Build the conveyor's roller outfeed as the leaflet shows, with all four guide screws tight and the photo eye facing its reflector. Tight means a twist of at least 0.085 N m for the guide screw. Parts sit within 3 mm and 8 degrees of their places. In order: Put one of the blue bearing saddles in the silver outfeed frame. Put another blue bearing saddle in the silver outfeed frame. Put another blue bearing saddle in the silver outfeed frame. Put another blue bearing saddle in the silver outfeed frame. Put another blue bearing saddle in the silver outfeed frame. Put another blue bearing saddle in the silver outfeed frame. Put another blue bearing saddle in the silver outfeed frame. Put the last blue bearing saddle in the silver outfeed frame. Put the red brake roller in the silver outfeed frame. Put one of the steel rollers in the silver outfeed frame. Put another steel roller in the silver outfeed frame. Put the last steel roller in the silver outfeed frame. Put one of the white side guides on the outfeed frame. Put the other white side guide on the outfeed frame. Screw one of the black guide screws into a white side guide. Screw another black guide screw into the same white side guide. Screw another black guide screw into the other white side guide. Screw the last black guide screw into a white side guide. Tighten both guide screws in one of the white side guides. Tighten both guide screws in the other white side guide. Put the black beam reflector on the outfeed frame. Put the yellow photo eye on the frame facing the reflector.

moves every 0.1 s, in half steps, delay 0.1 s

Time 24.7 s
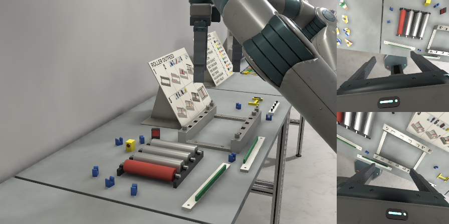C518 R561571601500600500512500599128e638534618 L521553493500600500512500599128e550526424

R503498498 L502498496
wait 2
R504498499499502503500
R507496503499504503500
R509496506498506504500
R511496509498506504500
R514498510496508505500e519510507
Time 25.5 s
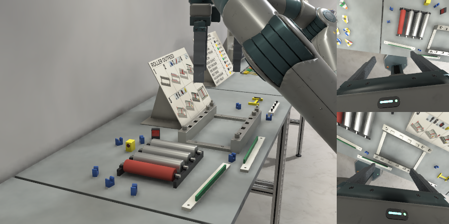C518 R562571602499600499515501599128e640535619 L521553493500600500512500599128e550526424

R515500512494510506500e524510508
R518500512496512508500e528512510
R519498514494512509500e530518513 L503498498
R520500516492514510500e532522515
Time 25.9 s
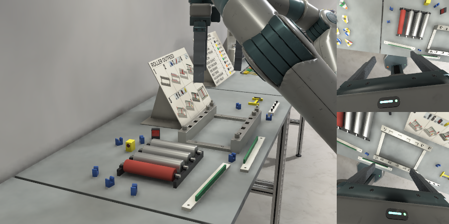C518 R564571604495600496520504598128e645537621 L521553493500600500512500599128e550526424

R521502517492514510500e534526516
R521504517491516511500e537528516
R523504516491516511500e539532520
R521506517488518511500e540538521
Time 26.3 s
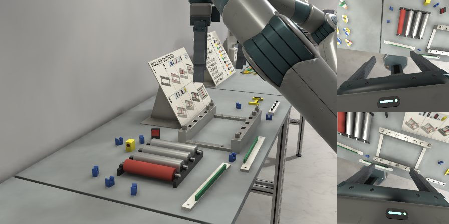C518 R567572607489599492528511596128e652542623 L521553493500600500512500599128e550526424

R521508517486518512500e539542522
R521510517484518513500e539546522
R520510516484518513500e539550522
R518512512483518514500e537554523
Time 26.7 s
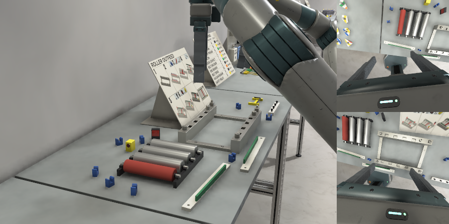C518 R570573610482597487535519592128e657547626 L521553493500600500512500599128e550526424

R514514510482518512500e533558524
R512516507480518513500e533562524
R507518503480516513500e525564524
R504518499478516514500e521568524
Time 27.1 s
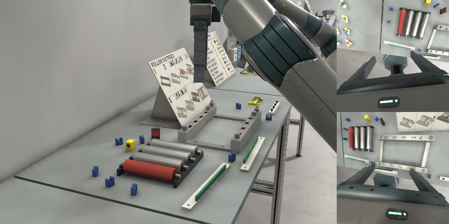C518 R572576612471593478543533584128e664559631 L521553493500600500512500599128e550526424

R499518496477514513500e514570524
R494516492477514513500e507570524
R491516487476512511500e501570523
R485514481476510511500e494570523
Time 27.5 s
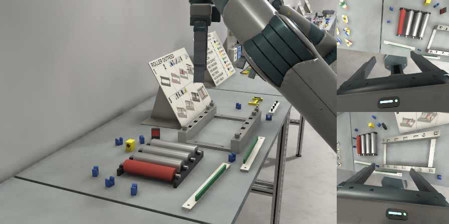C518 R572579612462587469547547575128e666571635 L521553493500600500512500599128e550526424

R482512476474508512500
R477508469473506510500
R476504463475504509500e473568520
R472500458475504509500e464562519
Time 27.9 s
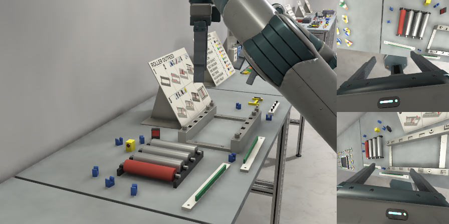C518 R569581609455580460547559566128e665580638 L521553493500600500512500599128e550526424

R470498451477502508500e457564519
R466492446477500508500e452558518
R466488441478498507500e443552516
R465484437480496506500e441544513
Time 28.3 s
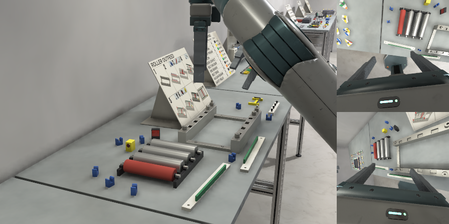C518 R564582602451572451545569556128e659590641 L521553493500600500512500599128e550526424

R467482433482494505500
R468482430483494504500e435530507
R468486430486492500500e432522506 Le499500506
R469490432489490498500e429512501
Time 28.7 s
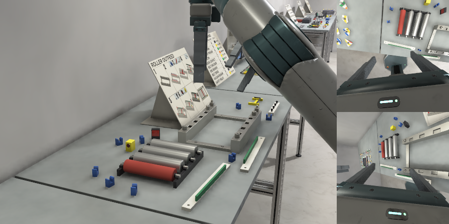C518 R557579590451564441541577549128e647597643 L521553493500600500512500599128e550526424

R467498433494490494500e425504499
R466508431499488491500e418496496
R467520440507488488500e425488495
R470530448512486485500e426486494
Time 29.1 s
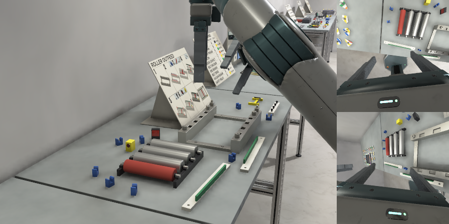C518 R552579581455563437541578548128e637598643 L521553493500600500512500599128e550526424

R473536456515486483500e427478491
R476540461519488482500e430474489
R477542465523488480500e436464487
R480540470526490481500e440460485
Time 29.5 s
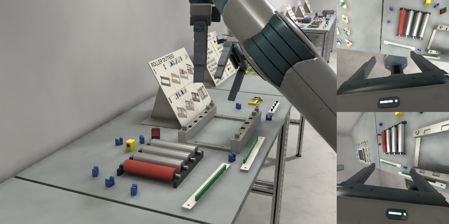C518 R547586573468573439544568558128e623593641 L521553493500600500512500599128e550526424

R482536473527490482500e443454483
R487532480528492484500e446452480
R489528483528494484500e451452480
R491524489531496485500e458448480
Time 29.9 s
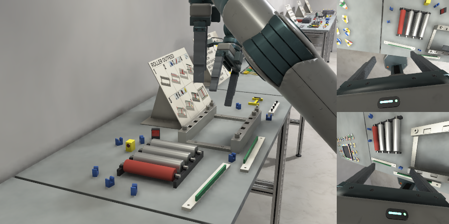C518 R544592569479584450547554570128e614586638 L521553493500600500512500599128e551526424

R493520493529498486500e461446478
R496516498530498487500e466446477
R498512501528498488500e471450478
R499510506528500488500e476448478
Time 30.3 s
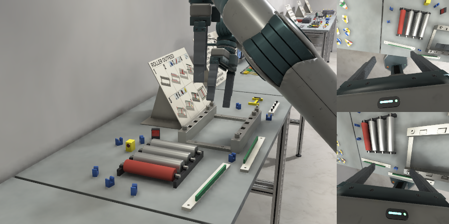C518 R542596569487591462549539578128e610579636 L521553493500600500512500599128e551526424

R499506510527500490500e480448477
R501504512527502490500e483450478
R503500512525502491500e486452478
R503498512523502492500e490456481
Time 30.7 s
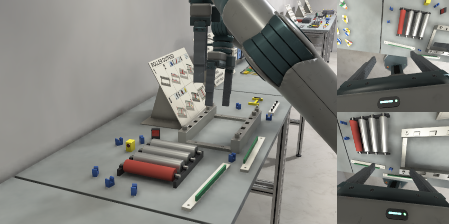C518 R542597570493597476551524582128e606570632 L521553493500600500512500599128e551526424

R504496514523502495500e492460481
R504496514520504494500e493464483
R504496514518504495500e494468484
R503494512514504496500e496470486
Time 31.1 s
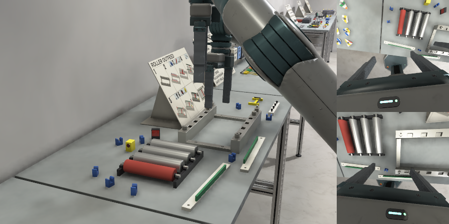C518 R542598573498599490554510584128e605562629 L521553493500600500512500599128e551526424

R505494511512502497500e496474486
R506494508511502498500e498480489
R504496507511502498500e499484491
R503496505
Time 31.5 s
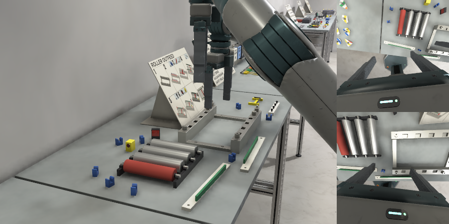C518 R543597575500600496555503584128e605559627 L521553493500600500512500599128e550526424

hold
hold
hold
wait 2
R502496496
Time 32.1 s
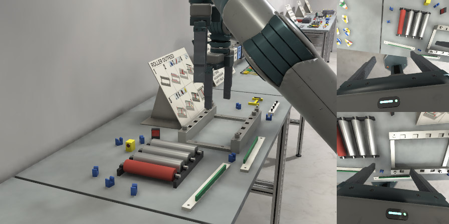C518 R543597576500600499555501583128e605558627 L521553493500600500512500599128e551526424

R504496495
hold
R504496495
hold
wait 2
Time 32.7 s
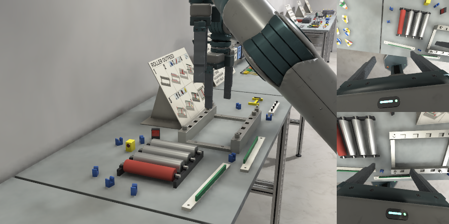C518 R543597575500600499555501583128e605557626 L521553493500600500512500599128e551526424

R508508483502500499460
R516520463502500499460
R529542428503500501460
R540562401501500502460e480492487
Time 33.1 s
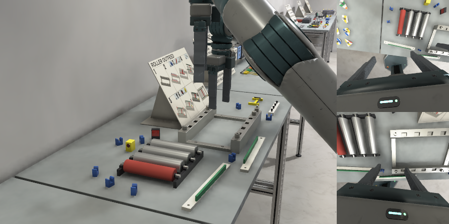C518 R545599571500600500556500583074e604557626 L521553493500600500512500599128e551526424

R545586386500500500468e470494484
R544602389e461498480
R534610413e458512487
R523606441
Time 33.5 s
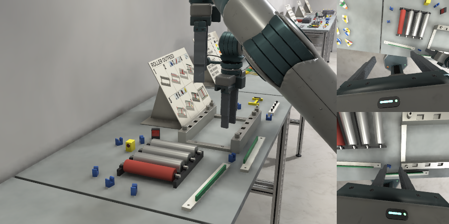C518 R551613555500600501556499583042e600556624 L521553493500600500512500599128e551526424

R514586467
R508564483
R504536492
R502516496
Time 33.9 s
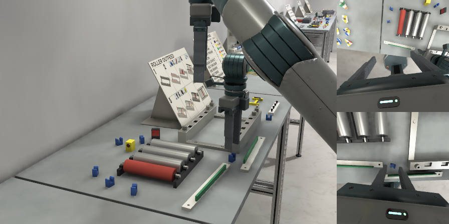C518 R553627550501600501556499583042e594560623 L521553493500600500512500599128e551526424

hold
hold
hold
R502514499500508500500
R502530499501514502500
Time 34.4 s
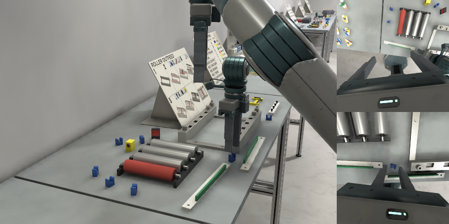C518 R553628550500600500556500583042e594561623 L521553493500600500512500599128e551526424

R504540499501518502500
R504538499501518502500e496514505
R506524498e499506503
R503512498500506500500
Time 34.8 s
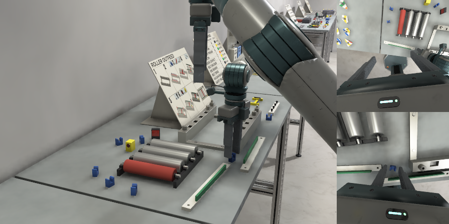C518 R553635550500600501564500577042e594563624 L521553493500600500512500599128e551526424

hold
hold
R502498499
R502498499500500500460
R502498499500500500460
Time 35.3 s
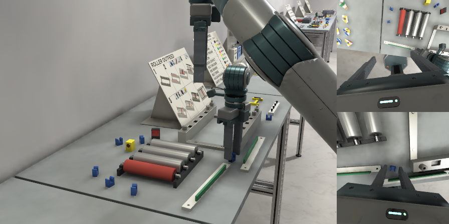C518 R553635550500600500564500577037e594563624 L521553493500600500512500599128e551526424

R503498498500500500462
hold
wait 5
R501480497
R501460497
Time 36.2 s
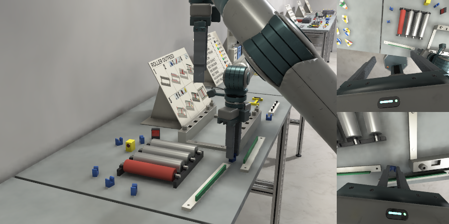C518 R553635550500600500564500577022e594563624 L521553493500600500512500599128e551526424

R502426503
R507402514500496500500e529470500
R518388546500490500500e557478517
R533390582500484500500e581498535
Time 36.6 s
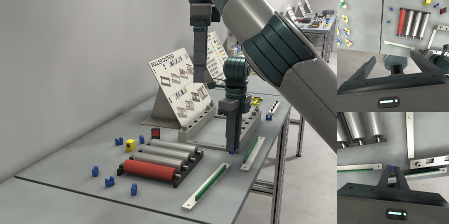C518 R553626551500600500564500577022e596560624 L521553493500600500512500599128e551526424

R546418620500478500500e601536555
R554450647502472499500e610566564
R558478660502470499500e611588563
R558496660503470498500e609594555
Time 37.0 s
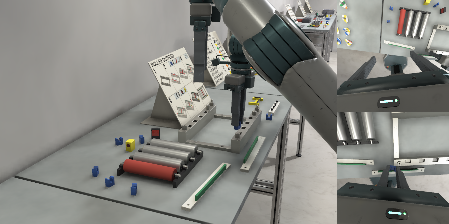C518 R561611570499600499553501585022e617567634 L521553493500600500512500599128e551526424

R552520636504474499500
R541542605504480499500
R525550563
R514548532
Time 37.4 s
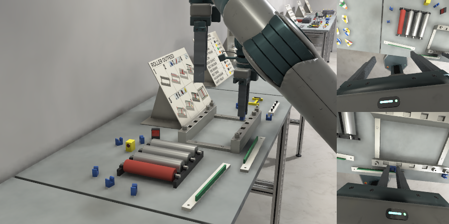C518 R568613591499600499542501591022e629579640 L521553493500600500512500599128e551526424

R506532513502498499500
R504516502
hold
hold
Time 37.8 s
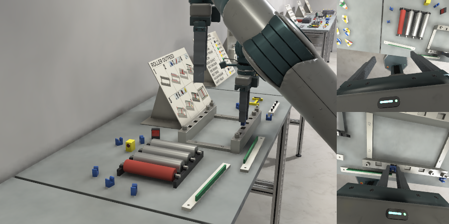C518 R569620595500600500540500592022e632584641 L521553493500600500512500599128e551526424

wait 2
R502500499
R502504499
R500508500
R500510500
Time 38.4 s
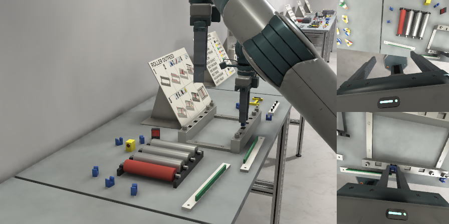C518 R569620595500600500540500592022e633585641 L521553493500600500512500599128e551526424

R500510500
R503510501
R503510501
R503510501
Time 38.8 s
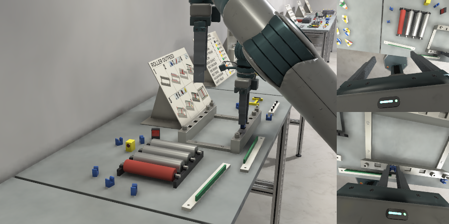C518 R569622595500600500539500592022e633586642 L521553493500600500512500599128e551526424

R502510499
R502510499
R502514499
R502512499
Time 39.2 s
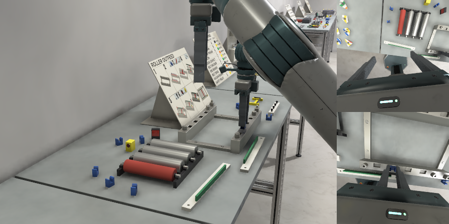C518 R569624595500600500539500592022e634586642 L521553493500600500512500599128e551526424

hold
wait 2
R502498499
hold
hold
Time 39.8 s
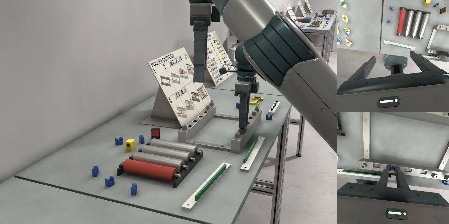C518 R569625596500600500540500592022e634587642 L521553493500600500512500599128e551526424

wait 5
R502498499500500500514 L507512486e503496479
R502494499500500500511 L511528469e508490454
R502474499 L518554440e515486411
R499450496 L522574414e510496381
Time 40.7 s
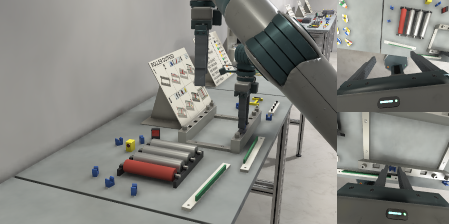C518 R569625596500600500539500592033e634587642 L522557490500600499512501599128e552524418

R486428483501498502500 L527594393e503514359
R468424463503498501508 L532606385e495532352
R436442429503494501500 L534614381e496544354
R409468399502492499500 L536614380e500552359
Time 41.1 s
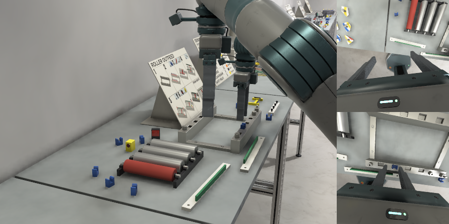C518 R566615593500600500539500592041e630582641 L526571474499600500512500599128e552526400

R390488378500490500500 L536612380e504556365
R385496370500490500500 L536606385e510558374
R382498369498490501500 L535594400e512554391
R383498371498490501500 L531580417
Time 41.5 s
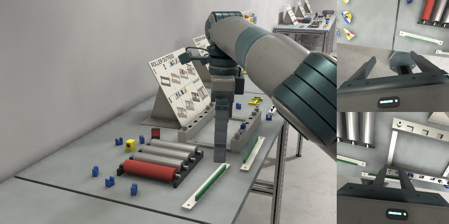C518 R549612574501600501534499594041e610567633 L531590455499600500512500599128e553534377

R383498371499490503500 L524560438
R383498371499490503500e368458398 L516542456
R382500369499490503500e372464390 L509522475
R384500368499490503500e379472383
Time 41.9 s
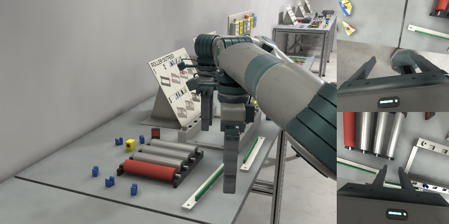C518 R530612554501600501528499596041e587558618 L534600445499600500512500599128e555541364

R384502368499490503500e382482377
R384502368499490503500e389490369
R381500370499488503500e395496363
R380500373499488503500e402504356
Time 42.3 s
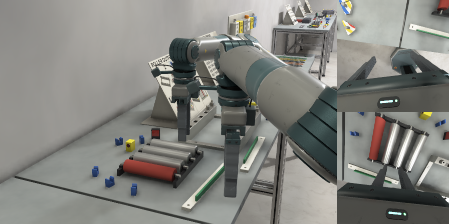C518 R510612532501600501523499597041e568554598 L534601444500600500512500599128e555542363

R380498373499490503500e408510347
R381500375499490503500e416518340 L503500501
R385514377499490503500e423530337
R393534386499490503500e434542342
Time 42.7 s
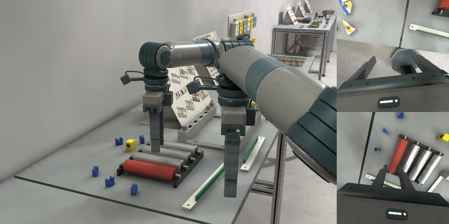C518 R491612512501600501517499599041e552555573 L534601444500600500512500599128e555542363

R417560411
R444576441
R471574471498498504500
R488558489
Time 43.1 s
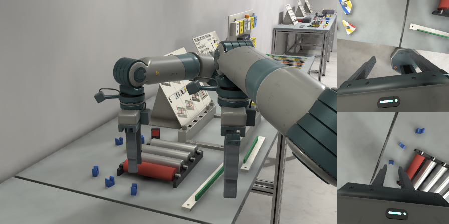C518 R477623497501600501513499599041e542563551 L534601444500600500512500599128e555542363

R498532497
R502514499
hold
hold
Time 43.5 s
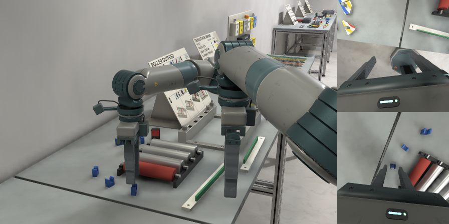C518 R476628496500600500513500599041e541566552 L535601444500600500512500599128e555542363

R502498503
hold
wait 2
R503498505 L504496502
hold
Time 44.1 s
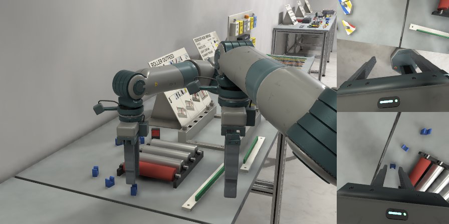C518 R476628496500600500513500599041e541566552 L534601444500600500512500599128e555542363

hold
R502498503
R502498503 L504498502
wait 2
R503516501500498500500
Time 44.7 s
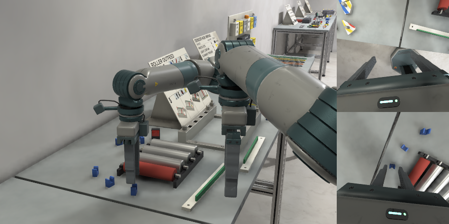C518 R476628497500600500513500599041e541566552 L535600444500600500512500599128e555542363

R504532499500496500500
R506544498
R506542498500496500500
R504528499
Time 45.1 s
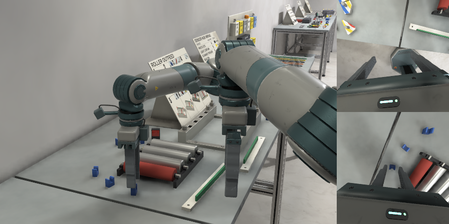C518 R476633497500600500511500599041e540569554 L535600444500600500512500599128e555542363

R504514499
hold
hold
hold
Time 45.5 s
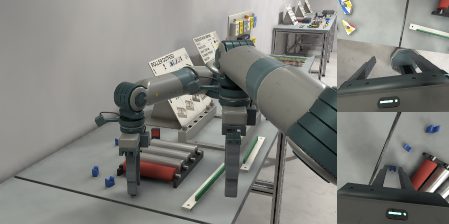C518 R477636496500600500510500599041e540570554 L535600444500600500512500599128e555542363

R501498502500500500460
R501498502500500500460
R503498501500500500463
hold
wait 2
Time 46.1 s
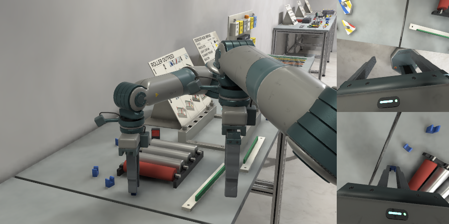C518 R477636496500600500510500599022e540570554 L535600444500600500512500599128e555542363

R502498503
hold
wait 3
R503480501
R501460502
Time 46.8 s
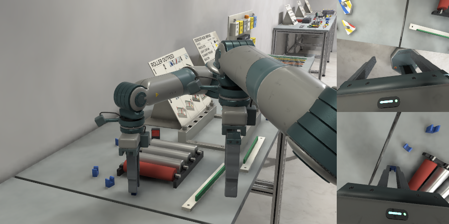C518 R477636496500600500510500599022e540570554 L535600444500600500512500599128e555542363

R502430503
R509408511
R531394532501502502500
R554392560501504502500e539434558
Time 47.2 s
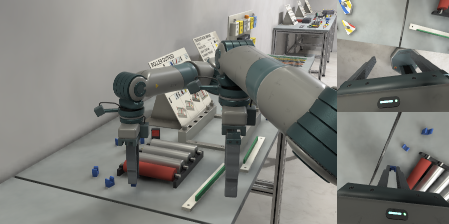C518 R477625497500600500510500599022e542563554 L535601444500600500512500599128e555542363

R579414590500508500500e552440600
R595442610499510498500
R607472621499510498500
R612488625501510497500
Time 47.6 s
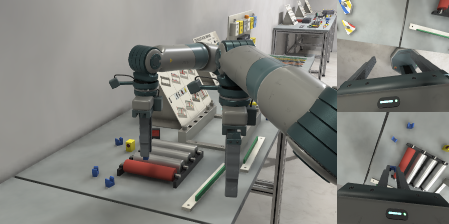C518 R489612511499600500514500599022e552554573 L535600444500600500512500599128e555542363

R614496628501510497500e581496643
R614498628501510497500e586502637
R615498630501510497500e596506633
R615498630501510497500e601514627
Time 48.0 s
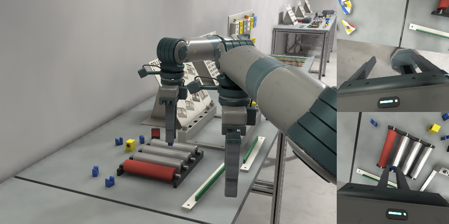C518 R505611529499600501519500598022e563553591 L535600444500600500512500599128e555542363

R616500632501510497500e607522621
R616502632501510497500e612530615
R615502630501508497500e614538607
R612502630501510497500e622542601
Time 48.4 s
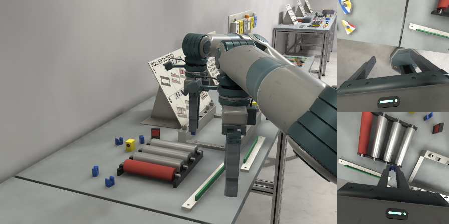C518 R525611552498600500525500597022e586558616 L535600445500600500512500599128e555542363

R613502627501510497500e623548591
R613502627501510497500e625554583
R615502626501510497500e626562575
R615500626501510497500
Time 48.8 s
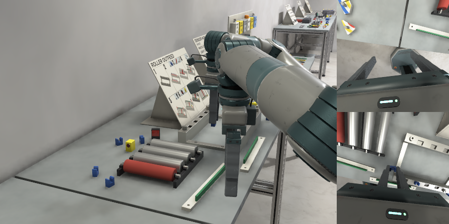C518 R541611571499600500530500596022e601563628 L535600445500600500512500599128e555542363

R615500626501510497500
R610498622501508497500
R588500600501508497500
R566502574
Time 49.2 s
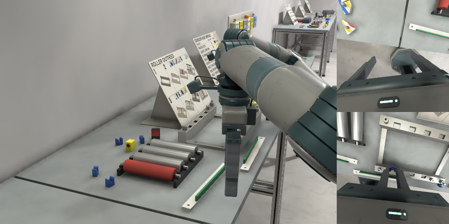C518 R559611591499600500535501594022e623576638 L535600445500600500512500599128e555542363

R546502551503504498500e548526511
R537502541e545510506
R535500539502504499500e548504504
R535506539e553506503
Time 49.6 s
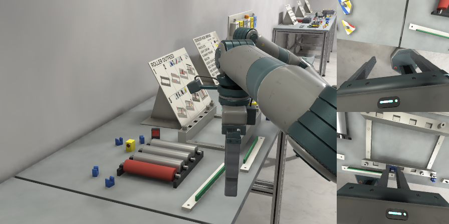C518 R568612602500600500537500593022e633582641 L535600445500600500512500599128e555542363

R537524541500504500500e554522505
R534542537e550540507
R525548527
R514542514
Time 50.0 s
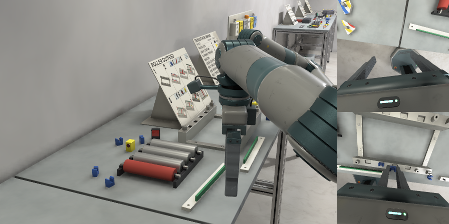C518 R575616609500600500539500592022e644588642 L535600445500600500512500599128e555542363

R505524504
hold
hold
hold
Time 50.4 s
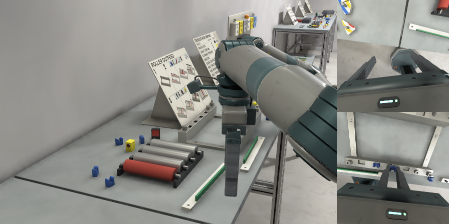C518 R576621611500600500539500592022e644591642 L535600445500600500512500599128e555542363

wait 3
R501498494
hold
R501498494
hold
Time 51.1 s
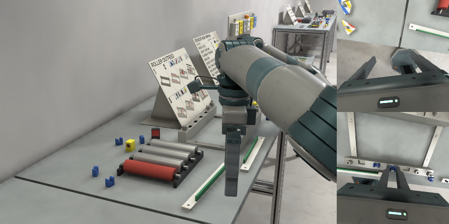C518 R576621610500600500539500592022e644590642 L535600445500600500512500599128e555542363

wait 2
R502500496
R502504496
R502506496500502500500
R502508496
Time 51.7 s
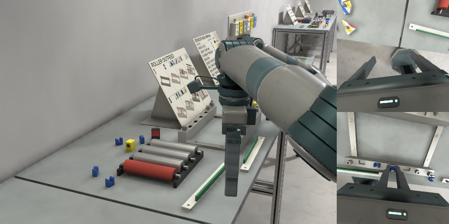C518 R576621610500600500539500592022e644591642 L535600445500600500512500599128e555542363

R502508496
R502508496
R502508496
R502508496
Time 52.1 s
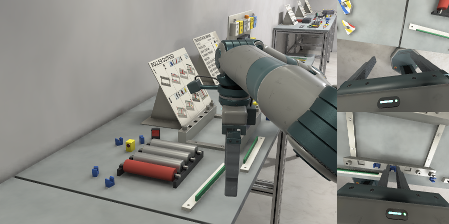C518 R576623610500600500540500592022e645592642 L535600445500600500512500599128e555542363

R502508496e497512502
R501508497
R501508497
R501508497
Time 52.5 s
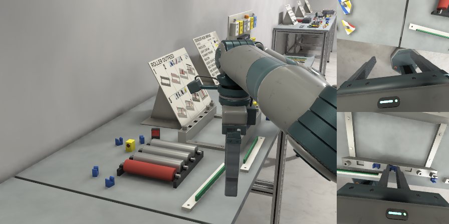C518 R576625609500600500540500592022e644593643 L535600445500600500512500599128e555542363

R501506497
hold
hold
hold
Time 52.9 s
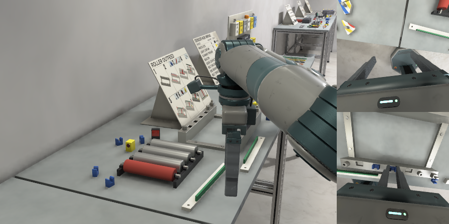C518 R576626610500600500540500592022e644594643 L535600445500600500512500599128e555542363

R503498498500500500514
R503498498500500500511
hold
hold
R501498497
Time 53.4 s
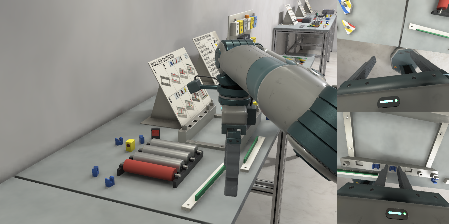C518 R576626609500600500540500592033e645594643 L535600445500600500512500599128e555542363

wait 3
R502496499
R502490499e500494500 L501490497e500492500
R502476499e500482500 L501478497e500480500
R502462499e500466500 L501462497e500464500
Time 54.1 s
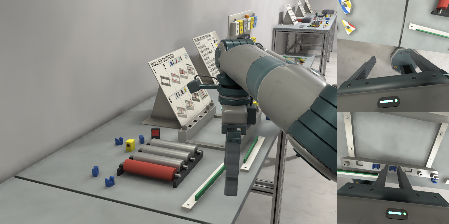C518 R576625609500600500540500592033e644593643 L535599445500600500512500599128e555541363

R503446498e497452499 L503448498e500452500
R502432496e497440499 L503434498e501444502
R502432496e497440499 L503434498e499444503
R501438497e497442499 L502438499e498446501
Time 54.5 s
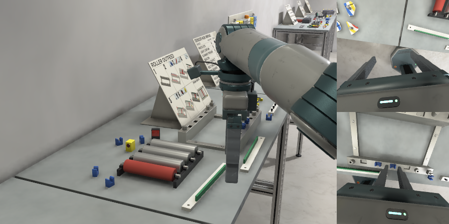C518 R576615609500600500540500592033e644585643 L535590445500600500512500599128e556532363

R502444499e500446500 L501444497e498448501
R502448499e500448500 L501448497e497450499
R502446499e500446500 L502448496e497450499
R502444499e500446500 L503446498e497448499
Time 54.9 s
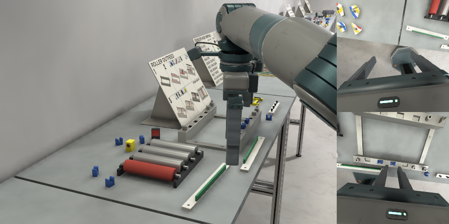C518 R576607609500600500540500592033e644576643 L535581445500600500512500599128e556524363

R502444499e500444500 L503446498e498446501
R501442497e500444500 L502444499e498446501
R502446496e500446500 L502448499e498448501
R502446496e500446500 L502446499e498450501
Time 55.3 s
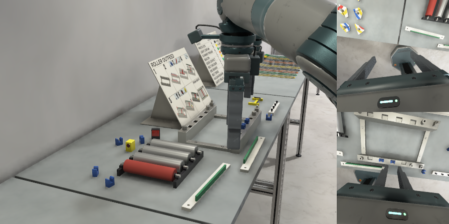C518 R576598609500600500540500592033e644567643 L535572445500600500512500599128e556515363

R503448498e500450500 L502450496e497452499
R502450499e500450500 L502452496e497450499
R502458499e503454501 L502460496e496452498
R501472497e503466501 L502474499e496466498
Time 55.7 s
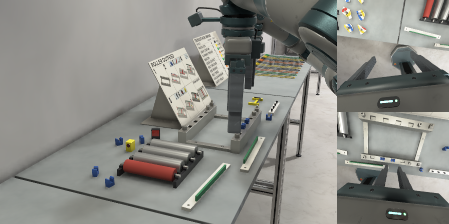C518 R576590610500600500540500592033e644559643 L535564445500600500512500599128e555507363

hold
hold
L501496497
hold
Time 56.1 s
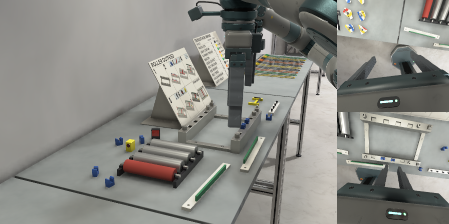C518 R576589609500600500540500592033e644557643 L535563445500600500512500599128e555504363

hold
hold
B500499500
B502493496
B506483490
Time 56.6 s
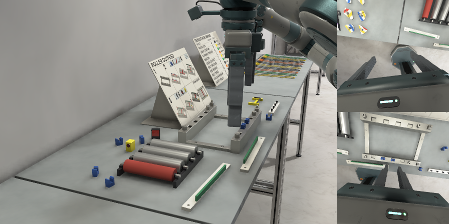C518 R576588610500600500540499592033e645557644 L535563445500600500512500599128e555504364

B511471483
R501504509498500501500 B515460477
B518450472
B520443468
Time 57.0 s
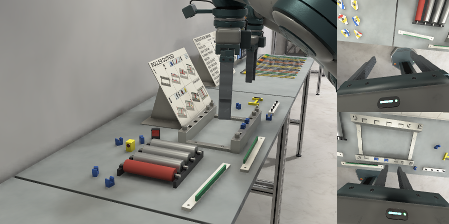C518 R580588626500600501545499589033e652557659 L530563464500600500517500598128e545504386

B521438465
B522436463
B522435463
B522437464
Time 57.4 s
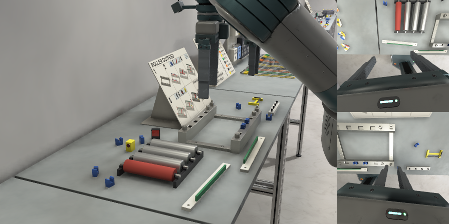C518 R589588655500600500552500585033e662557679 L525563498500600500526500597128e534504414

B520442466
B518449470
B515458475
B512468482
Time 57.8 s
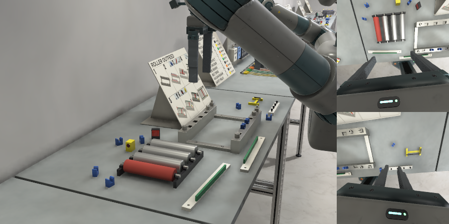C518 R603589689500600500561500579033e680557705 L524563539500600499536501593128e523504456

B507479488
hold
hold
hold
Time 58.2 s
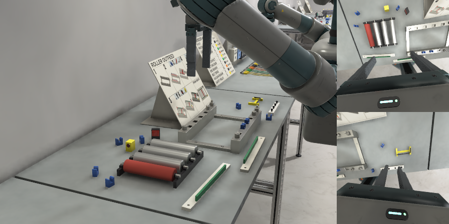C518 R608589697500600500563500577033e683557710 L524563550500600499539501592128e522505464

hold
hold
hold
hold
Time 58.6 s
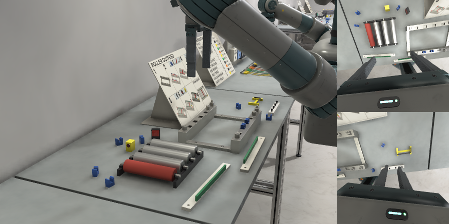C518 R608588697500600500563500577033e683557710 L524563549500600500539500592128e521504465

hold
hold
hold
hold
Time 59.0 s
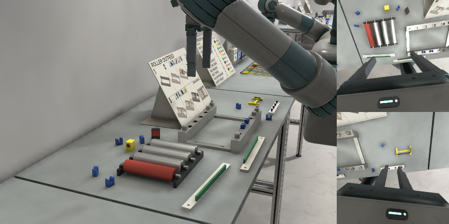C518 R608588697500600500563500577033e683557710 L524563549500600500539500592128e522504465

hold
R491510497500506500500 L486506493500498500460
R475524495500514500500 L467518486500496500460
R450546490500528500500 L434536477500492500460
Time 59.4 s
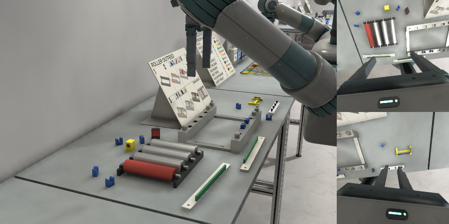C518 R607589697500600500564500577033e683557710 L523563549500600500538500592101e521505464

R427566488500540500500 L405554469500488500460e477548477
R410586488500548500500 L380568464500486500460e473558474
R403602488501552502500 L368578460501484502487e473562477
R411614489501548502500 L365582455501484502500e473564477
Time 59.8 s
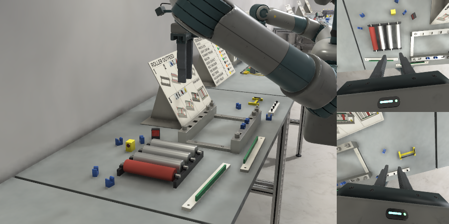C518 R596600695501600500579499561033e675551712 L508572545500600500532500595042e517514461

R424620490501540502500 L364584451501484502500e474564479
R448612494499528503500 L363584449501484502500e476562485
R468598495501516504500e467524508 L364584451499484503500e475558495
R486574497501508504500e484534506 L363584449499482503500e475556502
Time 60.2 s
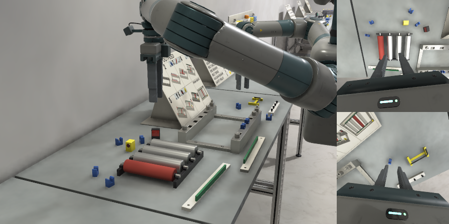C518 R584617694502600500590499544033e667549713 L488584539501600500525500597042e514522458

R496550498e492532506 L361582450499482503500e473554510
R499526498 L361584450499484503500e472554519
R499510498 L365590453499484503500
L377600459499486503500
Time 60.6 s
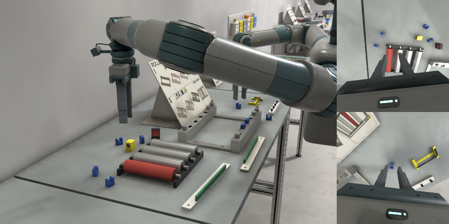C518 R582628694500600500592500540033e665554714 L463600530501600500514500599042e508533460

L396610466501488504500
R502498499 L427608477501490504500
L454600485
L477578494
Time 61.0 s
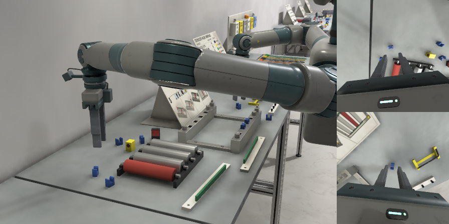C518 R582628694500600500591500540033e665554714 L446617525501600500507500600042e504543464

L489556498e491526511
L497532499e494512509
hold
hold
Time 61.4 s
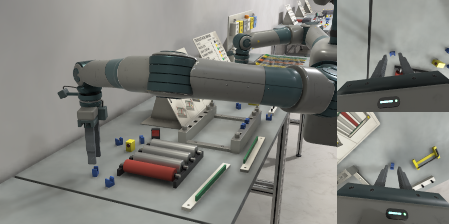C518 R582628694500600500591500540033e665554714 L444627524500600500506500600042e503546464

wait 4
L501498497
hold
hold
L501516497
L502534496
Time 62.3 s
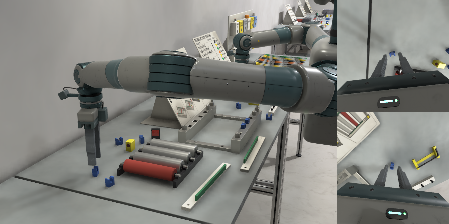C518 R582628694500600500591500540033e665554714 L444627524500600500506500600042e503546464

L501544494500498500500
L502542496
L502526496
L503512498
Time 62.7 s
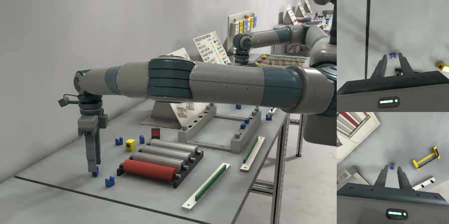C518 R582628694500600500591500540033e665554714 L444634524500600500506500600042e503550464

hold
hold
hold
L502500499500500500460
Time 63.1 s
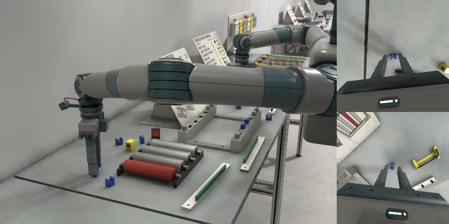C518 R582628694500600500591500540033e665554714 L444635524500600500506500600042e503550464

L502498499500500500460
L502498499500500500463
hold
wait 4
L502482499
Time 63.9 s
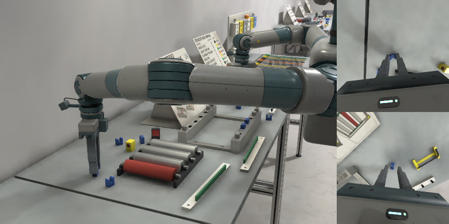C518 R582628694500600500591500540033e665554714 L444635524500600500506500600023e503550464

L502462499
L506430501
L511408509500502500500
L533392531500504500500e508444512
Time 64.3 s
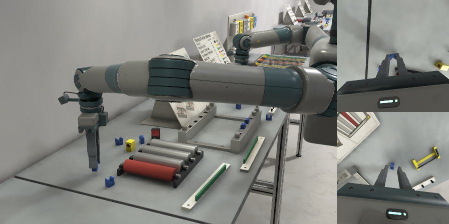C518 R582628694500600500591500540033e665554714 L444628524499600500506500600023e503548464

L554392556500506500500e508440519
L580414581499510498500e506444527
L597444599499512498500e499458539
L607474611499514498500e494470549
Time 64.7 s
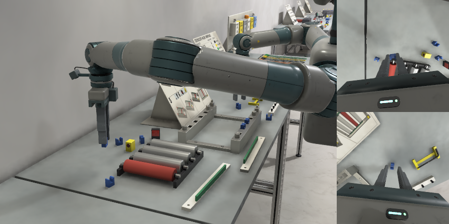C518 R582628694500600500592500540033e665554714 L455611536499600500510501599023e505537466

L610492619501514497500e489478560
L612498622502514499500e488482568
L612498625502512499500e487482578
L611498623502512499500e488484587
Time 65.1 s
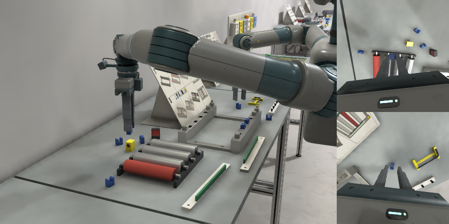C518 R582628694500600500591500540033e665554714 L471611553499600499517501599023e504534474

L607496621502514499500e491482595
L608496620502514499500e495482601
L610496619502514499500e499482606
L613496620502514499500e502484616
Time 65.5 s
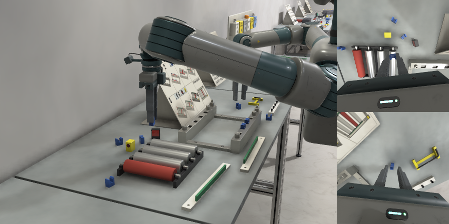C518 R582629694500600500591500540033e665554714 L488610573499600499524501597023e502530488

L613498620502514499500e506488621
L614500621502514499500e512490627
L614502621502514499500
L612502618502512499500
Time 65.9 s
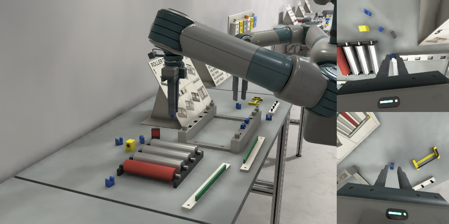C518 R582628694500600500591500540033e665554714 L507610593499600499532501595023e504527507

L605506611502512499500
L586524590502510499500
L564546563502508499500e515524581
L538552535
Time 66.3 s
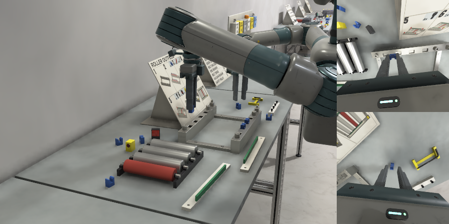C518 R582628694500600500591500540033e665554714 L524614612500600499538501592023e508528531

L519546514
L508528502
L503514498
hold
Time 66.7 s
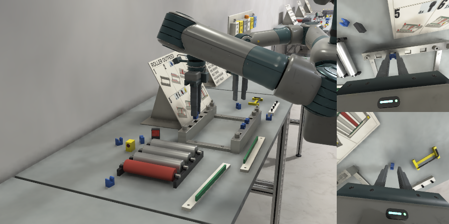C518 R582628694500600500591500540033e665554714 L526620614500600500539500592023e508531534

hold
hold
L501500497
L499502498
L497506499
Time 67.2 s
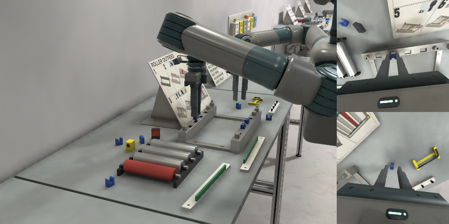C518 R582628694500600500591500540033e665554714 L526620614500600500539500592023e508531534

L498506501
L500508500
L502508499501500502500
L501508497
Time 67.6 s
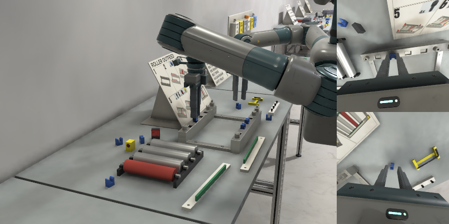C518 R582628694500600500591500540033e665554714 L526622615500600500539500592023e508532534

L501508497
L501508497
L502510496
L501512497
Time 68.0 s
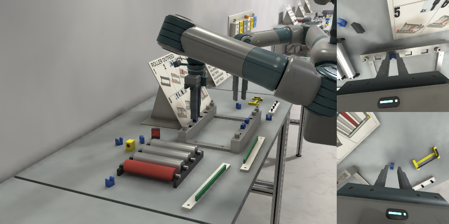C518 R582628694500600500591500540033e665554714 L526623615500600500539500592023e508533534

L501516497
hold
L501504497
hold
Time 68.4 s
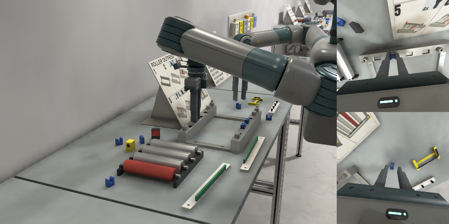C518 R582628694500600500591500540033e665554714 L526625614500600500539500592023e507534535

hold
R499514498500502500500
R498530497
R498542497500504500500
R498538497
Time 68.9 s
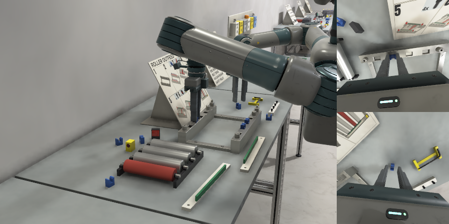C518 R582631694500600500592500540033e664554714 L526625614500600500539500592023e507534535

R499526498
hold
hold
hold
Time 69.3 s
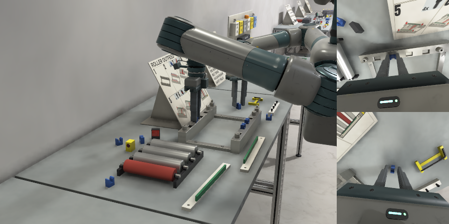C518 R581636694500600500592500539033e664555714 L526625614500600500539500592023e507534535

R501498497500500500466 L501502497500500500514
L501502497500500500511
hold
L501498497
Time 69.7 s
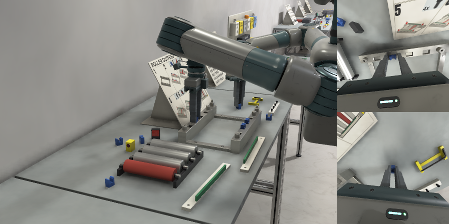C518 R581636694500600500592500539013e663555714 L526626614500600500539500592034e507534535

hold
hold
hold
R501480497 L501474497
R501458497 L498448497
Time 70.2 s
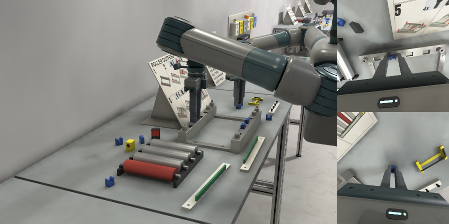C518 R581636694500600500592500539013e664555714 L526625614500600500539500592034e507534535

R497428492500502500500 L484422491500492500500
R492408484500504500500 L462418482500482500500
R473392460500512500500e460448498 L420438462500464500500e496472455
R453390433502522499500 L381468447500448500500e486488440
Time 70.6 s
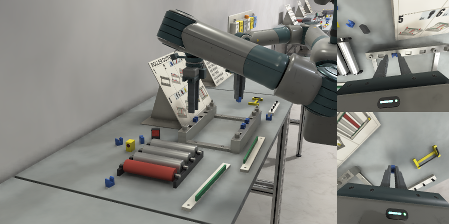C518 R580623692499600500593501536013e663552714 L521613612500600500532500595034e508528530

R431412404502532499500 L353490434500436500500e481502436
R415442383501540497500 L344498431500432500500
R408472369499544498500 L342500432500430500500
R404488362498546501500e345434466 L342498435501430502500
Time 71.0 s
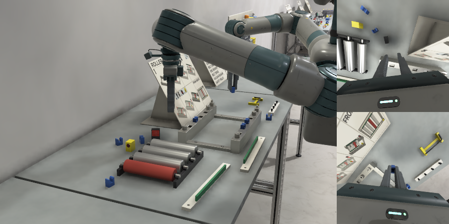C518 R567611676501600501599499517013e643538712 L496612602501600500495500600034e505529519

R402496359497546502500e342440454 L342496432499428503500
R402498359498546504500e342444442 L344496431499430503500
R402500359498548504500e342452432 L349510432499432503500
R401500362499548503500e345458423 L360530437499438503500
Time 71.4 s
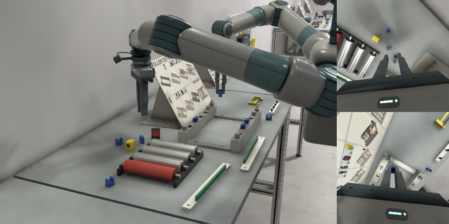C518 R553611656501600501600499494013e624530706 L473612593501600500461501592034e503531514

R403502365498546501500e353466415 L393556451499452503500
R409506373498542501500e363476413 L427574467499468503500
R427528397498534501500e388496428 L465572483
R447548427498526504500 L484558491
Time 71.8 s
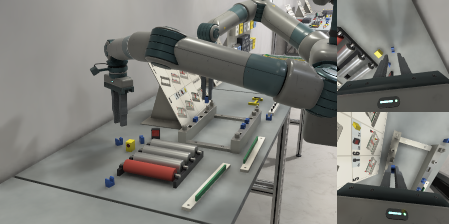C518 R537612635501600501595499469013e600523693 L456621586501600499438501578034e501539514

R469554461498516504500 L498534497
R485548484
R495530496
hold
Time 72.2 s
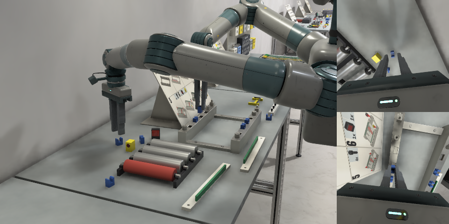C518 R531620628500600500592500460013e588526686 L455627585500600499437500578034e500543514

hold
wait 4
R503498501
hold
hold
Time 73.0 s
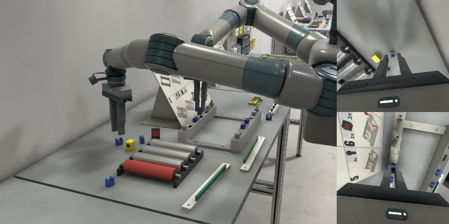C518 R531621628500600500592500460013e588526687 L455627585500600499437500578034e500543514

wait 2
R502500499
R504504502
R507506503
R508508504
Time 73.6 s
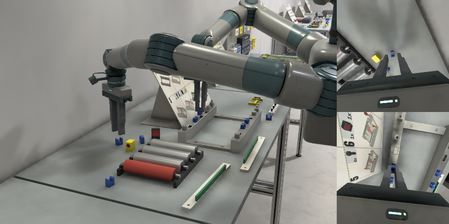C518 R532621629500600500592500460013e588527687 L455627585500600499437500578034e500543514

R507508503
R504510502
R503510501
R502510499
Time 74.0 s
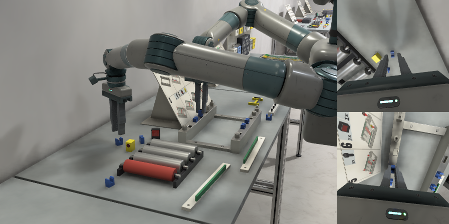C518 R532623629500600500592500460013e589528688 L455627585500600499437500578034e500543514

R502510499
R502512499
R502514499
R501516502
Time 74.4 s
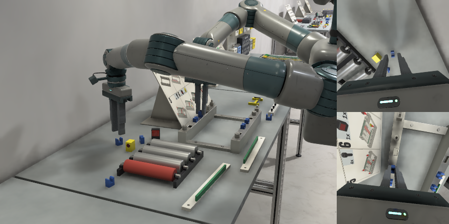C518 R532625629500600500592500460013e588529688 L455627585500600499437500578034e500543514

R501512502
hold
hold
hold
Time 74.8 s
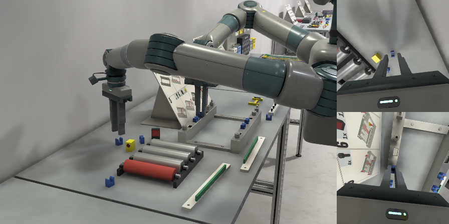C518 R532626629500600500592500460013e588530688 L455627585500600499437500578034e500543514

hold
L502508499
L503520498500498500500
L503532498
L503538498
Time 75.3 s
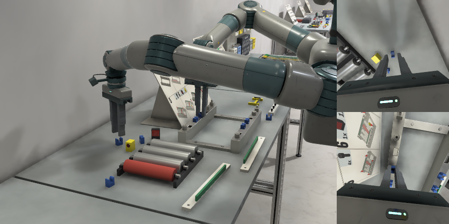C518 R532626629500600500592500460013e588530688 L455629585500600499437500577034e500543514

L502534499
L503526498
L502514499
L503506501
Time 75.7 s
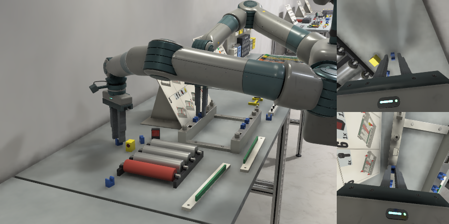C518 R532626629500600500592500460013e588530688 L455634585500600499436500577034e499547514

hold
hold
R501502502502500499515 L502498499500500500466
R501502502502500499511
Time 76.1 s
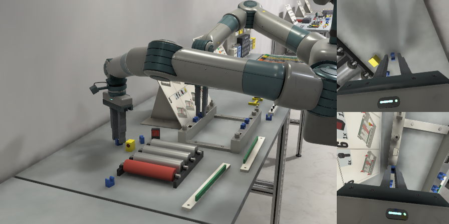C518 R532626629500600500592500460018e588530688 L455635585500600499436500577034e499547514

hold
hold
hold
hold
R503472501 L502478499
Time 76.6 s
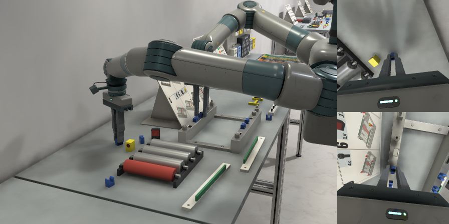C518 R532626629500600500592500460024e587530688 L455635585500600499436500577013e499547514

R502446503e516472499 L503458501
R506418508e527460501 L506428501
R514408517e539456508 L517408503500496500500
R530408545e562468528 L544396512500490500500
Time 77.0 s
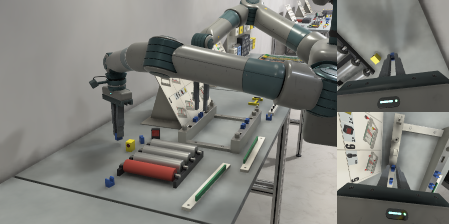C518 R533616631500600500592500460024e591524688 L455626585500600499436500577013e500542514

R546418577500500500500e586480546 L577394519500484500500
R562438605e609496562 L613414529500478500500e522422490
R572458620e619510567 L639440533500472500500e523428495
R574474626e620522565 L653468535501470497500e523438502
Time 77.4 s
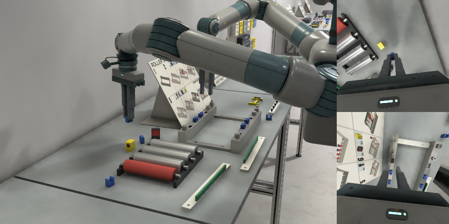C518 R541605645499600500592500460024e608521697 L470611589499600500428499569013e503529511

R570484624e612530557 L659486534501468497500
R560486609e598530546 L660496535501466497500
R550490589e581528535 L662500534501466497500
R540490564e558520522 L657504535501468497500
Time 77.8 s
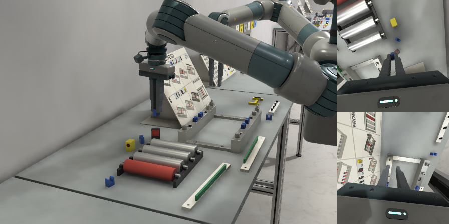C518 R551603662500600499592500460024e623525704 L493610594499600500418499557013e506522512

R529494543 L651510532501470497500
R517494522 L622528525501474497500
L590546517501482497500
L553552508501488497500
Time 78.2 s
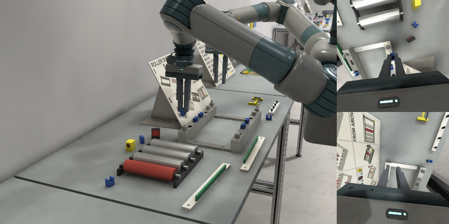C518 R555602670500600500592500460024e632528707 L516612600499600499409499542013e511515519

L527546501
R501498497 L512528499
hold
hold
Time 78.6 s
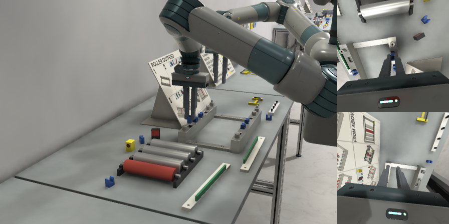C518 R555602670500600500592500460024e632528707 L521619600500600500408501539013e511517523

hold
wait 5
R499496496
hold
hold
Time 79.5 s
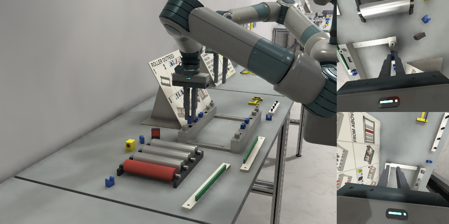C518 R555602670500600500592500460024e632528707 L521620601500600500408501539013e511517523

R502498496
hold
hold
L501500497
L499504496
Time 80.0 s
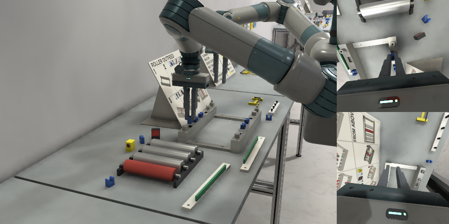C518 R555602670500600500592500460024e632528707 L521620601500600500408501539013e511517523

L498508494
L498512494
L498512497501500502500
L499510498
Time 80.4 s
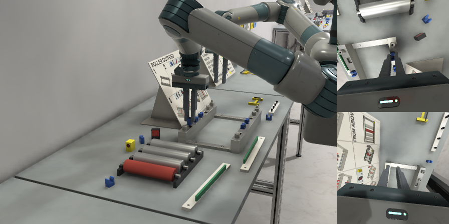C518 R555602670500600500592500460024e632528707 L520621600501600500408501539013e510518523

L501510497
L501510497
L501510497
L499510498
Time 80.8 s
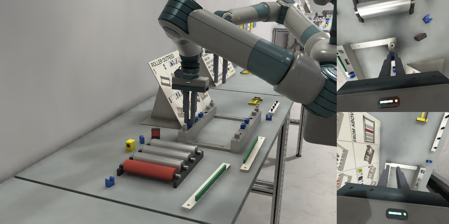C518 R555602670500600500592500460024e632528707 L520623600500600500408500539013e510519524

L499512498
L499512498
L499508498
hold
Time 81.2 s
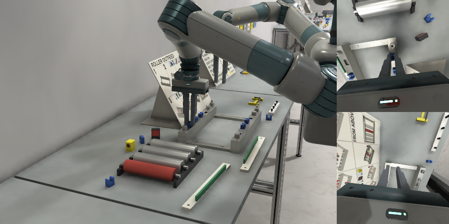C518 R555602670500600500592500460024e632528707 L520625600500600500408500539013e510520524

L499502498
hold
hold
L501498497
hold
hold
L501498497500500500500
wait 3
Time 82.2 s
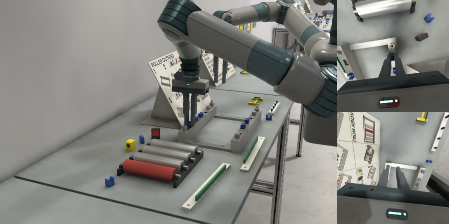C518 R555602670500600500592500460024e632528707 L520625600500600500408500539013e510520524

hold
L501498497500500500514
L501498497500500500511
hold
hold
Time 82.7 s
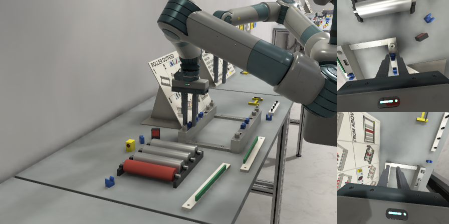C518 R555602670500600500592500460024e632528707 L520625600500600500408500539024e509520524

L502494499
L501474497
R498498494500500500518 L499448496
R490500478500504500500 L500422486
R477502455500510500500 L501408468
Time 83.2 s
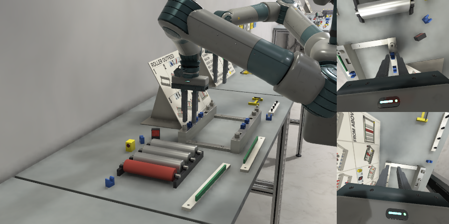C518 R555602670500600500592500460041e632528707 L520621600500600500408500539024e510519523

R455506424500518500500 L497410430e513450422
R433510398500526500500 L495424391
R414512377500534500500e369460436 L493446356500500500500
R405512364501536502500 L494466339
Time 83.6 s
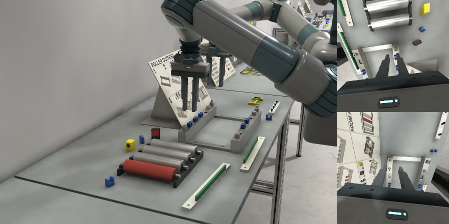C518 R545604656501600500586500448042e616523701 L519606586500600500408500539024e512509505

R401514362501538502500 L493480334
R401514364499538503500 L494484336e515506339
R397516369499538503500e365486398 L495486337e523512339
R392514373499538503500e369492390 L497486344e530518343
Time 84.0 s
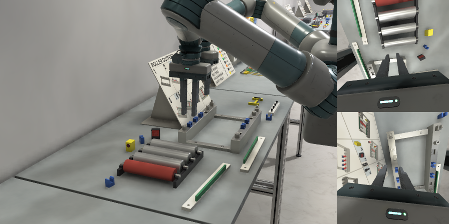C518 R531606636501600501574500433042e598519690 L518603562500600501408499539024e513509485

R385514377498536501500e374502382 L498486362e533524361
R374512382498536501500 L498488384e530526386
R367512389499534503500 L497492416
R364510396499534503500 L500494442
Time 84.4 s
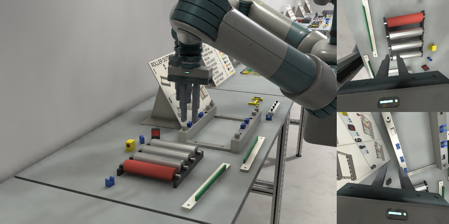C518 R508608614501600500557500418042e572519666 L517601539500600501408500539024e520513456

R364512400499534503500 L502498467
R367516404499534503500
R374534408499532503500
R388554418501528504500
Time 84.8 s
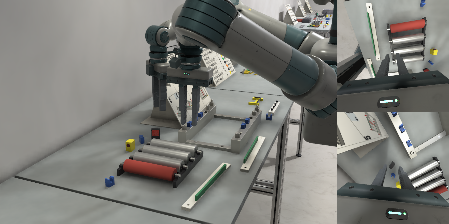C518 R489611600502600500542500409042e560524649 L516601535500600500408500539024e521514452

R417574440501520504500
R447582463501514504500
R473572484
R491556497
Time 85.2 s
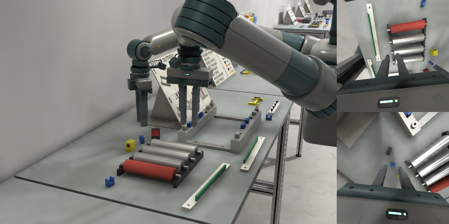C518 R475622590501600500532500405042e549537631 L516601534500600500408500539024e521514452

R498530501
hold
hold
hold
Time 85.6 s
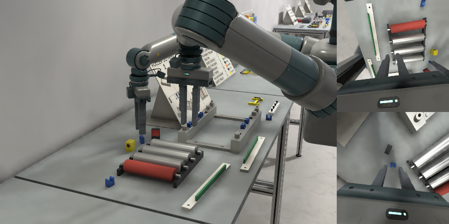C518 R474628589500600500531500405042e548542630 L516601535500600500408500539024e521514452

hold
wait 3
R503498505 L502496503
hold
hold
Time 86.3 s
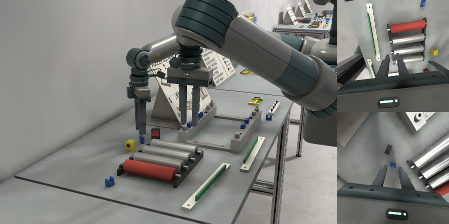C518 R474628590500600500531500405042e548541630 L516601535500600500408500539024e521514452

R505498504 L504498502
R504498502
hold
hold
R504516499
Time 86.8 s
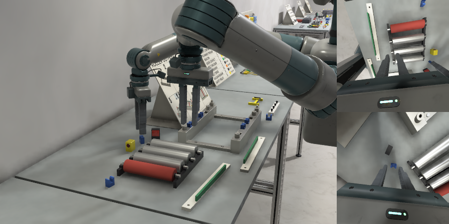C518 R474628590500600500531500405042e548541630 L516601535500600500408500539024e521514452

R506532501
R507542500500498500500
R506538501
R504524499
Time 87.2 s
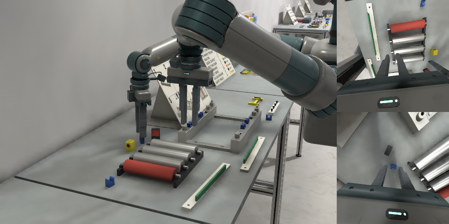C518 R475633590500600500531500405042e547545631 L516601535500600500408500539024e521514452

R504512499
hold
hold
hold
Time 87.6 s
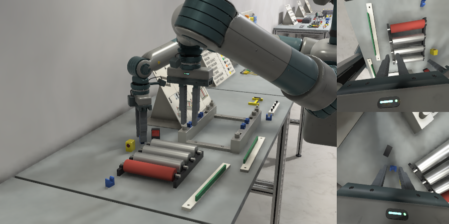C518 R475636590500600500532500405042e547546631 L517601535500600500408500539024e521514452

R503498501500500500460
R503498501500500500460
R503498501500500500460
hold
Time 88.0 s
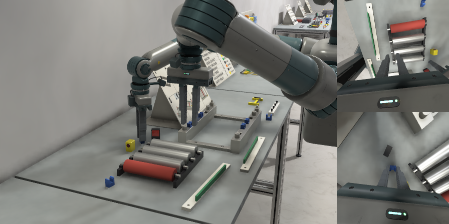C518 R475636590500600501532500405023e547546631 L517601535500600500408500539024e521514452

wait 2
R503482501
R504462502e504480495
R509430506498502501500e508458502
R519406514500504500500
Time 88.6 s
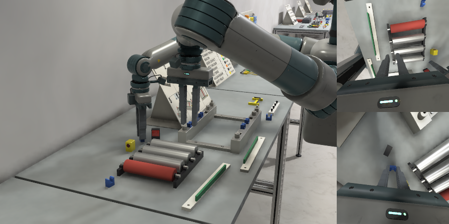C518 R475633590500600500532500405023e547544631 L516601535500600500408500539024e521514452

R541390533500512500500
R567388554500520500500
R594412577500528500500
R612442593499536498500
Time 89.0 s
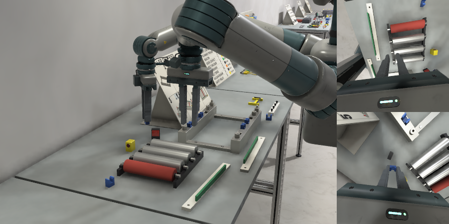C518 R481616595499600501525501403023e552532637 L516601535500600500408500539024e521514452

R622472604499540498500
R625490609498542497500e589446616
R627498608499542498500
R628500607499544498500
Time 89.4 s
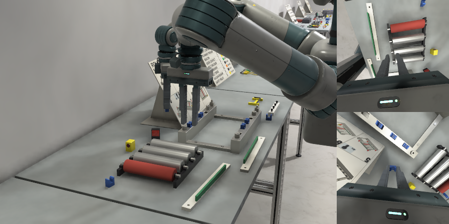C518 R500611612499600500503500400023e566519656 L517601535500600500408500539024e521514452

R628500607501544497500
R628500607501544497500
R627502608501542497500e609496603
R621508602499540498500e608516606
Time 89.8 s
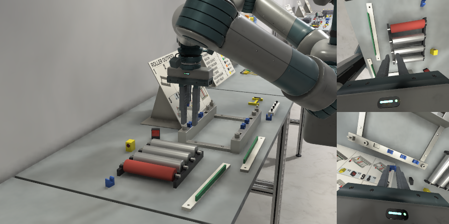C518 R523611631499600500476500403023e588511677 L517601535500600500408500539024e521514452

R601526587499532498500e588546600
R576546565499524498500e559558578
R547554538
R523548521
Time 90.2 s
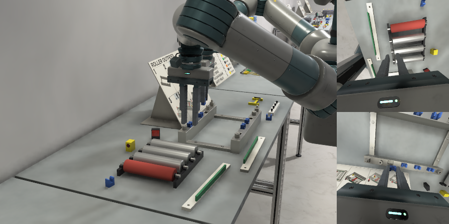C518 R537617643500600499461499408023e601518691 L517601535500600500408500539024e521514452

R509528506502502499500
R506514501
hold
hold
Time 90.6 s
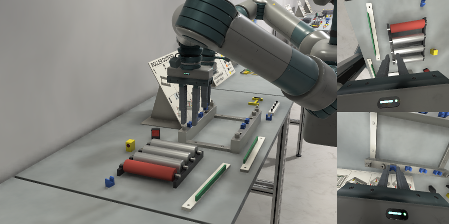C518 R538621644500600500461500408023e601520692 L517601535500600500408500539024e521514452

hold
hold
hold
R501498497
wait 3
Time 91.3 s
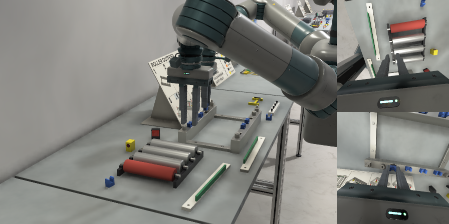C518 R538621644500600500460500408023e600520692 L517601535500600500408500539024e521514452

hold
R502500499
R502504499
R502508499
R502510499
R503510498
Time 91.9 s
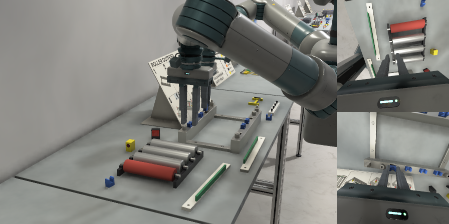C518 R538622643500600500460500408023e600521692 L517601535500600500408500539024e521514452

R503510498
R503510498
R502510499
R502510499
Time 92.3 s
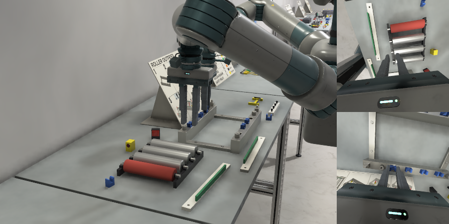C518 R538623643500600500460500408023e599522692 L517601535500600500408500539024e521514452

R502510499
R503512501
R502512499e496518508
R502508499e497522509
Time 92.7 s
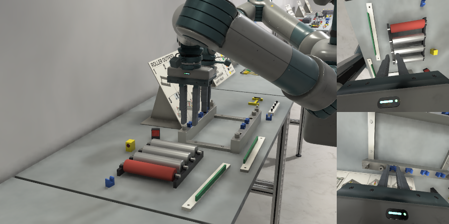C518 R538625643500600500460500408023e599523692 L517601535500600500408500539024e521514452

hold
hold
hold
R502498499
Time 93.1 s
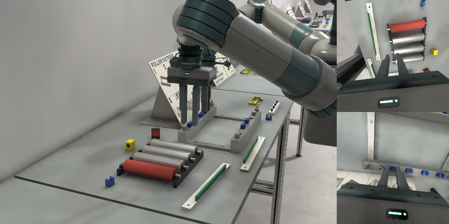C518 R538626643500600500460500408023e599525693 L517601535500600500408500539024e521514452

hold
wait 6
R502498499500500500514
R502498499500500500511
hold
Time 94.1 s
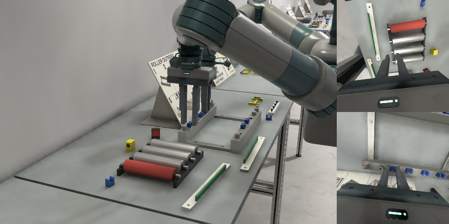C518 R538626643500600500460500408037e599525693 L517601535500600500408500539024e521514452

hold
hold
R503484501
R504462499
R504440499
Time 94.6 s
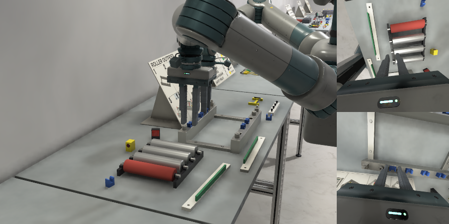C518 R538625643500600500460500408034e599525693 L517601535500600500408500539024e521514452

R504428499
R503428501
R500430500
R500444500
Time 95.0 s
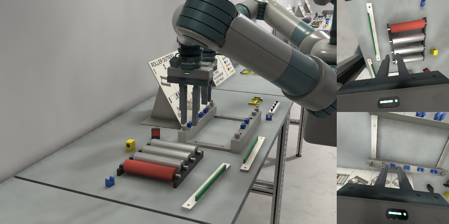C518 R539614643500600500460500408034e603519693 L517601535500600500408500539024e521514452

R499456498
R502472499500500500500
hold
hold
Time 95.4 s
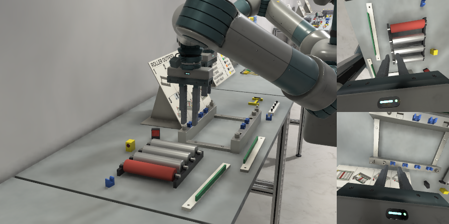C518 R538607643500600500460500408034e604517692 L517601535500600500408500539024e521514452

hold
hold
B495500500
B483500500
B467499500
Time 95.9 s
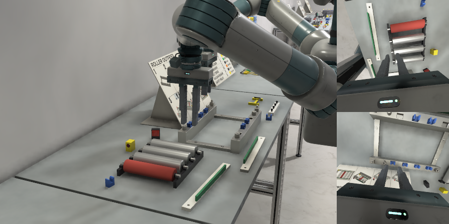C518 R539607643500600500460500408034e607517691 L517601535500600500408501539024e523514451

B452499499
B444499499
B443499499
B449499500
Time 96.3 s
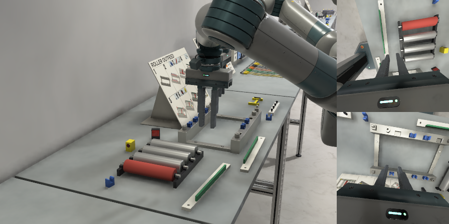C518 R555606637500600500460500408034e622516686 L533600529500600500408500540024e537514445

B460499500
B476499500
hold
hold
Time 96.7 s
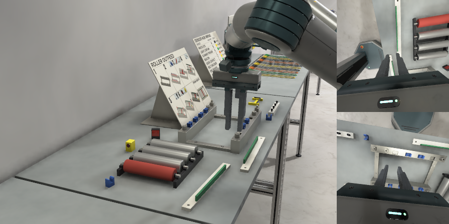C518 R571606630500600500460500408034e636517679 L549600522500600500408500540024e553514440

hold
hold
hold
hold
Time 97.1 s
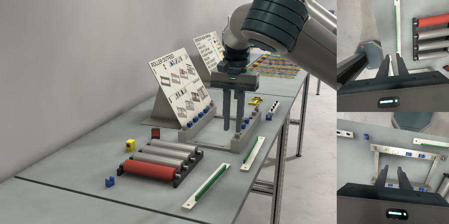C518 R570607631500600500460500408034e637517679 L548601523500600500408501540024e553514440

hold
hold
hold
hold
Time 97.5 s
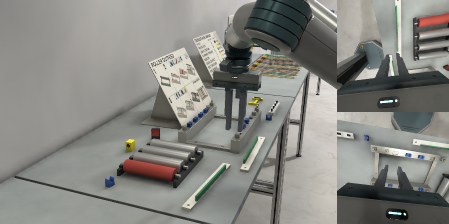C518 R571607630500600500460500408034e637517679 L549601522500600500408500540024e553514440

hold
R518500509 L482500495500492500518
R536504522500498500500 L456504488500480500500
R569510546500496500500 L414512483500464500500
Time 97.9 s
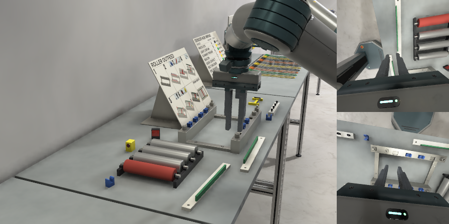C518 R572607631500600500460500408034e639517681 L548601522500600500407500538042e553515439

R595516564500492500500 L382516478500448500500e478546493
R618518580500492500500 L353518473500436500500
R628522585500490500500 L336520470498430501500
R630536580500490500500e642580566 L326518466499426503500
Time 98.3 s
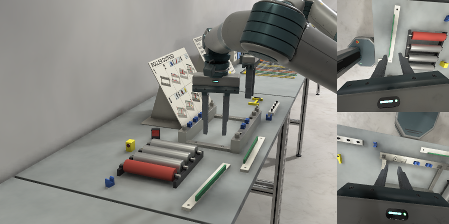C518 R587609641499600500464500407034e658523691 L528603519501600500401501510042e550522438

R621556571e629594556 L323518468499426503500e463546532
R593574553501494497500e593588542 L323520468499424503500
R562582536501496497500e555578528 L324524470499424503500
R531572518e520566520 L326526469499424503500
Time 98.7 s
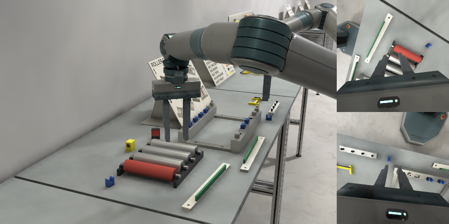C518 R605619652499600500468500405034e676538699 L500606514502600500405502468042e544529444

R514554507e503546512 L326526469499426503500
R506530501 L334536471498428504500
R504514499 L351550474498434504500
L386572480498450504500
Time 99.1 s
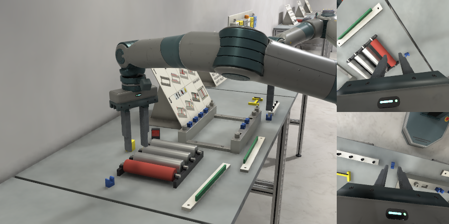C518 R607627654500600500469500405034e677544700 L471612510502600500426502433042e536535459

L423584486499466506500
L458576492501482504500
L482558495
L494532499
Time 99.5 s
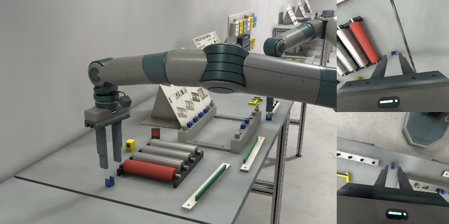C518 R608628654500600500469500405034e677544700 L459623507502600500440501420042e532543466

hold
hold
hold
hold
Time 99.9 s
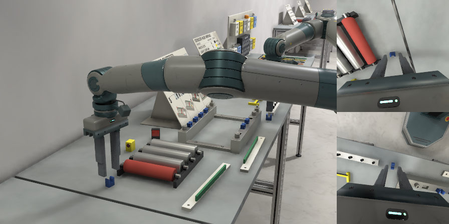C518 R608628654500600500469500405034e677544700 L458627507501600500441501419042e532546466

hold
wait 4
L503516498
L503532498498502501500
L505544497
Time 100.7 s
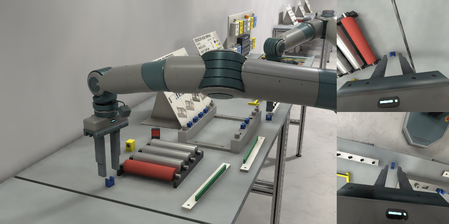C518 R608628654500600500469500405034e677544700 L458629507500600500441500419042e532547466

L503540498500504500500
L503526498
L502512499500502500500
hold
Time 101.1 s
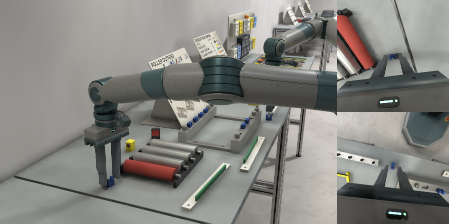C518 R608628654500600500469500405034e677544700 L458635507500600500440500420042e531549466

R502498499
hold
L502498499500500500460
L503498498500500500460
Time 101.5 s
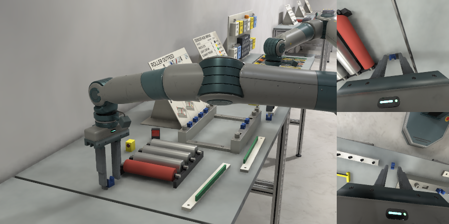C518 R608628654500600500469500405034e677544700 L458635507500600500439500420041e531550466

L503498498500500500472
hold
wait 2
L503480501
L504458502
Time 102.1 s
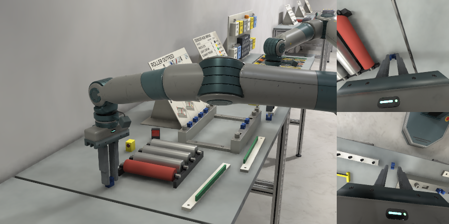C518 R608628654500600500469500405034e677544700 L458635507500600500439500420023e531549466

L506426506
L515402512
L540388528500498500500
L570386547500496500500e523420487
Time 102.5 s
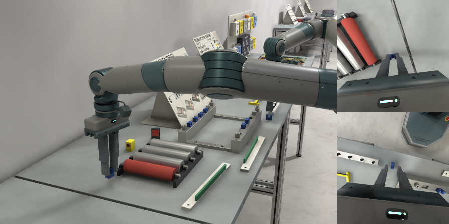C518 R608628654500600500469500405034e677544700 L459626508500600500439500420023e532545466

L601412572500492500500
L623444589501492497500
L638474596501490497500
L641490596501490497500
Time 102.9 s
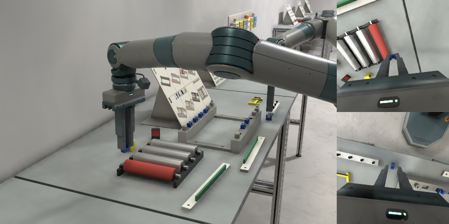C518 R608628654500600500469500405034e677544700 L475610520499600499443499418023e537530461

L643496597501490497500e513458516
L645500599501490497500e510460529
L647500599501490497500e508460541
L648500596502490499500e507462546
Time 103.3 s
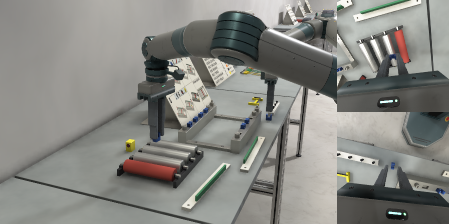C518 R608628654500600500469500405034e677544700 L495609534500600499447499415023e539524463

L647502595502492499500e506462556
L646502593502492499500e508462569
L646502597501490497500e508464581
L646500600501490497500e511464596
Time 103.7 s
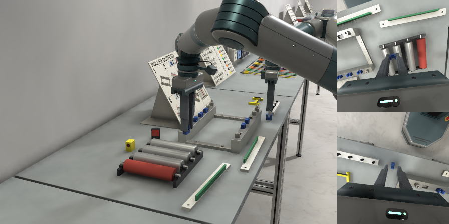C518 R608628654500600500469500405034e677544700 L521610551499600499451499413023e541516474

L646498600501490497500e515464603
L645498599502490499500e520464609
L641502594502490499500e524468612
L634508586502492499500e526474612
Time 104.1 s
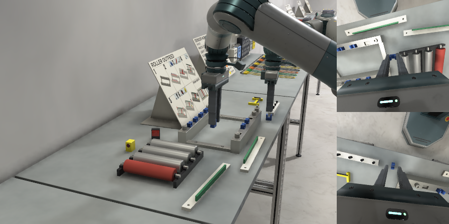C518 R608628654500600500469500405034e677544700 L542610566500600499456499410023e544510487

L611526570501494497500
L583546553502496499500
L548552533502496499500
L523546516
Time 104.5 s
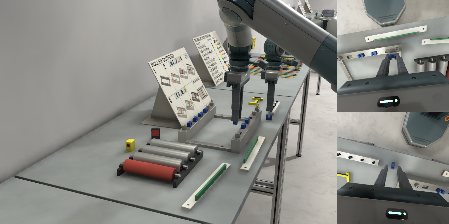C518 R608628654500600500469500405034e677544700 L562615579500600499460499408023e548508507

L508528504
hold
L502504499
hold
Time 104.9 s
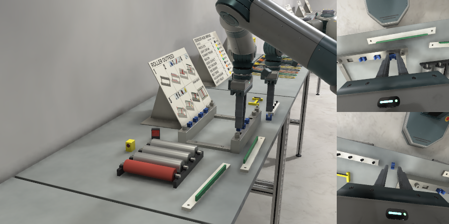C518 R608628654500600500469500405034e677543700 L564619581500600500461500408023e547510509

hold
hold
hold
L499498496
hold
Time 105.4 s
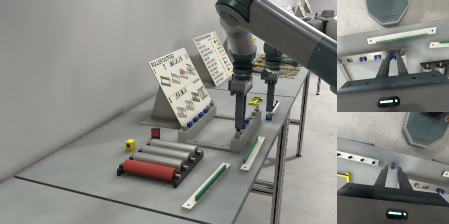C518 R608628654500600500469500405034e677544700 L564620581500600500461500408023e547510509

hold
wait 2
L502502499
L502506499
L503510501
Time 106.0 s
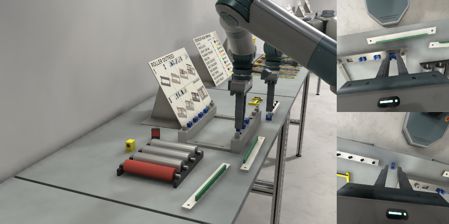C518 R608628654500600500469500405034e677544700 L563620581500600500461500408023e547510509

L503510501
L504510502
L503508501
L504508499
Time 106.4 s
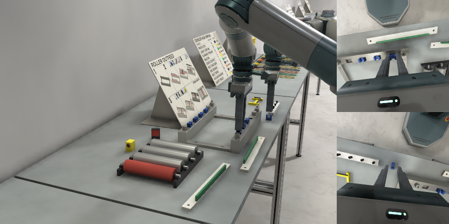C518 R608628654500600500469500405034e677544700 L564622581500600500461500408023e547511510

L503508498
L503510498
L501510497
L501510497
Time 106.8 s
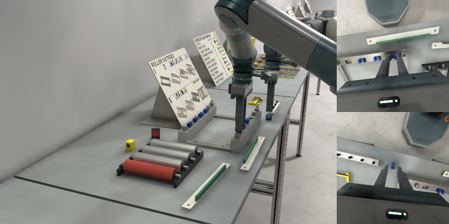C518 R608628654500600500469500405034e677544700 L564623581500600500461500408023e547512511

L501512497
hold
hold
hold
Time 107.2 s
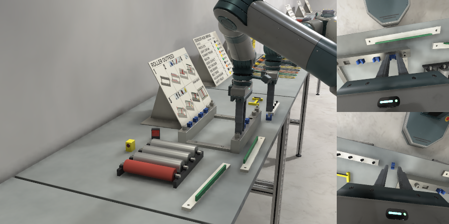C518 R608628654500600500469500405034e677544700 L564625581500600500461500408023e546513511

R501514497
R501530497
R502542499500498500500
R502540499
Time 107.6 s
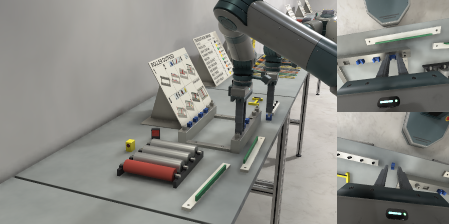C518 R608630654500600500469500405034e676544700 L564625581500600500461500408023e546513511

R502526499
hold
R501502497
hold
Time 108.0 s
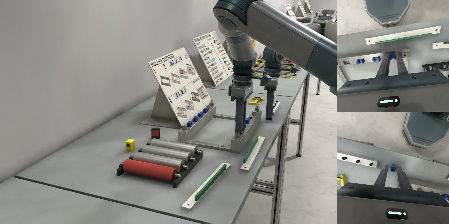C518 R608635655500600500469500405034e676547701 L564625581500600500461500408023e546513511

R501498497501500502466 L502500499500500500514
L502500499500500500511
hold
R502498499500500500500
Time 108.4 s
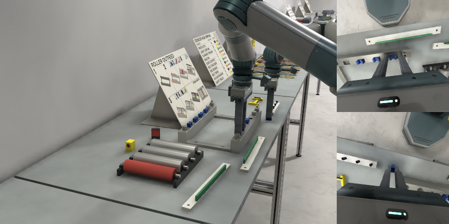C518 R608635654500600500469500405013e676547701 L564625582500600500461500408034e546513512

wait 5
R501498497
R499498496
hold
hold
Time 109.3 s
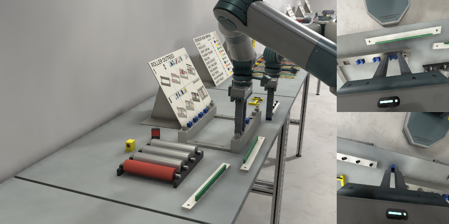C518 R608635654500600500469500405013e676547701 L564625582500600500461500408034e546513512

hold
hold
R502480496 L501472494
R504458495 L498446494
R500426493500496500500e509470496 L491418489
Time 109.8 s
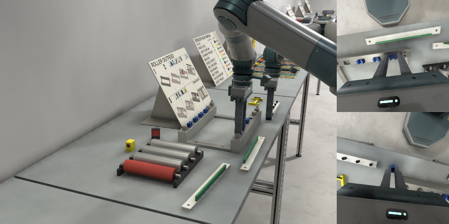C518 R607633654500600500469500405013e676546701 L564622581500600500461500408034e547511510

R497404488500488500500e501456490 L480410480502500499515
R477388469500462500500e472440483 L446424454
R459388448502434499500e438432476 L412448429
R440416427502406499500e409436471 L384474409
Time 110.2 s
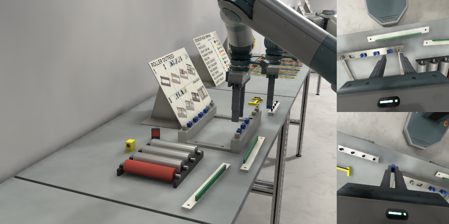C518 R605617651499600500486500401013e674538699 L557610576500600500461500408049e547507498

R431448418502392499500e392452468 L372488400
R429478415499384498500e386468465 L371498396
R428492416499382498500e383482465 L373500395
R429498415498382501500e385490461 L377502394
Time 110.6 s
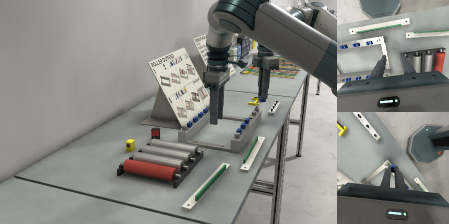C518 R594611639500600501539501408013e660531695 L538608562501600501461501408049e543511484

R431502418498388501500e390498460 L376502393
R444522429498406501500e406512466 L373502392
R459542446498426501500e423524474 L370500392e491552425
R476554468498454501500 L369498393e488562431
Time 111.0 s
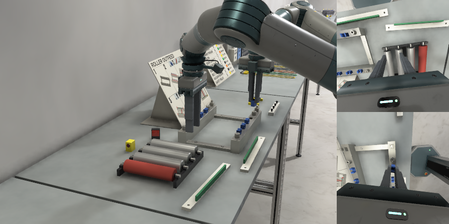C518 R583613625501600500587500451013e639531687 L514609543501600501461501408049e541519465

R488548486 L370500394
R498530497 L376514400
L389532408
L416554431
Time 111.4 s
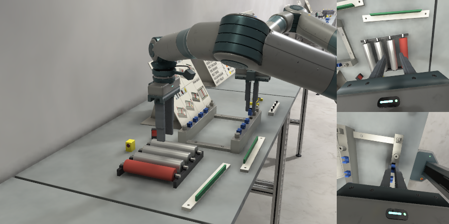C518 R581620624500600500592500460013e636534687 L494611526502600501461501408049e539528456

L445568453
L472566476499502503500
R503498501500498500500 L489552488
L498530497
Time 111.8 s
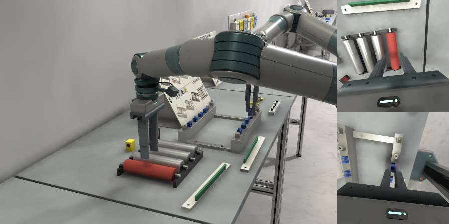C518 R581620624500600500592500460013e636535687 L486622520501600500460501408049e537535454

L502512499
hold
hold
hold
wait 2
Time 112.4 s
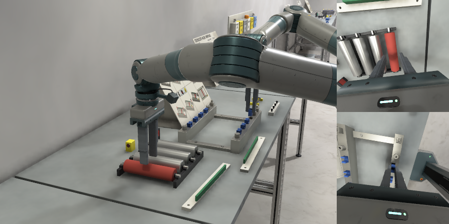C518 R581620624500600500592500461013e636535687 L486623520501600500460501408049e537536454

R503500501 L504498502
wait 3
L503496501
hold
hold
R503500501 L503498501
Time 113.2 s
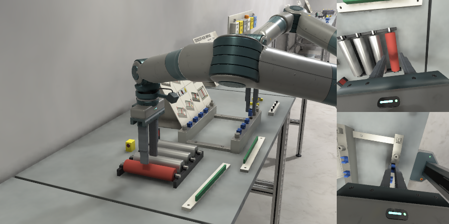C518 R581620624500600500592500461013e636535687 L486623520501600500460501408049e537536454

R503504501
R504508499
R504510499
R504510499501502502500
R503510501
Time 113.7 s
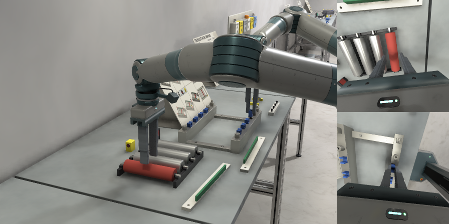C518 R582621624500600500592500461013e636536687 L486623520501600500460501408049e537536454

R503510501
R503510501500500500500
R502510499
R503510498
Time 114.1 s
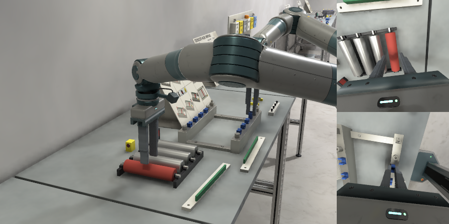C518 R582623624500600500592500460013e636537687 L486623520501600500460501408049e537536454

R504512499
R503512501
hold
hold
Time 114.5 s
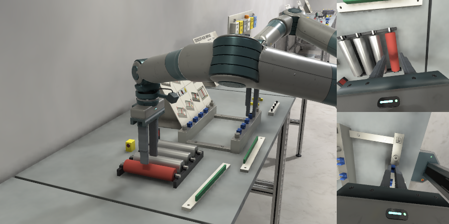C518 R582625624499600500592501460013e635538688 L486623520501600500460501408049e537536454

R503502501
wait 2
L503510501e495502511
L503524501
L504542499
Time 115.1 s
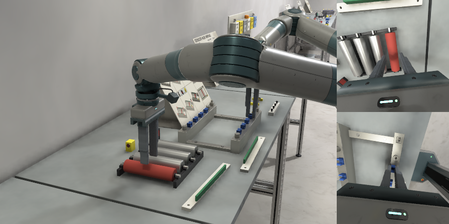C518 R582625624500600500592500460013e635538688 L486624520501600500460501408049e537536454

L504552499498498501500e488534508
L503548501e489538505
L503536501e489540502
L502520499500500500500
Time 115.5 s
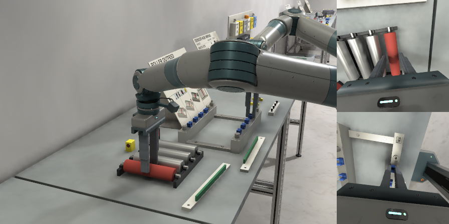C518 R582625624500600500592500460013e635538688 L486632521500600500461500408049e536541455

L502508499
hold
hold
hold
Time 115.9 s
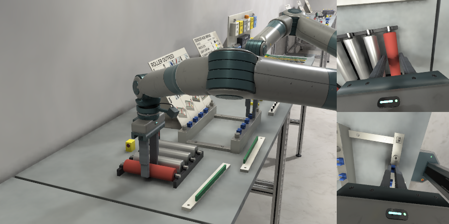C518 R582625624500600500592500460013e635538688 L486634520501600500461500408049e535543454

R503502501500500500514 L503498501500500500460
R503502501500500500511 L503498501500500500460
L504498502500500500490
L504498502500500500490
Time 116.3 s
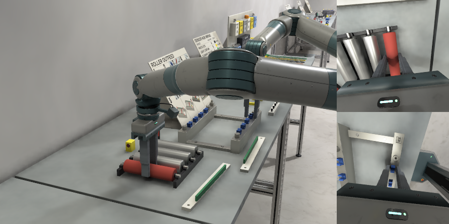C518 R582626624500600500592500460024e635538688 L486634520500600499461500408039e535543454

L504498502500500500490
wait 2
R502474499 L502468503
R503450501 L503438505
R509422506e522458497 L507400510
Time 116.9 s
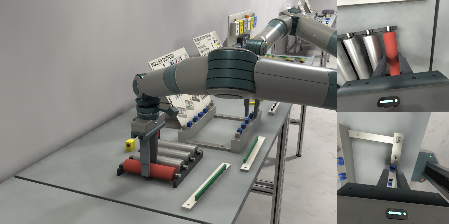C518 R582624624500600500592500460024e635538688 L486633520501600499461499408039e535543454

R518410517 L515382519
R543410543 L536380548
R569422572 L559394581
R597444599 L581426614e499448568
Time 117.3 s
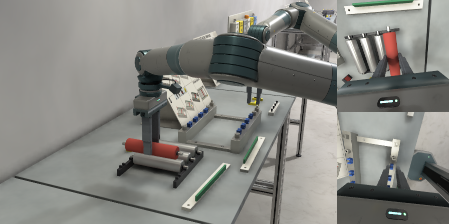C518 R587609629499600500592501460024e647531690 L490614526501600500461500408039e537533456

R612462611 L594456634e494458588
R616476617 L599482643e491468599
R616482617 L601494644e493474608
R614486614 L602498643e494480614
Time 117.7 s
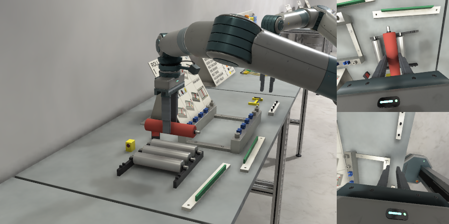C518 R602604645499600499592501460024e667535697 L504609546500600499461499408039e537527467

R612486608 L603498645e499482621
R599490595 L604496647e504484629
R583492582 L604496649e510488638
R561496560 L601496649e516492640
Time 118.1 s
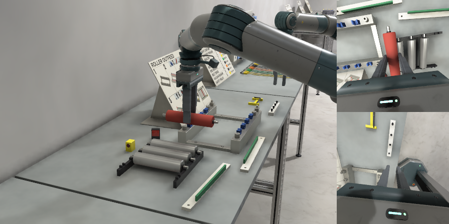C518 R619602663499600499592501460024e694546700 L520609570500600499461499408039e537524486

R542496542 L597498647e523496643
R523496521 L601496644e532498642
L602494643e540500644
R506498501 L603498641e546506642
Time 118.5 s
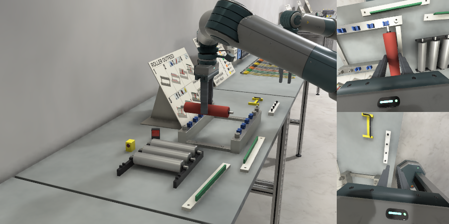C518 R626602670499600499592500460024e704552700 L537609594501600499461499408039e540522509

R503498498502500499500 L597508632e549514635
L579532608
L556556578
L532562544
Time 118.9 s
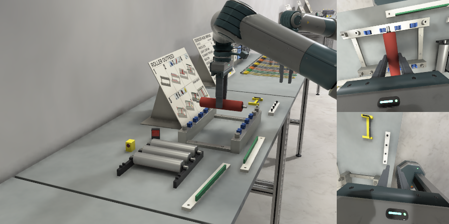C518 R627602670500600500592500460024e704552700 L552612616501600499461499408039e548523531

L515554519
L505532504
hold
hold
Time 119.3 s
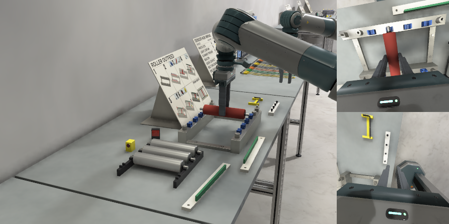C518 R626602670500600500592500460024e704552700 L555621620501600499461500408039e549529538

hold
hold
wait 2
L499496496
R499496496 L500496493
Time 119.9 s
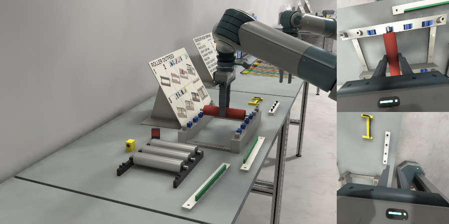C518 R626602670500600500592500460024e704552700 L555621620501600499461500408039e549529538

hold
hold
L499494496
hold
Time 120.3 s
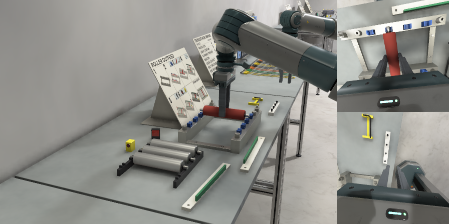C518 R626602670500600500592500460024e704552700 L554621619501600499461500408039e549529537

hold
L501496497
L501500497
L501502497
L502504499
L503506498
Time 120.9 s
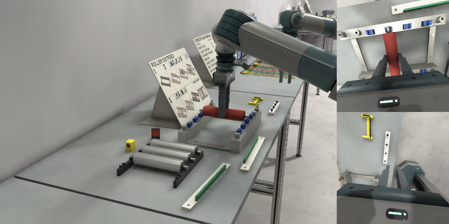C518 R626602670500600500592500460024e704552700 L554622619501600499461500408039e549530537

L502508499
L501508497
L501510497
L502510496
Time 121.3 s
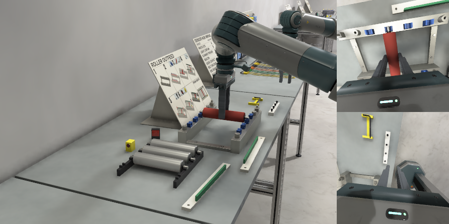C518 R626602670500600500592500460024e704552700 L554624619500600499461500408039e549531538

L502510496
L502510496
L501508497
L501508497
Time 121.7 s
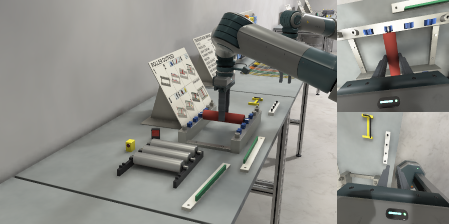C518 R626602670500600500592500460024e704552700 L554626619500600499461500408039e549532538

hold
hold
L501496497
hold
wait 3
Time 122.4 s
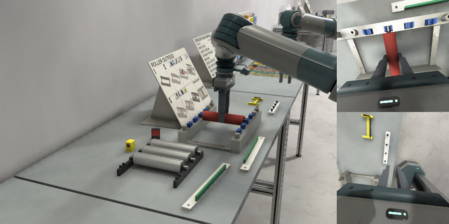C518 R626602670500600500592500460024e704552700 L554627619501600499461500408039e548533538

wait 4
L501498497500500500515
L501498497500500500510
hold
hold
L503492498
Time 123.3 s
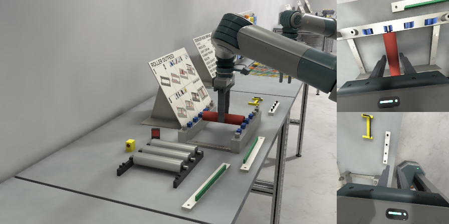C518 R626601670500600500592500460024e704552700 L554627619501600499461500408049e548533538

L503478498
L502458496
L502440496
L497426488
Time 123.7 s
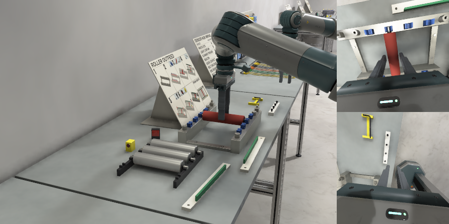C518 R626602670500600500592500460024e704552700 L554623619501600499461500408049e549531538

L486416476
L462426446
L431448414
L408474386
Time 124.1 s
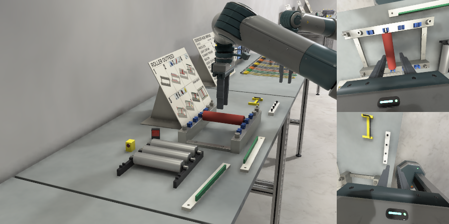C518 R626602670500600500592500460024e704552700 L549610613500600499460500408049e547524529

L395492375
L392500373500500500500
L392502373e465508386
L389500372
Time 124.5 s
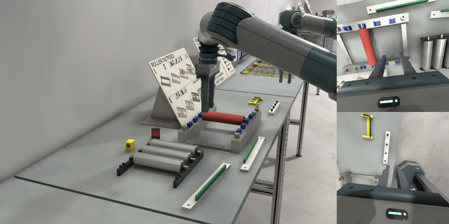C518 R626601670500600500592500460024e704552700 L534609595501600500461500408049e541524514

L389498369
L392508370500500500500
L398522375
L414544396
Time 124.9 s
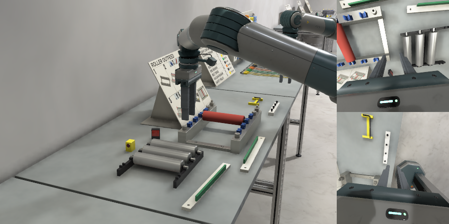C518 R626601670500600500592500460024e704552700 L513610572501600500460501408049e536527491

L438564424
L462570453
L482560476
L495540489
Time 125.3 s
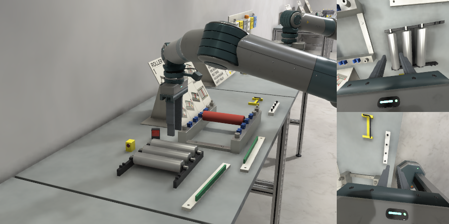C518 R626602670500600500592500460024e704552700 L505621563501600500460500408049e533534484

hold
hold
hold
hold
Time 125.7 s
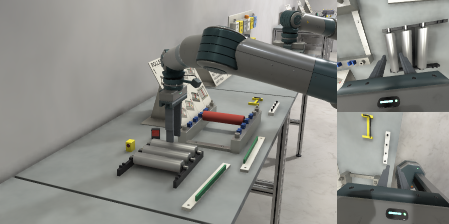C518 R626602670500600500592500460024e704552700 L505624562501600500460500408049e533535484

hold
hold
L502500499
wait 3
L502510499e499502510
L503522498
L503538498
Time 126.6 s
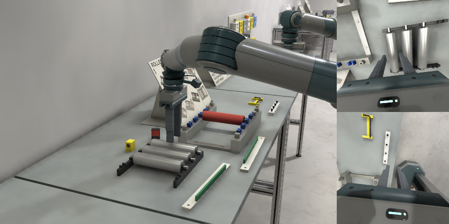C518 R626602670500600500592500460024e704552700 L505625563501600500460500408049e533536485

L503546498
L501544497
L501536497
hold
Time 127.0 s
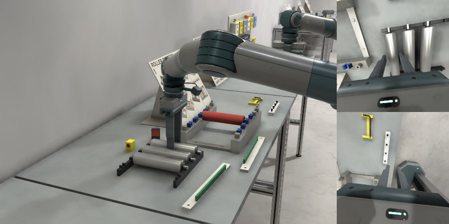C518 R626602670500600500592500460024e704552700 L505631563501600500460500408049e532538485

L502510499
hold
hold
L501498497500500500460
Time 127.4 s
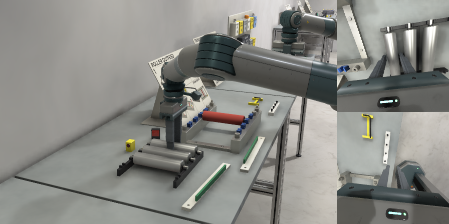C518 R626601670500600500592500460024e704552700 L505634563501600500460500408049e531540486

L501498497500500500460
L501498497500500500460
hold
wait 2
L502468499
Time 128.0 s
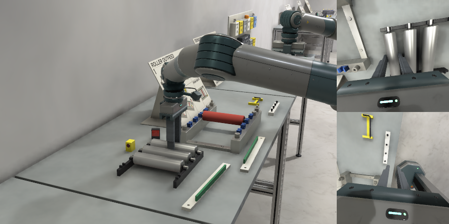C518 R626601670500600500592500460024e704552700 L505634563501600500460500408039e531540486

L504438499
L508402504
L516386513
L537388541
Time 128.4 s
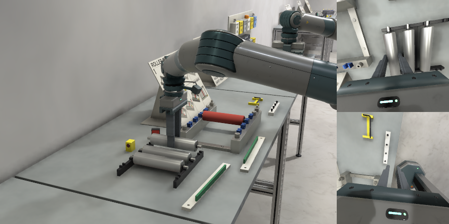C518 R626602670500600500592500460024e704552700 L505627563501600500460500408039e532536485

L561402574e522442562
L586432608
L601460630
L608482637
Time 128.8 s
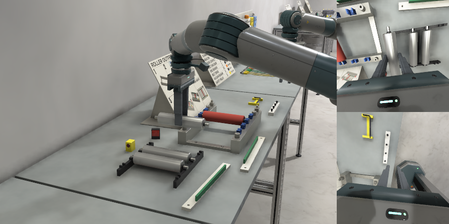C518 R626601670500600500592500460024e704552700 L513611573500600500460500408039e536527492

L608490637
L609492636
L612494637
L613494638e553500638
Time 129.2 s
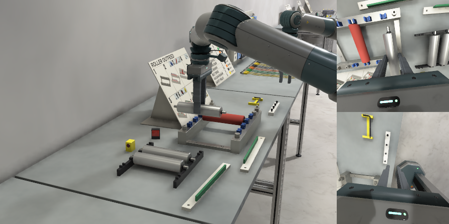C518 R626602670500600500592500460024e704552700 L533609598501600499461500408039e542525518

L613498638e561504639
L609502636
L603512626
L584534601
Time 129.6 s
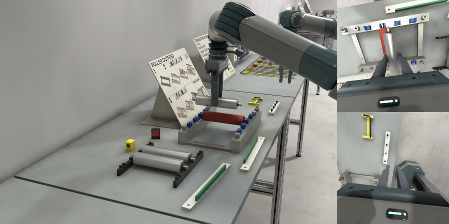C518 R626602670500600500592500460024e704552700 L551609621501600499460499408039e552526540

L561556570
L534560537
L514550514
L504528502
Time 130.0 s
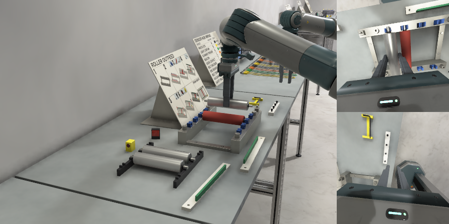C518 R626602670500600500592500460024e704552700 L560617633501600499460500408039e557531549

L502512499
hold
hold
hold
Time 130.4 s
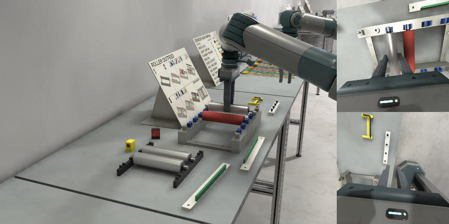C518 R626601670500600500592500460024e704552700 L561621634501600500460500408039e557533551

hold
hold
hold
L501494494
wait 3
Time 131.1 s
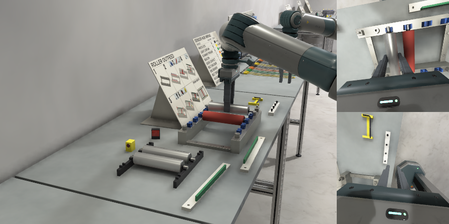C518 R626602670500600500592500460024e704552700 L561621634501600500460500408039e557533550

hold
L501496497
L501500497
L499502498
L501504497
L501506497
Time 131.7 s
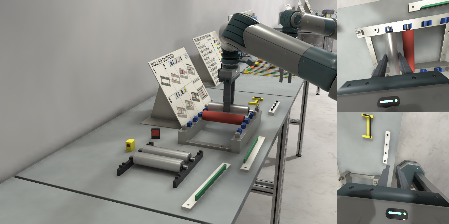C518 R626602670500600500592500460024e704552700 L561621634501600500460500408039e557533550

L501508497
L501508497
L501508497
L501508497
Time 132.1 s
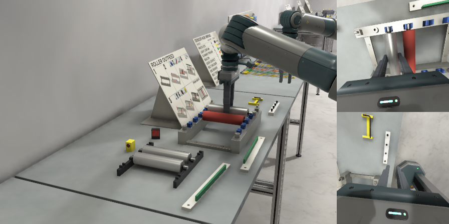C518 R626602670500600500592500460024e704552700 L561624634501600500460500408039e556535551

L502510496
L502510499
L502510499
L502506499
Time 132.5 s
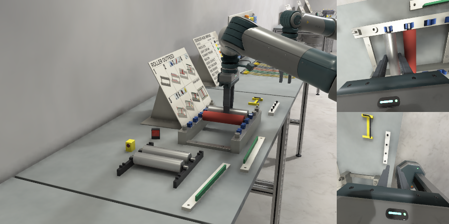C518 R626602670500600500592500460024e704552700 L561626634501600500460500408039e556536551

hold
L502498496
hold
hold
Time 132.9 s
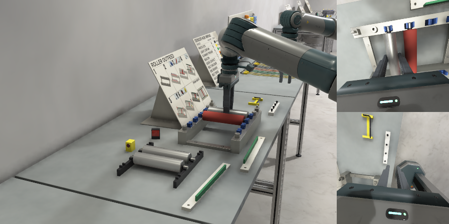C518 R626601670500600500592500460024e704552700 L561626634501600500460500408039e556536551

hold
L501500497501498502514
L501500497501498502510
hold
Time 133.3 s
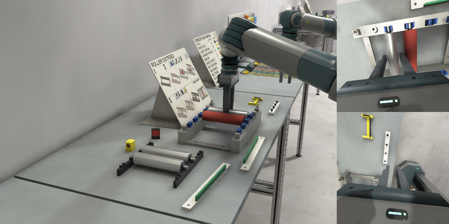C518 R626602670500600500592500460024e704552700 L561627634500600500461500408053e556536551

L501498497500500500500
L501496497
L501482497
L501466497
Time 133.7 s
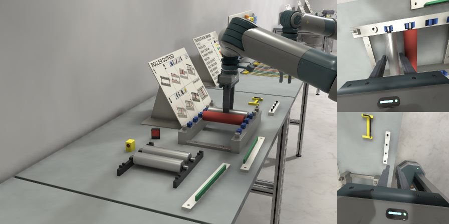C518 R626602670500600500592500460024e704552700 L561627634500600500461500408049e556536551

L498444497
L497430495
L490420481
L477420462
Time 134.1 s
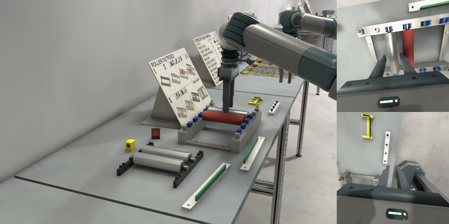C518 R626602670500600500592500460024e704552700 L560617633500600500461500408049e557531549

L453440426
L428464392
L413484368
L406494358e440484374
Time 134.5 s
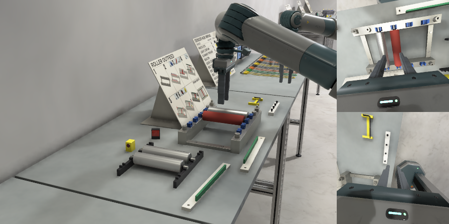C518 R626602670500600500592500460024e704552700 L552609622500600500461500408049e552526540

L407498356
L409500352
L407498353
L403498353
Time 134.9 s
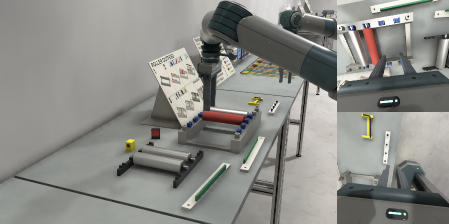C518 R626602670500600500592500460024e704552700 L534609596500600501461501408049e541523512

L401496354
L403496353e480510376
L404496352
L406496354
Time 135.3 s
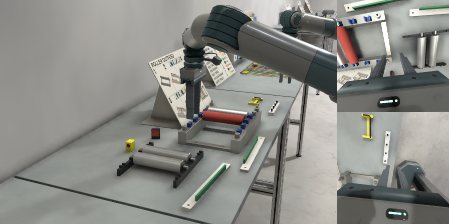C518 R626602670500600500592500460024e704552700 L518609572500600501461501408049e537525490

L406498354
L404502352
L408514354498502501500e501528401
L414528363e503530414
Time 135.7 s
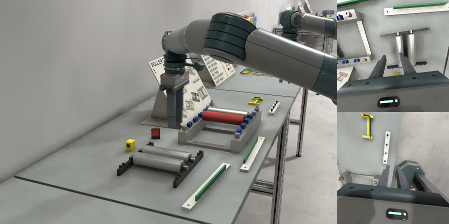C518 R626601670500600500592500460024e704552700 L502609549500600501461501408049e536529471

L436550393
L459568427
L479568461
L492556481
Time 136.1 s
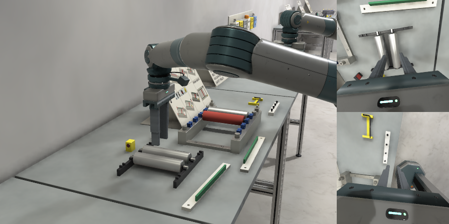C518 R626601669500600500592500460024e704552700 L493617535500600500460500408049e536533463

L497532492
L501514497
hold
hold
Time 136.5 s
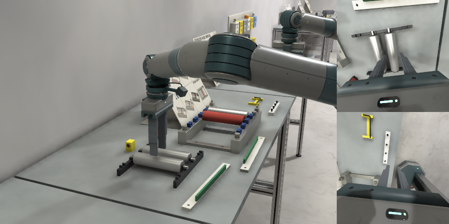C518 R626601670500600500592500460024e704552700 L493623534500600500460500408049e535537462

hold
hold
hold
L502498499
L503498501
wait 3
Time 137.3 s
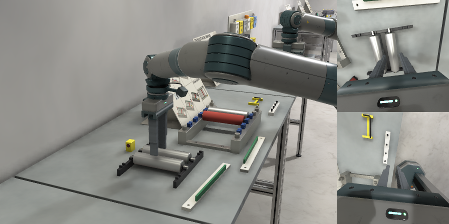C518 R626601670500600500592500460024e704552700 L493623534500600500460500408049e535537462

hold
L501514497
L501528497
L501546497
L499554498
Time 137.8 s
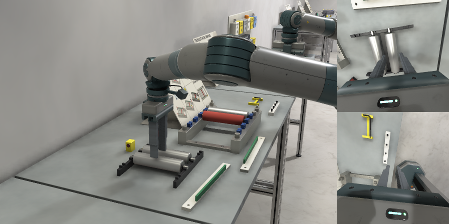C518 R626601670500600500592500460024e704552700 L493626534500600500460500408049e535538462

L501550497502498499500
L502540496
hold
hold
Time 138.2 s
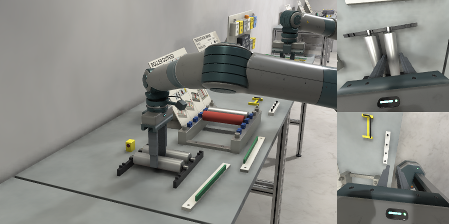C518 R626601670500600500592500460024e704552700 L492634534501600500461500408049e533542463

hold
hold
L501500497500500500460
L501500497500500500460
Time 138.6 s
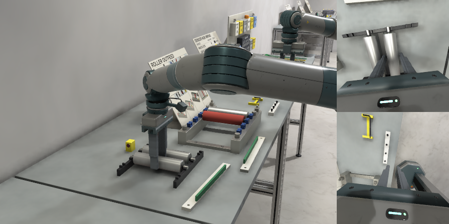C518 R626601670500600500592500460024e704552700 L493634534501600500461501408039e533543463

L501500497500500500461
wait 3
L502470499
L503438501
L506402506e513450501
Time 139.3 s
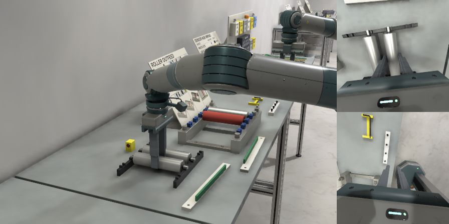C518 R626602670500600500592500460024e704552700 L492632534501600500461500408039e534541462

L517384515e514440507
L538382542e513436527
L561394574e510440548
L583428608e504450574
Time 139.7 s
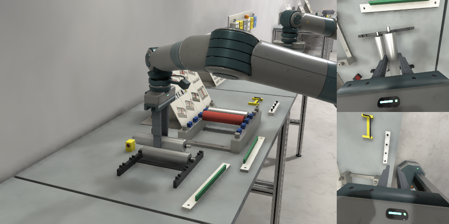C518 R626601669500600500592500460024e704552700 L497614540501600501461501408039e536531465

L600460628e500460594
L609484639e498472609
L613494641e501476617
L612496640
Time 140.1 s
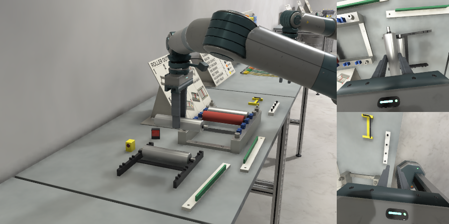C518 R626602670500600500592500460024e704552700 L514609561501600500461500408039e536525481

L612496640
L609496636
L606498634
L605500632
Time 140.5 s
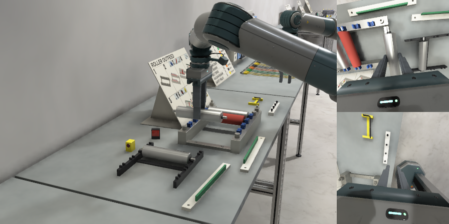C518 R626602670500600500592500460024e704552700 L529609581501600500461500408039e538523496

L601510627e533500634
L586534604
L563556573
L535562539
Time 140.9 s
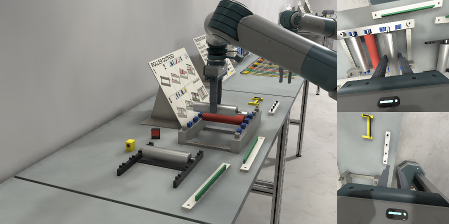C518 R626602670500600500592500460024e704552700 L546614603501600499461500408039e543524520

L515550516
L507530503
hold
hold
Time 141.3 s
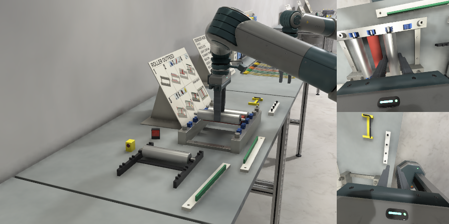C518 R626601670500600500592500460024e704552700 L548621605501600500461501408039e543527524

L501496497
hold
hold
hold
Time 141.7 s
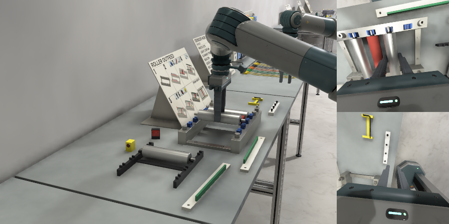C518 R626602670500600500592500460024e704552700 L548621605501600500461500408039e543527524

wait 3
L499496496
L499500496
L499502496
L502506496
L502506496
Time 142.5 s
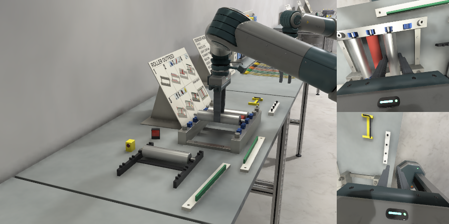C518 R626602670500600500592500460024e704552700 L548622605501600500461500408039e543528524

L503508498
L502508499
L501510497
L501510497
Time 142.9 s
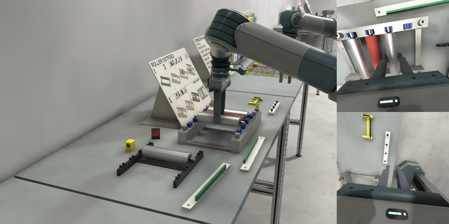C518 R626602670500600500592500460024e704552700 L548623605501600500461500408039e542529524

L501510497
L501510497
L501508497
L501506497
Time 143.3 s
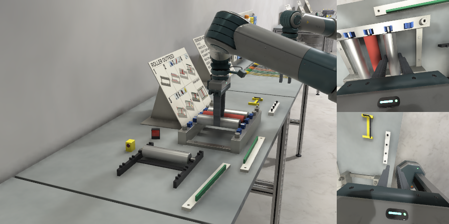C518 R626602670500600500592500460024e704552700 L548626605501600500461500408039e542530524

hold
hold
R491498479500500500504 L501502497498500501514
R480498458 L501498497498500501510
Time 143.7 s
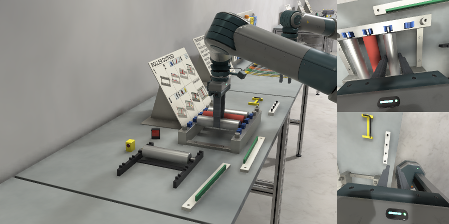C518 R626601670500600500592500460024e704552700 L548627605501600500461500408042e542531524

R461502420 L502486496
R446506387 L502466496
R433506359e360422492 L502446496
R424506346500498500500e339412482 L499430496
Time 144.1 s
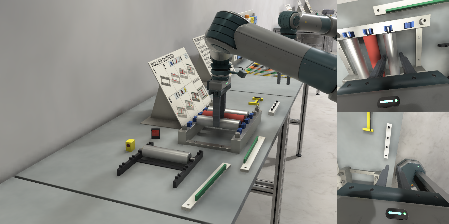C518 R621602660500600500592500460028e694546700 L548625605500600499461499408049e542530525

R421506341e322414467 L490420485
R420508339e315422452 L473418467
R420510339e312434437 L446438433
R421512337e313440420 L423462402
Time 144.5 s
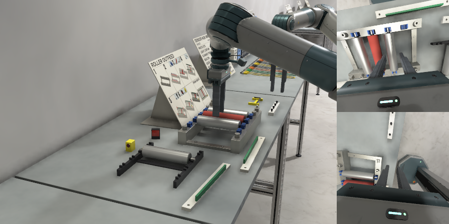C518 R608603636501600501592500461028e666532696 L546614603500600499461500408049e543524521

R419512335e317450405 L403484379
R417512334e323460392 L396494372
R418510336e333470383 L392496370
R420508339497498502500e347478374 L392496370500500500500
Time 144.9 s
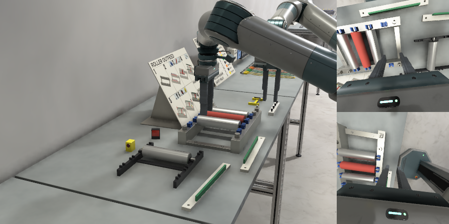C518 R595606610501600501592500461028e635522681 L532609587500600500461500408049e539522504

R420510339e358486366 L391498368
R420516339 L391502368
R425540351 L393516372
R434566368 L402532380
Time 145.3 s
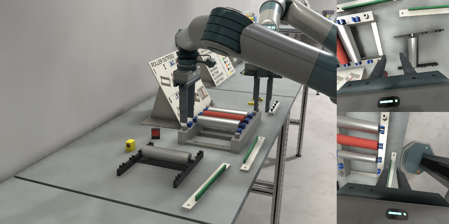C518 R580608581501600501592499462028e606519654 L511609563501600500461501408049e536527480

R451588405 L426556410e490542445
R469596442 L452568443
R485582474 L477566472499502503500
R493560493 L491550489
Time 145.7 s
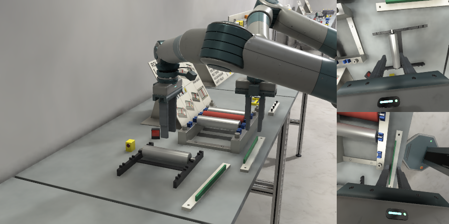C518 R572620566501600501592499462028e595525643 L500617549501600500461501408049e534532473

R498532497e489520491 L499528498
hold
R502504499
hold
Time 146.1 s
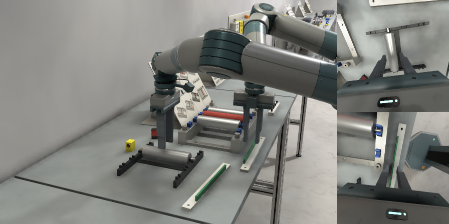C518 R571628564500600500592500462028e592530641 L498623548500600500460500408049e533535472

hold
hold
hold
hold
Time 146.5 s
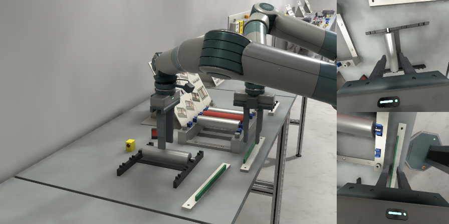C518 R571628564500600500592500462028e592530641 L498623548500600500460500408049e533536472

R502498503 L505498504
R503498505
hold
hold
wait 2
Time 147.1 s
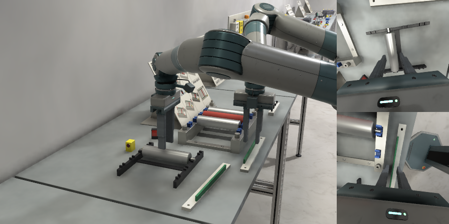C518 R571628565500600500592500462028e593530641 L498624548500600500460500408049e533536472

L504510502
L504524502
L505542504
L505552504
L506548501
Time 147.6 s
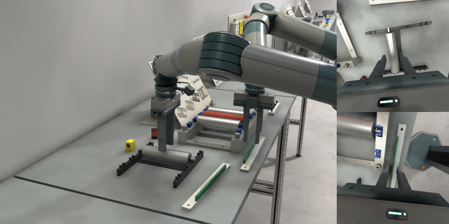C518 R571628565500600500592500462028e593530641 L499628548500600500460500408049e532538473

L504536502500498500500
L504518499
hold
L503500501
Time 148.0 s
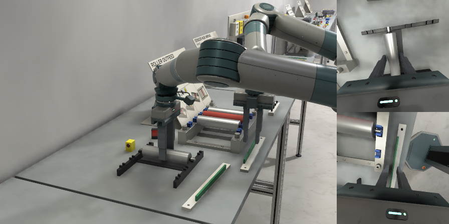C518 R571628565500600500592500462028e593530641 L499634548500600500461500408049e532541474

hold
L503498501500500500460
L503498501500500500460
L503496501500500500461
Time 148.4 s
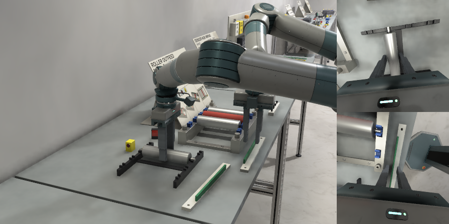C518 R571628565500600500592500462028e593530641 L499634548500600500461500408039e532541474

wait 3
R501478502
R502454506 L504492502
R507418522 L502468503
R514394543 L504436502e508468504
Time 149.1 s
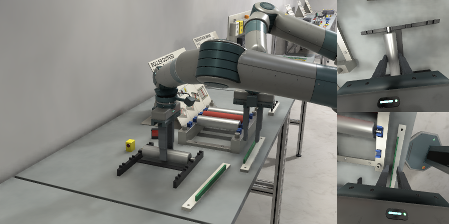C518 R571626565500600500592500462028e593528642 L499634548500600500461500408039e532541473

R533390579 L507404507
R548402612e596454602 L518388517
R561432639 L543388543
R564458654 L572400572
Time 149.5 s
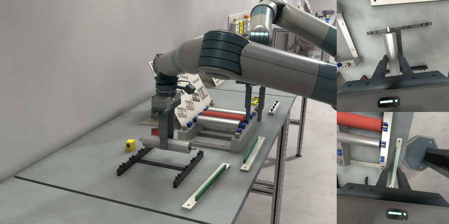C518 R576608578499600500592500462028e609518658 L500620550500600500461500408039e534532474

R566478660e628518631 L601430598
R565486663e637526623 L620460615
R564486662e643532614 L628480621
R562484655e644538601 L627492622
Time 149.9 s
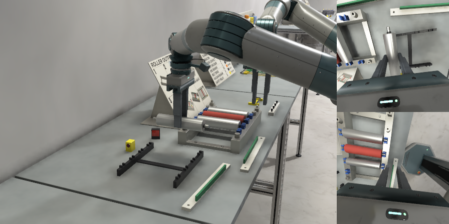C518 R586603604499600499592500462028e632521679 L516610565500600500461500408039e536524486

R557486637e631540581 L626500621
R549490617e613536562 L618512613
R536494587 L596536590
R524494561 L567556561
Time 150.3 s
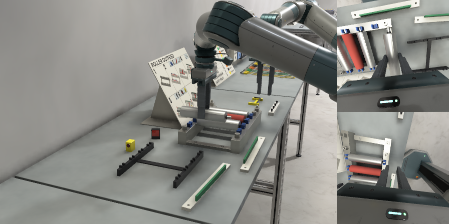C518 R594601624499600499592500462028e649526689 L534610583500600499461500408039e539522500

R514496532 L537562531
L517550511
L506528501
hold
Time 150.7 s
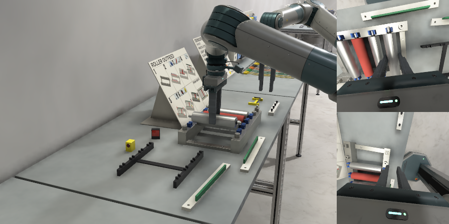C518 R597601632500600499592500462028e657529693 L542620591500600500461500408039e539526510

hold
hold
L502496499
hold
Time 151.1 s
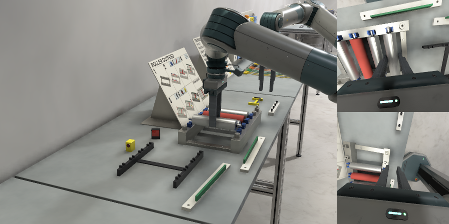C518 R597601632500600500592500462028e657529693 L542621591500600500461500408039e539527510

hold
R501498497
R498498494 L501496494
L500496493
R500498493
hold
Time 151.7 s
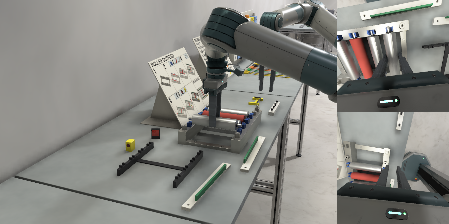C518 R597601632500600500592500462028e656529693 L542621591500600500461500408039e539527510

hold
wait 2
L501498497
L502502496
L502506496
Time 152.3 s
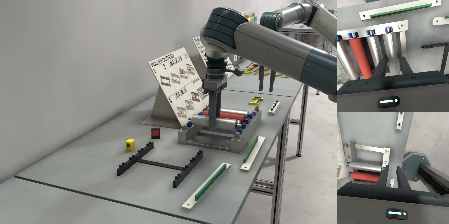C518 R597601632500600500592500462028e656529693 L542621591500600500461500408039e539527510

L501506497
L502506499
L500506500
L502508499
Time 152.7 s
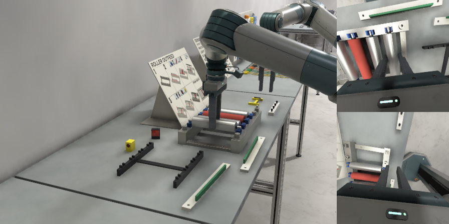C518 R597601632500600500592500462028e656529693 L542623591500600500461500408039e538528510

L501510497
L501510497
L501510497
L501510497e500506507
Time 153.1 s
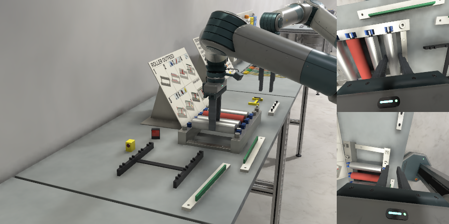C518 R597601632500600500592500462028e656529693 L542625591500600500461500408039e538529511

L502510499
L502506499
hold
hold
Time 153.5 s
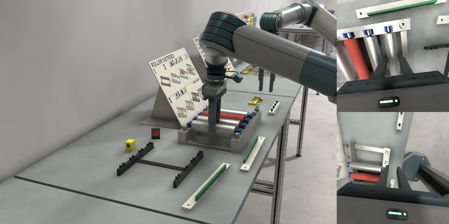C518 R597601632500600500592500462028e656529693 L542627591500600500461500408039e538529511

L501496497
hold
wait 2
L501496497500500500514
L501498497500500500510
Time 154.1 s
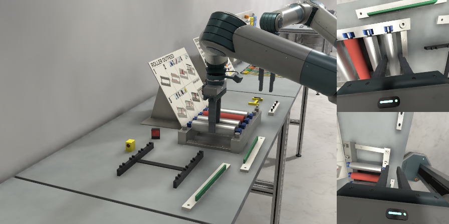C518 R597601632500600500592500462028e656529693 L542627591500600500461500408047e538529511

hold
L501492497
L502478496
L501454497
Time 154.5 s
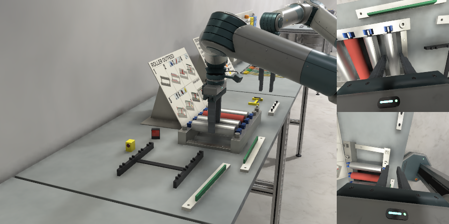C518 R597601632500600500592500462028e656529693 L542626591501600500461500408049e538529511

L502434496
L499418488501506502500
L500410474500514500479
R496500486 L494422437500536500500
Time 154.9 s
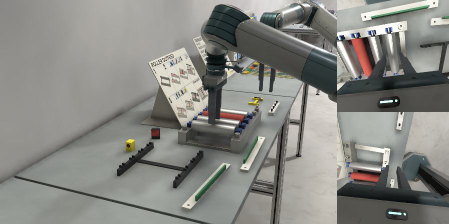C518 R597601632500600500592500462028e656529693 L542616590500600500459500409049e539525509

R489502469 L489446392500558500500
R476506434 L483472355500580500500e483504355
R460510397 L480488333500590500500e485518337
R449512366 L480494326499594498500e494526331
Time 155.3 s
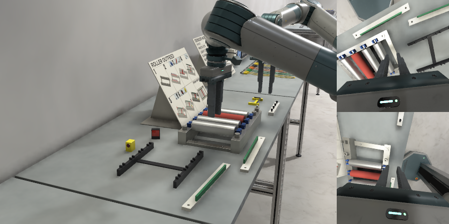C518 R593602624500600500592500462028e647526689 L539607570500600500427500431028e538522486

R444516347 L482498325499594498500e502538329
R446516339 L483500326497594499500e512544329
R446514335 L487502329497596499500e524546333
R443516334 L488504330498596501500e535550335
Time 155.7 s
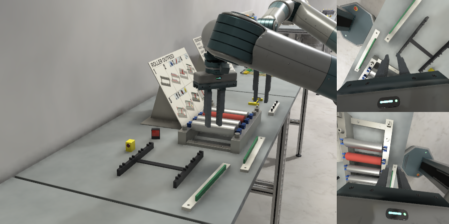C518 R584605599500600501592500462028e623520672 L536607542500600500402500478028e539528458

R439520336 L489508332497594499500e545554340
R440542348 L489528342497588499500e547566354
R447568362 L489556356497580499500e547572373
R461588394 L492580390497562499500e537570404
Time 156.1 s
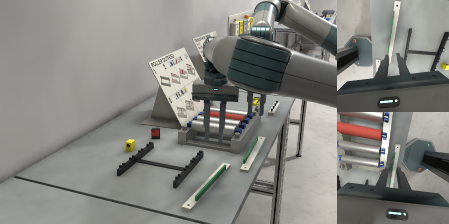C518 R575609576501600501592500462028e607519655 L534610519500600501403500523028e545534437

R476598432 L496592426497542499500
R488588464 L499582462497524499500
R498570489 L499564484
R501542497 L501540494
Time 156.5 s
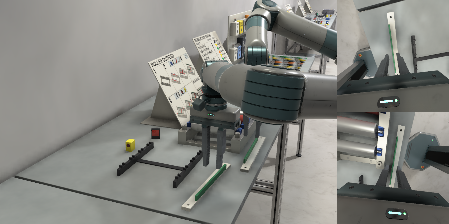C518 R570625564501600500592500462028e593529641 L532625506500600500412500547028e549547424

R504520499 L501520497
hold
R503500501
hold
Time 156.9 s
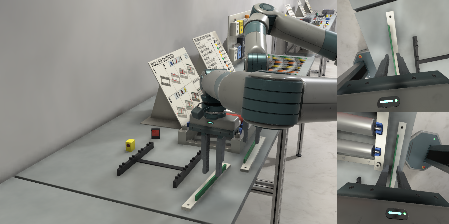C518 R571628564500600500592500462028e592531641 L532628505500600499412500547028e549548424

hold
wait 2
R504498502 L504498502
R505498504 L503496505
hold
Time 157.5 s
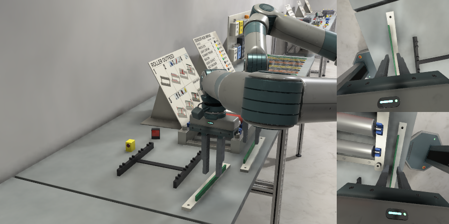C518 R571628564500600500592500462028e592531641 L532628506500600499412500547028e549548424

R503500505
L504498502
hold
R503498501
hold
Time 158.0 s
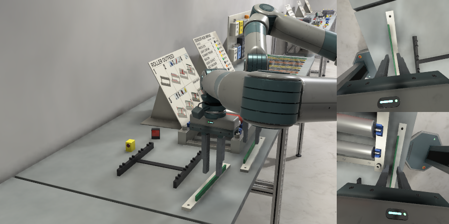C518 R571628565500600500592500462028e592531641 L532628506500600499412500547028e549548424

R503512501
R504530502500498500500
R505542504
R505542504e488524493
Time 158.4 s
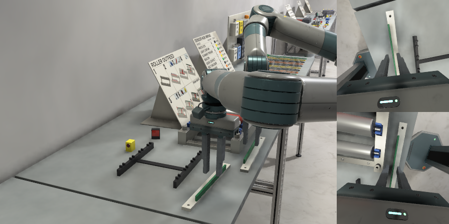C518 R571632565500600500593500462028e591533641 L532628506500600499412500547028e549548424

R504528502
R503514501
hold
hold
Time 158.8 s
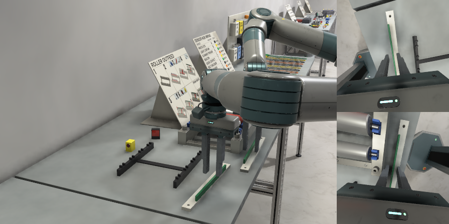C518 R571636565500600500593500462028e590535641 L532628506500600499412500547028e549548424

R503500501500500500472
hold
hold
hold
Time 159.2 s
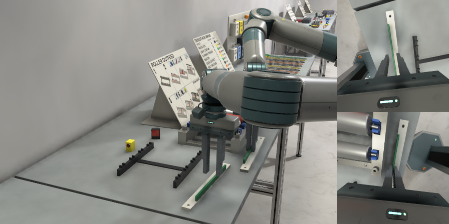C518 R571636565500600500593500462005e590535641 L532628506500600499412500547028e549548424

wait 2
R501472502
R502446503
R501416509
R504402517
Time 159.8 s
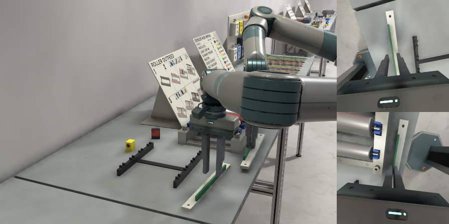C518 R571630565500600500593500463005e592531642 L532628506500600499412500547028e549548424

R503390541
R505384569
R504402603500502500500e580454584
R501428629
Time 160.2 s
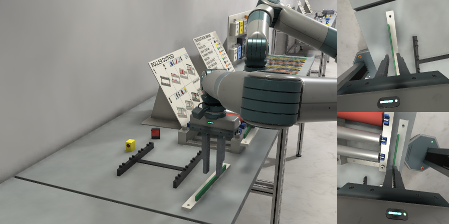C518 R571614572500600500593500463005e598524647 L532628506500600499412500547028e549548424

R500460644
R498486645502504499500
R497518619
R500542587
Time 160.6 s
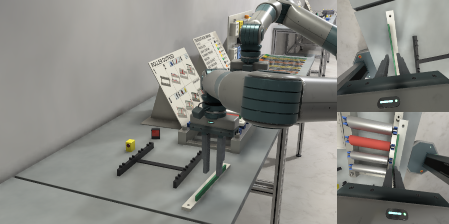C518 R571608595500600499592500461005e613522664 L532628506500600499412500547028e549548424

R502550549
R501544523
R501526509
hold
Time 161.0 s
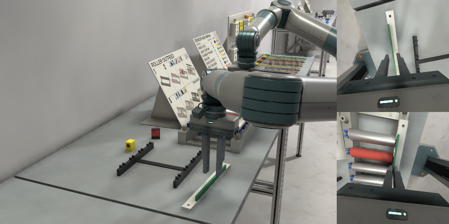C518 R570616603500600500592500460005e617529672 L532628506500600499412500547028e549548424

R503502501
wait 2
R503500501
R504504499
R504508499e498502501
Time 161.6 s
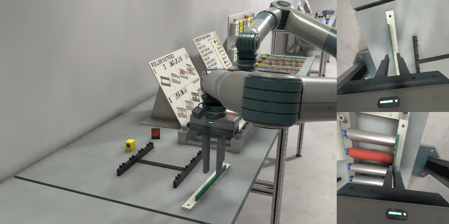C518 R570616603500600500592500460005e617529672 L532628506500600499412500547028e549548424

R506512501e498504501
R506512501e498504501
R506510501
R504508499
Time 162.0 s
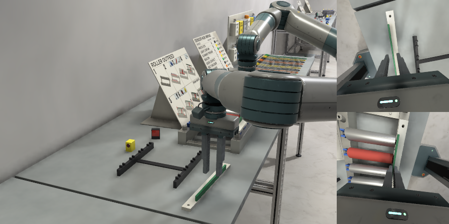C518 R571618603500600500592500460005e617530672 L532628506500600499412500547028e549548424

R504506499
R504504499
R503502501
R503502501500500500500
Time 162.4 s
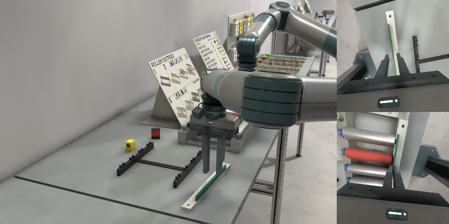C518 R571619603500600500592500460005e617530672 L532628506500600499412500547028e549548424

hold
hold
L501516502
L501534502
L501544502
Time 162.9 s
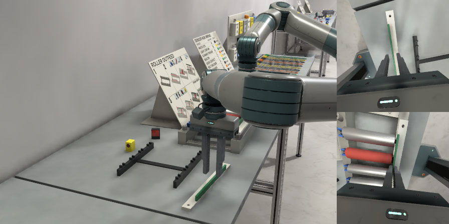C518 R571619603500600500592500460005e617530672 L532629506500600499412500547028e549548424

L501542502
L501526502
L501514502
L501502502501500502500
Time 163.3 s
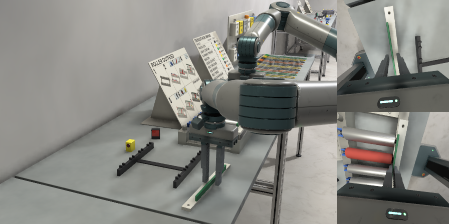C518 R571619603500600500592500460005e617530672 L532636506500600499412501547028e548551425

hold
hold
R503502501500500500515 L503498501500500500472
hold
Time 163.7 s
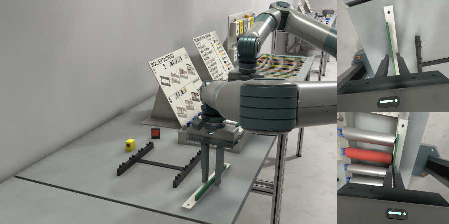C518 R571620603500600500592500460016e617530672 L532636506500600500412500547011e548552425

hold
hold
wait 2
R501470502 L502474499e501484504
R503444505 L501448502e504472499
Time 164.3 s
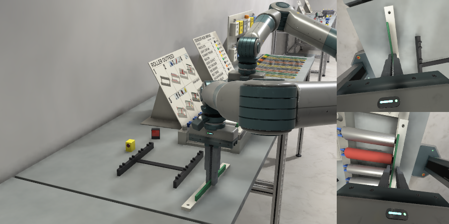C518 R571620603500600500592500460020e616530672 L532636506500600500412500547005e548552425

R513422523 L500414507e505460504
R530424545500498500504 L501394516e502454511
R552444583500496500500 L503380544e488444537
R570472617500494500500 L503376577500498500500e474430570
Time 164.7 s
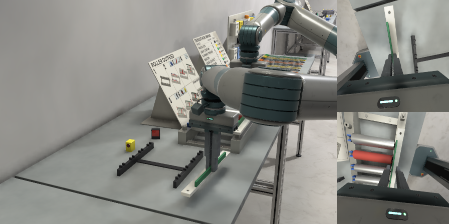C518 R574608609500600500592500461024e625525676 L532620508500600500412500547005e549544426

R581492641500494500500 L505400617e456428608
R585500650500494500500 L505430645e448434638
R585502650500492500500 L503464664500498500500
R586502647502492499500 L501484672500496500500
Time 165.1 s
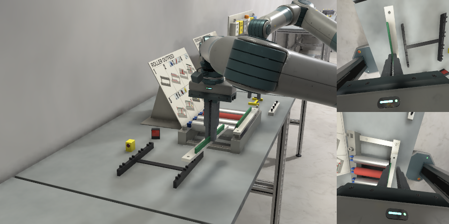C518 R586607629499600500593501464024e643528688 L532608526500600499411500546005e544535439

R586502644502492499500e655556556 L501494672
R586502644502492499500e653556543 L500498673501496502500
R586502644e648558531 L500500673
R586500644502494499500e641562521 L500498673504496502500
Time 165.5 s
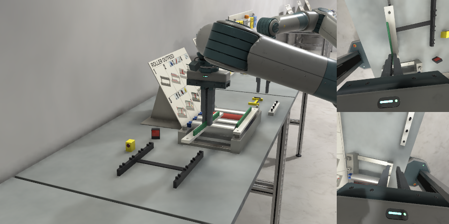C518 R601607656499600499595501469024e676540699 L532607558501600498410501544005e535530474

R586502644502494499500e633564513 L497500673504496502500
R588502643502492499500 L495500669
R589504642502492499500 L495502669501496502500
R588510641503492498500 L495502669501496502500
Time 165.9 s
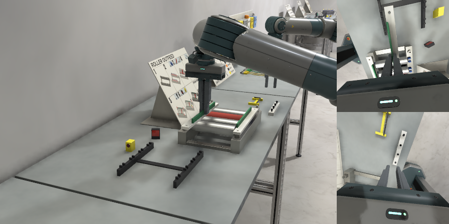C518 R614608677499600499596501472024e693548701 L532607583501600499409501542005e535530495

R582536631503494498500 L495500669e541522674
R572566613503494498500 L495502662504496502500
R554586582 L494520636
R534590552 L498540602
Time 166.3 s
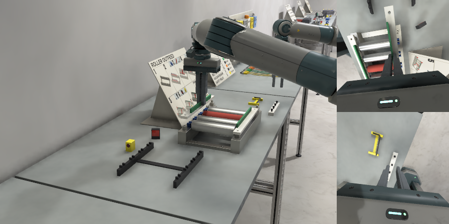C518 R628617699500600499597500476024e712561698 L531608613501600499408501540005e543535529

R517574525 L498550559
R507552510 L498546526
R501528502 L496530505501500502500
hold
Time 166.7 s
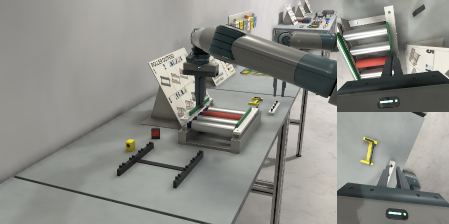C518 R630628703500600500597500477024e715564698 L531615621500600500408500540005e545541537

L501504497
R502498499
hold
hold
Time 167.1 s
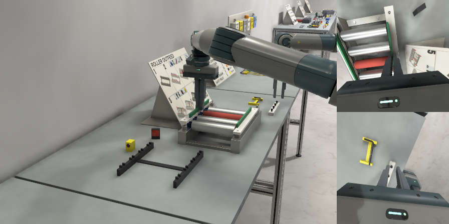C518 R630628703500600500597500476024e715564698 L531616622500600500408500540005e545541537

hold
L501498494
R501496494 L500498493
R500496493 L499498491
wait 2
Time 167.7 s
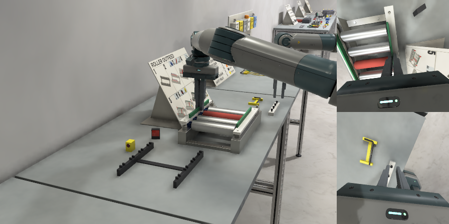C518 R630628702500600500597500476024e715564698 L531616621500600500408500540005e545541537

hold
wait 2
L502500499
L502504499
L504508499
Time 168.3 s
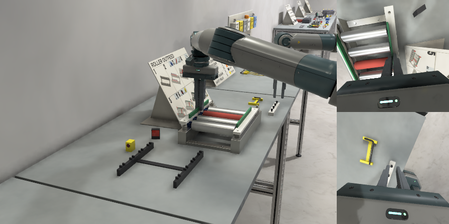C518 R630628702500600500597500476024e715564698 L531616621500600500408500540005e545541537

L503510498
L503510498
L502508496
L501506497
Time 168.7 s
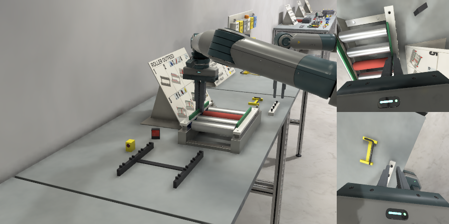C518 R630628702500600500597500476024e715564698 L531619621500600500408500540005e544542537

L502504499
L502502499
hold
hold
R496510501
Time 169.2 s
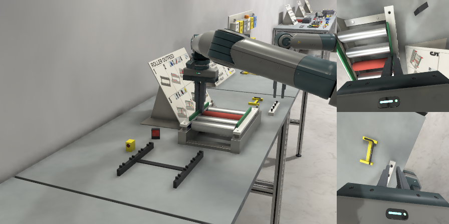C518 R630628702500600500597500476024e715564698 L531619621500600500408500540005e544543537

R491524501
R491532501
R496530501
R499520498
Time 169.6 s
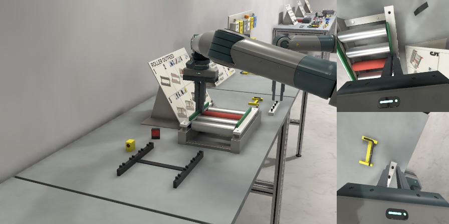C518 R628632703500600500597500476024e714564698 L531619621500600500408500540005e544543537

hold
hold
hold
R502496499500500500476 L502502496500500500515
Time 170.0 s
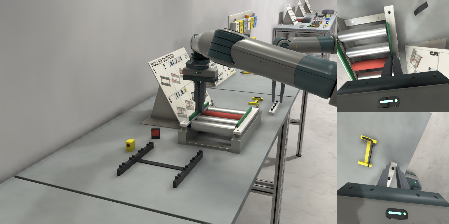C518 R628634703500600500597500476024e714564698 L531619621500600500408500540005e544543537

hold
hold
R501498497
hold
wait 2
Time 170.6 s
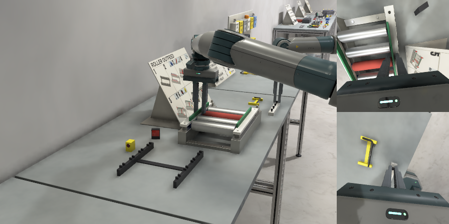C518 R628634703500600500597500476008e714564698 L531620621500600500408500540020e544543537

R501488497 L501472497
R501476497 L501446494
R501464497 L497422481
R499454496 L493420457
R496432493 L483438413
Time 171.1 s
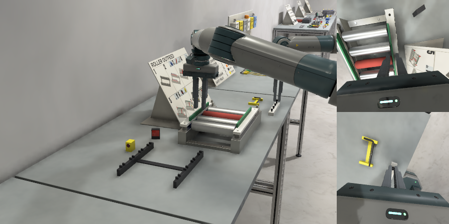C518 R628631703500600500597500476008e714564698 L531612620500600500408500540020e544537534

R488408489500498500500 L474460373e461462384
R462386475e453458509 L468480343
R435380459500496500500e422434513 L468490332
R401404441502494499500 L470492332
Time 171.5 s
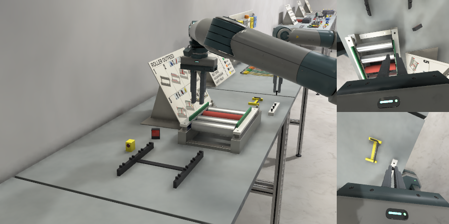C518 R625616701499600500597500477008e708558699 L526605601499600500408499540020e538531512

R380438428500492500500 L469492338
R368470420500492500500 L470490342
R359488418498492501500 L468486343
R357496418498492501500 L469486341e503500359
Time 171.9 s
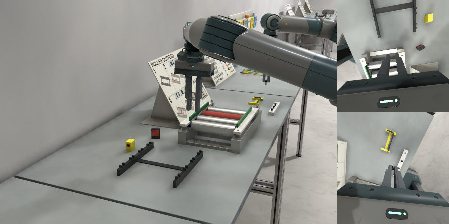C518 R606606690501600500598499481008e686546701 L521604575499600500408499540020e534530487

R355498416499492503500e344450479 L469488338e510502356
R353500415501492502500e340456469 L468490336e517506359
R351500416501492502500e339462460 L468490336e522514363
R350500415499492503500e340472450 L468492339e526518370
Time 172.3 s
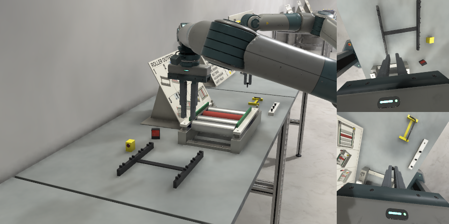C518 R585606679501600500599499485008e667540698 L516602552499600500408499540020e536530468

R353498415499492503500e344478442 L469494348e531520381
R357496415499492503500 L474494366
R367498418501492502500 L481494388
R386510429501492504500 L487494415
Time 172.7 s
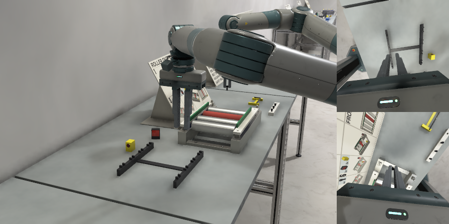C518 R560606665501600500599499489008e642535690 L510601527500600500408500540020e541533447

R410526444 L490496442
R445536467499496503500 L496496469
R473538484
R491526497 L502496496
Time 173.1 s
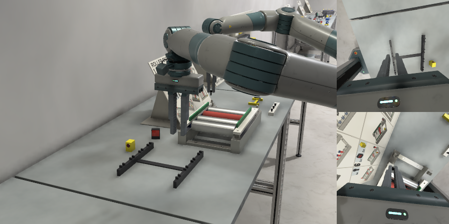C518 R544609655501600500600499493008e625537681 L508601515500600500408500540020e544536438

hold
R503502501501500502500
hold
hold
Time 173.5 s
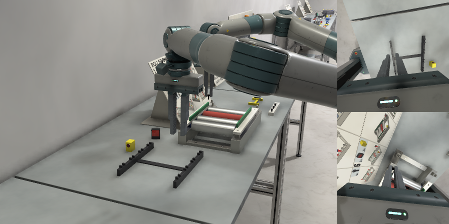C518 R542613654500600500600500494008e624538681 L508601515500600500408500540020e544536438

hold
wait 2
R503500505 L503498505
hold
hold
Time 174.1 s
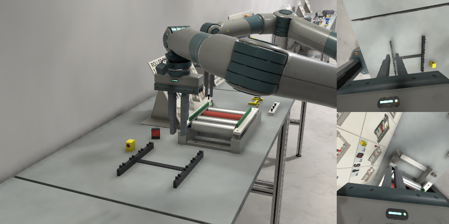C518 R542613654500600500600500493008e624538681 L508601515500600500408500540020e544536438

L504498502
hold
hold
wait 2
R501502494
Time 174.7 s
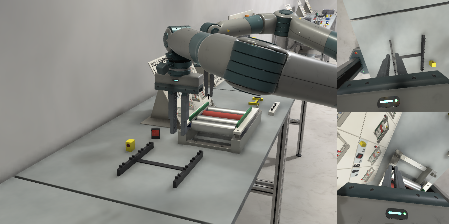C518 R542613655500600500600500493008e624539681 L508601516500600500408500540020e544536438

R502504492
R499508488
R498508489
R498508489
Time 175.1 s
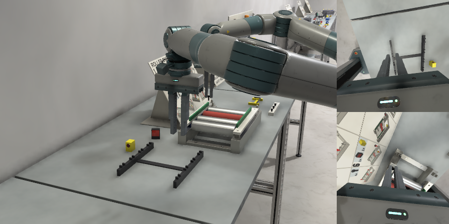C518 R542614653500600500600500494008e623539681 L508601516500600500408500540020e544536438

R499508491
R501508494
R502508496
R502510499
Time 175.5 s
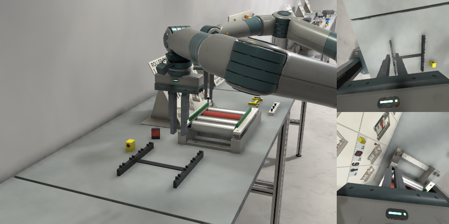C518 R542616652500600500600500493008e622540680 L508601516500600500408500540020e544536438

R503510501
R501510502
R501508502
R500508500e492502496
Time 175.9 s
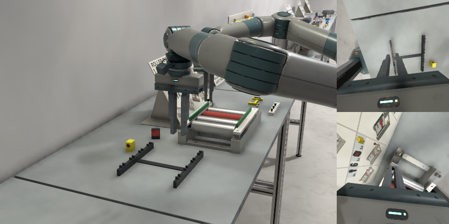C518 R541618652500600500600500493008e622541680 L508601516500600500408500540020e544536438

R502506499
R502506499
R502504499
R503504501
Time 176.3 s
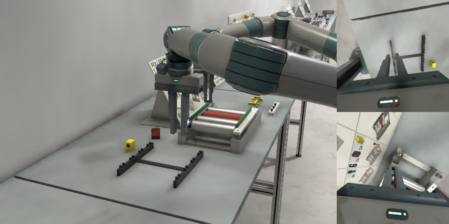C518 R542619652500600500600500493008e622541680 L508601516500600500408500540020e544535438

hold
R500500500
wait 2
R497498499498526501500
R496496498498554501500
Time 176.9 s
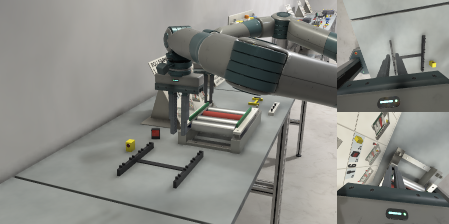C518 R542619652500600500600500493008e622541680 L508601516500600500408500540020e544535438

R496498498500578500500
R496498498501590502500
R498498497501594502500e494488492
R498498497499596503500
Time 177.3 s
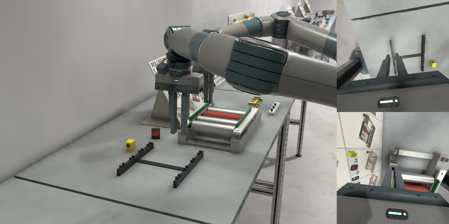C518 R541619653501600500585499448008e621540680 L508601516500600500408500540020e544536438

R501498497499596503500
R499498498499598503500e497484492
R500498500501598502500
R498498501501598502500
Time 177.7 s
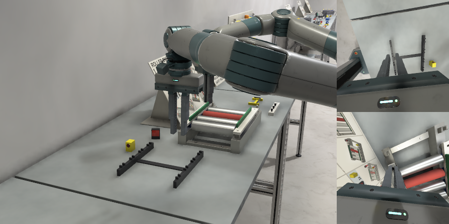C518 R541619653500600500546500411008e622537679 L508601516500600500408500540020e544536438

R498498501501598502500
R496498501501600502500
R497498499501614502500
R497498499501630502500e493478486
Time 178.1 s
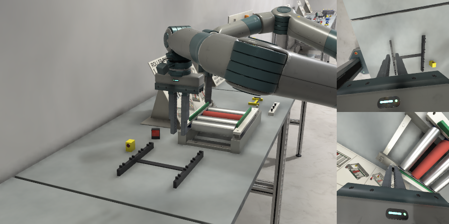C518 R541619653501600500499500400008e621535678 L508601516500600500408500540020e544536438

R497498499499644503500
R499498498499650503500
R499498498501652502500
R499498498501652502500e492472481
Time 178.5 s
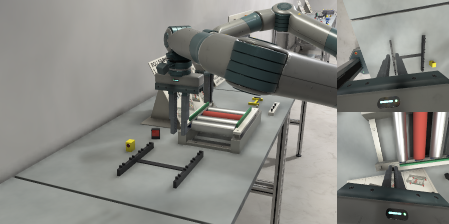C518 R542619654500600500421500439008e621530676 L508601516500600500408500540020e544536438

R499498498501652502500
R501498497501650502500
R499496496501650502500e491466475
R499494496499648503500
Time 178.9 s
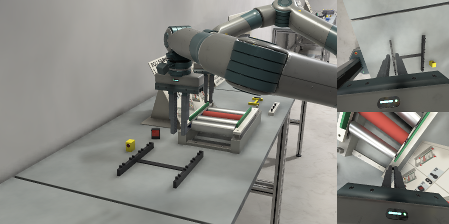C518 R542619654501600501402500518008e621525673 L508601516500600500408500540020e544536438

R499490496499636503500e496482486
R499488496499614503500e497492492
R499488496498576501500
hold
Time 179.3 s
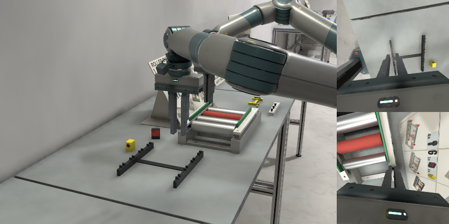C518 R543619653501600500435500576008e621522671 L508601516500600500408500540020e544536438

R498488497
hold
hold
R502498499500500500500
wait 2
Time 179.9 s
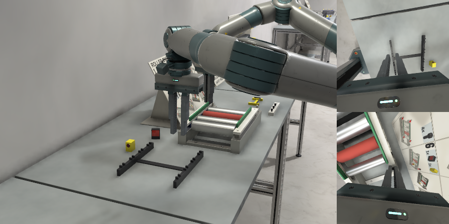C518 R543619653501600500439501579008e620522671 L508601516500600500408500540020e544536438

hold
hold
hold
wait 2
R503498501500500500514
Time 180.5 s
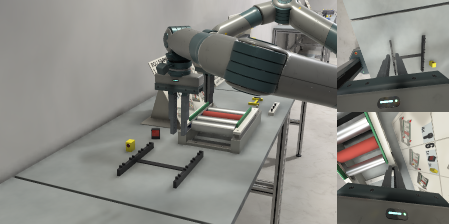C518 R543619653501600500439501579008e620522671 L508601516500600500408500540020e544536438

R503498501500500500510
hold
hold
hold
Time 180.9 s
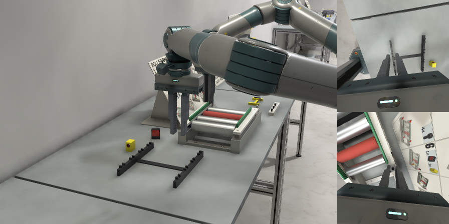C518 R542619653501600500439501579018e620522671 L508601516500600500408500540020e544536438

R500482500499500503500
R499456498
R511434505499494503500
R536428515501484502506
R575446534500466500500
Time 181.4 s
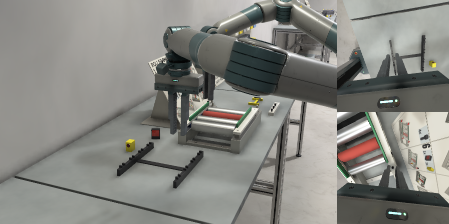C518 R543613653500600500438500579018e624519672 L508601516500600500408500540020e544536438

R614468556500450500500e607514578
R643486571500436500500e636542600
R658496580500430500500e653564605
R663498579500428500500e658564590
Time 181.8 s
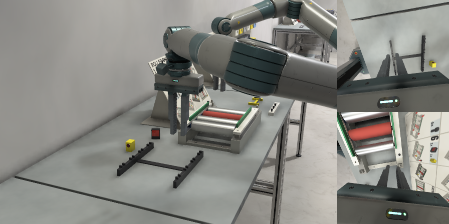C518 R560607662499600500419499558024e645522686 L508601516500600500408500540020e544536438

R662502578499428498500
R661502573501426497500
R660504571501426497500e661584551
R661504573501426497500
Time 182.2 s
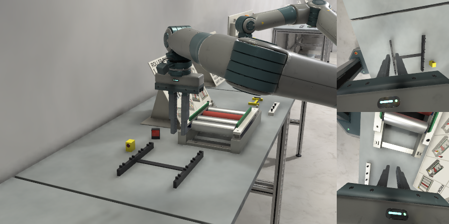C518 R586608675499600500402499521024e673533697 L508601516500600500408500540020e544536438

R661506576501428497500
R652524574501430497500
R640550566501436497500
R609576552501448497500
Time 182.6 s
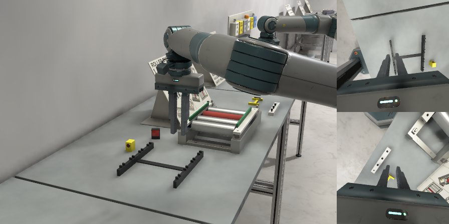C518 R609609685499600500401499485024e693545700 L508601516500600500408500540020e544536438

R574592535501466497500
R539586520502480499500
R520568508
R509542503
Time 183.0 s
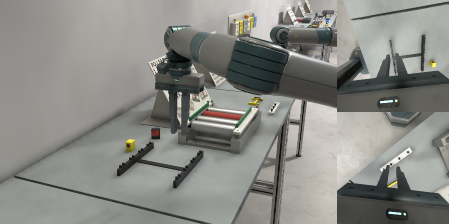C518 R623622693500600500407500462024e708558699 L508601516500600500408500540020e544536438

hold
hold
hold
hold
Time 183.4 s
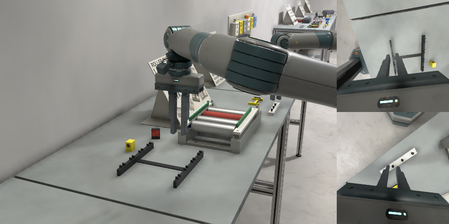C518 R624628693500600500408500461024e709560699 L508601516500600500408500540020e544536438

hold
R501498497
R499496496
R498496494
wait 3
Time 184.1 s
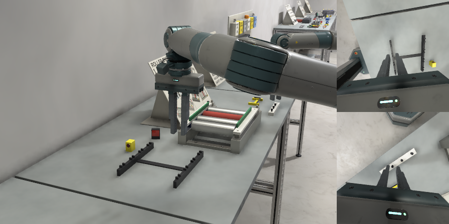C518 R624628693500600500408500461024e709560699 L508601516500600500408500540020e544536438

R502500499
R503512501
R503526501
R504534502
R504532502
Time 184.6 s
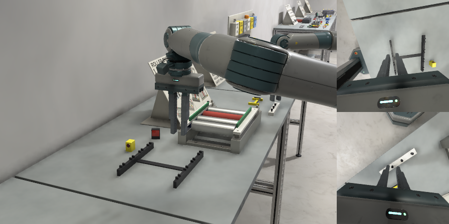C518 R624630693500600500408500461024e709561699 L508601516500600500408500540020e544536438

R504520499
hold
hold
hold
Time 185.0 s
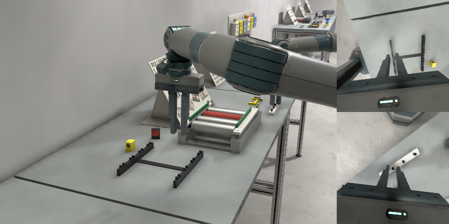C518 R624634693500600500408500461024e709561699 L508601516500600500408500540020e544536438

R502498499500500500476
hold
hold
hold
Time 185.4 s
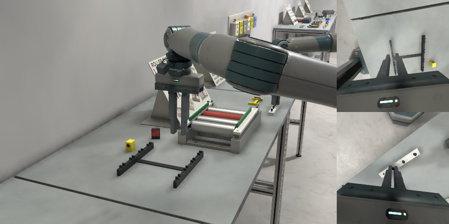C518 R624634693500600500408500461008e709561699 L508601516500600500408500540020e544536438

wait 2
R502488499
R502478499
R501466497
R501456497
R497430495500496500500
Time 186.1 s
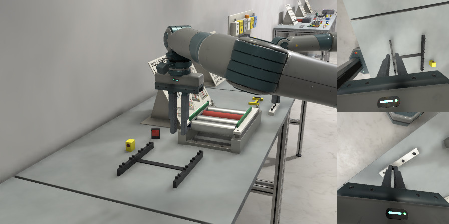C518 R624631693500600500408500461008e710561699 L508601516500600500408500540020e544536438

R489406488500490500500
R466386467500472500500e448444505
R441384440499454498500
R411408417501432497500
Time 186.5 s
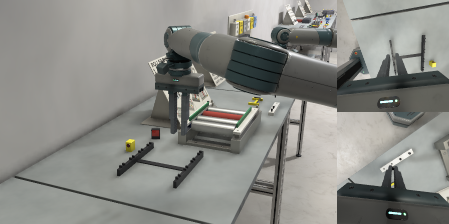C518 R623618692499600500410499456008e707558699 L508601516500600500408500540020e544536438

R392438399500416500500
R379472386500406500500e351416493
R375490377498402501500
R373498373498402501500
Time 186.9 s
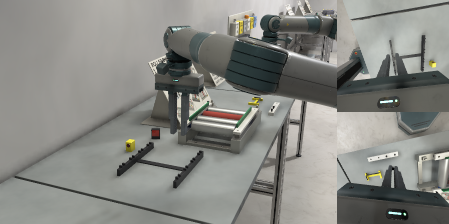C518 R606606678501600501437501423008e688543700 L508601516500600500408500540020e544536438

R373498370498402501500
R373500373498400501500e331460456
R371500374497400502500e335470446
R369500375497400502500e338478437
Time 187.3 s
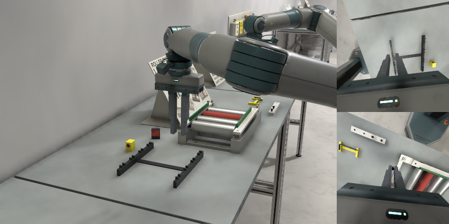C518 R585606657501600501487501401008e660534695 L508601516500600500408500540020e544536438

R371500374497402502500e339490427
R371500377499400503500e343500419
R372502379499400503500e348508411
R368502381499400503500e354516403
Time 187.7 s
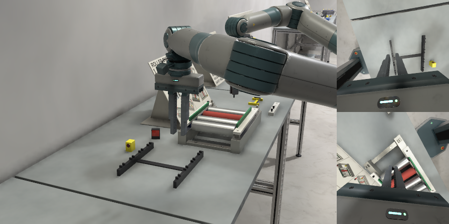C518 R561606635501600500548500413008e628531680 L508601516500600500408500540020e544536438

R367502379498400504500e360520394
R367500379499402503500
R367496379499402503500
R371494382499402503500
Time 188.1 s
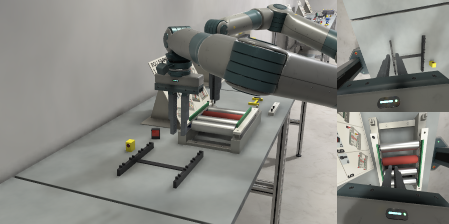C518 R542606617501600500584499446008e610532667 L508601516500600500408500540020e544536438

R377498387499406503500
R395512404499418503500
R417526425499434503500
R446538454499458503500
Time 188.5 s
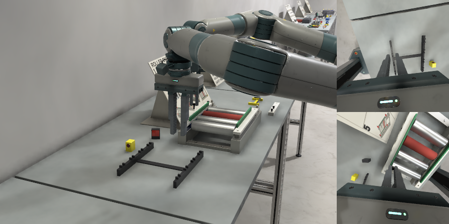C518 R520607596501600500600499501008e590539642 L508601515500600500408500540020e544536438

R471538478499478503500
R489528495499492503500
R498514501
hold
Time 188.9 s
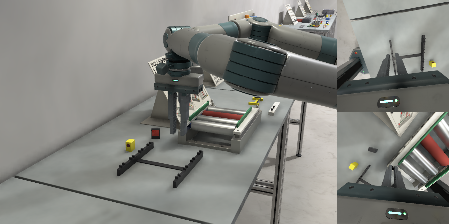C518 R514612592500600500599500515008e587543638 L508601516500600500408500540020e544536438

hold
hold
hold
hold
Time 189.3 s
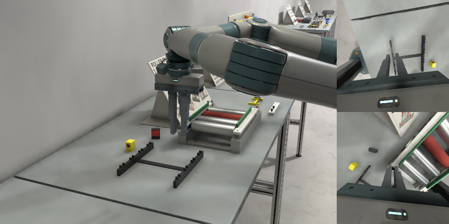C518 R514613592500600500599500515008e587543638 L508601515500600500408500540020e544536438

R504498502
R505498504
R506498506
hold
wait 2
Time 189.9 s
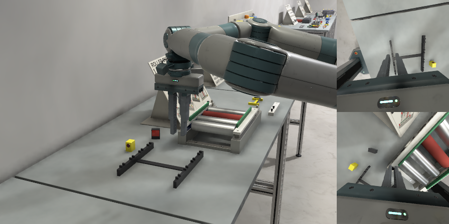C518 R514613593500600500599500515008e587543639 L508601516500600500408500540020e544536438

hold
R504500499
R505504497
R506506494
R504508492
R503508491
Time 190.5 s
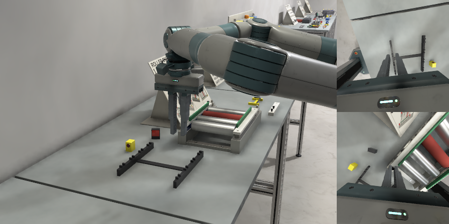C518 R515614592500600500599500515008e587544638 L508601516500600500408500540020e544536438

R503508491
R504508492
R505508497
R504508499
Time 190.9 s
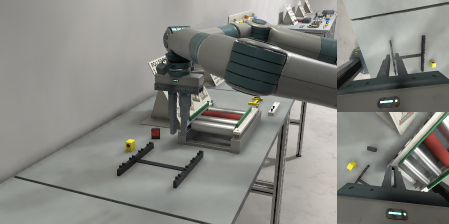C518 R515615591500600500599500515008e586544638 L508601515500600500408500540020e544536438

R503508501
R503508501
R503508501
R503508501
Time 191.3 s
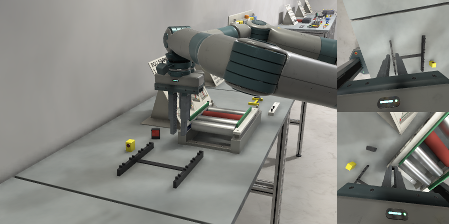C518 R515617590500600500599500515008e586545638 L508601516500600500408500540020e544536438

R503508501
R503508501
R503508501
R503506501
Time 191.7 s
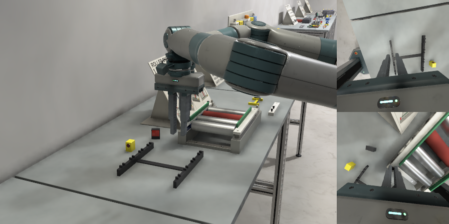C518 R515619590500600500599500515009e586546638 L508601516500600500408500540020e544536438

hold
hold
hold
R503502501500526500500
R502500499500552500500
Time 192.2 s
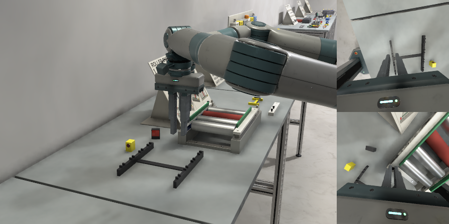C518 R515619590500600500599500515008e586546638 L508601515500600500408500540020e544536438

R502500499500578500500e499492491
R503502498498588501500
R503502498498594501500
R503500498498596501500
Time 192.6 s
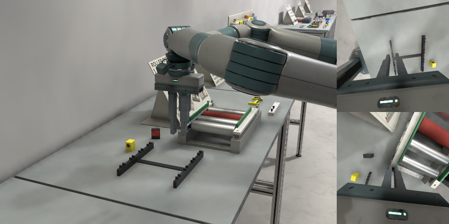C518 R515619590500600500598500480008e586545637 L508601516500600500408500540020e544536438

R504500499500596500500
R504500499500596500500
R506500501500596500500
R506500501498596501500
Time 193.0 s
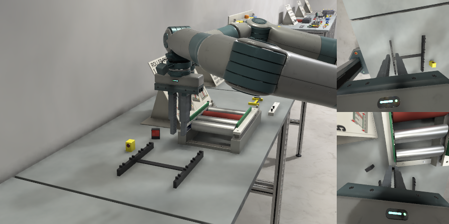C518 R514619591500600500574501433008e586543637 L508601516500600500408500540020e544536438

R504500502498596501500e495490489
R503500501499598498500
R503500501499612498500
R504500499499628498500
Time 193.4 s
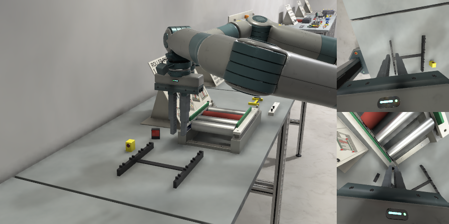C518 R514619591500600500522500402008e587540636 L508601515500600500408500540020e544536438

R504500499500642500500
R504500499500646500500e499480484
R506500498500648500500
R505500497500648500500
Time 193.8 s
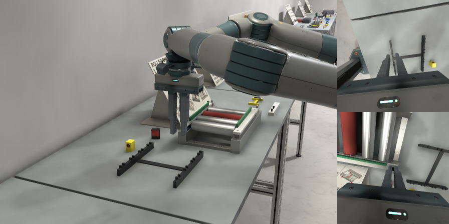C518 R514619592500600500456500410008e587538635 L508601516500600500408500540020e544536438

R505500497500650500500
R505498497500650500500
R505496497500648500500e502470474
R505494497498646501500
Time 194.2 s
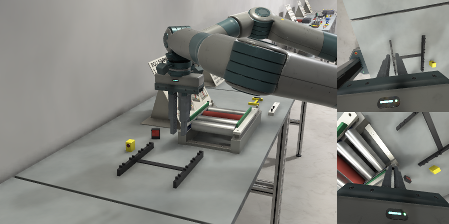C518 R515619592500600500401500484008e588532632 L508601516500600500408500540020e544536438

R503490498498632501500
R503488498498610501500
R502488499500572500500
R502488499498538501500
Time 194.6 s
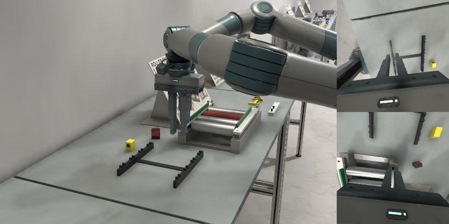C518 R515619591500600500415500553008e588527629 L508601516500600500408500540020e544536438

hold
hold
hold
hold
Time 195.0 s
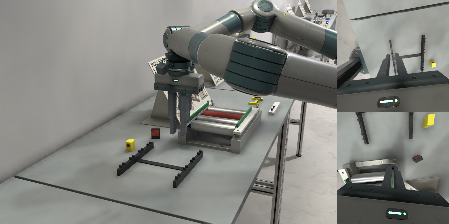C518 R516619591500600500421500562008e589527629 L508601516500600500408500540020e544536438

R503498501500500500500
hold
hold
hold
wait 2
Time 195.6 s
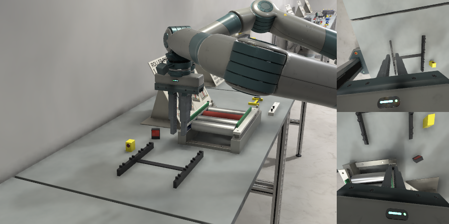C518 R516619591500600500421500562008e588527629 L508601516500600500408500540020e544536438

hold
hold
R503498501500500500515
R503498501500500500509
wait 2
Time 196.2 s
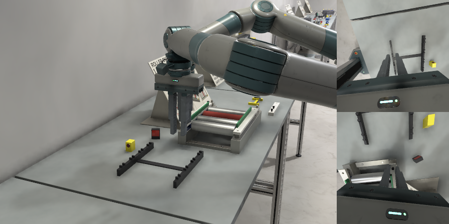C518 R515619591500600500421500562017e588527628 L508601515500600500408500540020e544536438

R503492501
R504470499
R507446500498496501500
R522430514498484501500
R544430533500468500506
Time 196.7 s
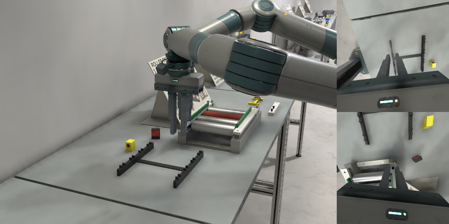C518 R516616591500600500421500561017e589525628 L508601516500600500408500540020e544536438

R577452566500442500500
R604474592500420500500
R622490608500406500500
R627496612500400500500
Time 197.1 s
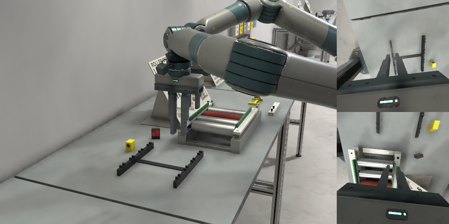C518 R528607602500600500405500532023e602517646 L508601515500600500408500540020e544536438

R630498608500398500500
R628500607499398498500
R628500610501398497500
R626500613501398497500e616528613
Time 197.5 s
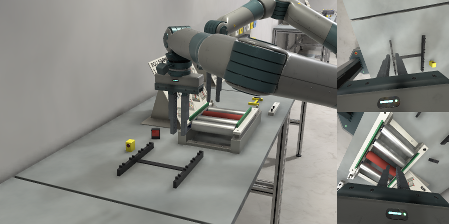C518 R545607617499600500402499483023e615518663 L508601516500600500408500540020e544536438

R624502615502396499500e623532606
R625504612502396499500e630540599
R628504610502398499500e635548591
R631504610501398497500e643552582
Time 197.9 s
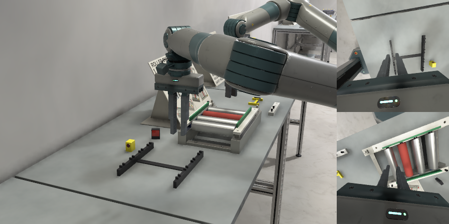C518 R568607638499600500433499426023e642525685 L508601516500600500408500540020e544536438

R631500610501398497500e650554574
R632500612501398497500e652560563
R628498610501398497500e655564553
R625498612502398499500e651568539
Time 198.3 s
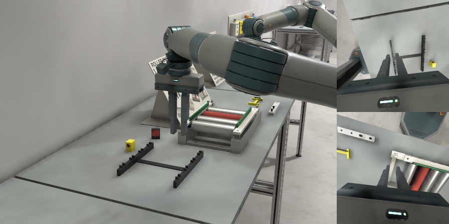C518 R586608653499600500477499403023e661531695 L508601516500600500408500540020e544536438

R623502610502398499500e649574529
R621514610502402499500e645582519
R611544602501410497500e629584510
R594574587501424497500e605578502
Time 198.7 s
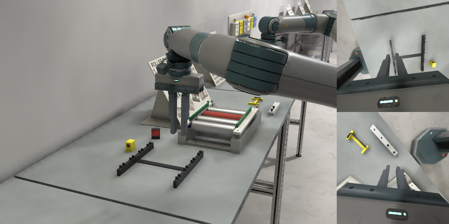C518 R608609673499600499540500408023e693547701 L508601516500600500408500540020e544536438

R567592561501446497500
R540592536502466499500
R522574514
R511552502
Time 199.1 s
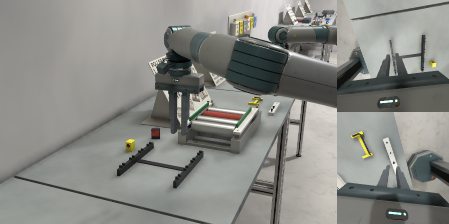C518 R618621683500600499565499424023e702555700 L508601516500600500408500540020e544536438

R506528498502498499500
hold
hold
hold
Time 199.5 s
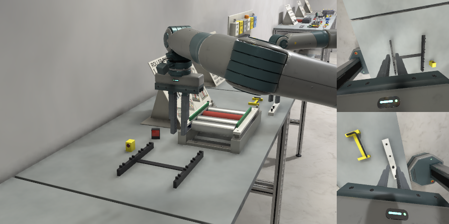C518 R620628683500600500567500426023e703558700 L508601516500600500408500540020e544536438

hold
hold
hold
R499498496
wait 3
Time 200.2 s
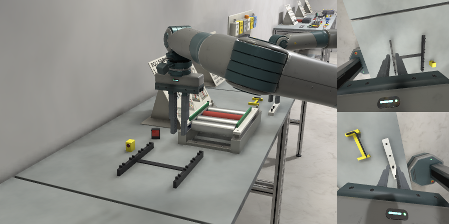C518 R619628683500600500567500426023e703557700 L508601516500600500408500540020e544536438

hold
R499510498
R499522498
R501530497
R501528497
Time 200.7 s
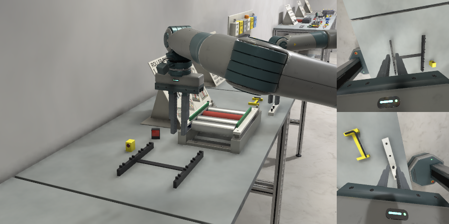C518 R619630683500600500567500426023e703558701 L508601516500600500408500540020e544536438

R502518496
hold
hold
hold
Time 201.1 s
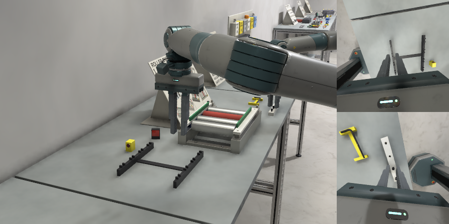C518 R619634682500600500567500426023e702558701 L508601516500600500408500540020e544536438

R501498497501500502476
hold
hold
R502498499
hold
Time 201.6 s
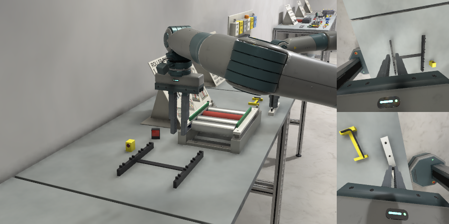C518 R619634682500600500567500426008e703559701 L508601516500600500408500540020e544536438

hold
R502490499
R502480499
R501466497
R502456496
R499432496499498498500
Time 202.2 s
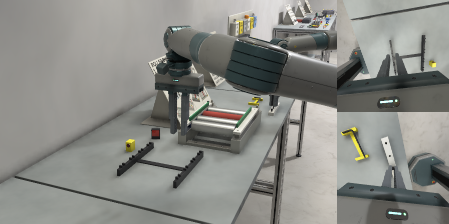C518 R619631682499600500567500426008e703558701 L508601516500600500408500540020e544536438

R492408488499490498500
R477388465500470500500e457446500
R460386436502446499500
R439408404502420499500
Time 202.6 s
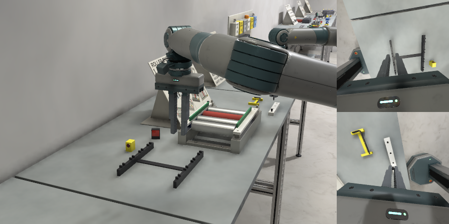C518 R618619681499600500571500430008e701555701 L508601516500600500408500540020e544536438

R420436383502402499500
R408466369499390498500e355426488
R404486362497386499500e344434479
R404496359497384499500e340444469
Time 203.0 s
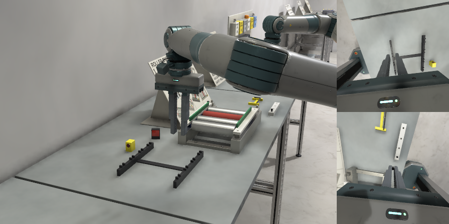C518 R606606664500600501596500472008e683542700 L508601516500600500408500540020e544536438

R409500363498388501500e343458462
R423514381498404501500e362476462
R440528406497426502500e390494468
R463540441497452502500
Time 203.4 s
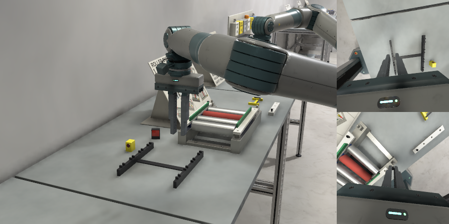C518 R590607640501600501592499539008e653533693 L508601516500600500408500540020e544536438

R480540470
R493528490498490501500
hold
hold
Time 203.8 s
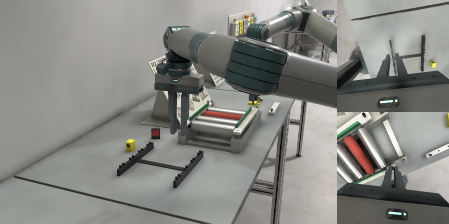C518 R586613635500600500585500553008e648535692 L508601516500600500408500540020e544536438

R502500499
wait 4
R503500501
hold
hold
R504500499
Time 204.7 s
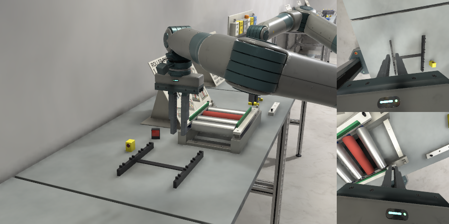C518 R586613635500600500585500553008e648535692 L508601516500600500408500540020e544536438

R507502496
R510506493
R511508491
R511508491
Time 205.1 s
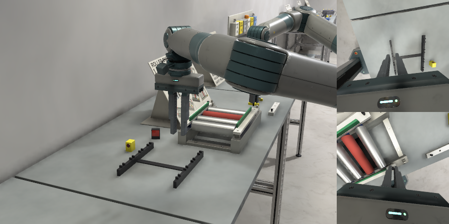C518 R587614634500600500585500553008e648535692 L508601516500600500408500540020e544536438

R509508492
R507508493
R504508495
R503508498
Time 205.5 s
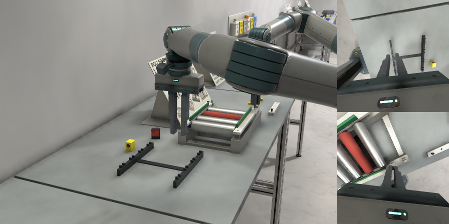C518 R588616633500600500585500553008e647536692 L508601516500600500408500540020e544536438

R502508499501500502500
R502510499
R501510497
R501510497
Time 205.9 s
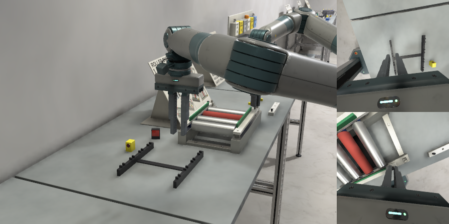C518 R588617633500600500585500553008e647537692 L508601516500600500408500540020e544536438

R499508498
R500508500
R503508501
hold
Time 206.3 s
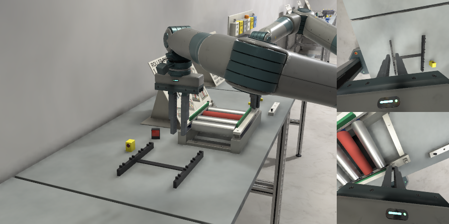C518 R587619633500600501585500553008e646538692 L508601516500600500408500540020e544536438

hold
R502498499
hold
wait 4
R502500499500526500500
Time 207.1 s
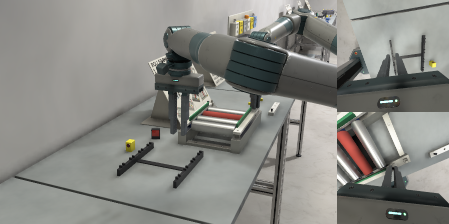C518 R587619633500600500585500553008e646538692 L508601516500600500408500540020e544536438

R501500497500554500500
R501500497500580500500
R499500496500592500500e495488496
R501502494500596500500
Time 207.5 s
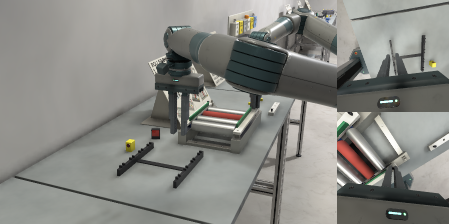C518 R587619633500600501595500533008e646537692 L508601516500600500408500540020e544536438

R504502495500598500500
R505502497498598501500
R506502498498600501500e503490498
R504502499498600501500
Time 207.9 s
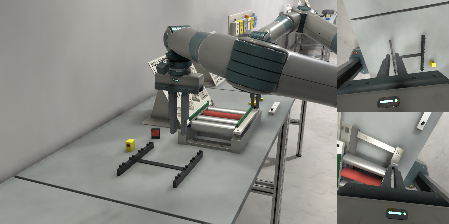C518 R587619633500600501596500472008e646535692 L508601516500600500408500540020e544536438

R504500499499600498500
R503500501499598498500
R503500501499600498500e496488493
R502500499500616500500
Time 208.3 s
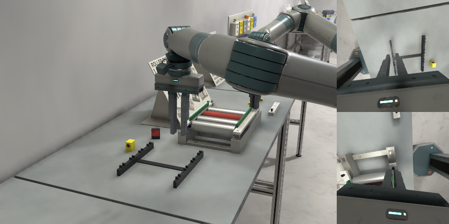C518 R586619633500600500566500425008e646533691 L508601516500600500408500540020e544536438

R503500498500634500500e496478491
R503500498500646500500
R505500497500652500500e497480492
R505500497499654498500
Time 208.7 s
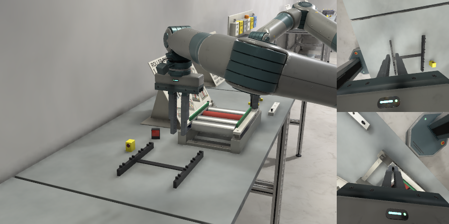C518 R586619633500600500509500400008e646530690 L508601516500600500408500540020e544536438

R505500497499654498500e499476491
R505500497499654498500
R505500497500654500500
R507498496500654500500e499474488
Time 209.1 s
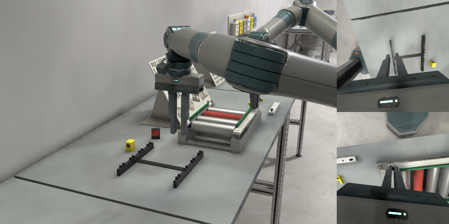C518 R587619634500600500430500429008e647527689 L508601516500600500408500540020e544535438

R507496496500652500500e498474487
R506492494497636499500e500470486
R506490494497614499500
R504490495497576499500
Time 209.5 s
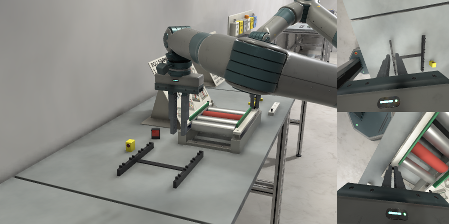C518 R587619634500600500400500506008e647522687 L508601516500600500408500540020e544536438

hold
R503490493500514500500
hold
hold
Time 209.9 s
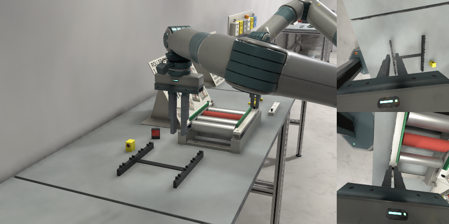C518 R588619634500600500408500539008e647520686 L508601516500600500408500540020e544535438

hold
R503498498500500500500
hold
hold
hold
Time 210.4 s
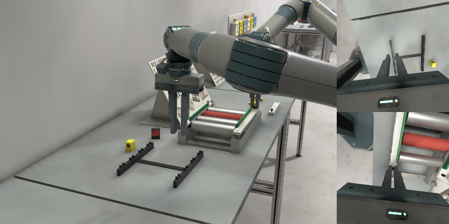C518 R588619634500600500408500540008e647520686 L508601516500600500408500540020e544535438

R502498499500500500500
hold
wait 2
R502498499500500500515
R502498499500500500510
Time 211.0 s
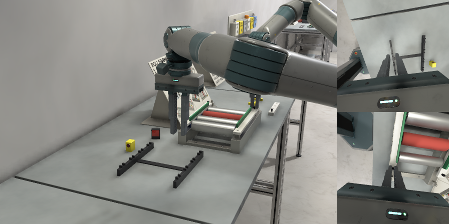C518 R588619634500600500408500540016e647520686 L508601516500600500408500540020e544535438

hold
hold
R503492501
R503470498498498501500
R508446502497492499506
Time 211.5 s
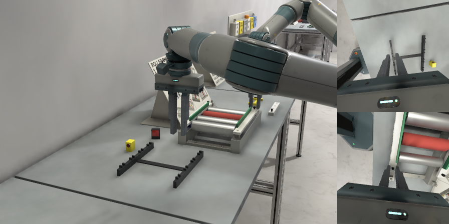C518 R588619634500600500408500540018e647520686 L508601516500600500408500540020e544535438

R522432522497474499500
R536436548500450500500
R555458579500418500500e595570560
R568482599500394500500e605624575
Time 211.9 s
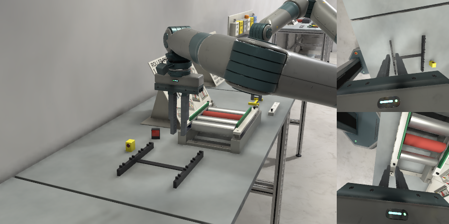C518 R591609638500600499403500524018e658521690 L508601516500600500408500540020e544535438

R576500611500384500500e612652575
R578506614500382500500e612644557
R577516612503386501500
R577540609503388501500
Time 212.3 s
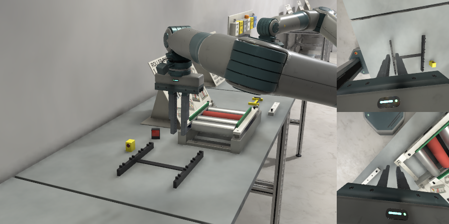C518 R601608653500600499405499469024e672539699 L508601516500600500408500540020e544535438

R571566599503396501500
R556588573502420499500
R539592544502448499500
R520578520
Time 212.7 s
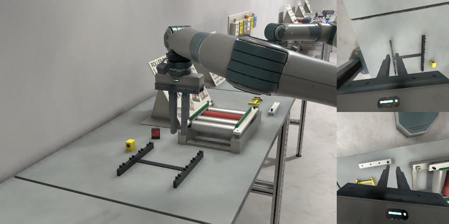C518 R613619671500600499442499419024e692555702 L508601516500600500408500540020e544535438

R509554506
R503528501501496502500
hold
R502502499
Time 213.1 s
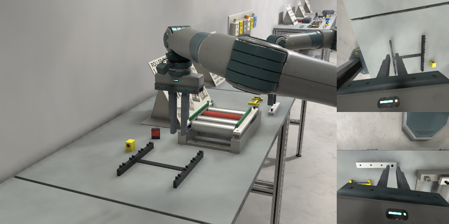C518 R614628672500600500448500415024e694558702 L508601516500600500408500540020e544535438

hold
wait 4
R501496497
hold
hold
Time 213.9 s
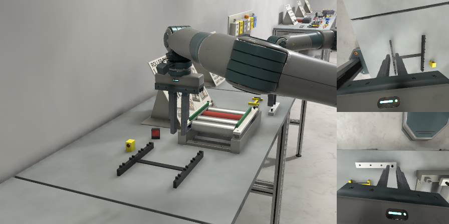C518 R614628672500600500448500415024e694558702 L508601516500600500408500540020e544535438

hold
R503512498
R504524499500502500500
R506532501
R506530501
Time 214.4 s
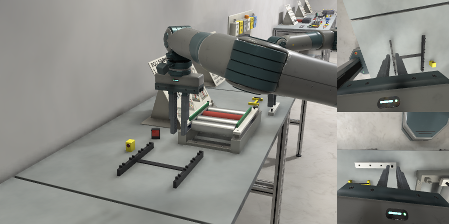C518 R614629672500600500448500415024e694559702 L508601516500600500408500540020e544535438

R503520501
hold
hold
hold
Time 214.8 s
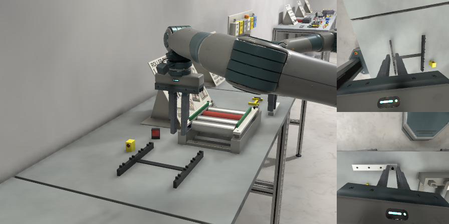C518 R615634672500600499447500415024e694560702 L508601516500600500408500540020e544535438

R502498499500500500476
hold
hold
hold
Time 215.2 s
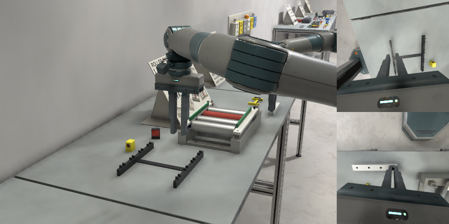C518 R615634672500600499447500415008e694560702 L508601516500600500408500540020e544535438

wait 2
R502490499
R502480499
R502466499
R502456499
R499434496500496500500e494476499
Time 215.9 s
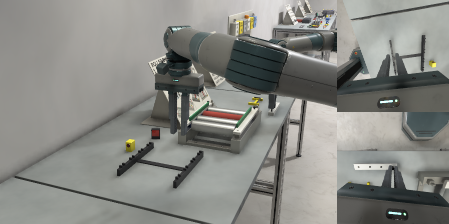C518 R615630672500600499447499415008e695559702 L508601516500600500408500540020e544535438

R495412489502490499500
R482392466500470500500
R467384440502450499500
R452406409500422500500
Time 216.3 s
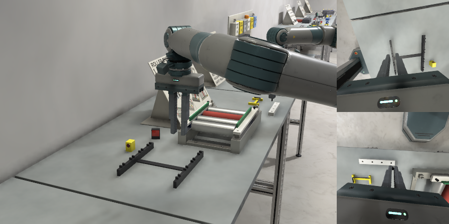C518 R612614668500600500459500409008e691553702 L508601516500600500408500540020e544536438

R439436387500404500500e375440489
R431468371499392498500e359444483
R427484364499388498500e346452475
R427494364498386501500e348462466
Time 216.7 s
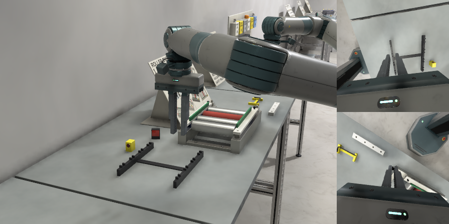C518 R601606649501600501515501401008e669543699 L508601516500600500408500540020e544535438

R428500366498384501500
R428500366498384501500
R427500364498386501500
R427500361497386499500e347490429
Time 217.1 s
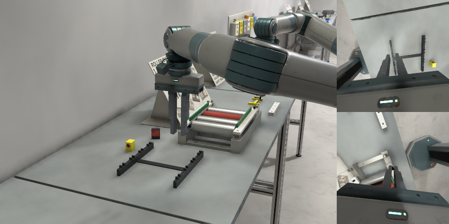C518 R590606630501600501566500425008e650540694 L508601516500600500408500540020e544535438

R427502361497386499500e353494420
R427500361498386501500
R424500363498386501500
R425500365498386501500
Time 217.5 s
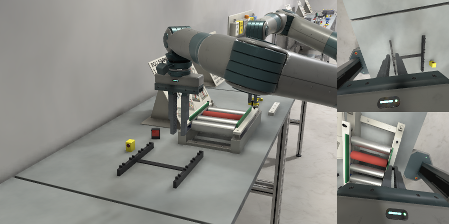C518 R578606608501600501598499480008e625538682 L508601516500600500408500540020e544536438

R426500367498386501500e382514394
R429500372498388501500
R431502378497394502500
R443514396498410501500
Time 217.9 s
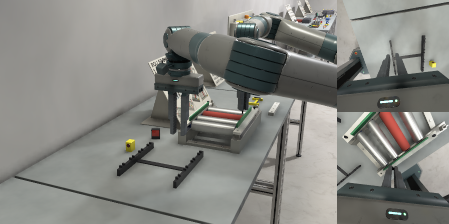C518 R565606586501600501590499543008e604540664 L508601516500600500408500540020e544535438

R456528419498428501500
R475536452499454503500
R491534475
R500522493
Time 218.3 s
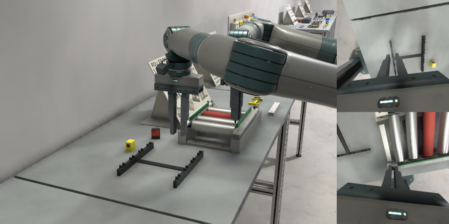C518 R558611573501600500567499574008e593544651 L508601515500600500408500540020e544535438

R503512498498498501500
hold
hold
hold
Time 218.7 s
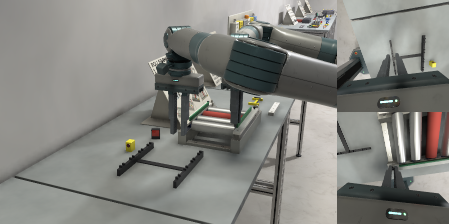C518 R558613572500600500565500576008e592547650 L508601516500600500408500540020e544535438

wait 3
R503498505
hold
hold
R504498502
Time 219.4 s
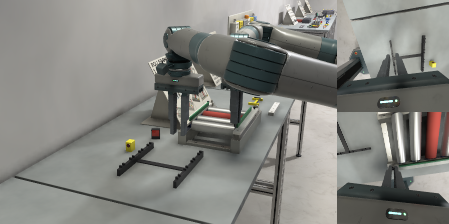C518 R558613573500600500566500575008e593547651 L508601515500600500408500540020e544535438

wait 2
R504500499
R508502497
R509506496
R511508495
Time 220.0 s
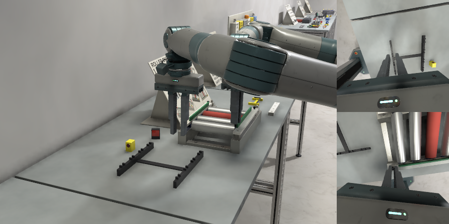C518 R559614572500600500566500575008e592547651 L508601516500600500408500540020e544535438

R511508495
R511508495
R511508498
R509508499
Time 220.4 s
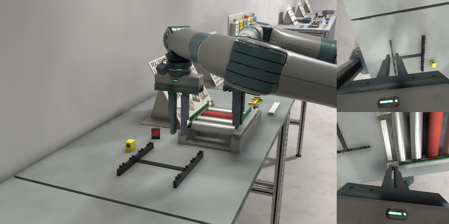C518 R560615571500600500566500576008e592548650 L508601516500600500408500540020e544535438

R507508500
R506508501
R503508501
R503508501
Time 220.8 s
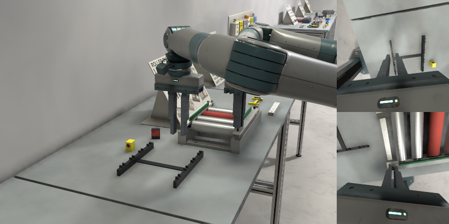C518 R561617571500600500566500575008e592549651 L508601516500600500408500540020e544535438

R503508501
R503508501
R503508501
R503508501
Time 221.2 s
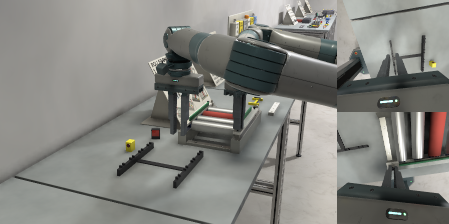C518 R560619571500600500566500576008e592550650 L508601515500600500408500540020e544535438

R503498501
R504494502
hold
hold
hold
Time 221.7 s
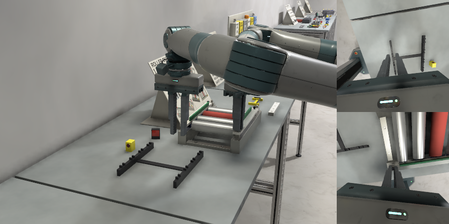C518 R560619571500600500566500576008e592550650 L508601516500600500408500540020e544535438

hold
R504496502500526500500
R502498503500554500500
R504500502500580500500
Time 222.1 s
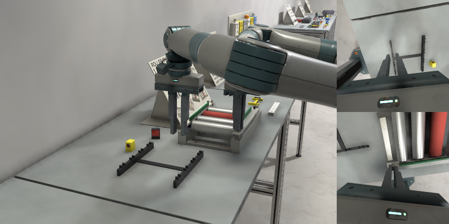C518 R560618571500600500567500574008e592550651 L508601516500600500408500540020e544535438

R504500502500592500500
R506500501502596499500
R506500501502598499500
R507500503502598499500e501480494
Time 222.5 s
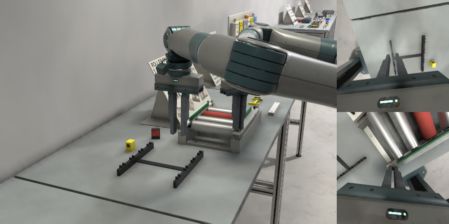C518 R560619571500600500596500529008e592548650 L508601515500600500408500540020e544535438

R507500503500598500500
R508498504500598500500
R508498504500598500500
R505496504502598499500
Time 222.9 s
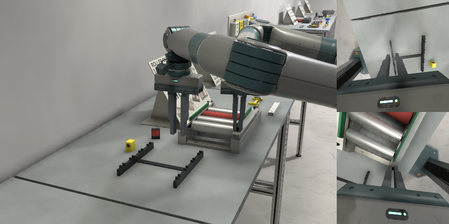C518 R560619571499600499597500474008e593545650 L508601515500600500408500540020e544535438

R505496504502602499500
R504496502502616499500
R506496501500632500500
R506498501500646500500e502474492
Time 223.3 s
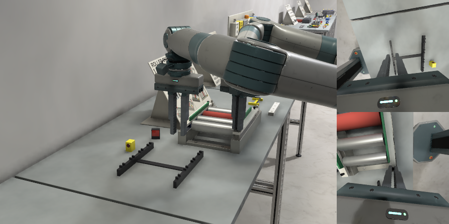C518 R560619571499600500572500431008e593543650 L508601515500600500408500540020e544535438

R507498503500652500500
R507498503500652500500
R507498503500652500500e505466489
R507498503499654498500
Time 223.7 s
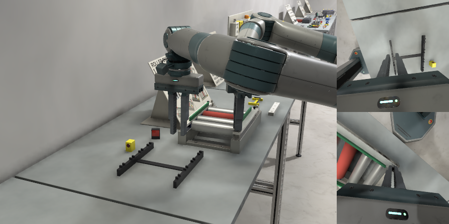C518 R560619572499600500498500400008e594538649 L508601516500600500408500540020e544535438

R507496503499654498500
R506494501499654498500
R506492501502650499500
R506488501502636499500
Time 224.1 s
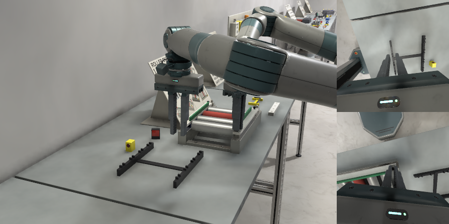C518 R560619572499600500423500436008e595533647 L508601516500600500408500540020e544535438

R506486501502616499500e507462486
R506484501500576500500
R506484501500540500500
hold
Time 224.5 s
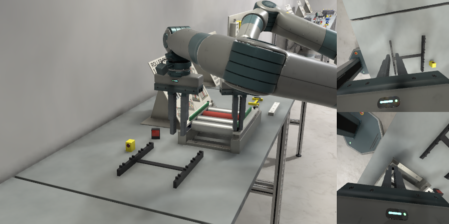C518 R560619572500600501400500499008e596527645 L508601516500600500408500540020e544535438

hold
R504486499500502500500
hold
hold
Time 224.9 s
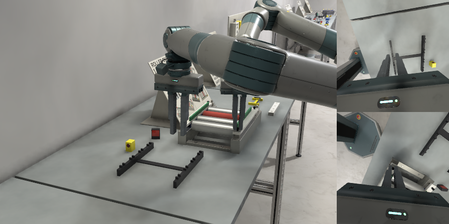C518 R560619572500600501400500506008e596526645 L508601516500600500408500540020e544535438

R503498501
hold
hold
hold
hold
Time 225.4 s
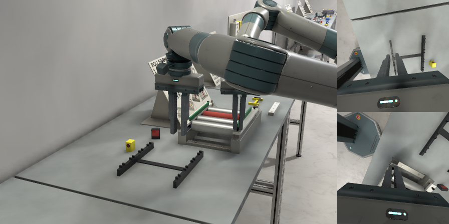C518 R560619572500600501400500506008e596526645 L508601516500600500408500540020e544535438

hold
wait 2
R503498501500500500515
R503498501500500500510
hold
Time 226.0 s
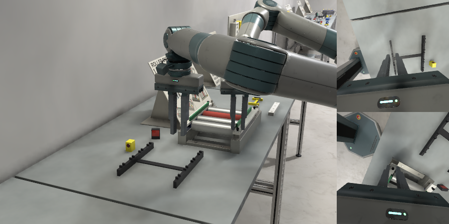C518 R560619572500600501400500506022e596527645 L508601516500600500408500540020e544535438

hold
R503492501
R503470501
R505444504500494500500
R509430513500474500500
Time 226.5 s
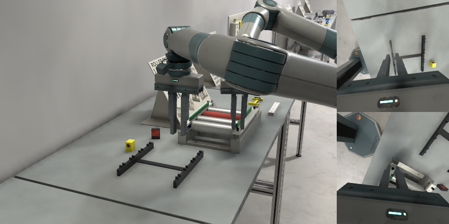C518 R560618572501600501400500506018e596526645 L508601516500600500408500540020e544535438

R514434524500446500500
R519456540500408500500
R524478554500378500500
R528494561500360500500
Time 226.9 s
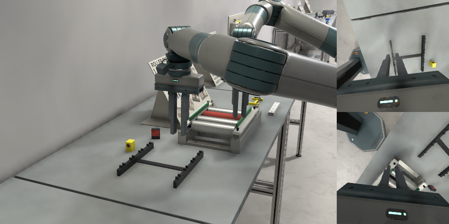C518 R562607575500600501402500481018e600523648 L508601515500600500408500540020e544535438

R530500564500354500500
R530500564500352500500
R532500563500352500500e532546563
R529500562500352500500e534542559
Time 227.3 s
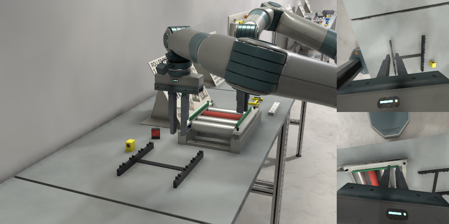C518 R566607585500600500445500416018e604530660 L508601516500600500408500540020e544535438

R529502562502354499500e535540556 L504498502500498500503
R528502561502356499500e535542553 L512500511500486500500
R529502562502358499500e537544552 L523500523500470500495
R529500562500358500500e541542552 L543504543500442500500
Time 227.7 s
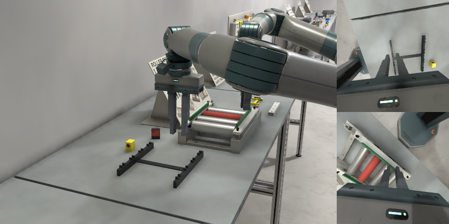C518 R570607595499600500525500403018e610537669 L508601516500600500407500538023e544535438

R530500564499358498500e545536549 L561506563500416500500
R528498561500362500500e543536546 L575508577500398500500e490460557
R526498557502368499500e538534539 L581508583500388500500e490454564
R523498552502372499500e536534536 L582510585500386500500e491452570
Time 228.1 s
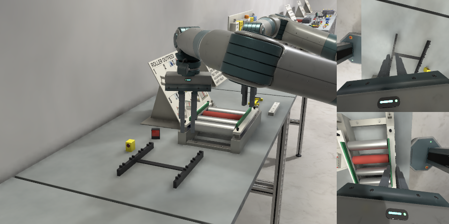C518 R575607605500600500591500459018e619544679 L518603526500600500400500491018e542529446

R523500552502374499500e537532533 L584510586500384500500e489456577
R523502549500374500500e538532532 L582512587500384500500e491456585
R524502551500374500500e541530533 L583510589502382499500e493454591
R525502553500372500500e542532530 L585510588502380499500
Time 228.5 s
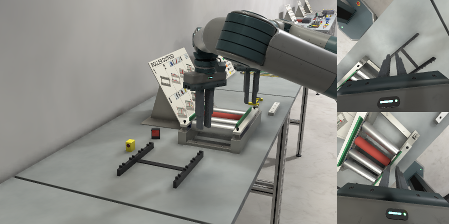C518 R578608614500600500596500529018e626549685 L531605540500600499426499433018e541522459

R524502554502372499500e545526532 L587508588503378501500
R525502553502370499500 L589510587500378500500
R525502553502370499500 L587508588500378500500
R525502556500368500500 L586510590500378500500
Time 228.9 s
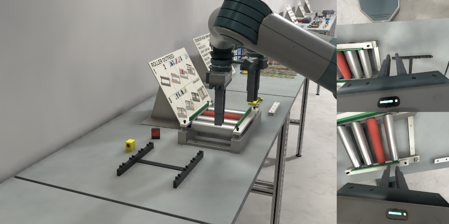C518 R583608622500600500553500585018e634554690 L545606555500600500485500401018e543513476

R523504552500372500500 L581512586503382501500e528448618
R520510549500384500500 L572520572503398501500e530456607
R518518538503406501500 L557526553502420499500
R513528523503438501500 L535532532502450499500
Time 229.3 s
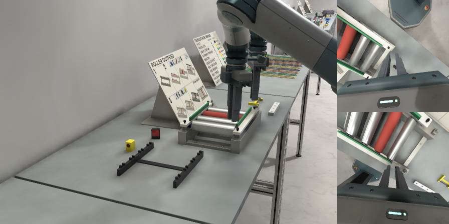C518 R586609631500600499485501599018e642558694 L558609569499600500547500412018e548504494

R508528509502466499500 L516530513502474499500
R503520501 L505520504
hold
hold
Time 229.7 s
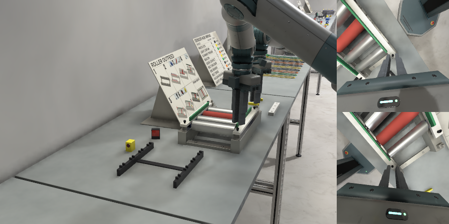C518 R587614634501600500465500594018e643561695 L560614572500600500561500421018e548505498

L502498499500500500500
hold
L501498497
hold
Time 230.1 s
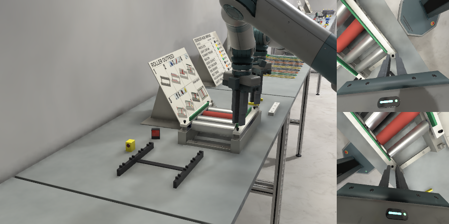C518 R588614634501600500465500594018e643561695 L561614572500600500561500421018e548505499

L501498494
R500498493 L500498493
hold
hold
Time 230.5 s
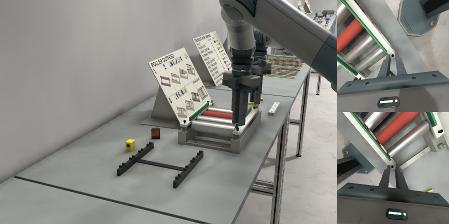C518 R588614634501600500465500594018e643561695 L561614572500600500561500421018e548505498

hold
hold
R502502499501488502500 L501504497500488500500
R500508500501476502500 L501510497500474500500
R502516499500464500500e500508500 L499516498500458500500
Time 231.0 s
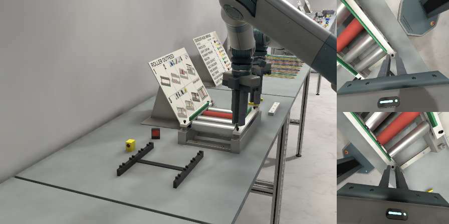C518 R587614633500600500462500593018e643562695 L560614571500600500563500423018e548505498

R502518499500458500500 L499518498500452500500
R502516499500460500500 L499518498500454500500
R501512497500468500500 L501514497500464500500
R501506497500480500500 L502508499500478500500
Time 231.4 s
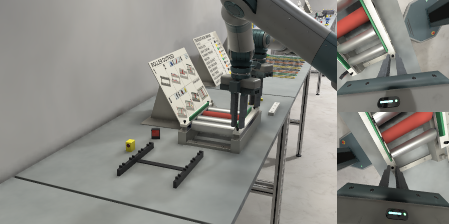C518 R587617634500600500443500582018e643563695 L560617571500600500581500441018e549503501

R501502497500490500482 L501502497501488502482
hold
R499498498501500502500
L502498496500500500500
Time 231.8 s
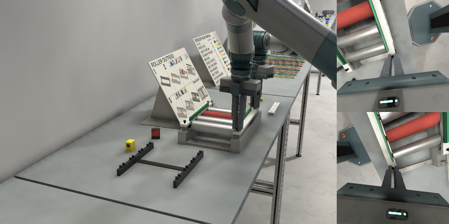C518 R588618633500600500438500578008e643564695 L560618571500600500585500447009e550503502

R499498498501510502500e500492500 L502498496500508500500e499504498
R500498500501548502500e506472501 L502498496500548500500e485526488
R502498499501592502500 L502498496500592500500
R500498500500628500500e506474501 L501498497500628500500
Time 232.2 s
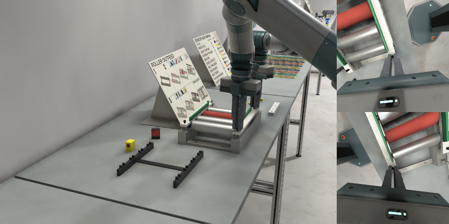C518 R587618633500600500443500582007e643562695 L560618571500600500582501442009e550503501

R500498500500644500500 L501498497499642498500
R500498500500648500500 L501498497499648498500
R500498500501650502500e500488500 L502500496500648500500e467554483
R501498502503650501500 L503500498500648500500
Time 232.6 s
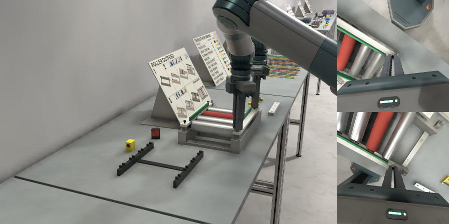C518 R587618633500600499513500599007e644559695 L560618572500600500521500402009e543512498

R501498502502650499500 L503500498500648500500
R501498502500650500500e500490500 L502500496499648498500e477546487
R501498502500650500500 L502500496499648498500
R501498502501650502500 L502500496499648498500
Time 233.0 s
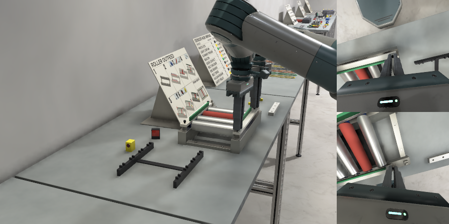C518 R587618633500600499588500548007e645557695 L560618572500600500433500426009e539521495

R501498502503650501500e499486498 L502500496500648500500
R501498502503650501500 L502500496500648500500
R501498502502650499500 L502500496500648500500e484540494
R501498502502650499500 L502500496500648500500
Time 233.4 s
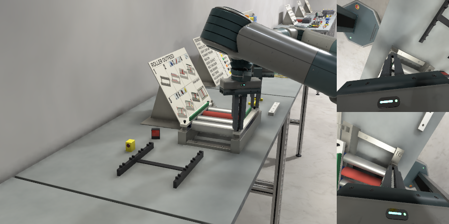C518 R587618633500600499597500477007e645555695 L560618571500600500401500490009e536526494

R501498502502650499500 L502500496498648501500
R500498500503650501500e499488498 L502500496498648501500e488532496
R502498499503650501500 L502500496498648501500
R502498499503650501500 L502500496497648499500
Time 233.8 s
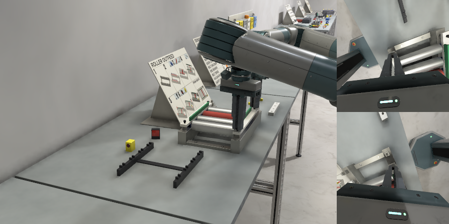C518 R587618633500600499548499412007e645554695 L560618571499600500426499567009e534532493

R502498499500650500500e499486498 L501500497499648498500e491534501
R502498499500650500500 L501500497499648498500
R502498499500650500500 L501500497500648500500
R502498499502648499500 L502500496500648500500e492530498
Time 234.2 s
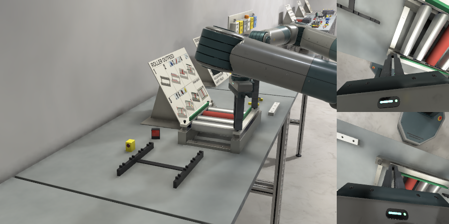C518 R587618634500600499467499406007e645552695 L560618571500600500500500600009e532536492

R503498501502648499500 L502500496500648500500
R503498501502644499500e498486497 L502500496500644500500
R503498501503610501500 L502500496500610500500
R503498501503566501500 L502500496500566500500
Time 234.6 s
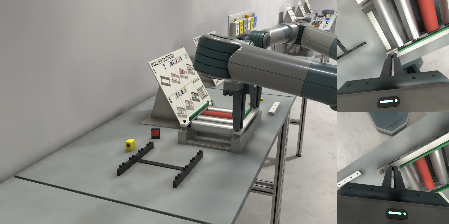C518 R587618634500600500408500461007e646550695 L560618571500600500574500567008e531541492

hold
hold
hold
hold
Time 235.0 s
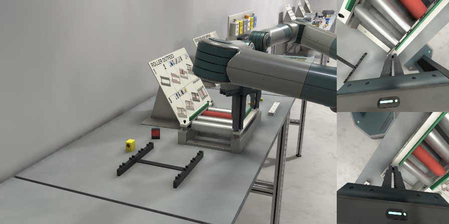C518 R587618634500600500401500490007e646549695 L560618571500600501590500543008e531543492

R502498499500500500500 L501498497500500500500
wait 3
R501498497500500500500 L501498497500500500500
hold
hold
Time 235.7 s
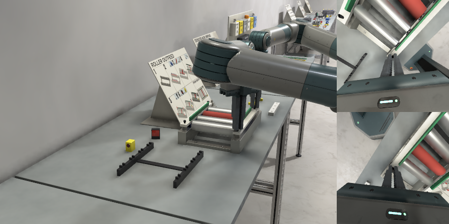C518 R587618634500600500400500491007e646549695 L560618571500600501591499542008e531543492

hold
R501498497500500500514 L501498497500500500514
R502498499500500500510 L501498497500500500510
hold
hold
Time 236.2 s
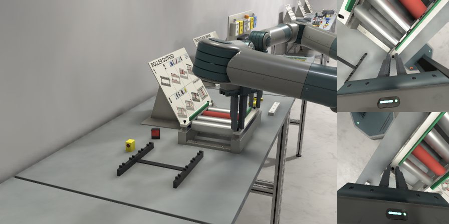C518 R587618634500600500400500491017e646549695 L560618571500600501591499542018e531543491

R502498496500494500500 L503498498500494500500
R501498497502460499500 L503500498498460501500e505476504
R502500499503420501500 L503500498498420501500
R500500500503386501500 L503500498498386501500
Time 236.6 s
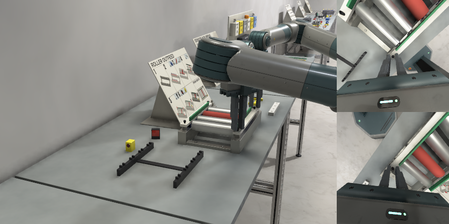C518 R587618634500600500402500480017e646549695 L560618571500600500586500551018e531542492

R502500499500368500500 L503500498500366500500e507474503
R501498497500358500500 L502498499501358502500
R501498497500354500500e498510501 L501498497501354502500
R501498497500352500500 L501498497500352500500
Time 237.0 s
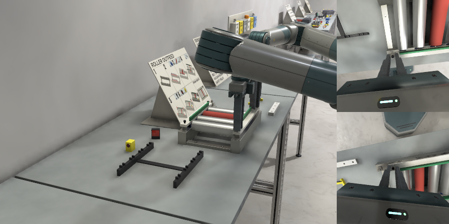C518 R587619634500600500449500414017e645552695 L560618571499600500519500598018e533536493

R502498499500352500500 L501498497502352499500e509474503
R502498499500352500500 L502498499502352499500
R502500499500352500500e498512501 L501498497500352500500
R502500499500352500500 L502498499500352500500e511468505
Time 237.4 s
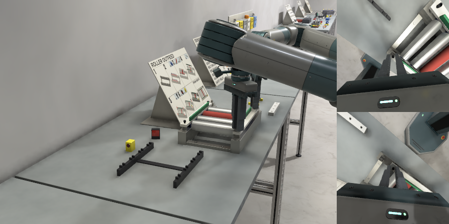C518 R587619634500600500520500402017e645553695 L560618571500600500448500586018e534532493

R501500497500352500500 L501498497500352500500
R501498497500352500500 L502498499501352502500
R501498497500352500500e496512501 L501498497501352502500e514466507
R501498497500352500500 L501500497501352502500
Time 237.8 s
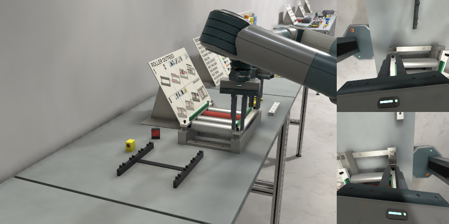C518 R587619634500600500586500449017e645555695 L560618571500600499402500519018e536527494

R503498498500352500500 L502498499500352500500e518460509
R503498498500352500500 L503498498500352500500
R502496499500352500500e497508499 L502498499500352500500
R501496497500352500500 L503500498501352502500
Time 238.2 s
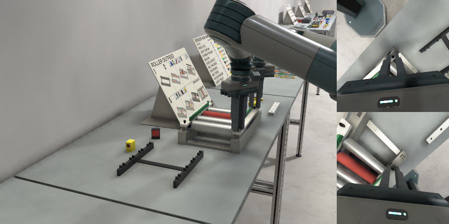C518 R587619633500600500595500530017e645557695 L560618572500600499420500440018e539520495

R501498497500352500500 L501498497501352502500e523458513
R501498497500352500500 L501498497500352500500
R501498497501352502500e494508499 L501498497500352500500e529452519
R501498497501352502500 L501498497500352500500
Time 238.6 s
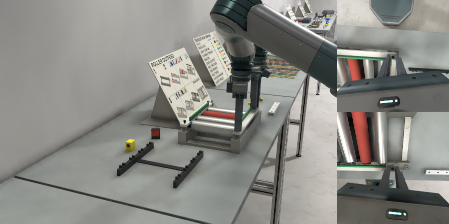C518 R587619633500600500542500591017e645558695 L560619572500600500491500400018e543513497

R501498497503352501500 L501498497501352502500
R503498498502352499500 L502498499501352502500
R502498499502374499482e493506497 L502498499501374502482
R501498497500418500500 L502498499500418500500
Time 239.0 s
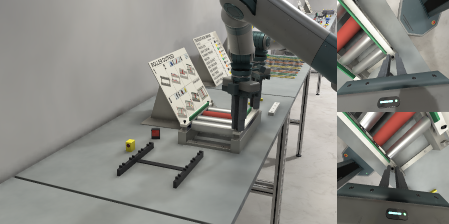C518 R587619634500600500453500588012e644561695 L560619572500600500574501433009e550503502

R501498497500460500500
hold
R500498500501518502500 L502498496500518500500
R500498500501566502500 L502498496500564500500
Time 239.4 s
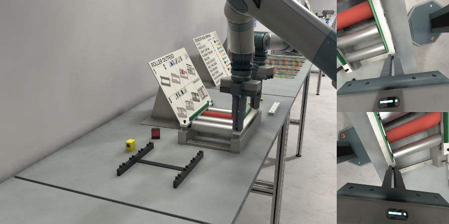C518 R588619633500600500439500579007e644560695 L560619572500600500584500445009e551501503

R500498500501610502500 L502498496500608500500e467542479
R500498500500638500500 L502498496499636498500
R500498500500648500500e503488501 L502498496499646498500
R500498500500650500500 L501498497499648498500
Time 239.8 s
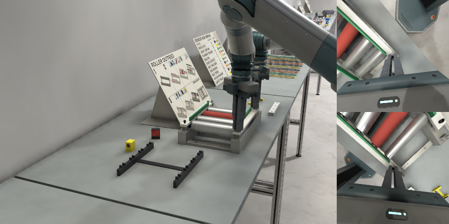C518 R587619633500600500500500600007e644560695 L560619572500600500533500406009e546508500

R500498500501650502500 L501498497502650499500e466554477
R498498501503650501500 L501498497502648499500
R498498501503650501500 L501498497502648499500
R500498500500652500500e499490498 L501498497500648500500
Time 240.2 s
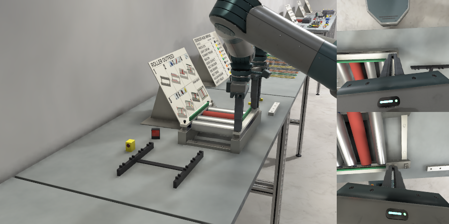C518 R587619633500600500574500567007e644558695 L560619571500600500452500413008e541516496

R501498502501652502500 L502498499500648500500
R501498502501652502500 L502498499500648500500e479542490
R501498502501650502500 L502498499500648500500
R501498502500650500500e502486499 L502498499500648500500
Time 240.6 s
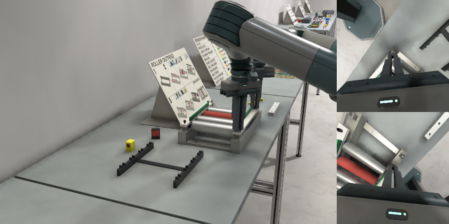C518 R587619633500600500599500490007e645556695 L560619571500600500403500478008e537523495

R501498502500650500500 L502498499500648500500
R501498502502652499500 L502498499500648500500e484536491
R503498501503652501500 L502498499500648500500
R503498501503652501500 L503498498500648500500
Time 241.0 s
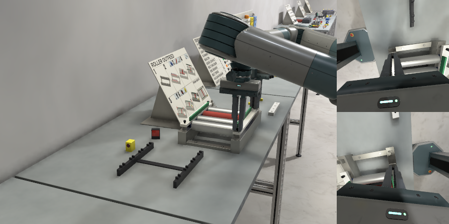C518 R587619633500600499559499419007e645554695 L560619571499600500418500557008e535529493

R503498501503650501500e499490498 L503498498500648500500e488536496
R503498501500650500500 L503498498500648500500
R503498501500650500500 L503498498499648498500
R503498501500652500500e499488498 L503498498499648498500e491534501
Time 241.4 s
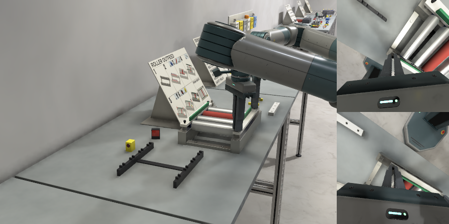C518 R587619634500600500490500400007e645553695 L560619571499600500477499597008e533533493

R503498501502652499500 L503498498499648498500
R503498501502652499500 L503498498500648500500e493526500
R503498501502650499500 L505498497500648500500
R503498501500636500500 L504498495500634500500
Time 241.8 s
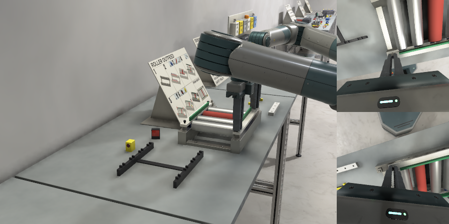C518 R587619634500600500414500450007e646551695 L560619571500600501565500576008e532539492

R503498501500594500500 L504498495500592500500
R503498501502552499500
L504498495498516501500
hold
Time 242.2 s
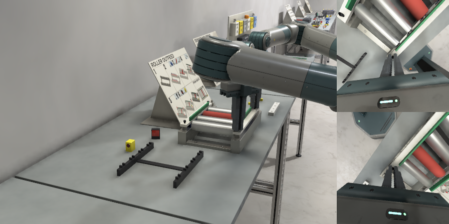C518 R587619634500600500401500488007e646550695 L560619571500600501590500544008e531542492

hold
R502498499500500500500 L502498499500500500500
hold
hold
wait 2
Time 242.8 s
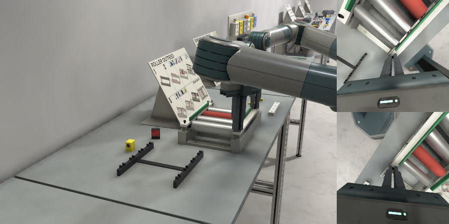C518 R587619634500600500401500488007e646550695 L560619571499600501590500543008e531542492

R502498499500500500514 L502498499500500500514
R502498499500500500510 L503498498500500500510
hold
hold
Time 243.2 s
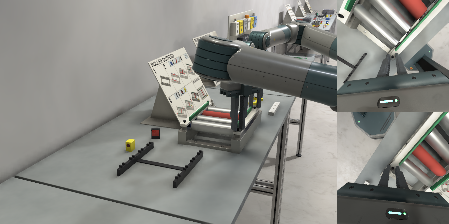C518 R587619634500600500401500489017e646550695 L560619572499600501590500543018e531542492

R501498497501476502500 L501498497500474500500
R501496497501432502500 L501498494500430500500
R501496497501390502500 L501496494500388500500e504480499
R501496497502364499500 L502496496500364500500
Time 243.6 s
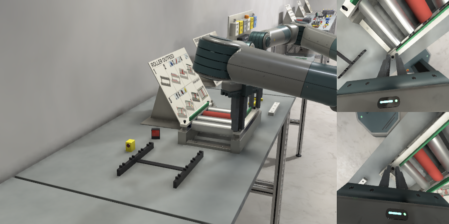C518 R587619634500600500405500469017e646551695 L560619571499600501579500561018e531541492

R501498497502356499500e493512500 L503496498500354500500
R501498497500352500500 L502498499502352499500
R500498500500352500500e498508501 L501500497502352499500e508476502
R502498499500352500500 L501500497502352499500
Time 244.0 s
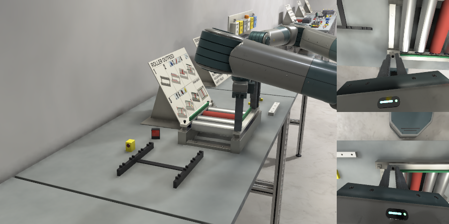C518 R587619634500600500466500406017e645553695 L560619571499600500500500600018e532536492

R502498499500352500500 L501498497500352500500
R501498497500352500500e497512499 L502498499500352500500e509470506
R502500499500352500500 L501498497500352500500
R501498497500352500500 L502498499502352499500
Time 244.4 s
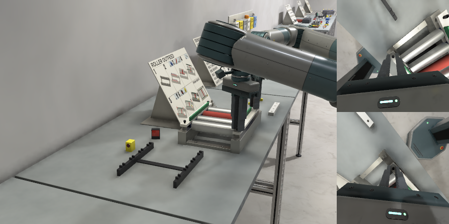C518 R586619634500600500547500412017e645555695 L560619571500600499426500567018e534531493

R501498497500352500500e497510499 L502498496502352499500e512468504
R501498497500352500500 L503498498500352500500
R501498497500352500500 L501498497500352500500
R503498498500352500500 L501498497500352500500
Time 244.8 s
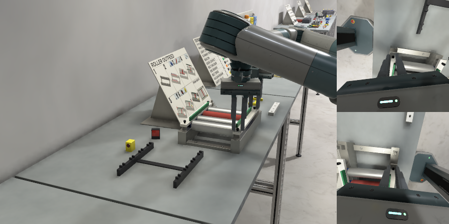C518 R587619633500600500597500476017e645557695 L561619571500600499401500490018e536525494

R501498497500352500500e497508499 L499498498501352502500e516462506
R502498496500352500500 L501498497500352500500
R501498497500352500500 L502498499500352500500
R503498498500352500500 L502498499500352500500e522458514
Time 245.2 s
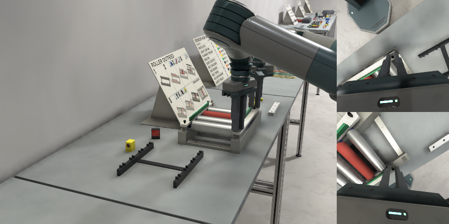C518 R587619633500600500588500547017e644558695 L560619571500600500433500426018e538521495

R502498499500352500500 L501498497500352500500
R502498499502352499500e494506499 L501498497501352502500
R502498499503352501500 L503496498500352500500
R501498497501352502500 L503496498500352500500
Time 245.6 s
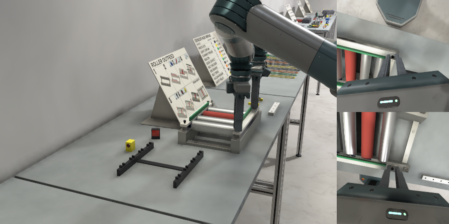C518 R587619633500600500514500599017e644560695 L560619571500600500520500402018e544511498

R501498497500352500500 L501496497500352500500e535452524
R502498499500370500482 L501498497500370500482
R502498499500412500500 L501498497500412500500
hold
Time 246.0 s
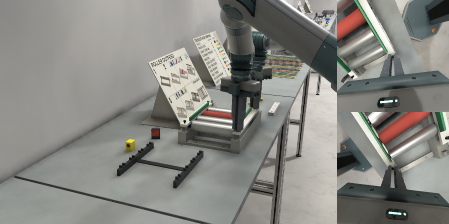C518 R587619633500600499443501582007e644562695 L560618572500600501581500442009e549504501

R501498502503486501500
R501498502503514501500e500492500 L502498496498516501500
R501498502503560501500 L502498496498560501500
R500498500502606499500 L502498496500606500500
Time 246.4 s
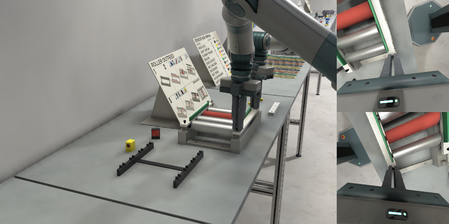C518 R587619633500600500445500583007e644561695 L560618572500600500580501440009e549504501

R500498500502636499500 L502500496500634500500
R500498500502648499500e499488498 L502500496500646500500e460554479
R500498500501650502500 L502500496500650500500
R500498500501650502500 L502500496500650500500
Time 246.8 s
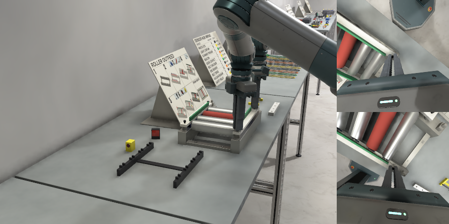C518 R587619633501600500509500600007e644560695 L560618572500600500525500403008e545510498

R500498500501650502500 L502500496499650498500e470552484
R500498500500650500500 L502500496499650498500
R500498500500652500500e503488501 L502502496499650498500
R501498502500652500500 L501502497500650500500
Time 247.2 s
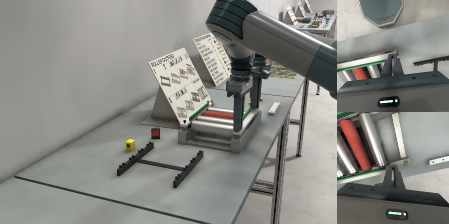C518 R587619633500600499585500552007e644559695 L560618571500600500436500423008e539520495

R500498500503652501500 L501500497500648500500e480544492
R500498500503650501500 L502500496500648500500
R500498500503650501500 L502500496500648500500
R500498500501650502500e500490500 L503500498500648500500e484540494
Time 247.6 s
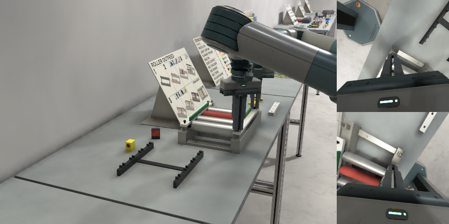C518 R587619633500600500596500472007e644557695 L560618571500600500400500496008e536526494

R500498500501652502500 L503500498499648498500
R500498500501652502500 L503500498499648498500
R500498500501652502500e502488499 L503500498499650498500e487538499
R500498500501650502500 L503500498500650500500
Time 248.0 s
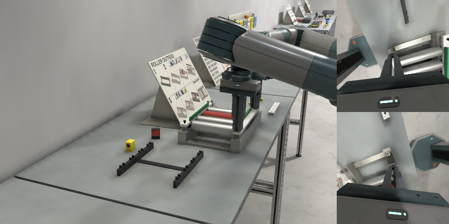C518 R587619633500600500543500410007e645555695 L560618571500600500430500571008e534532493

R500498500501650502500 L503500498500648500500e491530497
R500498500500650500500 L503500498500648500500
R500498500500650500500e503486501 L503500498499648498500
R500496500500652500500 L502500496499648498500
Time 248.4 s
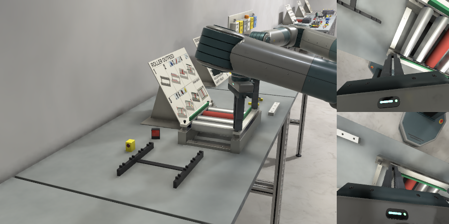C518 R587619634500600500472500404007e645554695 L560618571499600500496500600008e533535492

R500496500501652502500 L502500496500648500500e493530500
R500496500503652501500 L502500496500648500500
R500496500503640501500 L502500496500638500500
R500496500502598499500 L502500496500598500500
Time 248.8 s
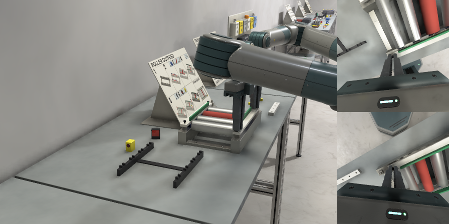C518 R587619634500600500410500457007e645552695 L560618571500600501571500570008e531540492

R500496500500554500500
hold
R500496500501508502500
hold
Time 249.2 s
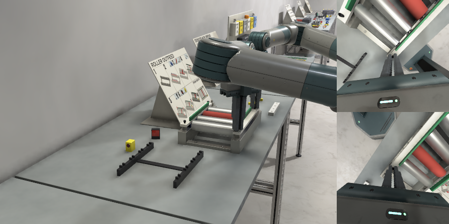C518 R587619634500600499401500488007e645551695 L560618571500600501590500544008e531543492

hold
R500496500503502501514 L502500496498500501514
R500496500503502501510 L502500496498500501510
hold
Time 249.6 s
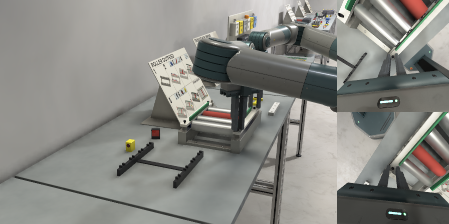C518 R587619634500600500401500489017e645551695 L560619571499600500590500543018e531543492

R502498499500472500500 L502498499500470500500e502492503
R502498499500426500500e496504498 L502498499500426500500
R502498499500384500500 L502498499502384499500
R501500497500362500500 L502498499500362500500e504478499
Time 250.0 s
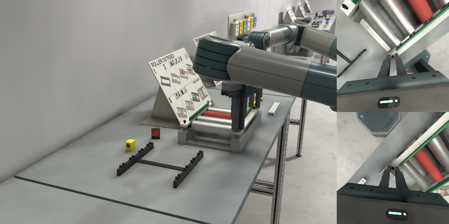C518 R587619634500600500405500468017e645551695 L560619571499600500578501562018e531542492

R501500497500354500500 L502498496502354499500
R501498497500352500500e496510501 L502498499500352500500e507472503
R501498497500352500500 L502498499500352500500
R502498496500352500500 L502498499500352500500
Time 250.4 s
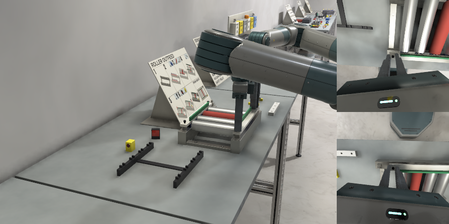C518 R587619634500600500468500405017e645553695 L560619571500600500498500600018e533536493

R502498496500352500500e497510499 L501498497500352500500e508474502
R502498499500352500500 L501498497502352499500
R502498499500352500500 L502498496500352500500e511468502
R502498499500352500500 L503498498501352502500
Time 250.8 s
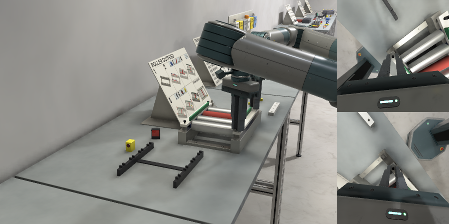C518 R587619634500600500540500408017e645555695 L560619571500600499432500573018e534533493

R501498497500352500500e494510499 L503500498500352500500
R501498497500352500500 L502498499501352502500
R501498497500352500500 L501498497500352500500e513466506
R501498497500352500500 L501498497501352502500
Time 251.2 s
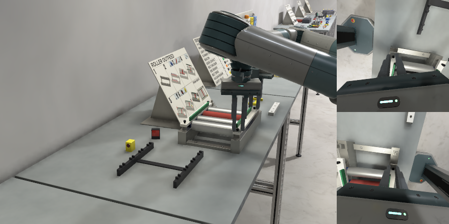C518 R587619633500600500595500468017e644556695 L561619571500600499400500498018e535527494

R502498499500352500500e496506498 L501498497500352500500
R503498498500352500500 L502498499500352500500
R502498496500352500500 L502498499500352500500e519460511
R502500496500352500500 L502498499501352502500
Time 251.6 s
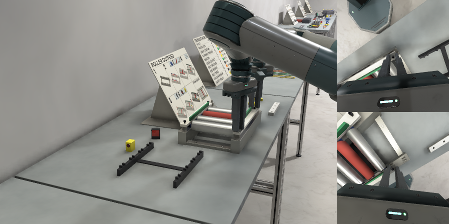C518 R587619633500600500582500558017e645558695 L561619572501600500443500418018e539520496

R501498497500352500500 L501498497501352502500
R502498499500352500500e494508499 L501498497501352502500e524456515
R502498499503352501500 L501498497500352500500
R501498497501352502500 L501498497500352500500
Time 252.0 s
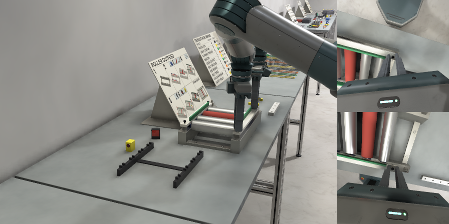C518 R587619633500600500512500599017e644560695 L560619572500600500523500403018e543512498

R501498497501352502500 L501498497500352500500e534452523
R501498497500374500482 L501498497500374500482
R502498499502418499500 L502498496500418500500
R502498499502460499500 L502498496500460500500
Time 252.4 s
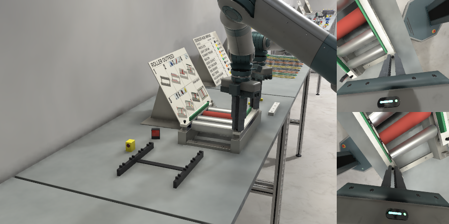C518 R587619633500600500447500585008e644561695 L560619572500600500579500438009e548506501

hold
R500498500501518502500e499492498 L502498496500518500500
R500498500501566502500 L502498496500566500500
R500498500501610502500 L502498496500610500500
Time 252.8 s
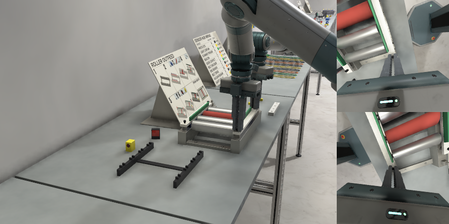C518 R587619633500600500442500581007e644562695 L560619572500600500582500443009e549504501

R500498500500638500500 L502498496500638500500
R500498500500646500500e499492498 L502498496500648500500
R500498500500650500500 L502498496500648500500
R500498500500650500500 L502498496500648500500
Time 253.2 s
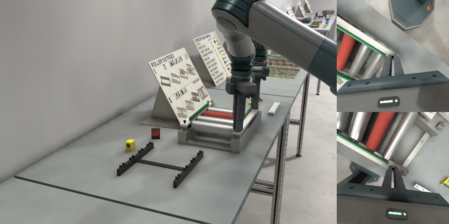C518 R587619633500600500510500599007e644561695 L560619572500600500522500403009e544511498

R500498500501652502500e500488500 L501498497499648498500e474550486
R500498500501652502500 L501498497499650498500
R500498500503652501500 L501498497500648500500
R500498500500650500500e499488498 L502498499500648500500e479544490
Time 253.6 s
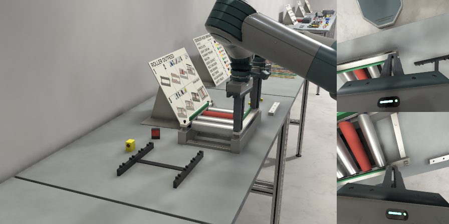C518 R587619633500600500581500559007e644559695 L560619571500600500443500418009e539519496

R500498500500650500500 L502498499500648500500
R500498500500650500500 L502498499500648500500
R500498500501652502500 L502498499500648500500e484538494
R500498500501652502500 L503498501502648499500
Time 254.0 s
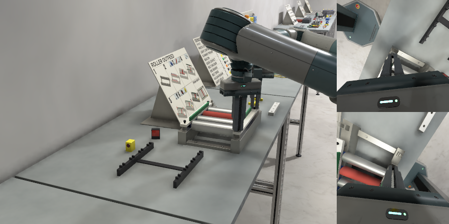C518 R587619633501600500595499469007e644557695 L560619571499600499400499498009e536527494

R500498500501652502500e503488501 L503498501502648499500
R500498500501650502500 L503498501499648498500
R500498500501650502500 L504498499499648498500e489534498
R500498500501650502500 L504498499499648498500
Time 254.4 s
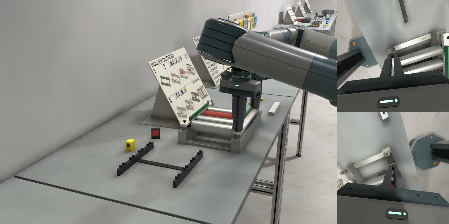C518 R587619633500600500541500409007e645555695 L560619571499600499432500573009e534533493

R500498500501650502500e499488498 L503498498500648500500e491528497
R500498500500652500500 L503498498500648500500
R498498501500652500500 L503498498500648500500
R498498501500652500500e499488498 L503498498499648498500e493530500
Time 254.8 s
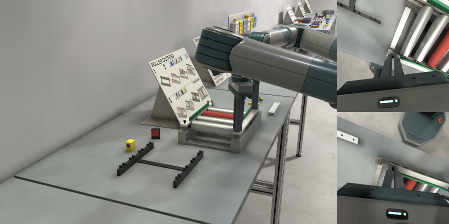C518 R587619634500600499460500408007e645553695 L560619571499600500508500600009e532537493

R500498500503650501500 L503498498499648498500
R500498500503650501500 L503500498499648498500
R500498500503636501500 L505500497500634500500e494524499
R500498500501596502500 L505500497500592500500
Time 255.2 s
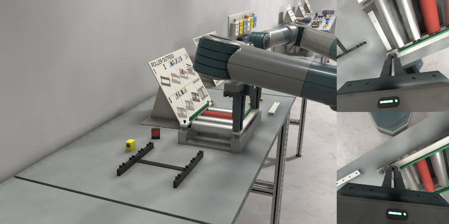C518 R587619634500600500406500467007e645552695 L560619571499600500579500562009e531542492

L504498495500548500500
hold
hold
hold
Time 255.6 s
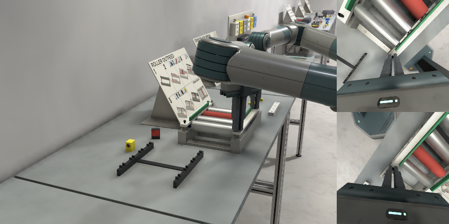C518 R587619634500600500401500488007e645551695 L560619571499600501590500544009e531542492

L501498497500500500500
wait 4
L501498497500500500500
hold
hold
hold
R500498500502502499514 L501498497500500500514
R500498500502502499510 L501498497500500500510
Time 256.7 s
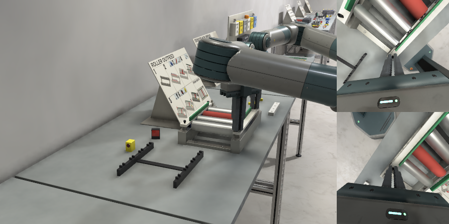C518 R587619634500600500401500488019e645551695 L560619571499600501590500543020e531543492

hold
hold
R502498499501484502500 L503498498500482500500
R502498499501440502500 L504498499499440498500
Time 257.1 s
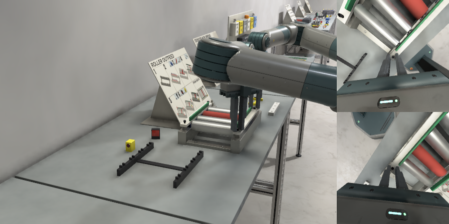C518 R587619634500600500401500489017e645551695 L560619571500600501590500543019e531543492

R502498499500396500500 L504498499499396498500
R503498498500368500500e498512501 L504498499500366500500e506476506
R502498499500356500500 L503498498500356500500
R502498496500354500500 L503498498500352500500
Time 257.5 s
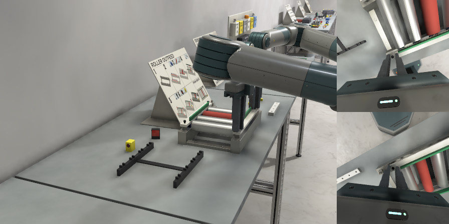C518 R587619634500600500421500438017e645553695 L560619571500600500554500584019e531541492

R501498497500352500500e497510499 L502498496500352500500e507476503
R501498497500352500500 L501498497500352500500
R501496497500352500500 L501498497500352500500e507472500
R502496499500352500500 L501498497500352500500
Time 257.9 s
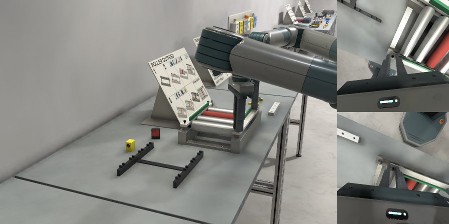C518 R587619634500600500503500400017e645555695 L560619571499600499463500593019e533535493

R503498498500352500500 L502498499502352499500e509470503
R502498496500352500500 L502500496500352500500
R502500496500352500500e498510501 L501498497501352502500
R501498497500352500500 L501498497500352500500
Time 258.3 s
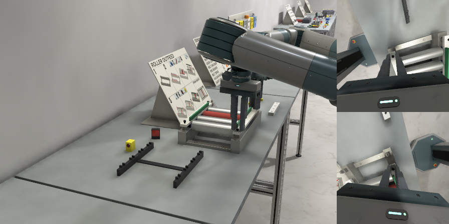C518 R587619633500600500576500435017e645557695 L561619571500600499406500535019e535530494

R501498497500352500500 L501498497501352502500e512468504
R502498499500352500500 L501498497502352499500
R502498499500352500500e496508498 L501498497501352502500e516460506
R502498499500352500500 L501498497500352500500
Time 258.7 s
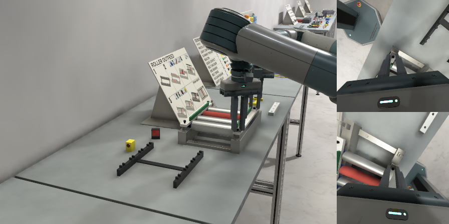C518 R587619633500600500600500503017e645558695 L561619571500600500407500463019e536526494

R501496497501352502500 L502498496500352500500
R501498497501352502500e494508499 L502498496500352500500e519462511
R501498497503352501500 L501498497501352502500
R501498497502352499500 L501498497500352500500
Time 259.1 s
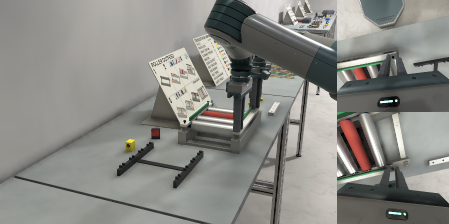C518 R587619633500600500556500583017e645559696 L560619571500600500475500403019e540518496

R501498497502352499500 L502498499500352500500e524458518
R501500497500352500500 L502498499500352500500
R501498497500352500500e497506499 L502498499500352500500
R502498499500362500482 L502498499500364500482
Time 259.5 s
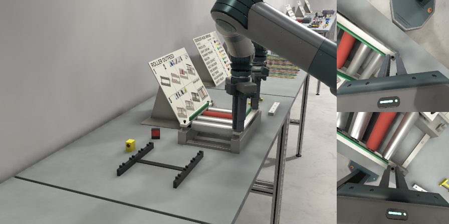C518 R587619633500600500476500597017e644561695 L560619571500600500555500417019e544510499

R502498499500404500500 L502498499500404500500
R500498500503448501500 L501498497500448500500
hold
R500498500503506501500 L502498496500506500500
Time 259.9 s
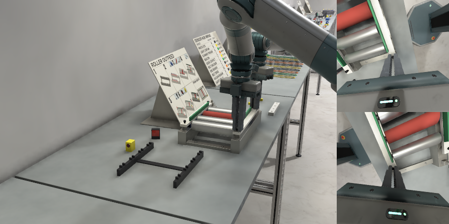C518 R587619633500600500438500578007e644562695 L560619572500600501585500447009e547506501

R500498500500552500500 L502498496500552500500
R500498500500598500500 L502498496500596500500
R500498500500632500500e503492501 L502500496500630500500e470546484
R500498500501644502500 L502500496500644500500
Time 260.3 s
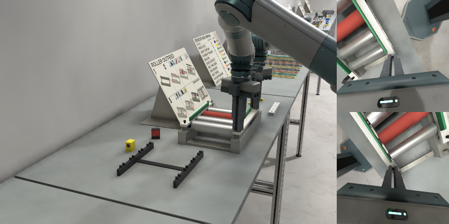C518 R587619633500600500465500594007e644562695 L560619572500600500565500424009e546508500

R500498500501648502500 L502500496500648500500
R500498500501650502500e499490498 L502500496500648500500
R501498502500652500500 L501500497500648500500
R501500502500652500500 L501500497500648500500
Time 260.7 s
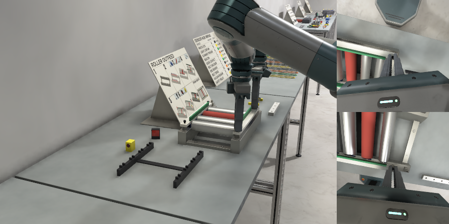C518 R587619633500600500553500585007e644560695 L560619571500600500477500403009e540518496

R500500500500652500500e500490500 L501500497500648500500e479546490
R500500500500650500500 L502500499500648500500
R500500500502650499500 L502500499500648500500
R500498500500650500500 L503500501500648500500e484540494
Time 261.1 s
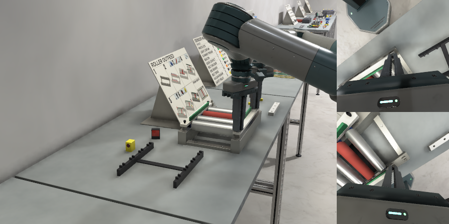C518 R587619633500600500596500527007e644558695 L560619571500600500418500443009e537523495

R500498500500652500500 L503500501500648500500
R500498500501652502500e499490498 L503500501499648498500
R500498500501652502500 L504500499499648498500
R500498500501650502500 L504500499501648497500e488536496
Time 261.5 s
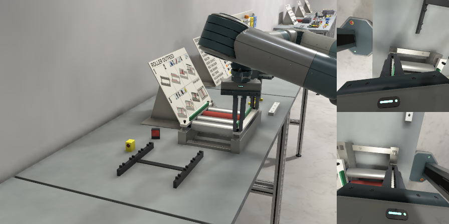C518 R587619633500600500578500438007e645557695 L560619571499600499406499533009e534530494

R500498500501650502500e498486497 L504498499501648497500
R500498500501650502500 L504498499501648497500
R500498500500652500500 L504498499500648500500
R500498500500652500500 L504498499500648500500e491534501
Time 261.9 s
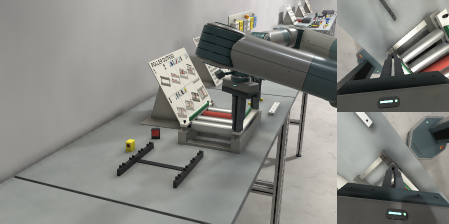C518 R587619633500600500517500402007e645555695 L560619571499600500452500588009e533534493

R500498500500652500500 L504498499500648500500
R500498500503650501500e498486497 L506498498499648498500e492528498
R500498500503650501500 L506498498499648498500
R500498500503650501500 L506498498499648498500e494526502
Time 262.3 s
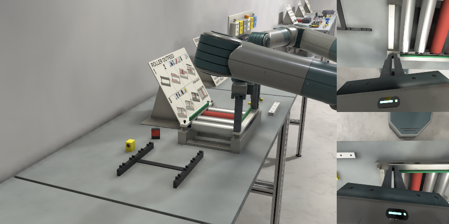C518 R587619634500600500431500428007e645553695 L560619571499600500542500591009e532540492

R500498500501646502500 L505498497499644498500
R500498500501610502500 L505498497499606498500
L505498497499562498500
hold
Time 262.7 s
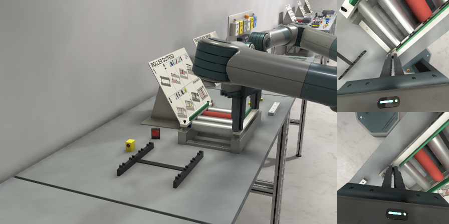C518 R587619634500600500402500483007e645552695 L560619572499600501587500549009e531543492

hold
R500498500500504500500
hold
hold
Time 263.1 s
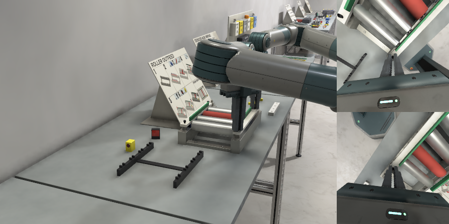C518 R587619634500600500401500488007e645552695 L560619572500600501590500543009e531543492

L501498497500500500500
hold
hold
hold
L501498497500500500500
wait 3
R500498500503502501514 L501498497500500500514
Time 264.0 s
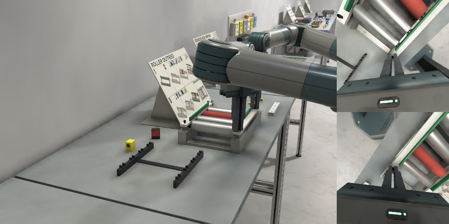C518 R587619634500600499401500488007e645552695 L560619572500600501591500542009e531544492

R500498500503502501510 L501498497500500500509
hold
hold
R503498498500494500500 L503498498500492500500
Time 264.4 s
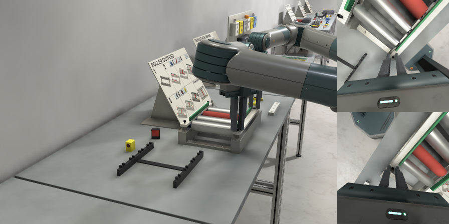C518 R587620634500600500401500489017e645552695 L560619571500600501591500542018e531544492

R502498499500458500500 L503498498500454500500e505478504
R502498499500416500500 L506498498500414500500
R502498499500380500500 L505498497500380500500
R503498498500364500500 L505498497500364500500e508474504
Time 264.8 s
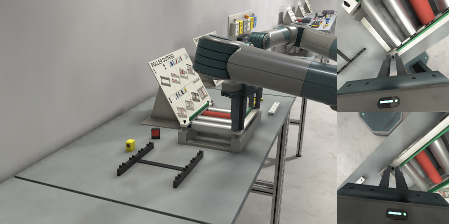C518 R587619634500600500411500455017e645553695 L560619571500600500569500572018e531540493

R502498496500356500500e498512501 L502498496500356500500
R501498497500354500500 L501498497500352500500
R501498497500352500500 L499498498500352500500e507474503
R502498499500352500500 L501498497500352500500
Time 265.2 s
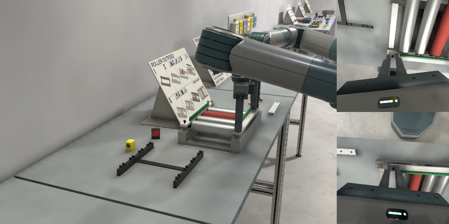C518 R587619634500600500472500404017e645555695 L560619571499600499494500600018e533535493

R501498497500352500500e497508499 L501498497502352499500e509472503
R501500497500352500500 L503498498502352499500
R501500497500352500500 L502498499501352502500
R501498497500352500500e497510499 L502498499500352500500e512470507
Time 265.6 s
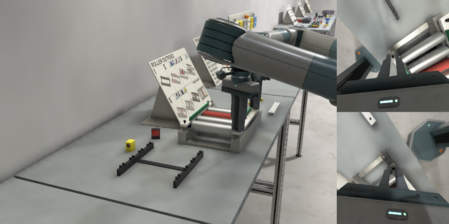C518 R587620634500600500543500410017e645556695 L561619571500600500429500570018e534531493

R502498499500352500500 L501498497500352500500
R502498499500352500500 L501498497500352500500
R501498497500352500500e497510499 L501498497501352502500e514466507
R501498497500352500500 L501498497501352502500
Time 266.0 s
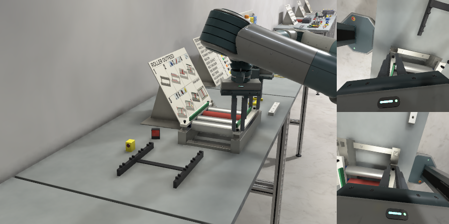C518 R587620633500600500598500482017e645558695 L561619571500600499401500484018e537525494

R501498497500352500500 L501498497500352500500e517462511
R501498497500352500500 L502498499500352500500
R501498497501352502500 L502500499500352500500
R502498499501352502500e497508499 L502500499500352500500e522460514
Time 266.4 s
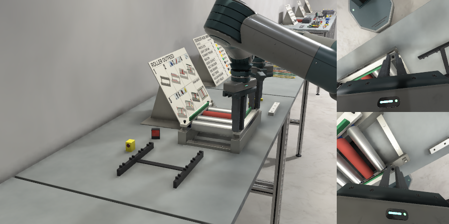C518 R587620633500600500579500561017e644560695 L560619572500600500446500416018e540518496

R502498499501352502500 L501498497501352502500
R502496499502352499500 L501498497501352502500
R503498498502352499500e493506497 L502498496500352500500
R501498497502352499500 L501498497500352500500
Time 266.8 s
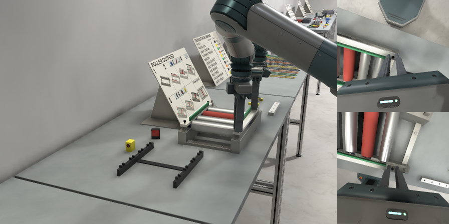C518 R587620634500600500508500600017e644561695 L560619572500600500526500404018e544511499

R501498497500352500482 L501498497500352500482e537450526
R501498497500380500500 L502498499500382500500
R501498502501426502500 L502498499500426500500
hold
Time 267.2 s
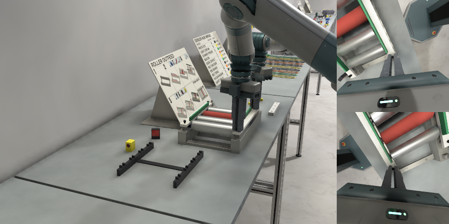C518 R587620633500600500444500583008e644562695 L560619572500600501580500440009e548505502

hold
R501498502503528501500 L502498496500528500500
R501498502502576499500e500490500 L502498496500574500500
R501498502502618499500 L502498496500616500500e467544479
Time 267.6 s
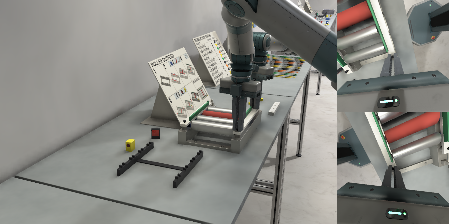C518 R587620633500600500448500586008e644562695 L560619572500600500577500436009e548505502

R501500502502640499500 L502498496500640500500
R501500502503648501500 L502498496500648500500
R501500502501650502500 L502498496500650500500
R501500502501652502500 L501498497500650500500
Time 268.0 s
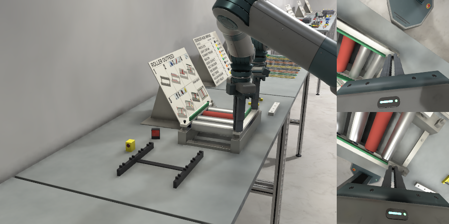C518 R587620633500600500525500597008e644560695 L560619572500600500508500400009e543513498

R503500501500652500500 L502498499500648500500e472548483
R503500501500652500500 L502498499500648500500
R502500499500652500500e500492500 L502498499500648500500
R502500499500652500500 L502498499500648500500
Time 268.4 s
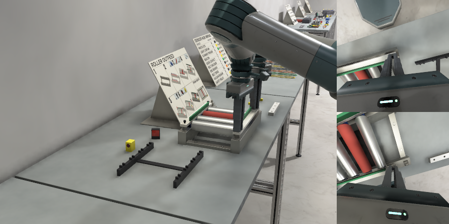C518 R587620633500600500589500546008e644560695 L560619571500600500431500427009e539520496

R502500499500650500500 L502498499500648500500e481544493
R502500499500650500500 L503498501500648500500
R501500497500650500500e500488500 L503498501499648498500
R501500497500650500500 L503496501499650498500
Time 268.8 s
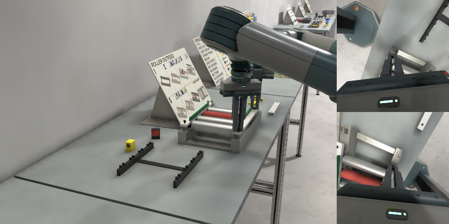C518 R587620633500600500594500465008e644558695 L560619571499600499400499503009e536526494

R501500497501650502500 L504496499501650497500e487536494
R502498499501650502500 L504496499501648497500
R500498500501650502500 L506496498502648499500
R502498499500650500500e500492500 L505496497500648500500e491532497
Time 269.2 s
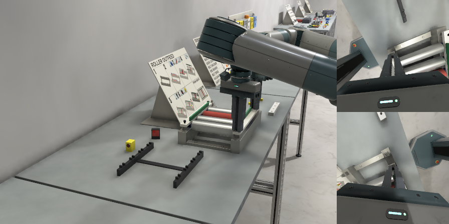C518 R587620633500600500536500407008e645556695 L560619571499600500435500576009e534532493

R500498500500650500500 L503496498500650500500
R500496500501650502500 L503496498499650498500
R501496502501650502500e500488500 L503498498497650499500e492530503
R501496502501650502500 L502498496498648501500
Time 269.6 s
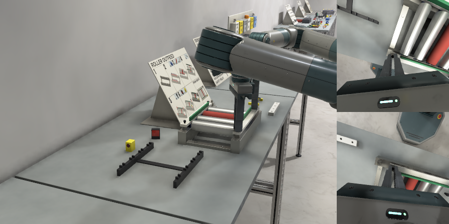C518 R587620634500600500464500407008e645555695 L560619571500600500503500600009e533536493

R503496501500648500500 L501498497501648502500
R503496501500650500500 L502498499500648500500e492526496
R502496499502650499500e496486498 L502498499500648500500
R502496499502650499500 L502496499500650500500
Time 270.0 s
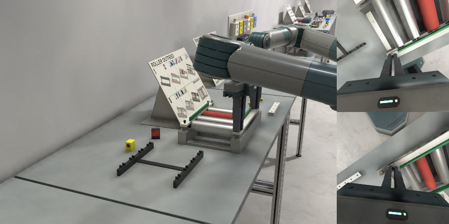C518 R587619634499600500406499465008e645554695 L560619571500600500576500565009e531540492

R502496499500630500500 L503496498500632500500
R501496497500588500500 L504496499500590500500
hold
R501496497
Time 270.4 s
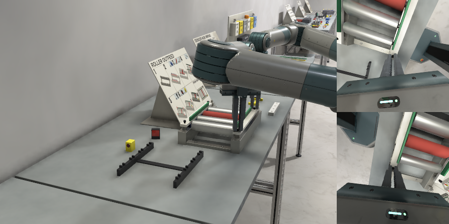C518 R587619634500600500405500532008e645552695 L560619571499600500600501501008e531544492

hold
L504498499502500499500
hold
L502498499500500500500
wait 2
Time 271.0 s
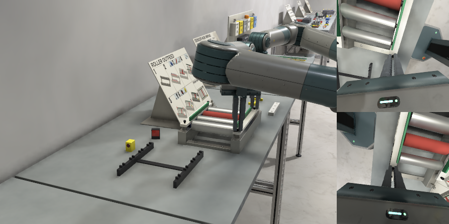C518 R587619634500600500406500534008e645552695 L560619571499600500600501499008e531544492

hold
L501498497500500500500
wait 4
R501496497500500500514 L501498497500500500515
R501496497500500500510 L501498497500500500510
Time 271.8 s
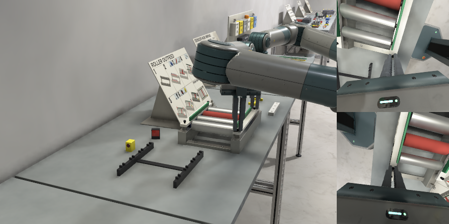C518 R587619634500600500406500534016e645552695 L560619571500600499600500499013e531544493

hold
hold
hold
R502498499
R502498499500500500506
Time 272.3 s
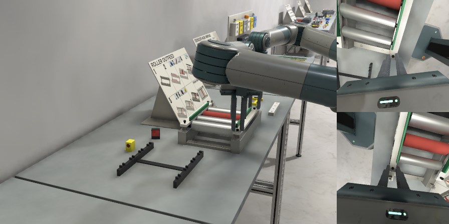C518 R587619634500600500406500534022e645552695 L560619571500600499600500499018e531544493

hold
R501498497500482500500 L502498499503478501500
R502498496501442502500 L503500501503438501500
R502500496501400502500 L504500499503398501500
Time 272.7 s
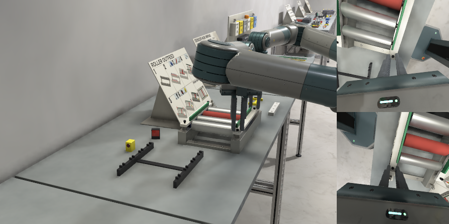C518 R587619634500600500403500525018e645552695 L560619571500600500600500510018e531544492

R502500496500372500500e497510499 L504500499500372500500e503480501
R501500497500358500500 L503498498500360500500
R499498498500354500500 L502498499500354500500
R502498499500352500500 L501498497500352500500e506478501
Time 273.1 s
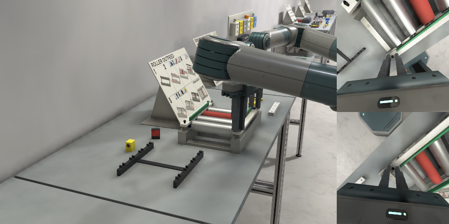C518 R587619634500600500408500461018e645553695 L560619571499600500574501567018e531542493

R502498499500352500500 L502498499502352499500
R502498499500352500500e497508499 L502498499502352499500
R501498497500352500500 L501498497500352500500
R501498497500352500500 L501498497500352500500e507472500
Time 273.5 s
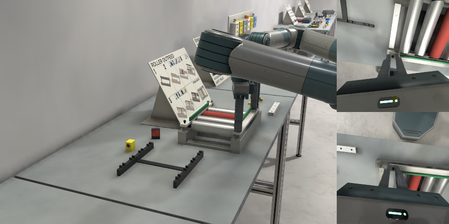C518 R587619634500600500467500406018e645556695 L560619571500600500499500600018e532538493

R502498496500352500500 L502498496500352500500
R501498497500352500500e498508501 L502496499501352502500
R501498497500352500500 L503498498500352500500
R501498497500352500500 L502498499501350502500e511468505
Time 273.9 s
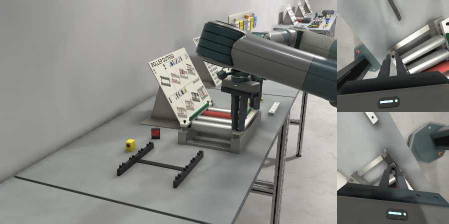C518 R587619634500600500557500418018e645557695 L561619571500600499419500558018e534532493

R502498499500352500500 L501500497500350500500
R502498499500352500500 L501498497501352502500e513464506
R503498498500352500500 L501498497500352500500
R502498496500350500500e497506499 L501498497501352502500
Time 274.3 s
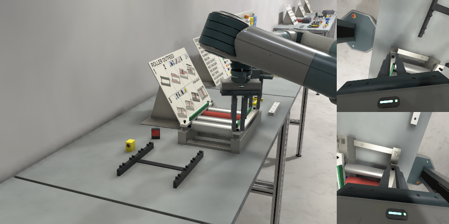C518 R587619633500600500599500487018e644559695 L561619571500600499402500478018e536526494

R502498496500350500500 L502498499502352499500e516466509
R499498496500352500500 L501498497500352500500
R499496496500352500500 L502496499500352500500
R501498497500352500500 L502498499501352502500
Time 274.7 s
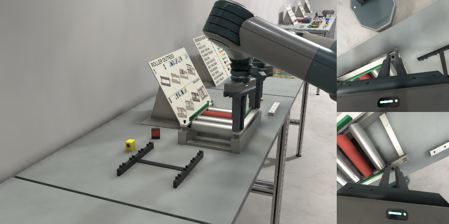C518 R587619633500600500575500566018e644560695 L560619572501600500451500413018e539520496

R502498499501352502500 L503498498501352502500e524458515
R501496497501352502500 L502498496501352502500
R501498497501352502500e497508499 L502498496500352500500
R501498497502352499500 L502498499500352500500
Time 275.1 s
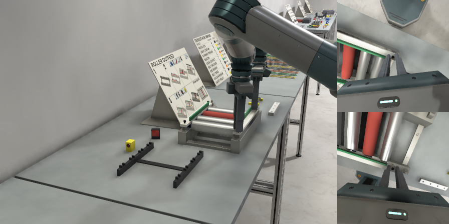C518 R587619633500600500502500600018e644562695 L561619572500600500532500405018e543512498

R502498499502356499500 L499498498500356500500e530452521
R502498499502394499500 L501498497500394500500
R502498499500438500481 L501498497500438500482
hold
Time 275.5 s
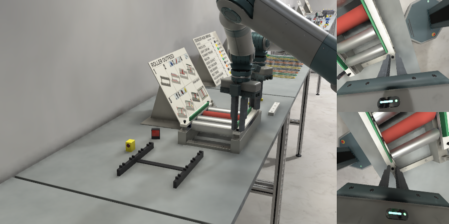C518 R587619633500600500443500582017e643563695 L560619572500600500582500442018e547507500

hold
hold
R499498498501506502500 L502498496500506500500
R499498498501544502500 L503498498500544500500
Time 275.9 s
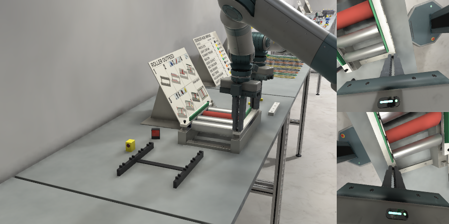C518 R587619633500600500438500578007e643563695 L560619572500600500585500447009e548506501

R499496498501588502500e499490498 L503498498500588500500
R499496498500626500500 L503496498500626500500
R500496500500644500500 L502496496502644499500e466552477
R502496499500650500500 L502498496502648499500
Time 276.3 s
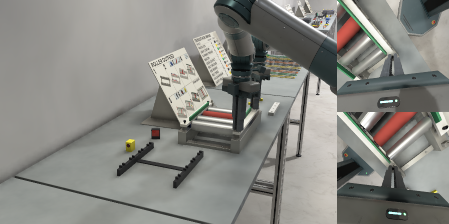C518 R587619633500600500479500598008e643562695 L560619572500600500552500414008e545509499

R502496499501652502500 L501498497500650500500
R499496498501652502500 L501498497500650500500
R499496498501650502500e499490498 L502498499500650500500e476548489
R501496497500650500500 L502498499500648500500
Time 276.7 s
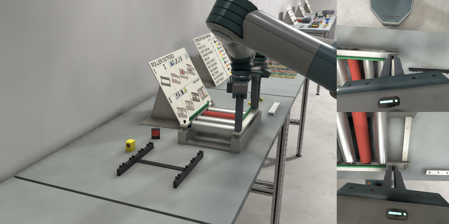C518 R587619633500600500568500574008e644561695 L561619571501600499460500408008e539519496

R502498496500648500500 L500498500503648501500
R504498495498648501500e500490500 L501500502502648499500e480542492
R503498493498648501500 L501500502502650499500
R501498494498648501500 L503500501502648499500
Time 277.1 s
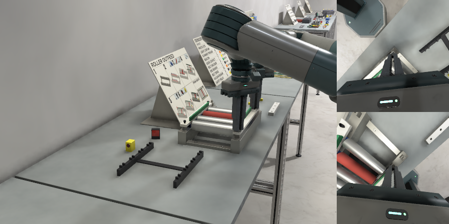C518 R587619633500600501600500509007e644559695 L560619571500600499409499458009e537524494

R502498496498650501500e500492500 L504500499502648499500e486540493
R501498497498650501500 L503500498501648497500
R501498497501650502500 L503500498499648498500
R499498496501648502500e499490498 L503500498499650498500e487536499
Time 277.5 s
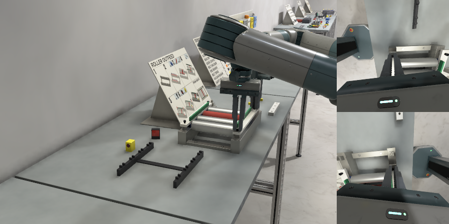C518 R587619634500600500565500424008e645557695 L560619572500600500413500549009e534531493

R497498495501648502500 L503500498500650500500
R496498498499648503500 L502502496500648500500
R496500498499650503500e500490500 L501502497500648500500e492532498
R499500498501648502500 L501502497500648500500
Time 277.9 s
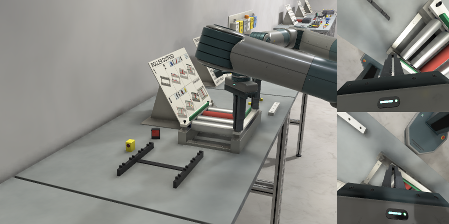C518 R587619633500600500499500400008e644556695 L561619571499600500468500595008e533535493

R499500498501648502500 L502502499500650500500
R502500499500648500500 L503502498500650500500e493530500
R502500499500650500500 L503502498500648500500
R502500496500650500500e500488500 L503502498500648500500
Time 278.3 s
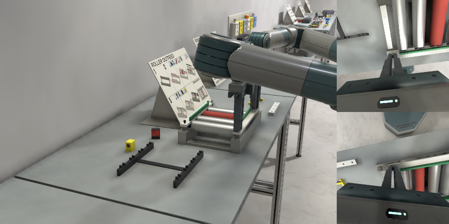C518 R587619634500600500418500442008e645554695 L560619571499600500558500581008e531541492

R501500497500650500500 L502502499500648500500
R501498497500648500500 L502502499500650500500e496526505
R501498497500620500500 L503502501500620500500
R502498499500574500500 L503502501500574500500
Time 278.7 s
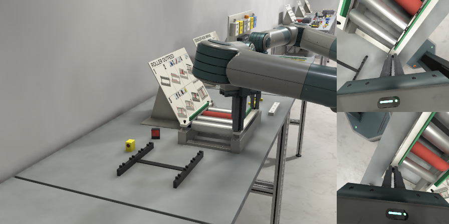C518 R587619633500600500402500520008e645552695 L560619571500600500599500514009e530545492

L504502499500532500500
hold
hold
hold
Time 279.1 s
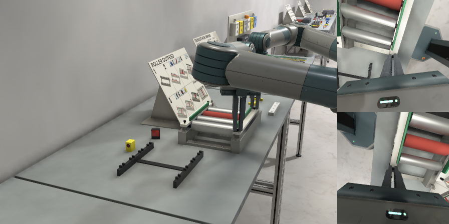C518 R587619633500600500406500533008e645552695 L560619571500600500600500499008e530545492

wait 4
L502498499500500500500
hold
hold
hold
R503498501500502500514 L502498499500500500514
R503498501500502500510 L502498499500500500510
hold
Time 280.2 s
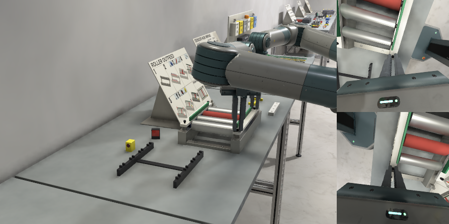C518 R587619634500600500406500533021e645552695 L560619571500600500600500499022e530545492

R501498497
R501496497 L501496497
R501480497 L503480498500498500500
R502460499 L503460498
R502442499 L504442499
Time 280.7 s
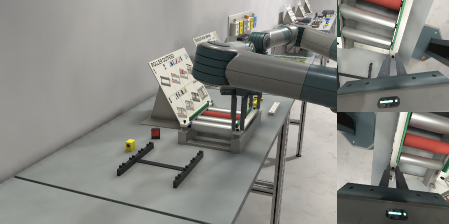C518 R587618634500600500406500534018e646551695 L560618571500600500600500499018e531544492

R502434496 L503436498
R501440497 L503444498
R499454496 L502456499
R501472497 L499474498
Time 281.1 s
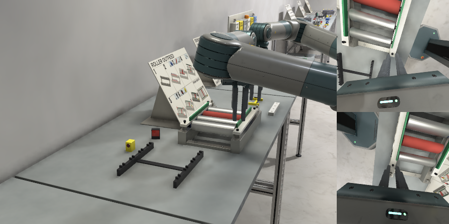C518 R587609634500600500406500534018e646547694 L560608572500600500600500500018e532539492

hold
hold
hold
hold
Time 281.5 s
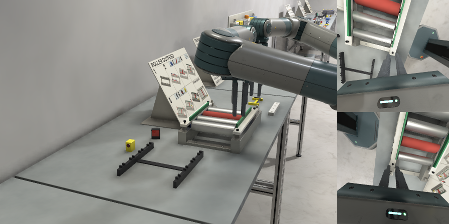C518 R587606634500600500406500534018e646546694 L560606572500600500600500500018e532538492

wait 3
R501498494
hold
hold
R501498497
hold
hold
B502493500
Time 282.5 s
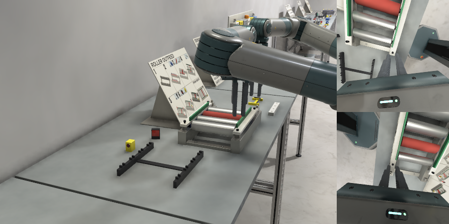C518 R587606633500600500406500534018e645546694 L560606572500600500600500500018e532538492

B506481500
B511467500
L504500509500500500500 B515455500
B517445500
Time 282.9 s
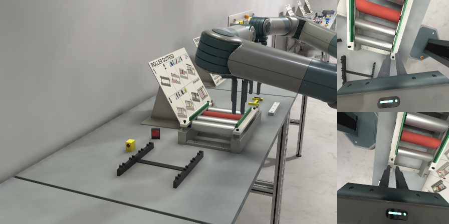C518 R588606645500600500406500534018e647546706 L561606583500600500600500500018e533538504

B519440501
R504498499 B519441501
B518446500
B514454500
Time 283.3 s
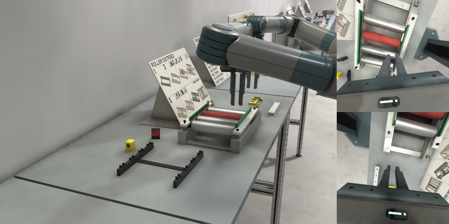C518 R591607671500600500406500534018e649546731 L564606609500600500600500500018e535538529

B511466500
B506480500
hold
hold
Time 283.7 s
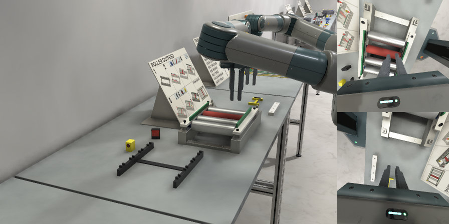C518 R592607681500600499406500534018e649546741 L565606619500600500600500500018e536538538

hold
hold
R502502506500500500500
R501500502
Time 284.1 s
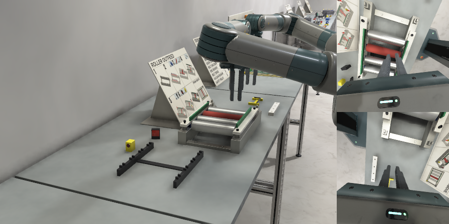C518 R592606680500600500406500534018e650546741 L565606618500600500600500500018e536538538

hold
hold
hold
hold
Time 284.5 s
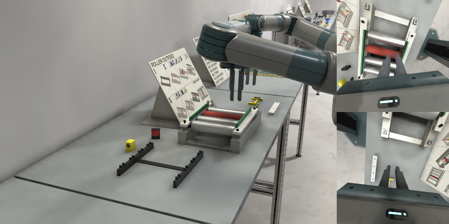C518 R592606680500600500406500534018e650546741 L565606618500600500600500500018e536538539

R502498499
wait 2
L497500495500484500500
L492500491500464500500
L481500486500432500500
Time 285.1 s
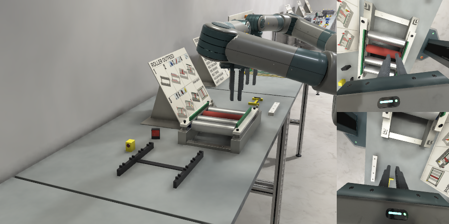C518 R592606680500600500406500534018e650546741 L564606618500600500600500504018e536538538

R501498497500498500500 L473500482500404500500e502486474
R496498493500484500500 L466500477500378500500e505480468
R489500491500466500500 L462500475500364500500e506478465
R478500486500434500500 L462500475500358500500e506480465
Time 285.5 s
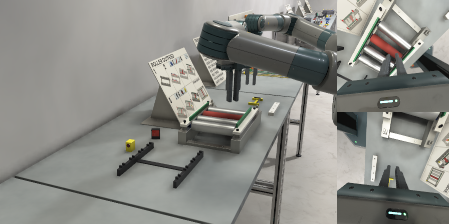C518 R591606680500600500405500530018e649546741 L560606616500600500584500555018e537535533

R471502481500406500500 L459500474500356500500e506480470
R463502477500380500500 L459500474500356500500e507480471
R459502474501368502500 L459500474500354500500e507480471
R455502472501360502500 L460500476501354502500e508480473
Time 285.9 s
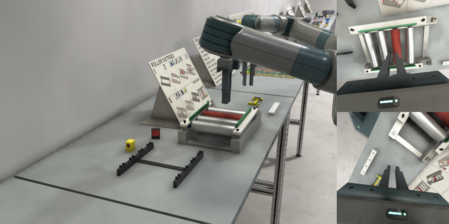C518 R587607678500600500401500487018e644547739 L554607612500600500528500596018e538532529

R455500472501358502500 L460500476501354502500e509480475
R454500470500356500500 L462498475500356500500e510478479
R454498470500356500500 L463498477500356500500e510478479
R452498472500356500500 L462498475500356500500e510478479
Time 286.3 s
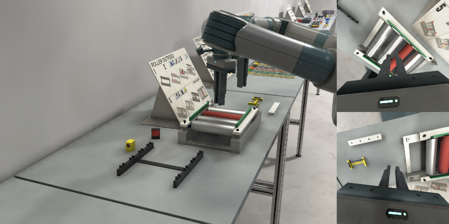C518 R579607674500600500440500420018e636550735 L547607609500600500448500585018e540528525

R454498470500356500500 L462500475500354500500e509480482
R454498470498356501500 L461498473500354500500e511478481
R455498472498356501500 L463500474500354500500e512478485
R455500472498356501500 L462498475501356502500e511478488
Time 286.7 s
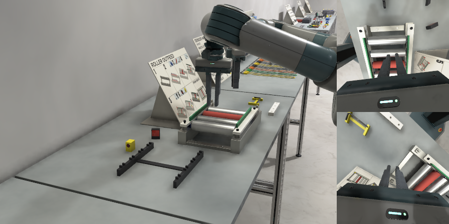C518 R571607669501600500517500401018e627552731 L541607605501600500402501520018e541524521

R453502473501356502500 L462500475498356501500e511478488
R455502472501358502500 L462498475498356501500e511478491
R457502471501358502500 L463498474500354500500e511478495
R457502471500356500500 L463498477501354502500e512476497
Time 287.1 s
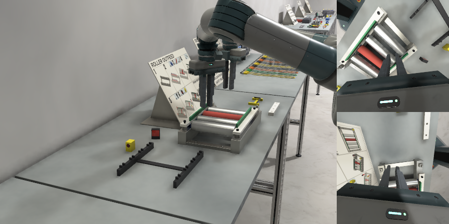C518 R563607665500600500583500444018e620555726 L534607601501600500418501442018e544520519

R456500474500356500500 L463498477500354500500e513474498
R456502474500356500500 L461498478498356501500
R456502477498356501500 L458500477498356501500e504490499
R456504477498356501500 L461500478498356501500e499502496
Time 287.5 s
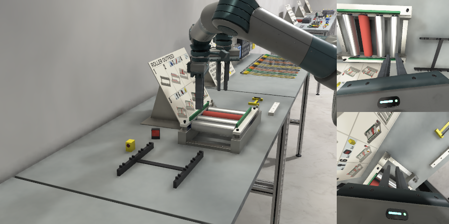C518 R556608660501600500598499522018e613557720 L528607597501600500487500401018e546516517

R455504475500356500500e466502463 L461500478500356500500e497506492
R456502474501360502500e468480463 L464500478500358500500e494514492
R456502474501366502500e470478462 L465502480500362500500e497508495
R464508478501382502500 L471510481498378501500
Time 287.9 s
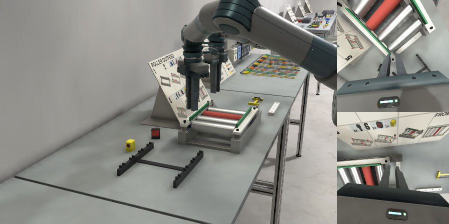C518 R548609656501600500551500586018e608557714 L521608594501600501563500423018e546516516

R470518484500402500500 L475518483498398501500
R481526489498434501500 L483526489498432501500
R488530493498462501500 L491530494500462500500
R496524498 L498524497
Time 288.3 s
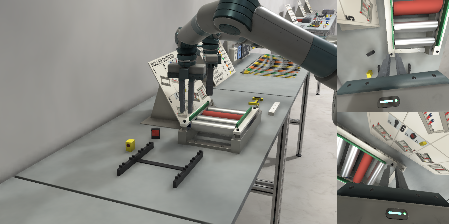C518 R543612653501600500492500600018e604558710 L516611591500600500597500476018e546516516

hold
hold
L503498501
hold
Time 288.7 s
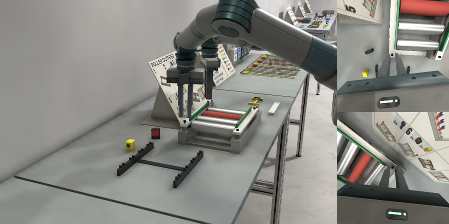C518 R542615653500600500487500599018e604559710 L515614590500600501598500480018e546517516

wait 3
R504498502 L504496502
L505496504
hold
hold
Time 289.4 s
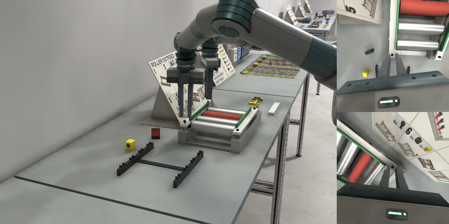C518 R542615653500600500488500599018e604559710 L515613591500600501598500480018e546517516

hold
hold
R503502501500484500500 L500508500498486501500
R503508501500466500500 L498518501498474501500
R503514498500448500500 L497524499500466500500
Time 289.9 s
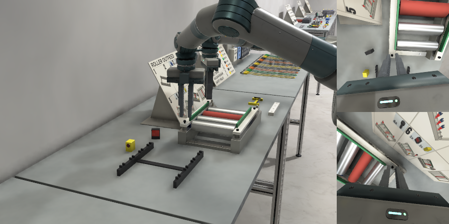C518 R542615653500600500486500599018e604559710 L516614591500600501598500481018e546517516

R502516499501440502500 L497522499500468500500
R502516496501444502500 L501514497500478500500
R502512496501454502500 L502506499
R503508498500472500500 L503500501501496502500
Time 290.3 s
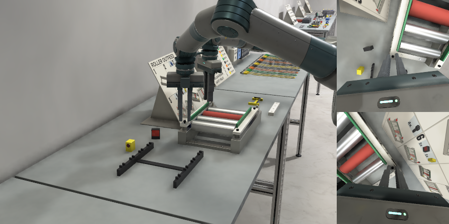C518 R542618653500600500454500589018e604561710 L515618591500600500600500499018e545518518

R503502501500486500482 L503498501501498502482
R501500502
hold
hold
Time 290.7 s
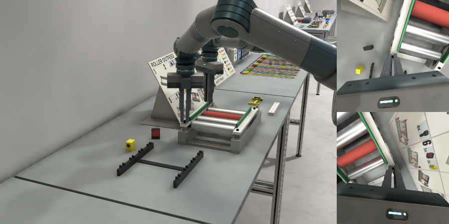C518 R542618653500600500446500584007e604561710 L515618591500600501600500501008e545517518

R502498499500508500500 L502498499500508500500
R502498499500546500500 L503498498500548500500
R502498499500592500500 L504498499500592500500e481546486
R502498499500626500500 L504498499500628500500
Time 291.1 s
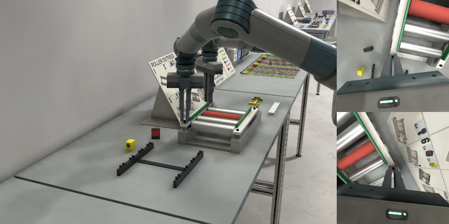C518 R542618653500600500464500593007e604561710 L515618591500600501598501480008e544520516

R502498499501642502500 L504498499500642500500
R502498499501646502500 L504498499500646500500
R500498500501648502500 L504498499500648500500
R500498500498648501500 L504498499500648500500
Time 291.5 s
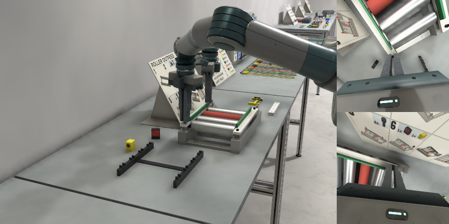C518 R542618653500600501533499594007e604561710 L515618591500600501562500421008e542526513

R500498500498648501500e499492498 L504498499500648500500
R502498499499648503500 L504498499500648500500
R503498501501648502500 L504498499500648500500e490528499
R503498501501648502500 L503498501500648500500
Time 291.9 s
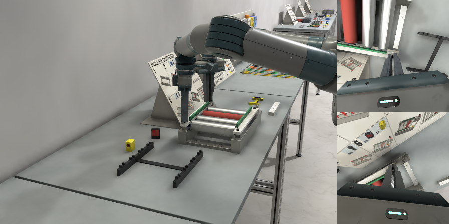C518 R542619653500600500596500529007e604560710 L515618591500600500472500404008e540532511

R503498501501648502500 L503498501500648500500
R503498501501648502500 L503500501500648500500
R502498499500648500500 L503500501500648500500e492526503
R502498499498648501500 L503500501500648500500
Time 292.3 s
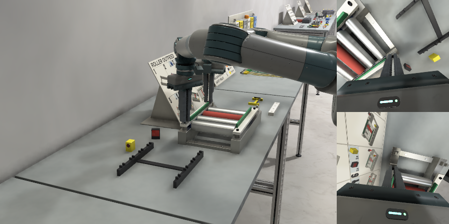C518 R542619653500600501591500458007e604559710 L515618591500600500415500447008e539536510

R502498499498648501500 L504500499498648501500
R502498499501648502500 L504498499500648500500e494522502
R502498499500648500500 L504498499500648500500
R502498499501648502500 L504498499500648500500
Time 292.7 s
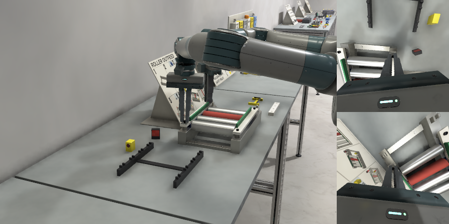C518 R542619653500600500519500402007e604558710 L515618591500600500407500537008e538540509

R503498501501648502500 L504498499500648500500e495520503
R503498501501648502500 L504498499500648500500
R503498501498648501500 L504498499499648498500
R502498499498648501500 L504498499499648498500e494518506
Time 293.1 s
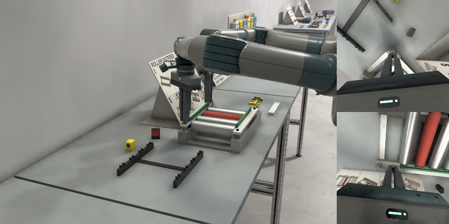C518 R542619653500600500440500420007e604558710 L515618591499600500465500594008e538543509

R502500499500648500500 L504498499498648501500
R502500499500646500500 L504498499498644501500
R502500499501610502500 L504498499500610500500
R502500499501566502500 L504498499499566498500
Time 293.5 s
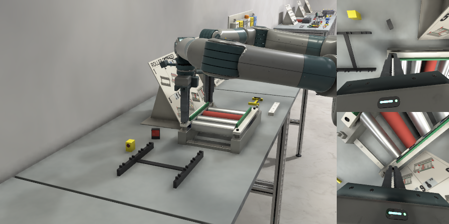C518 R542619653500600500401500488007e604557710 L515618591499600500543500590008e537545509

hold
hold
hold
hold
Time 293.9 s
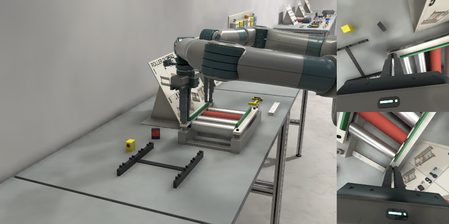C518 R542619653500600501400500500007e604557710 L515618591499600500553500585008e537546509

L503498501500500500500
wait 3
R502500499500498500515 L502498499500500500515
R502500499500498500510 L502498499500500500510
hold
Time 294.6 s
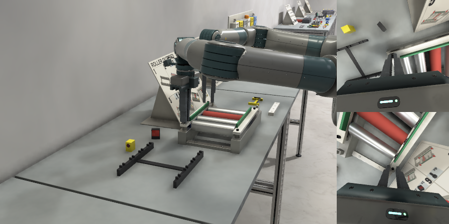C518 R542619653500600501400500499017e604557710 L515618591500600500554500584008e537546509

hold
hold
L503498501
R503498501498490501500 L503498501500488500500
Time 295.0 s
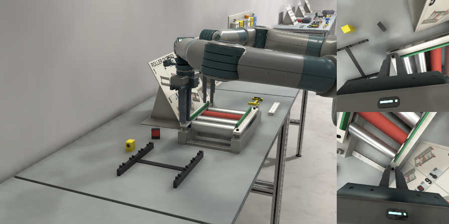C518 R542619653500600501400500499017e604557710 L515618591500600500554500584018e537546509

R503498501498452501500 L503498501500450500500
R503498501500410500500 L504500499500406500500
R503498501500374500500 L504498499500374500500e500490507
R503498501500360500500 L504498499500360500500
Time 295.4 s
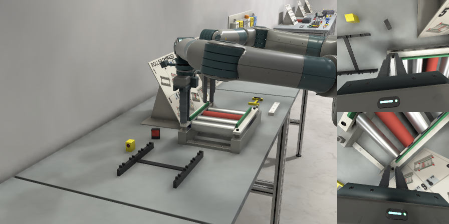C518 R542619653500600500408500460017e604557710 L515618591500600500516500599018e537545509

R503498501500354500500 L503498501500354500500
R503498501500352500500 L503498501500352500500e502486506
R503498501500352500500 L503498501500352500500
R503498501500352500500 L502496499500352500500
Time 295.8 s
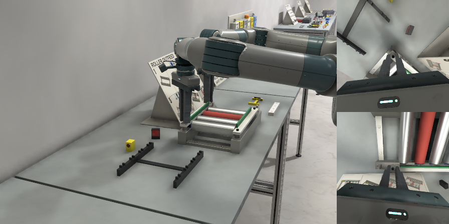C518 R542619653500600500467500406017e604559710 L515618591500600500438500579018e538543509

R503498501500352500500 L502498499500352500500e503482508
R503498501500352500500 L501498502501352502500
R502498499500352500500 L501498502501352502500
R502498499500352500500 L503496501501352502500
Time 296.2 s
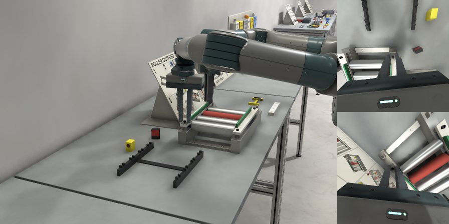C518 R542619653500600500539500408017e604559710 L515618591500600500401500517018e538540509

R502498499500352500500 L503498501500352500500e502482511
R503498501500352500500 L503498501500352500500
R503498501500352500500 L503498501500352500500
R504498502500352500500 L504498502500352500500
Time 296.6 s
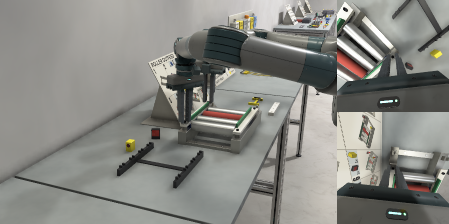C518 R541619653500600500594500467017e604560710 L515618591500600500421500438018e539537510

R503498501500352500500 L503498501500352500500e505476511
R503498501500352500500 L503498501500352500500
R503500501500352500500 L502498499500352500500
R503500501500352500500 L503498498500352500500
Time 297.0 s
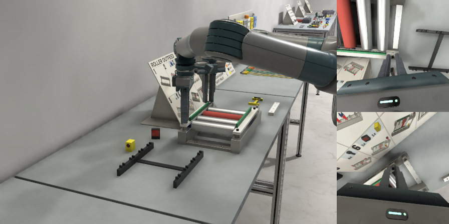C518 R542619652500600500582500557017e604561710 L515618591501600500504500400018e540532511

R503498501500352500500 L502498499500352500500
R503498501500352500500 L502498499498352501500e506474516
R503496501500352500500 L501496502500352500500
R503498501500352500500 L503496501500352500500
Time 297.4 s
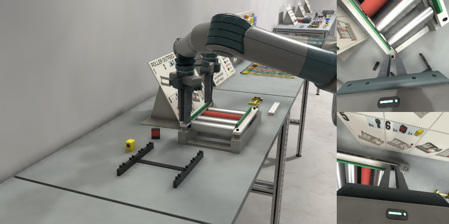C518 R542619653500600500513500599017e604562710 L515618591500600500577500436018e541528513

R503498501500356500482 L503496501500356500482e508472519
R502498499501390502500 L503498501500390500500
R502498499501436502500 L503498501500436500500
R502498499501474502500
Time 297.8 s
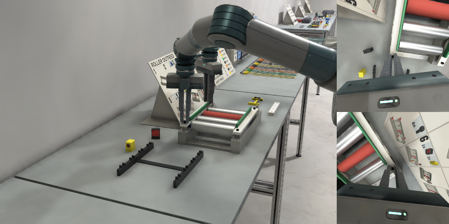C518 R542619653500600500449500586017e604562710 L515618591500600501600500497008e543524514

R502498499
hold
R502498499500502500500 L503498501500502500500
R502498499500538500500 L503498501500538500500
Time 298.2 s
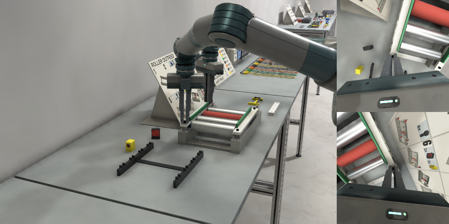C518 R542619653500600501446499584007e604562710 L515618591500600501600500500008e543524514

R502500499500584500500e498494497 L503498501500582500500
R502500499500622500500 L503498501500622500500
R503500501498640501500 L503500501500640500500
R503500501498646501500 L503500501500646500500e489530495
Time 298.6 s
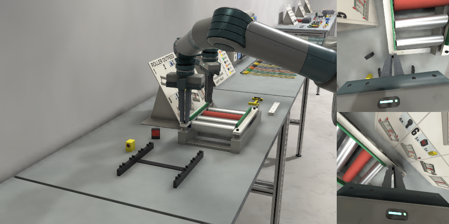C518 R542619653500600501488499599007e604561710 L515618591500600500590500457008e542526513

R502500499498648501500 L503500501500648500500
R502500499500648500500 L503500501500648500500
R502498499500648500500 L504500499500648500500
R502498499500648500500 L504500499500648500500e491530497
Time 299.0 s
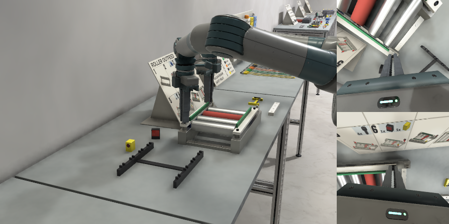C518 R542619653500600500565499576007e604561710 L515618591500600500529500404008e541531512

R502498499499648503500 L504500499500648500500
R502500499499648503500 L504500499500648500500
R502500499501648502500 L503500498500648500500e493526497
R502500499500648500500 L503500498499648498500
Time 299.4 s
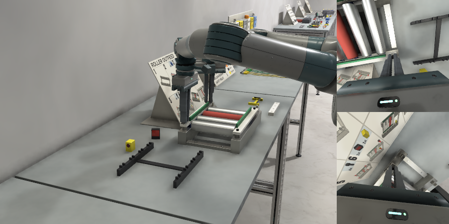C518 R542619653500600500600500502007e604560710 L515618591500600500448500415008e539535511

R503500501500648500500 L503500498499648498500
R503500501499648503500 L505500497499648498500e494522502
R503500501501648502500 L505500497500648500500
R503500501501648502500 L505500497500648500500
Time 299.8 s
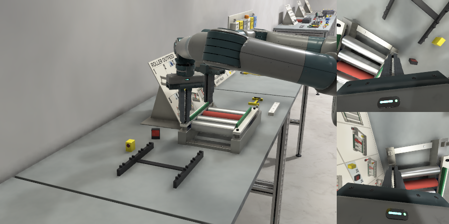C518 R541619653500600500561500420007e604560710 L515618591500600500400500492008e539539510

R503500501500648500500 L505500497500648500500
R503500501500648500500 L505500497497648499500e495518503
R503500501500648500500 L503500498498648501500
R503500501501648502500e499494498 L503500498498648501500
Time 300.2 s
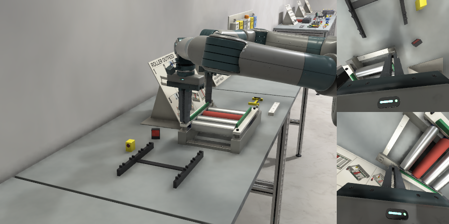C518 R542619653500600500482500402007e604560710 L515618591499600500427499569008e538542509

R503500501501648502500 L503500498499648498500
R503500501500648500500 L502500496499648498500
R502500499500648500500 L502500496497648499500
R502500499500648500500 L501500497498648501500e496518505
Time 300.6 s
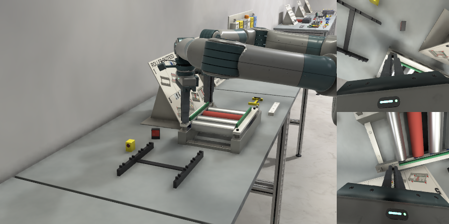C518 R542619653500600500415500448007e604558710 L515618591500600500502500600008e537545508

R502500499500620500500 L502500499498618501500
R502500499500574500500 L502500499500574500500
hold
hold
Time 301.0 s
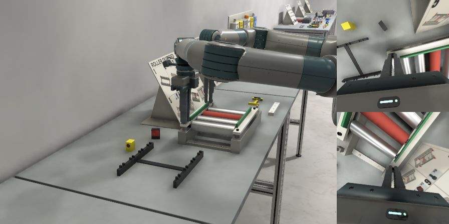C518 R542619653500600500400500498007e604558710 L515618591500600500552500585008e537547508

hold
hold
R502500499500500500514 L502500499500500500514
R502500499500500500510 L502500499500500500510
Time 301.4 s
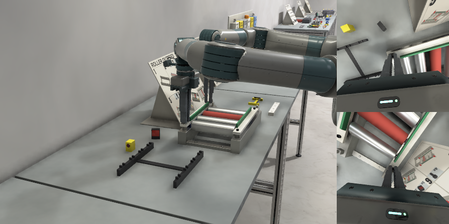C518 R542619653500600500400500499007e604558710 L515618591500600500553500585016e537547508

hold
hold
R503496501500490500500 L503496501500490500500
R503496501500450500500e499498498 L504496502500450500500
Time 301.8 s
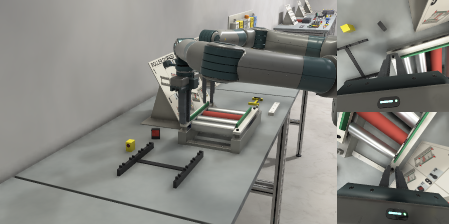C518 R542619653500600500400500499017e604558710 L515619590500600500553500585018e537547508

R503496501500404500500 L503494501500404500500
R503496501500370500500 L501496502500370500500e501484509
R503496501500356500500 L503496501500356500500
R503498501498354501500 L503496501500354500500
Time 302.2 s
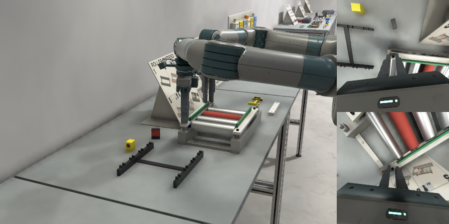C518 R542619653500600501414501450017e604558710 L515619591500600500504500600018e537546508

R503498501498352501500 L503496501500352500500
R503498501500352500500 L503498501500352500500e501486509
R503498501500352500500 L503498501500352500500
R503498501500352500500 L503498501500352500500
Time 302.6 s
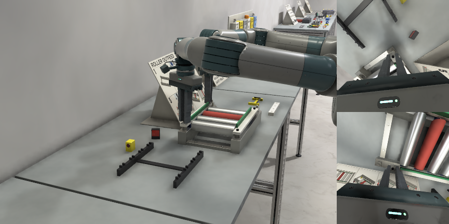C518 R542619653500600500490500401017e604559710 L515618591500600500422500562018e538542509

R503498501500352500500 L503498501500352500500e503482508
R503498501500352500500 L503498501500352500500
R503498501500352500500 L503498501500352500500
R503498501500352500500 L503498501500352500500
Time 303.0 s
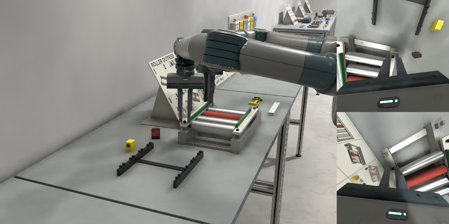C518 R542619653500600500559500419017e604560710 L515618591500600500400500494018e538540510

R503498501500352500500 L502498499500352500500e502482511
R503498501500352500500 L500498500500352500500
R503498501500352500500 L503498501500352500500
R503498501500352500500 L503498501500352500500
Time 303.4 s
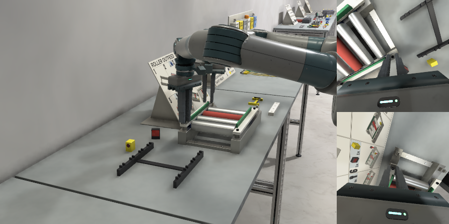C518 R542619653500600500600500500017e604561710 L515618591501600500446501416018e539536510

R503498501500352500500 L501496502498352501500e504476514
R503498501502352499500 L500498500498352501500
R503498501502352499500 L503498501498352501500
R503498501502352499500 L503498501500352500500e506474513
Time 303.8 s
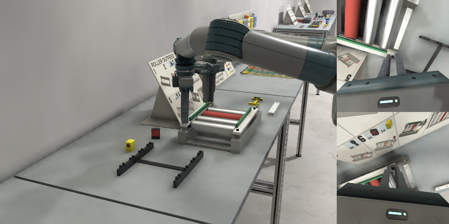C518 R542619653500600500574500567017e604561710 L515618591501600500516500401018e540533511

R502498499500352500500 L504498499500352500500
R502498499500352500500 L503496501500352500500
R502500499500352500500 L504498499500352500500
R503500501500358500482 L502498499500358500482
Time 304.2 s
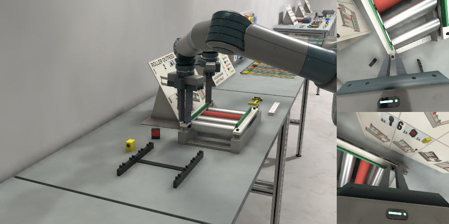C518 R542619653500600500490500599017e604562710 L515618591500600500589500455018e541527513

R503498501500394500500 L502498499500394500500
R503498501500440500500 L503498498500440500500
hold
R502498499500500500500 L503498501498500501500
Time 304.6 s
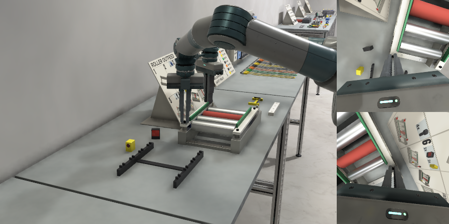C518 R542619653500600500447500585007e604562710 L515618591500600501600500499008e542525514

R502498499500540500500 L503498501498540501500e496508508
R502498499500588500500 L503498501500586500500
R502498499500624500500e498494497 L503498501500624500500
R502498499500642500500 L504498499500642500500
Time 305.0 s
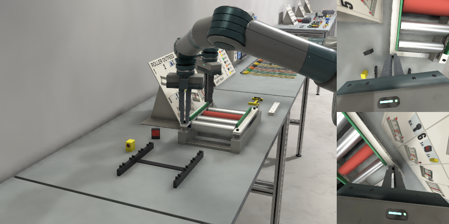C518 R542619653500600500480500598007e604562710 L515618591500600500593500464008e542527513

R502498499500646500500 L504498499500648500500e489530495
R502498499501648502500 L504498499500648500500
R502498499501648502500 L504498499500648500500
R502498499501648502500 L503498498500648500500
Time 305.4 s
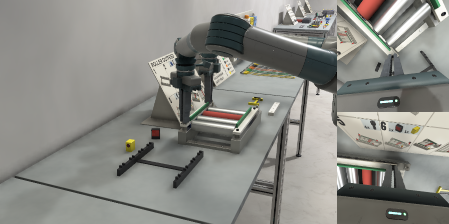C518 R542619653500600500550499586007e604561710 L515618591500600500546500411008e541530512

R502498499498648501500 L503498498499648498500e492528498
R502498499498648501500 L503498498499648498500
R502498499499648503500 L504498499499648498500
R503498501501648502500 L504498499500648500500e493524500
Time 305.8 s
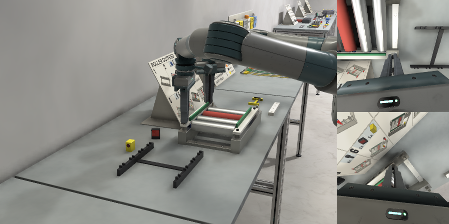C518 R542619653500600500598500521007e604561710 L515618591500600500465500406008e540534511

R503498501501648502500 L504498499500648500500
R503498501500648500500 L504498499500648500500
R503498501498648501500 L504498499500648500500
R503498501500648500500 L503498498500648500500e494524502
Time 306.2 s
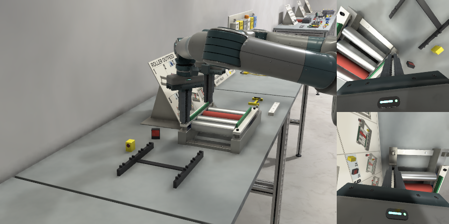C518 R542619653500600500574500433007e604560710 L515618591500600500404500474008e538539510

R503498501501648502500e498492497 L503498498500648500500
R503498501501648502500 L503498498498648501500
R503498501501648502500 L503500498498648501500e495518503
R502498499500648500500 L503500498498648501500
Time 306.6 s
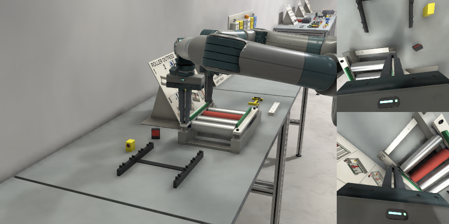C518 R542619653500600500500500400007e604559710 L515618591499600500416499554008e538542509

R502498499500648500500 L503500498499648498500
R502498499500648500500 L503498498499648498500e494520506
R502498499501648502500 L502498499499648498500
R502498499501648502500 L502498499498648501500e496514505
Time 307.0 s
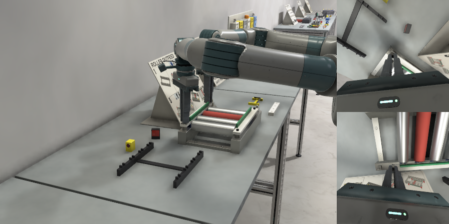C518 R542619653500600500426500433007e604558710 L515619591500600500484500599008e537545509

R502498499501646502500 L502498499498646501500
R502498499500614500500 L502498499500614500500
R502498499500570500500 L502498499500570500500
hold
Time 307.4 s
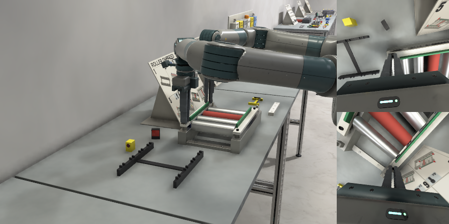C518 R542619653500600501400500495007e604558710 L515619591500600500550500587008e537547509

hold
hold
hold
R502498499498500501514 L502498499500500500514
R502498499498500501510 L502498499500500500510
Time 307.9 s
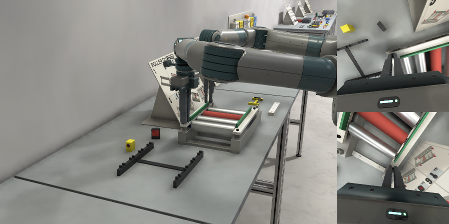C518 R542619653500600501400500499007e604558710 L515619591500600500553500585008e537547509

hold
hold
R503498501500486500500 L504498502500486500500
R503498501500444500500 L504496502500444500500e500492507
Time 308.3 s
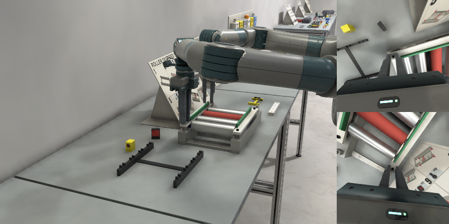C518 R542619653500600500400500499017e604558710 L515619590500600500553500585018e537547508

R503498501500400500500 L504496502500400500500
R503498501500368500500 L503496501498368501500
R504498499500356500500 L503498501498356501500e502486506
R504498499500354500500 L501498502500352500500
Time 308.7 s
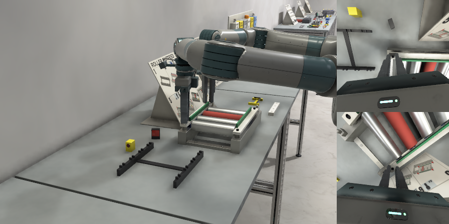C518 R542619653500600500410500457017e604558710 L515618591500600500512500599018e537546509

R504498499500352500500 L503498501501352502500
R503498501500352500500 L503498501500352500500e502486506
R503498501500352500500 L503498501500352500500
R501498502500352500500 L503498501500352500500
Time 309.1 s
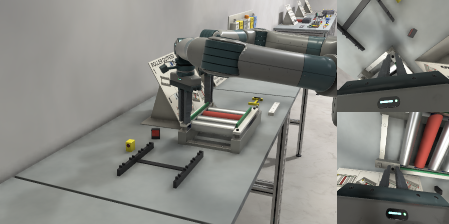C518 R542619653500600500481500402017e604560710 L515619591500600499427500569018e538542509

R503498501500352500500 L503498501501352502500e501486509
R503498501500352500500 L503498501501352502500
R504498499500352500500 L503496501500352500500e504476509
R503498501500352500500 L503496501500352500500
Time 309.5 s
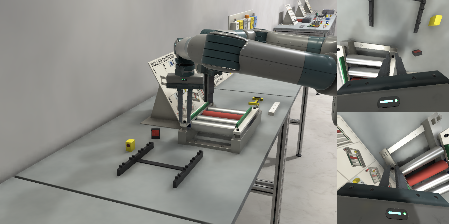C518 R542619653500600500560500420017e604560710 L515619591500600500400500492018e538539510

R503498501500352500500 L502498499500352500500
R503500501500352500500 L500498500500352500500
R503500501500352500500 L503498501500352500500
R503500501499352498500 L504498499500352500500e505476511
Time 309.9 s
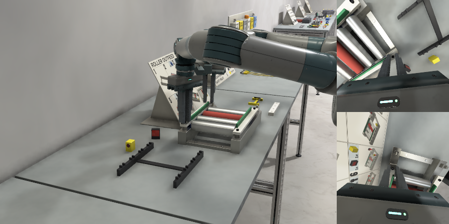C518 R542619652500600500600500491017e604561710 L515619591501600500439500421018e539536510

R503498501500352500500 L503498501500352500500
R503498501500352500500 L502496499499352503500
R503498501500352500500 L502498499500352500500
R502498499502352499500 L502498499500352500500
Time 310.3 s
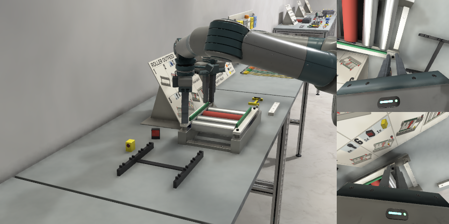C518 R542619652500600500573500568017e604562710 L515619591500600500518500402018e540532512

R502498499502352499500 L502500499500352500500e506476516
R502498499500352500500 L503498501500352500500
R503498501500352500500 L503496501500352500500
R503498501500360500482 L504496502500360500482
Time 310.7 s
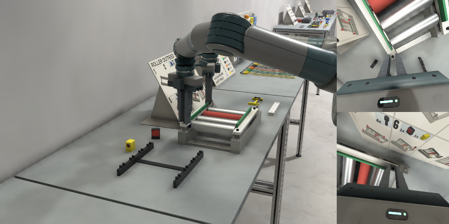C518 R542619652500600500509500600017e604562710 L515619591500600501579500439018e541529513

R503498501500398500500 L503498501500398500500
hold
L503498501
R503498498500502500500e499496498 L503498501500504500500
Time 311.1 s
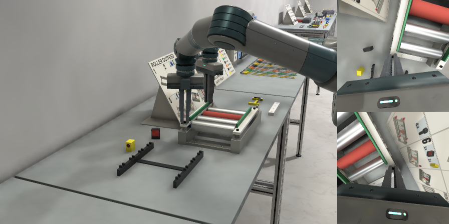C518 R542619653500600500447500585008e604563710 L515619591500600501600500500008e542525514

R503498498500546500500e499496498 L503498501500546500500
R502498499500592500500 L503498501500592500500
R502498499500628500500 L503498501500626500500
R502498499498644501500 L504498499500642500500e491530497
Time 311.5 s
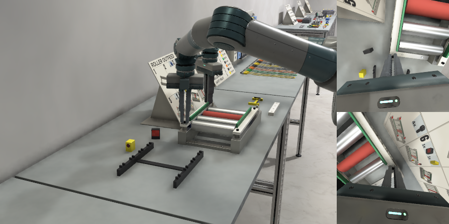C518 R542619653500600501472500596008e604562710 L515619591500600500596500471008e541527513

R502498499499646503500 L504498499500646500500
R502498499499648503500 L504498499500648500500
R503498501501648502500 L504498499500648500500
R501498502500648500500e499494498 L504498499500648500500e492526498
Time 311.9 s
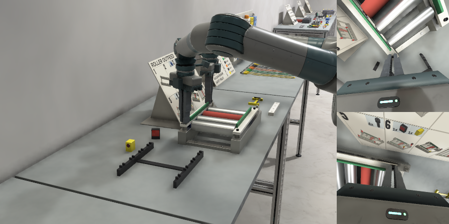C518 R542619652500600500543500590008e604562710 L515619591500600500553500415008e541531512

R501498502500648500500 L503498501500648500500
R501498502500648500500 L503498501500648500500
R503498501501648502500 L503498501500648500500
R503498501501648502500 L503498501500648500500e493526500
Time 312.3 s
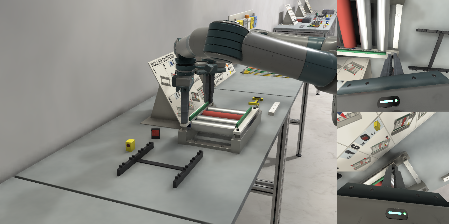C518 R542619652500600500596500529008e604561710 L515619591500600500473500404008e539535511

R503498501501648502500 L503498501500648500500
R503498501500648500500 L503498501500648500500
R504498499498648501500 L504498499500648500500e494522502
R504496499500648500500 L503500501500648500500
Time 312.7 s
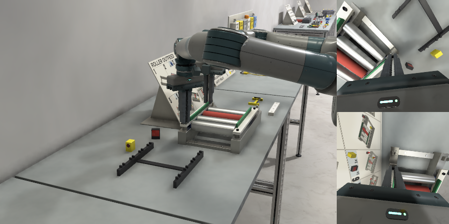C518 R541619653500600500586500448008e604560710 L515619591500600500410500456008e539539510

R504496499500648500500 L503500501500648500500
R506498498500648500500 L503500501500648500500e495518503
R506498498500648500500 L502500499500648500500
R506498498500648500500 L502500499500648500500
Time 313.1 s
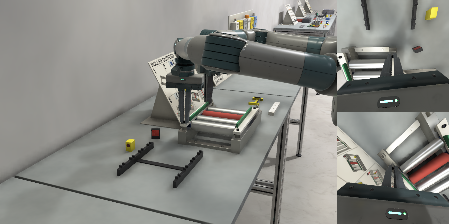C518 R541619653500600500508500400008e604560710 L515619591500600500412500547008e538542509

R506498498500648500500 L502500499500648500500
R506498498500648500500 L503500501500648500500e495520503
R506498498500648500500 L503500501500648500500
R505498497500648500500e497492495 L503500501500648500500
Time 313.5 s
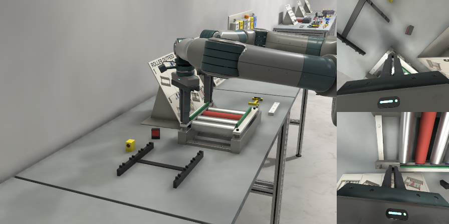C518 R542619653499600501439500420008e604559710 L515619591500600500466500594008e537544509

R505498497497644499500 L503500501500644500500
R505498497497610499500 L503500501500610500500
R505498497497564499500 L503500501500564500500
R505498497500526500500 L503500501500526500500
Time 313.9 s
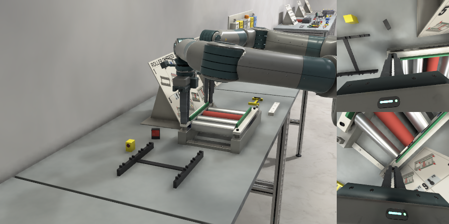C518 R542619653500600501401500488008e604558710 L515619591500600500543500590008e537547509

hold
hold
hold
R503498501500500500500
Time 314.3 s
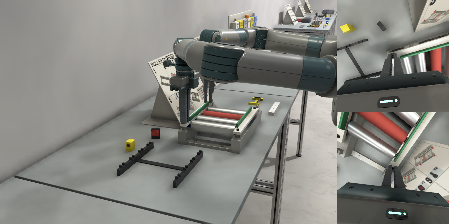C518 R542619653499600501400499500008e604558710 L515619591500600500553500585008e537547509

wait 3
R502498499500500500514 L503500498500500500514
R502498499500500500509 L503500498500500500510
hold
R503498501
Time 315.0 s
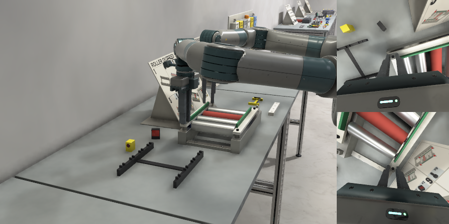C518 R542619653499600501400499500022e604558710 L515619591500600500553500585018e537548509

R503498501500488500500 L504496502500490500500
R504498499499454498500 L504496502500454500500
R503498498499414498500 L503494501500416500500
R503498498499382498500 L503496501501382502500
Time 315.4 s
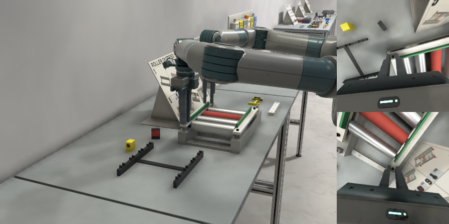C518 R542619653500600501401500487017e604558710 L515619591500600500542500591018e537547509

R503498498500364500500 L502496499500366500500e502484506
R502498499500356500500 L503498501500356500500
R503498501500354500500 L503498501500354500500
R503498501500352500500 L501498502500352500500
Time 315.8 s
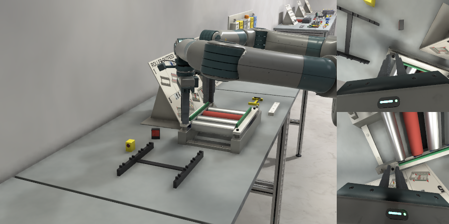C518 R542619653500600501429500430017e604559710 L515619591500600500479500598018e537545509

R503498501500352500500 L503498501500352500500
R502498499500352500500 L503498501500352500500e501486509
R502498499500352500500 L503496501500352500500
R502498499499352498500 L503496501500352500500
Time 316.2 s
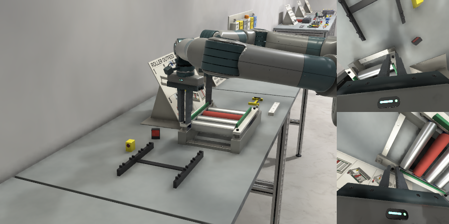C518 R542619653500600501504501400017e604560710 L515619591500600500414500550018e538544509

R503498501499352498500 L502496499500352500500e503480508
R503498501499352498500 L502498499500352500500
R503498501500352500500 L502498499500352500500
R503498501500352500500 L503498501500352500500
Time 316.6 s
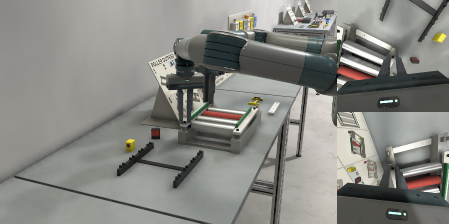C518 R542619652500600500583500445017e604561710 L515619591501600500408501460018e539539510

R503498501500352500500 L503498501498352501500
R503498501500352500500 L503498501498352501500e503480512
R503498501500352500500 L503498501498352501500
R503498501500352500500 L503498501501352502500
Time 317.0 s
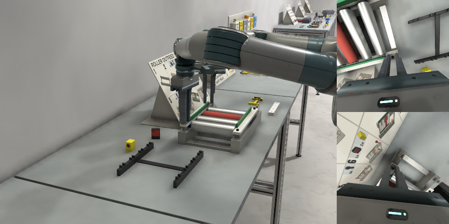C518 R542619652500600500599500515017e604562710 L515619591501600500459500409018e539537510

R503498501500352500500 L503496501501352502500e504478509
R502498499500352500500 L502498499500352500500
R502498499500352500500 L503498501500352500500
R503500501500352500500 L503498501500352500500e506476516
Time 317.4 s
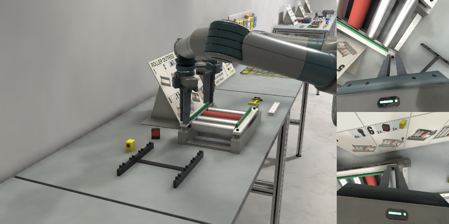C518 R542619652500600500546500589017e604562710 L515619591500600500549500413018e540532511

R501498502500352500500 L503498501500352500500
R501498502500354500482 L503498501500352500482
R503498501500382500500 L503498501500382500500
R503498501500426500500 L504498499500426500500
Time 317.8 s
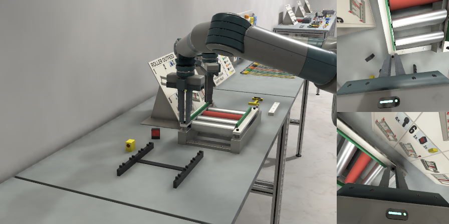C518 R542619653500600500466500594017e604563710 L515619591500600501598500478009e541528513

hold
hold
R503498498
hold
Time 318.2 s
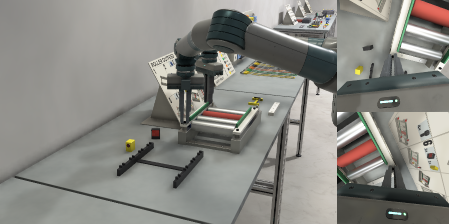C518 R542619653500600500446500584008e604563710 L515619591499600501600501500009e542527513

R503498498501528502500 L503498501500530500500
R503498498501574502500e498494497 L503498501500574500500e494514502
R503498498500616500500 L503498501500616500500
R503498498500640500500 L503498501500638500500
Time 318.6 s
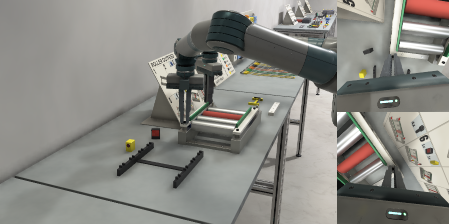C518 R542619653500600501465499594008e604563710 L515619591500600500598500478009e541528513

R503498498498648501500 L503498501500646500500
R504498499498648501500 L503498501500648500500
R504498499498650501500 L503498501500648500500e491526501
R503496498498650501500 L503498501500648500500
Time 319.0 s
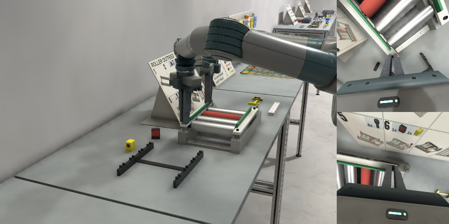C518 R542620653500600501544499590008e604562710 L515619591500600500551500414009e540532511

R505496497498650501500 L503498501500648500500
R505498497498650501500 L503498501500648500500
R505498497498650501500 L503498501500648500500e493524500
R505498497498650501500 L503498501500648500500
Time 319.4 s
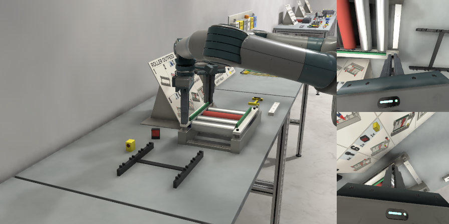C518 R542620653500600501599500517008e604561710 L515619591500600500461500408009e539537510

R505498497498650501500 L503498501500648500500
R505498497498648501500 L504498499500648500500
R505498497498648501500e499494498 L504498499500648500500e496520501
R505498497498650501500 L504498499500648500500
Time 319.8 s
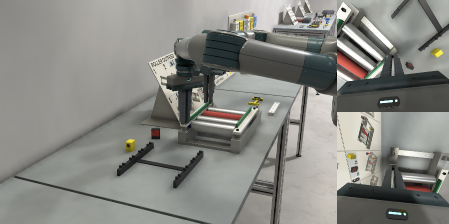C518 R542620653500600501579501439008e604561710 L515619591500600500405500468009e538541510

R503498498498650501500 L504498499500648500500
R503498498498650501500 L503498498500648500500
R503498498497650499500 L502498499500648500500e495518503
R503498498498650501500 L502498499499648498500
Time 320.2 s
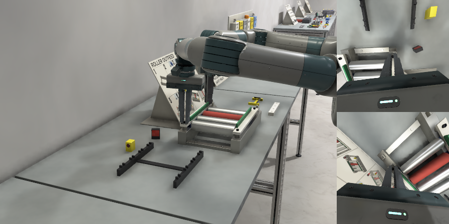C518 R542620653500600501517501402008e604560710 L515619591499600500408499539009e538543509

R503498498498650501500 L503498498499648498500
R503498498500648500500 L502498499500648500500
R503498498500648500500 L502498499500648500500e497516502
R503498498500648500500 L502498499500648500500
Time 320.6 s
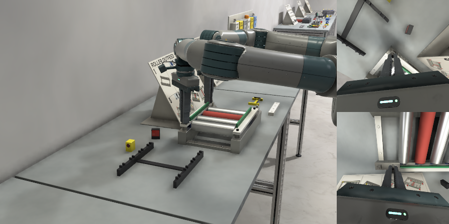C518 R542620653500600501431500428008e604559710 L515619591500600500478500597009e537546508

R502498499500650500500 L502498499498648501500
R502498499498628501500 L502498499498626501500
R502498499498584501500 L502498499498582501500
R503498498498540501500 L502498499500540500500
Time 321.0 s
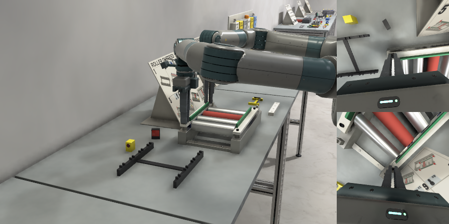C518 R542620653500600501401500488008e604559710 L515619591500600500544500590009e537548509

hold
R504498499500504500500
hold
hold
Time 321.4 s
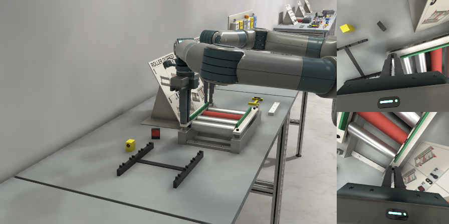C518 R542620653500600501400500499008e604559710 L515619591500600500553500585009e537549509

R504498499500498500515 L502498499501500502514
R503498498500498500509 L502498499501500502509
hold
hold
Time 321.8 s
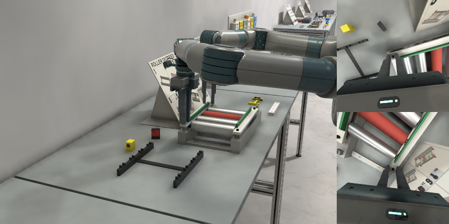C518 R542620653500600501400500499017e604559710 L515619590500600500553500585018e537549508

R501498502500496500500 L503498501500494500500
R502498503500458500500 L503498501500458500500e500490507
R499498503500412500500 L503498501500412500500
R501498502500376500500 L503496501500376500500
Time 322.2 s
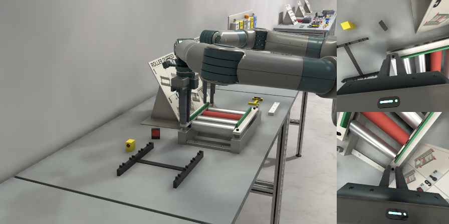C518 R542620653500600501401500488017e604559710 L515619591500600500543500590018e537548508

R501498502500358500500 L506496501500358500500
R503498501500354500500 L504498499500354500500e500490507
R503498501500352500500 L503498501500352500500
R503498501500352500500 L503498501500352500500e501484509
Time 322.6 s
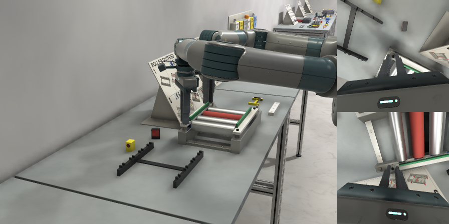C518 R542620653500600500446500416017e604560710 L515619590500600500458500591018e537545509

R503498501500352500500 L503496501500352500500
R503498501500352500500 L504498499500352500500
R503498501500352500500 L503498501500352500500e502484506
R502500499500352500500 L503498501500352500500
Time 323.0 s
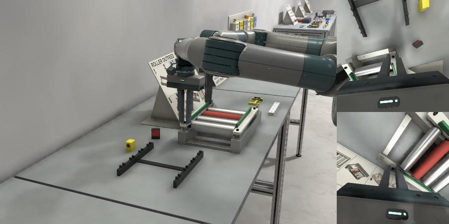C518 R541620653500600500527500404017e604561710 L515619591500600499404500529018e538543509

R503500501500352500500 L500498500501352502500
R503500501500352500500 L502498499501352502500
R503498501500352500500 L502498499501352502500e503484505
R502496499500352500500 L503496501500352500500
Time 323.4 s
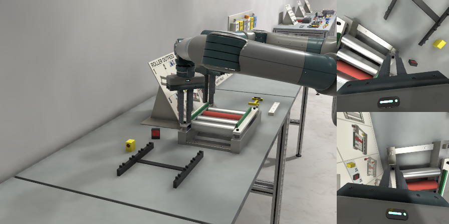C518 R541620653500600500584500446017e604561710 L515619591500600500409500458018e538541509

R502496499500352500500 L503496501500352500500
R502498499500352500500 L503496501500352500500e503480512
R503498501500352500500 L503498501500352500500
R503498501500352500500e499496498 L503498501500352500500
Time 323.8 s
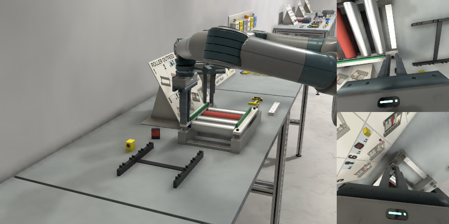C518 R542620652500600500593500537017e604562710 L515619591500600500481500402018e539536510

R503498501500352500500 L503498501500352500500
R503498501500352500500 L501498502500352500500
R503498501502352499500 L503498501500352500500e504476514
R503498501500352500500 L503498501500352500500
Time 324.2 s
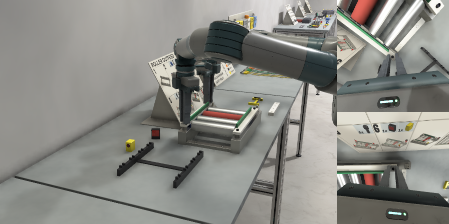C518 R542620652500600500545500589017e604561710 L515619591500600500551500414018e540534511

R503498501500352500500 L502496499498352501500
R503498501500354500482 L502498499500354500482
R503498501501386502500 L503498501500386500500
R503498501501430502500 L503498501500430500500
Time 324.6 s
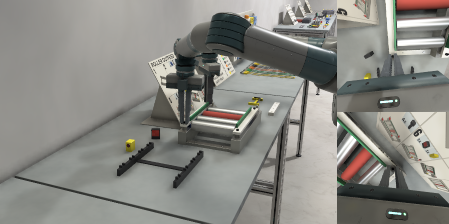C518 R542620653500600500457500590008e604562710 L515619591500600501599500488009e541529512

hold
R503498501500494500500 L503498501500494500500
R502498499500532500500 L503498501500532500500
R502500499500580500500 L503498501500580500500e495514503
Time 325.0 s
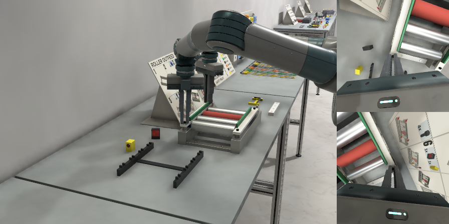C518 R542620653500600500449500586008e604562710 L515619591500600500600500497009e541528513

R502500499500620500500 L503498501500620500500
R502500499500640500500 L503498501500640500500
R502500499498646501500 L503500501500646500500
R502500499498648501500 L506500501500648500500
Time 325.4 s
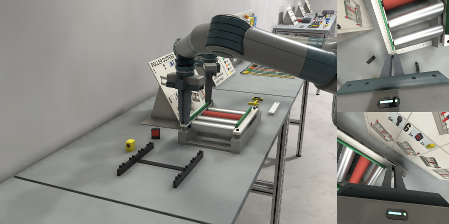C518 R542620653500600501507499600008e604562710 L515619591500600500580500440009e541531512

R503500498499648503500 L506500501500648500500e492526498
R503500498500648500500 L506500501500648500500
R503500498500648500500 L504500499500648500500
R503500498498648501500 L503500498500648500500
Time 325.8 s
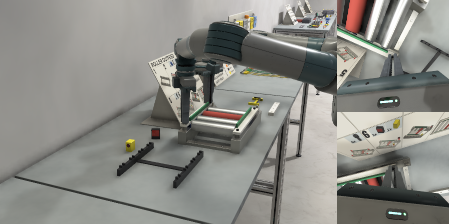C518 R542620653500600501579499562008e604562710 L515619591500600500509500400008e540535511

R502500496498648501500 L502500499499648498500e493526500
R501500497499648503500 L502500499499648498500
R502500499500648500500e498494497 L502500499499648498500
R500500500500648500500 L502500499500648500500
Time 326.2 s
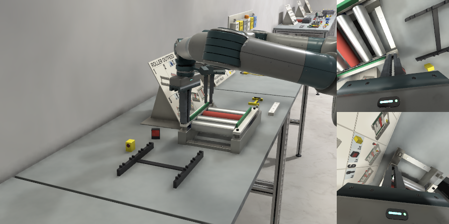C518 R541620652500600500596500473008e604562710 L515619591500600500425500434008e538539510

R503500501500650500500 L502500499500648500500e496518501
R503500501501650502500 L503500498500650500500
R503500501501650502500 L502498499500650500500
R503498501500648500500 L503498501500650500500
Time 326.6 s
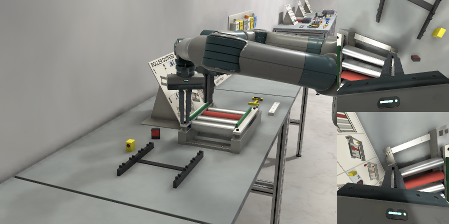C518 R541620653500600501544501410008e604560710 L515619591500600500401500511009e538542509

R504498499498648501500 L504498499500648500500e497514502
R504498499498648501500 L506496501500648500500
R503498498501650502500 L506496501500648500500
R502498499500650500500 L506496501498650501500
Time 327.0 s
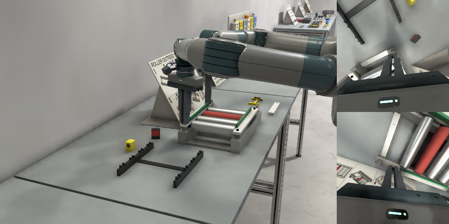C518 R542620653500600500463500407008e604560710 L515619591500600500442500581009e538545508

R502498499500650500500 L504496499498650501500
R502498499500648500500 L503496498498650501500e496514505
R501498497501648502500 L502496499500648500500
R501498497501648502500 L502496499500648500500
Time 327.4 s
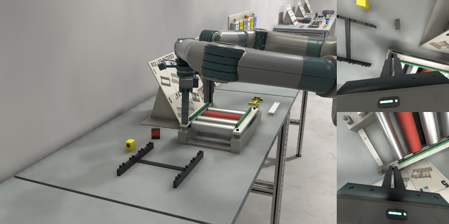C518 R542620653500600500406500465008e604559710 L515619591499600500522500598009e537547508

R500498500501650502500 L502496499500650500500e498510504
R500496500498628501500e499492498 L502498499498628501500
R501496502498584501500 L502498499498584501500
L502498499498540501500
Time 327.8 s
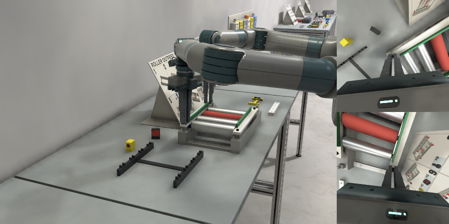C518 R542620653500600500407500537008e604558710 L515619591500600500581500558008e537548508

hold
R501496502500504500500
hold
hold
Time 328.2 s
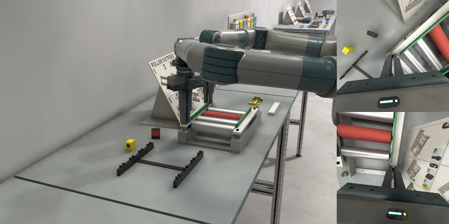C518 R542620653500600500410500543007e604558710 L515619591500600500585500553008e537548508

R500496500500500500514 L503498501500500500515
R501496502501500502510 L503498501500500500510
hold
R504500499
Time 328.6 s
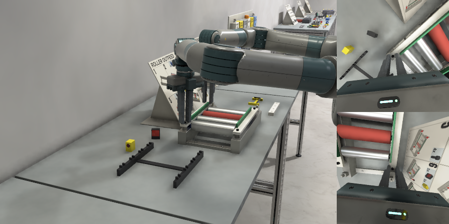C518 R542619653500600500410500543017e604558710 L515619591500600500585500553018e537548508

R504500499500494500500 L503498501500494500500
R503500501500458500500 L503498501500458500500
R502500499500412500500 L501498502500412500500
R502500499500374500500 L501498502500376500500
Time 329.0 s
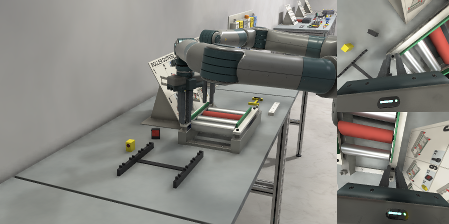C518 R542619653500600500406500533017e604558710 L515619591500600500578500562018e537548508

R502500499500358500500 L501498502500358500500
R503498501500354500500 L503498501500354500500e500490507
R503498501500352500500 L503498501500352500500
R503496501500352500500 L503498501500352500500
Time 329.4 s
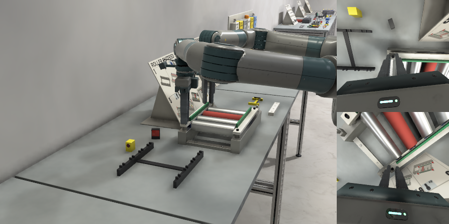C518 R542620653500600500410500457017e604559710 L515619591500600500512500599018e537547509

R503498501500352500500 L503498501500352500500e502486506
R503498501500352500500 L503498501500352500500
R503498501500352500500 L503496501501352502500
R503498501500350500500 L503498501500352500500
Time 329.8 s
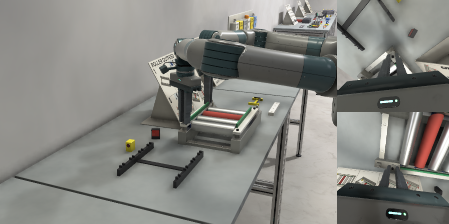C518 R541620653500600500482500402017e604560710 L515619591500600500427500568018e537544509

R503498501500350500500 L503498501500352500500e501484509
R503498501500352500500 L503498501500350500500
R504498499500352500500 L503498501500350500500
R504498499500352500500 L503498501500352500500
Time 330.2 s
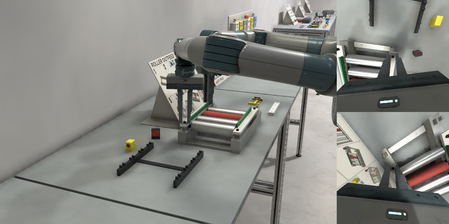C518 R541620653500600500553500415017e604561710 L515619591500600500400500501018e538542509

R503498501500352500500 L503498501500352500500e503482508
R503496501500352500500 L503496501501352502500
R503498501500352500500 L503496501500352500500
R503498501500352500500 L503498501500352500500
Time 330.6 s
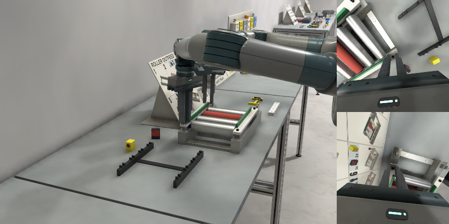C518 R542619652500600500598500482017e604561710 L515619591500600500432500426018e538539510

R503498501500352500500 L503498501500352500500e503480512
R501498502500352500500 L503498501498352501500
R501498502500352500500 L503498501498352501500
R503498501500352500500 L503496501500352500500
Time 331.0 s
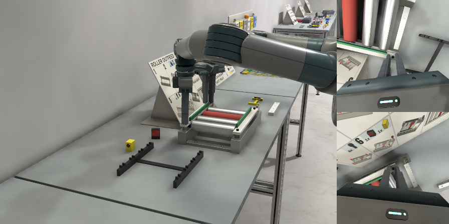C518 R542619652500600500572500569017e604562710 L515619591500600500520500402018e539535511

R503498501502352499500 L502498499500352500500e505478511
R503498501502352499500 L502498499500352500500
R502498499502350499500 L502498499500352500500
R503498501500352500500 L502498499500352500500
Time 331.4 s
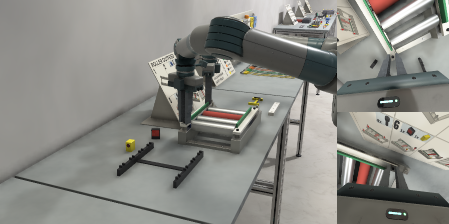C518 R542619653500600500497500600017e604563710 L515619591500600500586500449018e541531512

R502498499500380500500 L503496501500380500500
R503498501500426500482 L503498501500426500482
L503498501
L503498501500490500500
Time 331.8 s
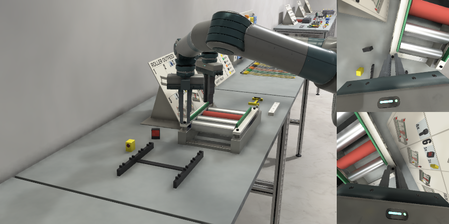C518 R542619653500600500448500585017e604563710 L515619591500600501600500498009e541529513

L504498499
hold
hold
hold
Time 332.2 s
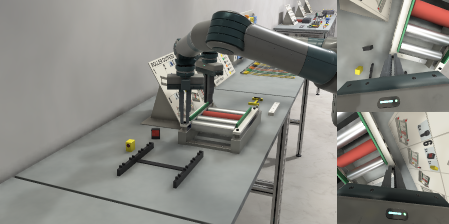C518 R542620653500600501446499584008e604563710 L515619591500600501600500501009e541528513

hold
hold
R503498498500528500500 L504498499500530500500
R503498498500574500500e499494498 L504496499500574500500e494514502
R503496498500616500500 L504496499500616500500
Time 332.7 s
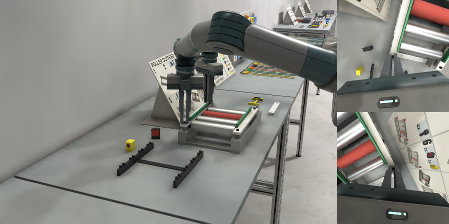C518 R542620653500600501458499591008e604563710 L515619591500600500599500487009e541529512

R504498499498638501500 L504496499500640500500
R504498499498646501500 L503496501500648500500e491530497
R503498498498648501500 L504496499500650500500
R503498498500650500500 L504496499500650500500
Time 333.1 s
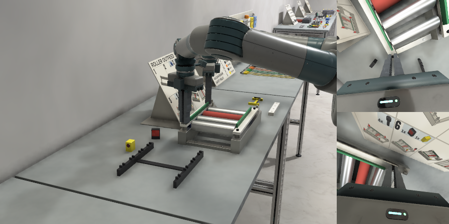C518 R542620653500600500525500597008e604562710 L515619591500600500568500427009e540532511

R503498498500650500500 L502496499500648500500e493524500
R502498499500648500500 L502496499500648500500
R502498499500648500500 L502498499501648502500
R502498499500648500500 L503498501501648502500
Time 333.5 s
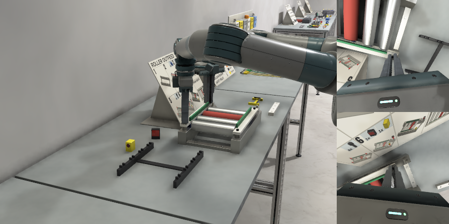C518 R542620652500600500593499537008e604561710 L515619591501600500481500402008e539537510

R502498499501650502500 L503498501500650500500e494522502
R502498499501650502500 L504498499500650500500
R502498499499650503500 L504498499500650500500
R503498501498648501500 L503500501500648500500e494522502
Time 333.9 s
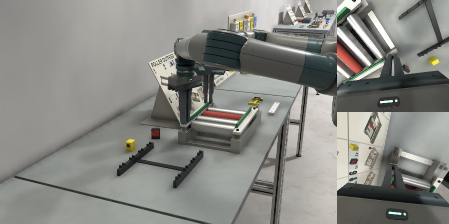C518 R541620652500600501594500465008e604561710 L515619591500600500420500441008e539539510

R503498501498648501500 L503500501500648500500
R506498501500648500500 L504500502500648500500
R506498501500650500500 L502500503500648500500e495520503
R504500499500650500500 L503500505500650500500
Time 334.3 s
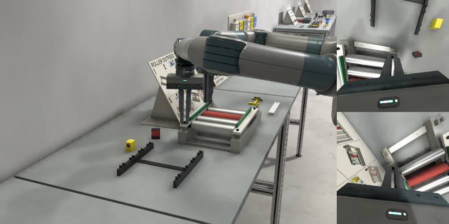C518 R541619653500600500536500407008e604561710 L515619590500600500402500519009e538542509

R504500499500648500500 L505500504500650500500
R503500498500648500500e498494497 L504500502500648500500e494520506
R503500498500650500500 L503500501500648500500
R503500498500650500500 L503502501500648500500e496514505
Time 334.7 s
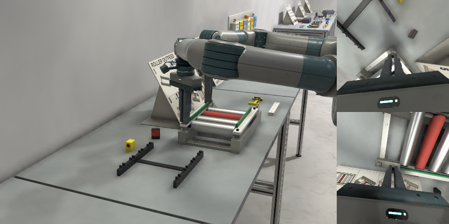C518 R542620653500600500455500411008e604560710 L515619591499600500449500586009e537545509

R503500498498648501500 L506502501499650498500
R502500499501648502500 L503502501500650500500
R500500500501648502500 L503500501500648500500
R501500502500650500500 L503500501500650500500e496516505
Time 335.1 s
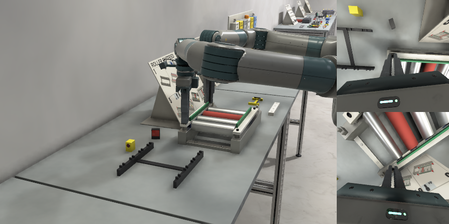C518 R542620653500600500404500473008e604559710 L515619591499600500530500595009e537547509

R501500502500632500500 L503500501500632500500
R502500503500590500500 L503500501500590500500
hold
hold
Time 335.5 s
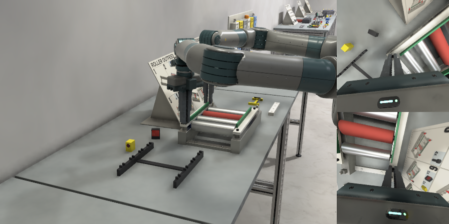C518 R542620653500600501409500541007e604558710 L515619591500600501584500554008e537549508

R503500501
L503500501
R503500501500500500515 L503500501500500500515
R503500501500500500510 L503500501500500500510
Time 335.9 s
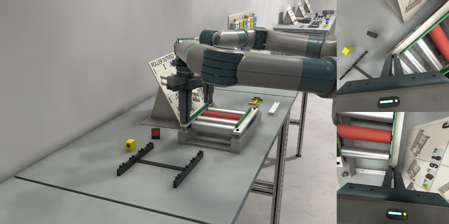C518 R542620653500600501410500543021e604558710 L515619591500600501585500553010e537550508

hold
hold
R503496501
R503480501 L503480501
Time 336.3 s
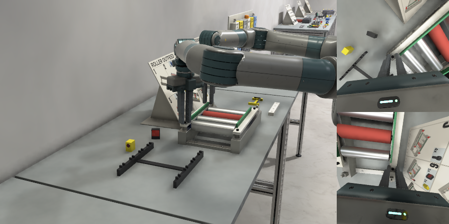C518 R542620653500600501410500543017e604559710 L515619591500600501585500553018e537550508

R504460502 L502458499500498500500
R514436514498498501500 L497436502500484500500
R534424533498496501500 L491424504500464500532e504458517
R561432567500494500500 L477438508500430500500
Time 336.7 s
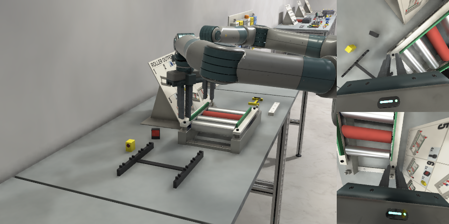C518 R543614654500600500409500542017e604556710 L514613591500600501583500556018e537547508

R591454601500492500500 L466462513498398501500
R612474622500490500500 L457486514500374500500
R624482629500488500500 L453496517500364500500e495488539
R629486630501488497500 L452498518500362500500e497488538
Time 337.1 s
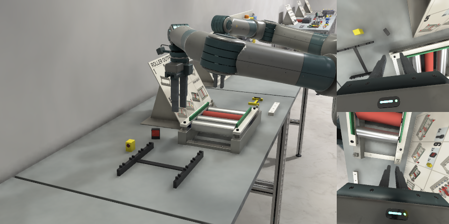C518 R557606669499600500408499538017e617552723 L509607593500600500540500592050e537542512

R630488627501488497500 L452498518500360500500e495488544
R629488626501488497500 L451500516500360500500e495492544
R626488625499488498500 L451502516498358501500
R623488627501488497500 L451502516499360503500
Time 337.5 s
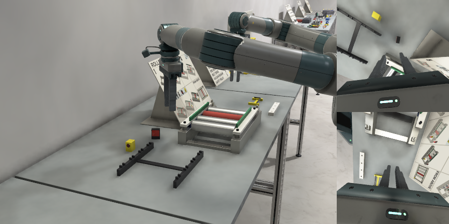C518 R580604693499600500405499531017e647554741 L500607596501600500453501589050e537540519

R620490627501488497500e657512549 L451502516499360503500
R611494616501488497500e640510534 L451520513501364502500
R598496598502490499500 L453544512501370502500
R573494574 L462570508501396502500
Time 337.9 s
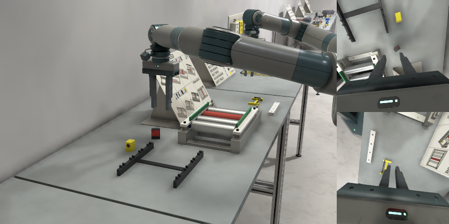C518 R598603712500600500403500525017e672556748 L492610599501600499405501530050e536540526

R551492552502496499500 L473584506501430502500
R530494531 L487576502501462502500
L494560499
L501534497
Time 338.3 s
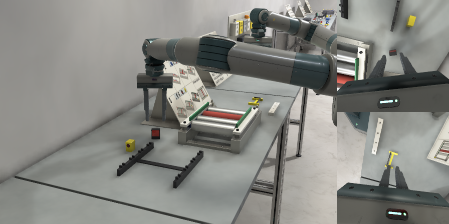C518 R605602719500600500403500523017e681557749 L488623600500600500400500499050e535547529

R503496498500500500500
hold
hold
hold
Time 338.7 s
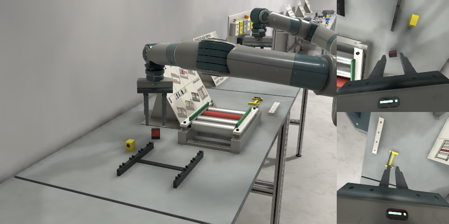C518 R605602720500600500403500523017e681557749 L488625600500600500400500499050e534548528

hold
hold
R501498497 L501498497
R499498496 L499498496
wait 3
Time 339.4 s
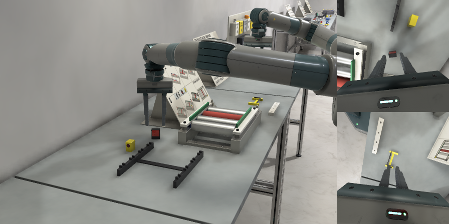C518 R605602719500600500403500523017e681557749 L488625600500600500400500499050e534548528

hold
L502510499e499500510
L502522499e498508511
L503538501500502500500
L504544499
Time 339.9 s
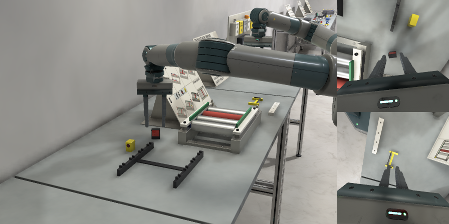C518 R605602719500600500403500523017e681557749 L488627600500600500400500499050e534548529

L506540501500504500500
L504530499
L503516501
hold
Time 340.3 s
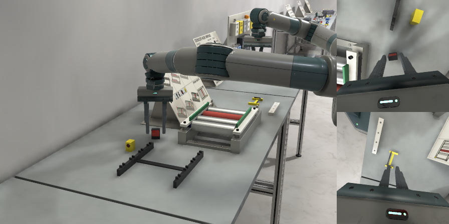C518 R605602719500600500403500523017e681557749 L488633600500600500400500500050e534551529

hold
hold
L502500496500500500460
L502500496500500500460
L502498496500500500460
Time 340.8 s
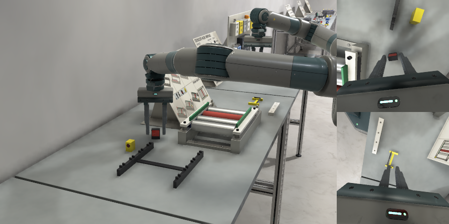C518 R605602719500600500403500523017e681557749 L488634600500600500400500501048e534552529

L502498499500500500490
L502498499500500500490
L502498499500500500490
hold
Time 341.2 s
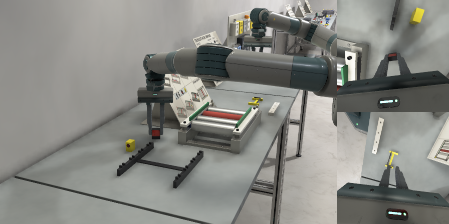C518 R605602719500600500403500523017e681557749 L488634600500600499400500501031e534552529

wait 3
L502480499
L502458499
L506424501500498500500
L513398506500494500500
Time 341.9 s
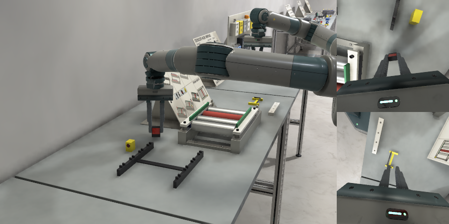C518 R605602719500600500403500523017e681557749 L489629601500600499400500500031e534549529

L531376525500484500500
L550368551500474500500
L577388581500458500500e518428556
L599418602500448500500
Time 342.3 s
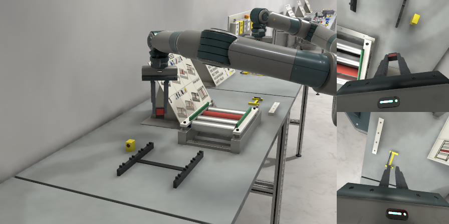C518 R605602719500600500403500523017e681557749 L495609607500600500401500488031e536538532

L613454617500438500500
L618476621500434500500
L619490625502432499500
L620498627502432499500
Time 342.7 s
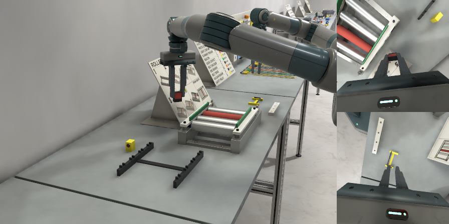C518 R605602719500600500403500523017e681557749 L514603627500600499412499453031e540530546

L621498628502432499500e533474615
L622496630502432499500
L619496630500432500500
L612500625500436500500
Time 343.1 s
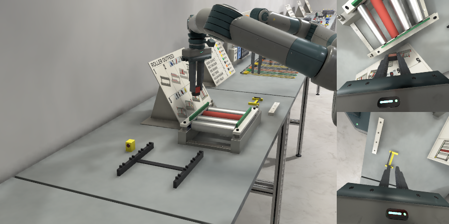C518 R605602719500600500403500523017e681557749 L533603649500600499436500424031e546526565

L595518607501444502500
L571536582503456501500
L545546549503472501500
L523544523
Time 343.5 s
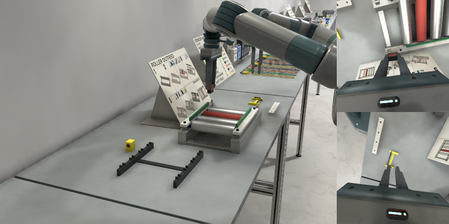C518 R605602720500600500403500523017e681557749 L546608664500600499459499409031e552527580

L509530506
hold
hold
L502498499
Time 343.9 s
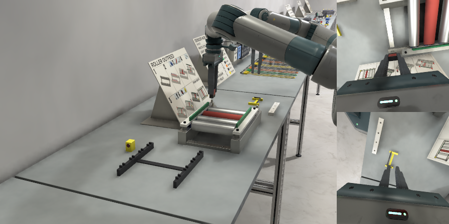C518 R605602719500600500403500523017e681556749 L547612665500600500461500408031e552528581

hold
hold
L501500497
L501504497
L501508497
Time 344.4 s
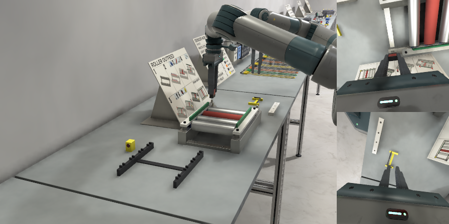C518 R605602719500600500403500523017e681557749 L547612666500600500461500408031e552529581

L500510500
L500510500
L500508500
L501506497
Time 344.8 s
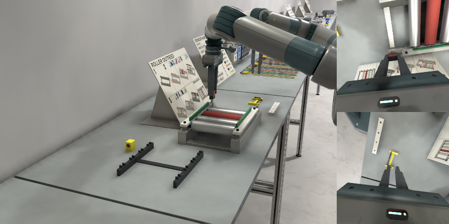C518 R605602719500600500403500523017e681557749 L547614666500600500461500408031e552530582

L501504497
L502504496
L501504497
L502504499
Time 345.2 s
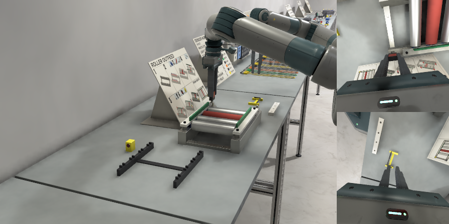C518 R605602719500600500403500523017e681557749 L547615666500600500461500408031e552530582

L500504500
L500506500
L501506497
L501506497
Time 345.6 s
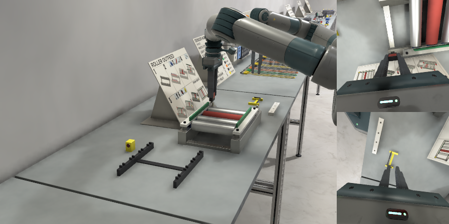C518 R605602719500600500403500523017e681557749 L547616666500600499461499408031e552531583

L501508497
L501508497
L501508497
L502508499
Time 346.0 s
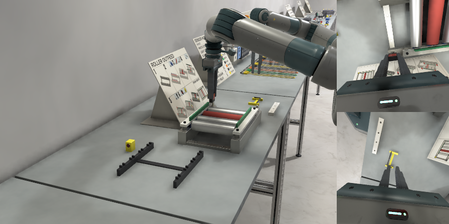C518 R605602719500600500403500523017e681557749 L547617666500600500460500408031e551532582

L502510499
L502510499
L502510499
hold
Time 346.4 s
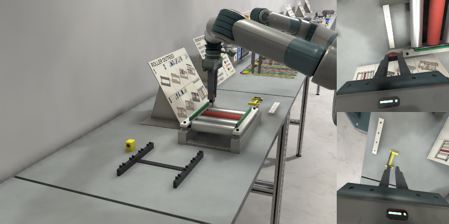C518 R605602719500600500403500523017e681556749 L547618666500600500461500408031e551532582

hold
L501500497
hold
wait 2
L501498497
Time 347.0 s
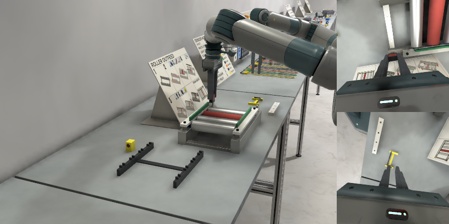C518 R605602719500600500403500523017e681557749 L547618666500600500461500408031e551532582

hold
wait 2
L501498497500500500515
hold
hold
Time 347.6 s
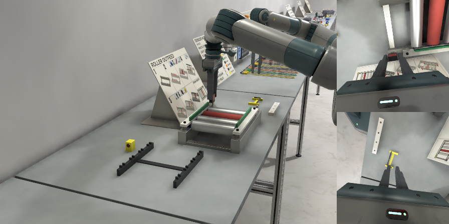C518 R605602719500600500403500523017e681557749 L547618666500600500461500408046e551532582

hold
L503496498
L503492498
L503484498
L502468496
L498450494
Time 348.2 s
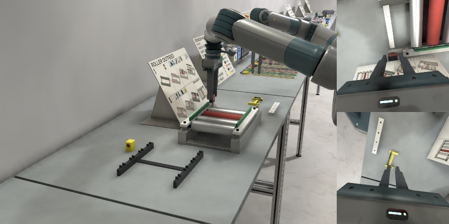C518 R605602719500600500403500523017e681557749 L547617666500600500461500408046e551531582

L487432480500508500500
L470426458500518500494
L438444421500536500500
L412470388500550500500
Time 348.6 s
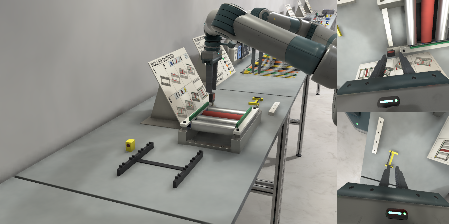C518 R605602719500600500403500523017e681556749 L545608664500600500457500410042e552527579

L395492370500558500500
L389502365500562500500
L389504365500564500500
L389504365500564500500e466528391
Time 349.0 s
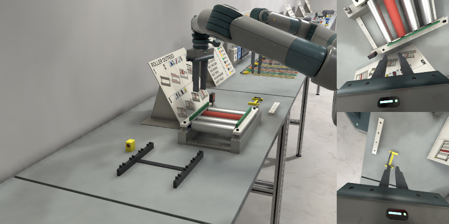C518 R605602719500600500403500523017e681557749 L530604645500600500433500426040e544528561

L387502362500564500500e473528393
L386502360500564500500e478528402
L384504358500564500500
L384504358498564501500
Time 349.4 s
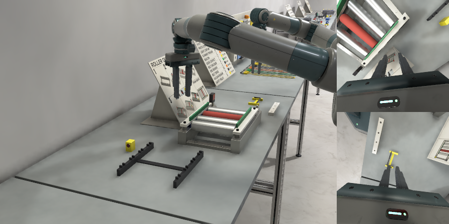C518 R605602719500600500403500523017e681557749 L511605624500600500411500455040e539532542

L384504358498564501500
L384504358498564501500
L386506357498564501500
L387514359498564501500
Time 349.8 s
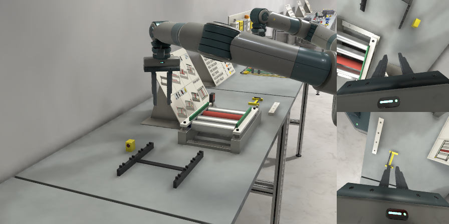C518 R605602719500600500403500523017e681557749 L492606601500600500401500490040e537537528

L392532365500562500500
L403556379500554500500e492548484
L428580409498540501500
L452592443499526503500
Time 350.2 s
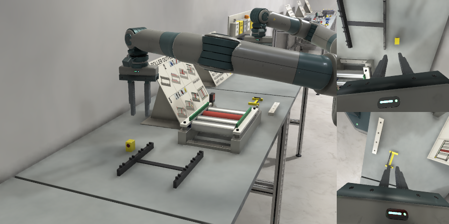C518 R605602719500600500403500523017e681557749 L473610579501600500403501524040e536544521

L477580472499514503500
L491560489
L498534497
hold
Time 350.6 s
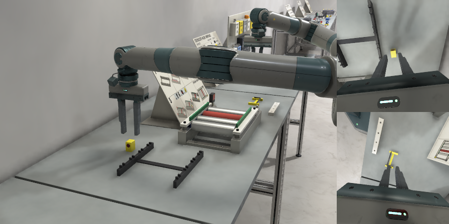C518 R605602719500600500403500523017e681557749 L467625572501600500407501536040e534552520

hold
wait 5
L504498499
hold
hold
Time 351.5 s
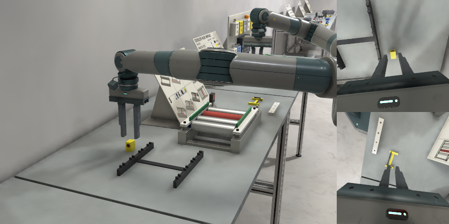C518 R605602719500600500403500523017e681557749 L467626572500600500407500536040e534553519

L502498499
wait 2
L502506499500502500500
L502514499
L499528498
L499538498500502500500
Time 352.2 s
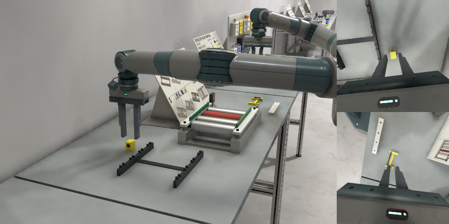C518 R605602719500600500403500523017e681557749 L467627572500600500407500536040e534553520

L499540498
L500534500500502500500
L500522500
hold
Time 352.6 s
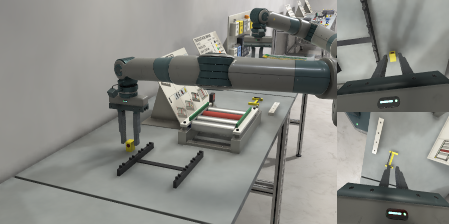C518 R605602719500600500403500523017e681557749 L467634572501600500407501537040e534557521

hold
L503498498501500502460
hold
hold
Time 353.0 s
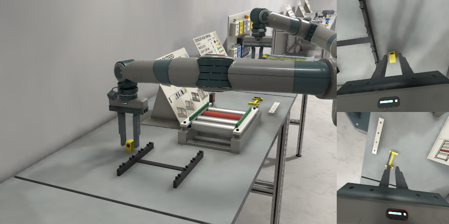C518 R605602719500600500403500523017e681557749 L467635572500600500407500537021e534557520

hold
hold
hold
L502480499
L503460498
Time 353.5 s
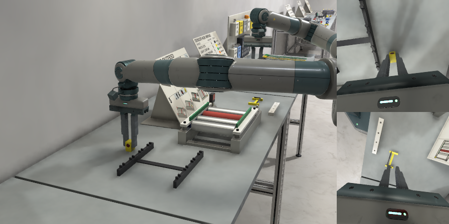C518 R605602719500600500403500523017e681557749 L467634572500600500407500537021e534557520

L507430500500502500500
L515404504500506500500
L535380520500514500500
L560368537500522500500e512426497
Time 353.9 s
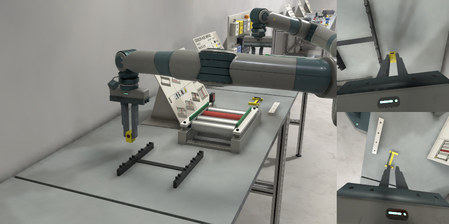C518 R605602719500600500403500523017e681557749 L468623573500600500408500539021e534553519

L597384556499534498500
L625412569499544498500
L644448580499550498500
L650474585499554498500
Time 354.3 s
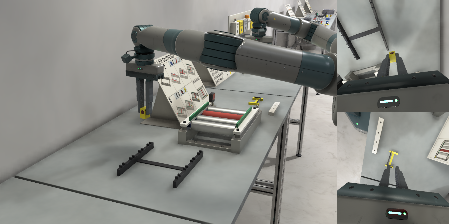C518 R605602719500600500403500523017e681557749 L486605584499600500419499559021e537540515

L653492590501556497500
L656500594501556497500e498486530
L658502594501556497500e497486543
L659502591501556497500e498484554
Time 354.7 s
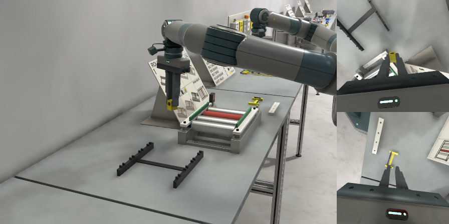C518 R605602719500600500403500523017e681557749 L507604597498600499438500578021e538537516

L662502592501556497500e497488564
L661502590501556497500e498488576
L661500588501556497500e499488585
L661496588501556497500e501488593
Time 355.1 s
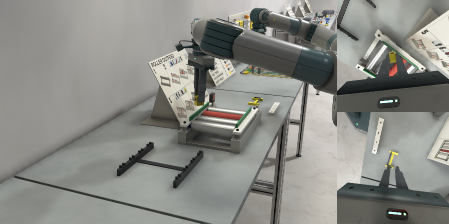C518 R605602719500600500403500523017e681557749 L533604611498600499465500594021e538534525

L658496587501556497500e506488604
L657500588501556497500e511492618
L656502591501556497500e516494626
L659502591501556497500e525494635
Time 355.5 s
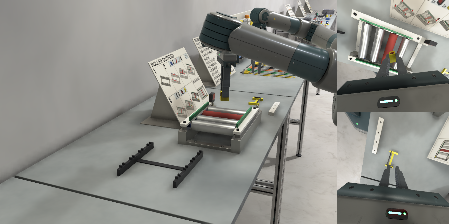C518 R605602719500600500403500523017e681557749 L558604626499600499496501600021e539531541

L658502590502556499500
L649504584502554499500
L625518569502546499500
L596536551501534497500
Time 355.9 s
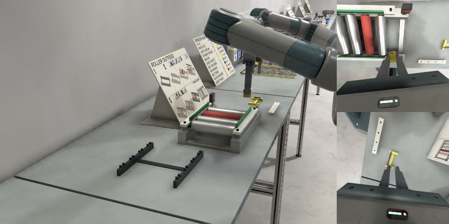C518 R605602719500600500403500523017e681557749 L585605642499600499530501595021e545530568

L560544530502522499500
L530544513
L513530501
hold
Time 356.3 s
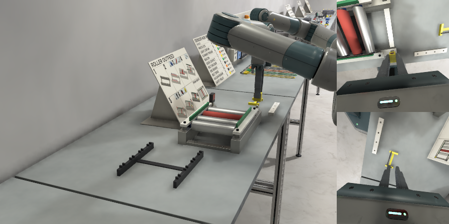C518 R605602719500600500403500523017e681557749 L593612646499600500539500592021e547534575

hold
hold
hold
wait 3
L499498496
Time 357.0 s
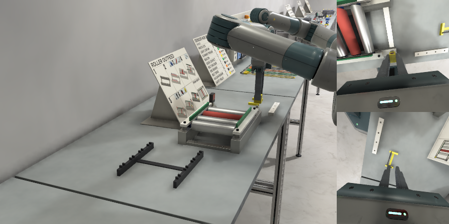C518 R605602719500600500403500523017e681557749 L593613646499600500539500592021e547535576

hold
hold
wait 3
L501502497
L499504496
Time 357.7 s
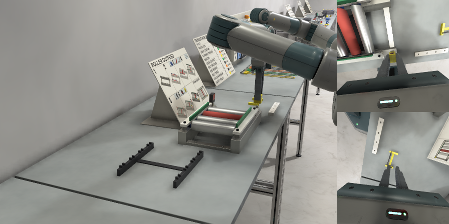C518 R605602719500600500403500523017e681557749 L593613646499600500539500592021e547535576

L499506496
L499506496
L501506497
L501506497
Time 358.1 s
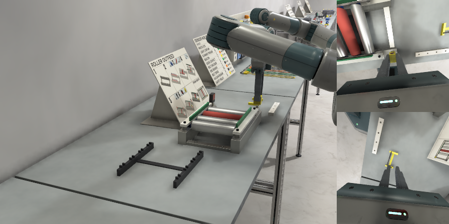C518 R605602719500600500403500523017e681557749 L593614646500600500539500592021e546536575

L501506497
L501506497
L502504496
L503504498
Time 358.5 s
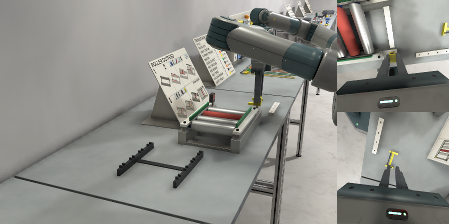C518 R605602719500600500403500523017e681557749 L593616646499600500539500592021e546537576

L502502499
L499504498
L499504498e500502500
L499506496e500502500
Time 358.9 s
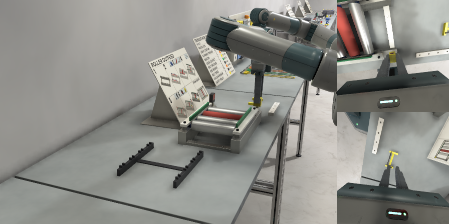C518 R605602719500600500403500523017e681557749 L593616646499600500539500592021e546537576

L499506496e500502500
L499508496
L501508497
L501510497
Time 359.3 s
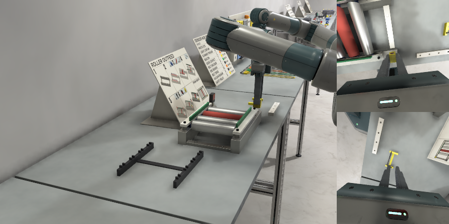C518 R605602719500600500403500523017e681557749 L593618646500600500539500592021e546537576

L501508497
L501508497
hold
hold
L501498497
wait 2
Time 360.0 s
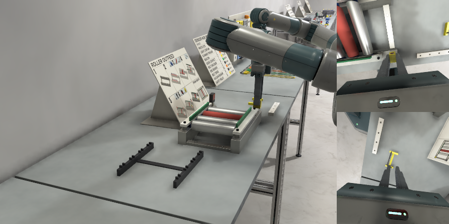C518 R605602719500600500403500523017e681557749 L593618646500600500539500592021e546538576

hold
hold
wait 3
L501498497500500500515
hold
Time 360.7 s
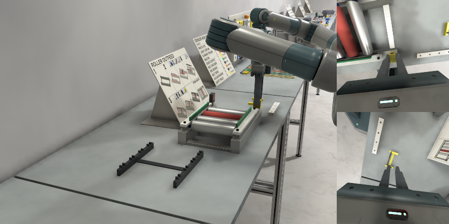C518 R605602719500600500403500523017e681557749 L593618646500600500539500592026e546538576

hold
hold
L503492498
L502470496
L500442493
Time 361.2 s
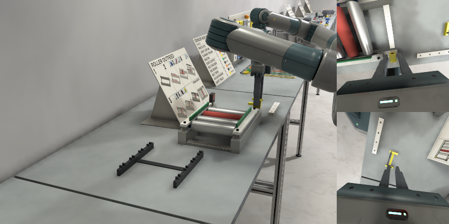C518 R605602719500600500403500523017e681557749 L593617646500600500539500592036e546537576

L492418481
L483412461500500500534
L467430418
L452456376e466480373
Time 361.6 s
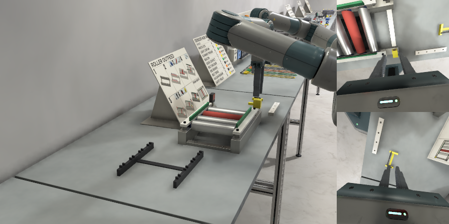C518 R605602719500600500403500523017e681557749 L591606642500600500539500592063e546532572

L437476347e462492341
L431486335e465504324
L432490332e474514316
L435492330e487520310
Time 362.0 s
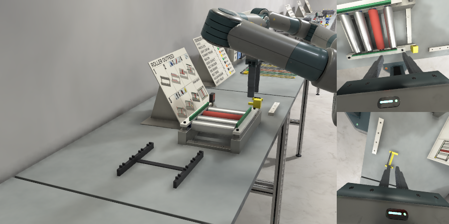C518 R605602719500600500403500523017e681557749 L579601616500600501539499592070e539530541

L435492330e499528306
L434490328e515530303
L434490325e530536300
L434492325e546540302
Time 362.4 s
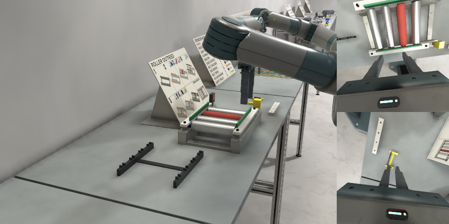C518 R605602719500600500403500523017e681557749 L570600592500600501539499592070e539533516

L436492327e559548310
L435494330e571552321
L434494332e583550335
L437492340
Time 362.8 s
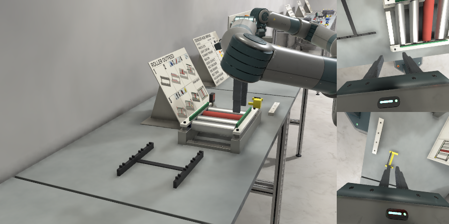C518 R605602719500600500403500523017e681557749 L559599564500600501539499592070e548540484

L442492358
L452494381
L463496412
L475496440
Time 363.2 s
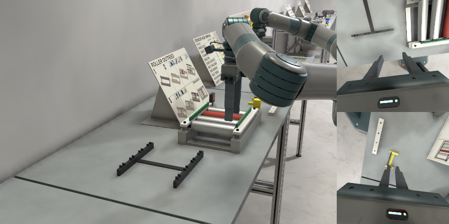C518 R605602719500600500403500523017e681557749 L549598540500600501539499592070e564549459

L486496468
hold
L499498496
hold
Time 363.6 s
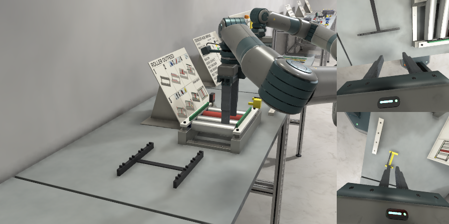C518 R605602719500600500403500523017e681557749 L547597536500600500539500592070e566550456

hold
hold
hold
L503498501
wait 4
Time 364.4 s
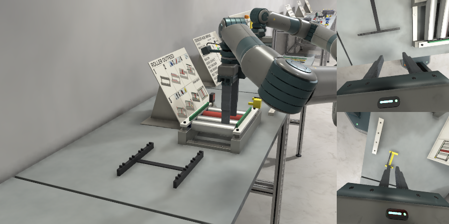C518 R605602719500600500403500523017e681557749 L547597537500600500539500592070e566550456

hold
hold
hold
hold
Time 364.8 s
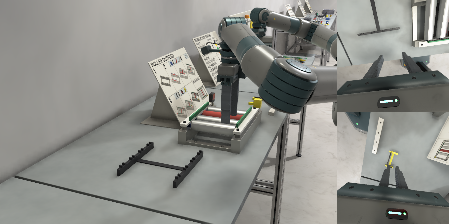C518 R605602719500600500403500523017e681557749 L547597537500600500539500592070e566550456

hold
hold
hold
hold
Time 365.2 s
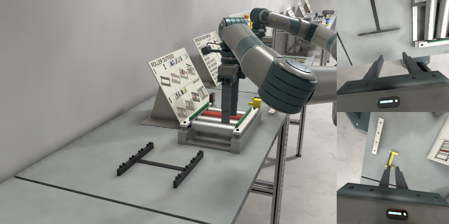C518 R605602719500600500403500523017e681557749 L547597537500600500539500592070e566550456

done
